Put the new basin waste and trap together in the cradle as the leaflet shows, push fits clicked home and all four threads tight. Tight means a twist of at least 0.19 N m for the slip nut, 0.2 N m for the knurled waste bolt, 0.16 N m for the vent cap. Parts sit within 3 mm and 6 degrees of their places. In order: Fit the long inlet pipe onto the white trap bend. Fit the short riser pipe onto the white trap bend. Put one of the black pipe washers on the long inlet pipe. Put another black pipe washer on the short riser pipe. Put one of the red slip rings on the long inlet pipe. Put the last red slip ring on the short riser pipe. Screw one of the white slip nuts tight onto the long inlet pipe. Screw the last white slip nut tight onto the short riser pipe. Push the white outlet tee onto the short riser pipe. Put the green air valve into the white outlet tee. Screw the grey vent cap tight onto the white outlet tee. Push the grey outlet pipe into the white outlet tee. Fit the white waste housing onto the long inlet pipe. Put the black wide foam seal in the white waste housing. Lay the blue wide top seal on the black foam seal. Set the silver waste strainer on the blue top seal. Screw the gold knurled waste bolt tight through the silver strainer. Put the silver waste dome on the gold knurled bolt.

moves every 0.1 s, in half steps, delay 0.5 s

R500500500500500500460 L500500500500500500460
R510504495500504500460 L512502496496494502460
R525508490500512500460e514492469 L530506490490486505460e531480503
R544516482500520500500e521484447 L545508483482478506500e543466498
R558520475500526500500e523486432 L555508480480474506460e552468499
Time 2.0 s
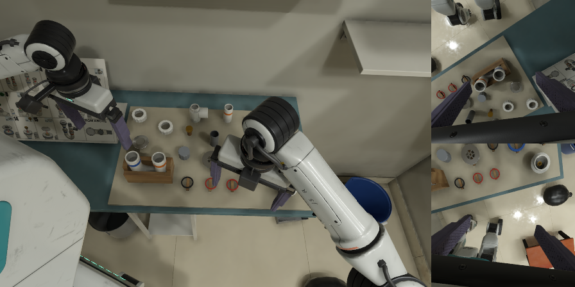C559 R523641303500600500591500459128e567607252 L437641340501600500410501543128e366600336

R563522470500530500460e524490426 L560508478478472505473e561484504
R565524470500532500466e519492427 L566510480476470504500e562498510
R565524470500532500500e517504433 L566512480476470501500
R565522470500532500500e515514441 L566510477476470501500
R565522470500532500500e513520445 L566508477477470500500
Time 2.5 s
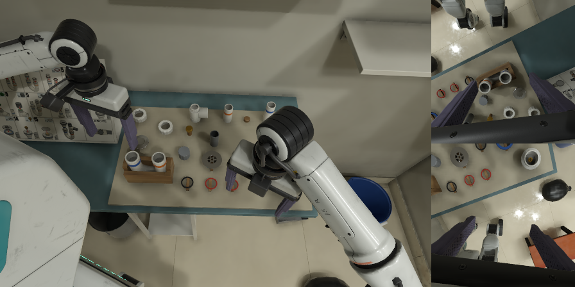C559 R531644299500600500585500447088e571605242 L446643336497599488404501528085e376594336

R567522468500532500500 L566508477476470497500
R567524468500532500500 L566510477476470497500
R565524470498532499500 L567510478476470497500
R567524468498532499500 L569510479475470494500
R567524468500532500500 L571508480476470493500
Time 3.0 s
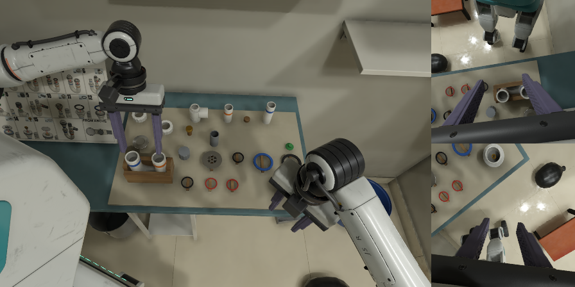C559 R549651290500600501564501423054e575607224 L465645331501594465400501500076e392596338

R564524469501530498500 L570508482477470491500
R560522471499528497500 L572508483479470489500
R547518477498524499500 L570506485479470489500
R533512485500516500500 L570506485478470486500
R519506493501510498500 L572508486479470485500e499548509
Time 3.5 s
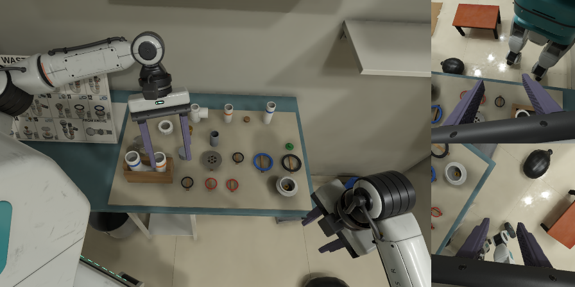C559 R568657281499600500538501407054e577614211 L484648325517583446404501471076e401603340

R507502497 L570504485481470486500e496546507
L559504487484474488500
R500498500 L545502492488480488500
L525500497494488491500
L510500499
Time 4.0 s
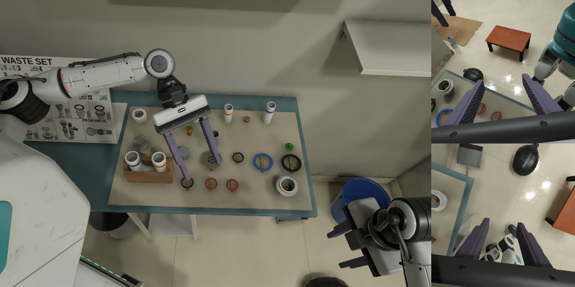C559 R579662276500600501519501402054e577617205 L504650320542567439417501445076e403613342

hold
L500500500500500500500
hold
B500500503
B500500510
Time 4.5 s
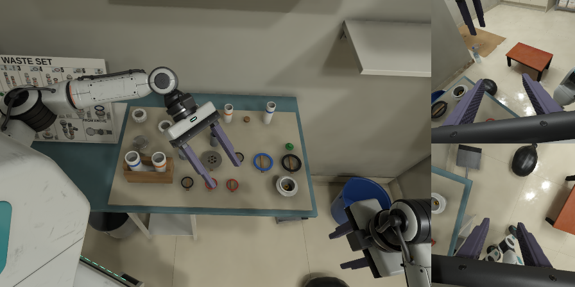C559 R579662276500600501519501402054e577617205 L514650318556557440426502432076e403619343

B499500519
R499500502 B499500529
R499500502 L497500501 B499500539
B499500548
R499500502 B498500555
B498500561
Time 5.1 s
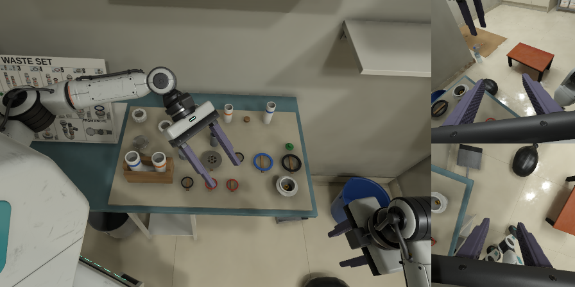C559 R579662278500600501520501402054e577617206 L513650319557557441427501431076e401619342

L498500499 B498500567
R499500502500498500500 B498500572
B497500575
R500500500500500500500 B497500577
L500500500500498500500 B498500579
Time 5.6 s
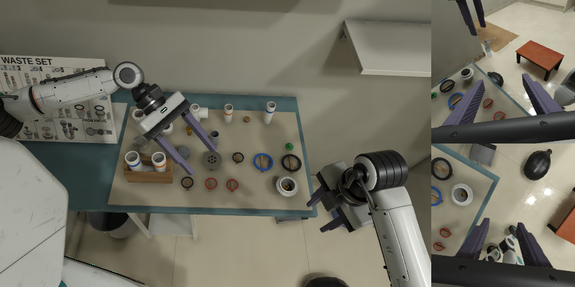C559 R567662302500600501538501407054e579617235 L495651330567557452441502419076e378619331

R500500500 L500500500 B498499579
B497499577
B497500574
B498500570
B498500565
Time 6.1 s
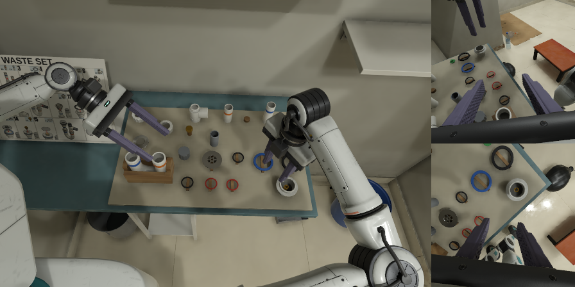C559 R541662334500600500563500422054e571617273 L464650340577557473466502406076e351619307

B498500559
R501500498 B499500552
B499500544
R502500501 L502500501 B499500535
R503500499 L502500501500502500500 B499500526
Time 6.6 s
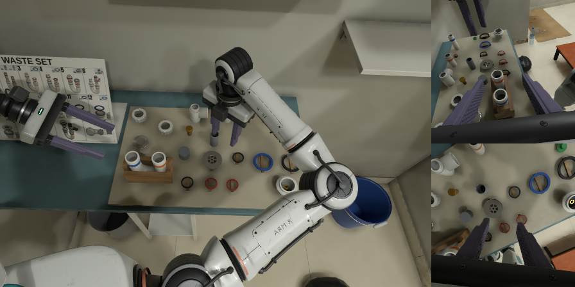C559 R507662357500600500582500443054e553617307 L431650341582557497495502400076e333619278

R503500499 B499500517
R503500499 L503500499 B500500507
L503500499
hold
hold
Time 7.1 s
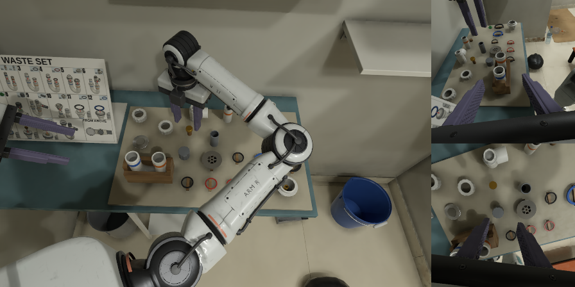C559 R484662366500600500591500458054e540617323 L411650337581557511513502401076e326619260

hold
R516490508
R536482518501502498500
R560480528503504499500
R580484538504504498500
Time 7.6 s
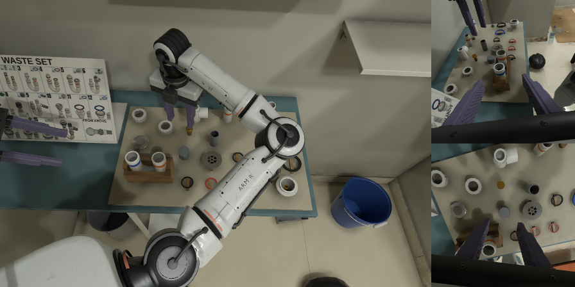C559 R482662366500600500592500460054e539617324 L410650337581557512514502401076e326619259

R594496541504504498500
R599508545504506498500
R602518544505506496500
R599526545505504496500
R598532546505504496500
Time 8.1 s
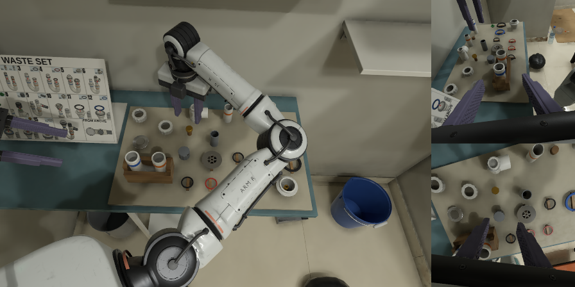C559 R492658371500600502591501458054e542618321 L410650337581557512514502401076e326619259

R597536548505506496500
R598538546507506497500
R597540545507504497500
R595542544505504496500
R588540544505504496500
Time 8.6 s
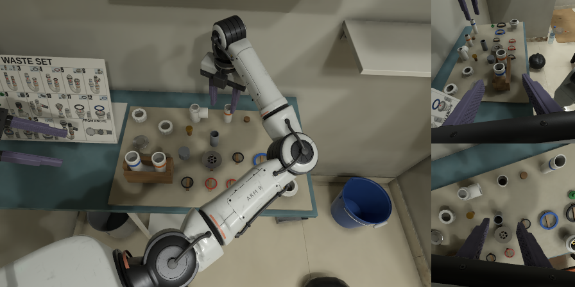C559 R519662383502600505589501455054e546621316 L410650336581557512514502401076e326619259

R578536541505504496500
R565530535505504496500
R547520527e482492517 Le501500498
R531512519504502498500e487494510
R514506511e493496503
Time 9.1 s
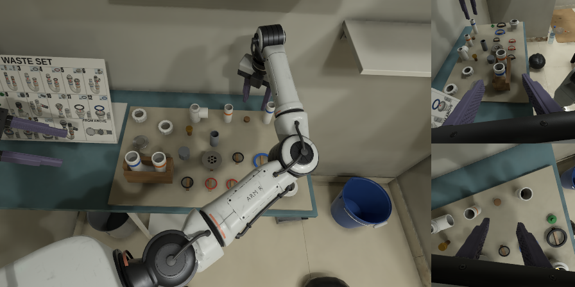C559 R546673395504600508587501450054e545622318 L410650337581557512514502401076e326619259

hold
R501498503501500498500
hold
R499502502
R496514502
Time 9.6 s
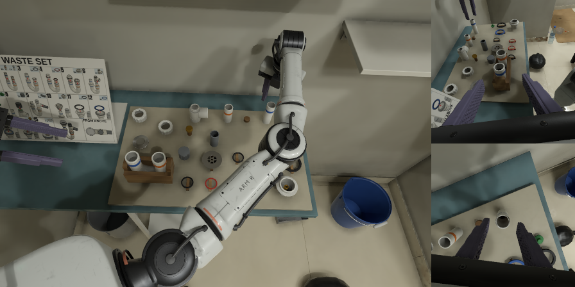C559 R559679402505599510585501448054e540621323 L410651337581557512514502401076e326619259

R496530502
R497544501
R499550502
R500546500
R500536500
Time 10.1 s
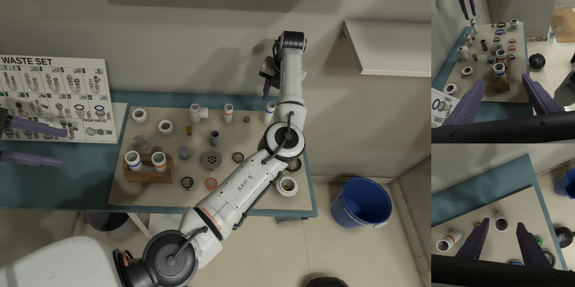C559 R559680402506599511585500448054e540621323 L410650337581557512514502401076e326619259

R500524500
R500516500
R500508500
hold
hold
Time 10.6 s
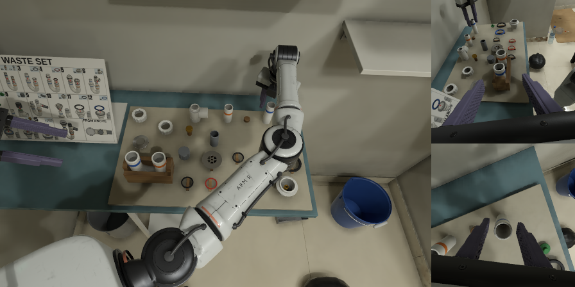C559 R559692403506599511585500448054e541624322 L410650337581557512514502401076e326619259

R500500500500500500460
R500500500500500500460
R500500500500500500460
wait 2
R500500500500500500467
R500496500
R501480498
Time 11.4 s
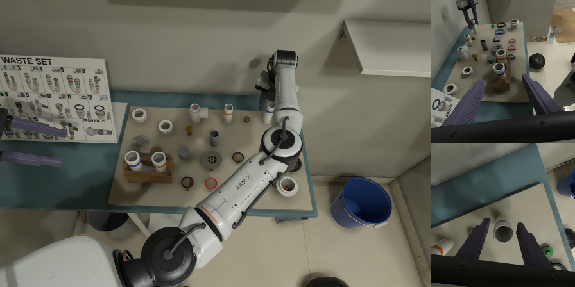C559 R559694403506599511585500448054e541625322 L410650337581557512514502401076e326619259

R496462495
R470454484500496500500
R441454473500490500500
R420456465500488500500
R409460458498488499500
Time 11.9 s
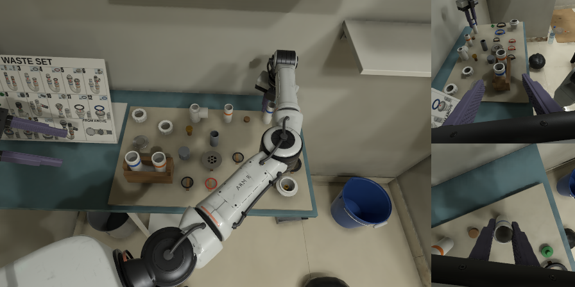C559 R559693403506599511585500448031e541624322 L410650337581557512514502401076e326619259

R404464453497488501500
R405466451499488502500
R405466451499486502500
R404466450496486502500
R399468450496488502500
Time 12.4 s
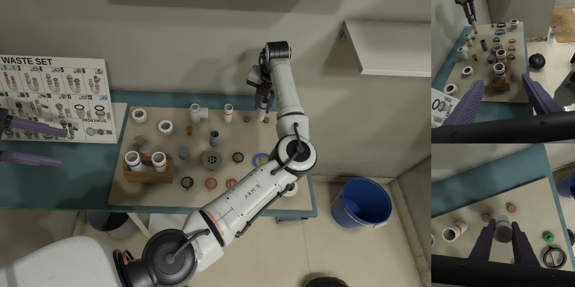C559 R545681396507599512589500454031e548624314 L410650337581557512514502401076e326619259

R398470449497488501500
R399472450497486501500
R400474453499486502500
R399476450498488503500
R400476448496488502500e472480530
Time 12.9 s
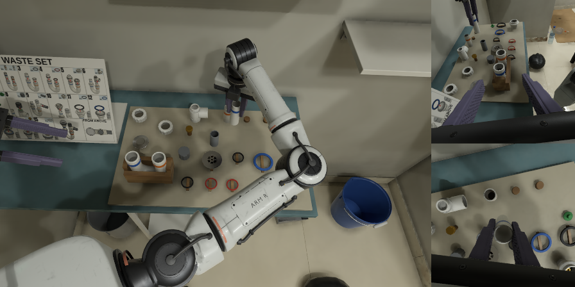C559 R522672384505599513593500464031e550624311 L410650336581557512514502401076e326619259

R400478448497486501500e466474536
R399480450499486502500e460474539
R399484450499486502500e454472540
R399486450499488502500e442470544
R402492449497488501500
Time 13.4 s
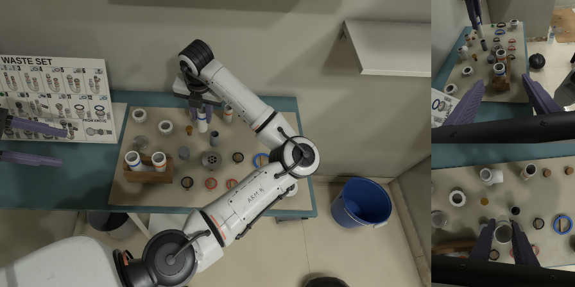C559 R492664370503599513597500476031e544621318 L410650337581557512514502401076e326619259

R407496450497488501500
R418500457499488502500
R431504467501490503500
R449506476499494502500
R466506484499496502500
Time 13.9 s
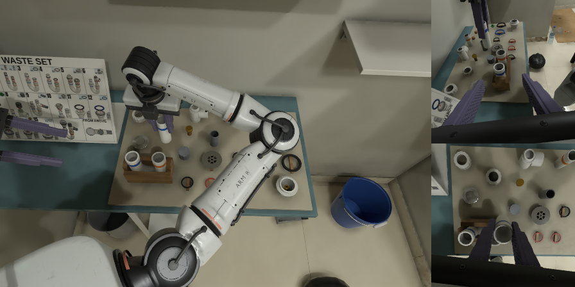C559 R465659356502599513599499488031e531613330 L410650337581557512514502401076e326619259

R484502492
R496500500
hold
R500500500
R501502498
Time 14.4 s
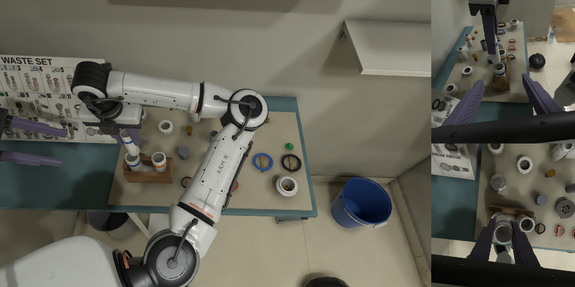C559 R446660346501599513600500497031e518610337 L410650337581557512514502401076e326619259

R503514499
R504528500
R503534499
R502536501
R499534502
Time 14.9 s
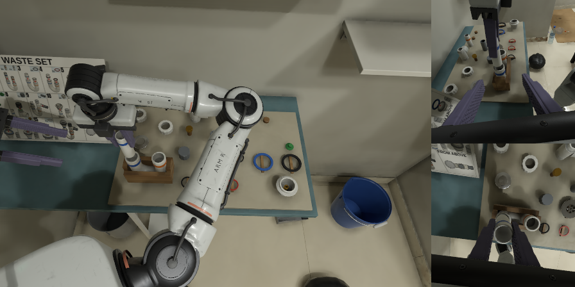C559 R444660346500599513600500498031e517610337 L410650337581557512514502401076e326619259

R499530502e503504499
R499522502
R498514499
R500512500
R499514502
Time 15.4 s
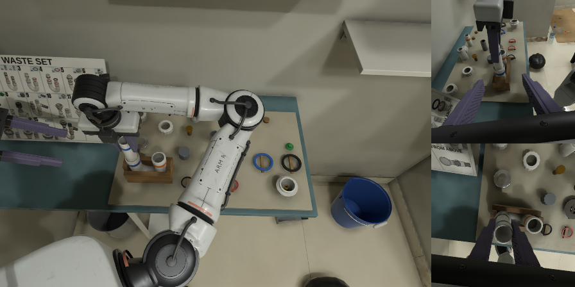C559 R445668346500599513600500497031e519614337 L410650337581557512514502401076e326619259

hold
hold
R501514503
hold
R501512503
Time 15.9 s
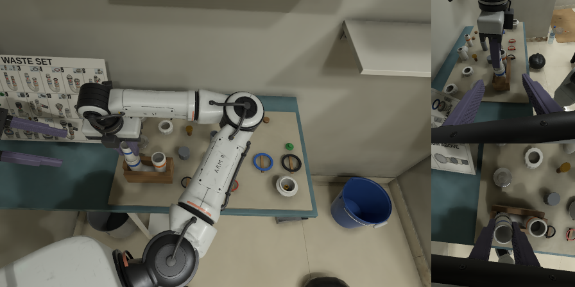C559 R445672345500599512600500497031e519614337 L410650336581557512514502401076e326619259

R501506503
R501500503
R501494503
R499488502
hold
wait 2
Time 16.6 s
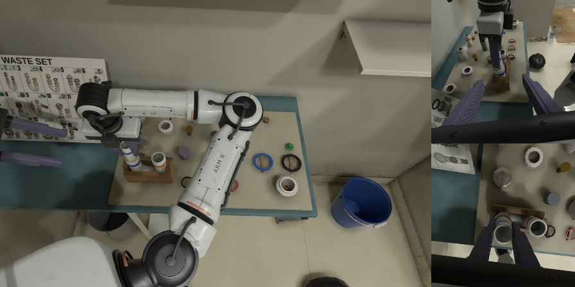C559 R445672346501599512600500497031e518614337 L410651336581557512514502401076e326619259

R499504502
R499508502
R499508502
hold
hold
hold
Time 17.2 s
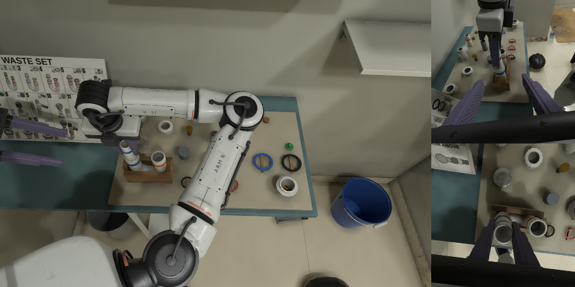C559 R445671346500599512600500498031e519614337 L410650337581557512514502401076e326619259

R499502502503500499523
hold
hold
hold
R500502500500500500500
hold
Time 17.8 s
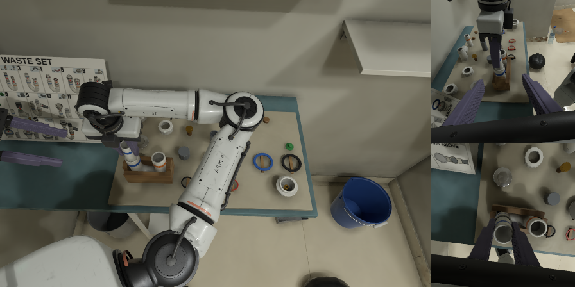C559 R445672345500599512600500497031e518614337 L410650336581557512514502401076e326619259

R502494504
R502482513
R508474533499502502500
R520474559497506501500
R537480577496508500500
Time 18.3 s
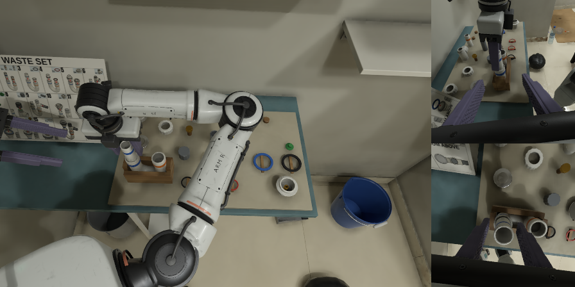C559 R445672346501599513600500497054e518614337 L410650337581557512514502401076e326619259

R553488582498506499500
R568496577498506499500
R576504570497508501500
R581510564497508501500e537508478
R583514556498508499500e534508479
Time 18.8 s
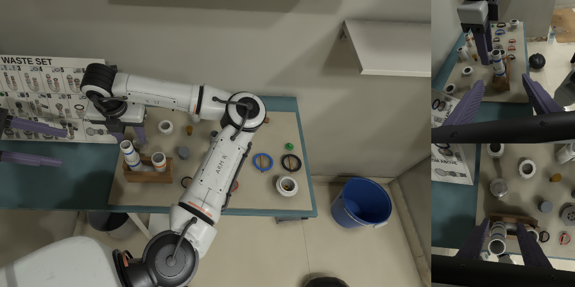C559 R449666358501599510600500494054e521614336 L410650337581557512514502401076e326619259

R584516551498508499500e531510479
R586522548498508499500
R588524547498508499500
R591526547497508501500
R589528546497508501500
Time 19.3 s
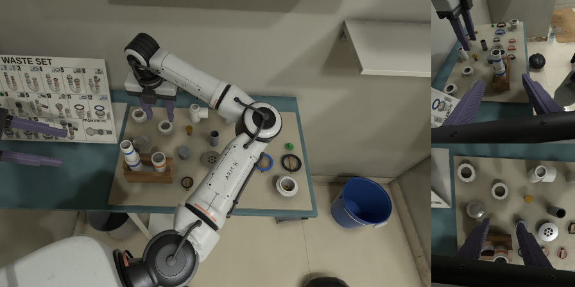C559 R470667377501600507599500487054e530617331 L410650337581557512514502401076e326619259

R588528544498508499500
R587528542498508499500
R584528542498506499500
R576528540498506499500
R563524534500506500500
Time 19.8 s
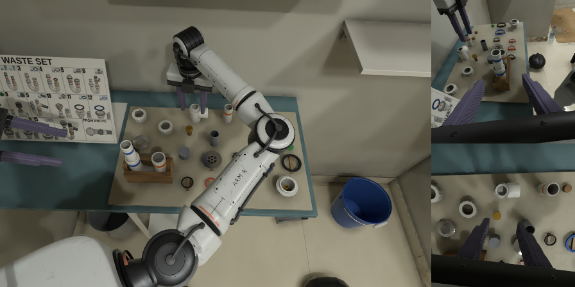C559 R495674389500600503598500480054e536620327 L410650337581557512514502401076e326619259

R547520527500504500500
R531514522500502500500
R517508515501502498500
R506502506501502498500
hold
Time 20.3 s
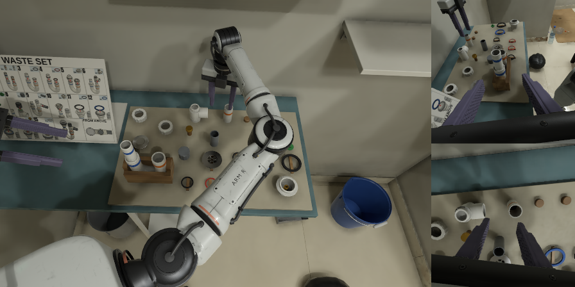C559 R517682400500600501596500473054e535622328 L410650337581557512514502401076e326619259

hold
hold
R499516502
R499532502
R498546499
R498552499e500508500
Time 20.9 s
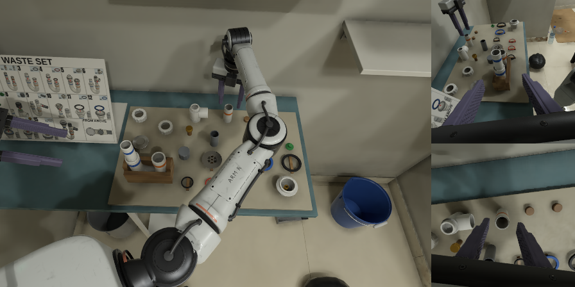C559 R521684403500600500596500472054e532622329 L410650337581557512514502401076e326619259

R500546500e498506499
R499536502e499508502
R500526500e502508501
R500516500e500504500
hold
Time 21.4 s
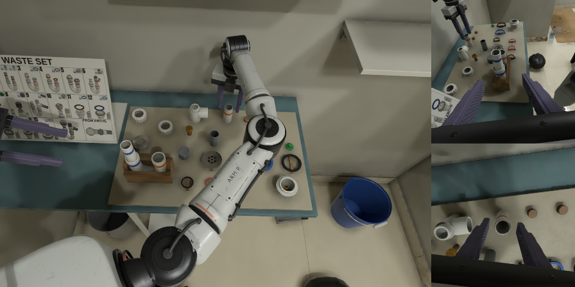C559 R521693403500600500596500472054e533624330 L410650337581557512514502401076e326619259

hold
hold
R500500500500500500460
R500500500500500500460
R500500500500500500460
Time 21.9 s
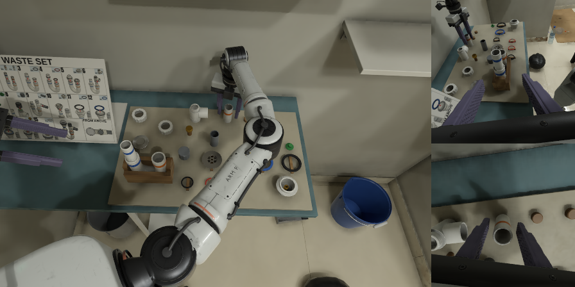C559 R521699403500600501596500472054e532625330 L410650337581557512514502401076e326619259

hold
hold
R500500500500500500465
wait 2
R500490500
R498474499
R488458488500498500500
R474448470500496500500
R457444455500494500500
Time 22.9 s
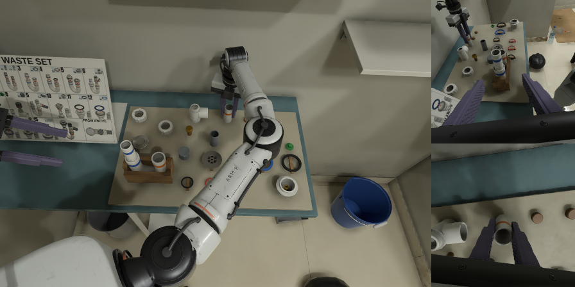C559 R521699403500600501596500472030e532625330 L410650337581557512514502401076e326619259

R444446442499492502500
R437450435497490501500
R434452431497490501500
R434454429497492501500
R433456426497492501500
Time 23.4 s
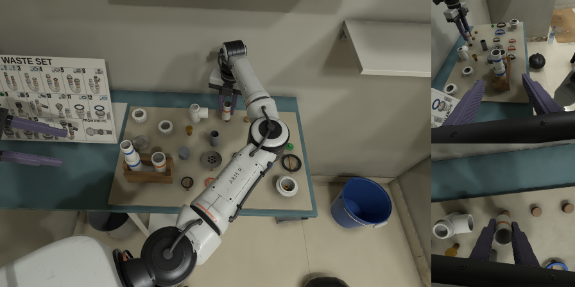C559 R517689399500600501597500474030e537623326 L410650337581557512514502401076e326619259

R431458425497490501500
R430462427497490501500
R429466428496490502500
R429472428496492502500e490486508
R429476428497492501500
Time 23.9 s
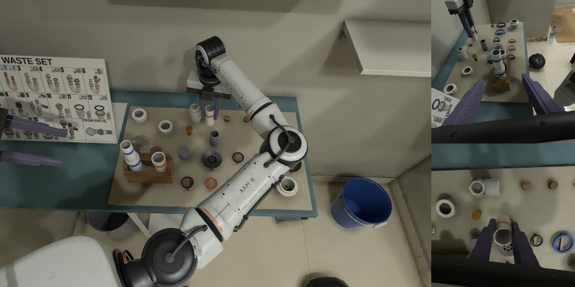C559 R500676381501600502598500482030e543622320 L410650337581557512514502401076e326619259

R431478429497490501500
R438486433497492501500
R446496443499494502500
R458502458499494502500
R468504471
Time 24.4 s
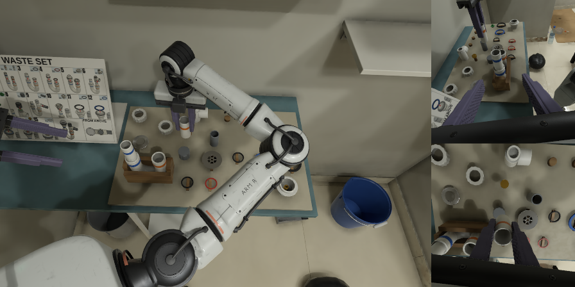C559 R481666361500600501600500490030e541619322 L410650337581557512514502401076e326619259

R482504484497498501500
R493502493
hold
hold
R499514502
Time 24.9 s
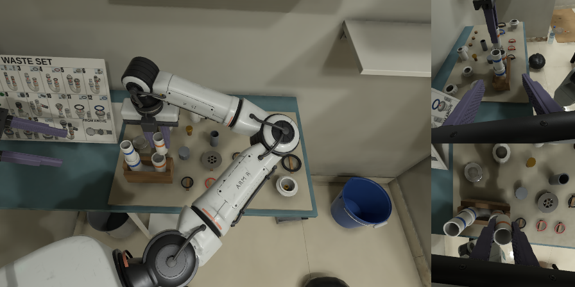C559 R467664346500600501600500497030e535617327 L410650336581557512514502401076e326619259

R497528501
R500538500
R503540499
R503536499
R500530500
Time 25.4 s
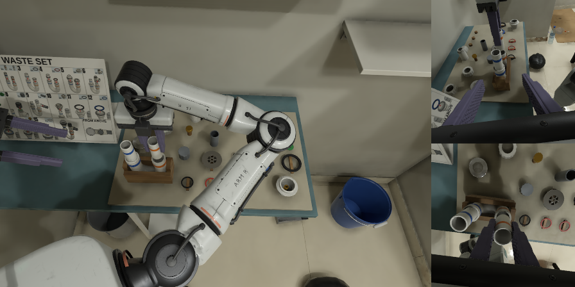C559 R465666345500600500600500498030e535617327 L410650336581557512514502401076e326619259

R500522500
R500516500
R500512500
R500514500
R499514502500500500500
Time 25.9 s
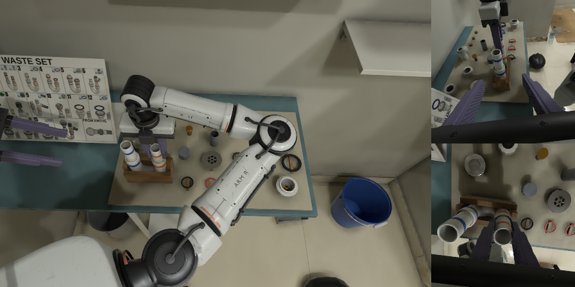C559 R465676345500600500600500498030e536620326 L410650337581557512514502401076e326619259

hold
hold
R500508500
R500502500e498490499
R500496500e497490501
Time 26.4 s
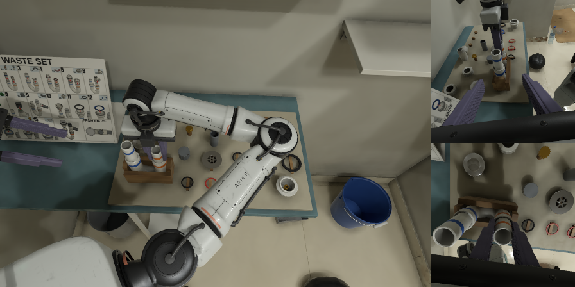C559 R465677345500600500600500498030e537621326 L410650336581557512514502401076e326619259

R500492500
R500492500
hold
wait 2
R499504502
R501508503
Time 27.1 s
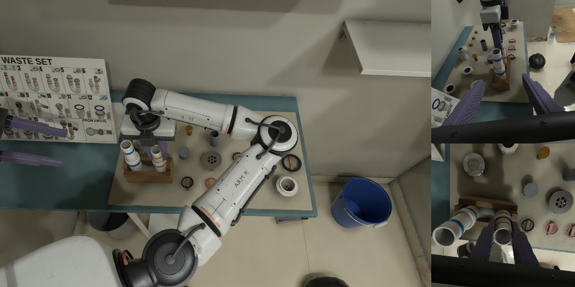C559 R465676345500600500600500498030e537619326 L410650337581557512514502401076e326619259

R502506501
hold
hold
R500502500500500500533
hold
hold
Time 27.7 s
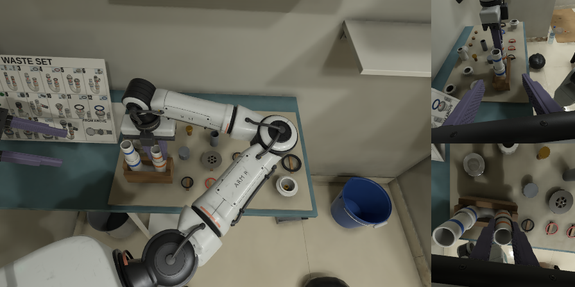C559 R465677345500600500600500498030e537620326 L410650337581557512514502401076e326619259

hold
hold
hold
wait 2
R499494497500498500500
R499484490500494500500
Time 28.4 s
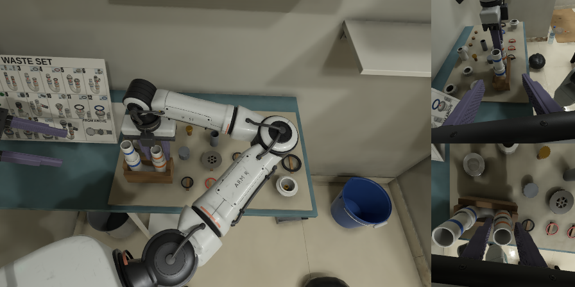C559 R465677345500600500600500498063e537620326 L410650337581557512514502401076e326619259

R507486474500488500500
R519500450500478500500
R533520445500472500500
R548542457500468500500
R553556474500466500500
R553562490498468499500
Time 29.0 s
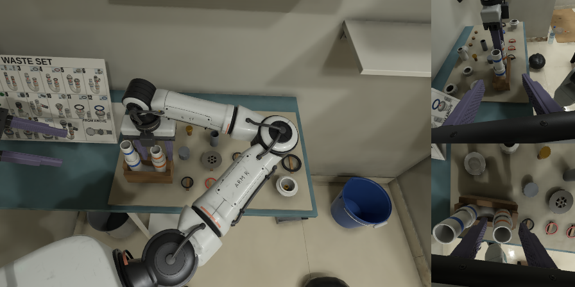C559 R465675343500600500600500501063e538620325 L410650337581557512514502401076e326619259

R549558504498470499500
R543548515500474500500
R534534516500480500500
R526522516500486500500
R516512512501492498500
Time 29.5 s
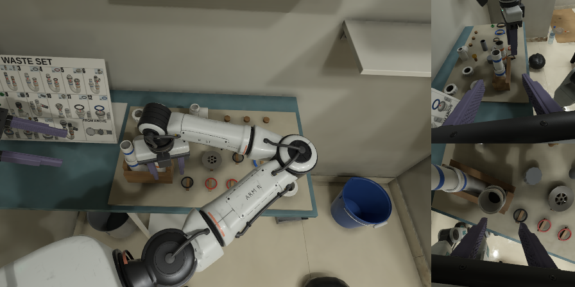C559 R477685333499600501596500529063e550625312 L410650337581557512514502401076e326619259

R506504506
hold
hold
R497518501
R494534501
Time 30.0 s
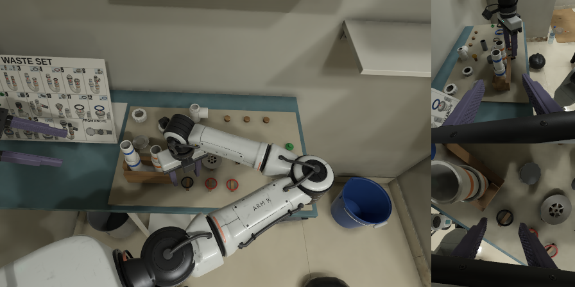C559 R486695336499600500588501548063e554626305 L410650337581557512514502401076e326619259

R496540502
R499538502
R500528500
R500518500
hold
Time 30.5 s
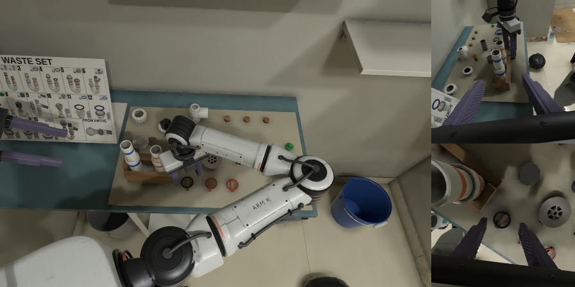C559 R486699337500600500588500548063e553626306 L410650337581557512514502401076e326619259

R500502500
hold
hold
R500500500500500500460
R500500500500500500460
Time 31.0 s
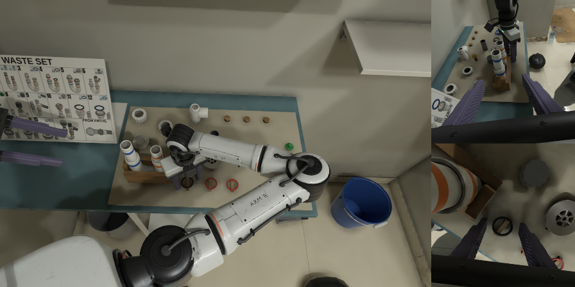C559 R486706337500600500588500548063e553626307 L410650337581557512514502401076e326619259

R500500500500500500460
R500500500500500500460
R500500500500500500460
hold
R499490497
R499472494500502500500
R493450489500504500500
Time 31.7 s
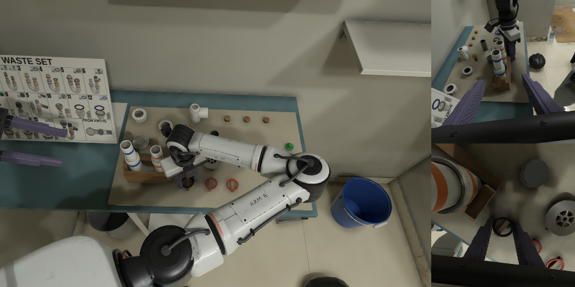C559 R486706337500600500588500548040e553626307 L410650337581557512514502401076e326619259

R486430480500508500500
R477414481500510500500
R466404484497510501500
R453402488497510501500
R443404493498510499500
R432412503498512499500e435464575
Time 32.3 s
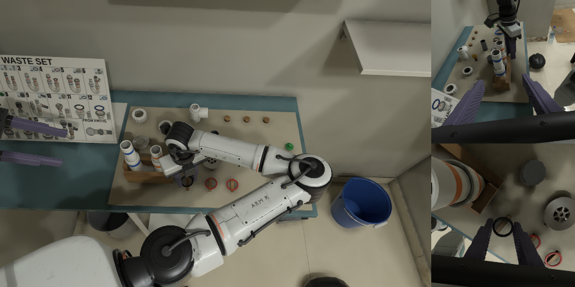C559 R485698335500600501589500546040e553625306 L410650337581557512514502401076e326619259

R423422514500512500500e424452573
R417432524500512500500e420448566
R412446533499510502500e415456558
R419464540499510502500
R433484544502508501500
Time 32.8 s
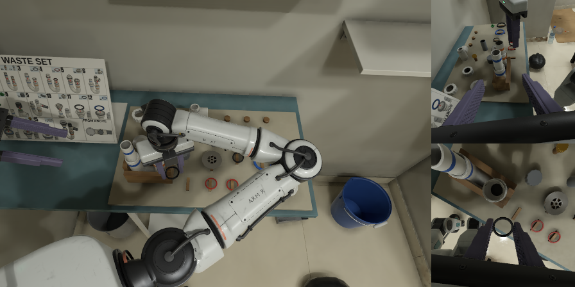C559 R473672332500600501593500537040e542620320 L410650337581557512514502401076e326619259

R452498541502506501500
R470506533502504501500
R486508522
R494506510502502501500
hold
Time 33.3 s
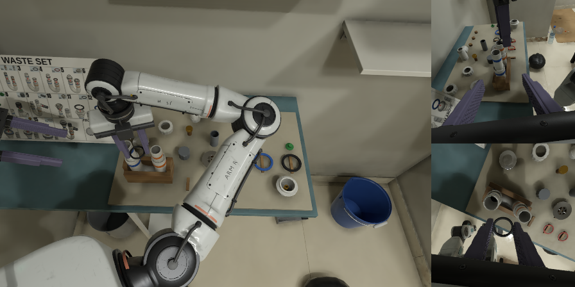C559 R453657339500600500596500527040e524611334 L410650337581557512514502401076e326619259

R500500500
hold
R501504498
R499514494
R498516496500508500500
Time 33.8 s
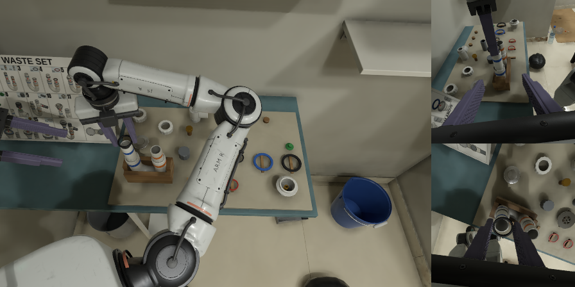C559 R445658346500600501597500523040e516610337 L410650337581557512514502401076e326619259

R498510499500522500500
R501506498499530502500
R501506498499532502500
R501504498500534500500
R500504500500534500500
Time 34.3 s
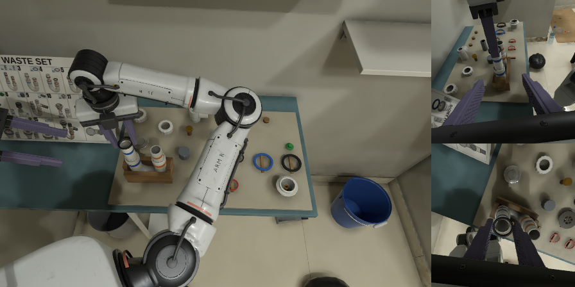C559 R445660346500600501598500521040e517611337 L410650337581557512514502401076e326619259

R499504502500534500500
R500504500500534500500e501494498
R500504500500526500500
hold
hold
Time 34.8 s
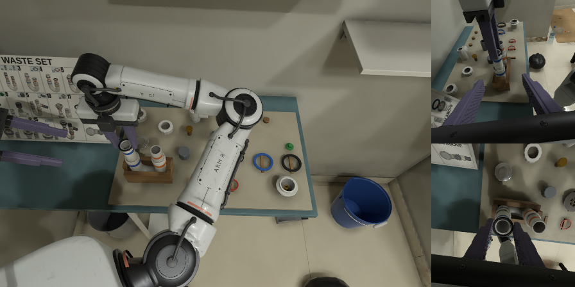C559 R445661345500600501599501490040e517611337 L410650337581557512514502401076e326619259

hold
R500516500
R500536500
R503550499
R503554499
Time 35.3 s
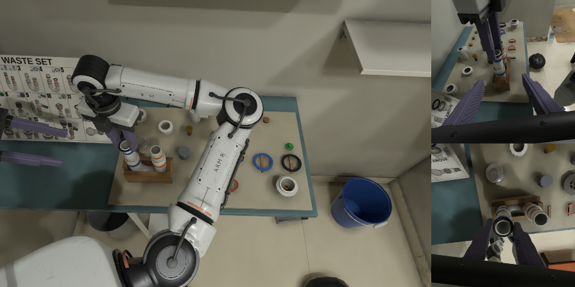C559 R445662345500600501596500472040e518610337 L410650337581557512514502401076e326619259

R500546500
R500534500
R500522500
R500512500
R498504499
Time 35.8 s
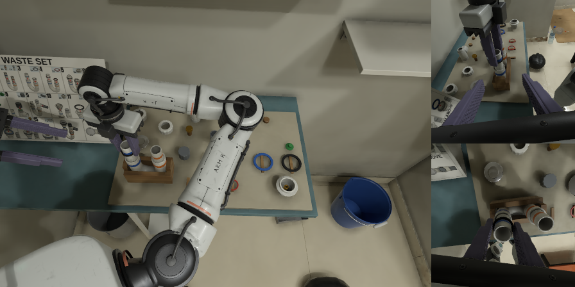C559 R445672345500600500596500472040e519614337 L410650337581557512514502401076e326619259

hold
R500500500
hold
R500500500500500500523
R500500500
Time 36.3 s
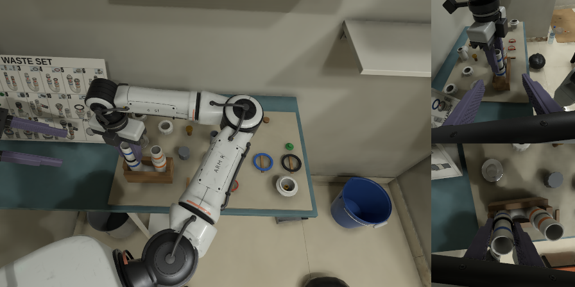C559 R445678345500600501596500472040e519616337 L410650337581557512514502401076e326619259

hold
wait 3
R499498502
R500482504
R500464512
R509446527500496500500e498474496
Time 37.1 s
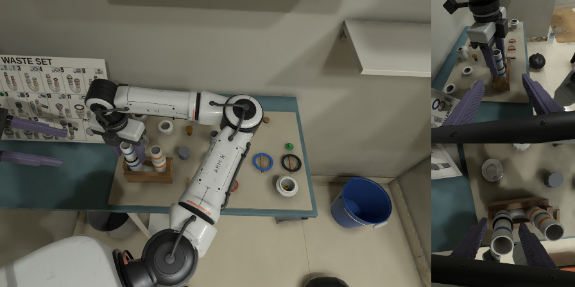C559 R445678345500600501596500472063e519617337 L410650337581557512514502401076e326619259

R523438542500494500500
R549448546500492500500
R576468544500492500500
R593492531501494498500
R599514519501494498500
R599528511501492498500
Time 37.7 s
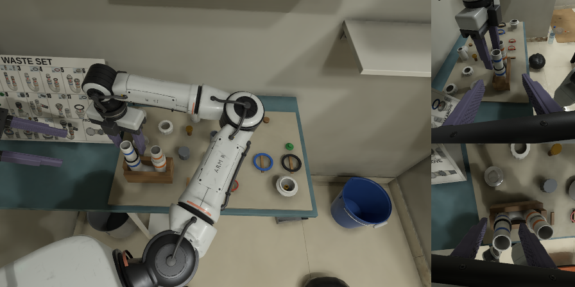C559 R447667351499600501597501474063e520612336 L410650336581557512514502401076e326619259

R598536509500492500500
R597542506498492499500
R598546504499492497500
R596548505501494498500
R595550502501494498500
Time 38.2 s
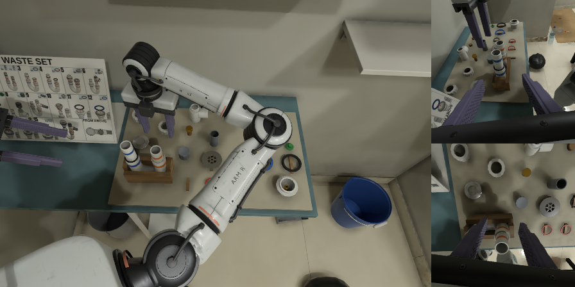C559 R472666359499600501598501482063e537618326 L410650337581557512514502401076e326619259

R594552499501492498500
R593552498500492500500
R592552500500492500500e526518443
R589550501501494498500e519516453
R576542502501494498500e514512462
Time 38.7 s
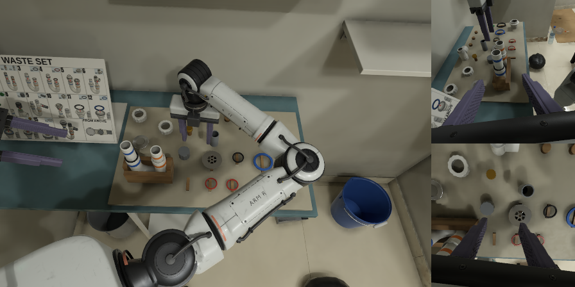C559 R499679360499600500599501489063e552625309 L410650337581557512514502401076e326619259

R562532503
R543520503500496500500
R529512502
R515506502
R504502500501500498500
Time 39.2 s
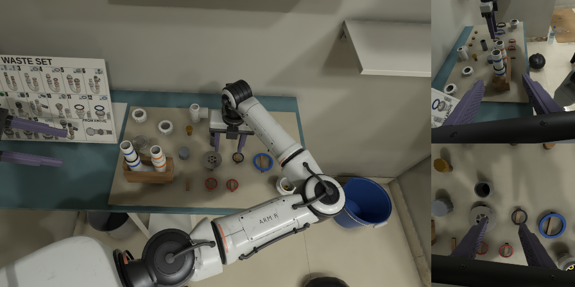C559 R523692360499600500600501496063e559629294 L410650337581557512514502401076e326619259

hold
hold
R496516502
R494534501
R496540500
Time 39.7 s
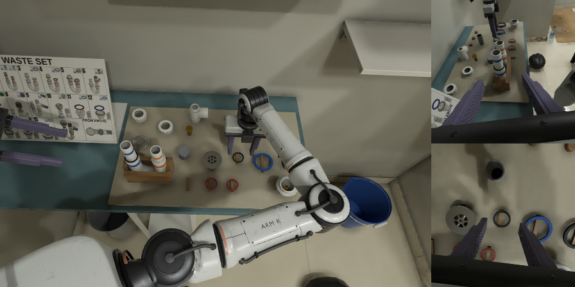C559 R530696360499600500600501498063e560629291 L410650337581557512514502401076e326619259

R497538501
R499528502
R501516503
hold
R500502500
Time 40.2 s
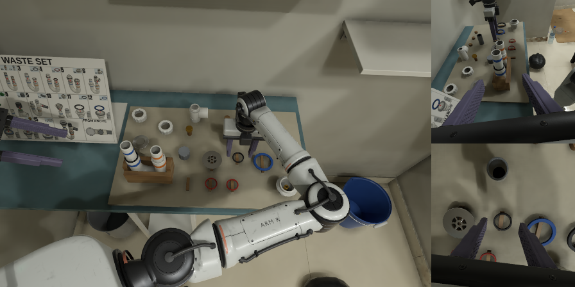C559 R529702360500600500600500498063e559629292 L410650337581557512514502401076e326619259

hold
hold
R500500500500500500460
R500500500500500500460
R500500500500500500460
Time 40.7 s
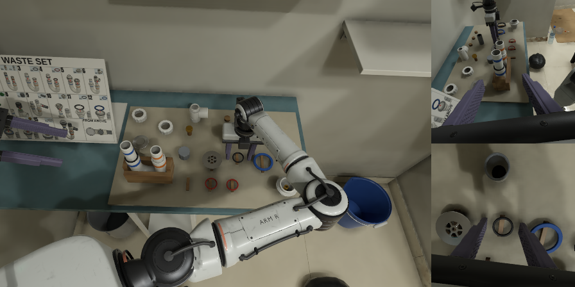C559 R529706361500600501600500498063e559628293 L410650337581557512514502401076e326619259

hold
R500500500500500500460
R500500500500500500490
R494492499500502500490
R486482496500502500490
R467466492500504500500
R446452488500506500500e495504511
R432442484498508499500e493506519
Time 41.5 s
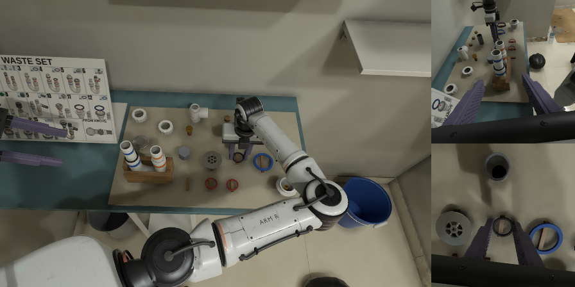C559 R529706361500600501600500498040e559628293 L410650337581557512514502401076e326619259

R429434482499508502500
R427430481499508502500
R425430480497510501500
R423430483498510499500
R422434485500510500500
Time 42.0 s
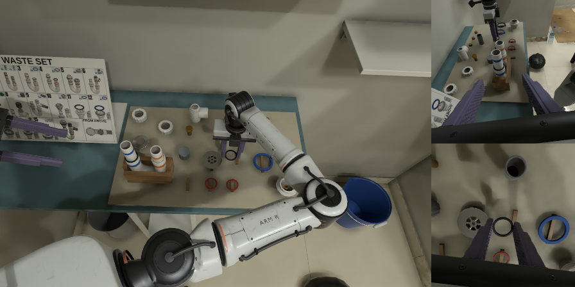C559 R518695358500600501600500493040e558629295 L410650337581557512514502401076e326619259

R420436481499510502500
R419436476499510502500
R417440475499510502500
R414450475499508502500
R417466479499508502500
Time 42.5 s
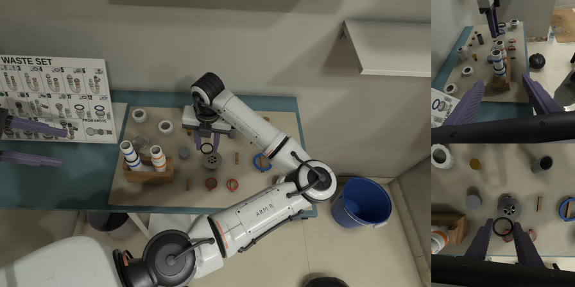C559 R497676353501600501599500484040e553626306 L410650337581557512514502401076e326619259

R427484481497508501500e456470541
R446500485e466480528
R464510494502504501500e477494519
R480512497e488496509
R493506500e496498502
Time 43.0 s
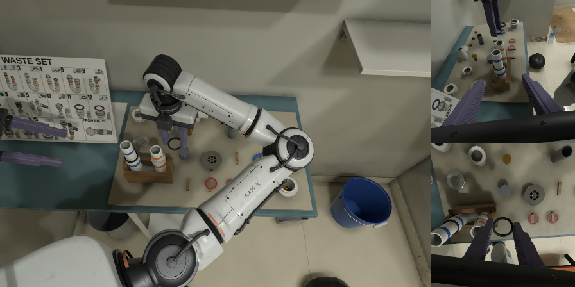C559 R474661347500600501597500475040e540619322 L410650337581557512514502401076e326619259

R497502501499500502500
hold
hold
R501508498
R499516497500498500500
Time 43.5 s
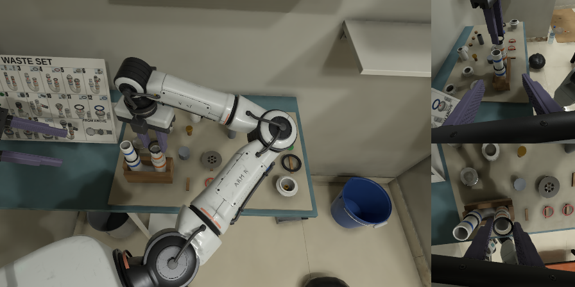C559 R465662345500600501596500472040e535615327 L410650337581557512514502401076e326619259

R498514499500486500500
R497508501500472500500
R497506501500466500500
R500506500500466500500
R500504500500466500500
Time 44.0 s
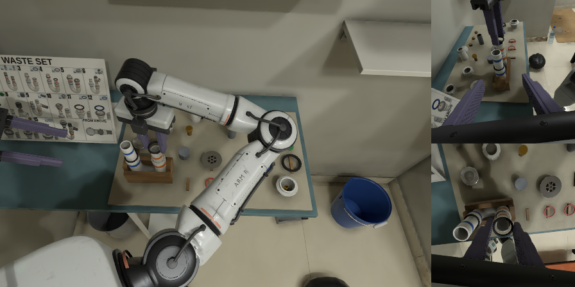C559 R465664345500600500596500472040e535616327 L410650337581557512514502401076e326619259

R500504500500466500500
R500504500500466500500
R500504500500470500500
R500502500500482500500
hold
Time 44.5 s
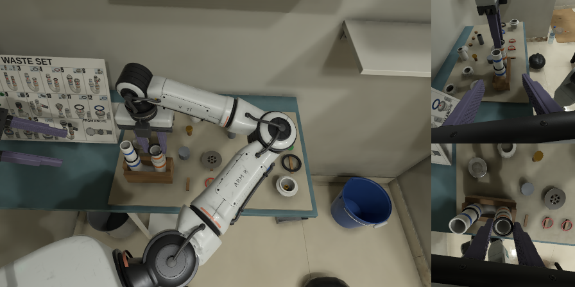C559 R465666345500600500600500502040e535617327 L410650337581557512514502401076e326619259

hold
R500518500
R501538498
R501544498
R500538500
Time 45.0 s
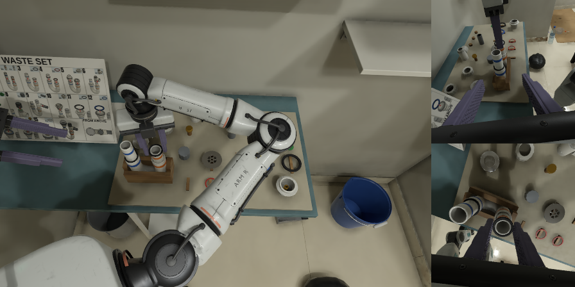C559 R465667345500600500597500524040e535618327 L410650337581557512514502401076e326619259

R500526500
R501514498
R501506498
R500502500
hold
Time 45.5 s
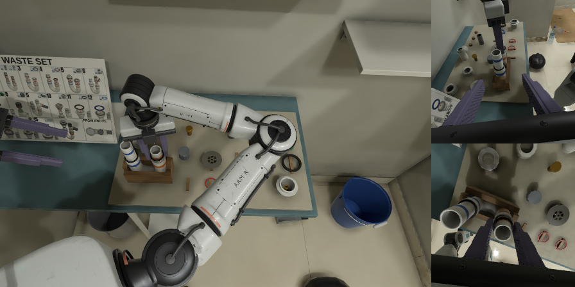C559 R465675345500600500597500523040e536620326 L410650337581557512514502401076e326619259

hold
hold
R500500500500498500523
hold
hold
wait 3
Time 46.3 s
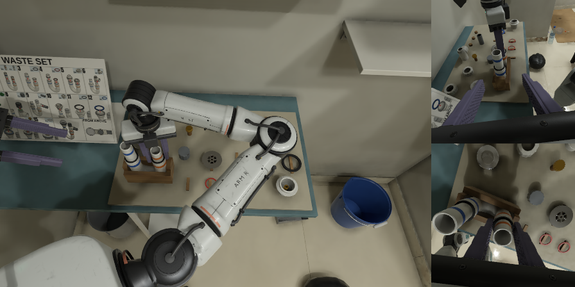C559 R465677344500600500597500523040e536621326 L410650337581557512514502401076e326619259

R500494496500502500500
R502486489
R512484472500504500500
R529492450500508500500
R549506443500512500500
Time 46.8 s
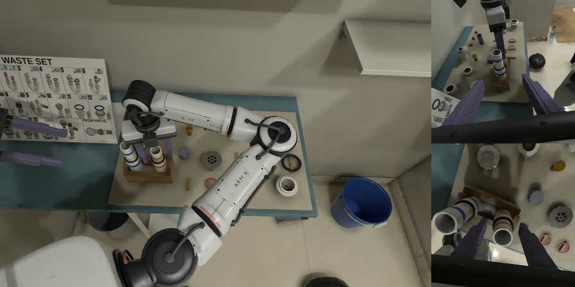C559 R465677345500600500597500524063e536621326 L410650337581557512514502401076e326619259

R569522456500514500500
R583538476500514500500
R588546498498514499500
R585550510498514499500e545526415 Le498500499
R582550515498514499500
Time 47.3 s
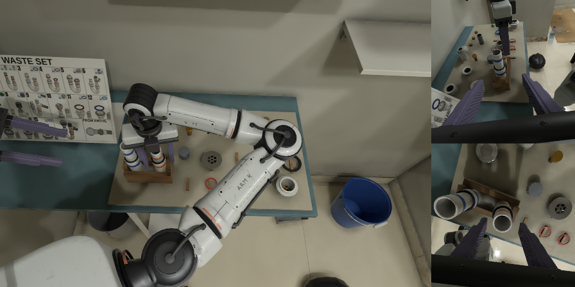C559 R469675336500600501598500519063e543622320 L410650337581557512514502401076e326619259

R571546515500512500500
R559540511501510498500
R545530507501508498500
R532520501
R520512498501502498500
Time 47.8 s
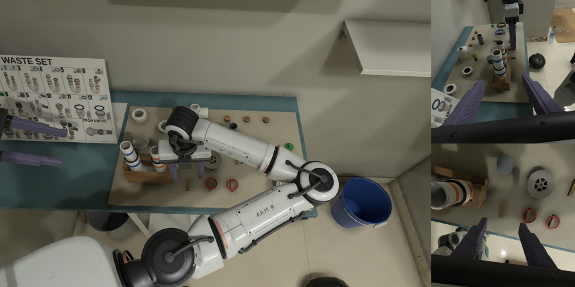C559 R492687333499600500600501506063e558628296 L410650337581557512514502401076e326619259

R510504499501502498500
hold
hold
R499518502
R499536502
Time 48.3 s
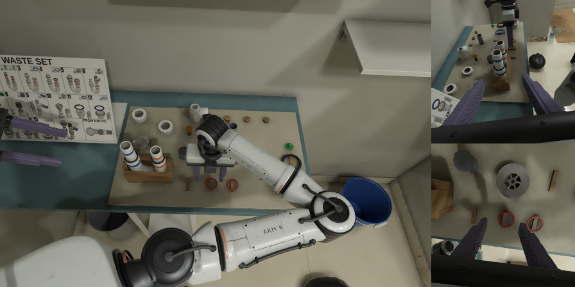C559 R505695335499600500600501499063e561629285 L410650337581557512514502401076e326619259

R501540503
R502536501e499504502
R500528500
R498518499
hold
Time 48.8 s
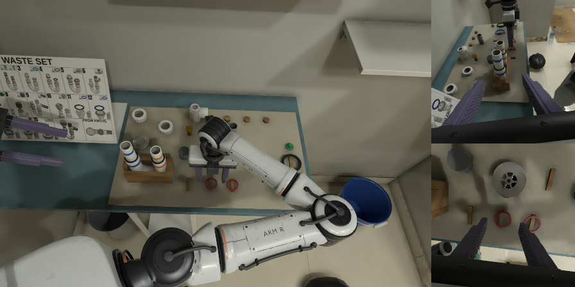C559 R506698335500600500600500498063e561629286 L410650336581557512514502401076e326619259

R500502500
hold
hold
R500500500500500500460
R500500500500500500460
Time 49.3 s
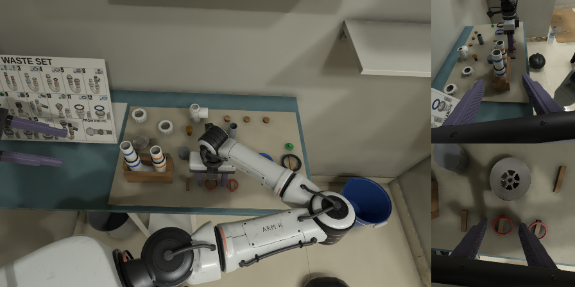C559 R506706335500600500600500498063e561629286 L410650337581557512514502401076e326619259

R500500500500500500460
R500500500500500500460
R500500500500500500460
hold
R498498499
R493484500
R482466503500498500500
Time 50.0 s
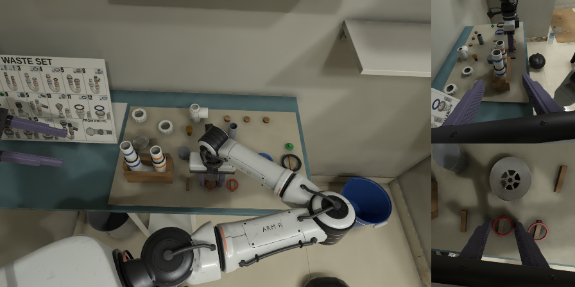C559 R506706336500600500600500498040e561629286 L410650337581557512514502401076e326619259

R461450499500494500500
R441438497500492500500
R429430494500492500500
R422428490497490501500
R421428487497490501500
R421430487499490502500
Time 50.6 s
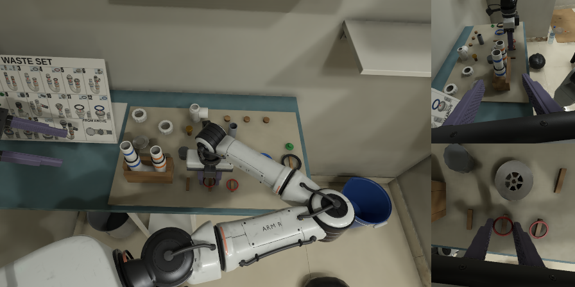C559 R501699336500600501600500500040e560629290 L410650337581557512514502401076e326619259

R420430489499490502500
R418430492499490502500
R414432499500490500500e424454578
R413436508500492500500
R416444521499492502500
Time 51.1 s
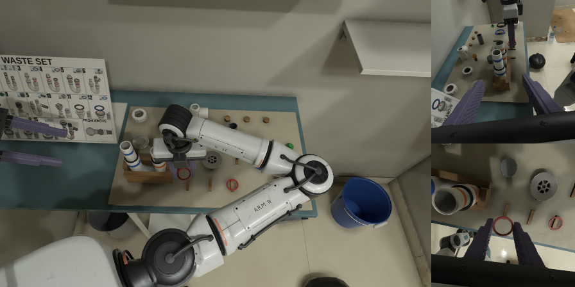C559 R480679333500600501600500509040e551624310 L410650337581557512514502401076e326619259

R421454533499490502500
R433472544500492500500
R450488547502494501500
R469500542
R484504530502496501500
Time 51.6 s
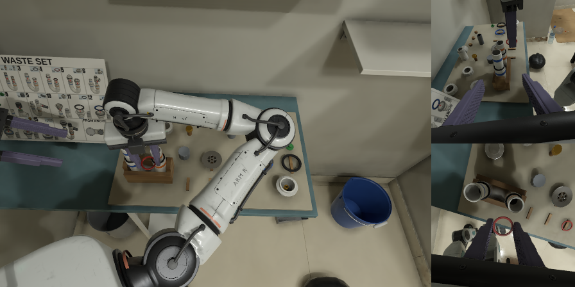C559 R457661334500600500598500518040e529613331 L410650336581557512514502401076e326619259

R493504515
R499502506
hold
hold
R500508496
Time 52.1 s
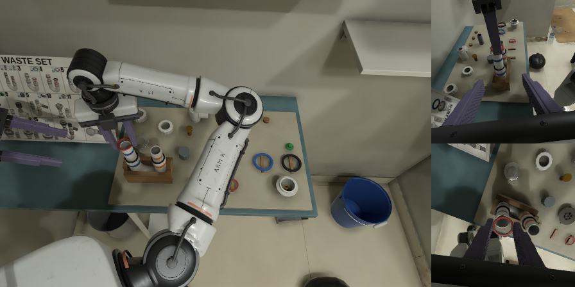C559 R445658345500600500597500523040e516610337 L410650337581557512514502401076e326619259

R501516494500502500500e507500497
R500514496500514500500e507498497
R499508497499528502500e504498498
R500504500499534502500
R499504502500534500500
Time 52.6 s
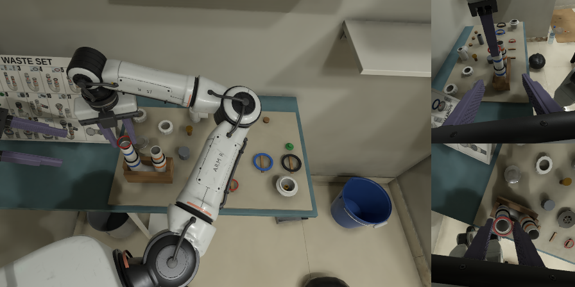C559 R445658345500600500597500524040e516610337 L410650337581557512514502401076e326619259

R500504500500534500500
R500506500500534500500
R500506500500532500500
R500506500500530500500
R500502500500520500500
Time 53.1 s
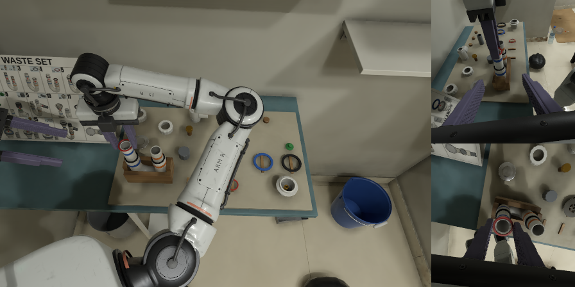C559 R445661345500600500600500500040e517610337 L410650337581557512514502401076e326619259

hold
hold
hold
R500516500
R500532500
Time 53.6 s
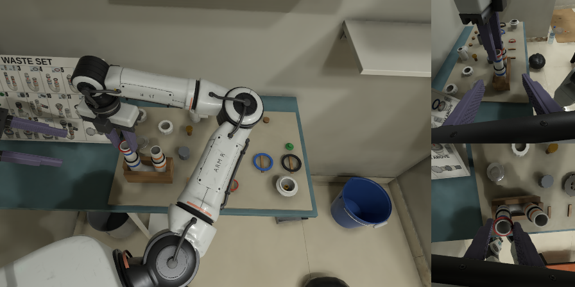C559 R445662345500600500596500472040e518610337 L410650337581557512514502401076e326619259

R501544498
R501548498
R502540501
R502530501
R500520500
R500512500
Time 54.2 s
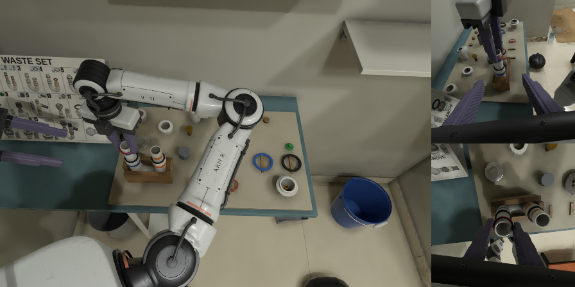C559 R445667345500600500596500472040e518612337 L410650337581557512514502401076e326619259

R499506502
hold
R500500500
hold
R500500500500500500523
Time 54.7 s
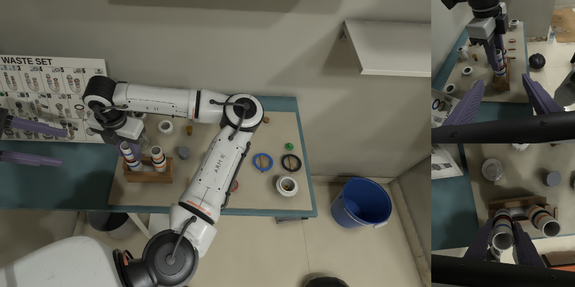C559 R445676345500600500596500472040e519615337 L410650337581557512514502401076e326619259

hold
hold
hold
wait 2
R500496500
R500484504e498488499
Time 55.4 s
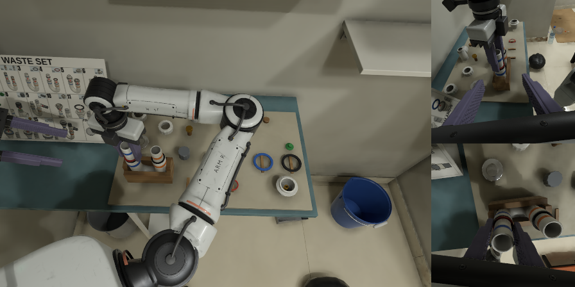C559 R445676345500600500596500472041e519616337 L410650337581557512514502401076e326619259

R502468513500498500500e499480497
R513450529500496500500
R529442544500494500500
R554452545500494500500
R578468541501492498500
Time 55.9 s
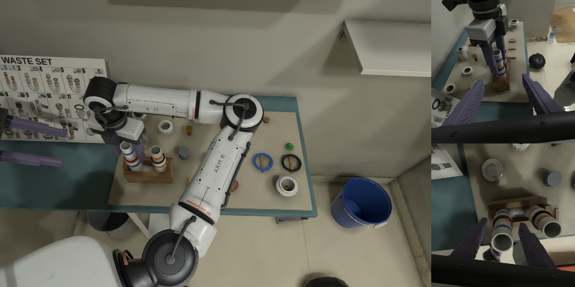C559 R445675345500600500596500472063e519615337 L410650337581557512514502401076e326619259

R594490530501492498500
R599510519500492500500
R601530508500492500500
R599542500501494498500
R596548489501494498500
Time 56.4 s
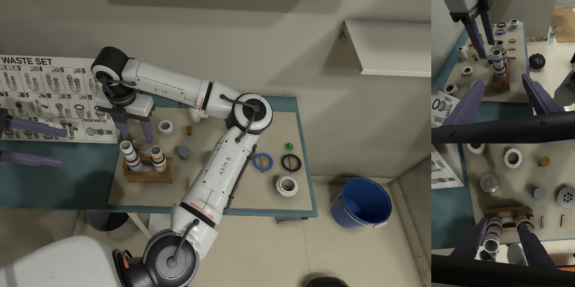C559 R456662355500600500597501477063e526613333 L410650337581557512514502401076e326619259

R595552483499492497500
R592554479499492497500
R588554475500494500500
R584554467500494500500e543530414
R580554462500492500500
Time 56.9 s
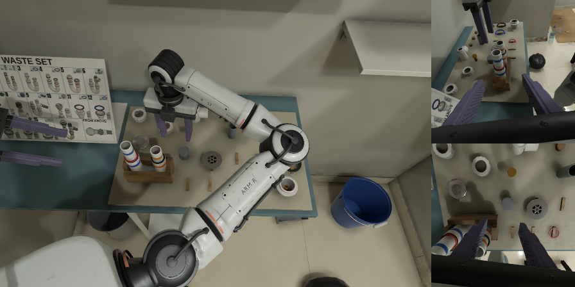C559 R484670357499600501599501484063e545622317 L410650337581557512514502401076e326619259

R575550459500492500500
R570546454499494497500
R558536451499494497500e515520422
R544528454500494500500
R528518466500496500500
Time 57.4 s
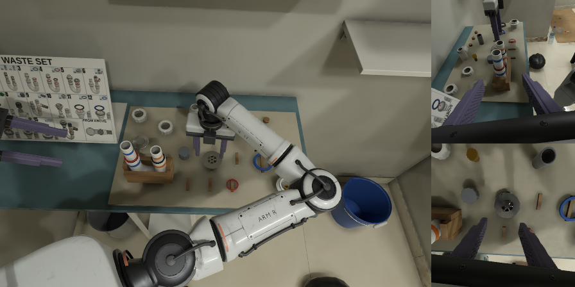C559 R508686349499600501600501492063e559630294 L410650337581557512514502401076e326620259

R518510474
R508504486
hold
hold
hold
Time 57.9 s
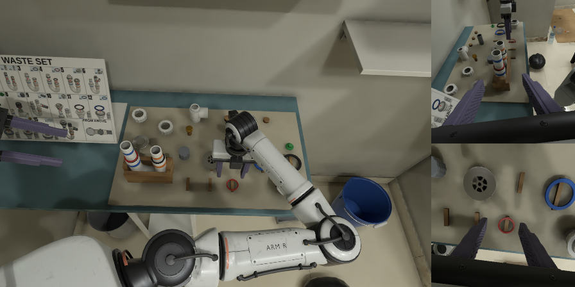C559 R522695337499600501600501497063e563634274 L410650336581557512514502401076e326619259

R500516500
R500534500
R501542498
R501538498e499506497
R501528498
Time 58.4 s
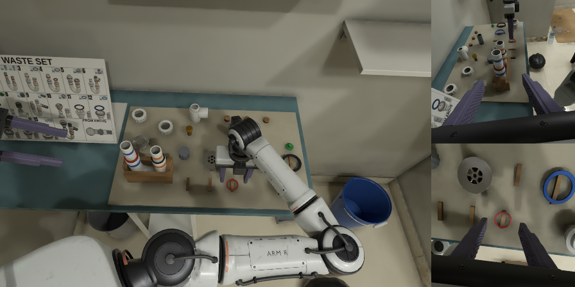C559 R523695335500600500600500497063e563634272 L410650337581557512514502401076e326619259

R499518502
hold
R500502500
hold
hold
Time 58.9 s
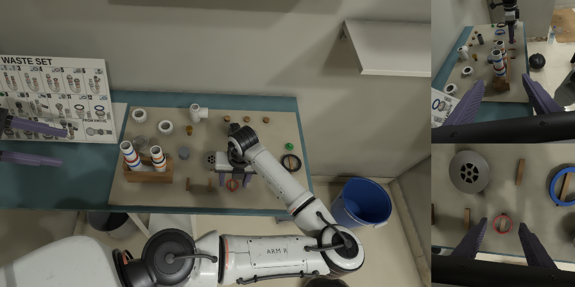C559 R523704335500600500600500497063e563634271 L410650337581557512514502401076e326619259

R500500500500500500460
R500500500500500500460
R500500500500500500460
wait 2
R500500500500500500460
R500500500500500500490
R500500500500500500490
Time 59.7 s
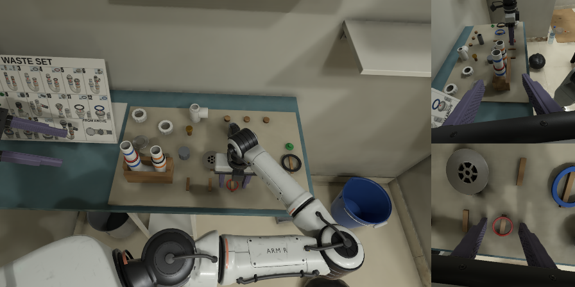C559 R523706335500600500600500497063e563634271 L410650337581557512514502401076e326619259

R499498502500500500490
R493484503
R484470507500502500500
R467454512500504500500
R451444519500508500500
R440436529498510499500e489496575
R434434535498510499500
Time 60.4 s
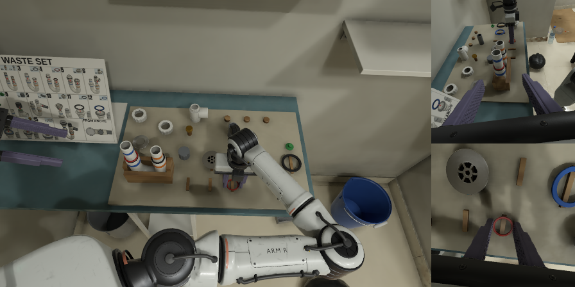C559 R523706335500600500600500497040e563634272 L410650337581557512514502401076e326619259

R433434536499508502500
R432434534499508502500
R430434534500510500500
R427436535502510501500
R423440530502510501500
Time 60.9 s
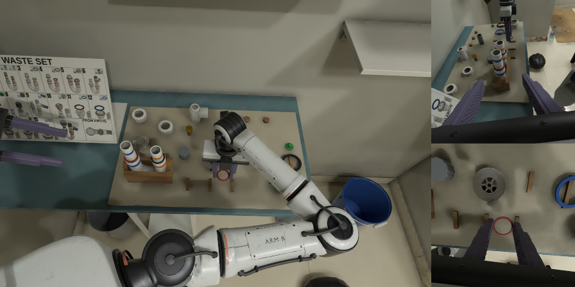C559 R511691340500600501600500491040e560632288 L410650337581557512514502401076e326619259

R419444521500510500500
R413452508500510500500
R413462493499508502500
R426478478499506502500
R443492470502506501500
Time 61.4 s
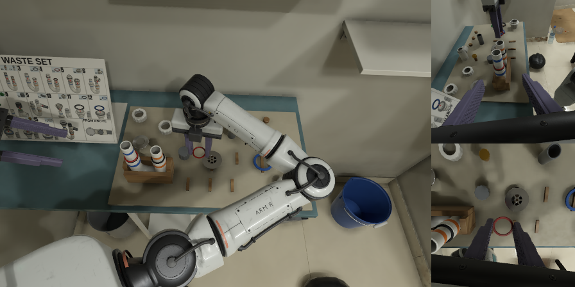C559 R491672350500600501598500482040e550623311 L410650337581557512514502401076e326619259

R462500470502506501500
R477504476
R490504487
hold
hold
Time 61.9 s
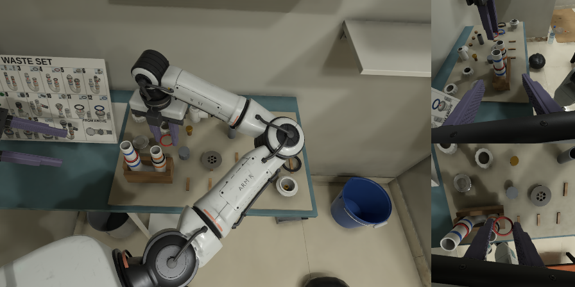C559 R469662349501600500597500474040e536616326 L410650337581557512514502401076e326619259

hold
hold
R497510501
R497518501500498500500
R497516501500486500500
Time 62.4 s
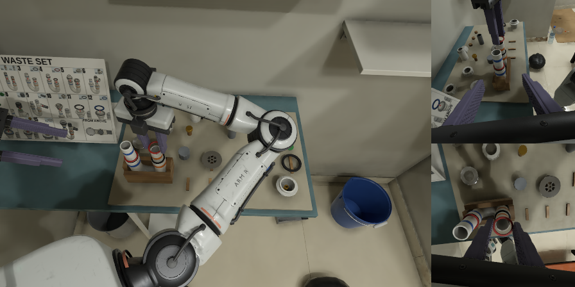C559 R465663344500600501596500472040e535616327 L410650337581557512514502401076e326619259

R498510499500472500500
R500506500500466500500
R500504500500466500500e501498498
R500504500500468500500
R499504502500468500500
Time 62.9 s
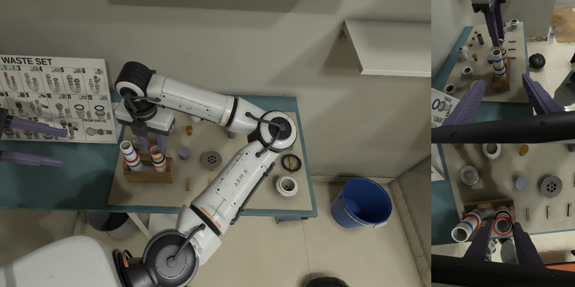C559 R465666345500600500597500476040e535617327 L410650337581557512514502401076e326619259

R500504500500466500500
R500504500500468500500
R500502500500480500500
hold
hold
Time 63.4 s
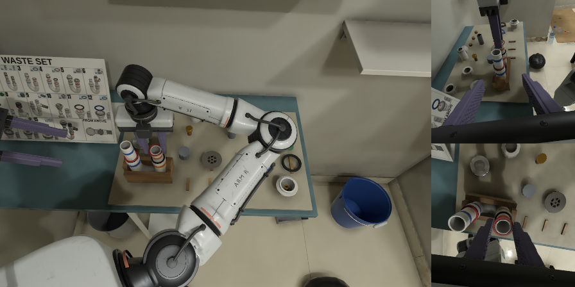C559 R465667345500600500600500508040e535617327 L410650337581557512514502401076e326619259

R500516500
R500532500
R500536500
R502530501
R500522500
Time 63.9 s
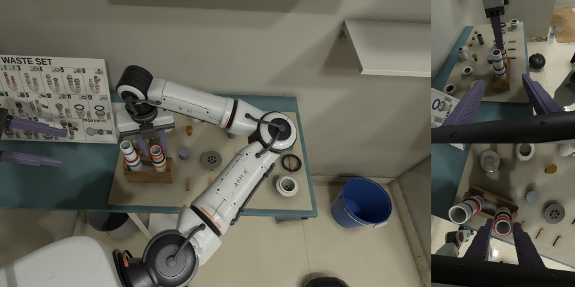C559 R465667345500600500597500524040e535617327 L410650337581557512514502401076e326619259

R500514500
hold
hold
hold
R500500500500500500515
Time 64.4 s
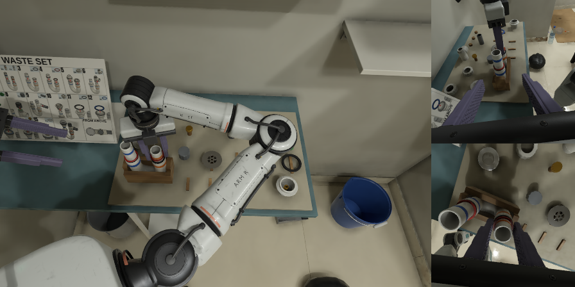C559 R465675345500600500597500524040e536620326 L410650337581557512514502401076e326619259

hold
hold
hold
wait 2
R499494506
R498484515
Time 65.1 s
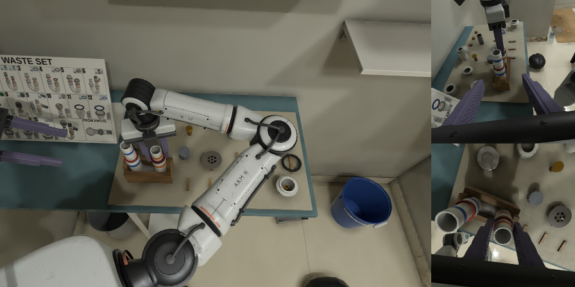C559 R465676345500600500597500524055e536620326 L410650337581557512514502401076e326619259

R489486533e487486510
R475500560
R465516580
R463534587
R466546590
R472552588
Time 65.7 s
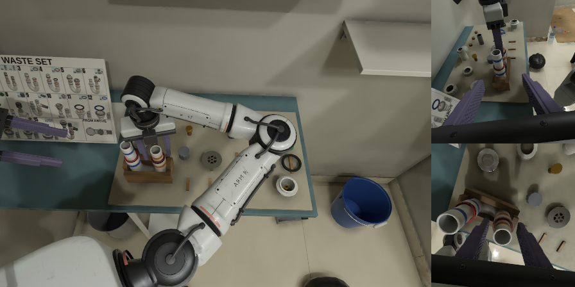C559 R464674347500600500597500524055e535618328 L410650337581557512514502401076e326619259

R486554588
R505554583
R524548571
R535538557
R539526540e507502497
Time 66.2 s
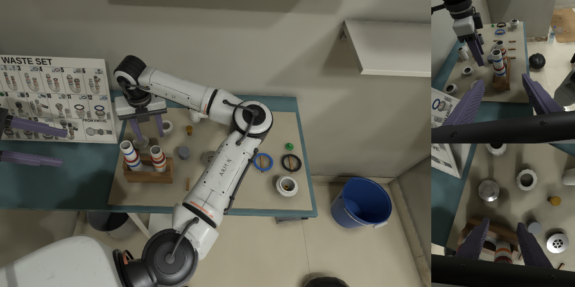C559 R455682369500600499597500524055e520619337 L410650337581557512514502401076e326619259

R534516525
R521508515
R509504505
hold
R500500500
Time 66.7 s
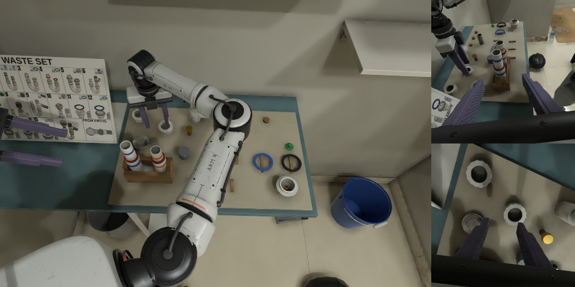C559 R460694388500600499597500524055e515623339 L410650337581557512514502401076e326620259

hold
R500500500500500500521
hold
hold
hold
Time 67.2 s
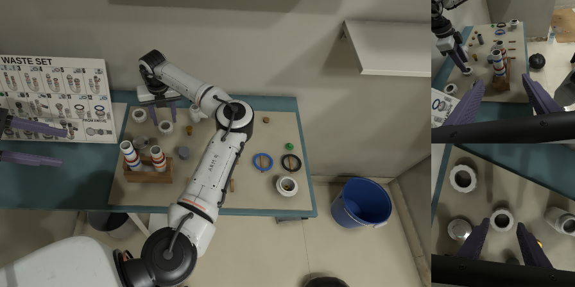C559 R464696391500600500597500524055e517623339 L410650337581557512514502401076e326620259

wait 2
R500508500
R497526501
R494538501
R497542501
R500536500
R502524501
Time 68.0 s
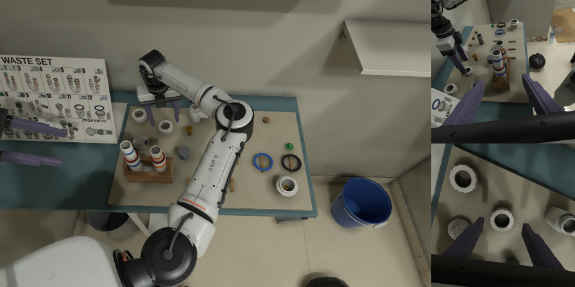C559 R464696391500600500597500524076e517623339 L410650337581557512514502401076e326620259

R499512502
R500506500
hold
hold
hold
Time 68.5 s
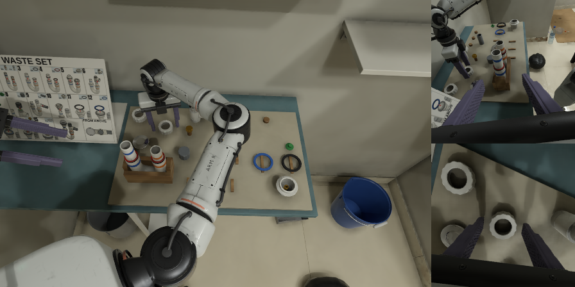C559 R463705391500600500597500524076e515626339 L410650337581557512514502401076e326620259

R499498502500500500460
R500498500500500500460
R500500500500500500460
R500500500500500500460
R500500500500500500460
R500500500500500500490
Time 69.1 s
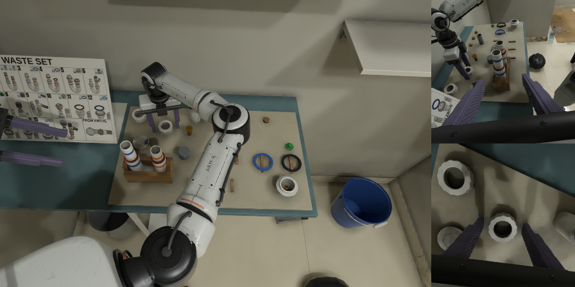C559 R463707391500600500597500524076e515627339 L410650337581557512514502401076e326620259

R500492500500500500490
R500476500500498500490
R496454495500496500500
R495436485500494500500
R491420473500492500500
R488412462498490499500
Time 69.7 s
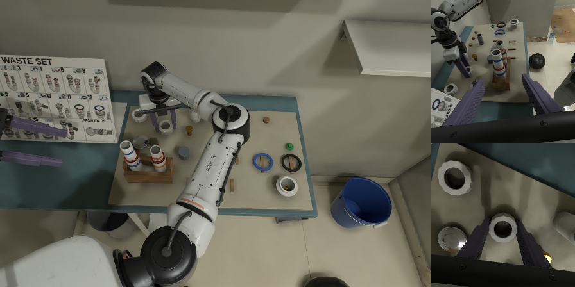C559 R463706391500600500597500524052e515627339 L410650337581557512514502401076e326620259

R483412455498490499500
R479416450498490499500
R476420443498490499500e503468495
R474422439497492501500
R472426436497492501500
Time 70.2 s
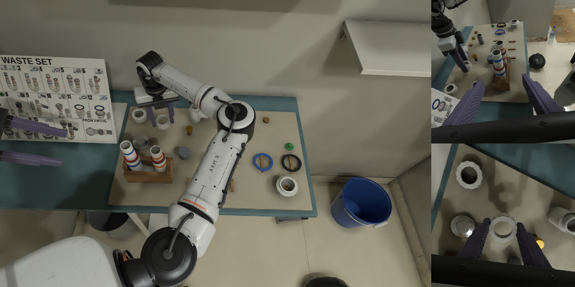C559 R461690387499600501596500529052e518621338 L410650337581557512514502401076e326620259

R469434432498490499500
R468444426498490499500
R468452422497490501500
R471468426499490502500
R474490435500492500500
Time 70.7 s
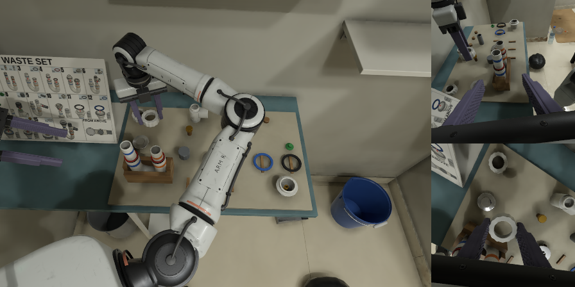C559 R455667372499600501593500537052e520613336 L410650337581557512514502401076e326619259

R479506450498496499500e492492502
R484516469497496501500e494496501
R491514485
R497508493
hold
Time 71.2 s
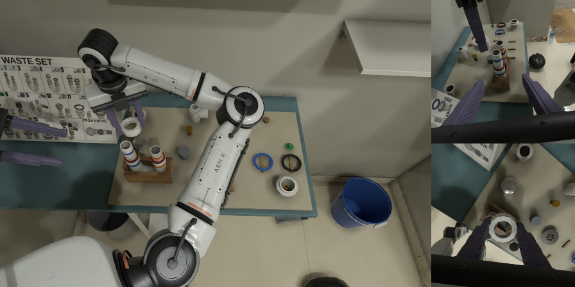C559 R448655354499600501589500545052e517609337 L410650336581557512514502401076e326619259

hold
hold
R503512499
R505526496
R504528498
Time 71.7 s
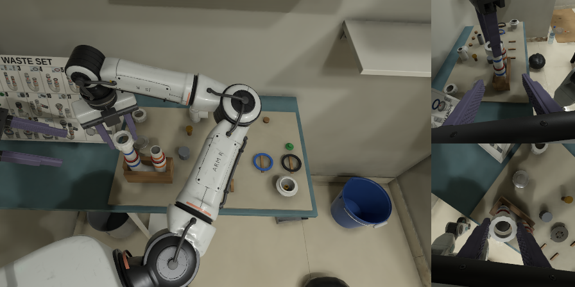C559 R444657346500600500588500548052e516608337 L410650337581557512514502401076e326619259

R500524500500498500500
R498516499500486500500
R500508500500472500500
R500506500500466500500
R500506500500466500500
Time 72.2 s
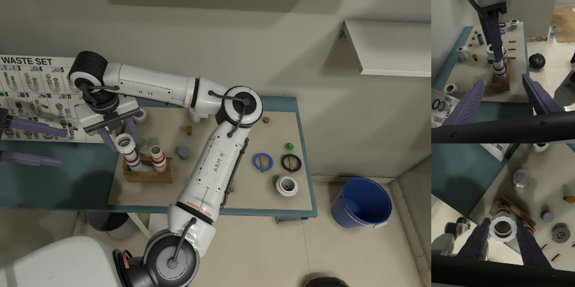C559 R445661345500600500588500548052e517610337 L410650337581557512514502401076e326619259

R500504500500468500500
R500502500500468500500
R502504501500466500500
R502504501500468500500e501496498
R500502500500480500500
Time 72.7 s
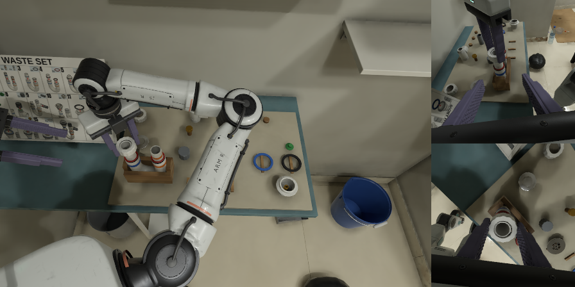C559 R445664345500600500574500568052e517612337 L410650337581557512514502401076e326619259

hold
hold
hold
R503522499
R503542499
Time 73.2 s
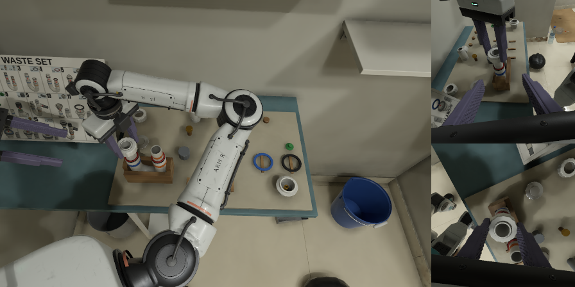C559 R445665346500600500552500585052e518612337 L410650337581557512514502401076e326619259

R503548499
R503544499
R503532499
R500518500
hold
R502504501
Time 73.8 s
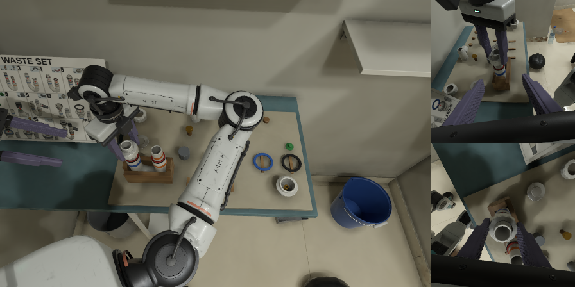C559 R445671346500600500552500585052e519615337 L410650337581557512514502401076e326619259

hold
hold
R502504501500544500500
R502504501500590500500
R502504501500604500500e498494499
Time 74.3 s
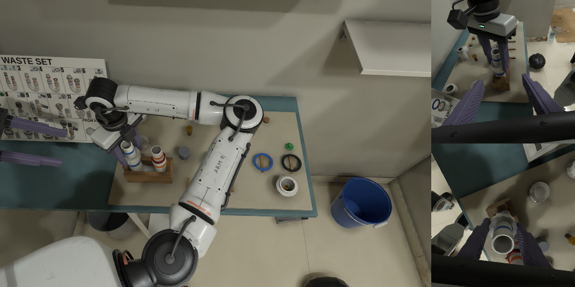C559 R445677345499600500552501585052e519617337 L410650336581557512514502401076e326619259

R501506503500606500500
R501506503500606500500
R502504501500606500500
R502504501500606500500e501492498
R502504501500606500500
R503504502500606500500
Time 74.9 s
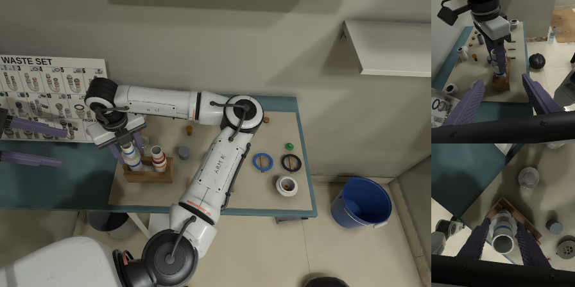C559 R445677345499600500592501539052e519616337 L410650336581557512514502401076e326620259

R503504502500606500500
R503504502500608500500e501494498
R503504502501608498500
R502504501501606498500
R501504503500606500500
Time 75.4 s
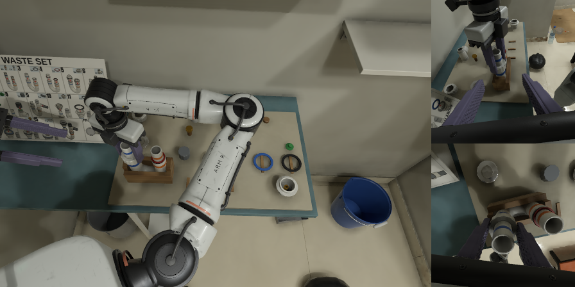C559 R445677345500600500582500443052e519615337 L410650336581557512514502401076e326619259

R503504502500606500500e501496498
R503504502500606500500
R502504501501606498500
R502504501501606498500e498492499
R502504501500606500500
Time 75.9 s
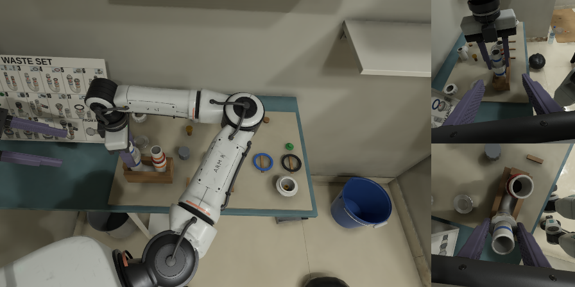C559 R444677345500600500496500400052e519614337 L410650336581557512514502401076e326619259

R502504501500608500500
R502504501500608500500
R502504501500606500500e501492498
R502504501500606500500
R502504501500606500500
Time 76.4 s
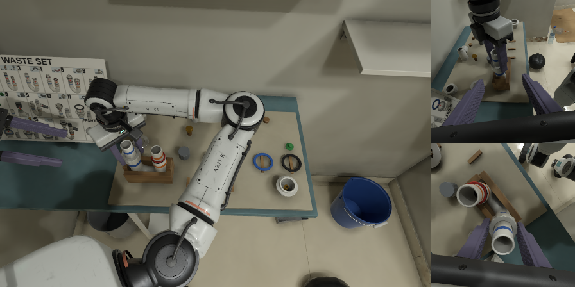C559 R444677345500600500414500449052e520613336 L410651336581557512514502401076e326620259

R502504501500606500500
R502506501500606500500e501494498
R500506500500606500500
R500506500500600500500
R502506501500562500500
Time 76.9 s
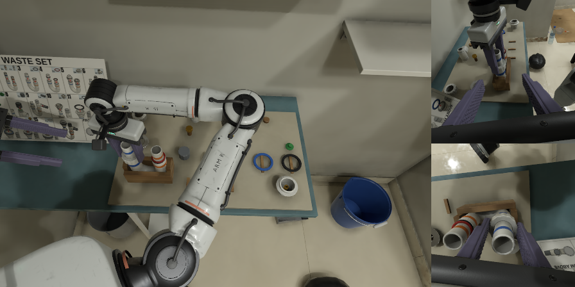C559 R444677346500600500411500545052e519611336 L410650336581557512514502401076e326619259

R502504501500522500500
hold
hold
R502504501500500500515
R502504501500500500514
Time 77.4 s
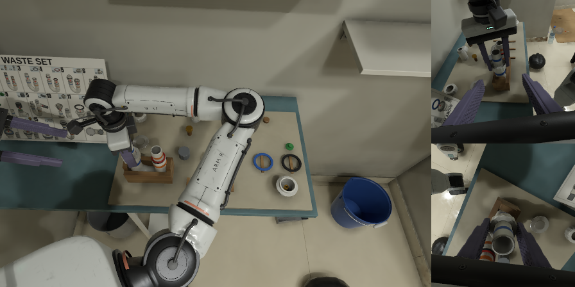C559 R445677346500600500484500599052e519610336 L410650336581557512514502401076e326619259

hold
R500504500
R500500500500494500500
R500498500500456500500
R500498500500414500500e503500499
R500498500500396500500
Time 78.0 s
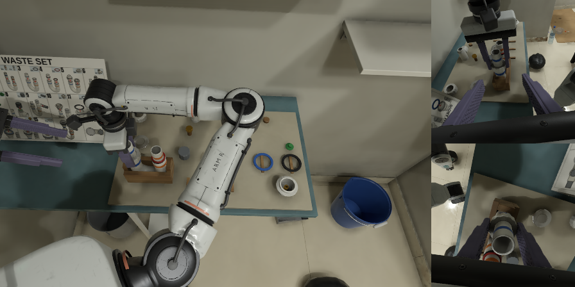C559 R445678346500600500488500599067e519610336 L410650336581557512514502401076e326619259

R500496500500392500500
R500498500500392500500
R500500500500392500500e503500499
R500500500500394500500
R500500500500394500500
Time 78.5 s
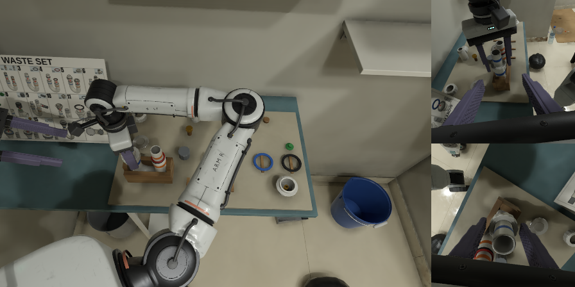C559 R445678346500600500447500585066e519611336 L410650337581557512514502401076e326619259

R500500500500392500500
R500502500500392500500
R502502501500394500500e503502499
R502500501500394500500
R499498502500392500500
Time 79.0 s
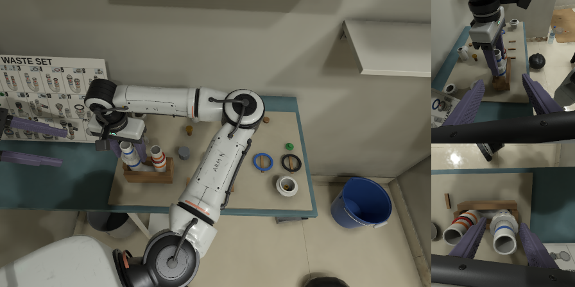C559 R444677346501600500400501498066e519612336 L410650337581557512514502401076e326619259

R499500502500392500500
R500500500500392500500e500502500
R500500500500394500500
R500500500500394500500
R500500500498392499500e497500501
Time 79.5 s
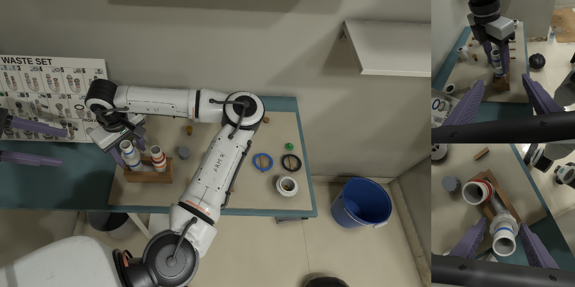C559 R444677345501600500450501413066e519614337 L410650337581557512514502401076e326619259

R500500500498392499500
R498500499500394500500
R500500500500394500500
R502500501500392500500e500502500
R500500500500392500500
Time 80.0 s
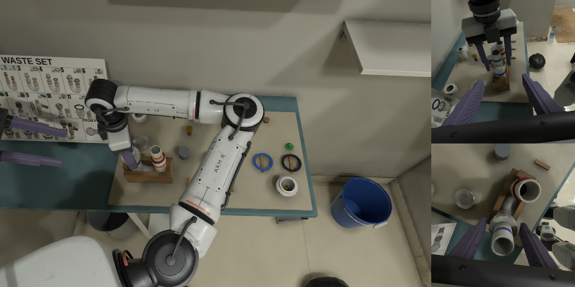C559 R445677345500600501549501413066e519615337 L410650337581557512514502401076e326620259

R500500500500394500500
R500500500500394500500
R500500500500392500500e500500500
R500500500500392500500
R500500500500400500500
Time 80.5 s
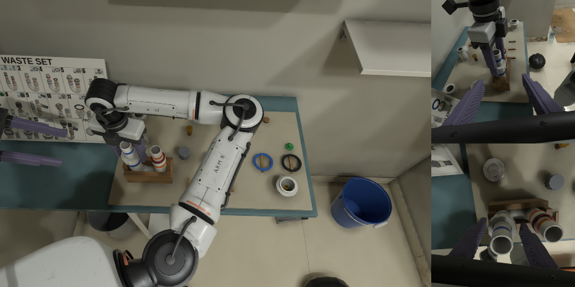C559 R445677345500600500600500497066e519616337 L410650337581557512514502401076e326620259

R500500500500438500500
hold
hold
hold
R500500500500500500483
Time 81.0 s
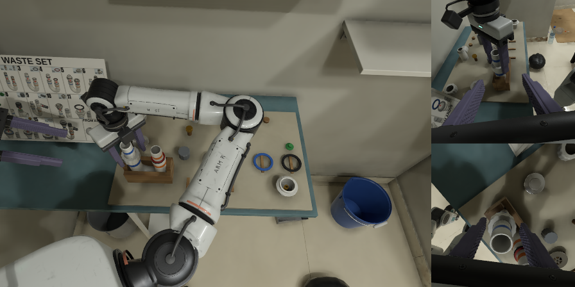C559 R445677346499600500555501584066e519617337 L410650337581557512514502401076e326620259

hold
hold
hold
hold
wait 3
R500502500501524498495
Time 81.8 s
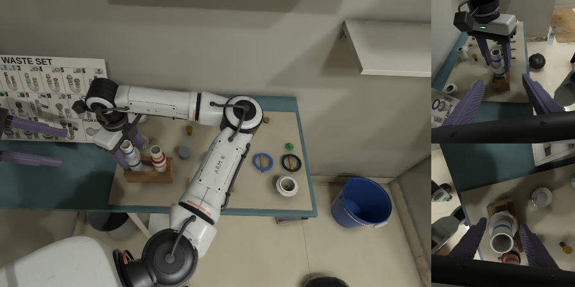C559 R445677346499600500539501592065e519617337 L410650337581557512514502401076e326620259

R500502500501568498500e500492500
R500502500500598500500
R500502500500606500500
R500502500500608500500
R500502500499608502500e504496498
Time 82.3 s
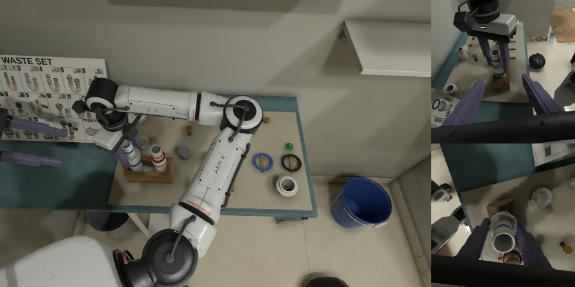C559 R445677346499600500541501591053e519617337 L410650337581557512514502401076e326620259

R500502500501608503500
R501502498501608503500
R500502500499608502500e502492497
R500504500500608500500
R500504500500608500500
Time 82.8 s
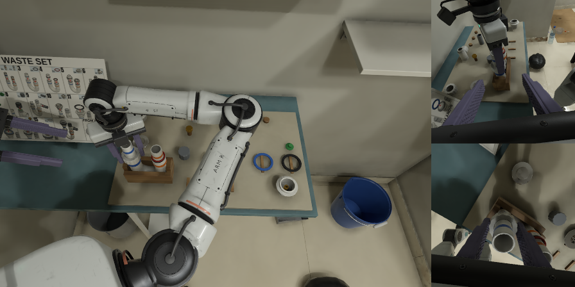C559 R445677345501600500598499521052e519616337 L410650336581557512514502401076e326619259

R502504501500606500500
R502504501500608500500
R502504501502608501500
R502504501502608501500e504494498
R502504501500608500500
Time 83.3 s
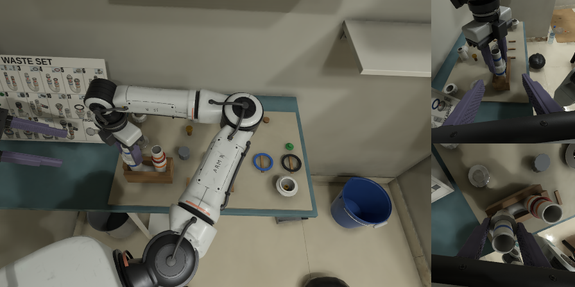C559 R445677345501600500568500427052e519614337 L410650336581557512514502401076e326620259

R502504501500608500500
R502504501501606498500e501492498
R502504501501606498500
R502504501500608500500
R502502501500608500500
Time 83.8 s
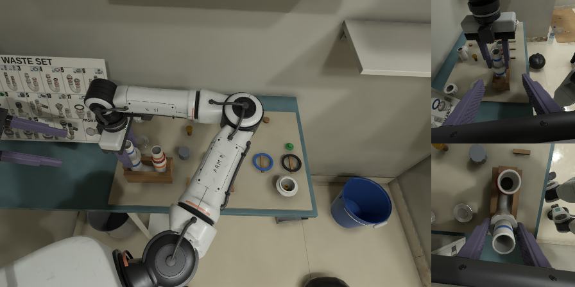C559 R444677345500600500472500404052e519614337 L410650336581557512514502401076e326619259

R502502501500608500500
R502502501501608498500e501490498
R502502501501608498500
R502502501500608500500
R500502500500606500500
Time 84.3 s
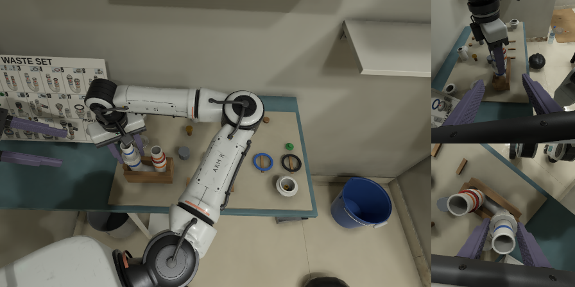C559 R444678346500600499403500474052e519613336 L410650336581557512514502401076e326619259

R500502500500606500500e498492499
R500502500500608500500
R500502500500584500500
R500502500500540500500
hold
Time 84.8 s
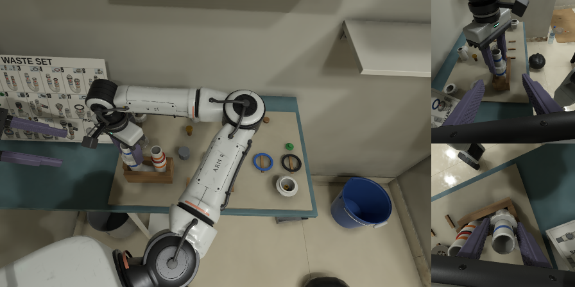C559 R445678346499600500428500570052e520612336 L410650336581557512514502401076e326620259

hold
R500502500500500500514
R500502500500500500513
hold
hold
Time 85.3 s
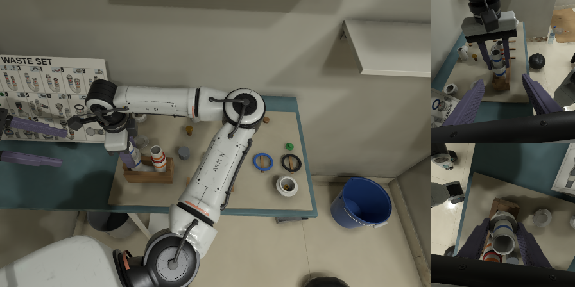C559 R445678346500600500489500599052e519610336 L410650336581557512514502401076e326619259

hold
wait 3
R500498500500492500500
R500498500500454500500
R499500502500414500500
R499500502500396500500e500500500
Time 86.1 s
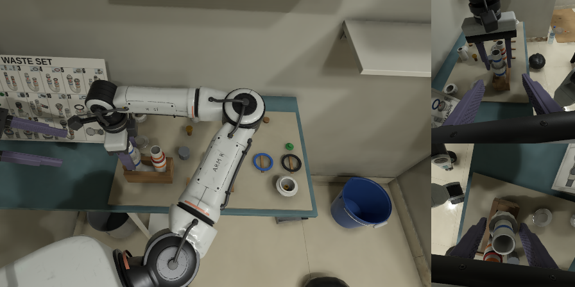C559 R445678346500600500489500599065e519610336 L410650337581557512514502401076e326620259

R500500500500394500500
R500500500500392500500
R500500500500392500500
R500500500500394500500e500500500
R500500500500394500500
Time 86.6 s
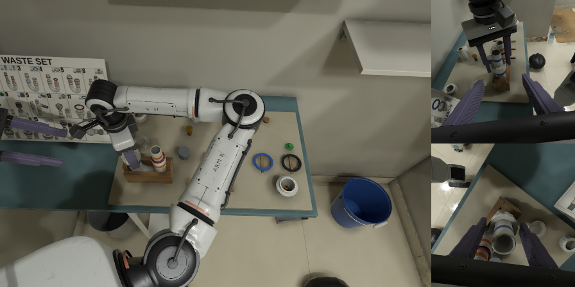C559 R445678346500600500439500579065e519611336 L410650337581557512514502401076e326620259

R500500500500392500500
R500500500500392500500
R500500500500392500500
R500500500500392500500e500500500
R501502498500394500500
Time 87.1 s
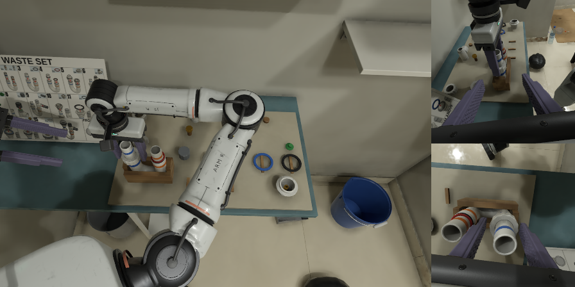C559 R444678346500600500401500488065e519612336 L410650337581557512514502401076e326619259

R501500498500394500500
R500500500500392500500
R500500500500392500500e500500500
R500500500500394500500
R500500500500394500500
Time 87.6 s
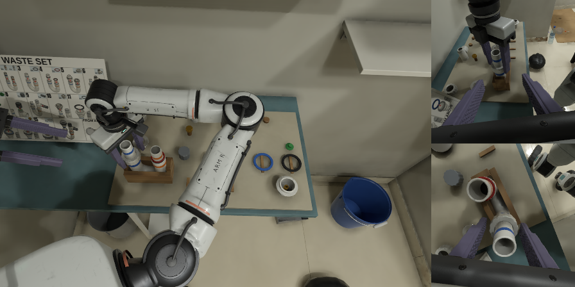C559 R444678345500600500459500409065e519614337 L410650337581557512514502401076e326619259

R500502500500392500500
R500500500500392500500
R500500500500394500500e500500500
R500500500498394499500
R500500500500392500500
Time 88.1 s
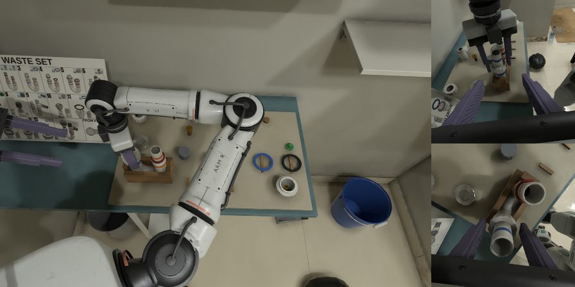C559 R445678345500600501557500418065e519615337 L410650337581557512514502401076e326619259

R500500500500392500500
R502500501501394498500e500498500
R502500501500394500500
R500500500500392500500
R500500500500400500500
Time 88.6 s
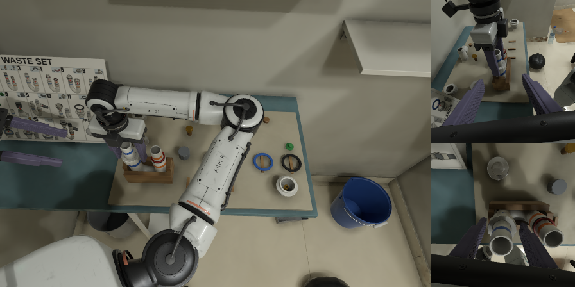C559 R445678345499600500600501507065e520616337 L410650337581557512514502401076e326619259

R500500500500438500500
hold
hold
hold
R500500500500500500483
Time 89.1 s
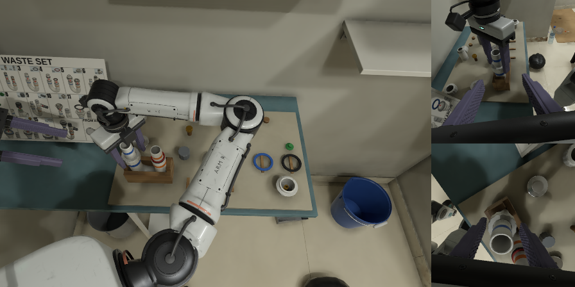C559 R445678345499600500548501588065e520618337 L410650337581557512514502401076e326619259

hold
hold
hold
hold
hold
R500500500500524500500
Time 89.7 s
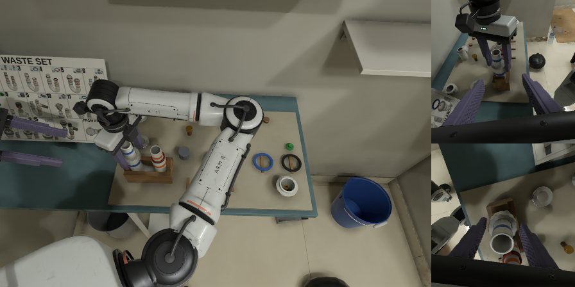C559 R445678345500600500540501592065e520618337 L410650337581557512514502401076e326619259

R500500500500568500500e498490499
R498500499500598500500
R498500499500606500500
R500500500500608500500
R500500500500608500500
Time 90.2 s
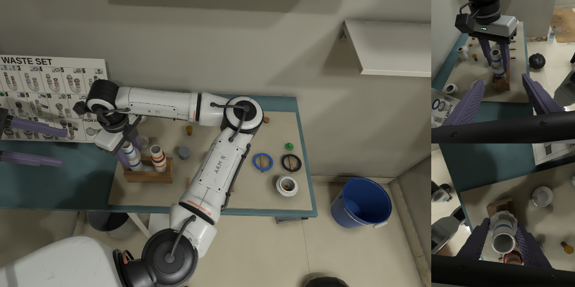C559 R445678345500600500546501589052e520618337 L410650337581557512514502401076e326619259

R500500500500608500500e501492498
R500500500500606500500
R502500501500606500500
R502502501500608500500
R502502501500608500500e501492498
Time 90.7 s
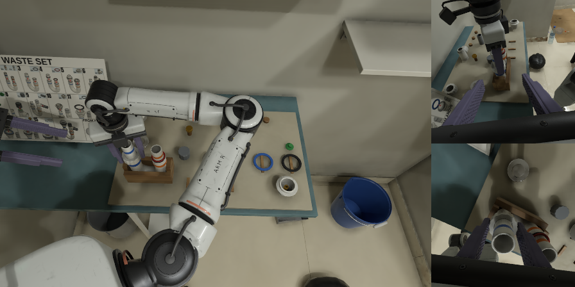C559 R445678345500600500600500510052e519617337 L410650336581557512514502401076e326619259

R502502501501608498500
R502502501501608498500
R502502501500608500500
R503502502500608500500
R503502502501606498500e501490498
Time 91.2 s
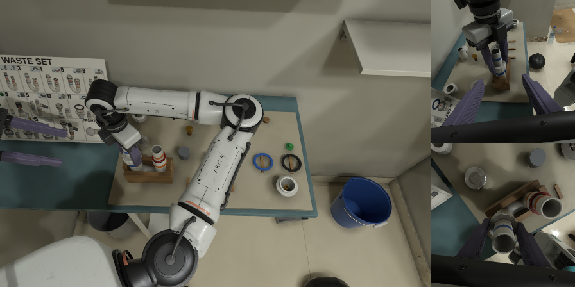C559 R444678345500600500568500427052e519616337 L410650336581557512514502401076e326620259

R502502501501606498500
R503502502501608498500
R503502502501608498500
R503500499501608498500
R503502499501608498500e501490498
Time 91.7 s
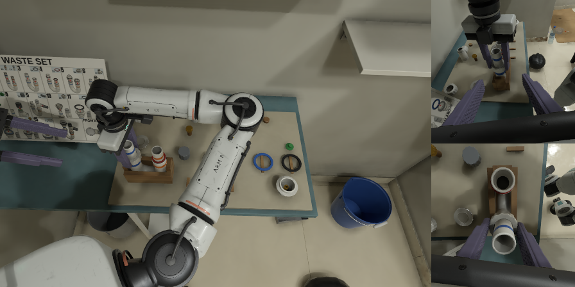C559 R444678345500600500463500407052e519614337 L410650337581557512514502401076e326619259

R502502501500608500500
R502500501498608499500
R502500501499606497500
R501500498501606498500e498490499
R501500498501608498500
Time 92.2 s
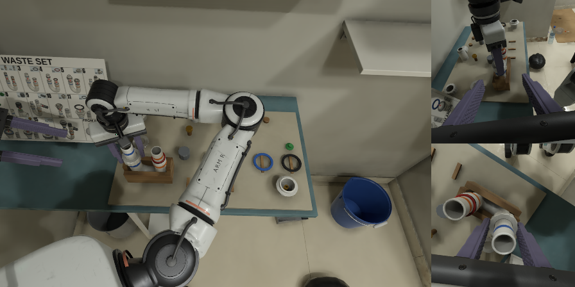C559 R444679346500600500401500484052e520613336 L410650337581557512514502401076e326619259

R501500498500608500500
R501498498500608500500
R500498500500582500500
R500498500500538500500
R500500500500510500500
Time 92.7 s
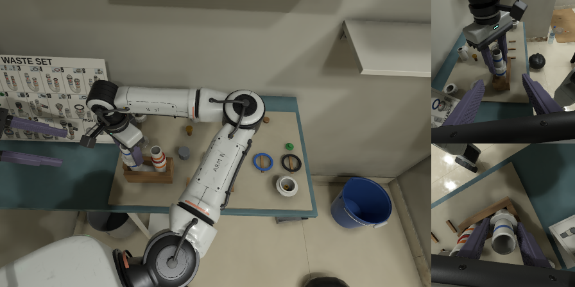C559 R445679346500600500436500576052e520611336 L410650337581557512514502401076e326619259

hold
hold
hold
R500498500500500500515
R500498500500500500513
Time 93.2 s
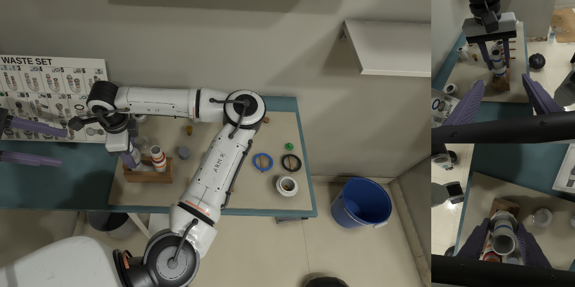C559 R445679346500600500488500599052e520611336 L410650337581557512514502401076e326619259

hold
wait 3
R500500500500476500500e498494499
R498500499500434500500
R497500501500408500500
R499502502500400500500
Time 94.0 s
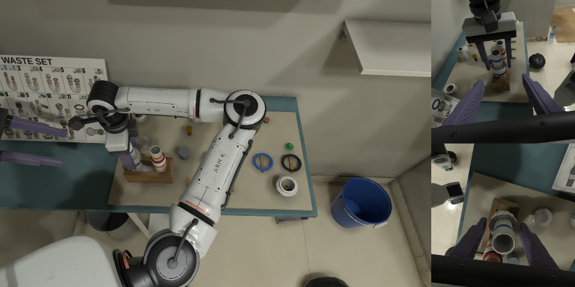C559 R445679346499600500488500599065e520611336 L410650337581557512514502401076e326619259

R500500500500398500500e500500500
R500500500500398500500
R500500500500396500500
R500502500500398500500
R500500500500398500500
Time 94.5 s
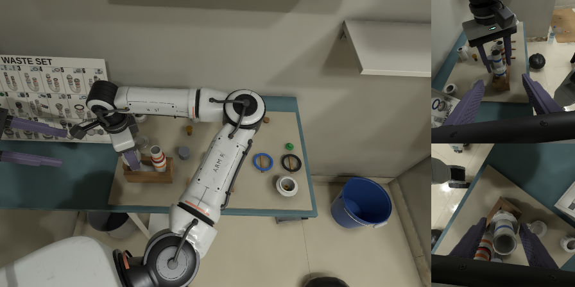C559 R445679346500600500441500580065e520612336 L410650337581557512514502401076e326620259

R500500500500398500500e500500500
R500500500502398501500
R500500500502398501500
R500500500500398500500
R499500502500398500500e497498501
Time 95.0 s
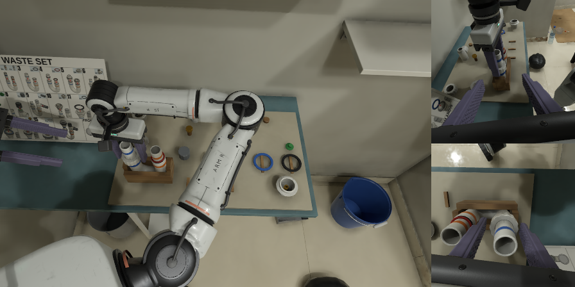C559 R444679346500600499400500495065e519613337 L410650337581557512514502401076e326619259

R500500500500398500500
R500500500500398500500
R501500498500420500500
R500500500500462500500
hold
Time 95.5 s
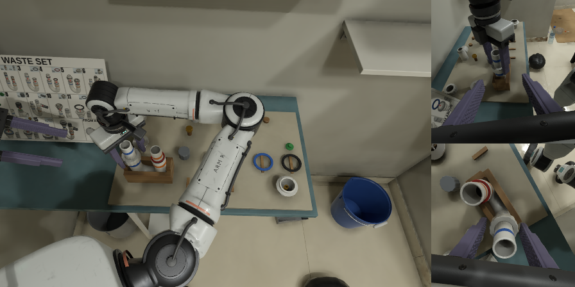C559 R444679345500600500449500414065e519614337 L410650337581557512514502401076e326619259

hold
R500500500500502500483
hold
hold
hold
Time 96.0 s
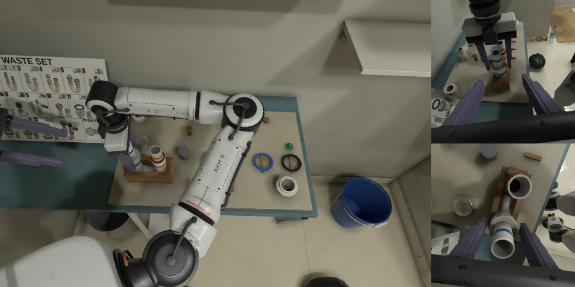C559 R444679345500600500512500401065e519615337 L410650337581557512514502401076e326620259

hold
R500500500
R500500500500506500500
R501500498500544500496
R501500498500586500500
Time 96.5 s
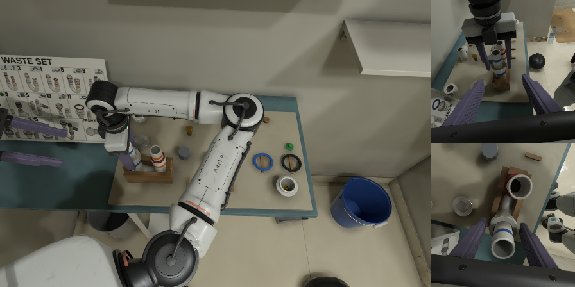C559 R444679345500600500511500401060e519615337 L410650337581557512514502401076e326620259

R501500498498602499500e501490498
R501502498498604499500
R501502498500606500500
R501500498500606500500
R500500500499606502500
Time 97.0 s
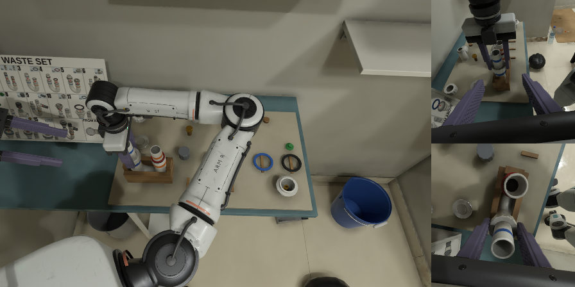C559 R444679345500600501488501401053e520615337 L410650337581557512514502401076e326620259

R498502499499606502500e501492498
R498502499500606500500
R498502499500600500500
R500502500499564502505
hold
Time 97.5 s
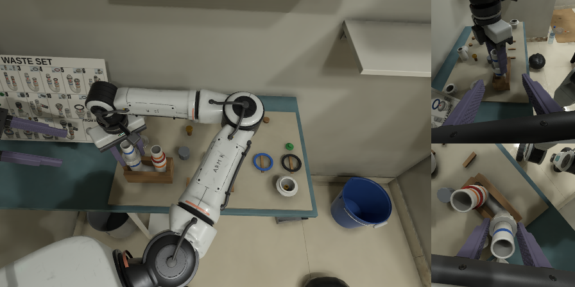C559 R444679345500600500410500457053e520614336 L410650337581557512514502401076e326620259

hold
R500500500
hold
hold
hold
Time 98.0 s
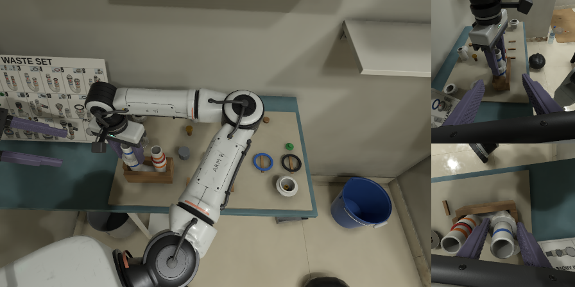C559 R444679345500600500405500532053e520612336 L410650337581557512514502401076e326619259

R500500500500502500523
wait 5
R500490500500504500500
R502474501500510500500
R502460504498520499500
R502452508497530501500
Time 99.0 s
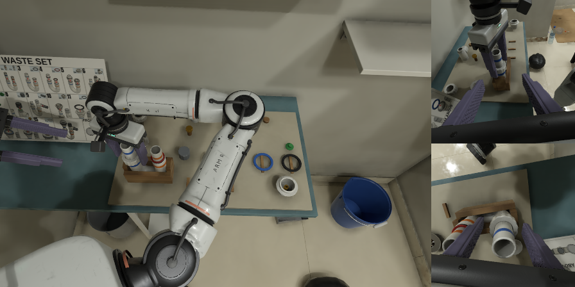C559 R444679345500600500406500533076e520612336 L410650337581557512514502401076e326619259

R503452514496536502500
R508454526497538501500
R510466537497536501500
R511482544499536502500e502490497
R509496550499538502500
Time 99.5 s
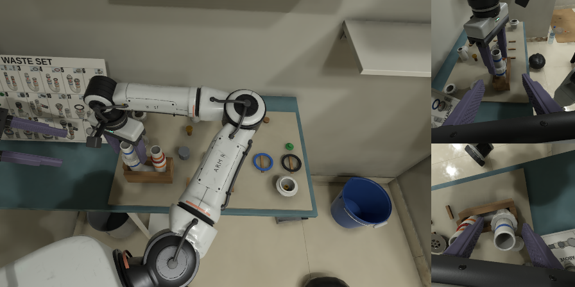C559 R445672346500600499410500544076e520610336 L410650337581557512514502401076e326619259

R508506552499538502500
R507516549499536502500
R508522547499536502500
R508524547499536502500
R506526548501536503500
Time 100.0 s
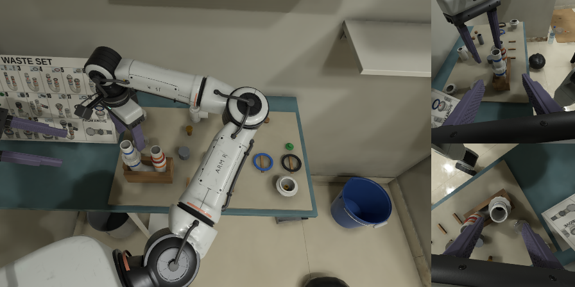C559 R447663355497600497431500572076e520608335 L410650337581557512514502401076e326619259

R502526546501538503500
R503526544500538504500
R501528545501536503500
R501532545501536503500
R498534546501536503500
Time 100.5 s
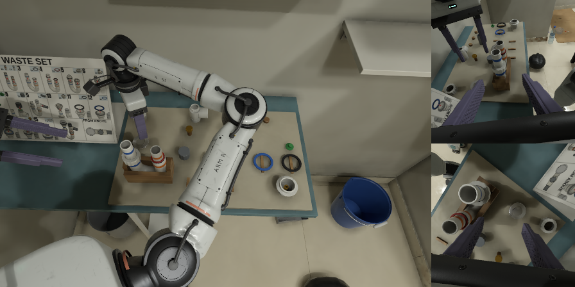C559 R450668369494600497461501592076e519610336 L410650337581557512514502401076e326619259

R494534544502538504500
R492532544502538504500
R493532545502536504500e480504509
R486540550501528503500
R477548561502516501500
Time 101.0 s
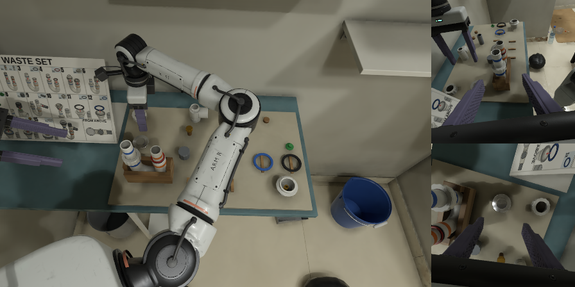C559 R450677381490600499496501600076e516613338 L410650337581557512514502401076e326619259

R467550562
R460540550502502501500
R459528536
R466516524
R478508512
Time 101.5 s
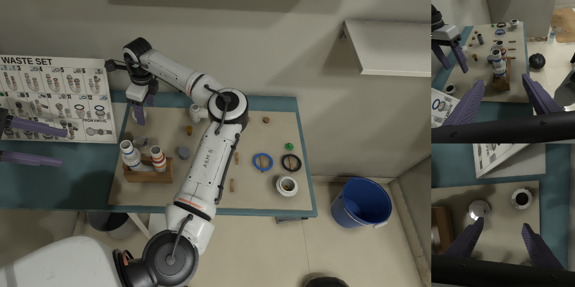C559 R447687394488599502527501596076e507616342 L410650336581557512514502401076e326619259

R491504504
R497500501
hold
hold
R497516501
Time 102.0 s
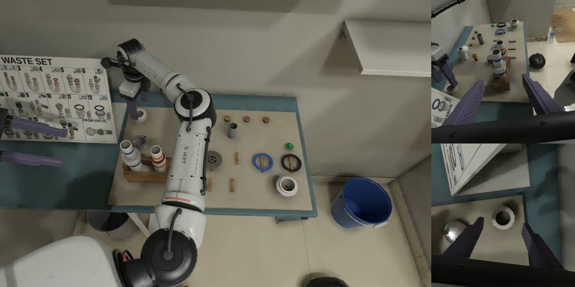C559 R438695405488599503529501596076e492621345 L410650337581557512514502401076e326619259

R494534499
R494542499
R497538501
R500528500
R501518498
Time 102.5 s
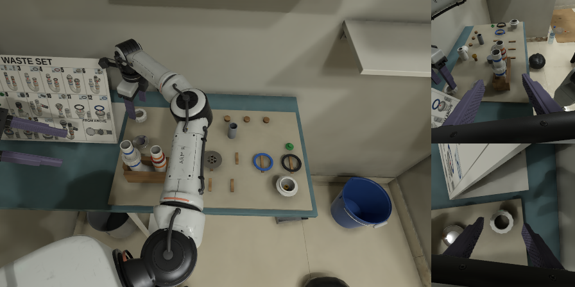C559 R437697405488599504529500596076e492622345 L410650336581557512514502401076e326619259

R502508501
hold
hold
hold
R498500499500500500460
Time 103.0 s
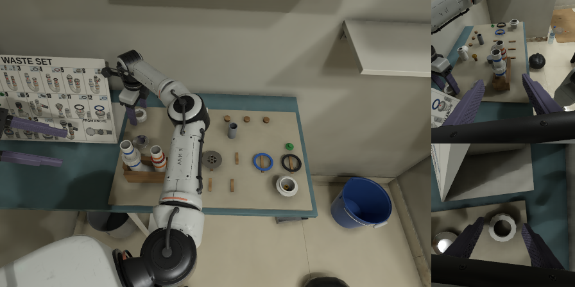C559 R436706405488599503528500596076e490626345 L410650337581557512514502401076e326619259

R500500500500500500460
R500500500500500500460
R500500500500500500460
R501500498500500500460
R500500500500500500490
R502494497500496500490
R506480487500492500490
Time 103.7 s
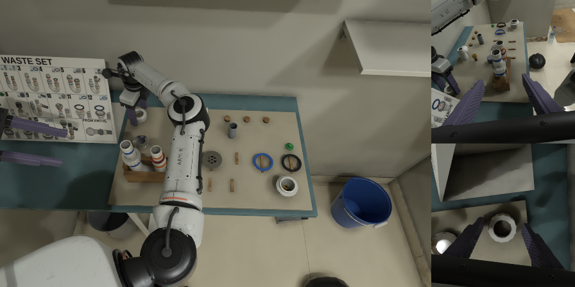C559 R436706405488599504528500596057e490626345 L410650337581557512514502401076e326619259

R513464475500484500500
R520454460500472500500
R523448451498466499500
R522444448498464499500
R524444446498464499500
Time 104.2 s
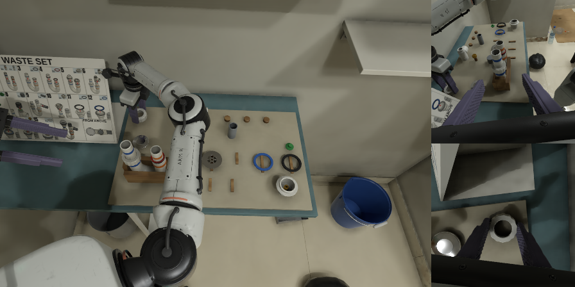C559 R436705404488599503526500596052e492625345 L410650337581557512514502401076e326619259

R524442446498464499500
R524442446497464501500
R525444447497464501500e539476482
R528446447498464499500
R527444444498464499500
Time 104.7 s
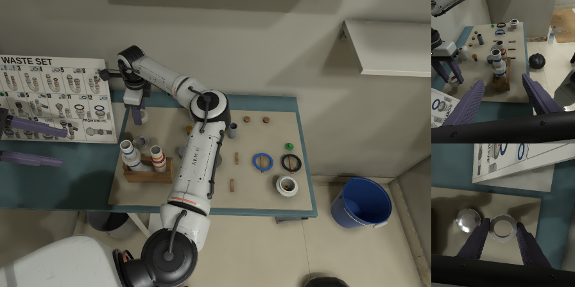C559 R441693394487599501502499600052e504619343 L410650337581557512514502401076e326619259

R527446441498464499500
R525450440498464499500
R526452439498464499500
R530454436498464499500
R531462434498464499500
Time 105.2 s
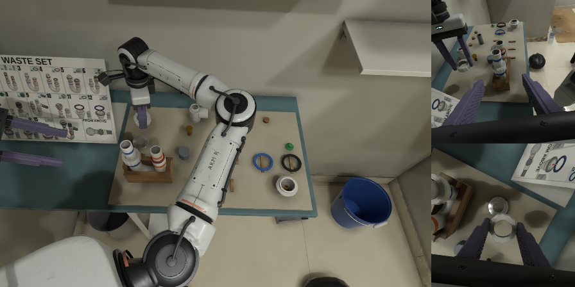C559 R449676378488599497465499594052e519612336 L410650337581557512514502401076e326620259

R532468433498464499500
R531480434497466498500
R529494438496470500500
R523504451497474501500
R515512467500482500500
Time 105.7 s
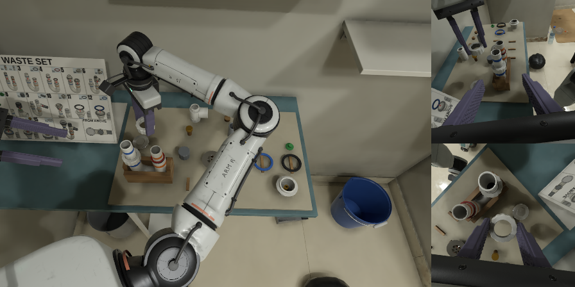C559 R456663361490599493435499576052e529612331 L410650337581557512514502401076e326620259

R507512481498490499500
R502506492
hold
hold
R500514504
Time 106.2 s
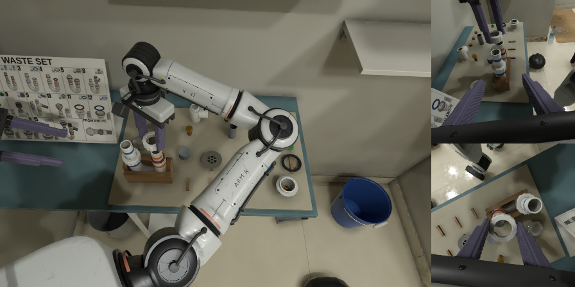C559 R464660346493599490416499555052e536614325 L410650336581557512514502401076e326620259

R498526508
R499530506
R499526502502496501500
R500518500502484501500
R499508502500472500500e499494502
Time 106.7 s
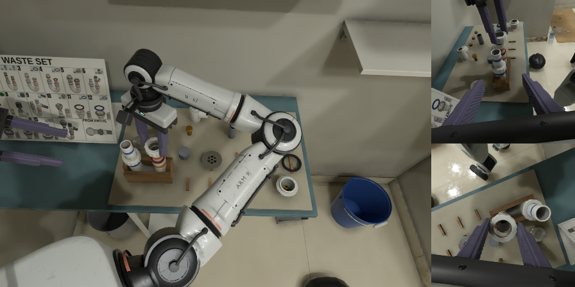C559 R464662344494599489415500552052e537615325 L410650337581557512514502401076e326620259

R499504502500468500500
R500504500500468500500
R501506498500466500500
R500506500500466500500
R499506502500466500500
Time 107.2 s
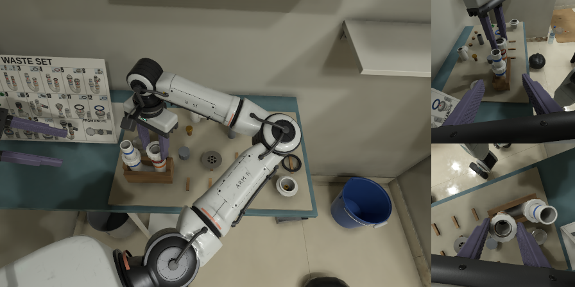C559 R464668345494599489411500545052e537616325 L410650336581557512514502401076e326619259

R502506501500468500500
R502502501502482501500
R500500500
R500500500500500500500
hold
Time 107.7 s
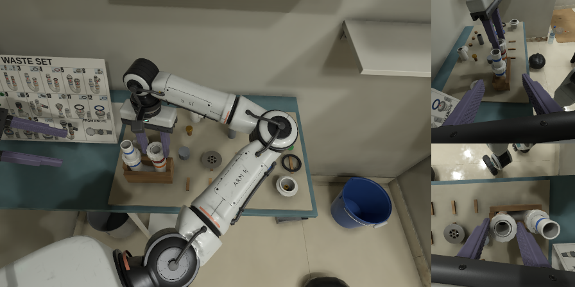C559 R464670345498599487401500514052e535616327 L410650336581557512514502401076e326619259

R500502500
R500514500
R500524500
R500526500
R502522501
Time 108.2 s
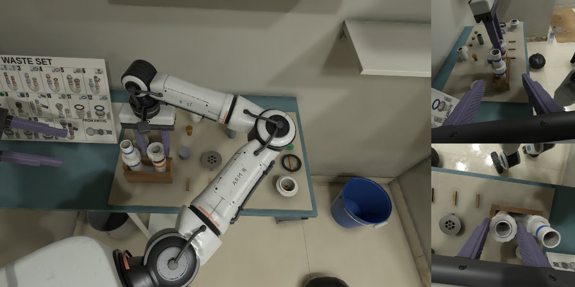C559 R464670345499599488400500503052e534616327 L410650337581557512514502401076e326619259

R500516500
R500510500
hold
hold
hold
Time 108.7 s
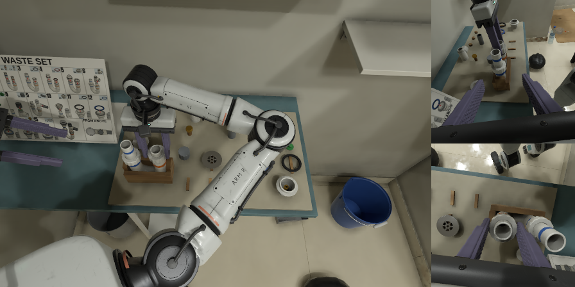C559 R464675345500599488400500503052e535617327 L410650337581557512514502401076e326619259

R499504502500500500514
hold
hold
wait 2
R500502500
R501500498502492501500
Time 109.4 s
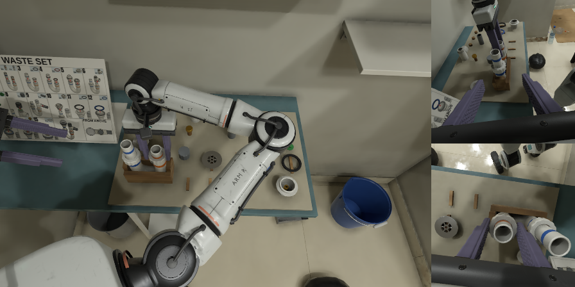C559 R464676345500599487400500503052e535617327 L410650336581557512514502401076e326619259

R502500501506458501500
R501502503513420501500e500494500
R499502502516404505500
R498500499514402508500
R500500500507402504500
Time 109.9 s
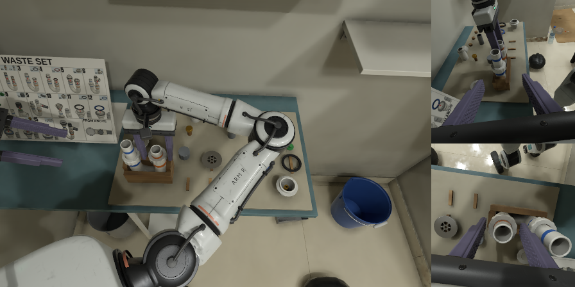C559 R464677345500599488400500500066e535618327 L410650337581557512514502401076e326619259

R502498501502400501500
R499498502500400500500
R500500500500402500500e504496498
R500500500500402500500
R500500500500400500500
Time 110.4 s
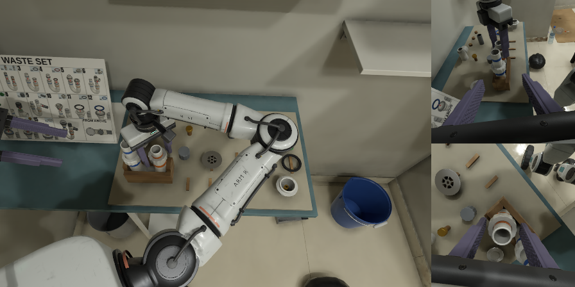C559 R464677345501600500435500424066e536618326 L410650336581557512514502401076e326620259

R500502500500400500500
R500502500498402499500
R500500500498402499500
R498500499500400500500e497496501
R498500499500400500500
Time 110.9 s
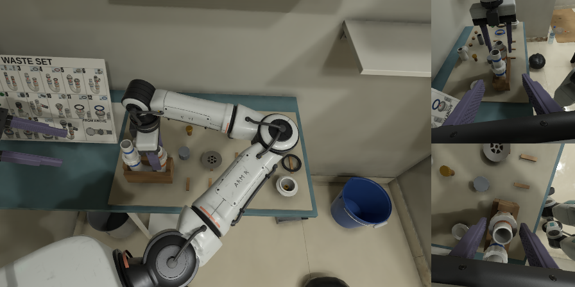C559 R464677345500600501524501403066e537618326 L410650337581557512514502401076e326619259

R501498498500402500500
R500500500500402500500
R500500500500400500500
R500500500500400500500
R500502500500402500500e501494498
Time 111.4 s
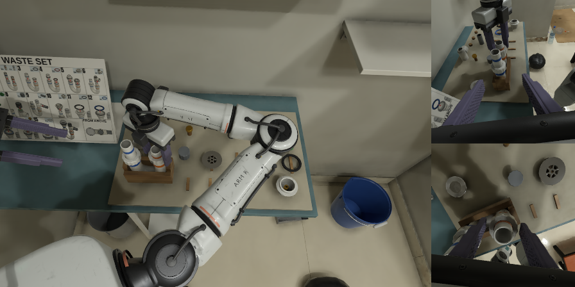C559 R464677345500600500589500455066e536618326 L410650337581557512514502401076e326619259

R500502500500402500500
R499498502500408500500
R500500500500442500500
R500500500
hold
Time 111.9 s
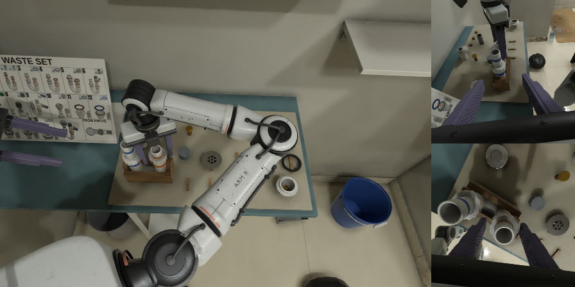C559 R465677345500600500584500555066e537619326 L410650337581557512514502401076e326619259

hold
R500500500500500500483
hold
hold
hold
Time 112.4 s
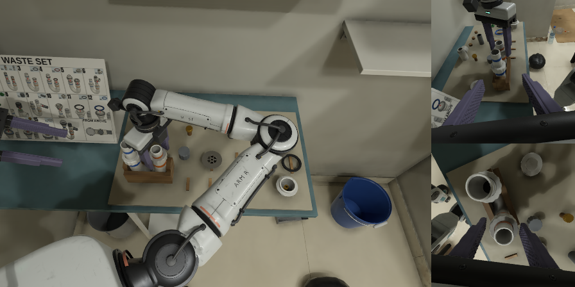C559 R465677345499600500552500585066e537619326 L410650337581557512514502401076e326619259

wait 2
R500500500500508500495
R500500500500546500500
R500500500500586500500
R500502500500604500500
R500502500500608500500
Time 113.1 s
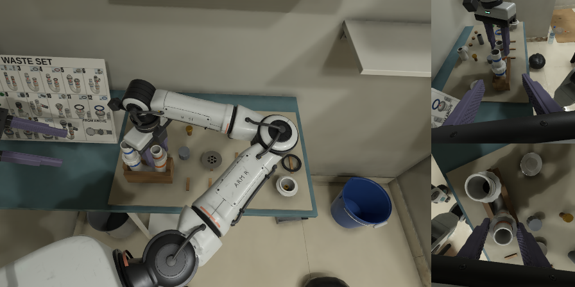C559 R465677345499600500552500585052e537619326 L410650337581557512514502401076e326619259

R500502500500608500500e501492498
R499502502499606502500
R499500502499608502500
R498500499500608500500
R498500499502608501500
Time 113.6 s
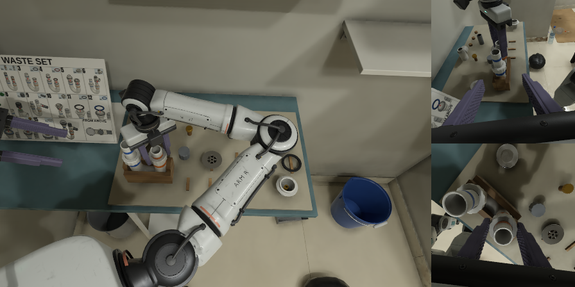C559 R465677345500600501593500536052e536619326 L410650337581557512514502401076e326619259

R499500502501608503500
R499502502501608503500
R497502501502606501500e501496498
R497502501502606501500
R497502501502608501500
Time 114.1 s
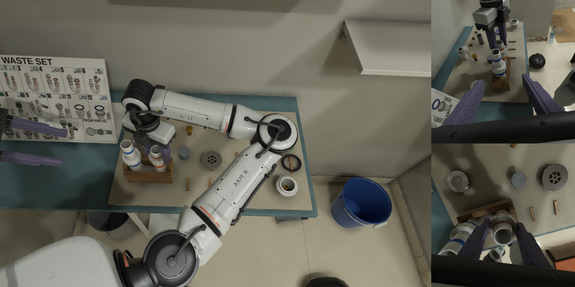C559 R465677344501600500579499439052e536619326 L410650337581557512514502401076e326619259

R497502501502608501500
R496500502502608501500e501494498
R496500502502608501500
R496502502502608501500
R499502502502608501500
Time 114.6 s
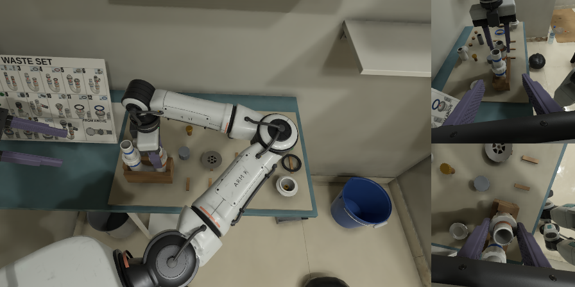C559 R464677345501600500489500401052e536618326 L410650336581557512514502401076e326620259

R499502502502608501500
R499502502502606501500e498496499
R497502501500606500500
R497502501500608500500
R499502502500608500500
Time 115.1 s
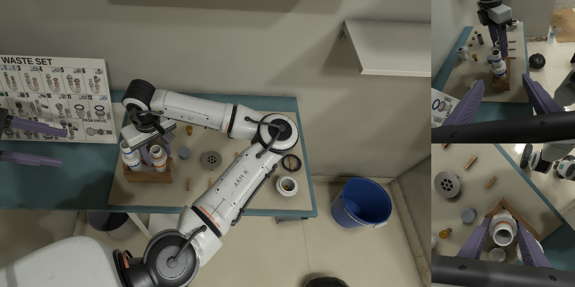C559 R464677345500600499409500459052e537618326 L410650336581557512514502401076e326619259

R499502502500608500500e501494498
R499502502502608501500
R500502500502608501500
R500502500500600500500
R500500500500562500500
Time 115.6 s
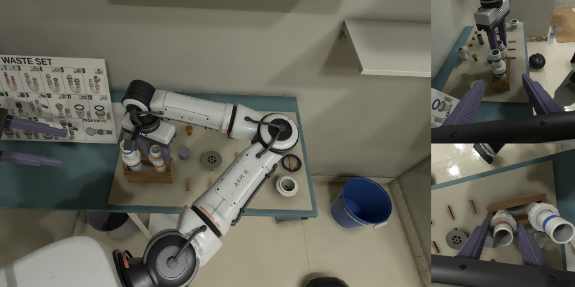C559 R464678345500600500418500557052e536618326 L410650337581557512514502401076e326619259

hold
hold
hold
R500500500500500500514
hold
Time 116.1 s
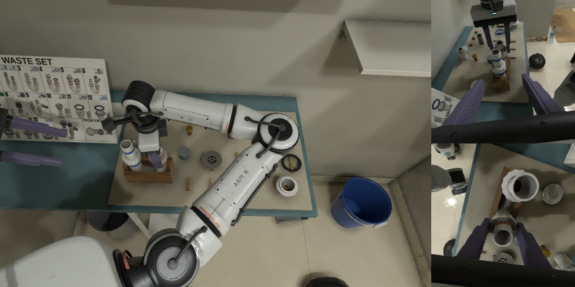C559 R465678345500600500494500600052e536617326 L410650336581557512514502401076e326619259

hold
hold
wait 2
R500500500500476500500
R500500500500432500500
R500502500500402500500
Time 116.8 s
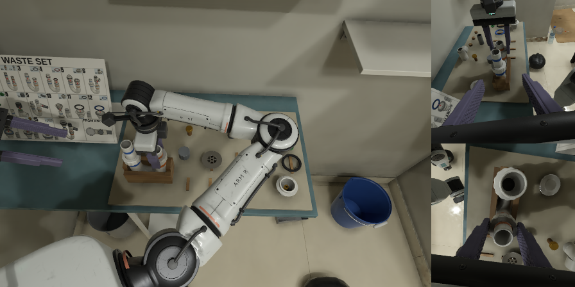C559 R465678345500600500503500600066e536617326 L410650337581557512514502401076e326619259

R500500500500394500500e501496498
R500500500500392500500
R500498500500392500500
R500500500500394500500
R500502500500394500500
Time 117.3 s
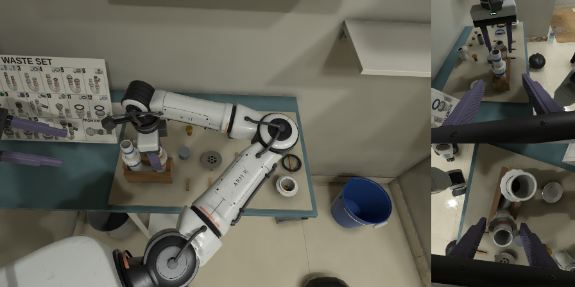C559 R464678345500600500469500595066e536618326 L410650337581557512514502401076e326619259

R500502500500392500500e500500500
R500500500500392500500
R500500500500394500500
R500500500500394500500
R499498502500392500500e497496501
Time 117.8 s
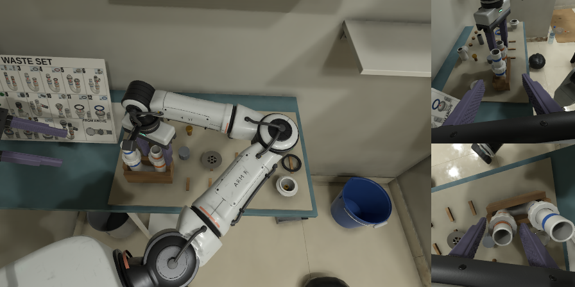C559 R464678345500600500403500523066e537618326 L410650337581557512514502401076e326620259

R500500500500392500500
R500500500500394500500
R500500500500394500500
R500500500500392500500
R502500501498392499500e500496500
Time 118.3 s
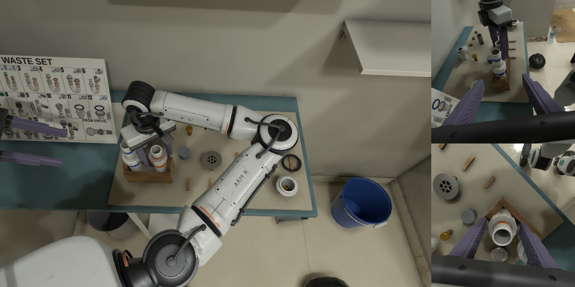C559 R464678345500600500430500428066e536618326 L410650337581557512514502401076e326619259

R502500501498392499500
R500500500500394500500
R501502498500394500500
R500500500500392500500
R500500500500392500500
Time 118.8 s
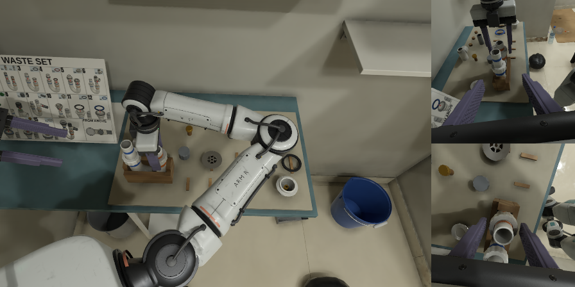C559 R464678344500600500525500403066e537618326 L410650337581557512514502401076e326619259

R500500500500394500500e501494498
R500500500500394500500
R500498500500392500500
R500500500500392500500
R500500500500392500500
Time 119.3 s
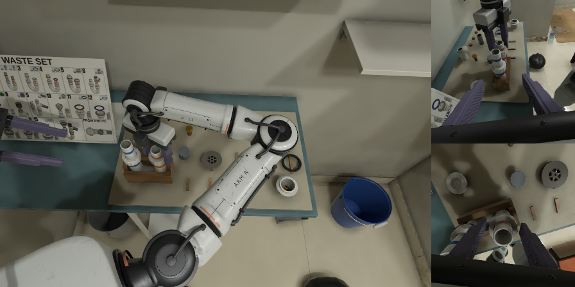C559 R465678345500600500596500472066e537619326 L410650337581557512514502401076e326619259

R500500500500418500500
R500500500500462500500
hold
hold
R500500500500500500482
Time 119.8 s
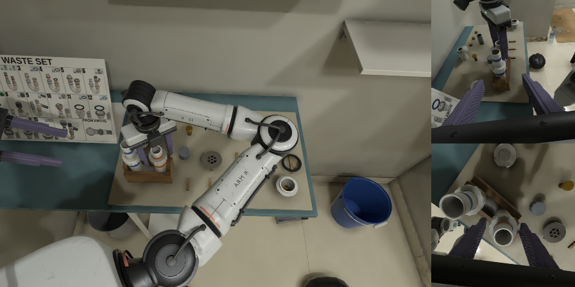C559 R465678345499600500574500568066e537619326 L410650337581557512514502401076e326619259

hold
hold
hold
R500500500500508500500
R499500502500546500500
R499500502500586500500e497494501
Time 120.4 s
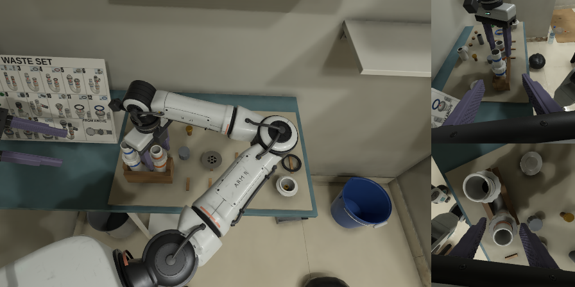C559 R465678345500600500552500585066e537620326 L410650337581557512514502401076e326619259

R499500502500604500500
R498500499500608500500
R500500500500608500500
R499500502500606500500
R499500502502608501500e498494499
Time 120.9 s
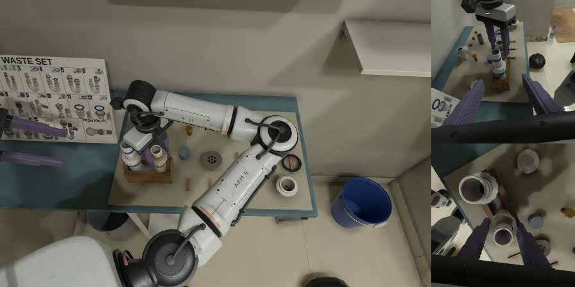C559 R465678345500600500571500570052e536619326 L410650337581557512514502401076e326619259

R499500502502608501500
R500500500502608501500
R500500500502608501500
R499500502502608501500
R499500502502608501500e501496498
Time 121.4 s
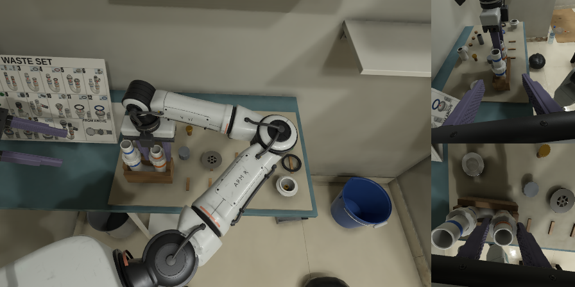C559 R465678345500600500597499476052e536619326 L410650337581557512514502401076e326619259

R499500502502606501500
R497500501502606501500
R497500501502608501500
R497500501502608501500e501496498
R497500501502608501500
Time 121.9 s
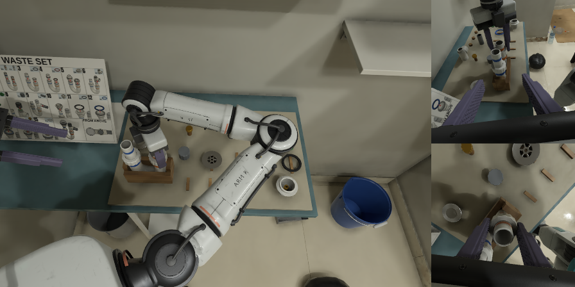C559 R464678344501600500529500404052e536619326 L410650336581557512514502401076e326619259

R497500501502608501500
R497500501502606501500
R498502499502606501500
R498502499500608500500e501494498
R498500499500608500500
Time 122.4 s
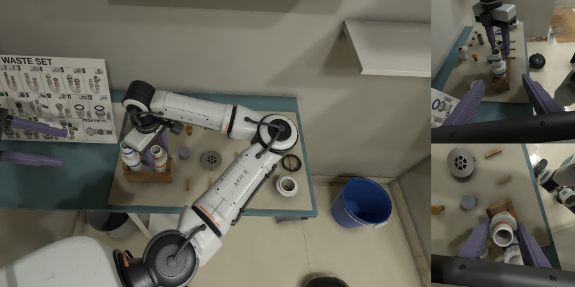C559 R464678345501600499433500426052e536618326 L410650337581557512514502401076e326619259

R499502502499608502500
R499502502499606502500
R497502501500606500500
R497502501502608501500e501494498
R497502501502608501500
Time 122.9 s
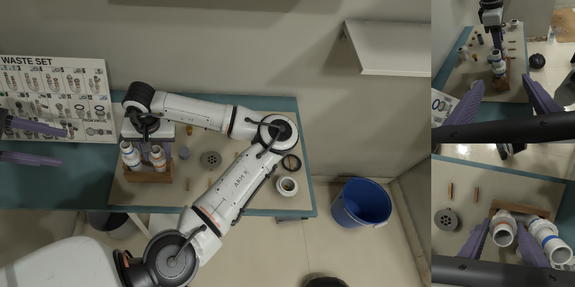C559 R464678345501600500402501519052e536618326 L410651336581557512514502401076e326620259

R497500501500600500500
R497500501499562502500
hold
R497500501502502501500
R497500501502500501500
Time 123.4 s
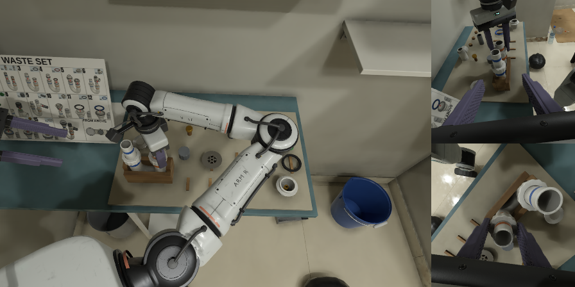C559 R465678345500600500466500594052e536617326 L410650337581557512514502401076e326619259

hold
R497500501502500501514
hold
hold
hold
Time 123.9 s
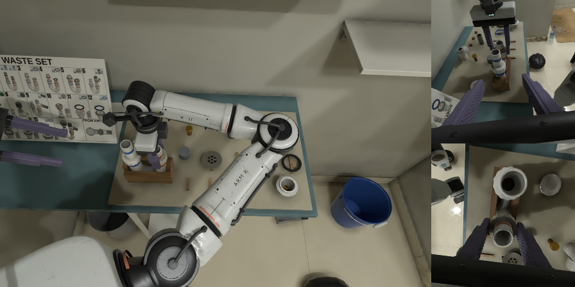C559 R465678345500600500503500600052e536617326 L410650336581557512514502401076e326619259

R500500500500498500500
R500500500
R500500500500492500500
R500500500500454500500
R501500498500414500500
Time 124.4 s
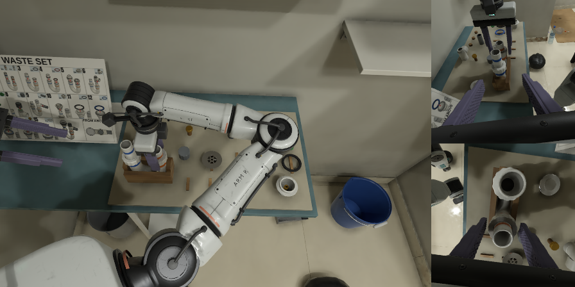C559 R464678345500600500504500600066e536617326 L410650337581557512514502401076e326619259

R501502498500396500500
R500502500500392500500e504498498
R500500500500392500500
R500498500500394500500
R500502500500394500500
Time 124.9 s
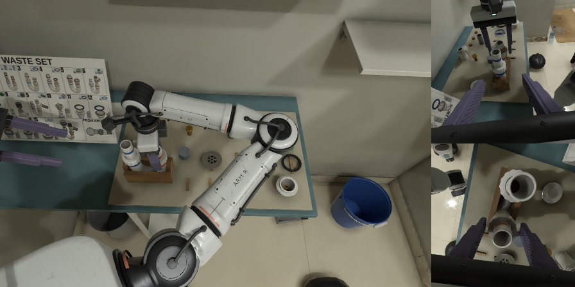C559 R464678345500600500469500595066e536618326 L410650337581557512514502401076e326619259

R499502502500392500500
R502500501500392500500e501496498
R502498501500394500500
R500498500500394500500
R500500500500392500500
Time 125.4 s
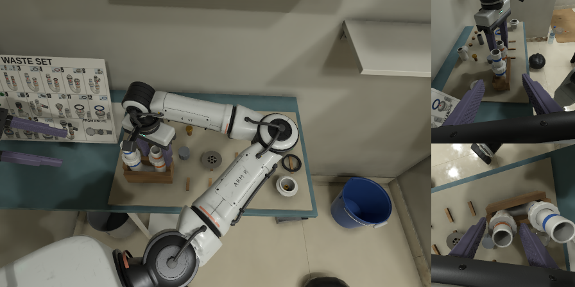C559 R464679345500600500403500523066e537618326 L410650337581557512514502401076e326619259

R500500500500392500500
R500500500500392500500
R500500500500394500500e497496501
R500500500500394500500
R500500500500392500500
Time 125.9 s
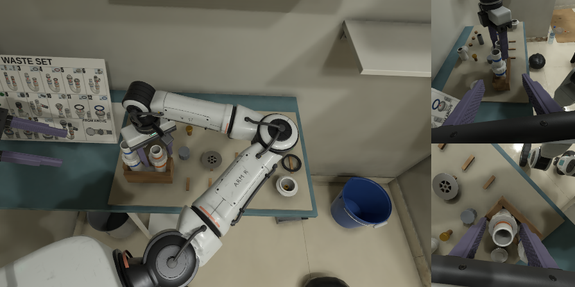C559 R464678345500600500430500428066e537618326 L410650337581557512514502401076e326619259

R501500498500392500500
R501500498500394500500
R500500500500394500500
R499502502500392500500e497494501
R499502502500392500500
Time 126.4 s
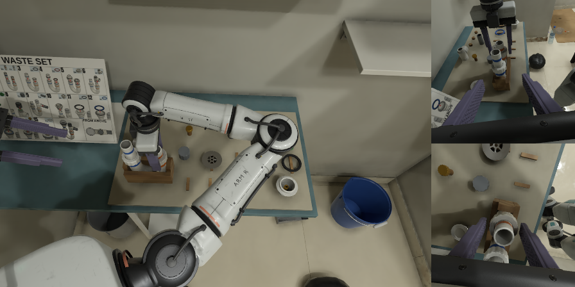C559 R464678345500600500525500403066e536619326 L410650337581557512514502401076e326619259

R500498500500392500500
R503500499501394498500
R502500501501394498500
R500500500498392499500
R500500500500392500500e498494499
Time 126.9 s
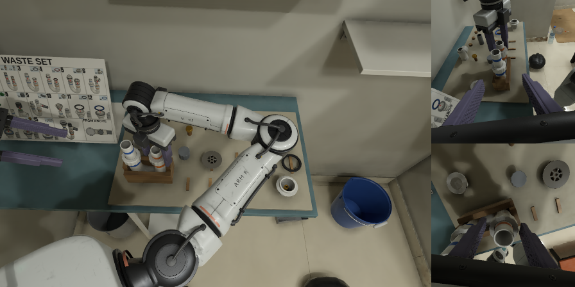C559 R464679345499600500596501472066e537619326 L410650337581557512514502401076e326619259

R500500500500400500500
R500500500500440500500
R500502500500480500500
hold
hold
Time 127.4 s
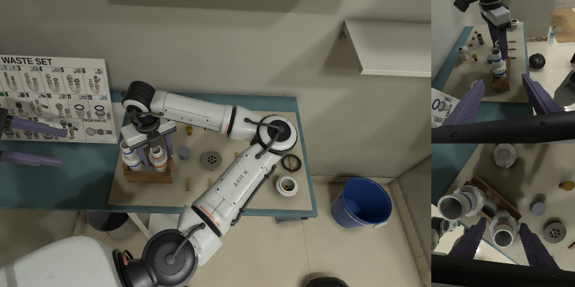C559 R465679345500600500574500568066e537619326 L410651337581557512514502401076e326619259

R500498500500500500482
hold
hold
hold
R500500500500508500500
R500500500500546500500
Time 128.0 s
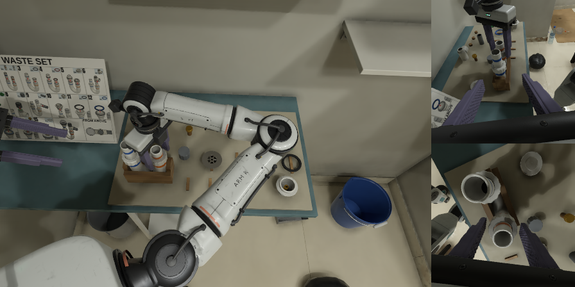C559 R465679345500600500553500585066e537619326 L410650337581557512514502401076e326619259

R499500502500586500495
R499500502500604500500
R500500500500608500500
R500500500500608500500
R500502500500608500500e501494498
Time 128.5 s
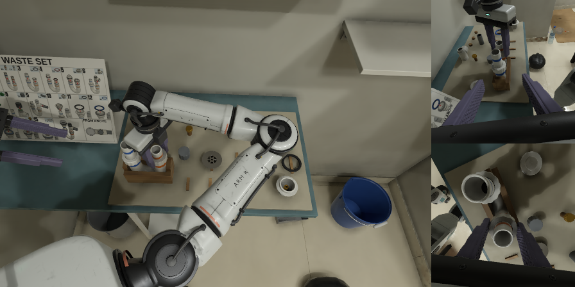C559 R465678345500600500558500581052e537619326 L410650337581557512514502401076e326619259

R499502502502608501500
R499502502502606501500
R500502500501606503500
R500502500501608503500
R498500499500608500500
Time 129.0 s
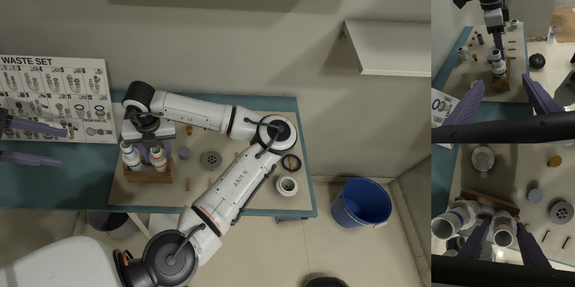C559 R465679345501600500600499495052e536619326 L410650337581557512514502401076e326619259

R498500499500608500500e501492498
R497500501502608501500
R497500501502608501500
R497502501502606501500
R497502501502606501500
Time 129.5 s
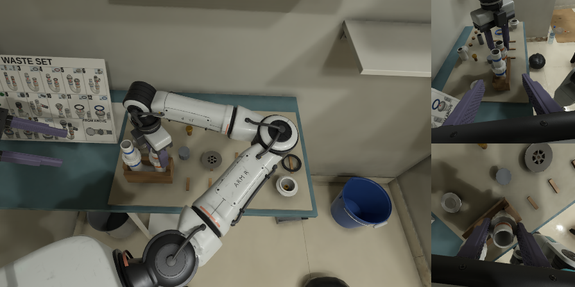C559 R465679345500600500557500418052e537619326 L410650336581557512514502401076e326619259

R497502501502608501500
R497500501502608501500
R497500501502608501500e498494499
R497500501502608501500
R497500501502606501500
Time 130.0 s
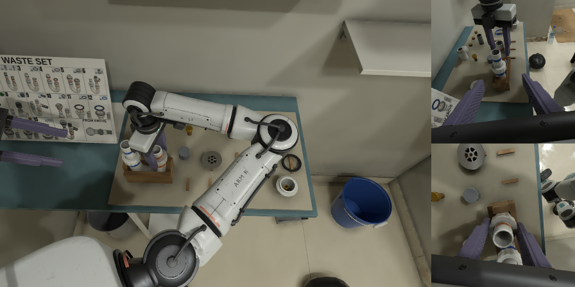C559 R464679345501600499459500409052e537618326 L410650336581557512514502401076e326619259

R497500501500606500500
R498500503500608500500
R499502502500608500500e501492498
R499502502502608501500
R499500502502608501500
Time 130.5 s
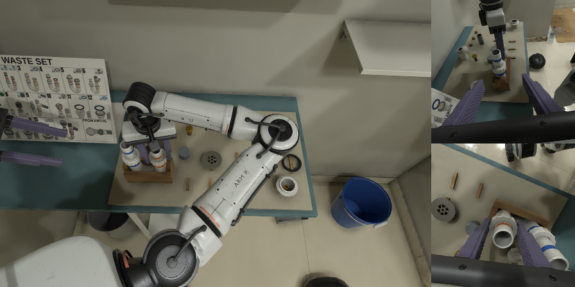C559 R464679345500600500401500489052e537618326 L410650337581557512514502401076e326619259

R499500502500608500500
R499500502500600500500
R499500502500562500500
hold
hold
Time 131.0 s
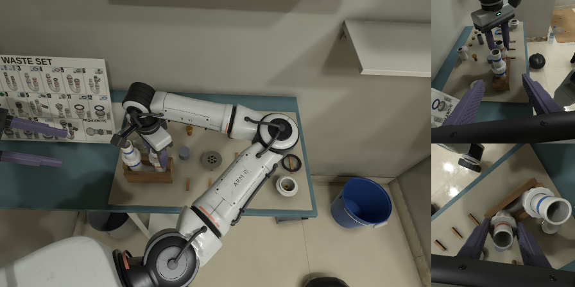C559 R464679345500600500447500585052e537617326 L410650336581557512514502401076e326619259

R500500500502500501500
hold
hold
R499500502500500500514
hold
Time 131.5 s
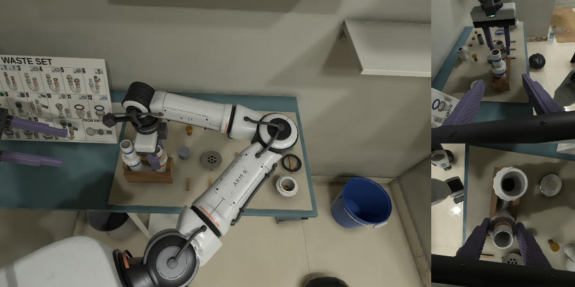C559 R464679345500600499503501600052e536618326 L410650337581557512514502401076e326619259

hold
hold
R501500498500494500500
R501500498500456500500
R503500499500418500500
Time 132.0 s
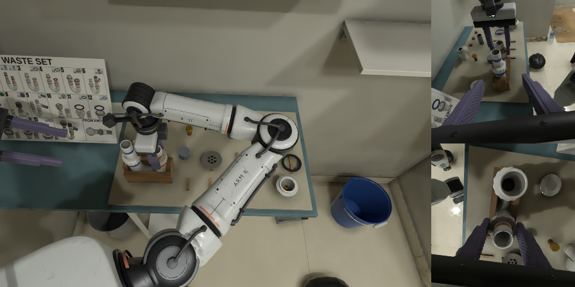C559 R464679345500600500503500600052e536618326 L410650336581557512514502401076e326619259

R502500501500402500500e501496498
R500500500500398500500
R498500499500396500500
R500502500500398500500
R500500500500398500500
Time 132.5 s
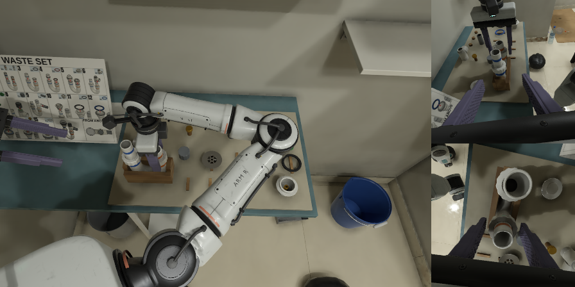C559 R464679345500600500480500598066e537618326 L410650337581557512514502401076e326619259

R500500500500398500500
R500500500500398500500e501494498
R500500500500398500500
R500498500499398502500
R500500500500398500500
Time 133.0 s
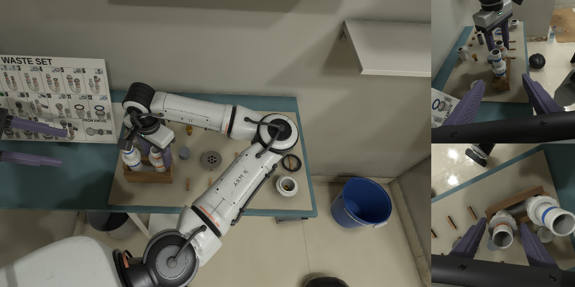C559 R464679345500600500408500538066e537618326 L410650337581557512514502401076e326619259

R500500500500398500500
R500500500500396500500
R500500500500398500500
R500500500500406500500e504496498
R500500500500442500500
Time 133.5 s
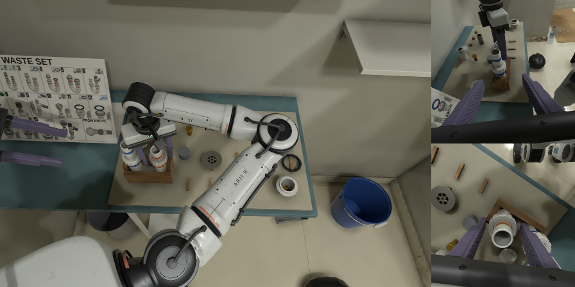C559 R464679345500600500417500445066e537618326 L410650337581557512514502401076e326620259

R500500500500480500500
hold
R500500500
R500500500500500500482
hold
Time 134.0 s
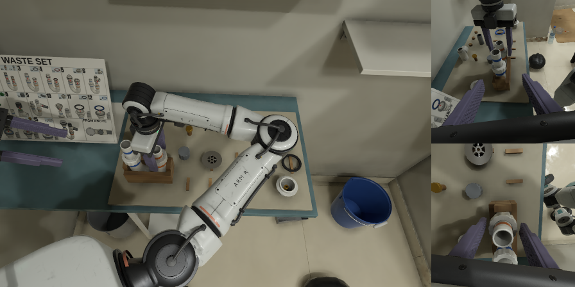C559 R464679345500600500493500400066e537618326 L410651337581557512514502401076e326620259

hold
hold
hold
hold
R500500500500508500496
R500500500500542500500
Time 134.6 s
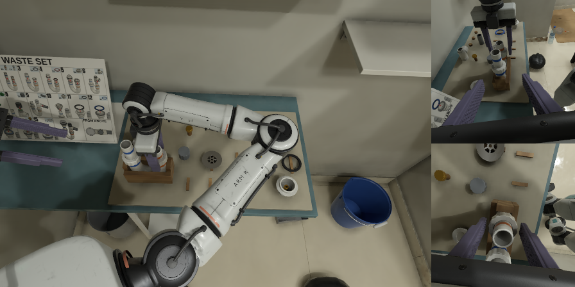C559 R464679345500600500497500400063e537618326 L410650337581557512514502401076e326620259

R499500502500578500500
R499500502500594500500
R500500500500598500500
R498500499502598501500
R497500501502598501500e501492498
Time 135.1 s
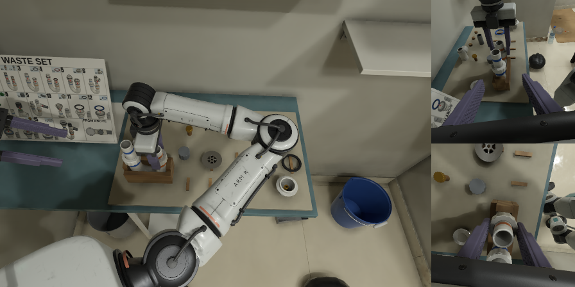C559 R464679345500600500483500401052e537618326 L410650337581557512514502401076e326620259

R499500502499598502505
R499500502499598502500
R497500501502598501500
R498500499502592501500
R498500499499560502500
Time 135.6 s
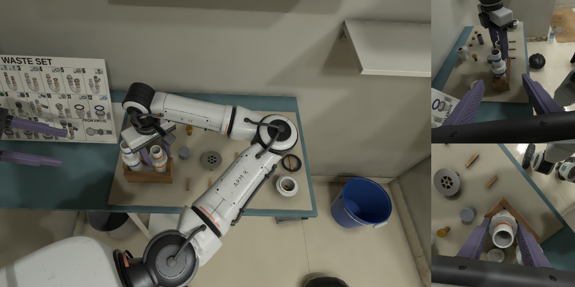C559 R464679345501600500411501454052e536618326 L410650337581557512514502401076e326619259

hold
hold
hold
hold
hold
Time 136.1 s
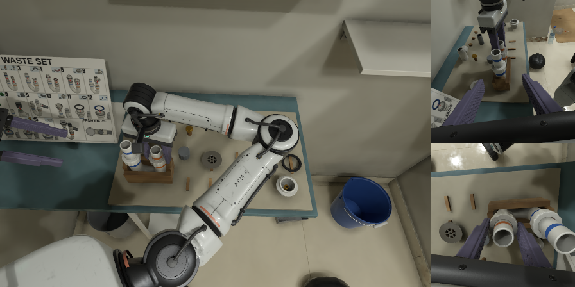C559 R464679346500600500405500530053e537618326 L410650337581557512514502401076e326619259

R497500501500504500515
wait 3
R500492500500498500500
R502474501500490500500
R505462508500480500500
R508458514500470500500
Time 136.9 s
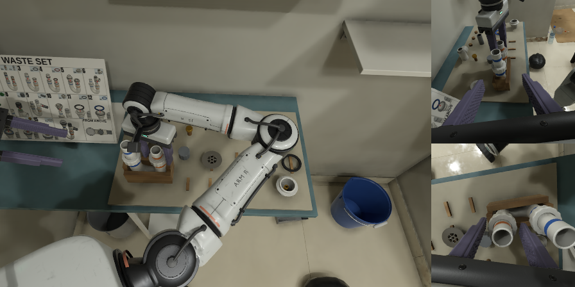C559 R464679346500600500405500533068e536618326 L410650337581557512514502401076e326619259

R512462526500464500500
R515472537500462500500
R516484543500462500500
R519492545500464500500e501494498
R518498546500464500500
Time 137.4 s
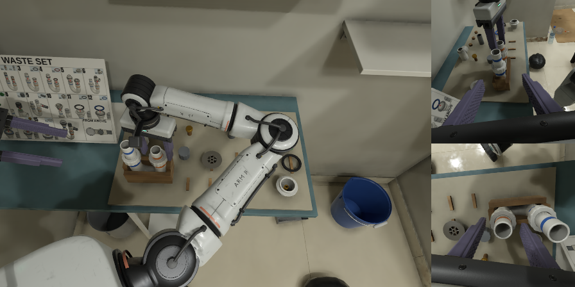C559 R465672347500600500402500519068e536617326 L410650337581557512514502401076e326619259

R518504546501462498500
R519508545501462498500
R520510543502462501500
R520512543502464501500
R520514543501464498500
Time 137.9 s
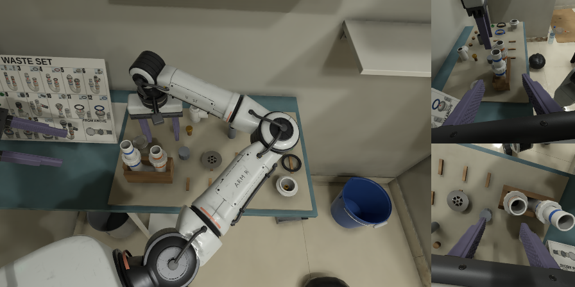C559 R469667359500600499401499483068e536616326 L410650337581557512514502401076e326619259

R519516545501462498500
R519516545502462501500
R520516543502462501500
R520516543500462500500
R519518545500464500500
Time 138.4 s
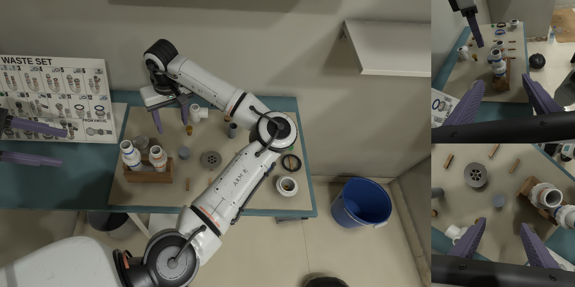C559 R475670371500600499414500449068e535617327 L410650337581557512514502401076e326619259

R518520544503464499500
R518518544503462499500
R519518542500462500500
R518520544500462500500e481496512
R519522545503462499500
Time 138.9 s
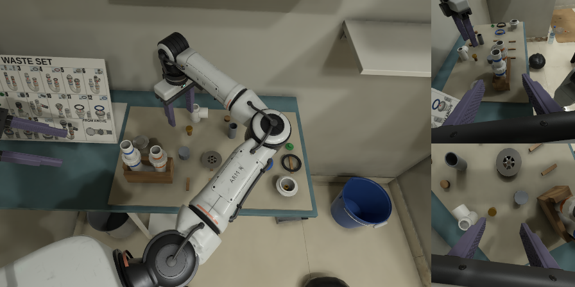C559 R480675383500600499437499422068e532618329 L410650337581557512514502401076e326619259

R519520542503464499500
R520520540500464500500
R516518538502466501500
R512516531502472501500
R509510520501482498500
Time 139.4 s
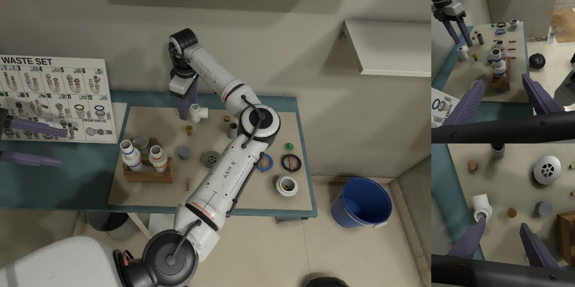C559 R486681395500600500469500405068e527618333 L410651337581557512514502401076e326620259

R504504509501492498500
hold
hold
R497516501500500500495
R497534501
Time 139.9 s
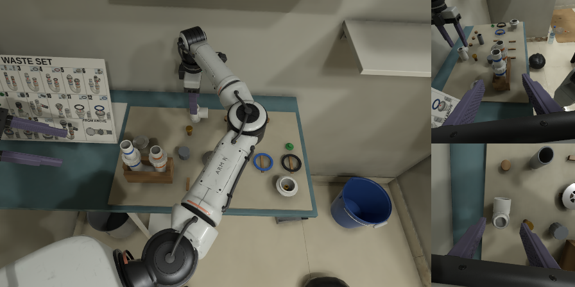C559 R490685403500600499497499400068e522619336 L410650337581557512514502401076e326620259

R496546500500498500500
R496550500502498501505
R498544499
R503534499
R502524501
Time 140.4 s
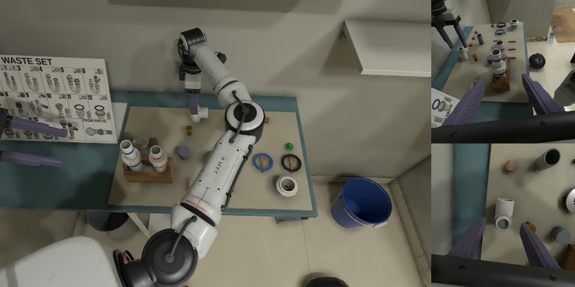C559 R490689404500600500498500400068e521621336 L410650337581557512514502401076e326620259

R500516500
hold
hold
hold
hold
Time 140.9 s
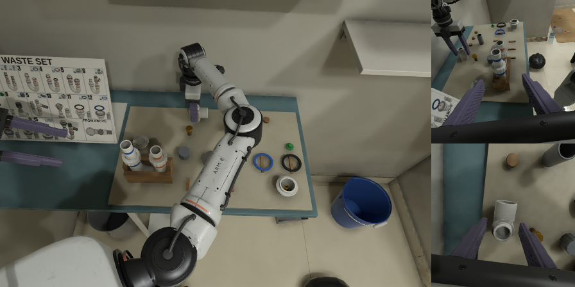C559 R489700404500600500499500400063e521624337 L410650337581557512514502401076e326620259

hold
R500500500500500500460
R500500500500500500460
R500500500500500500460
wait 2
R500500500500500500460
R500500500500500500490
R500500500500500500490
R500492500500500500490
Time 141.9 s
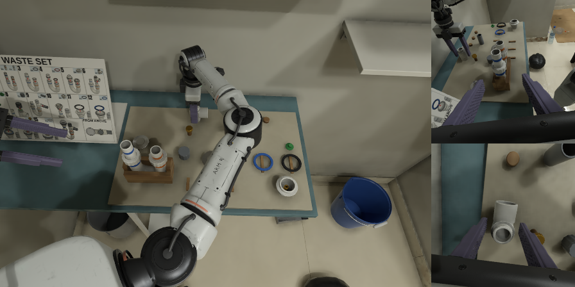C559 R489701404500600500499500400048e521625337 L410650337581557512514502401076e326620259

R503474499
R496454488
R486440466
R479430447
R474428435
R471432428e530478478
R470432423
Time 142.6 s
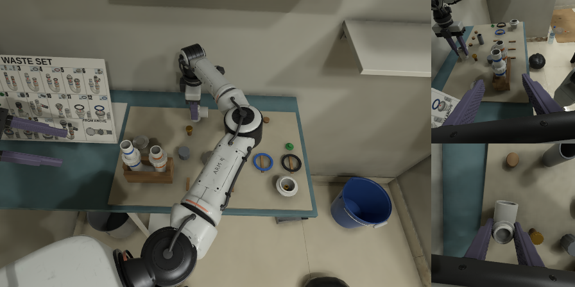C559 R489697403500600500498500400039e523623336 L410650337581557512514502401076e326620259

R469432420
R469434420
R468438422
R469442420
R469446417
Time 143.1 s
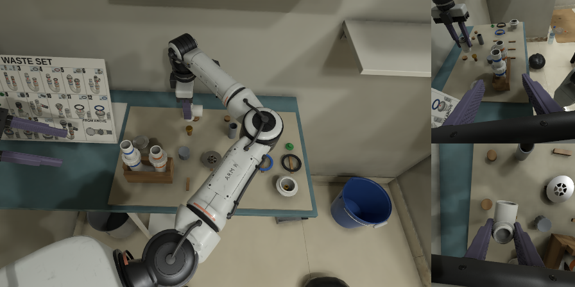C559 R483678387500600501499501400039e532618329 L410650337581557512514502401076e326619259

R468452415
R469464417
R474478428
R482492442
R486502458
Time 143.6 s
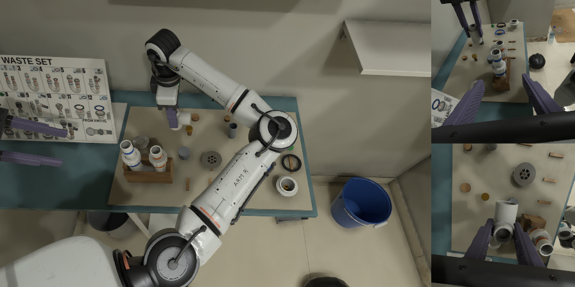C559 R474661365500600502498502400039e536615326 L410650337581557512514502401076e326620259

R490504478497502501500
R495502490
hold
R500500500
hold
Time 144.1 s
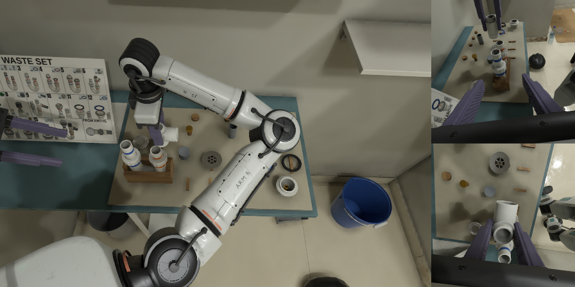C559 R468654346500600501499501400039e536613326 L410650337581557512514502401076e326620259

R494506501
R484516499500498500500e492492505
R482526498
R490532501
R497532501
R500524500
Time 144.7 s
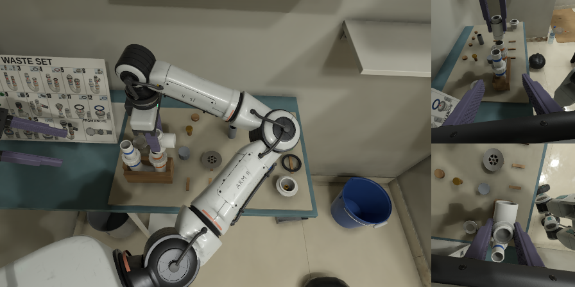C559 R467655344500600500498500400039e535613326 L410650337581557512514502401076e326619259

R501516498
R501512498
R500512500
R500512500
hold
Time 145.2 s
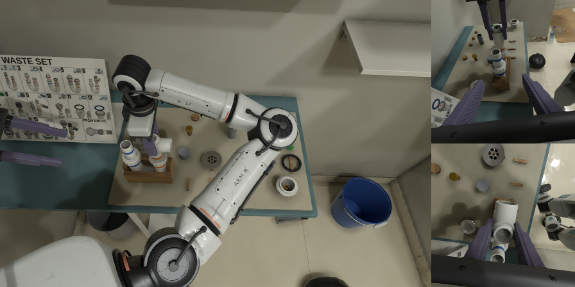C559 R464662344500600500499500400039e535614327 L410650337581557512514502401076e326619259

hold
R500506500
R500498500
R500492500
R500488500
hold
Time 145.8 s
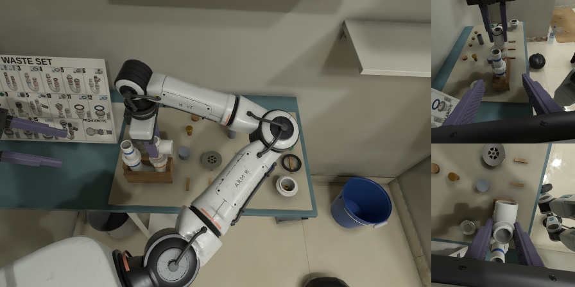C559 R464663344500600501499501400039e535614326 L410650336581557512514502401076e326619259

R500494500
hold
hold
R498504499
R498510499
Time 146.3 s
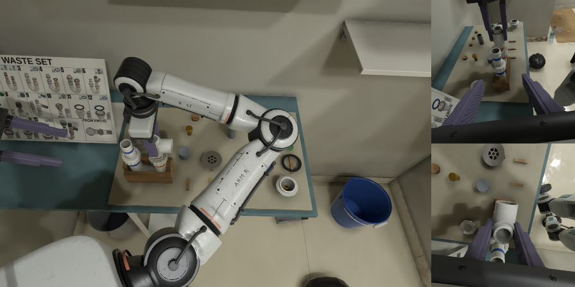C559 R464662344500600500499500400039e535614327 L410650337581557512514502401076e326619259

R500512500
R500510500
hold
hold
R498508499500500500515
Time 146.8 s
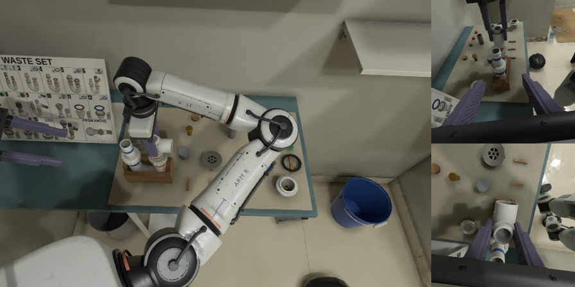C559 R464663344500600500499500400039e535614327 L410650337581557512514502401076e326619259

hold
hold
hold
hold
hold
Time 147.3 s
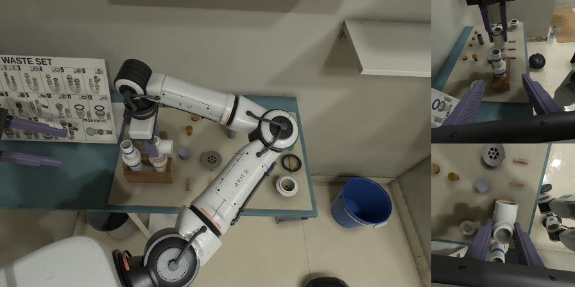C559 R464663344500600501499501400039e535614327 L410650336581557512514502401076e326619259

R502496501
R507484500500498500500
R515474498500496500500
R543472496500490500500
R571478495498482499500
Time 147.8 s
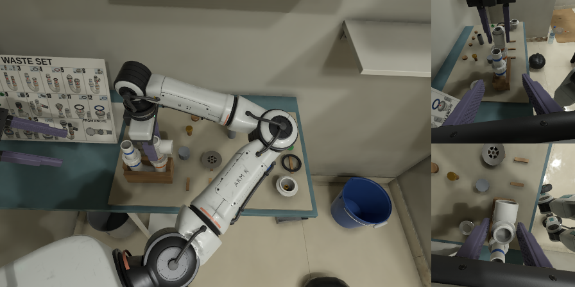C559 R464664344500600500499500400054e535615327 L410650337581557512514502401076e326619259

R593492498500478500500
R602506502500476500500
R604516507498474499500
R602522513499474497500
R600526517501476498500e533540438
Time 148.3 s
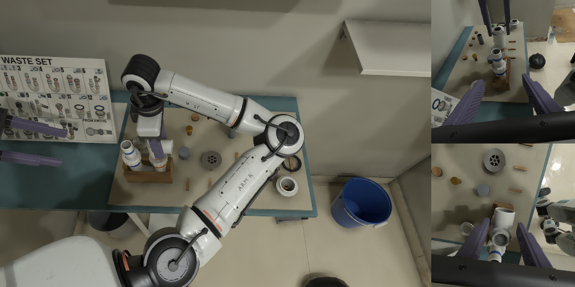C559 R473658343500600500507500400054e541617322 L410650337581557512514502401076e326619259

R599530519501476498500
R598534520499476497500
R599534519499476497500e523502444
R596536519501476498500e520488444
R594538523501474498500e517480449
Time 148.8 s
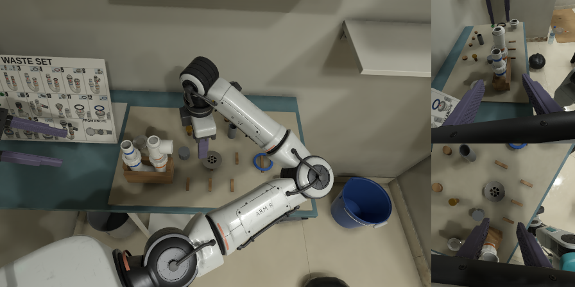C559 R501663346499600500530501405054e555628303 L410651337581557512514502401076e326620259

R593540524501474498500e512472461
R593542524501476498500
R593544529501476498500
R591544535501476498500
R592542538501476498500
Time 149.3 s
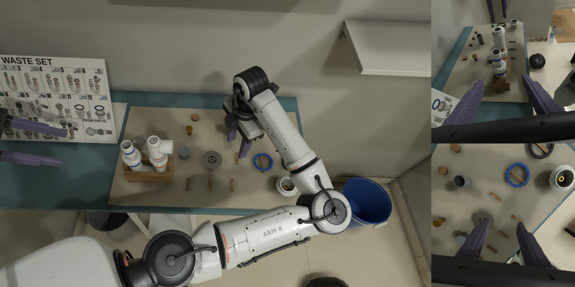C559 R526671350499600500550500413054e560630290 L410650337581557512514502401076e326620259

R590540541503474499500
R586540543503474499500e490502531
R580540542501476498500e488504542
R566534541502480497500e486502545
R553524535502484497500e484500542
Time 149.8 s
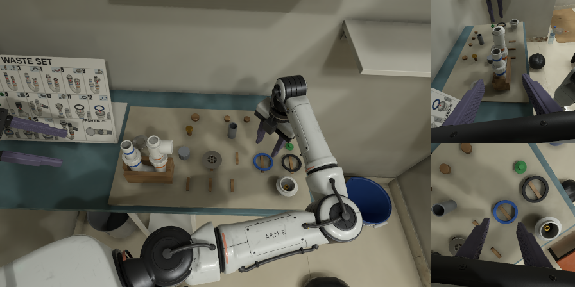C559 R554684359499600499570500429054e561625286 L410650337581557512514502401076e326619259

R539514529501488498500
R524508522501492498500
R510504513
R503502507
hold
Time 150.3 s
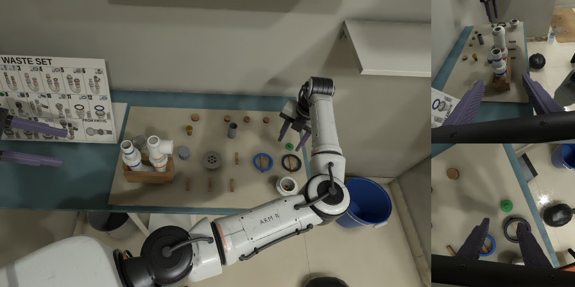C559 R575693369499600500583501445054e558625297 L410650337581557512514502401076e326620259

hold
R495516504501500498479
R494532506
R495540504
R499540502
R500530500
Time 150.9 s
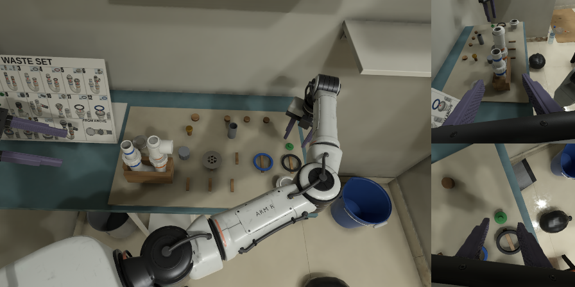C559 R578694372500600500585500448054e556625301 L410650337581557512514502401076e326620259

R500518500
R502508501
hold
R500500500
hold
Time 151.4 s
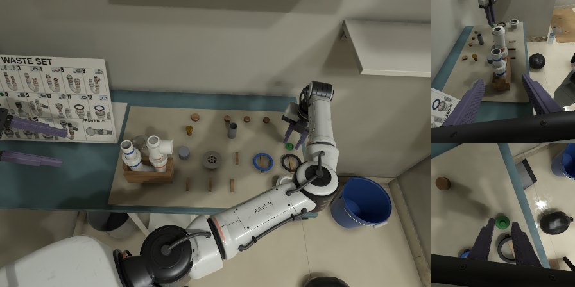C559 R577703373500600500585500448033e555626302 L410650337581557512514502401076e326620259

R500500500500500500466
hold
hold
hold
hold
hold
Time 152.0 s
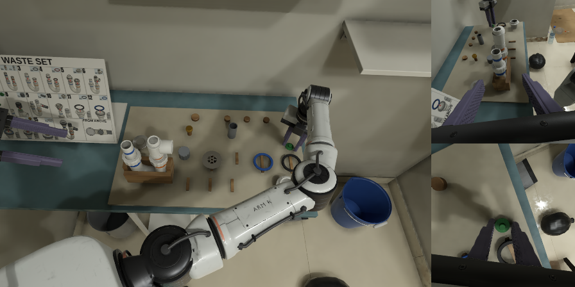C559 R577705373500600500585500448033e555626302 L410650337581557512514502401076e326620259

R497498501
R489488507
R474476515500498500500
R447466521500496500500
R423456526500494500500
R412448521499494502500
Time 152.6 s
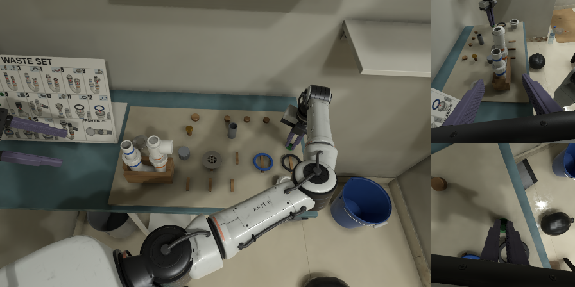C559 R577705373500600500585500448011e555626302 L410650337581557512514502401076e326620259

R409444514499494502500
R406442508500494500500
R403442501499494502500
R405442498499494502500
R405442494499494502500
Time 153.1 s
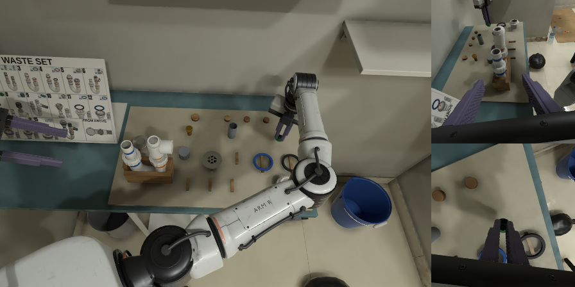C559 R561694378500600501587500451011e555625304 L410650337581557512514502401076e326620259

R407442490497494501500
R410442487497494501500
R409442484499494502500
R408442481499494502500
R407444476499494502500e474488531
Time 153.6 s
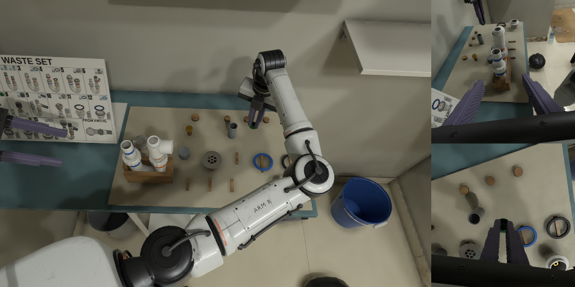C559 R535678379500600501590500456011e553625307 L410650337581557512514502401076e326620259

R407446471499494502500e471484532
R408450467499494502500e468478532
R407454464497494501500e469474531
R407456460498494499500e468466530
R411458454500494500500e468460525
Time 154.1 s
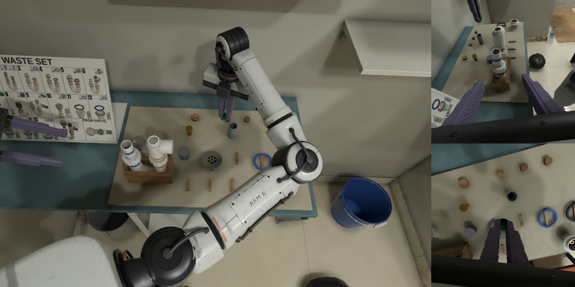C559 R510662374500600501592500461011e547623315 L410650337581557512514502401076e326619259

R413464447499494502500e470466522
R417470440498494503500e468472522
R430480443499494502500
R444490449499494502500
R463498461
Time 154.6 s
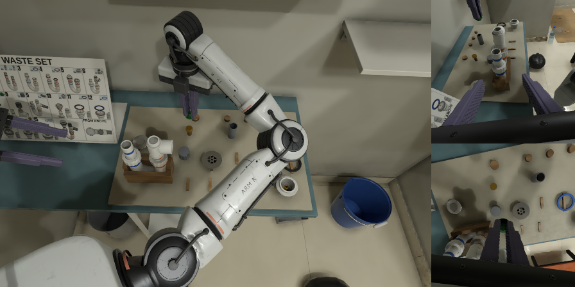C559 R484649363501600501594499467011e538614324 L410650337581557512514502401076e326619259

R477502472
R491504485
R498502496
hold
hold
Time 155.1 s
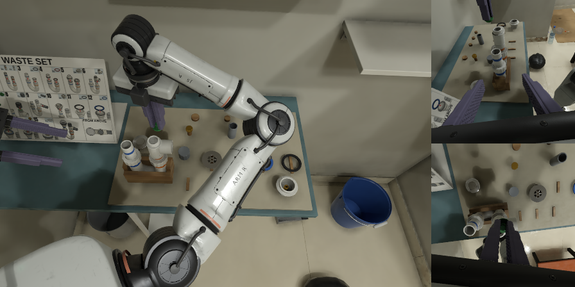C559 R467644349501600501596500471011e531609328 L410650337581557512514502401076e326619259

R497510493
R496518488
R497520489
R497518493500496500500
R498514496500484500500
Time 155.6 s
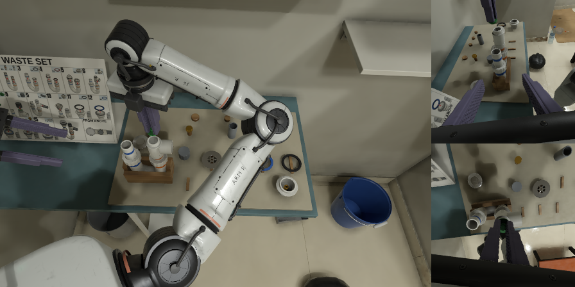C559 R466644347500600500596500471011e531609329 L410650337581557512514502401076e326619259

R500508500500472500500
R500506500500468500500
R500504500500468500500
R500504500500466500500
R500504500500466500500
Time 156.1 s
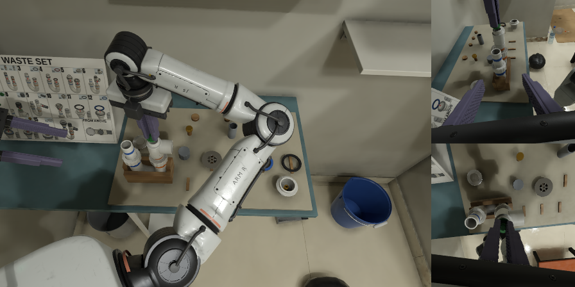C559 R465649345500600501597500477011e532611328 L410650337581557512514502401076e326619259

R501506498500466500500e502496497
R501506498500468500500
R498502499500480500500
hold
hold
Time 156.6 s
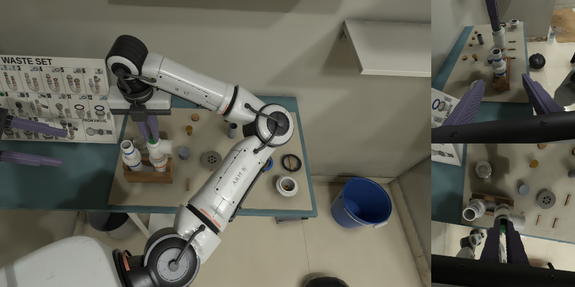C559 R465650345500600501600500508011e532612328 L410650336581557512514502401076e326619259

hold
R500500500500500500540 L500500500500500500490
R500500500500500500540
R500500500500500500540
R500500500500500500540
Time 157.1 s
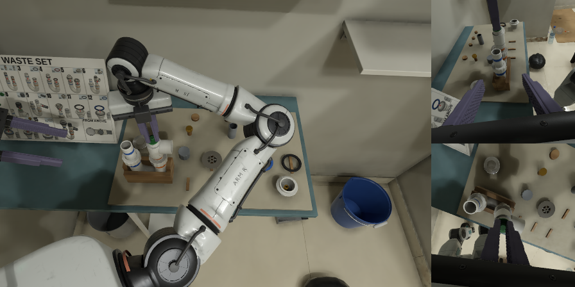C559 R465651345500600500597500524011e532611328 L410650337581557512514502401076e326619259

R500500500500500500540
R500500500500500500537
hold
hold
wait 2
R503494502500502500500
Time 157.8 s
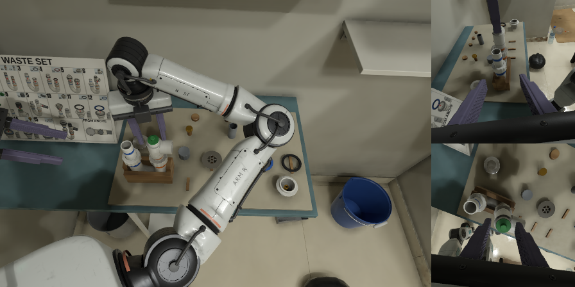C559 R465651345500600500597500524051e532611328 L410650337581557512514502401066e326619259

R507480507
R521476520498504499500
R539484540496508500500
R550508552496510500500 L511502502501502498500
R552540553496510500500 L529506506500504496500
R544568546495512497500 L552510511501506491500
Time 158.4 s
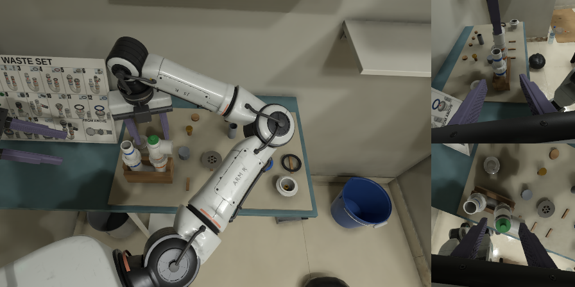C559 R466650345500600500597500523063e532611328 L410650337581557512514502401066e326619259

R534586537495512497500 L574516517501508487500
R522594525496512500500 L591520520502510485500
R516596517497512501500 L599520523502512482500
R509594512497510501500 L600518524502512482500
R505590508496510500500 L599516526502510482500
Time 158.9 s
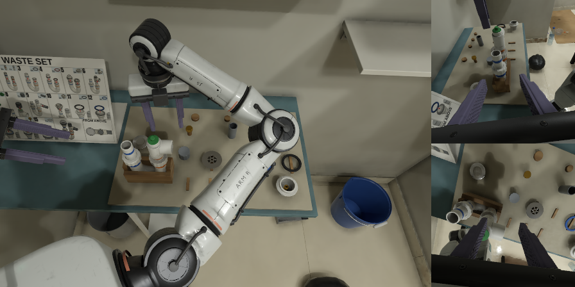C559 R477653356500600496599501515063e537616325 L414651337583555511512502401066e329622262

R504582505496510500500 L591516520501508484500
R503572502497508501500 L577514512500506488500
R501556498499506502500 L560512506501504494500
R500538500500506500500e499500497 L541510502
R500522500e497498501 L523508500
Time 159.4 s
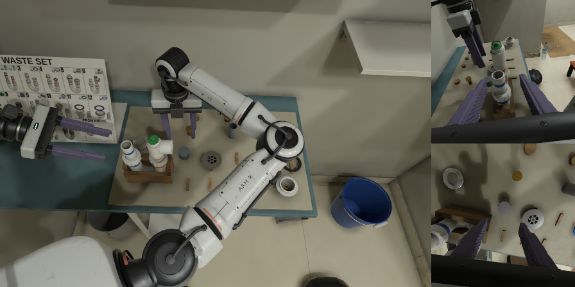C559 R481679362500600491600500505063e540622323 L440656343591542501501502400066e349634275

Re498498499 L510504499
R498502499
hold
hold
R499516502 L516508501498498499500
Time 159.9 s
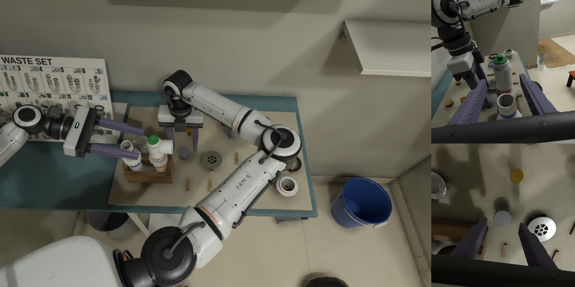C559 R482695362500599488600500498063e540624323 L457660345594535497496502400066e362638279

R499534502 L533516499499496497500
R500540500 L540520499
R501538498 L539518498
R500528500 L531514500
R500518500 L518508502
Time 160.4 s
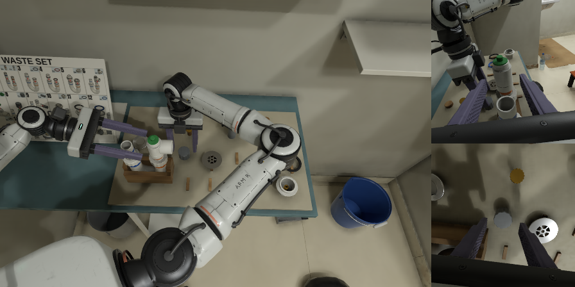C559 R482696362499599488600500498063e540624323 L458660345594535498497502400066e362639279

L509504501
hold
hold
hold
R499500502500500500460 L498500499500500500460
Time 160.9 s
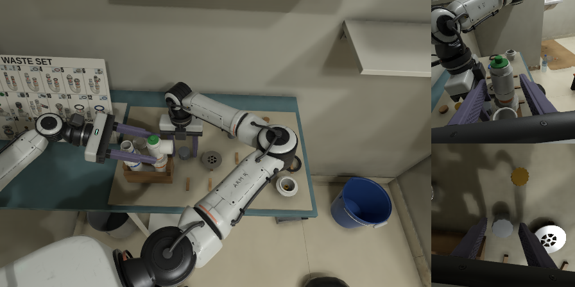C559 R482705362500599488600500498063e539626324 L468665345594534499498502400066e368642280

R500500500500500500460 L498500499500500500460
R500500500500500500460 L500500500500500500460
R500500500500500500460 L500500500500500500460
R500500500500500500460 L500500500500500500460
hold
R499490502
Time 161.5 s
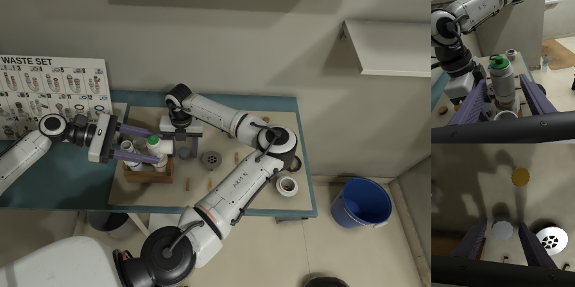C559 R482706362500599488600500498063e539626324 L468665345594534499498502400066e368642280

R495472504500498500500 L500502500
R491446506500494500500 L500504500
R488422509498492499500 L500506500
R484406511498492499500
R481398512500490500500
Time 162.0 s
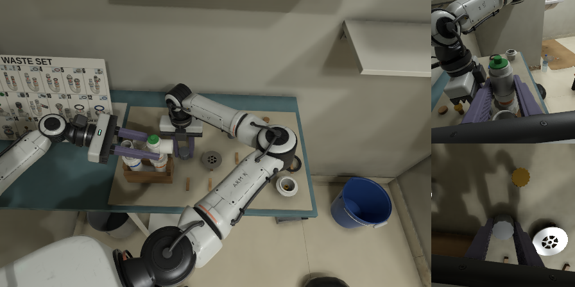C559 R482705362500599488600500498039e539626324 L468665345594534499498502400040e368642280

R476396509500488500500e474470519
R473396502498488499500e468464522
R471396494498488499500e470466519
R469400486500488500500e468466518
R467406473500490500500e470464514
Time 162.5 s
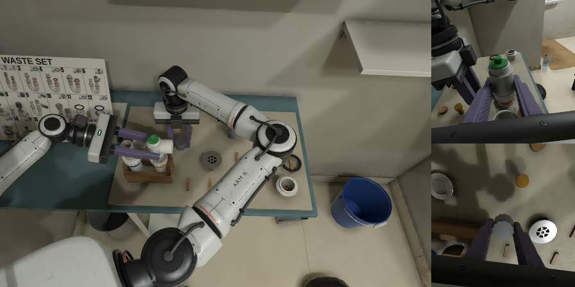C559 R479686365500599488600500504039e536622327 L468665345594533499498502400040e368642280

R462412458498490499500e474458508
R467430447498490499500e485454498
R478454440498492499500e499462490
R491476445499494502500e509482489
R500492458499496502500e513496490
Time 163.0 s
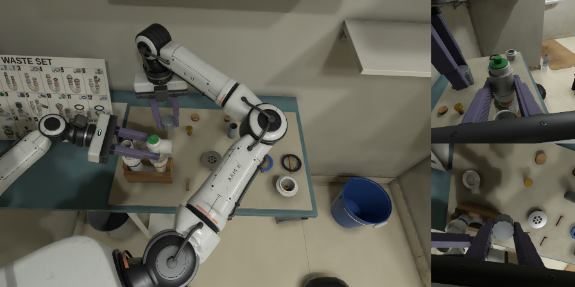C559 R471657363501599489599500515039e528612331 L468665345594534499498502400040e368642280

R503498476497498501500
R502500492 L500506500
hold
hold
hold
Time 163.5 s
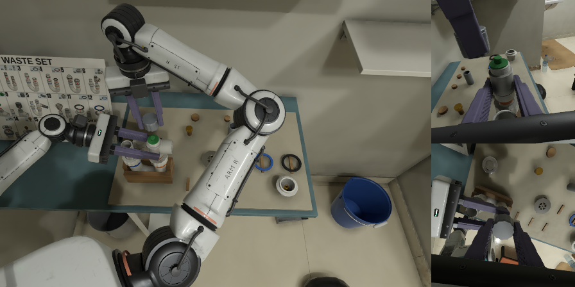C559 R465643350503599489597500522039e527604330 L468665345594534499498502400040e368642280

R502510492
R502520485
R502526489
R502526497500496500500
R500520500500484500500
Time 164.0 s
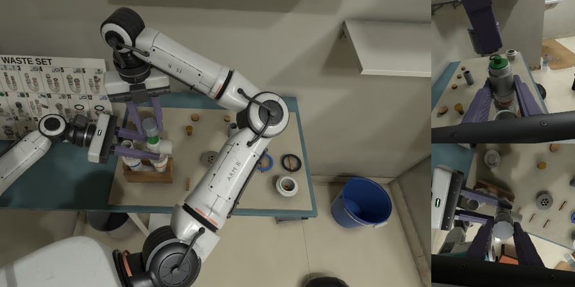C559 R465643346503599488597500523039e528604329 L468665345594534499498502400040e368642280

R502512501500474500500
R501508503500468500500
R501508503500466500500
R502508501500466500500
R502512501500466500500
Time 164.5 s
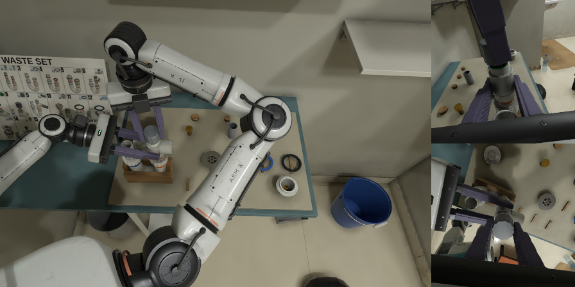C559 R466649344503599488596500529039e530607329 L468665345594534499498502400040e368642280

R502512501500466500500
R501512503501468498500
R501510503500480500500
hold
hold
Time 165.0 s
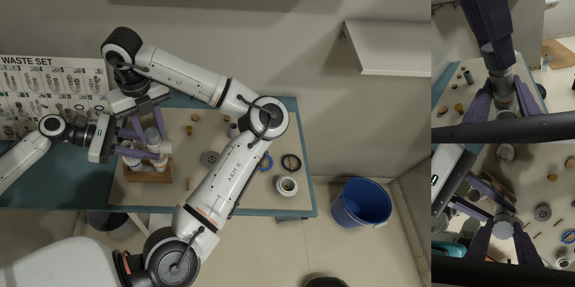C559 R466651344506599490582501557039e529608330 L468665345594534499498502400040e368642280

R501504503501500498500
R501504503501508498500
R499504502501544498500e506494494
R498504503501584498500
R498504503501600498500
R498504503501604498500
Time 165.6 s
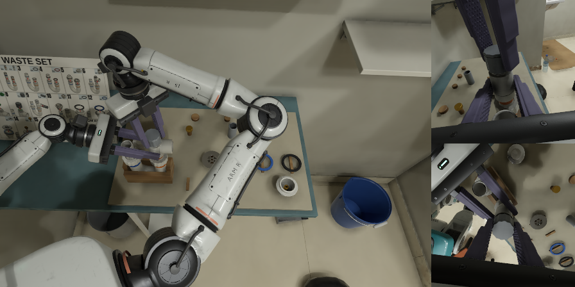C559 R466652344508599491572501569039e528608330 L468665345594534500499502400040e368642280

R498504503501606498500
R499504506501606498500e522500483
R499504506501606498500
R499504506501606498500
R500504507501604498500
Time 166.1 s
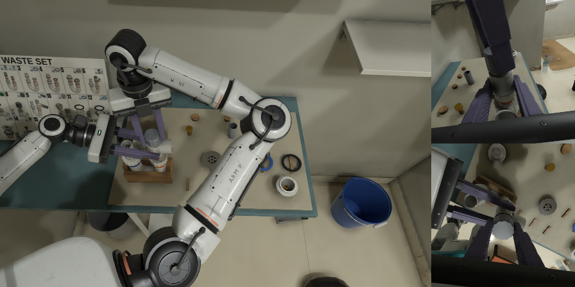C559 R465652344501599488599501515039e531609328 L468665345594533499499502400040e368642280

R500504507501604498500
R501504506501606498500
R503504507501606498500e512500488
R503504507500606500500
R503504507501606498500
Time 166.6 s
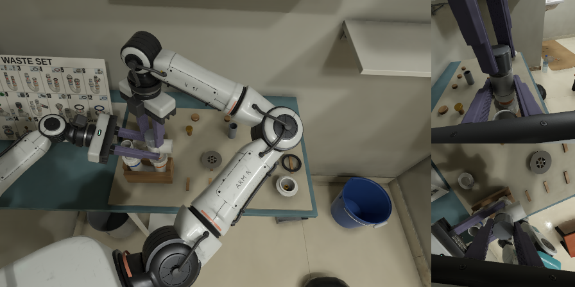C559 R464652344490599492567500426039e537611324 L468665345594533499499501400040e368642280

R503504507499606497500
R504504505499604497500
R504504505501604498500e493484503
R504504505501606498500
R504506505501606498500
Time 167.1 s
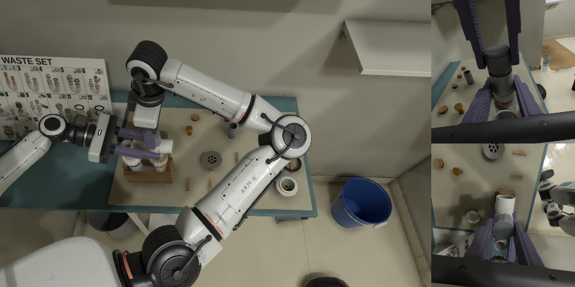C559 R464652345488599503476500403039e540611322 L468665345594534499499502400040e368642280

R504506505501606498500
R505506503500606500500e479476508
R503504502501604498500
R503504502501604498500
R503504502498606499500
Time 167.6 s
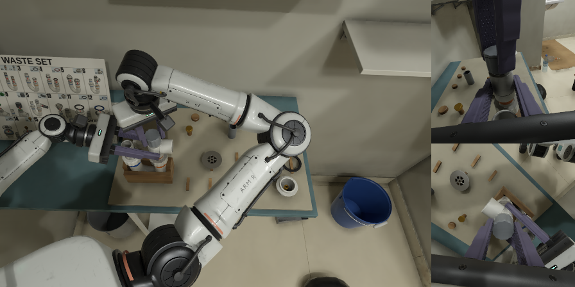C559 R464652346496599511406500466039e537608323 L468665345594533499499502400040e368642280

R502504501500606500500e481480507
R503504499501606498500
R501504498501604498500
R500504500500598500500
R500504500500562500500e493490500
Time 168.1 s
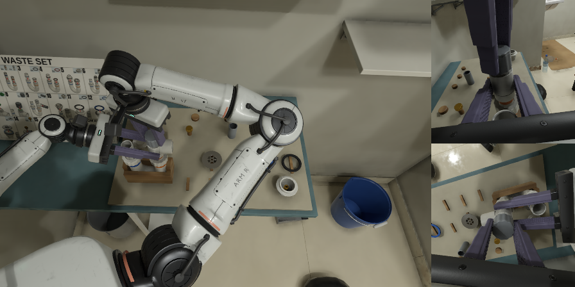C559 R465652346507599509419500559039e532603326 L468665345594533499499502400040e368642280

hold
R499504502501506498500
hold
R501504503
R501504503500500500514
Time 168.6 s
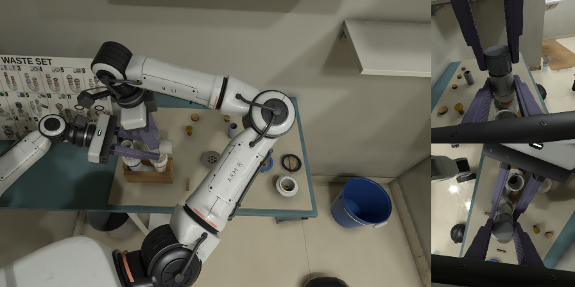C559 R466652345512599500498500600039e529599326 L468665345594533499499502400040e368642280

hold
hold
hold
hold
hold
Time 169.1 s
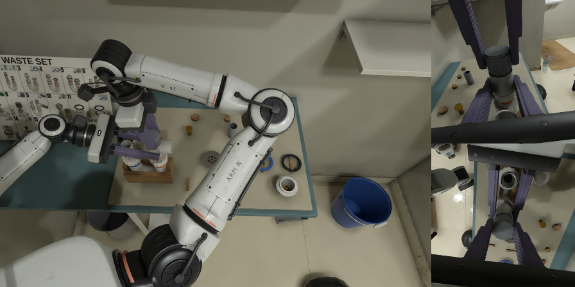C559 R466652345512599499502500600039e529599326 L468665345594533499499502400040e368642280

R500500500500494500500
R499500502499456506500
R498500503497414512500
R498500503495396516500 L500506500499500502500
R499498502492394514500e522522490
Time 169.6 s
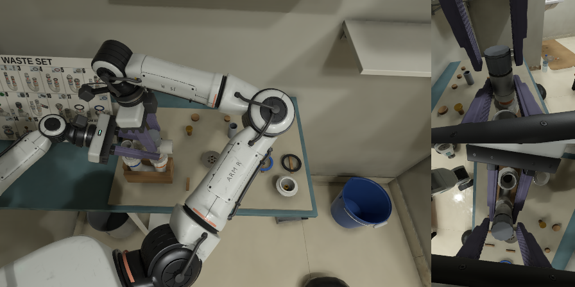C559 R466653345512599500502500600053e529599327 L468665345594533499498502400040e368642280

R499500502493392507500
R499500502499392502500
R500500500500394500500
R500500500500394500500e500500500
R500500500500392500500
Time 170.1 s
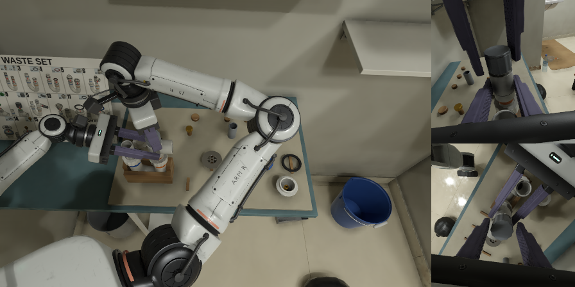C559 R465652346502600501442500581053e534604325 L468665345594534499498502400040e368642280

R500500500500392500500
R499502502500392500500
R499500502500392500500
R500500500500394500500e500502500
R501500498500394500500
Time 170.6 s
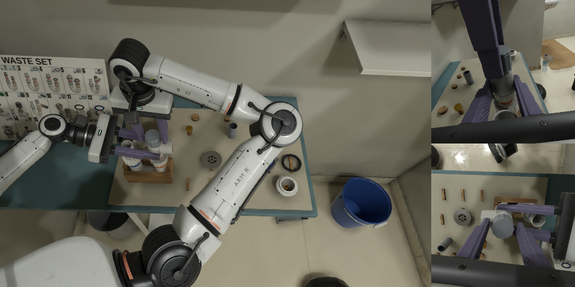C559 R465652346500600500400500492053e534606325 L468665345594534499498502400040e368642280

R501500498500392500500
R502500501500392500500e500502500
R499502502500394500500
R499500502500394500500
R500502500498392499500
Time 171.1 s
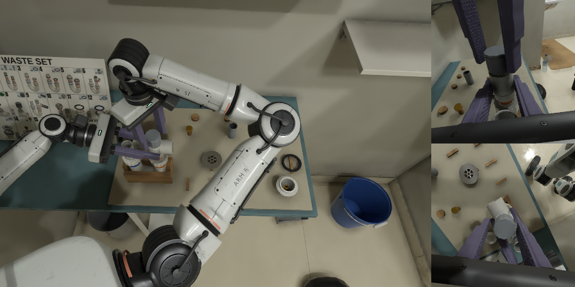C559 R465652345501600500455500411053e534608326 L468665345594534499498502400040e368642280

R500500500498392499500e499500502
R500500500500392500500
R500500500500394500500
R500502500500394500500
R499500502500392500500e500500500
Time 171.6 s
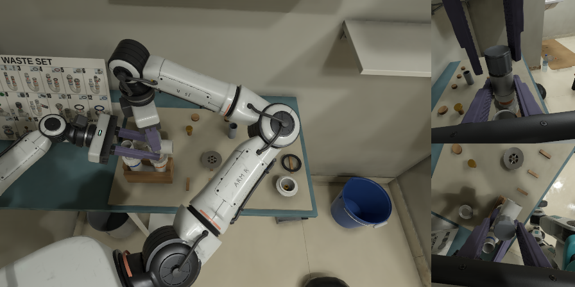C559 R465652345500600501554501416053e534609326 L468665345594534499498502400040e368642280

R502500501500392500500
R502500501500394500500
R500502500500394500500
R500500500500400500500
R500500500500438500500
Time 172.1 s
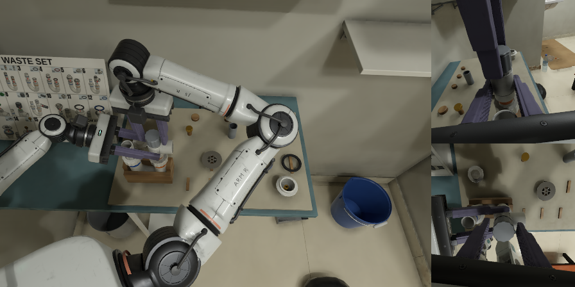C559 R465652345500600500600500502053e534610327 L468665345594534499498502400040e368642280

R500500500500480500500
hold
R500500500501500498500
hold
R499500502500500500481
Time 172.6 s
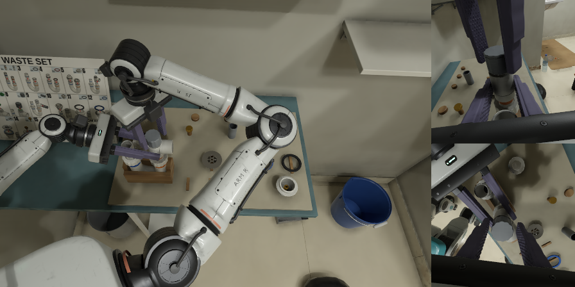C559 R466652345499600500556501583053e533612327 L468665345594534499498502400040e368642280

hold
hold
hold
hold
hold
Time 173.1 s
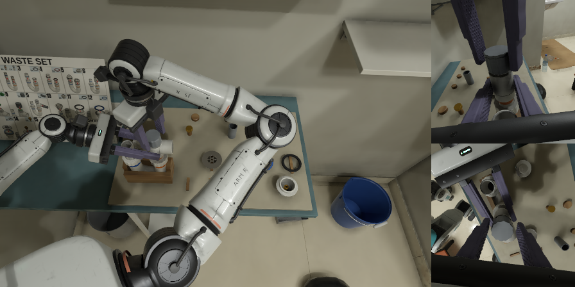C559 R466652345500600500552500585053e533611327 L468665345594534499498502400040e368642280

R502500501500508500493
R502502501500546500500e503490495
R502502501500586500500
R501502503500604500500
R501502503500608500500
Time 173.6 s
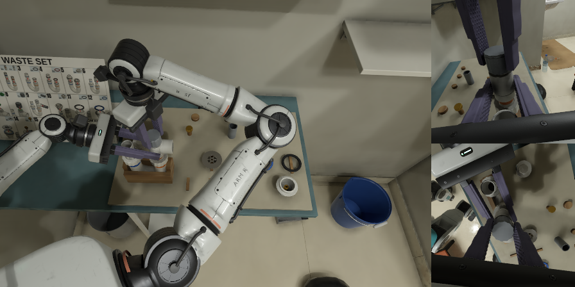C559 R465652345500600500552500585040e533611328 L468665345594534499499502400040e368642280

R501502503501608498500
R501502503501606498500e502492497
R501502503501606498500
R501502503501608498500
R499502502501608498500
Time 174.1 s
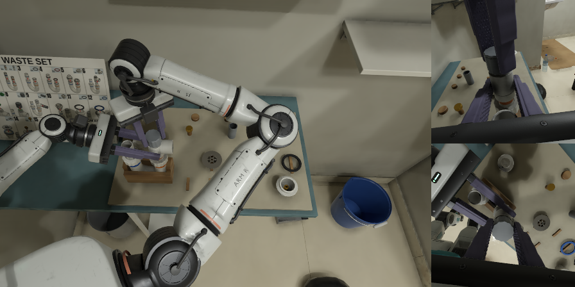C559 R466652345499600500593501536040e534610327 L468665345594534499498502400040e368642280

R499502502500608500500
R500502500500608500500e503492495
R497504501502608501500
R497502501503606499500
R499502502501606498500
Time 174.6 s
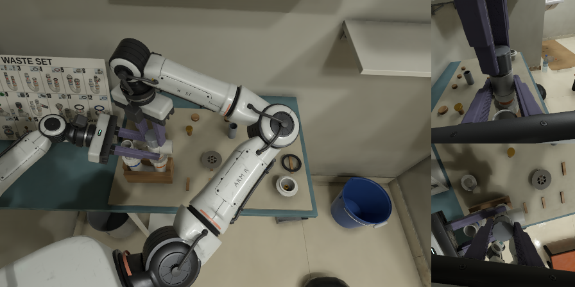C559 R465652345500600500579500439040e534609326 L468665345594533499499502400040e368642280

R498502503503608499500
R498502503503608499500e503490495
R498502503503608499500
R498502503503608499500
R500502504504606498500
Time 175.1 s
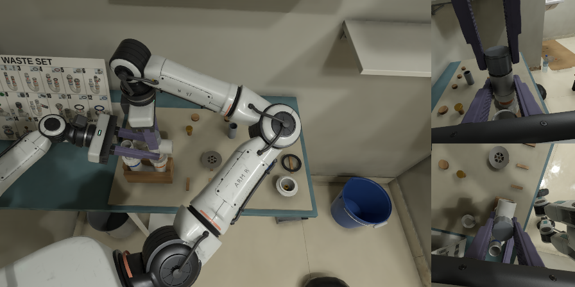C559 R465652344500600499489499401040e534608326 L468665345594533499499502400040e368642280

R500502504504606498500
R500502504502608497500e498490499
R500502504502608497500
R500502504499608497500
R501502503499608497500e498492499
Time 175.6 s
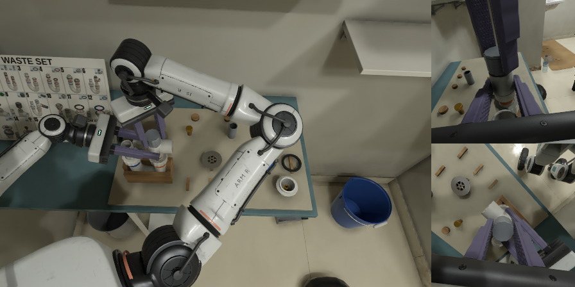C559 R465652345499600498409499458040e535607325 L468665345594533499499502400040e368642280

R502504504499608497500
R501504503499608497500 L499506497
R501504503499608497500e498490499
R501502503498600499500
R501502503500562500500
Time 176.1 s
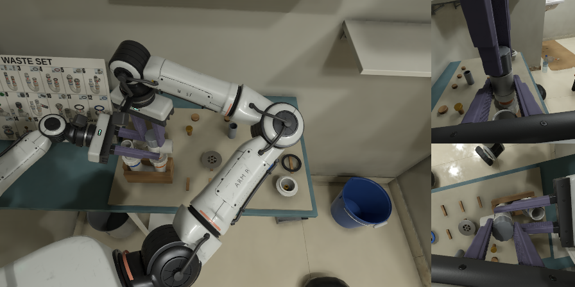C559 R465653345499600500417499556040e535605324 L468665345594533499499501400040e368642280

hold
hold
hold
R501502503500500500515
R501502503500500500513
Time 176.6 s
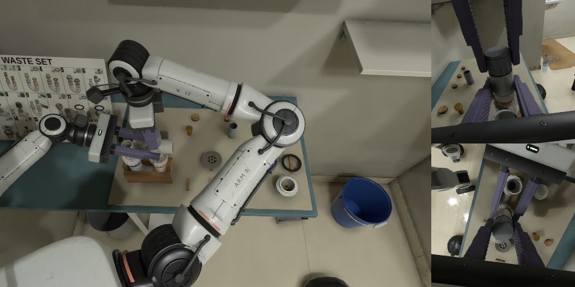C559 R465653345499600500499500600040e535604324 L468665345594534499499501400040e368642280

hold
hold
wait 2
R500500500500474500500
R502500501500432500500
R502500501500402500500e500502500
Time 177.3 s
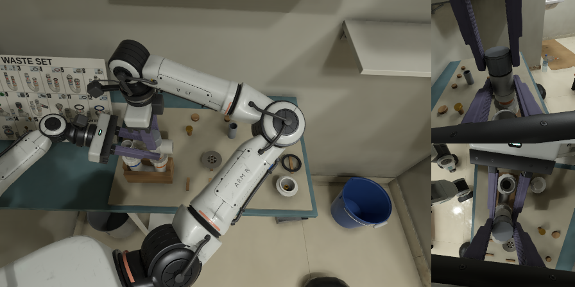C559 R465653346499600500503500600053e535604324 L468665345594534499498502400040e368642280

R502500501500394500500
R500500500500392500500
R499500502500392500500
R499500502502392501500e500502500
R500500500502394501500
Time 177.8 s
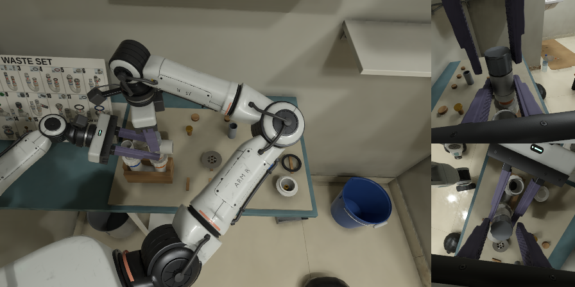C559 R465653346500600499459500591053e535605324 L468665345594534499498502400040e368642280

R501500498500394500500
R500502500500392500500
R499500502500392500500e499502502
R499500502500392500500
R499500502500394500500
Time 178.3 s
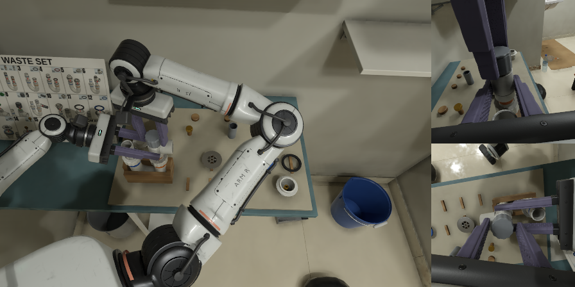C559 R465653346500600500401500512053e535606325 L468665345594534499498502400040e368642280

R500500500500394500500
R500500500500392500500e500500500
R500500500500392500500
R498500499500394500500
R500502500500394500500
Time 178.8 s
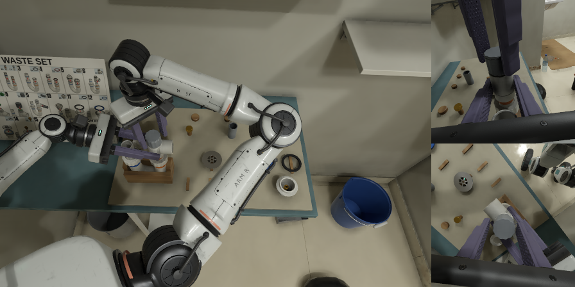C559 R465653345500600500438500421053e534608326 L468665345594534499498502400040e368642280

R502502501500392500500e500502500
R502500501500392500500
R500500500500392500500
R499502502500394500500
R499500502500394500500e499502502
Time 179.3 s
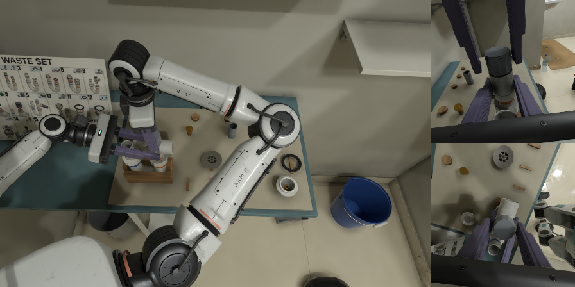C559 R465653345500600500535500406053e534609326 L468665345594534499498502400040e368642280

R500500500500392500500
R500500500500392500500
R500502500501394498500e499502502
R500502500501394498500
R500500500500392500500
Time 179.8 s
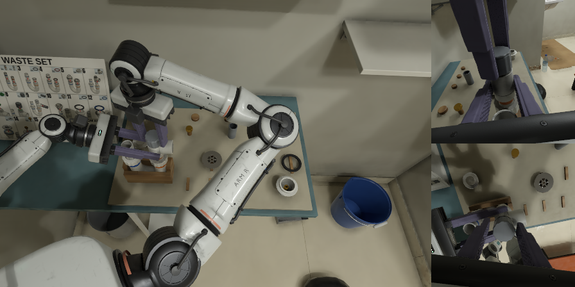C559 R465653345499600500598501482053e534610327 L468665345594534499498502400040e368642280

R501500503500416500500
R501500503500462500500
hold
R500500500500500500500
hold
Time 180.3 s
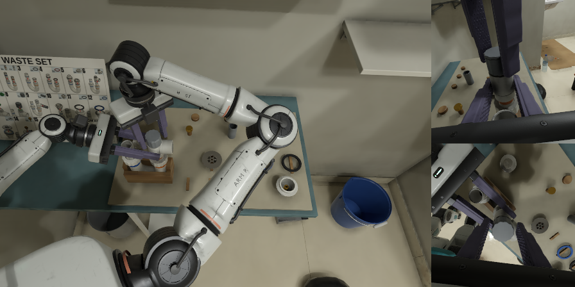C559 R465653345499600500566500575053e534611327 L468665345594534499498502400040e368642280

hold
R500500500500500500481
hold
hold
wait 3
R501500503500526500493
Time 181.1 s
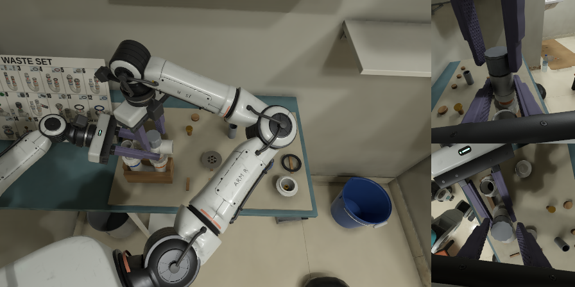C559 R466653345499600500552500585053e533612327 L468665345594534499498502400040e368642280

R501500503501568498504e499488497
R501500503501598498500
R501500503500608500500
R502502504500608500500
R501502503501608498500
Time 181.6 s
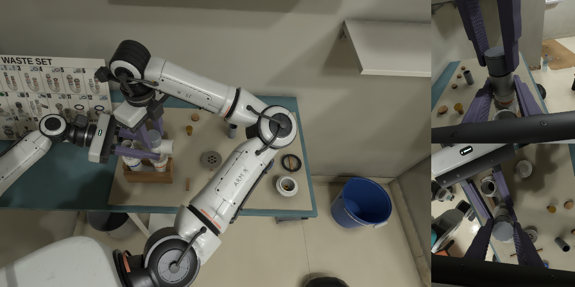C559 R465653345499600500558501581039e534612327 L468665345594534499499502400040e368642280

R501502503501608498500e502492497
R501502503501608498500
R501502503501608498500
R501502503501608498500
R502502501501608498500
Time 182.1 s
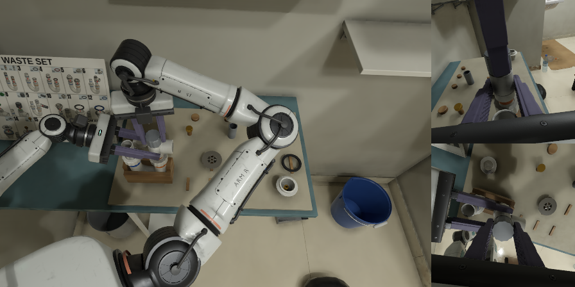C559 R466653345499600499600501496039e534611327 L468665345594533499498502400040e368642280

R502502501501606498500e502492497
R501502503501606498500
R499502502501608498500
R499502502502608501500
R499502502502608501500e503494495
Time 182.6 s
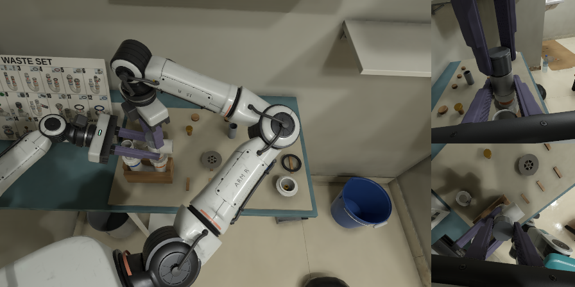C559 R465653345500600500548500412039e534610326 L468665345594533499499502400040e368642280

R499502502503608499500
R499502502503608499500
R498502503503608499500
R500502504501608498500e499492497
R500502504502608497500
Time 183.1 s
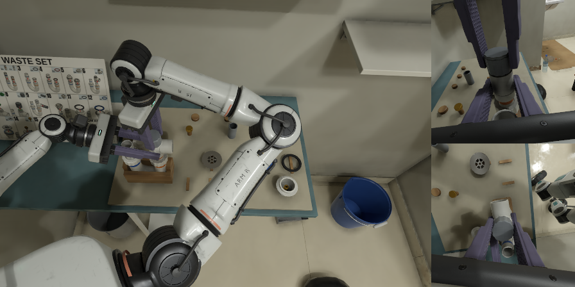C559 R465653345500600499450499413039e535608325 L468665345594534499499502400040e368642280

R500502504502608497500
R500502504502608497500
R500502504501608498500e497488498
R500502504499606497500
R500502504499606497500
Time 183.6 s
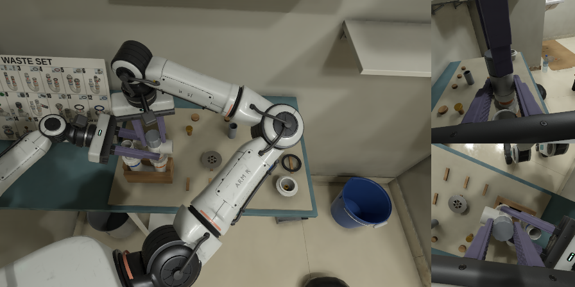C559 R465653345499600499400499499039e535607325 L468665345594533499499502400040e368642280

R500502504501608498500
R499502502501608498500e498492499
R498500503501584498500
R498500503501540498500
hold
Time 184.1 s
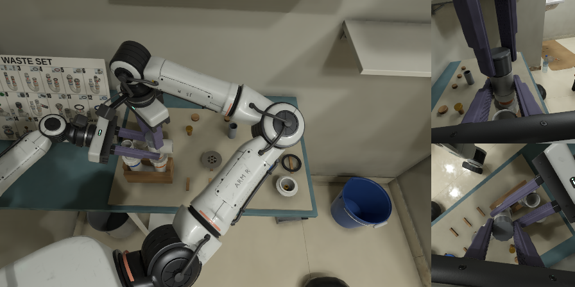C559 R465653345499600499447500585039e535605324 L468665345594533499499501400040e368642280

hold
R501500503500498500514
hold
hold
R499500502
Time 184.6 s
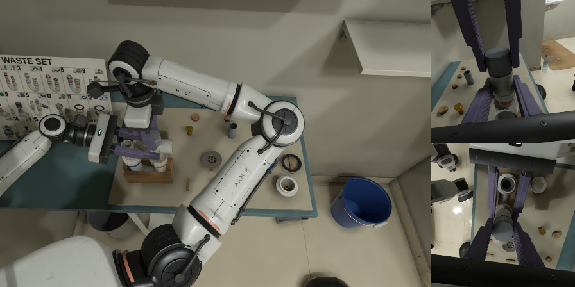C559 R465653345500600499503501600039e534604324 L468665345594533499499501400040e368642280

hold
hold
R500502500500492500500
R500502500500456500500
R502500501500418500500
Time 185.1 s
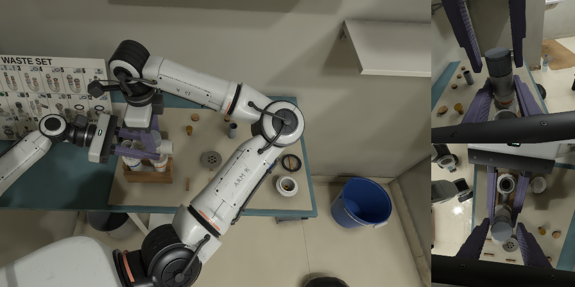C559 R465653346500600499503501600053e534604324 L468665345594534499498502400040e368642280

R502500501500402500500e503502499
R502500501502398501500
R500500500502398501500
R500502500500398500500
R500500500500398500500e500502500
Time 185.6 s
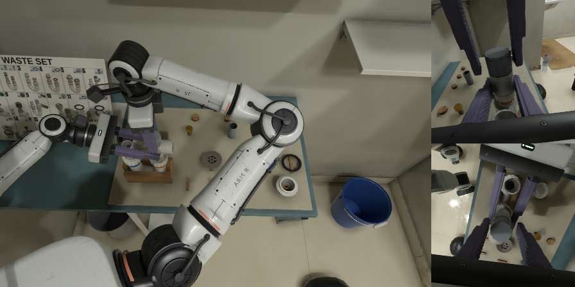C559 R465653346500600499470501596053e534605325 L468665345594534499498502400040e368642280

R502500501500398500500
R499500502500398500500
R499500502500398500500
R500500500500398500500e500500500
R500500500500398500500
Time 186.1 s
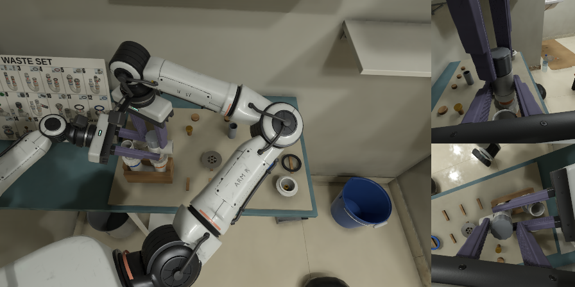C559 R465653346500600500404500529053e535606325 L468665345594534499498502400040e368642280

R500500500500396500500
R500500500500396500500
R500500500500398500500
R500500500500406500500e500500500
R501500503500442500500
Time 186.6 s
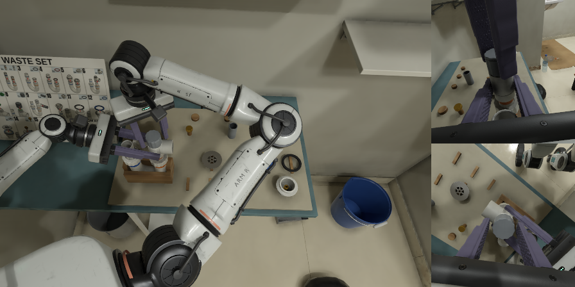C559 R465653345500600500423500437053e534607325 L468665345594534499498502400040e368642280

R499500502500480500500
R500502500
hold
R500500500500500500480
hold
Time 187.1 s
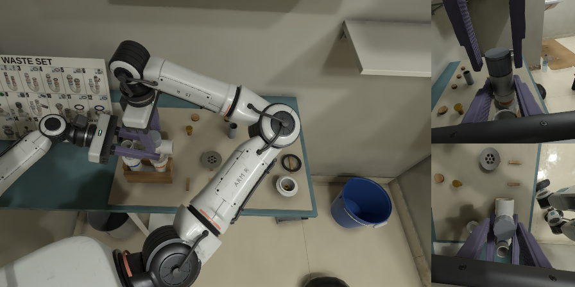C559 R465653345500600500496500400053e534608326 L468665345594534499498502400040e368642280

hold
hold
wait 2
R500500504500508500500
R501500503500540500493
R501500503502576501504
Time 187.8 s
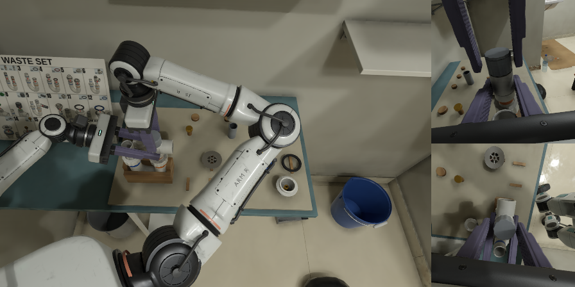C559 R465653345500600500497500400045e534608326 L468665345594534499498502400040e368642280

R501500503502592501500
R499500502500594500500e499492497
R499500502501594498500
R499500502503594499500
R501500503503594499500
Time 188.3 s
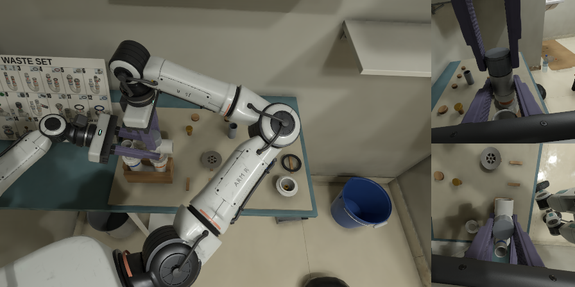C559 R465653345500600499477500403039e534608326 L468665345594534499499501400040e368642280

R501502503503594499500e503492495
R501500503501594498500
R501500503501592498500
R501500503501592498500
R499500502501588498500
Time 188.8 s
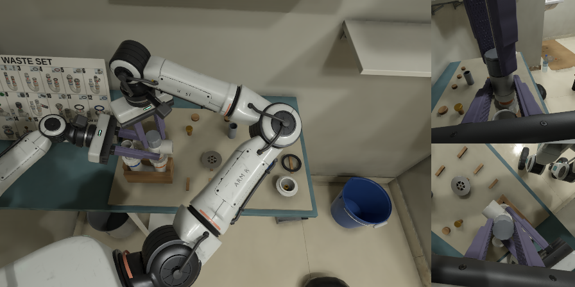C559 R464653345500600499410499457039e535608325 L468665345594533499498502400040e368642280

R499500502499556497500
hold
R498500499500508500500
hold
hold
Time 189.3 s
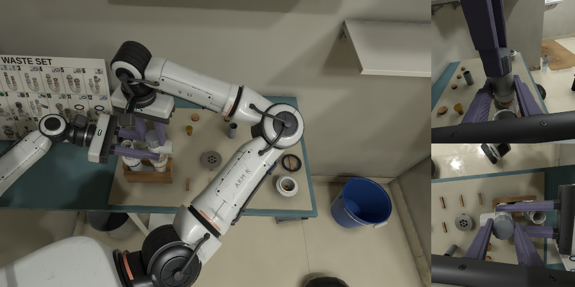C559 R465653346499600500409499541040e535607325 L468665345594533498498502400040e368642280

R499500502498502499515
hold
hold
R500500500500502500500
R500498500
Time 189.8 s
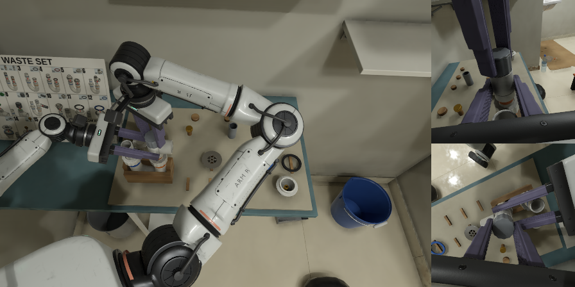C559 R465653346500600500417500556040e535606325 L468665345594533498497502400040e368642280

R500484500500498500500
R505470503500494500500
R526468516500486500500e508494491
R549476530500480500500
R566502541500476500500
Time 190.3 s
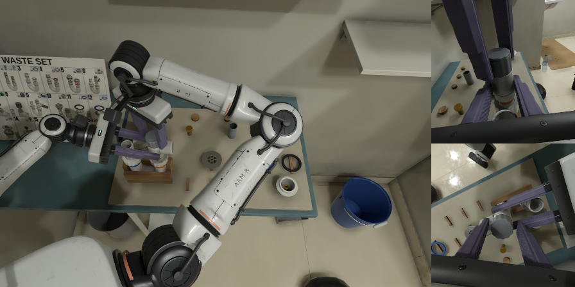C559 R465653346500600500417500556055e535606325 L468665345594534499498502400040e368642280

R574530548500474500500
R575546551500472500500
R573554549501472498500
R571556546501472498500
R571556546501472498500
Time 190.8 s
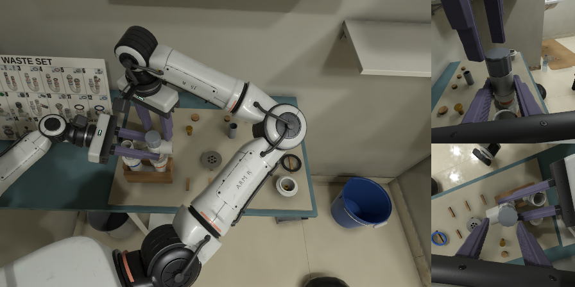C559 R472647350500600500411500546055e538608322 L468665345594534499498502400040e368642280

R571558546501472498500
R569560547503472499500
R568560546503472499500
R566560545501474498500
R563558543501474498500
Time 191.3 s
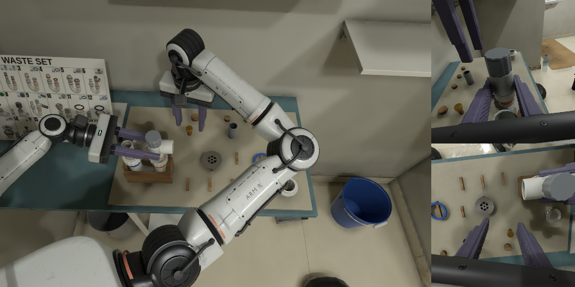C559 R492660363500600499402500521055e546619316 L468665345594534499498502400040e368642280

R561554542502474501500
R554548538502478501500
R544538532501482498500
R530526523501486498500
R521518515503492499500
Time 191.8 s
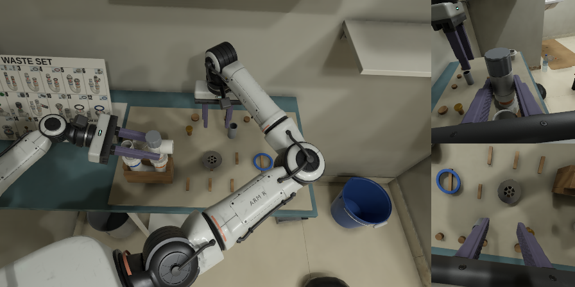C559 R511677376500600499400500495055e549624312 L468665345594534499498502400040e368642280

R511510509503496499500
hold
hold
hold
R495516504
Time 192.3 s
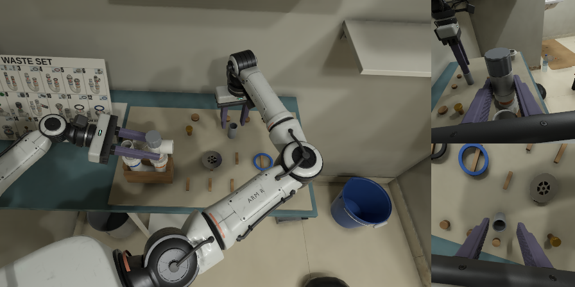C559 R524687384500600499403500477055e549624313 L468665345594534499498502400040e368642280

R490532508
R492542505
R498540503
R500532500
R499520502
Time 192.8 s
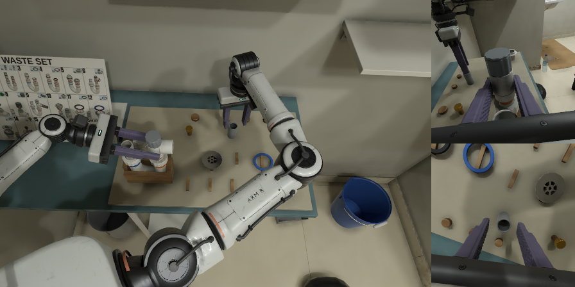C559 R524688385500600500403500476055e549624313 L468665345594534499498502400040e368642280

R499510502
R500502500
hold
hold
R500500500500500500460
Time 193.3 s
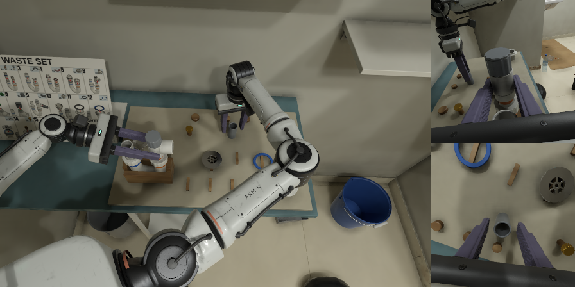C559 R523698385500600500403500476055e548625314 L468665345594534499498502400040e368642280

R500500500500500500460
R499500502500500500460
hold
R500500500500500500460
R500500500500500500469
R500498500
R495488497506494501500
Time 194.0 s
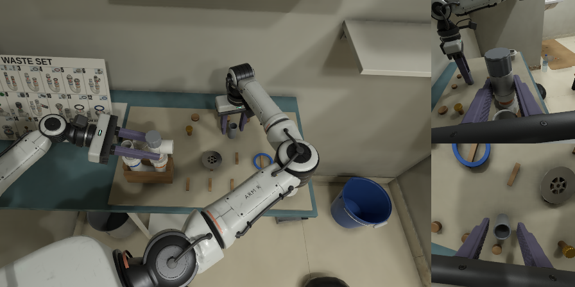C559 R523699385500600500403500476055e548625314 L468665345594534499498502400040e368642280

R493476493514488504500
R490470489521482508500
R487470487524478510500
R485472486524476510500
R483474485524476510500
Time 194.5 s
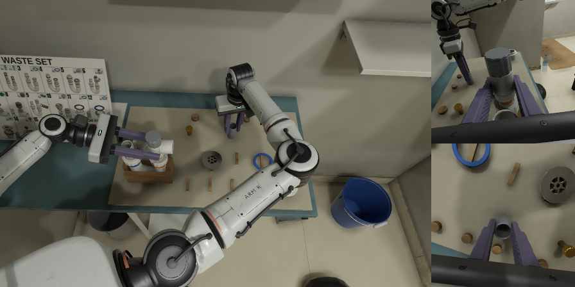C559 R523698385500600501403500476030e549625313 L468665345594534499498502400040e368642280

R483472485525476513500e521538440
R483472482524476515500
R481474481523476516500
R482474480523476516500
R482474480522476518500
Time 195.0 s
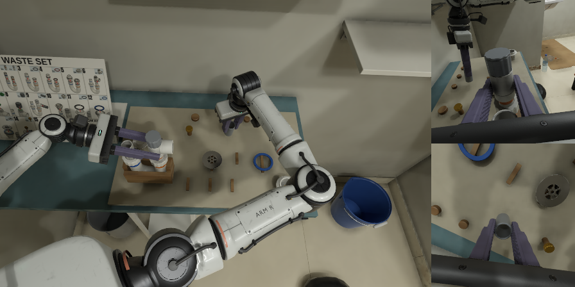C559 R520690382491597521409501457030e557632297 L468665345594534499498502400040e368642280

R480474479521476520500
R480474479521476520500e495540455
R480474476520476521500e491544457
R478476475517476522500e490540463
R479476473517476522500e488538469
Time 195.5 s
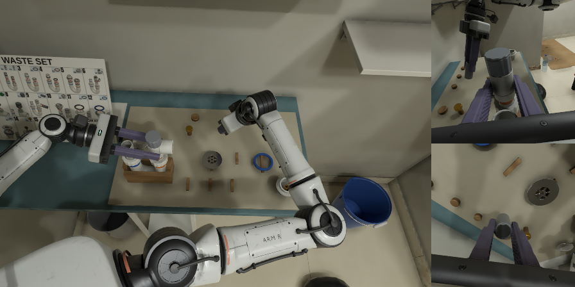C559 R515682376470587539422501438030e561642280 L468665345594534499498502400040e368642280

R479476473517476522500e487538476
R481476474516476524500e485536482
R480478471513476524500e484534488
R479478469513476524500
R478476468512476526500
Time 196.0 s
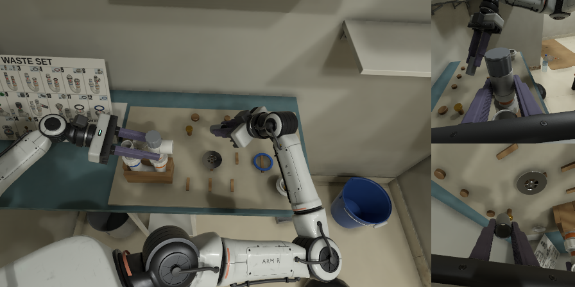C559 R509675369445571544438501422030e558653269 L468665345594534499498502400040e368642280

R478478468510476525500
R476478466510476525500
R476480466509476527500e483530508
R476482466507476528500e482528510
R474482465505476526500e491512506
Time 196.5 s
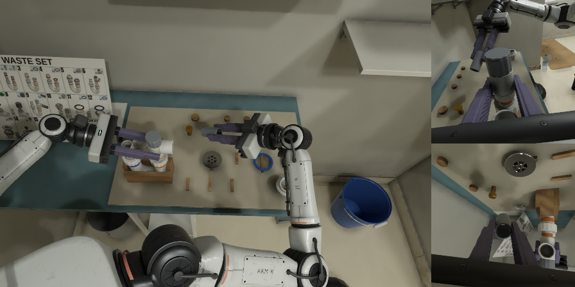C559 R504668361422549538457501410030e554662265 L468665345594534499498502400040e368642280

R474484465504476528500e505492503
R476490466504476528500e511484505
R477492472503478525500e509486508
R481494477501482522500e506488509
R490498487500490512500e504492505
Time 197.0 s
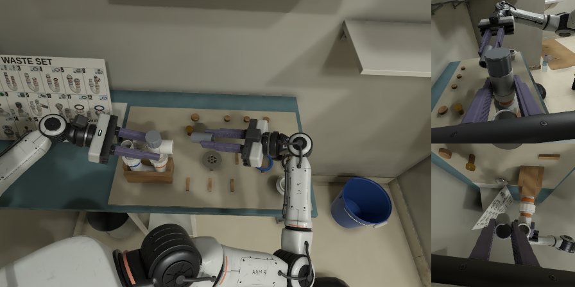C559 R498663352405524522478501402030e550668267 L468665345594534499498502400040e368642280

hold
hold
hold
R493502500486500501500
R486504501472500499500
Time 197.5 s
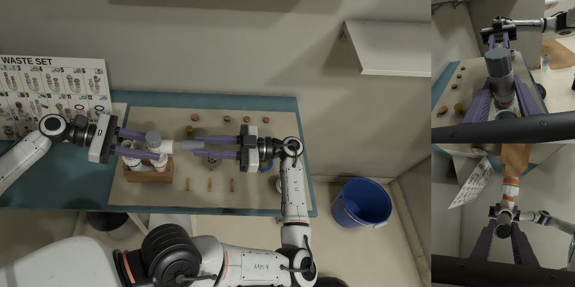C559 R492660344400500503497500400030e552665268 L468665345594534499498502400040e368642280

R484504499467500501500
R481504500469500500500
R477504500481500500500
R474502500
R476500501512502500500
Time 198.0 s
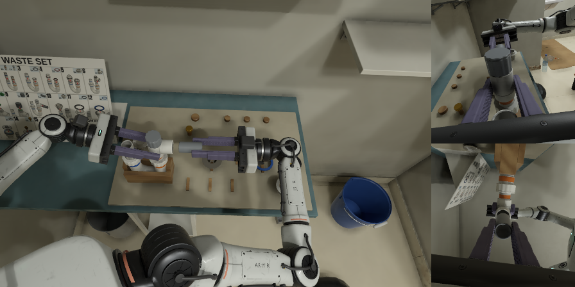C559 R490660344400500502498490401030e553664268 L468665345594534499498502400040e368642280

R474502500528500501500
R476502501533500499500 L502506501
R478500501532500498500 L503506499
R478502501519500500500e501500503 L504506500
R480502502507500500500e507488504 L506506499
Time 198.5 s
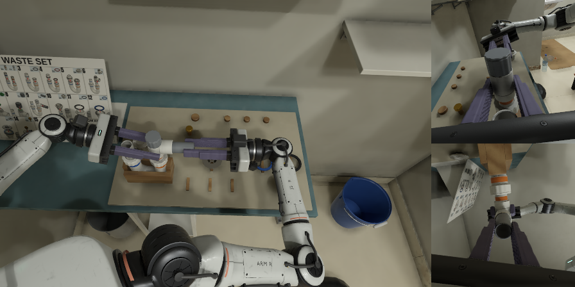C559 R484661344400501502498479402030e554662268 L468665345594534499498502400040e368642280

R484502499 L508506498
hold
hold
R494502499 L506506499
R498502499 L501506498
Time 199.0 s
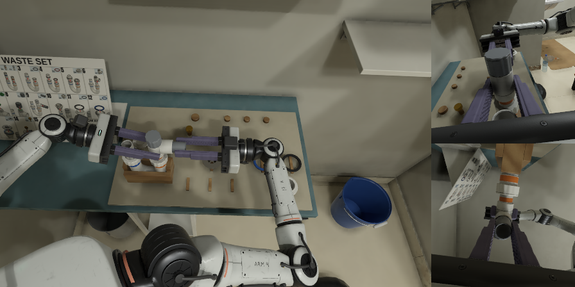C559 R479661344400499503497500400030e553664268 L468665345594534499498502400040e368642280

R498502499
hold
hold
R497502501498498499516
hold
hold
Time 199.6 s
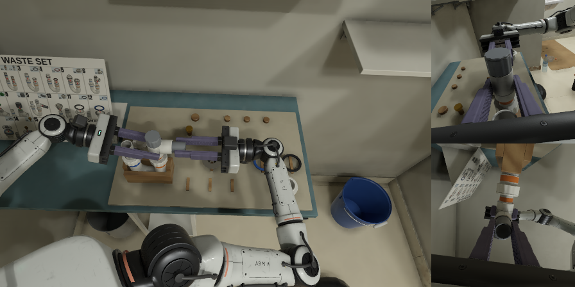C559 R479661344400499503497501400030e553664268 L468665345594533499498502400040e368642280

hold
L498506499
hold
hold
R519500500500500500527 L497506501499500502526
R539500501501500498500
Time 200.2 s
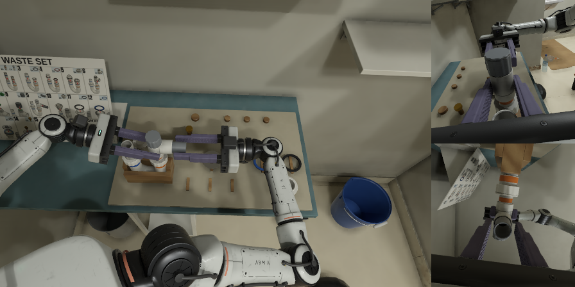C559 R479661344400500502498500400046e553664269 L468665345594534499498502400040e368642280

R555502499500500488500
R561506495501498479500
R562512494501494472500
R562514494499492467500e518462513
R561518493499494464500
R561520493500494462500
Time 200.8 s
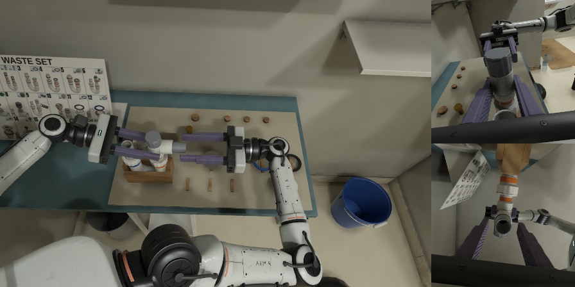C559 R487661344400504502498501400073e554661268 L468665345594534499498502400046e368642280

R565520490501494463500
R566520489501494463500
R566522489502494462500e512456503
R564522488504492463500e514442497
R564522488503492464500e512438496
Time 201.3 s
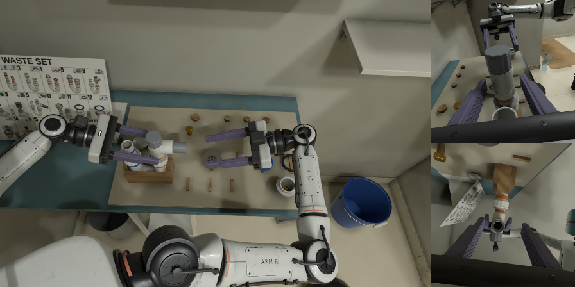C559 R504665342406534497503500400073e559651270 L468666345594534499498502400066e368642280

R564522488503494464500e510436492
R564522488504494463500e507440485
R564522488504494463500e504454490 L498502499
R563522489504494463500 L486504501499500497500
R564522488504494463500 L471510501500500496500
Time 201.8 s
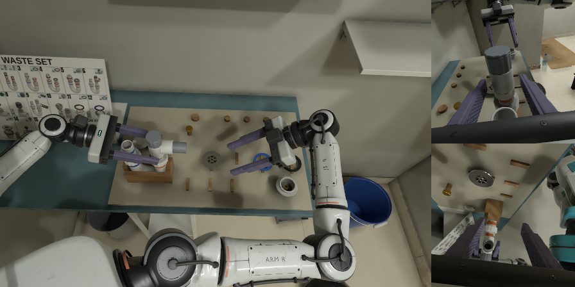C559 R522671339424565493509501400073e562637270 L468666345594534499498502400066e368642280

R567524487506494464500 L458512500500500496500
R567524487506494464500 L453510500500500496500
R566524489506494464500 L452510501500500496500
R566524491506494464500 L452508501499500494500
R565524490508494465500e498496473 L458508500
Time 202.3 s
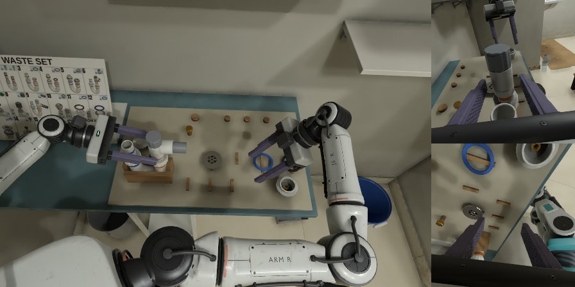C559 R540677335452587493515500401073e563626266 L465667345594533499498502400066e366643279

R563522489508494465500 L465508500499500497500
R550518491506496471500 L475506499
R536512494505498480500 L483506501501500498500
R518506497504498490500 L493504500
R506502499
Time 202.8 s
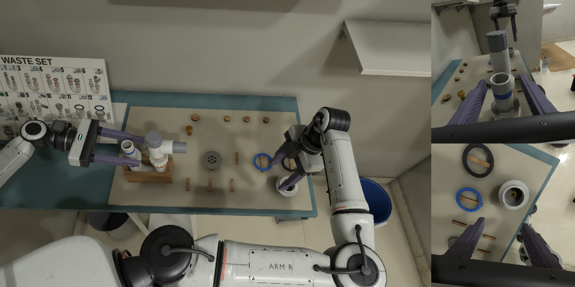C559 R558684332484599497521500402073e563623260 L452670345596529499499501400066e359647276

hold
L500500500
R500502500
R497518501
R497534501
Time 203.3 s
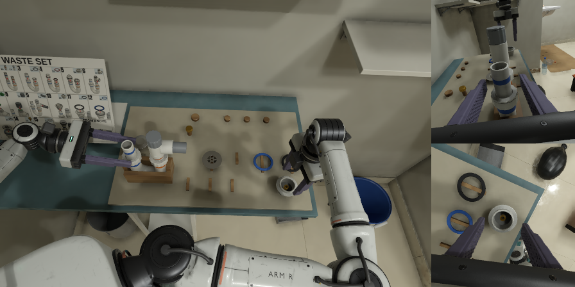C559 R566686331500600500524500403073e562621256 L448671345596527499499502400066e357649275

R499540502
R499536502
R500528500e501512503
R500518500
R500508500
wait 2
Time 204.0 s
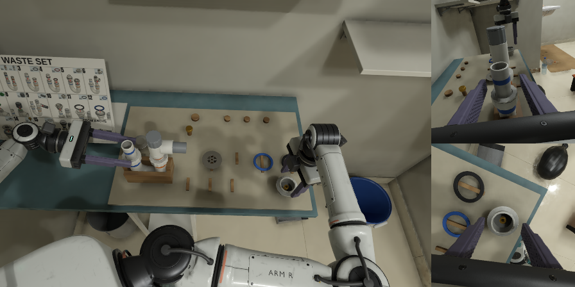C559 R566694331500600500524500403073e563622256 L448671345596528499499502400066e357649275

R500500500500500500460 L500500500500500500460
R500500500500500500460 L500500500500500500460
R500500500500500500460 L500500500500500500460
hold
R500500500500500500460 L500500500500500500460
R500500500498500499490 L500500500500500500460
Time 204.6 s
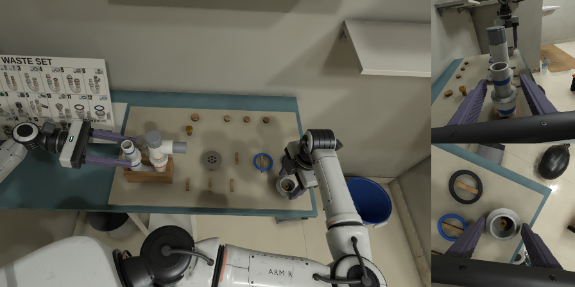C559 R566697331500600500524500403073e563624256 L448671345596528499499502400066e357649275

R500500500500500500490
R500500500500500500490
R497496505
R492486516500496500500 L499502502
R482478533500490500500 L499504502
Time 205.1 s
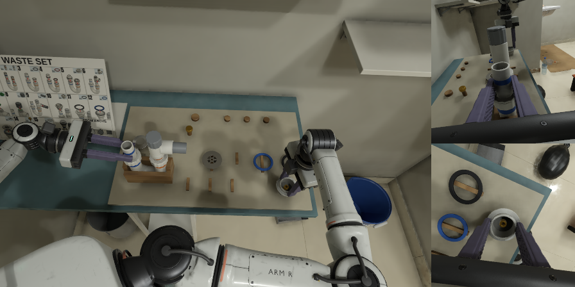C559 R566697331500600500524500403050e563624257 L448671345596528499499502400031e357649275

R468472556500482500500 L500506500
R456468572500478500500e503500572
R443464573500476500500e499502574
R437460569501474498500e495504572
R430458560501474498500
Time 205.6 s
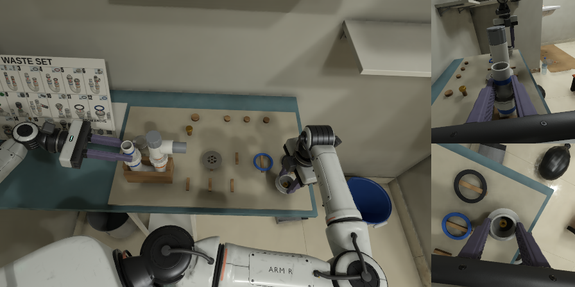C559 R564694335500600500527500404050e563623260 L448671345596527499498502400031e357649275

R426458555500474500500
R422458551499474502500
R417456548500474500500
R414456544500474500500
R411456537502474501500
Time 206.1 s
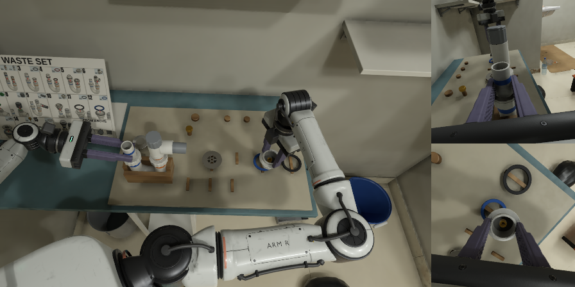C559 R548684353501600500549500413050e562623280 L448671345596527499498502400031e357649275

R410454532502474501500
R410454524500474500500
R410456517499474502500
R407458511499474502500
R404458504500474500500
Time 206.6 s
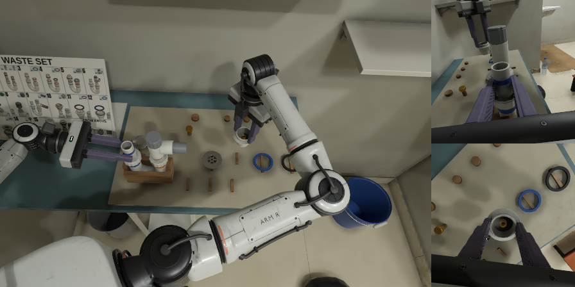C559 R525671366500600500569500428050e556623300 L448671345596527499498502400031e357649275

R402460499500474500500e450486554 Le500502500
R404464492500474500500e454474544
R405464486500474500500e451468542
R403468483499474502500e447468540
R401470477499474502500e447470536
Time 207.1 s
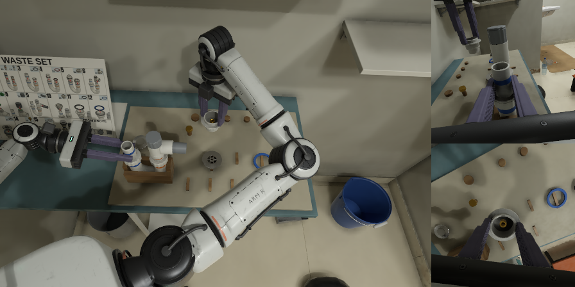C559 R500659370500600500585500448050e544623319 L448671345596527499498502400031e357649275

R405474467499474502500e449466530
R410478459499474502500e456452518
R414482452501476503500e460450511
R427486451501478503500e463464510
R442492453499480502500e468478511
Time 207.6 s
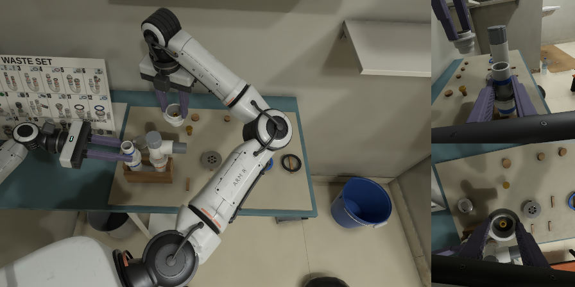C559 R473649366501600500596499471050e530615331 L448671345596527499498502400031e357649275

R456496461499486502500
R468500471500490500500
R483500482
R493500493499498502500
hold
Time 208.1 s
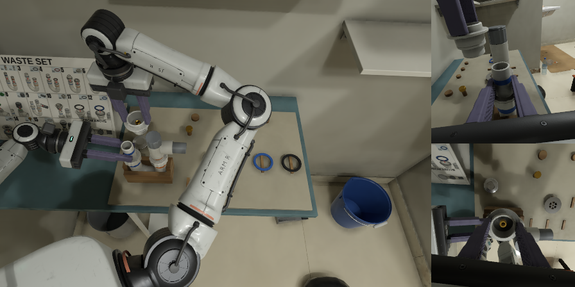C559 R451645353500600501600500492050e519604335 L448671345596527499498502400031e357649275

hold
hold
hold
R499508486
R495520474499500502500
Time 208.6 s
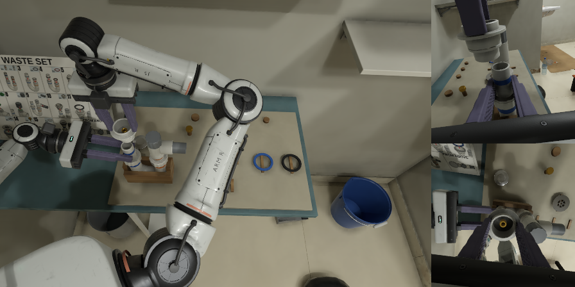C559 R446645349500600501600500497050e516603336 L448671345596527499498502400031e357649275

R495532481
R497538493
R500532500
R499522502
R499516502 L500504500
R497514501
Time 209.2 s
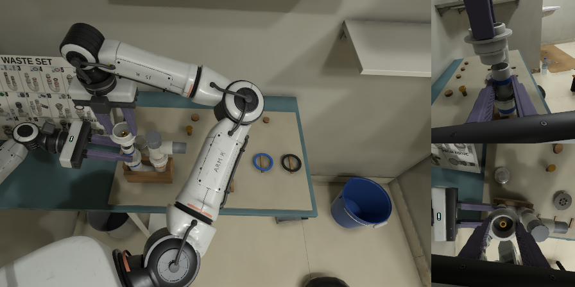C559 R446647346499600501600501497050e517604336 L448671345596527499498502400031e357649275

hold
hold
hold
hold
R501506503
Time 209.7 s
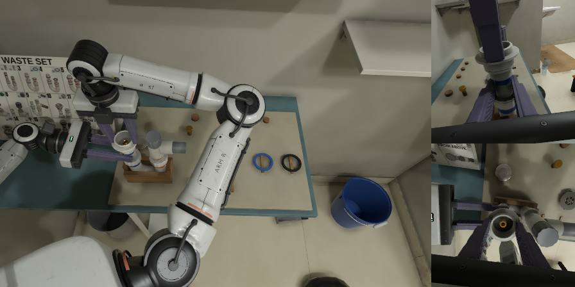C559 R445654345499600500600501497050e518607336 L448671345596527499499502400031e358649275

R501500503
R499496502
hold
hold
R500500500
R500504500
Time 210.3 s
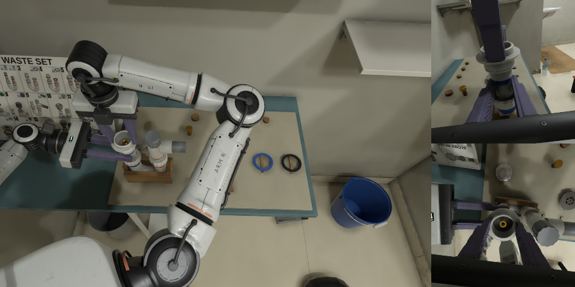C559 R445654345499600500600501497050e518607336 L448671346596526499499501400031e358649275

hold
hold
R499504502500500500515
hold
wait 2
R500500500
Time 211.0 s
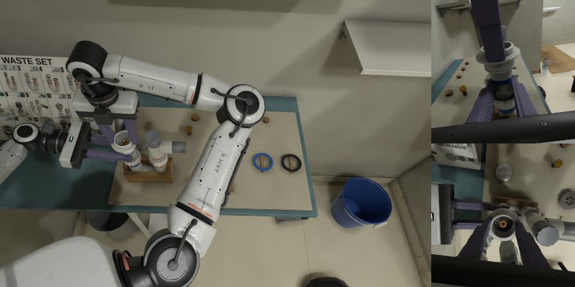C559 R445654345499600500600501497050e518607336 L448671345596526499499502400031e357649275

R500488504
R503472514
R521462534500504500500
R540466553500508500500e516490489
R566484557500510500500
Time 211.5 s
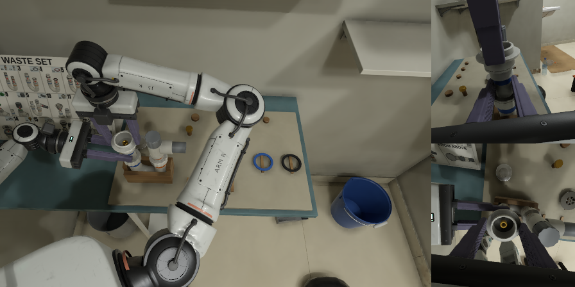C559 R445654345499600500600501497065e517607336 L448671345596527499499502400031e357649275

R586504551501510498500
R596520542501510498500
R597528534501512498500
R596534526500512500500
R598536520500510500500
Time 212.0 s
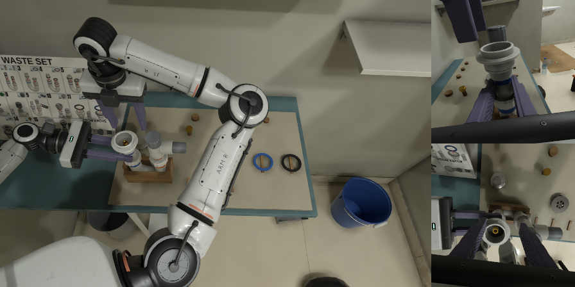C559 R454647355499600500600501492065e521606334 L448671345596527499498502400031e357649275

R598538516501510498500
R596538512501510498500
R597540510501510498500
R600542510499510497500
R601544508499512497500
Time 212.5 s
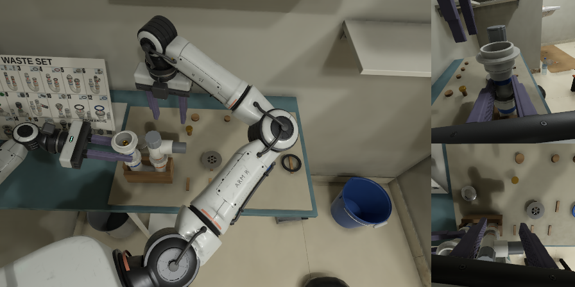C559 R478653363498600500598502483065e535614327 L448671345596527499498502400031e357649275

R600544505501512498500
R598546501501510498500
R593546501501510498500e524526454 Le502500501
R594546499500510500500
R594544499500510500500
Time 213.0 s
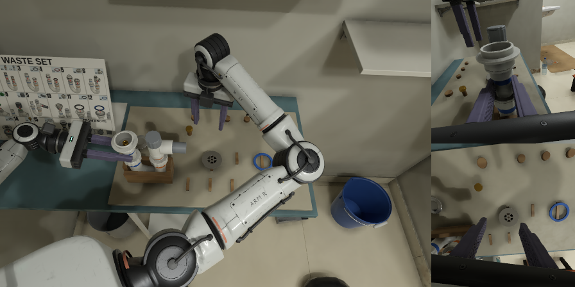C559 R508666366499600500596501472065e551624310 L448671345596527499498502400031e357649275

R597546494499512497500
R596544493501512498500
R596542489501510498500
R596540486501510498500e509512470
R593538482501510498500e507516474 Le500492504
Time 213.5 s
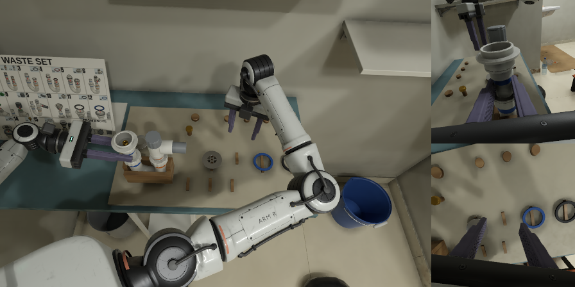C559 R535678366499600500593501463065e557630297 L448671345596527499498502400031e357649275

R588534479501510498500e506512475
R574528475501508498500e506508475
R561522474499508497500e505506477
R544512478
R528506485500504500500
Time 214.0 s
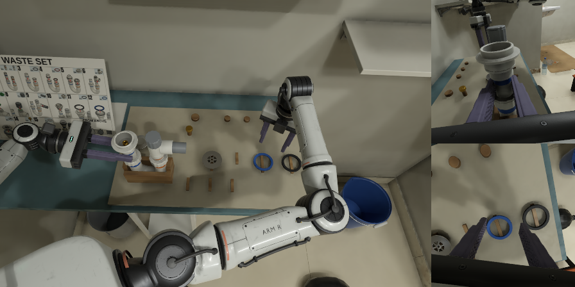C559 R561690362499600500589501453065e560633289 L448671345596527499498502400031e357649275

R512504491
hold
R500500500
hold
R500500500500500500527
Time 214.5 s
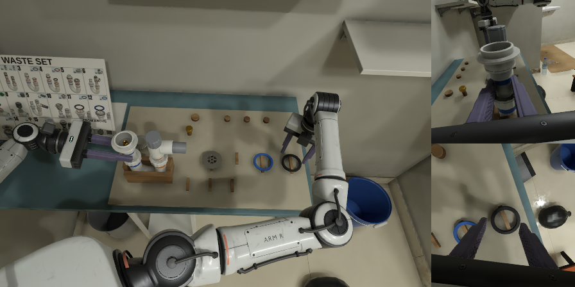C559 R576695356500600500585500448065e561635283 L448671345596527499499502400031e357649275

hold
hold
hold
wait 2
R500504500
R498518499
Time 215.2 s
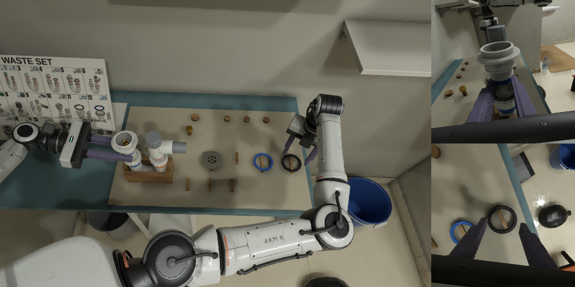C559 R577695356500600500585500448066e561635283 L448671345596527499499502400031e357649275

R497534498
R497542498
R498540499e499510494
R500528500
R500518500
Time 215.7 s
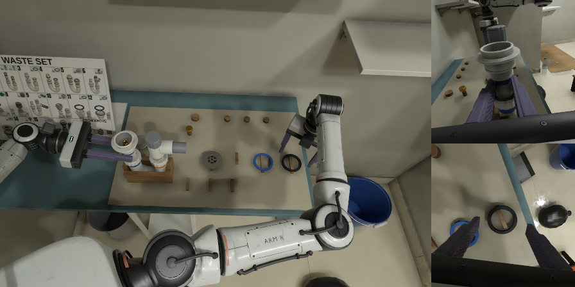C559 R576697356500600500585500448092e561635283 L448671345596527499499502400031e357649275

hold
hold
R501500503
hold
R499500502500500500460
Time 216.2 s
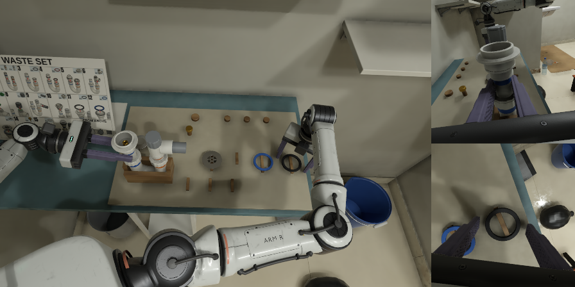C559 R576705355500600500585500448092e561636282 L448671345596527499499502400031e357648275

R500500500500500500460
R500500500500500500460
R500500500500500500460
R500500500500500500490
R502502501500500500490
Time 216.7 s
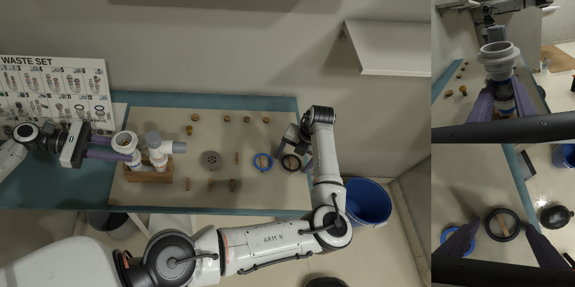C559 R576706355500600500585500448092e561636282 L448671345596527499499502400031e357648275

R499500502500500500490
R489488507
R477476514
R455468524
R433462529e495496527
R417456531
R411454527
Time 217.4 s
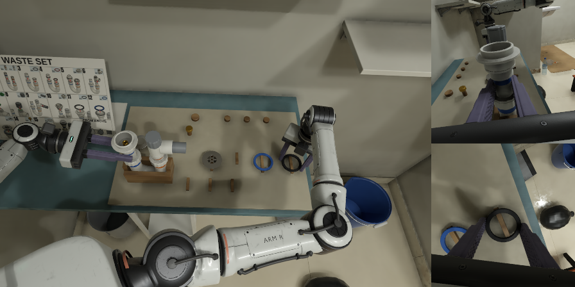C559 R575705355500600500585500448068e561636282 L448671345596527499499502400031e357648275

R409450519
R407446513
R408446512
R408450512
R406452508
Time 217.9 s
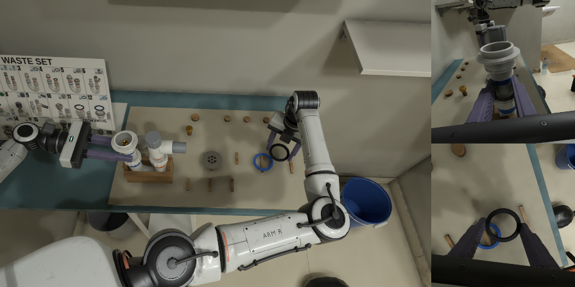C559 R559695363500600501585500448068e560633289 L448671345596527499499502400031e357648275

R405454505
R405452505
R406450503
R406450501
R405450498
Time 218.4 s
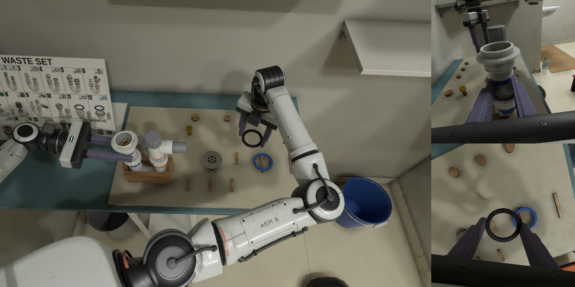C559 R533680366500600501585500448068e557629299 L448671345596527499499502400031e357648275

R407452495
R405454491e456464548
R405454486
R406452485
R406458482
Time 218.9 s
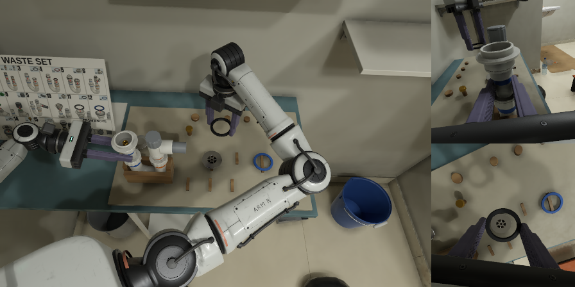C559 R509668367500600501585500448068e551624310 L448671345596527499499502400031e357648275

R405460479
R405464475
R406468470 L500504500
R407476464e439462526
R414488457
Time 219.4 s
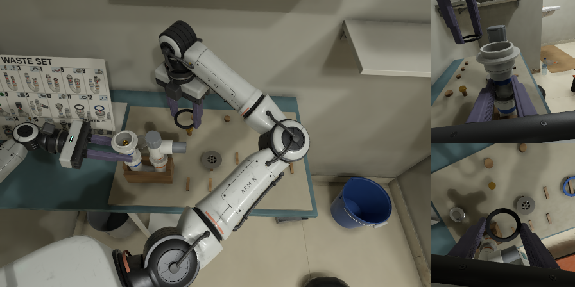C559 R480653363500600501585500448068e536613326 L448671345596527499499502400031e357648275

R435504453
R457518452
R478522463
R491518476
R498512487
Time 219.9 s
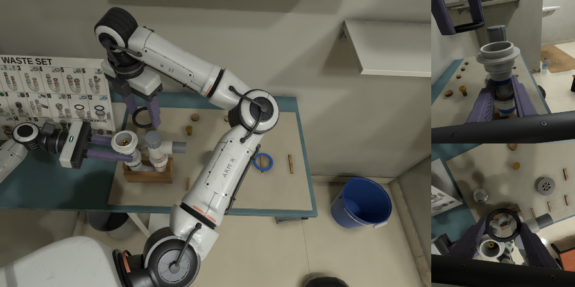C559 R454645355501600500585500448068e519603334 L448671345596527499499502400031e357649275

hold
R500500500
hold
R500502500
R498508499
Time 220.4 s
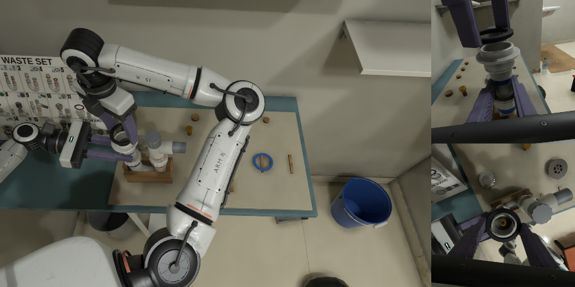C559 R446649345500600501585500448068e517604335 L448671345596527499499502400031e357649275

R496514495500502500500
R498512496500514500500
R498508499500528500500
R499508502500532500500
R499508502500534500500e501494498
R500506500500534500500e502492497
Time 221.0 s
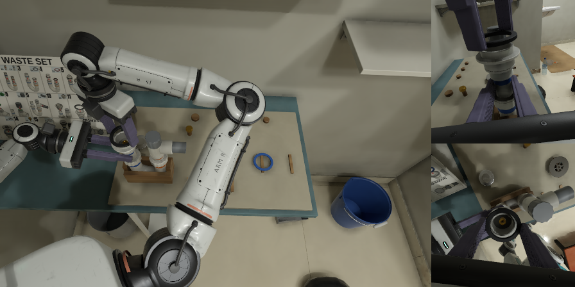C559 R445650344500600500585500448068e517604335 L448671345596527499499502400031e357649275

R500506500500534500500
R500508500500534500500
R499506502500530500500
R500504500500518500500
hold
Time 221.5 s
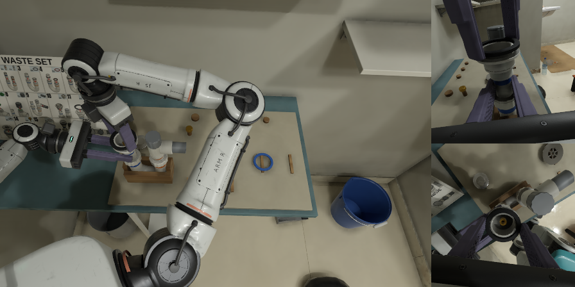C559 R445652344500600500568500427068e517603335 L448671345596527499499502400031e357648275

R500500500
hold
R500500500500500500524
hold
hold
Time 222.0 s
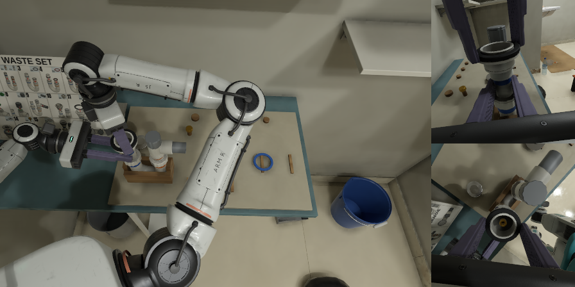C559 R445654344500600500548500412068e517604335 L448671345596527499498502400031e357648275

hold
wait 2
R501498503
R500482507500498500500
R502466515500494500500
R514452534500488500500
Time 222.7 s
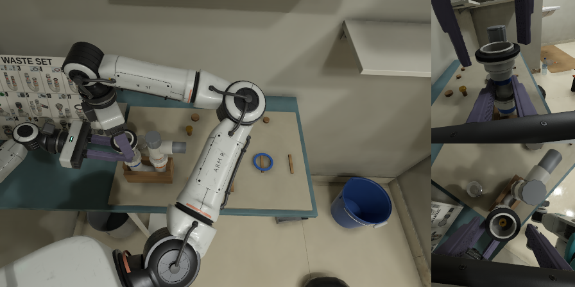C559 R445654344500600501548500412092e517604335 L448671345596527499499502400031e357648275

R533446553498480499500
R562468559500476500500
R585496557500476500500e552520480
R597522548500476500500e560530476
R597538536501476498500e567538468
R596550526501476498500
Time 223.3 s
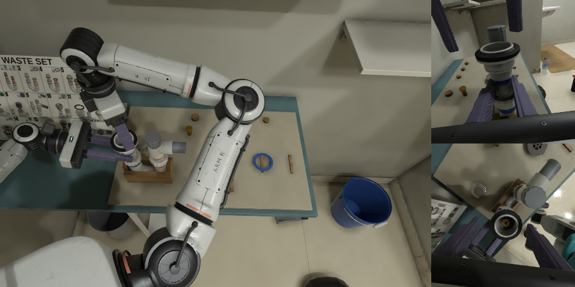C559 R447645350500600500554500416092e517602335 L448671345596527499499502400031e357649275

R593554520501476498500
R591558516501476498500
R590560513501476498500
R590562511500476500500
R591564509500476500500
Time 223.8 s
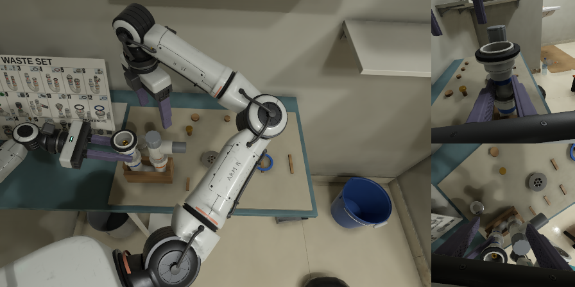C559 R471648362500600500572500431092e533611327 L448671345596527499499502400031e357649275

R592564507501474498500
R591562504501474498500
R590560499500476500500
R589558496500478500500
R592556491501484498500e523524451
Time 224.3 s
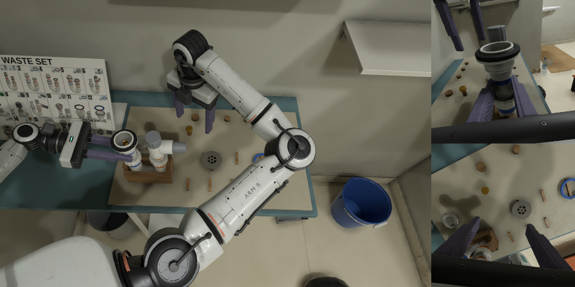C559 R497665366499600500586501449092e548622314 L448671345596527499499502400031e357649275

R594554485e522530445
R591550478501498498500
R586546475
R576538472
R563524473
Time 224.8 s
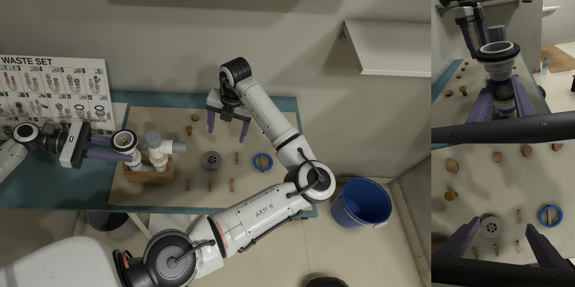C559 R522682366499600500595501470092e556629299 L448671345596527499499502400031e357649275

R549512478
R531504484
R514502492
R504500498
hold
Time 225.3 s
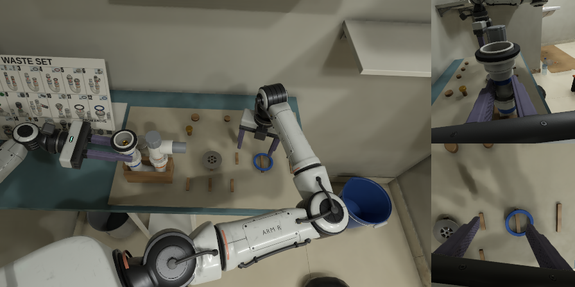C559 R545694359500600500596500472092e561634285 L448671345596527499499502400031e357648275

R500500500
R500504500
R500518500e499508502
R501532498
R503538499
R502538501
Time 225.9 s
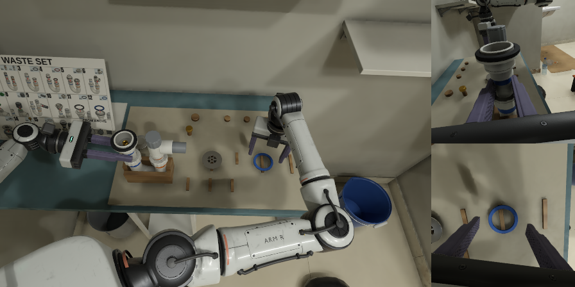C559 R551695356500600501596500472092e561635283 L448671345596527499499502400031e357648275

R501530503
R501520503
R500510500
hold
hold
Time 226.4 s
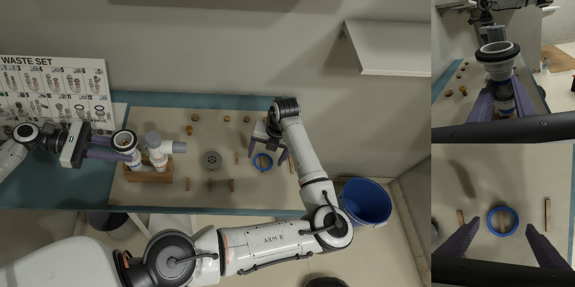C559 R551702356500600500596500472092e561635282 L448671345596527499499502400031e357649275

hold
R500500500500500500460
R500500500500500500460
R500500500500500500460
hold
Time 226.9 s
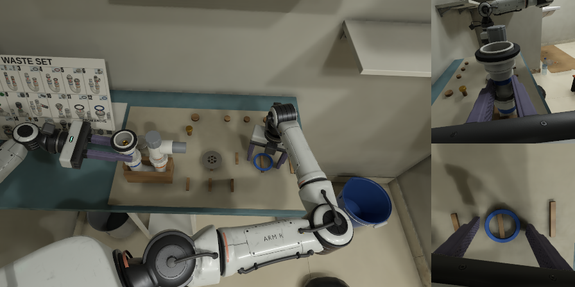C559 R551706356500600501596500472092e561635282 L448671345596527499499502400031e357649275

R499500502500500500460
R501500503500500500460
R502500501500500500490
R500500500500500500490
R493496503500500500490
R487486510
R470472519499502502500
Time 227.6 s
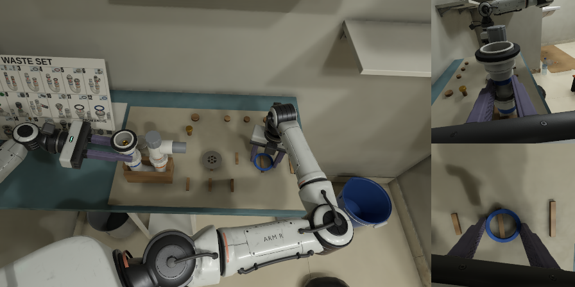C559 R551706356500600501596500472068e561635282 L448671345596527499499502400031e357649275

R450462528499504502500e491496537
R432450534500504500500e488494547
R422440532500506500500
R417436524500506500500
R417436517500506500500
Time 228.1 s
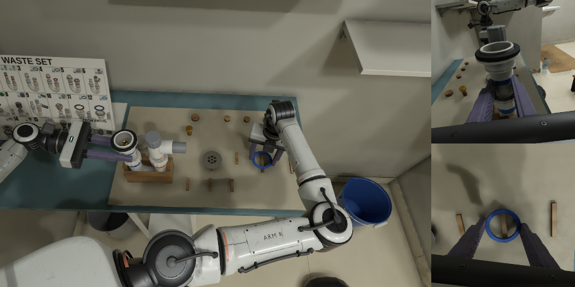C559 R548702359500600501596500471068e561634285 L448671345596527499499502400031e357649275

R417438513499506502500
R417438510499504502500
R416438507500504500500
R416438503500506500500
R417436498499506502500
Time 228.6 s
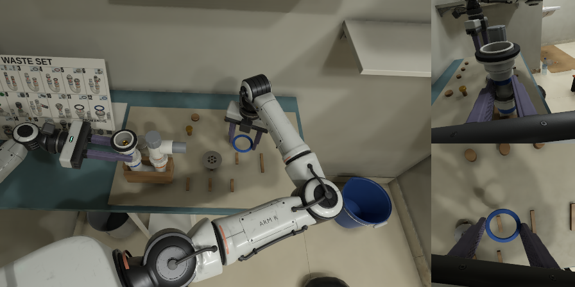C559 R527686366501600501594500466068e557630298 L448671345596527499499502400031e357648275

R418434496499506502500
R419436495499506502500
R419440490499504502500
R417440489500504500500e452456543
R413440489500506500500
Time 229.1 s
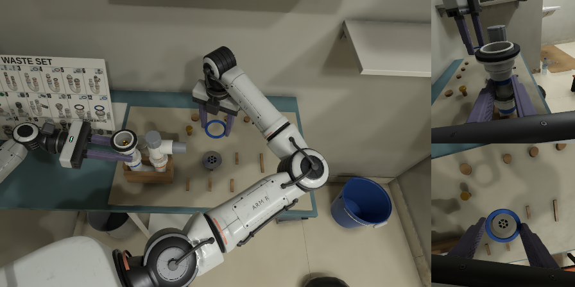C559 R506670367501600501592500461068e551625309 L448671345596527499499502400031e357648275

R411444488499506502500
R409452484499506502500
R409456480499506502500e440454529
R410460471500504500500e444446519
R415476459502504501500e450454512
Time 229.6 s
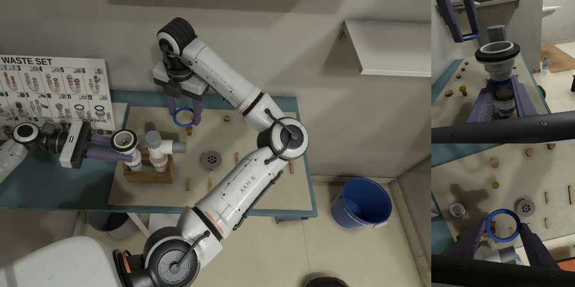C559 R480651364501600501590500456068e537612325 L448671345596527499499502400031e357649275

R422498447499506502500e460474511
R439520446499506502500e473490509
R463538454499504502500
R485542463
R497534477499502502500
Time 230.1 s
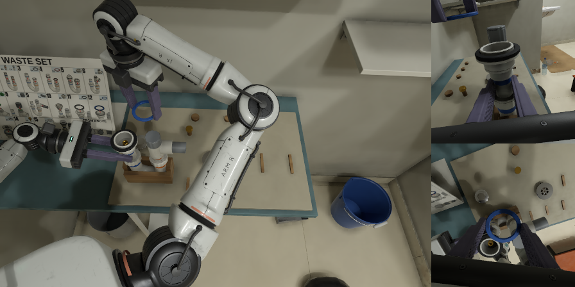C559 R455640357501600501587500452068e520599332 L448671345596527499499502400031e357649275

R500522488
hold
R501502498
hold
hold
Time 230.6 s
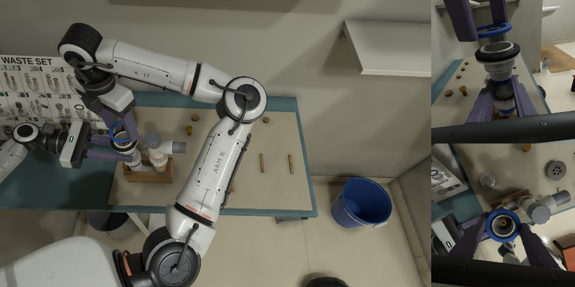C559 R446648345500600501586500448068e517600334 L448671345596527499499502400031e357649275

R498508499
R497516498500502500500
R496514500500514500500
R497506501500528500500
R500502500500534500500
R500502500500534500500
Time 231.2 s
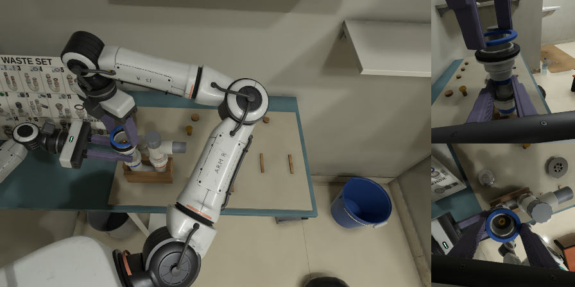C559 R446649345500600500585500448068e518601334 L448671345596527499499502400031e357649275

R500504500500534500500e502492497
R500504500500532500500
R500502500500532500500
R500502500500532500500
R500502500500520500500
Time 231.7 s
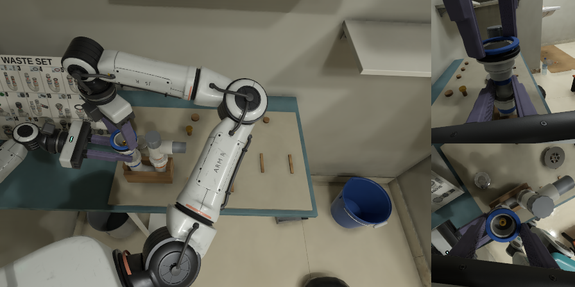C559 R445652344500600500573500431068e518601334 L448671345596527499499502400031e357649275

hold
hold
hold
hold
R500500500500500500524
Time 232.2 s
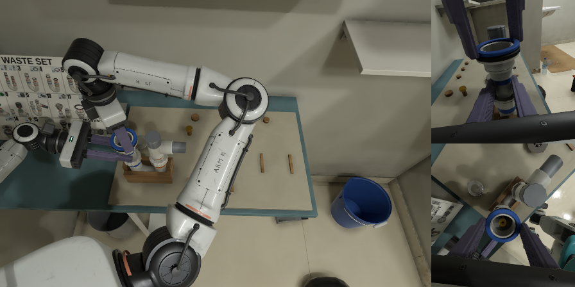C559 R445652344501600500549500413068e518600334 L448671345596527499499502400031e357648275

hold
hold
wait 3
R502492504500498500500
R502474508500494500500
R514458520500488500500
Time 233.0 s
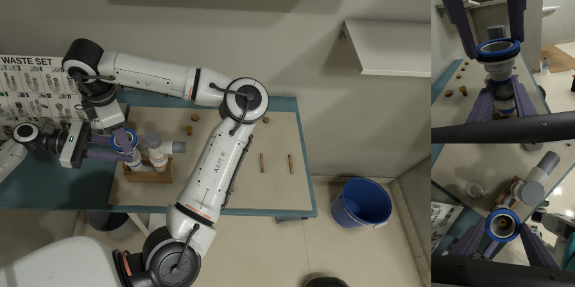C559 R445652344500600500548500412089e518600333 L448671345596527499499502400031e357648275

R534450537500478500500
R561464547500472500500
R582492546500468500500
R594518539500466500500e563536473
R598536532500466500500e568540466
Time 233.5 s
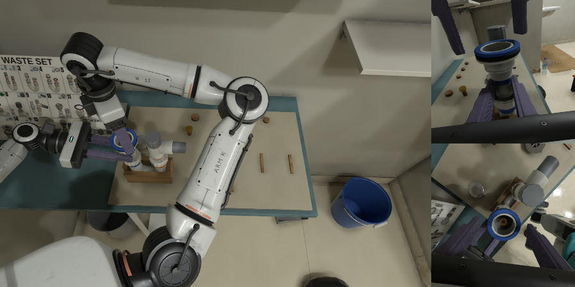C559 R446647346500600500552500415092e518599333 L448671345596527499499502400031e357648275

R598548525501466498500
R593558520501466498500
R588564517501466498500
R583568511501466498500
R576574507499466497500
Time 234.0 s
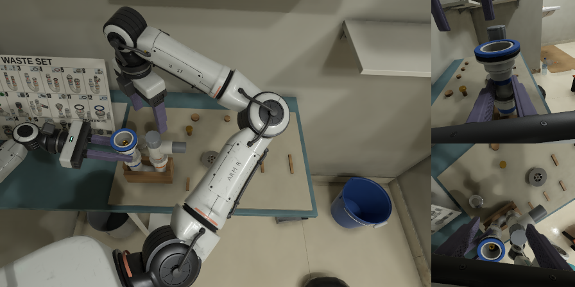C559 R469646357499600500575501434092e532606327 L448671345596527499499502400031e357649275

R569582502499466497500
R563584497500468500500
R555586491500468500500
R543582487501470498500
R529572487501474498500
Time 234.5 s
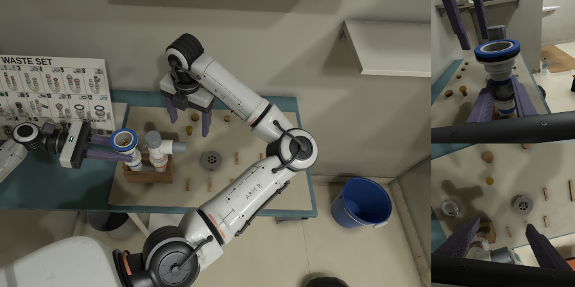C559 R491662361499600500591501459092e545618318 L448671345596527499499502400031e357648275

R517558487500480500500e512520472
R508542491500486500500
R501524494502492501500
R500512496
hold
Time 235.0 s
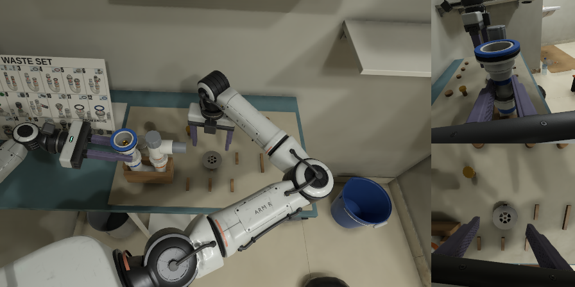C559 R506687359500600500600500491092e555629303 L448671345596527499499502400031e357648275

hold
hold
R497516501
R494534501
R494542501
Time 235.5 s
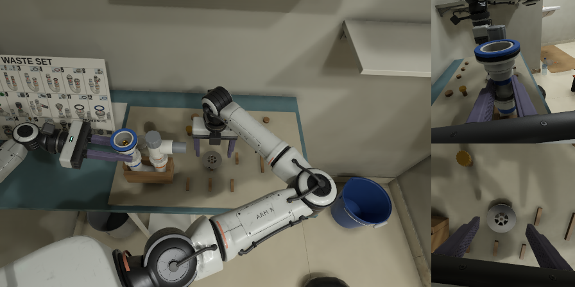C559 R507694357500600500600500498092e556631300 L448671345596527499499502400031e357648275

R496540502
R499530502
R502520501
R502508501500500500500
R499502502
hold
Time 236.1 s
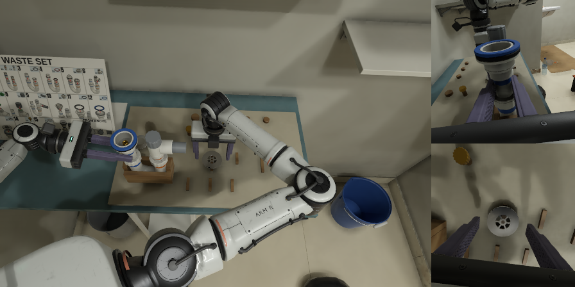C559 R506701357500600500600500498092e555630301 L448671345596527499499502400031e357648275

hold
R500500500500500500460
R500500500500500500460
R500500500500500500460
hold
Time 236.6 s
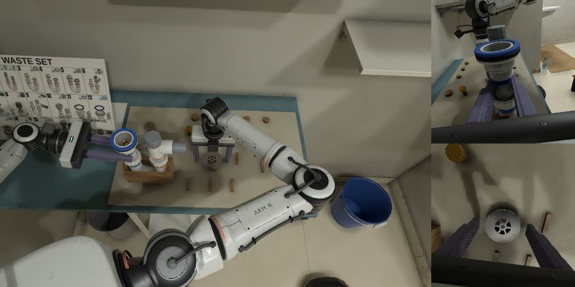C559 R506704357500600500600500498092e555630302 L448671345596527499499502400031e357648275

R500500500500500500460
R500500500500500500490
R500498500500500500490
R493486500500500500490
R483470501
R468452502
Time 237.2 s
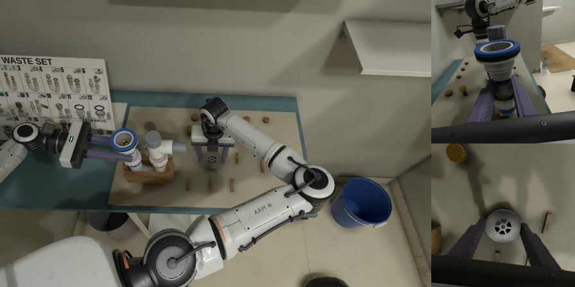C559 R506704357500600500600500498069e555630302 L448671345596527499499502400031e357648275

R454436502
R440424506
R434420511
R434418511
R435418510
R435420510e455454547
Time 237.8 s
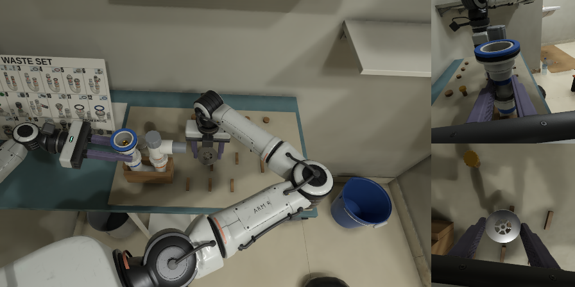C559 R499694358500600501600500498069e553628306 L448671345596527499499502400031e357648275

R434422509
R434422509
R433424506
R428428498
R425434489
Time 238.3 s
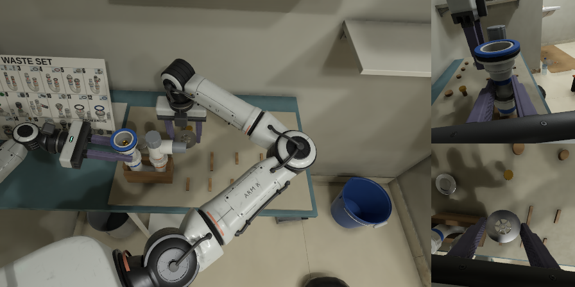C559 R481671360500600500600500498069e542618320 L448671345596527499499502400031e357649275

R424442479
R428452468e447454514
R442472457
R457494455
R474508463
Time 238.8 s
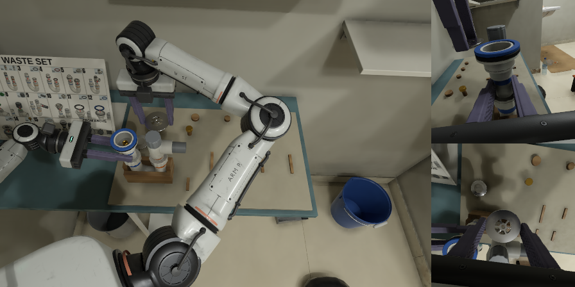C559 R462651360500600500600500497069e526605330 L448671345596527499499502400031e357649275

R485510472
R492506486
hold
hold
R502500501
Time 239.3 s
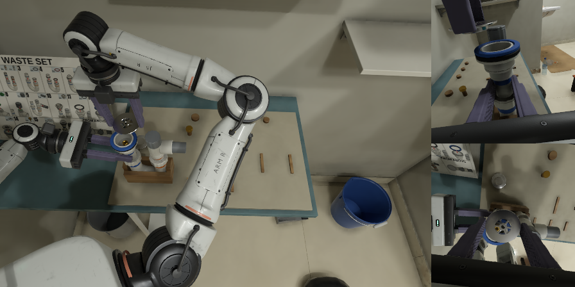C559 R447645350500600501600500497069e517597333 L448671345596527499499502400031e357649275

hold
hold
R497508493
R497516486
R497520486
R498518492500502500500
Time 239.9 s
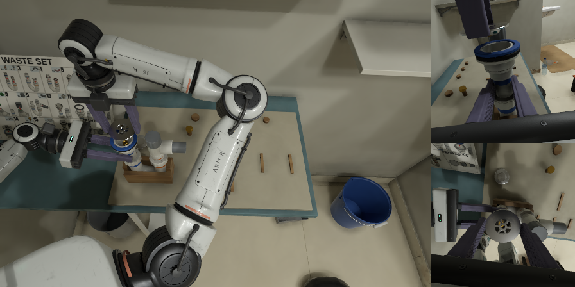C559 R446645348500600500600500498069e517598333 L448671345596527499499502400031e357649275

R498512496500514500500
R498506499500528500500
R500504500500532500500
R502504501500534500500
R503504499499534502500e503492495
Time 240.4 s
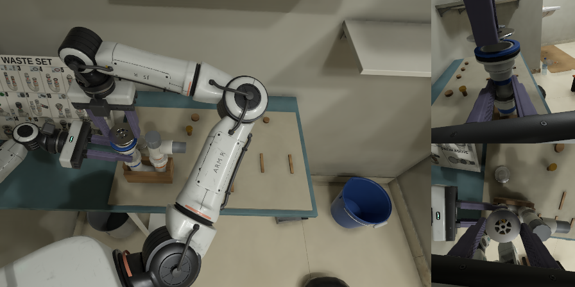C559 R446649345500600501600500497069e517599333 L448671345596527499499502400031e357649275

R501504498499534502500
R500504500500534500500
R500504500500530500500
R499502502500518500500
hold
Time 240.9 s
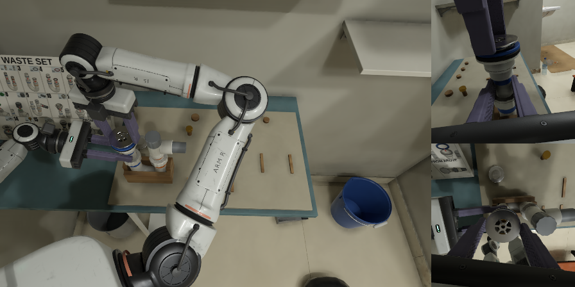C559 R445650345500600501596500471069e518598333 L448671345596527499499502400031e357648275

hold
R500500500500500500500
hold
R500500500500500500515
hold
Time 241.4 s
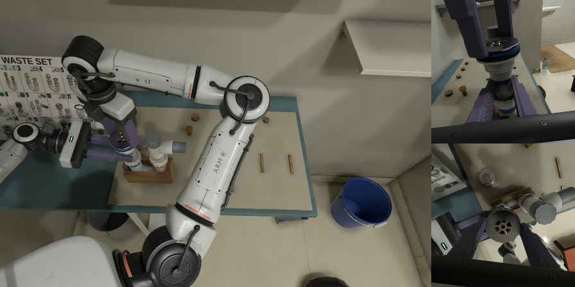C559 R445651345500600500585500448069e518598333 L448671345596527499499502400031e357648275

hold
hold
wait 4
R498490508500498500500 L500504500499500502535
R496480521500496500500
R500482547500490500500
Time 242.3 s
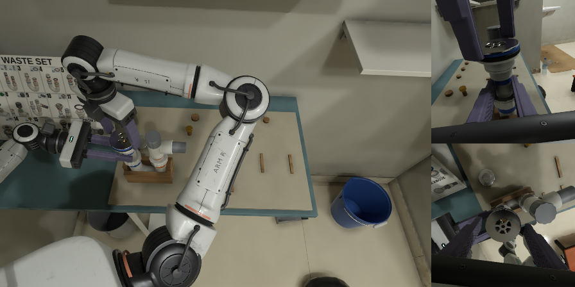C559 R445651345500600500585500448084e518598333 L448671345596527499499502400031e357648275

R505492571500486500500
R522518582500482500500
R539542578500480500500
R552556565502480501500e528526496
R559564553503482499500e535530493
R562566545503482499500e539536491
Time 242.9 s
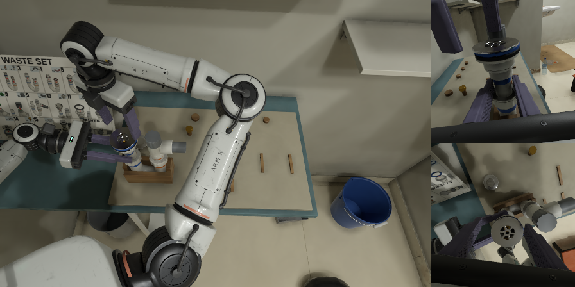C559 R445648355500600500589500454084e515598334 L448672345596527499499502400059e357649275

R562568540502480501500
R564568537500480500500
R565568535501480498500
R563566534503482499500
R560564532500482500500 L500498500
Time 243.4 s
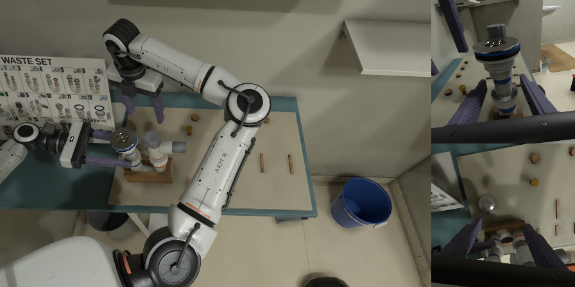C559 R459663372500600500596500471084e522606333 L448672345596528499499502400066e357648275

R553556528500484500500 L500488500500500504500
R544544524503488499500 L500478500499500509500
R532530517503492499500 L501478498501500510500
R522520514500494500500 L500484500500500507500
R512510507 L499492502
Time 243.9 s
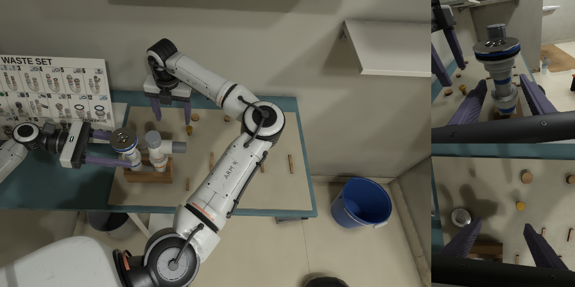C559 R477682381500600500599500490084e531615330 L448671345596528499499502400066e357648275

hold
hold
hold
R500516500500500500464
R500534500
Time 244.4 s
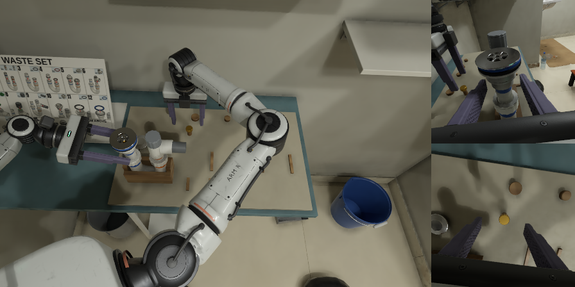C559 R485690386500600500600500498084e533618329 L448667345594534499499501400066e356643276

R501542498 L500500500
R501540498e500504500
R500530500e496496502
R498516499e500502500
R500506500e499504502
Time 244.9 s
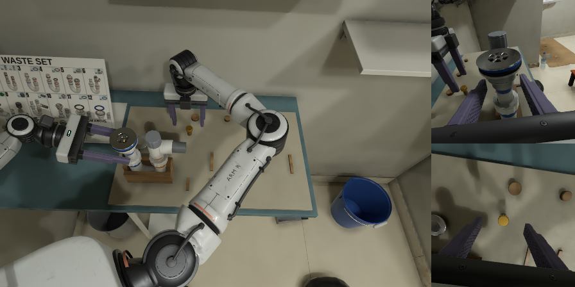C559 R485693386500600500600500498082e533619329 L448667345594534499499501400066e356643276

hold
hold
hold
R500500500500500500460 L500500500500500500460
R500500500500500500460 L500500500500500500460
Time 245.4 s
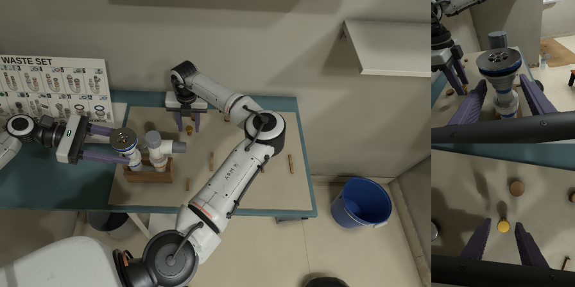C559 R485700385500600500600500498048e532620329 L448667345594534499499501400066e356643276

R500500500500500500460 L500500500500500500460
hold
R500502500500500500467 L500500500500500500460
L500500500500500500490
R500490500 L500502500500500500490
R501472498 L500502500500500500490
R493448493 L500504500
R479430480500496500500 L501506498
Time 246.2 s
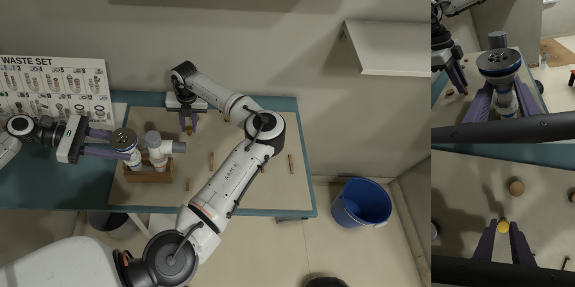C559 R485700386500600500600500498025e532620329 L448667345594534499499501400040e356643276

R464420464500492500500
R459414456500490500500
R455412451498490499500
R450410451498490499500e485466505
R450410448498490499500
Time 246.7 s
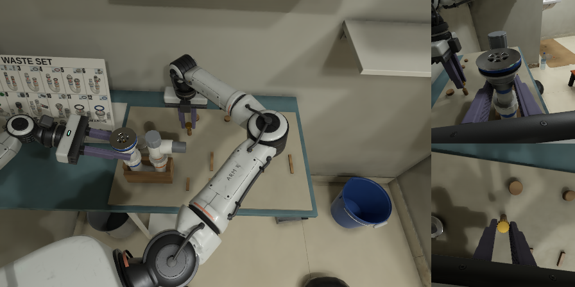C559 R483690384500600500600500499024e534618328 L448667345594533499499501400040e356643276

R451412449497490501500
R451418449497490501500
R449420445498490499500
R446424443498490499500
R443430444499490502500e461454506
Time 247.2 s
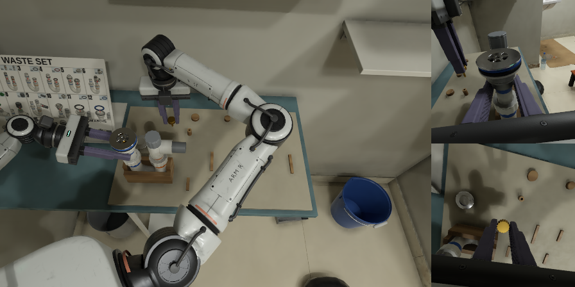C559 R472668372500600501600500507024e532612328 L448667345594533499499502400040e356644276

R444448447499490502500e463456503
R448470447500492500500
R457492455500494500500
R469508469499494502500
R483512485
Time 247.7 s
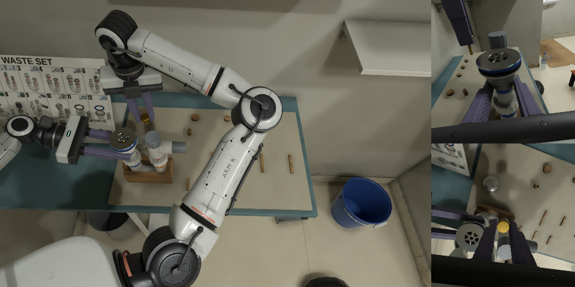C559 R456643355500600501598500518024e523600331 L448667345594533499499502400040e356644276

hold
R498502499
hold
hold
R500508500
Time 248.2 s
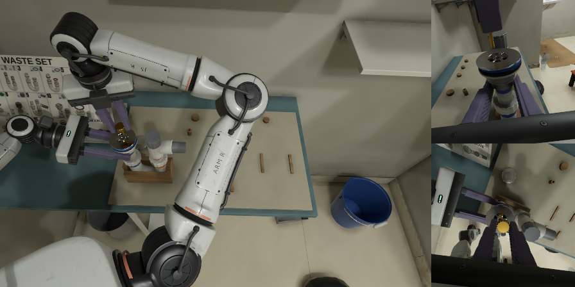C559 R446641345500600501597500524024e516595332 L448667345594533499499502400040e355644276

R498514499500498500500
R498512499500486500500
R500506500500472500500
R500504500500466500500
R500506500500466500500
R500504500500466500500
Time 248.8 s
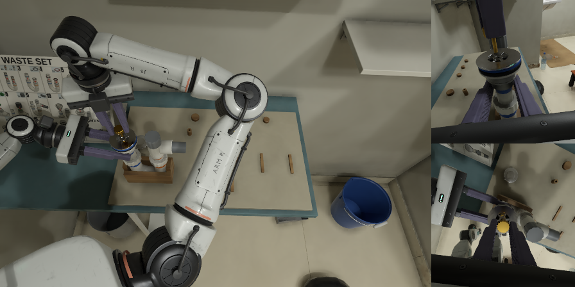C559 R445643345500600501597500524024e516596333 L448667345594533499499502400040e355644276

R500504500500466500500e500498500
R500504500500468500500
R501504498500470500500
R500502500500480500500
hold
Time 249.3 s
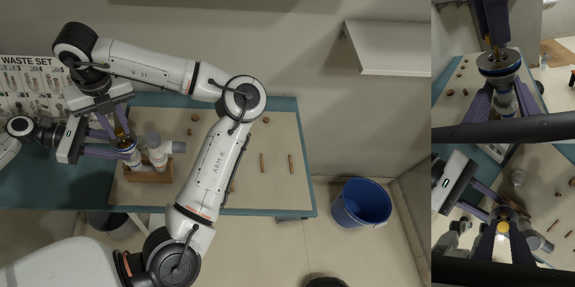C559 R445644345499600501585500552024e516598333 L448667345594533499499502400040e355644276

hold
hold
R502514501
R502526501
R502522501
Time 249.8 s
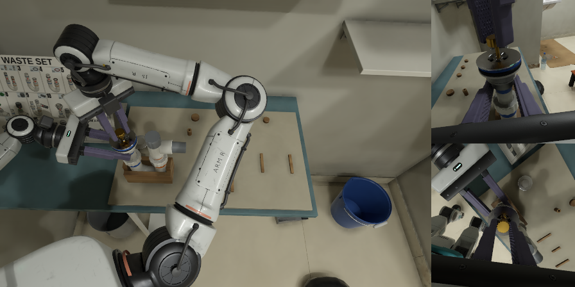C559 R445645345499600500572500569024e516598334 L448667345594533499499502400040e355644276

R500514500
hold
L502506501
hold
hold
R501504503498546499500
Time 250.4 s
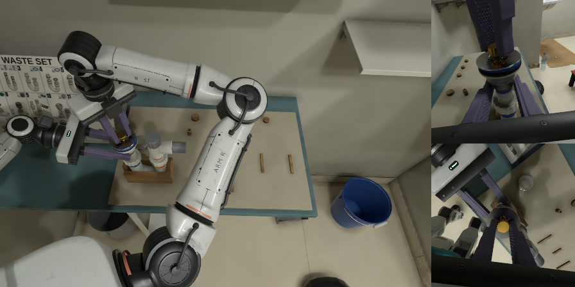C559 R445649345499600501572500569025e517600334 L448667345594533499499502400040e355644276

R499506502498592499500e500490496
R500506500500608500500
R502506501500608500500
R501506503500608500500e501486494
R501506503500610500500
R502506501500610500500
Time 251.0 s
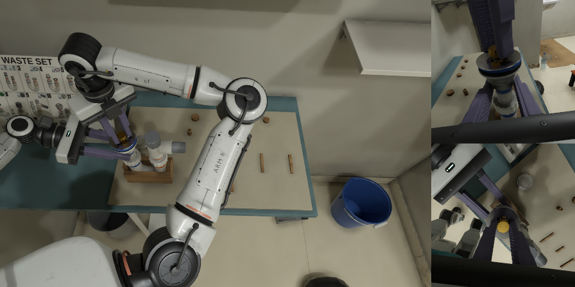C559 R445649345500600500587500550024e517599334 L447667345594533499499502400040e356644276

R503506502498610499500e502486492
R503506502498610499500
R502506501498610499500 L503506499
R502506501499608497500
R503506499499608497500e500484493
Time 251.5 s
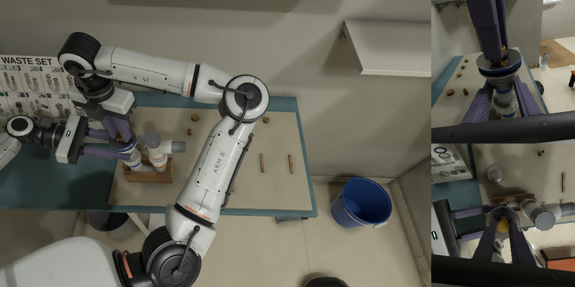C559 R445649344500600501588501452024e518596332 L447667345594533499499502400040e356644276

R503506499498610499500
R503506499498610499500e501484491
R503506499498610499500
R503506499498610499500
R503506499498610499500e500482488
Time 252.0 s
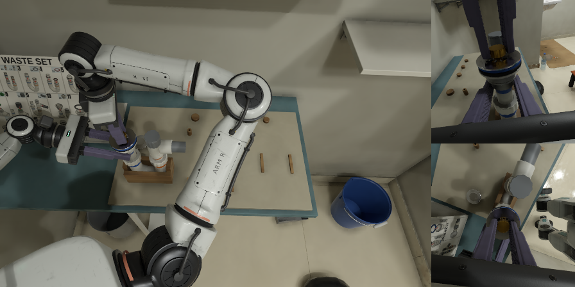C559 R444649344500600500504500400024e518592330 L448667345594533499499501400040e356644276

R503506499498608499500
R503506499498608499500
R503506499498610499500
R503504499498610499500e498496499
R501504498498610499500
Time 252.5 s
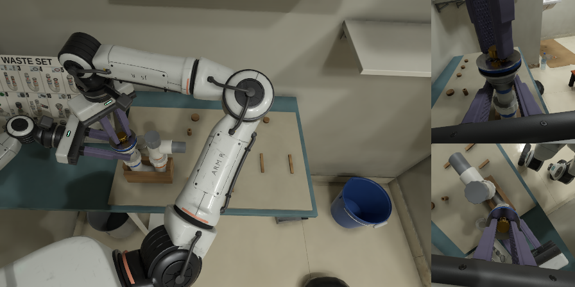C559 R444649345500600500416500446024e518588327 L448667345594533499499502400040e356644276

R501504498498610499500e499502502
R501504498498610499500
R500506500498608499500
R500506500498602499500
R500506500498564499500
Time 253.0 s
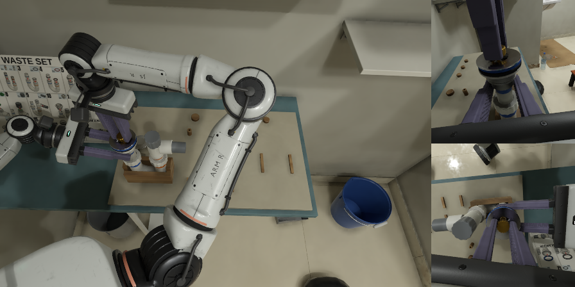C559 R445649345499600500411499545024e518585326 L448667345594533499498502400040e356644276

R503506499498522499500
hold
hold
R500506500498502499514
R500506500498502499513
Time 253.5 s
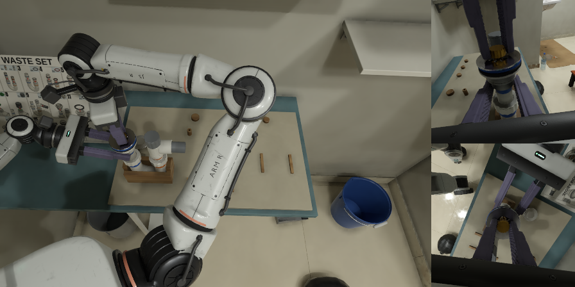C559 R445649345499600501486499599024e517583325 L447667345594533499499502400040e356644276

hold
hold
hold
R502502501
R502500501500492500500
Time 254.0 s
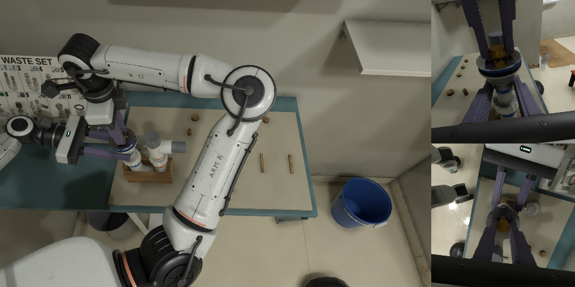C559 R445649345499600501490499600024e517583324 L447667345594533499499502400040e356644276

R502498501500456500500
R500498500500418500500e502510508
R499498502500400500500
R500500500500398500500
R500500500500398500500
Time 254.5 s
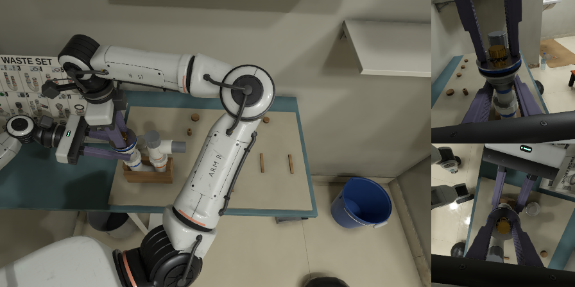C559 R445650345500600500490500599037e517583325 L448667345594533499499502400040e356644276

R502500501500398500500e500514507
R501500503500398500500
R501500503500398500500
R502500501500398500500e500514507
R500502500500398500500
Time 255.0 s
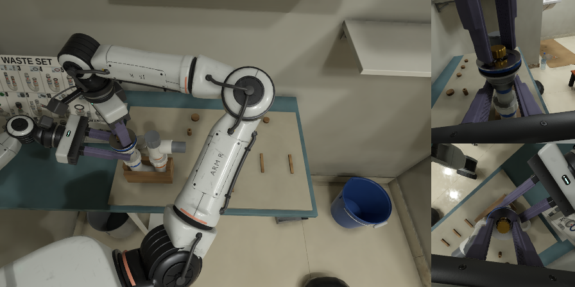C559 R445650345500600500421500561037e518588328 L448667345594533499499502400040e356644276

R500502500500398500500
R502500501500398500500e500514507
R500500500500398500500
R500502500500398500500e497508505
R500502500498398499500
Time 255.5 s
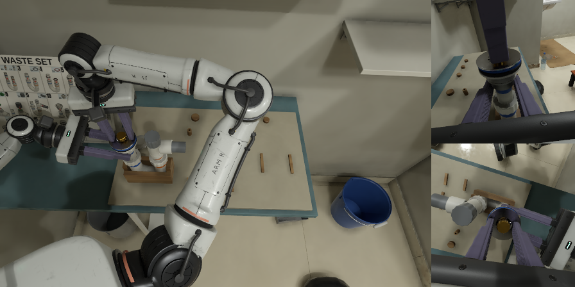C559 R444649345500600500405500468037e518592330 L448667345594533499499502400040e356644276

R502500501500398500500
R502500501500396500500
R500500500500396500500e498506503
R499500502500398500500
R500500500500398500500
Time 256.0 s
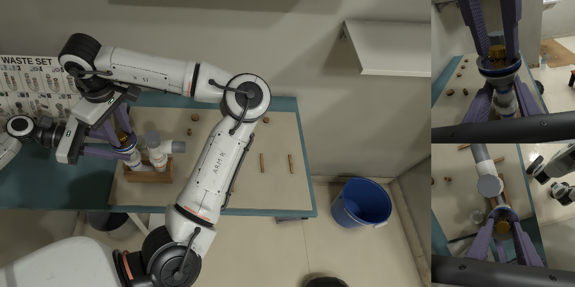C559 R444650344500600500474500404037e518595332 L448667345594533499499502400040e356644276

R502502501498398499500
R502500501498398499500e498506503
R500500500500398500500
R500500500500398500500
R500502500500398500500
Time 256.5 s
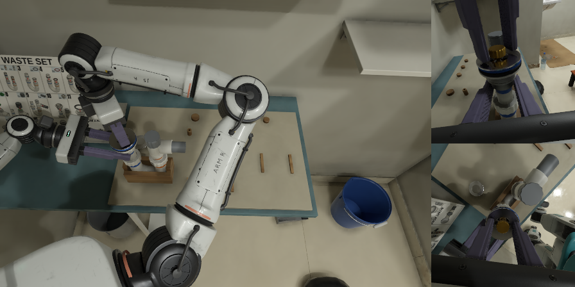C559 R445649344500600501566501425037e517599333 L448667345594533499499502400040e356644276

R500502500500398500500e498508503
R502500501500398500500
R502500501500398500500
R501502503500398500500e498508503
R499502502500404500500
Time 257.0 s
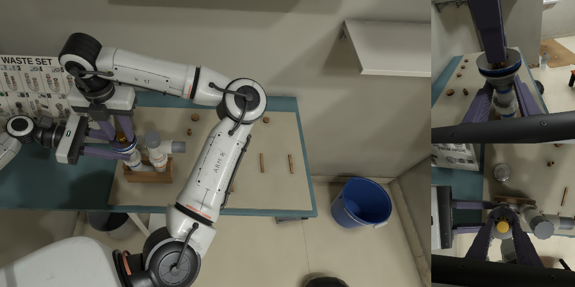C559 R445649344500600500599500513037e517602335 L448667345594533499499502400040e356644276

R500500500500440500500
hold
hold
hold
R500500500500500500477
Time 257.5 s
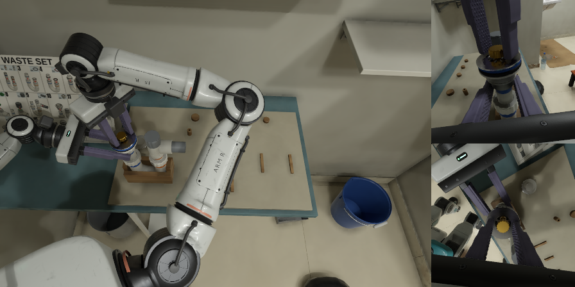C559 R445650345500600500545500589037e516604336 L448667345594533499499502400040e356644276

hold
hold
hold
hold
hold
R500500500500524500500
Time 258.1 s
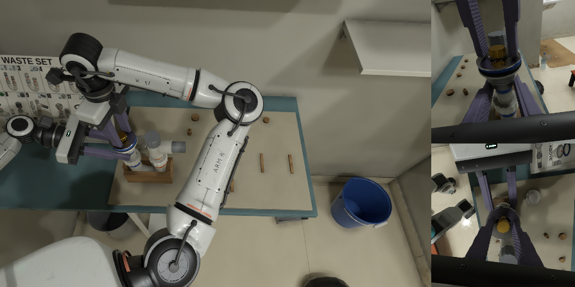C559 R445650345500600500529500596037e516605336 L448667345594533499499502400040e356644276

R500500500500566500500
R500502500500594500500e503488495
R500502500500600500500
R502500501500602500500
R502502501500602500500e500488496
R502502501498602499500
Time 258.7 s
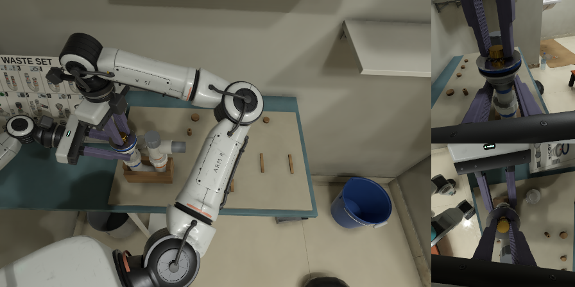C559 R445650345500600500542500591024e516604336 L448667345594533499499502400040e356644276

R502502501498604499500
R502502501499604497500e499484494
R502502501499602497500
R502502501498602499500
R502502501498602499500
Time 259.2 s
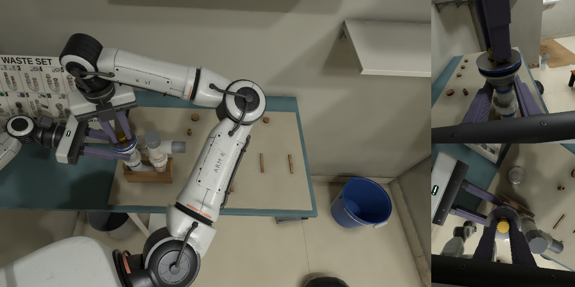C559 R445650344499600500599501517024e517601334 L448667345594533499498502400040e356644276

R502502501498602499500
R503500499498602499500e500484493
R503500499498602499500
R503500499498604499500
R503500499498604499500e499484494
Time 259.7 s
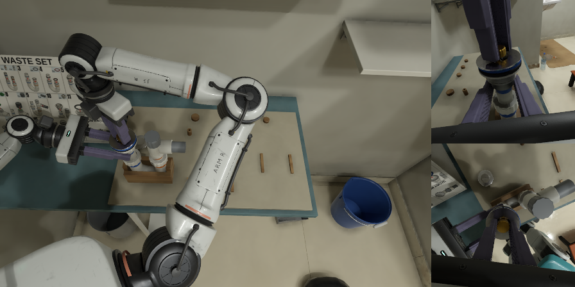C559 R445650344499600500568501427024e518599333 L448667345594533499499501400040e356644276

R503500499498602499500
R501500498498602499500
R501500498498602499500e497486493
R502500501498602499500
R502500501497602501500
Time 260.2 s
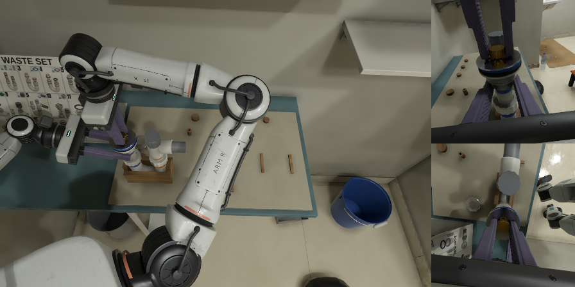C559 R444650345500600501477501403024e518595331 L448667345594533499499501400040e356644276

R502502501500602500500e501484491
R502502501500602500500
R502502501500602500500
R502502501500602500500e497482489
R500502500500604500500
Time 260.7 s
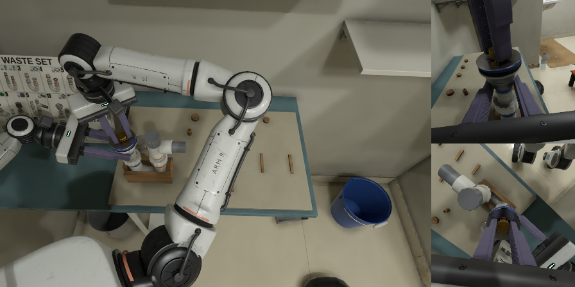C559 R444650345500600500406500465024e518592330 L448667345594533499499502400040e356644276

R500502500498604499500
R500500500498602499500
R500500500498602499500e496476488
R501500498498578499500
R501500498498538499500
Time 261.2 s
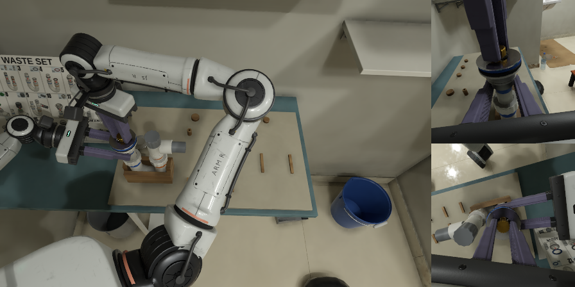C559 R445650345499600500413500550024e518588328 L448667345594533499499502400040e356644276

hold
R500500500498500499500
hold
R500500500500500500515
R500500500500500500513
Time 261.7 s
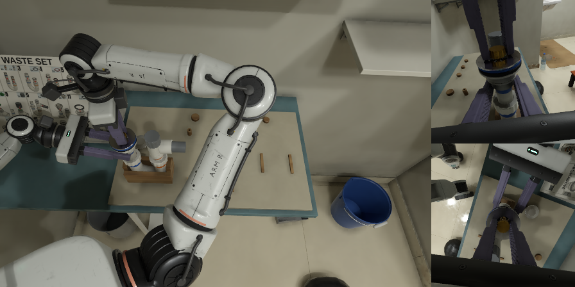C559 R445650345499600500489500599024e518583325 L448667345594533499499501400040e356644276

hold
hold
R502500501
hold
R502500501500476500500
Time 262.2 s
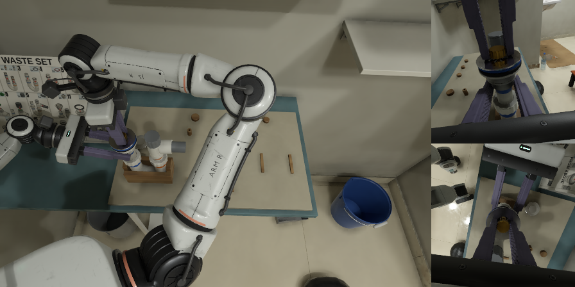C559 R445650345500600501491499600024e518583325 L448667345594533499499502400040e356644276

R500500500500434500500
R500502500498406499500
R500502500498400499500e501516510
R499502502500398500500
R499500502502398501500
R500500500500398500500e502514508
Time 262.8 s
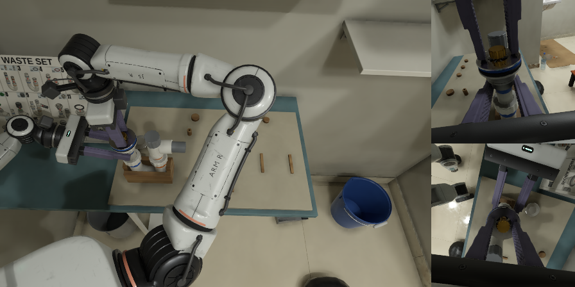C559 R445650345500600500476500597037e518585326 L448667345594533499499502400040e356644276

R500500500500398500500
R499500502500398500500
R502502501500398500500e500514507
R502502501500398500500
R502500501500396500500
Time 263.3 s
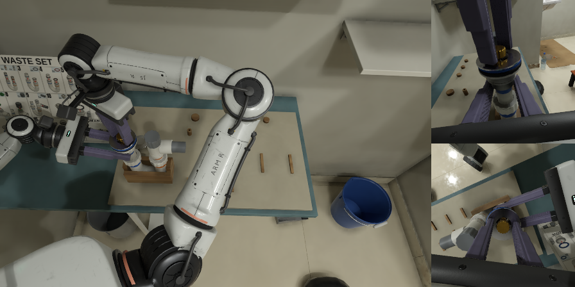C559 R444650345500600500407500536037e518589328 L448667345594533499499502400040e356644276

R500500500500396500500e499512506
R500500500500398500500
R502500501498398499500
R501500503498398499500e499510506
R502502501500398500500
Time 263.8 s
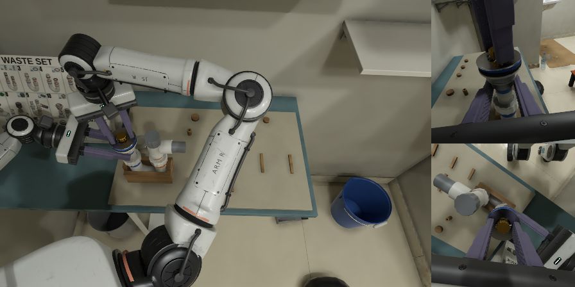C559 R444650345500600500419500442037e518594331 L448667345594533499499502400040e356644276

R501500498500398500500
R500500500500398500500e500510504
R501500503500398500500
R502500501500398500500
R502502501498398499500e498506503
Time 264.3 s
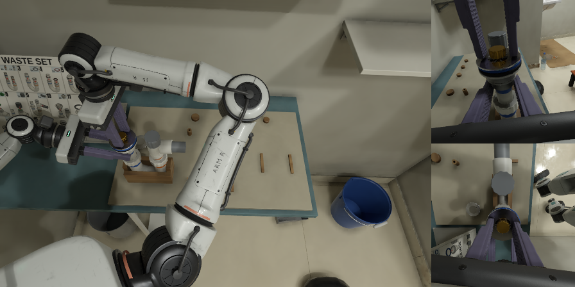C559 R444650345501600500503500400037e518597332 L448667345594533499499502400040e356644276

R500502500498398499500
R498500499500398500500
R500500500500398500500
R502500501500398500500e498508503
R499502502500398500500
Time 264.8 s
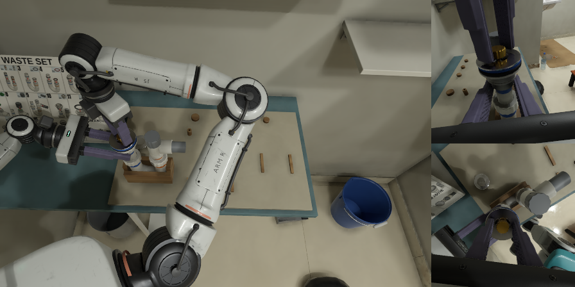C559 R445650344500600501585500447037e517600334 L448667345594533499499502400040e356644276

R500500500500398500500
R502500501500398500500e498508503
R502500501500398500500
R500500500500420500500
R500502500500462500500
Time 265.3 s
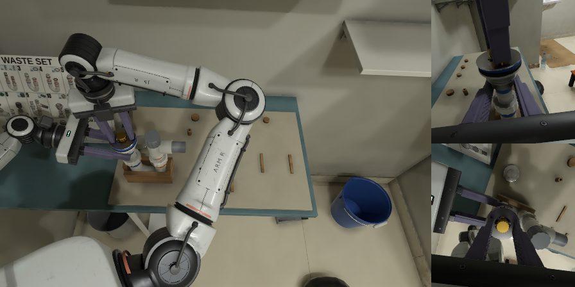C559 R445650345500600500591500541037e517603335 L448667345594533499499502400040e356644276

hold
hold
hold
R501500503500500500477
hold
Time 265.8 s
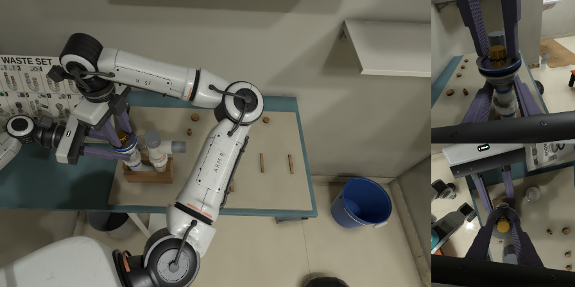C559 R445650345499600500530500595037e516605336 L448667345594533499499502400040e356644276

R500500500
hold
hold
hold
R500500500500524500500
R500500500500566500500e503488495
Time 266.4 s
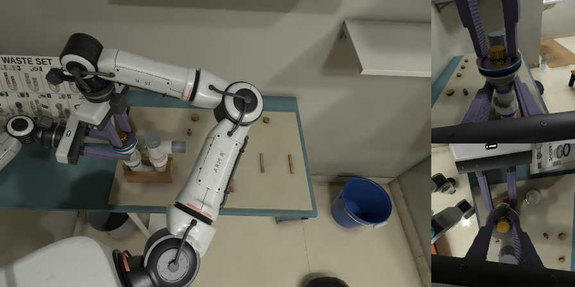C559 R445650345500600500529500596034e516605336 L448667345594533499499502400040e356644276

R500500500500592500500
R500500500500600500500
R500500500500602500500
R502502501498604499500e500486496
R502502501498604499500
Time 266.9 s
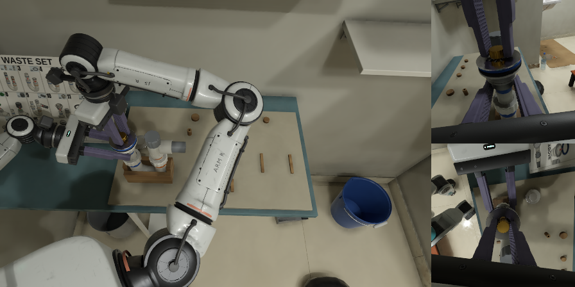C559 R445650345500600500543500591024e517604336 L448667345594533499498502400040e356644276

R500502500500602500500
R500502500501602498500
R500502500498602499500e499486494
R502502501498602499500
R502502501498602499500
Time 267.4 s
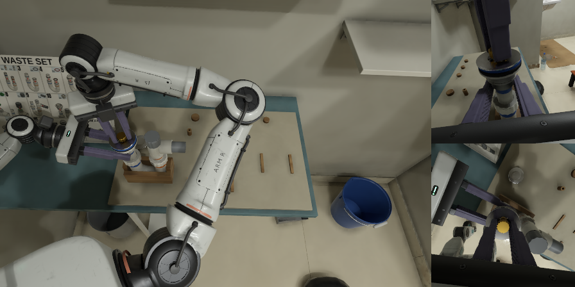C559 R445650344499600500599501516024e517601334 L448667345594533499499502400040e356644276

R500500500498602499500e499486494
R500500500498602499500
R500500500498602499500
R503500499498602499500
R503500499498602499500e502484492
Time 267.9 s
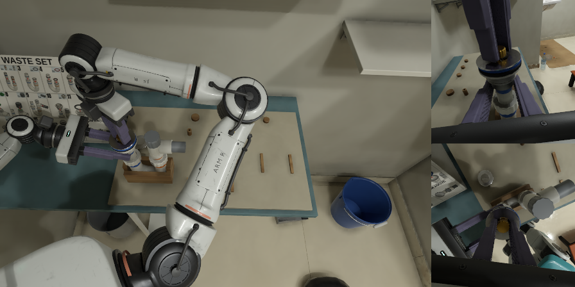C559 R445650344500600501569501427024e517599333 L448667345594533499499501400040e356644276

R503500499498604499500
R502500501500604500500
R502500501500602500500
R502500501500602500500e501484491
R502500501500602500500
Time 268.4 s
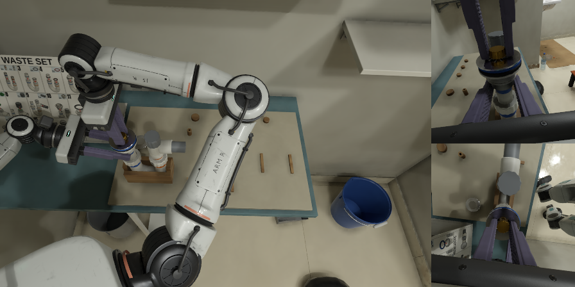C559 R444650344500600500478500402024e518595332 L448667345594533499499501400040e356644276

R502502501500602500500
R502502501498602499500e501484491
R502502501498602499500
R502502501500602500500
R503502499500602500500e499482490
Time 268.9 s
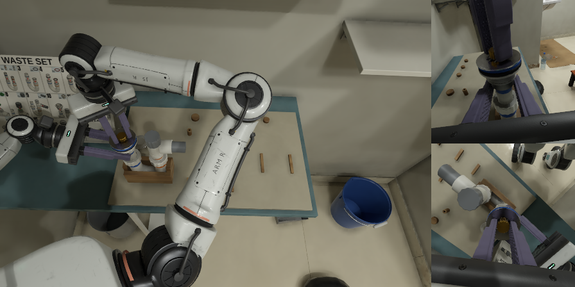C559 R444650345500600500406500465024e518592330 L448667345594533499499502400040e356644276

R502502501498602499500
R502502501498602499500
R502502501498604499500
R503502499498580499500e495482490
R503502499498538499500
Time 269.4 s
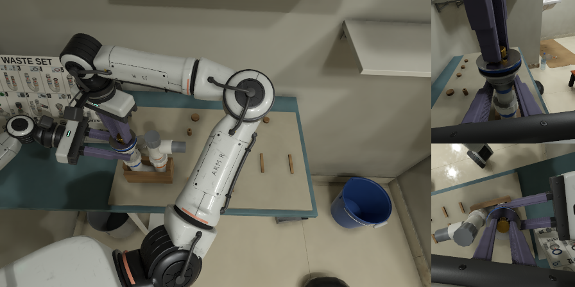C559 R445650345499600500418499558024e518588327 L448667345594533499499502400040e356644276

hold
hold
R502502501498498499515
R502502501499498497513
hold
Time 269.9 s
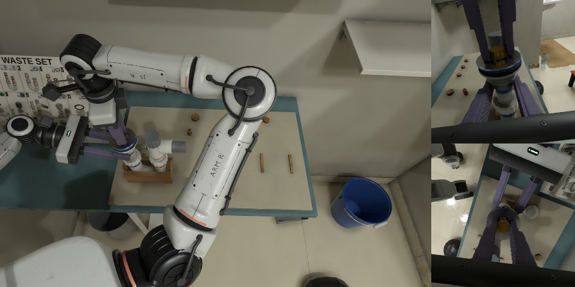C559 R445650345499600500489499599024e518584325 L448667345594533499499501400040e356644276

R500500500
R500498500499494502500
R499498502499458502500
R499500502500418500500
R498502499500400500500
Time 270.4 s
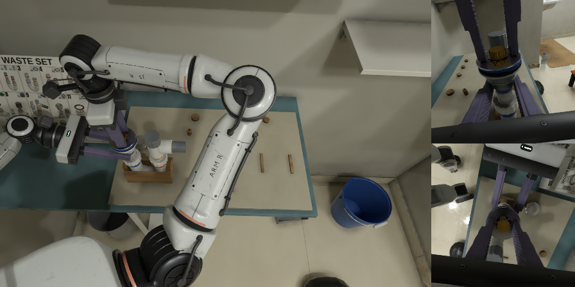C559 R445650345500600500490500599037e517583325 L448667345594533499499501400040e356644276

R501500498500398500500e502514508
R502500501500398500500
R502502501500398500500
R499502502500398500500
R499500502500398500500e499510506
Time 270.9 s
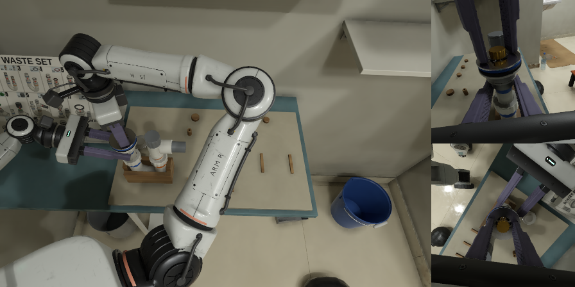C559 R445650345500600500442500581037e518587327 L448667345594533499499502400040e356644276

R500500500500398500500
R500500500500398500500
R500500500500396500500
R502500501500396500500e501512506
R500502500500398500500
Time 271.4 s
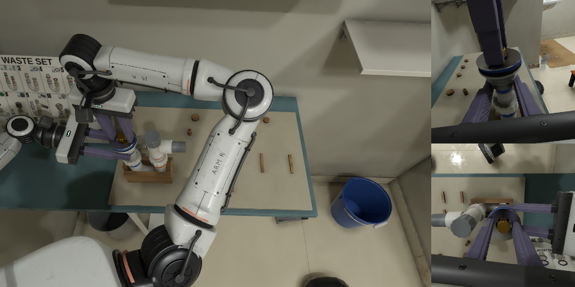C559 R444650345500600500400500497037e518591329 L448667345594533499499501400040e356644276

R500502500500398500500
R501500503500398500500e500510504
R502500501500398500500
R500500500500398500500
R500502500498398499500e499510506
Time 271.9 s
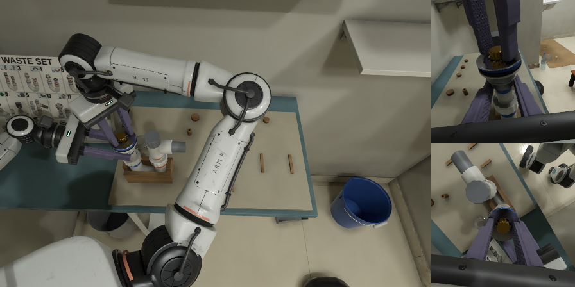C559 R444650344501600500448500415037e518595331 L448667345594533499499502400040e356644276

R501500503498398499500
R500500500500398500500
R500500500500398500500e500510504
R500500500500398500500
R499500502500398500500
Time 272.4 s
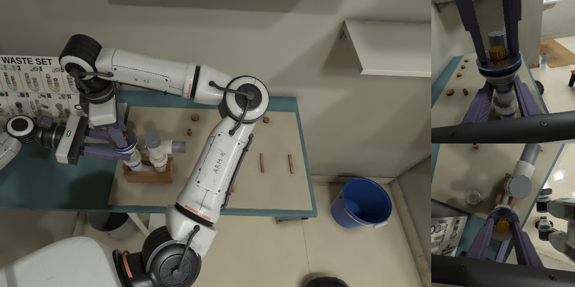C559 R445650344500600500542500409037e518598333 L448667345594533499499502400040e356644276

R500502500500398500500e498508503
R502502501500398500500
R502500501500398500500
R501500503500398500500e495506504
R500500500500398500500
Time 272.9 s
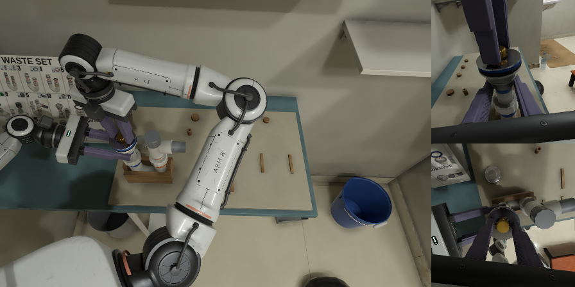C559 R445650344500600501599500484037e517601335 L448667345594533499499502400040e356644276

R500500500501398498500
R502502501501404498500
R499500502500440500500
hold
R500500500500498500500
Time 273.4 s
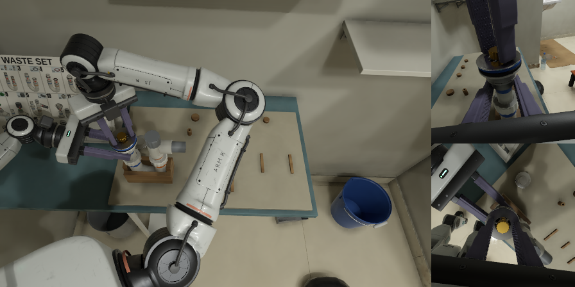C559 R445650345499600500568500573037e517604335 L448667345594533499499502400040e356644276

hold
R502502501500500500477
hold
hold
R500500500
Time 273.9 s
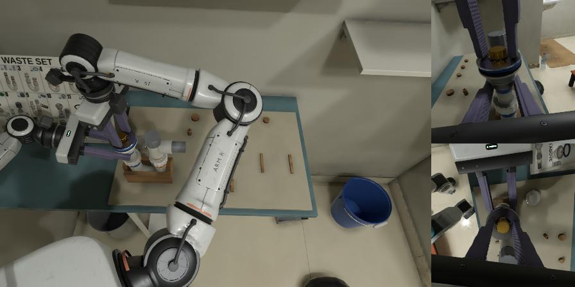C559 R445650345500600500528500596037e516605336 L448667345594533499499502400040e356644276

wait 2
R500500500500508500500
R500500500500544500500e500488496
R500500500500582500500
R502500501500598500500
R502500501500602500500
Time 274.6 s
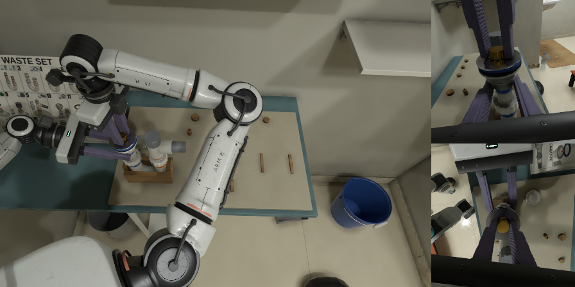C559 R445650345500600500528500596024e516606336 L448667345594533499499502400040e356644276

R502500501500604500500e501486494
R502500501498602499500
R503500499498602499500
R503500499500602500500e500488496
R502500501501602498500
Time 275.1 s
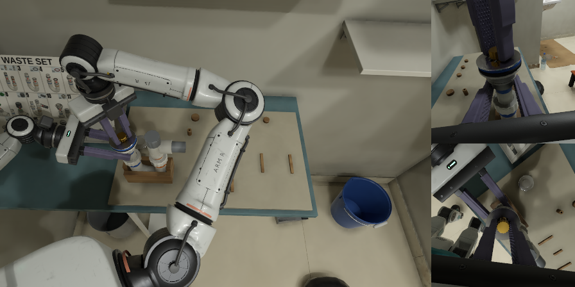C559 R445650345499600500584500553024e517604335 L448667345594533499499502400040e356644276

R502500501498602499500
R502500501498604499500e499486494
R502500501498604499500
R500500500498602499500
R501500498498602499500e499484494
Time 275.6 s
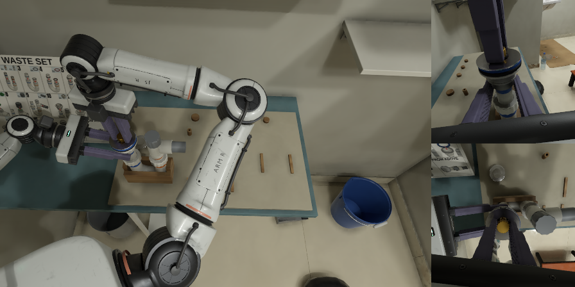C559 R445650344499600501591501460024e518600334 L448667345594533499499502400040e356644276

R501500498498602499500
R501500498498602499500
R500500500498602499500
R500500500498602499500e500484493
R500500500498602499500
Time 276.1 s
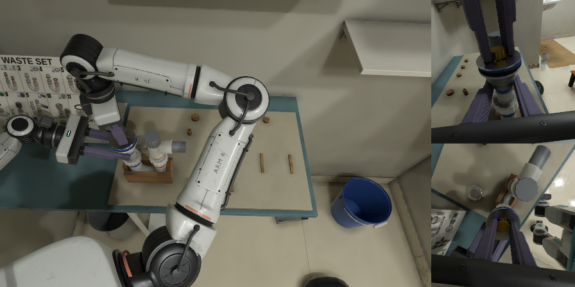C559 R444650344500600500517501401024e518597332 L448667345594533499499501400040e356644276

R500500500500602500500
R500500500500602500500e500486493
R502500501500602500500
R502500501500604500500
R502500501500604500500e499482490
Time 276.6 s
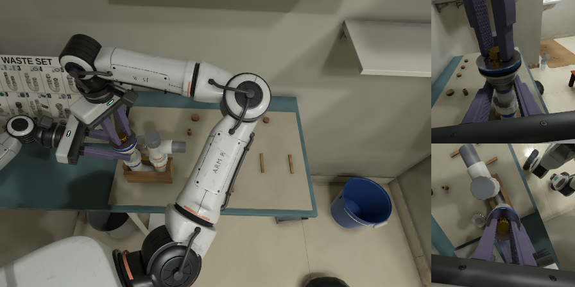C559 R444650345500600500428500431024e518594331 L448667345594533499499502400040e356644276

R502500501500602500500
R502500501500602500500
R502500501500602500500e496482491
R500500500498602499500
R500500500498602499500
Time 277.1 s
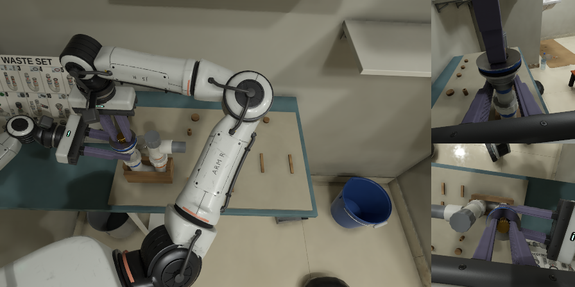C559 R444650345500600500403500522024e518590329 L448667345594533499498502400040e356644276

R500500500498596499500e493480489
R500500500498560499500
hold
hold
hold
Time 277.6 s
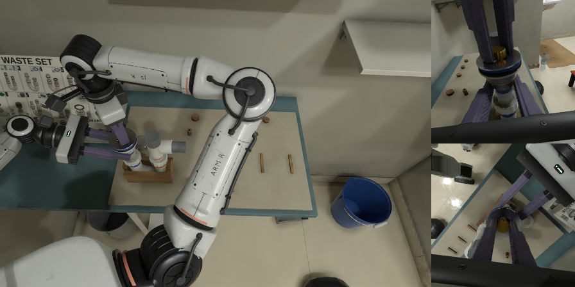C559 R445650345499600500464500593024e518586326 L448667345594533499499501400040e356644276

R501500498500500500515
R501500498500500500513
hold
hold
hold
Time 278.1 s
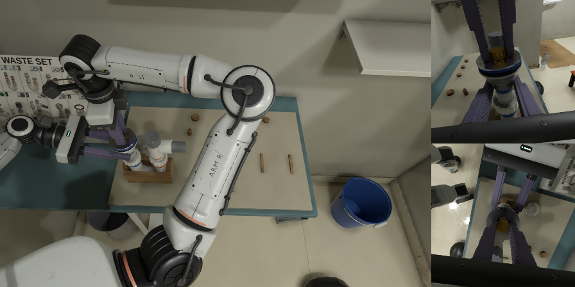C559 R445650345499600500490500599024e518584325 L448667345594533499499501400040e356644276

hold
R501500503500476500500
R499500502500434500500
R500502500498408499500
R502500501500400500500
R502500501500398500500e503512507
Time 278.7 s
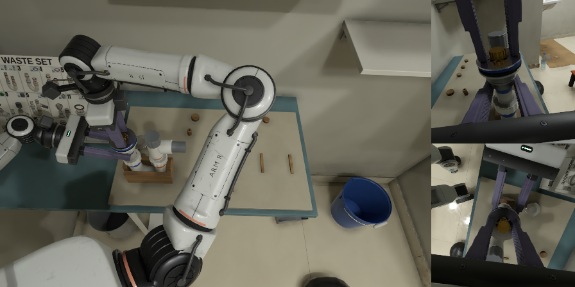C559 R445650345499600500490500599037e518584325 L448667345594533499499502400040e356644276

R501500498500396500500
R500500500500396500500
R501502503500398500500
R501502503500398500500e501510506
R502500501500398500500
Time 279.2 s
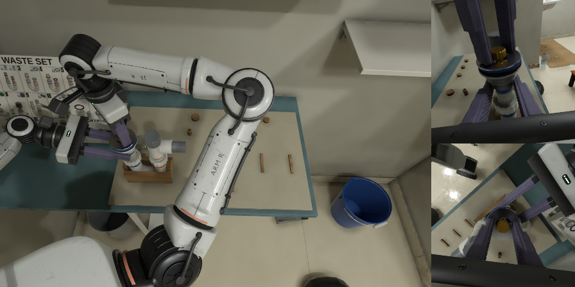C559 R445650345500600500420500561037e518588328 L448667345594533499499502400040e356644276

R500500500500398500500
R500502500500398500500
R500502500500398500500
R502502501500398500500e500510504
R502500501500398500500
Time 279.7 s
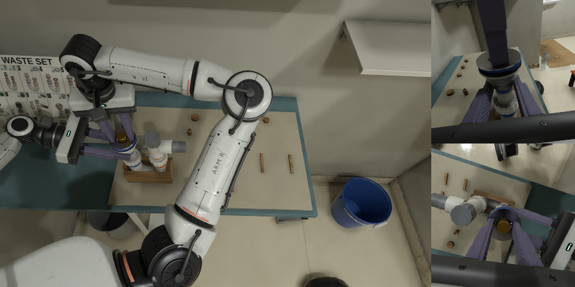C559 R444650345500600500406500467037e518592330 L448667345594533499499502400040e356644276

R500500500499398502500
R500500500500398500500e500510504
R502500501500398500500
R500498500500398500500
R502500501498398499500e497508505
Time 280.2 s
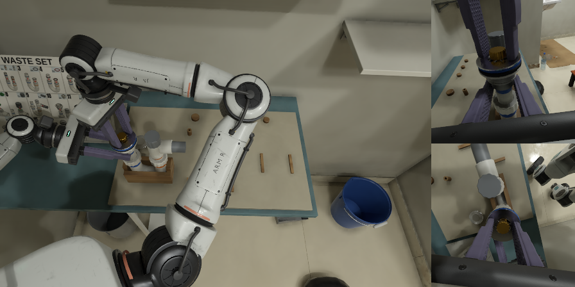C559 R445650344500600500475501403037e518596332 L448667345594533499499502400040e356644276

R502500501500398500500
R500502500500398500500
R500502500500420500500
R499500502500462500500
hold
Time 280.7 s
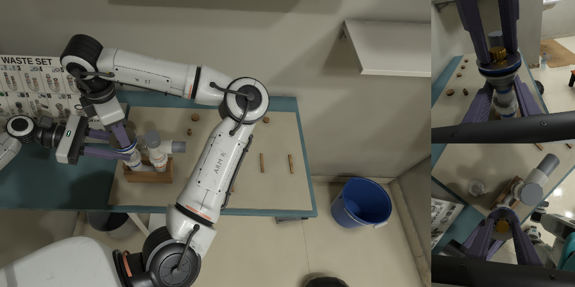C559 R445650344500600500566500425037e518599333 L448667345594533499499502400040e356644276

hold
hold
R500500500500500500477
hold
hold
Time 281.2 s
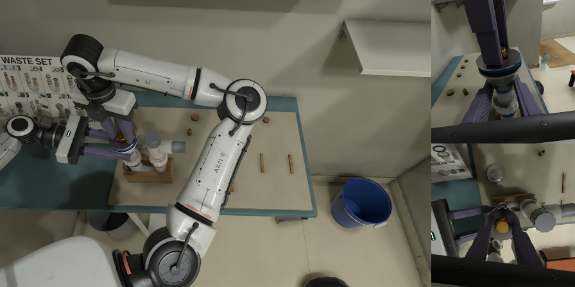C559 R445650344500600500596500472037e517601334 L448667345594533499499502400040e356644276

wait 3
R502502501498524499500e500488496
R502502501498564499500
R503502499500588500500
R503502499500596500500
R502502501498598499500
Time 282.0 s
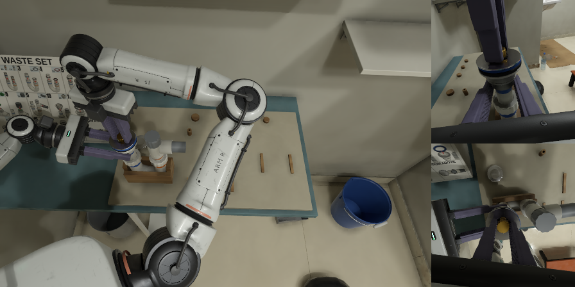C559 R445650344500600500596501472024e517601334 L448667345594533499499502400040e356644276

R502502501498598499500e499486494
R502502501499598497500
R502502501498598499500
R500502500498598499500
R500502500500598500500e500484493
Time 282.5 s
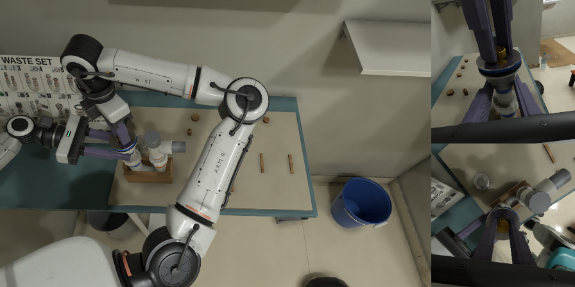C559 R445650344499600500556501417024e518599333 L448667345594533499499502400040e356644276

R501502498500598500500
R502502501500598500500
R502502501498598499500
R502502501498600499500e500484493
R500502500500600500500
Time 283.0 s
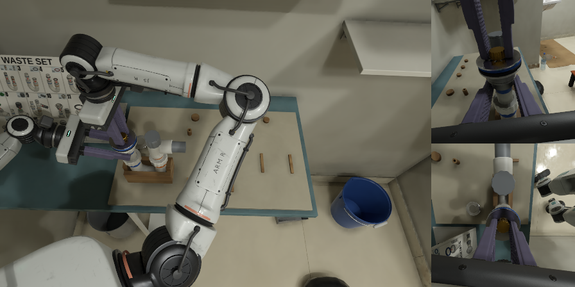C559 R444650345500600500467500406024e518595332 L448667345594533499498502400040e356644276

R500502500500598500500
R500500500500600500500e501484491
R501500503500600500500
R502500501500578500500
R502500501500540500500
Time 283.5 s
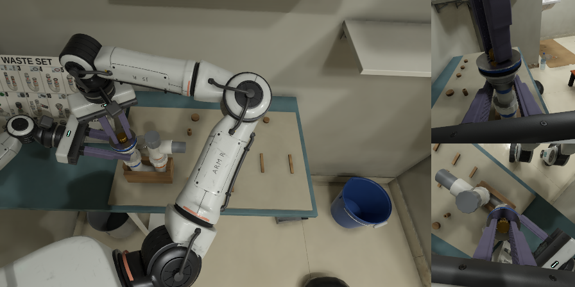C559 R444650345500600499404500471025e518592330 L448667345594533499498502400040e356644276

hold
hold
hold
hold
hold
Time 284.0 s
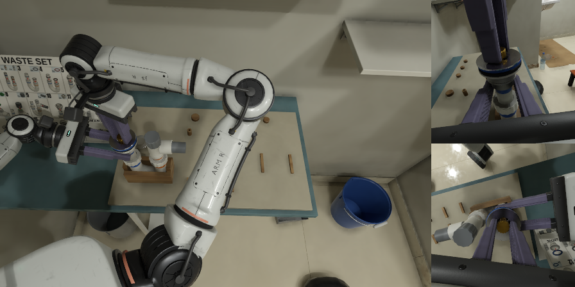C559 R445650345499600500412500548025e518589328 L448667345594533498498502400040e356643276

hold
hold
R502500501501516498500
R502500501501528498500
R502500501500522500500
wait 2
R502500501500502500540
R502500501500502500540
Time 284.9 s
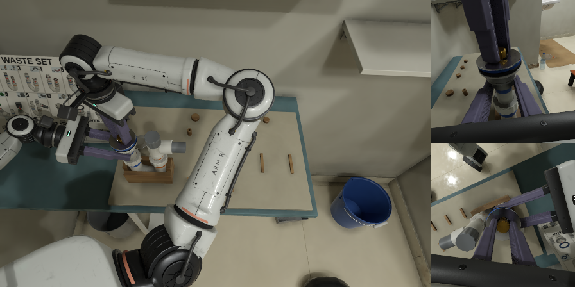C559 R445650345500600500419500558025e518589328 L448667345594533499498502400040e356643276

R502500501500502500540
R502500501500502500540
R502500501500502500540
R500500500500500500536
hold
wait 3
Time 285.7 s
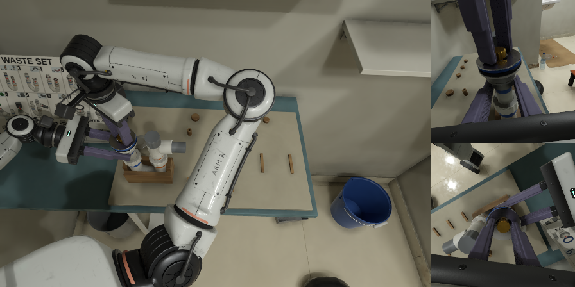C559 R445650345500600500421500561054e519589328 L448667345594533499498502400040e356644276

R501498503
R501486506500496500500
R499474513500490500500
R496476533500478500500e483490501
R494486552498468499500
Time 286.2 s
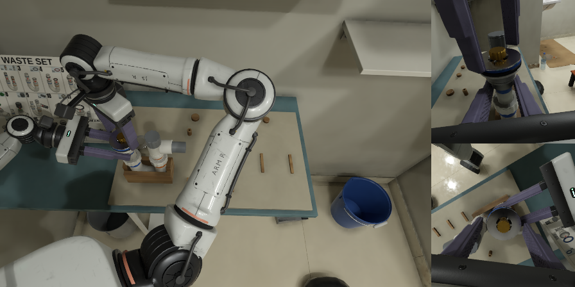C559 R445650345500600500421500561079e518589328 L448667345594533499498502400040e356644276

R494510560500466500500
R493534557500466500500
R494548552502466501500
R494554548502464501500
R497558543502464501500
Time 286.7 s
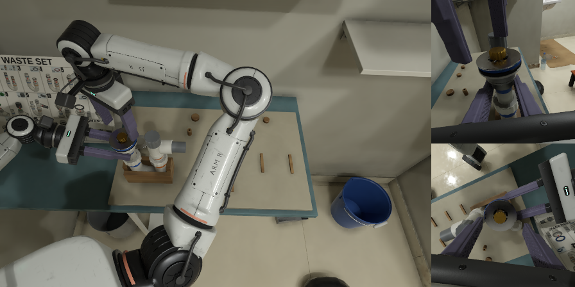C559 R444645352500600499412500548079e515587329 L448667345594533499499502400040e356644276

R498558538502466501500
R499560532502466501500
R498564527500466500500
R498566527500466500500e488520512
R496568526502466501500
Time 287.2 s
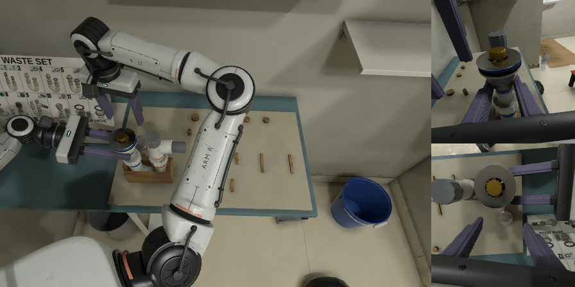C559 R442658366500600499401500516079e511594334 L448667345594533499499502400040e356644276

R499576521502476501500
R499582516502486501500
R498576511
R499564506
R501546503
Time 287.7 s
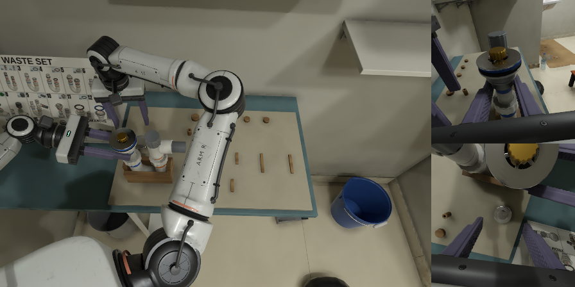C559 R442676374500600499401500483079e508601338 L448667345594533499499502400040e356644276

R502530501
R500514500500500500500
hold
R500500500
hold
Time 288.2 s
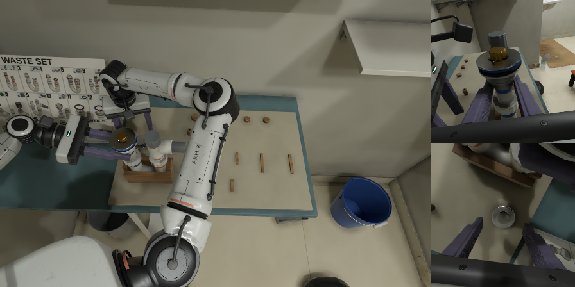C559 R441694376500600500403500477079e506609341 L448667345594533499499502400040e356644276

R502502501
R500516500
R497532498
R497536498
R500536500
R501528498
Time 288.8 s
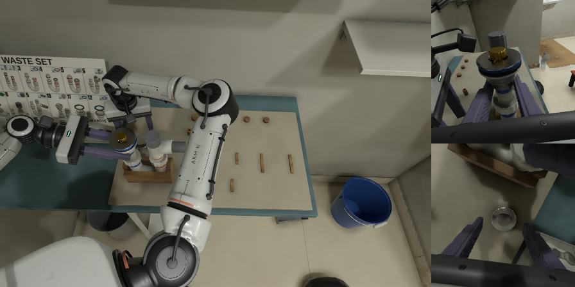C559 R441696376500600500403500477079e505610341 L448667345594533499499502400040e356644276

R499520497
hold
hold
hold
R502500501500500500460
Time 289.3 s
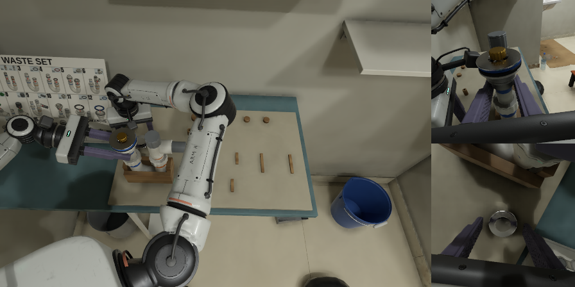C559 R441705375500600499403500477079e504613342 L448667345594533499499502400040e356644276

R502500501500500500460
R500502500500500500460
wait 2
R502500501500500500460
R502500501500500500490
R499500502500500500490
R502490501500500500490e501490498
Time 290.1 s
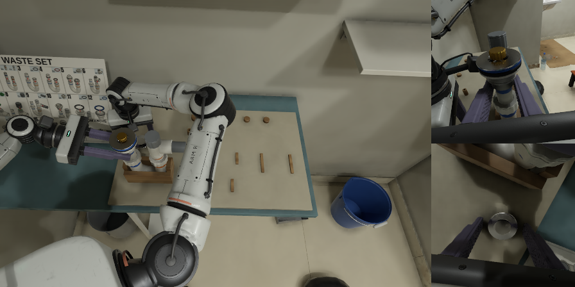C559 R441706375500600500403500477071e504614342 L448667345594533499499502400040e356644276

R504474500e508484495
R509452501e514478492
R512432500
R514416499500494500500
R518410497500486500500
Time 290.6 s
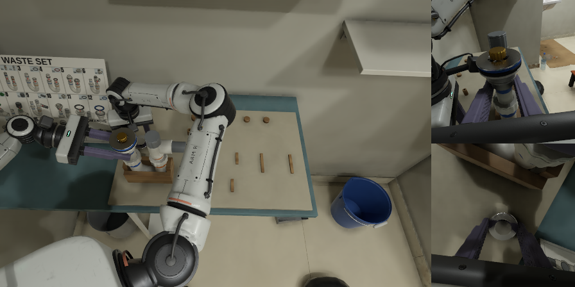C559 R441706375500600500403500477055e504613342 L448667345594533499499502400040e356644276

R519412495498478499500
R517416492498470499500
R517420487498466499500
R518424483498466499500e517474484
R517428480500466500500e517476484
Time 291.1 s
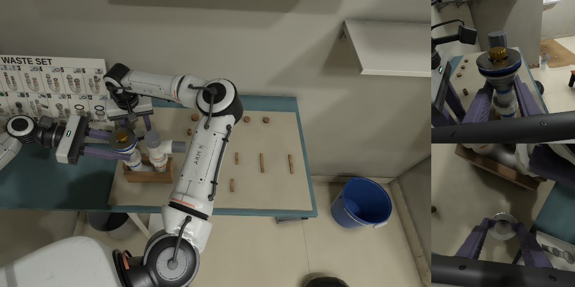C559 R444689375500600500404500474055e510606339 L448667345594533499499502400040e356644276

R516428477500464500500e514478485
R514428473498464499500
R513430468498466499500
R512434461500466500500
R511436455500466500500
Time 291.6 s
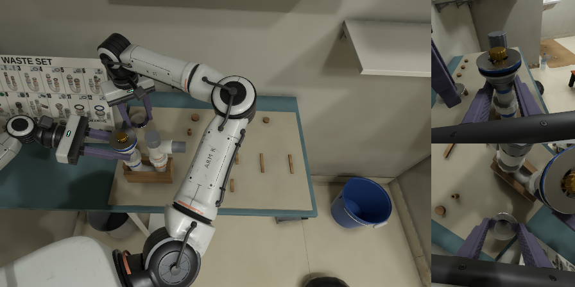C559 R449666372500600500416500446055e516599334 L448667345594533499499502400040e356644276

R506444448499464497500
R500454439498464499500
R492474436498468499500
R486498442498472499500
R482516456498476499500e498494499
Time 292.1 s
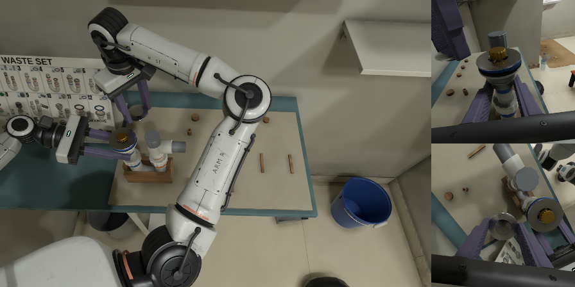C559 R453646362499600501438500421055e520595330 L448667345594533499499502400040e356644276

R485520472497482501500
R491514485499490502500
R496508495
hold
hold
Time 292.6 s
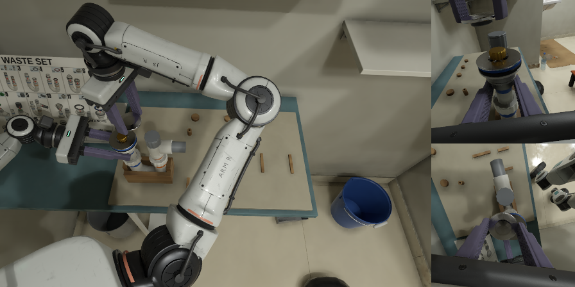C559 R451639346501600501466501406055e521593329 L448667345594533499499502400040e356644276

hold
R487506506
R475514510
R476522509
R486526503
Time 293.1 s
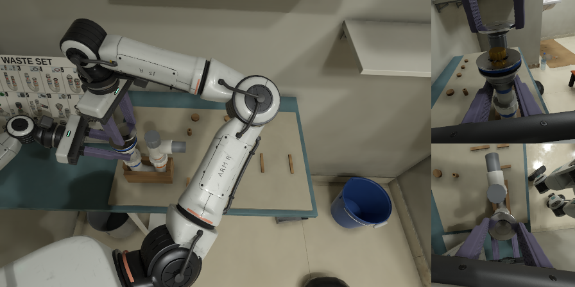C559 R449642343500600500472500404055e521593329 L448667345594533499499502400040e356644276

R494522501
R499516502
R501514503
R501516503
hold
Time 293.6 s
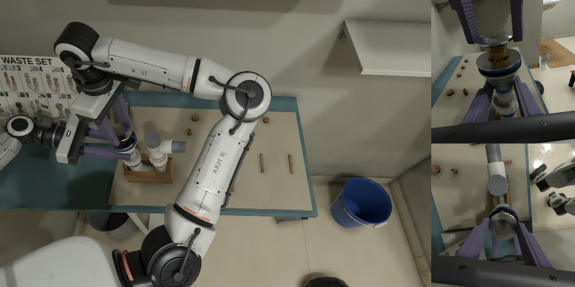C559 R444646344500600500471500404055e517593331 L448667345594533499499502400040e356644276

hold
hold
R502502501
R503498499
R502494501
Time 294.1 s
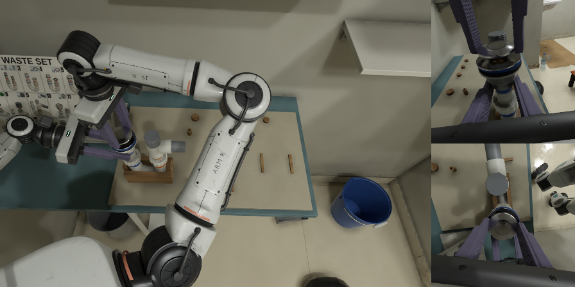C559 R444648345500600501472501404055e518594331 L447667345594533499499501400040e356644276

hold
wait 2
R500496500
R498500499
hold
hold
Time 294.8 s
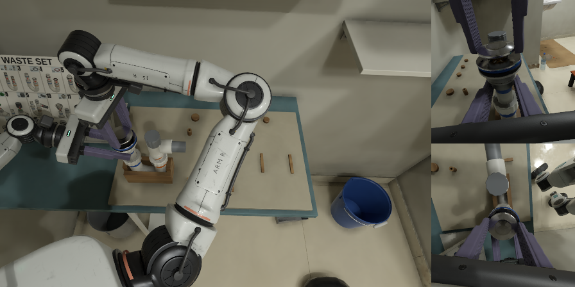C559 R445648345500600501472501404055e518594331 L448667345594533499499501400040e356644276

R500500500
hold
R500500500497500501516
hold
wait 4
R502500501500500500500
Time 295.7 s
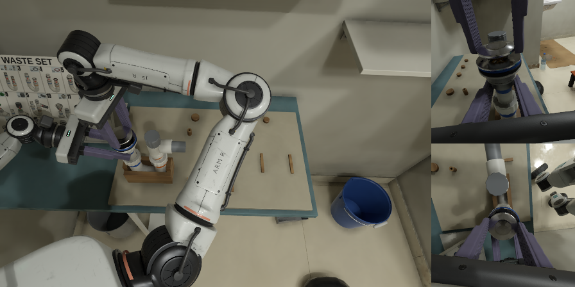C559 R444648345500600501472501404055e518594331 L448667345594533499499501400040e356644276

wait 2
R500486500 L503506499501500503526
R504468500
R521452501
R541448502e523490481
R566458500e543502475
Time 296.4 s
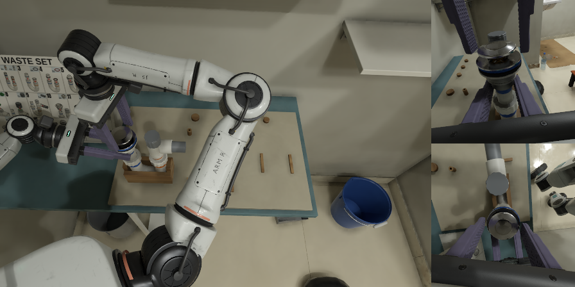C559 R444648345500600500472500404071e518594331 L448667345594533499499501400040e356644276

R584470497
R588478498
R584482497 L497498501
R571486499e541522476 L481492500
R557490500e534504472 L462484498
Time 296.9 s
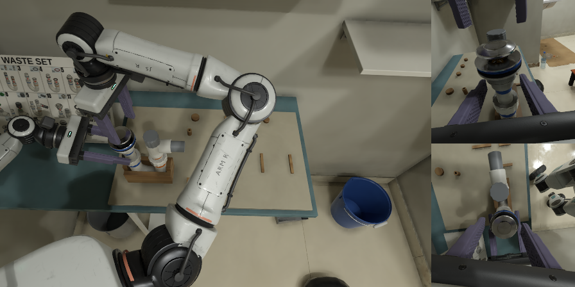C559 R451638345500600500472500404071e523593327 L448668345594534499499502400066e356644276

R540492499e526494474 L436478498
R528494501e517494480 L417474501e470494488
R513498501e506496490 L416474503
L431476502
L450480502
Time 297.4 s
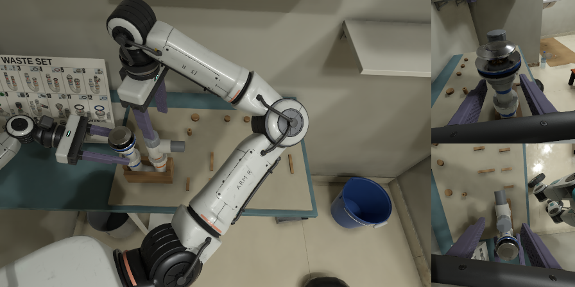C559 R473632344499600500472500404071e537599320 L445666345594534500499502400066e353643275

L467488501
L485496502
hold
L503500499
hold
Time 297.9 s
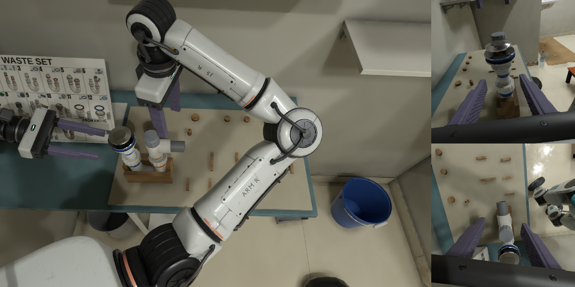C559 R478631344500600500472500404071e539599317 L425659346594534500499502400066e345640272

hold
hold
hold
hold
hold
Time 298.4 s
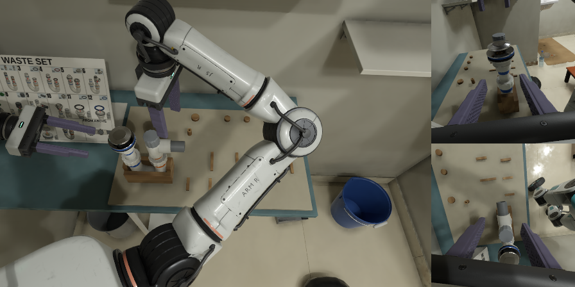C559 R478631344500600500472500404071e539598317 L422658346594534499499502400066e345640272

hold
hold
hold
hold
hold
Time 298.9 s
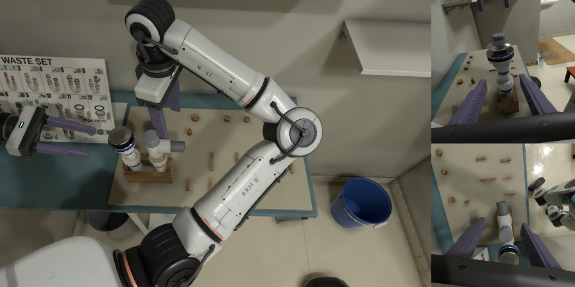C559 R478631344500600500472500404071e539598317 L422659346594534499499502400066e345640272

hold
hold
hold
hold
hold
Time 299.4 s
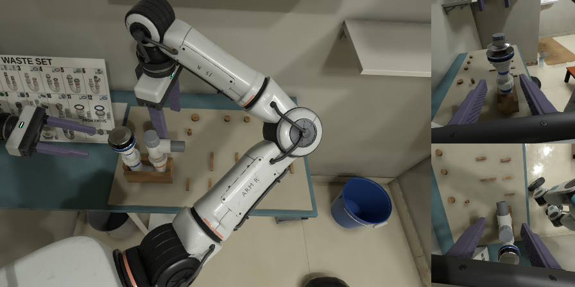C559 R478631344500600500472500404071e539598317 L422659346594534499499502400066e345640272

done
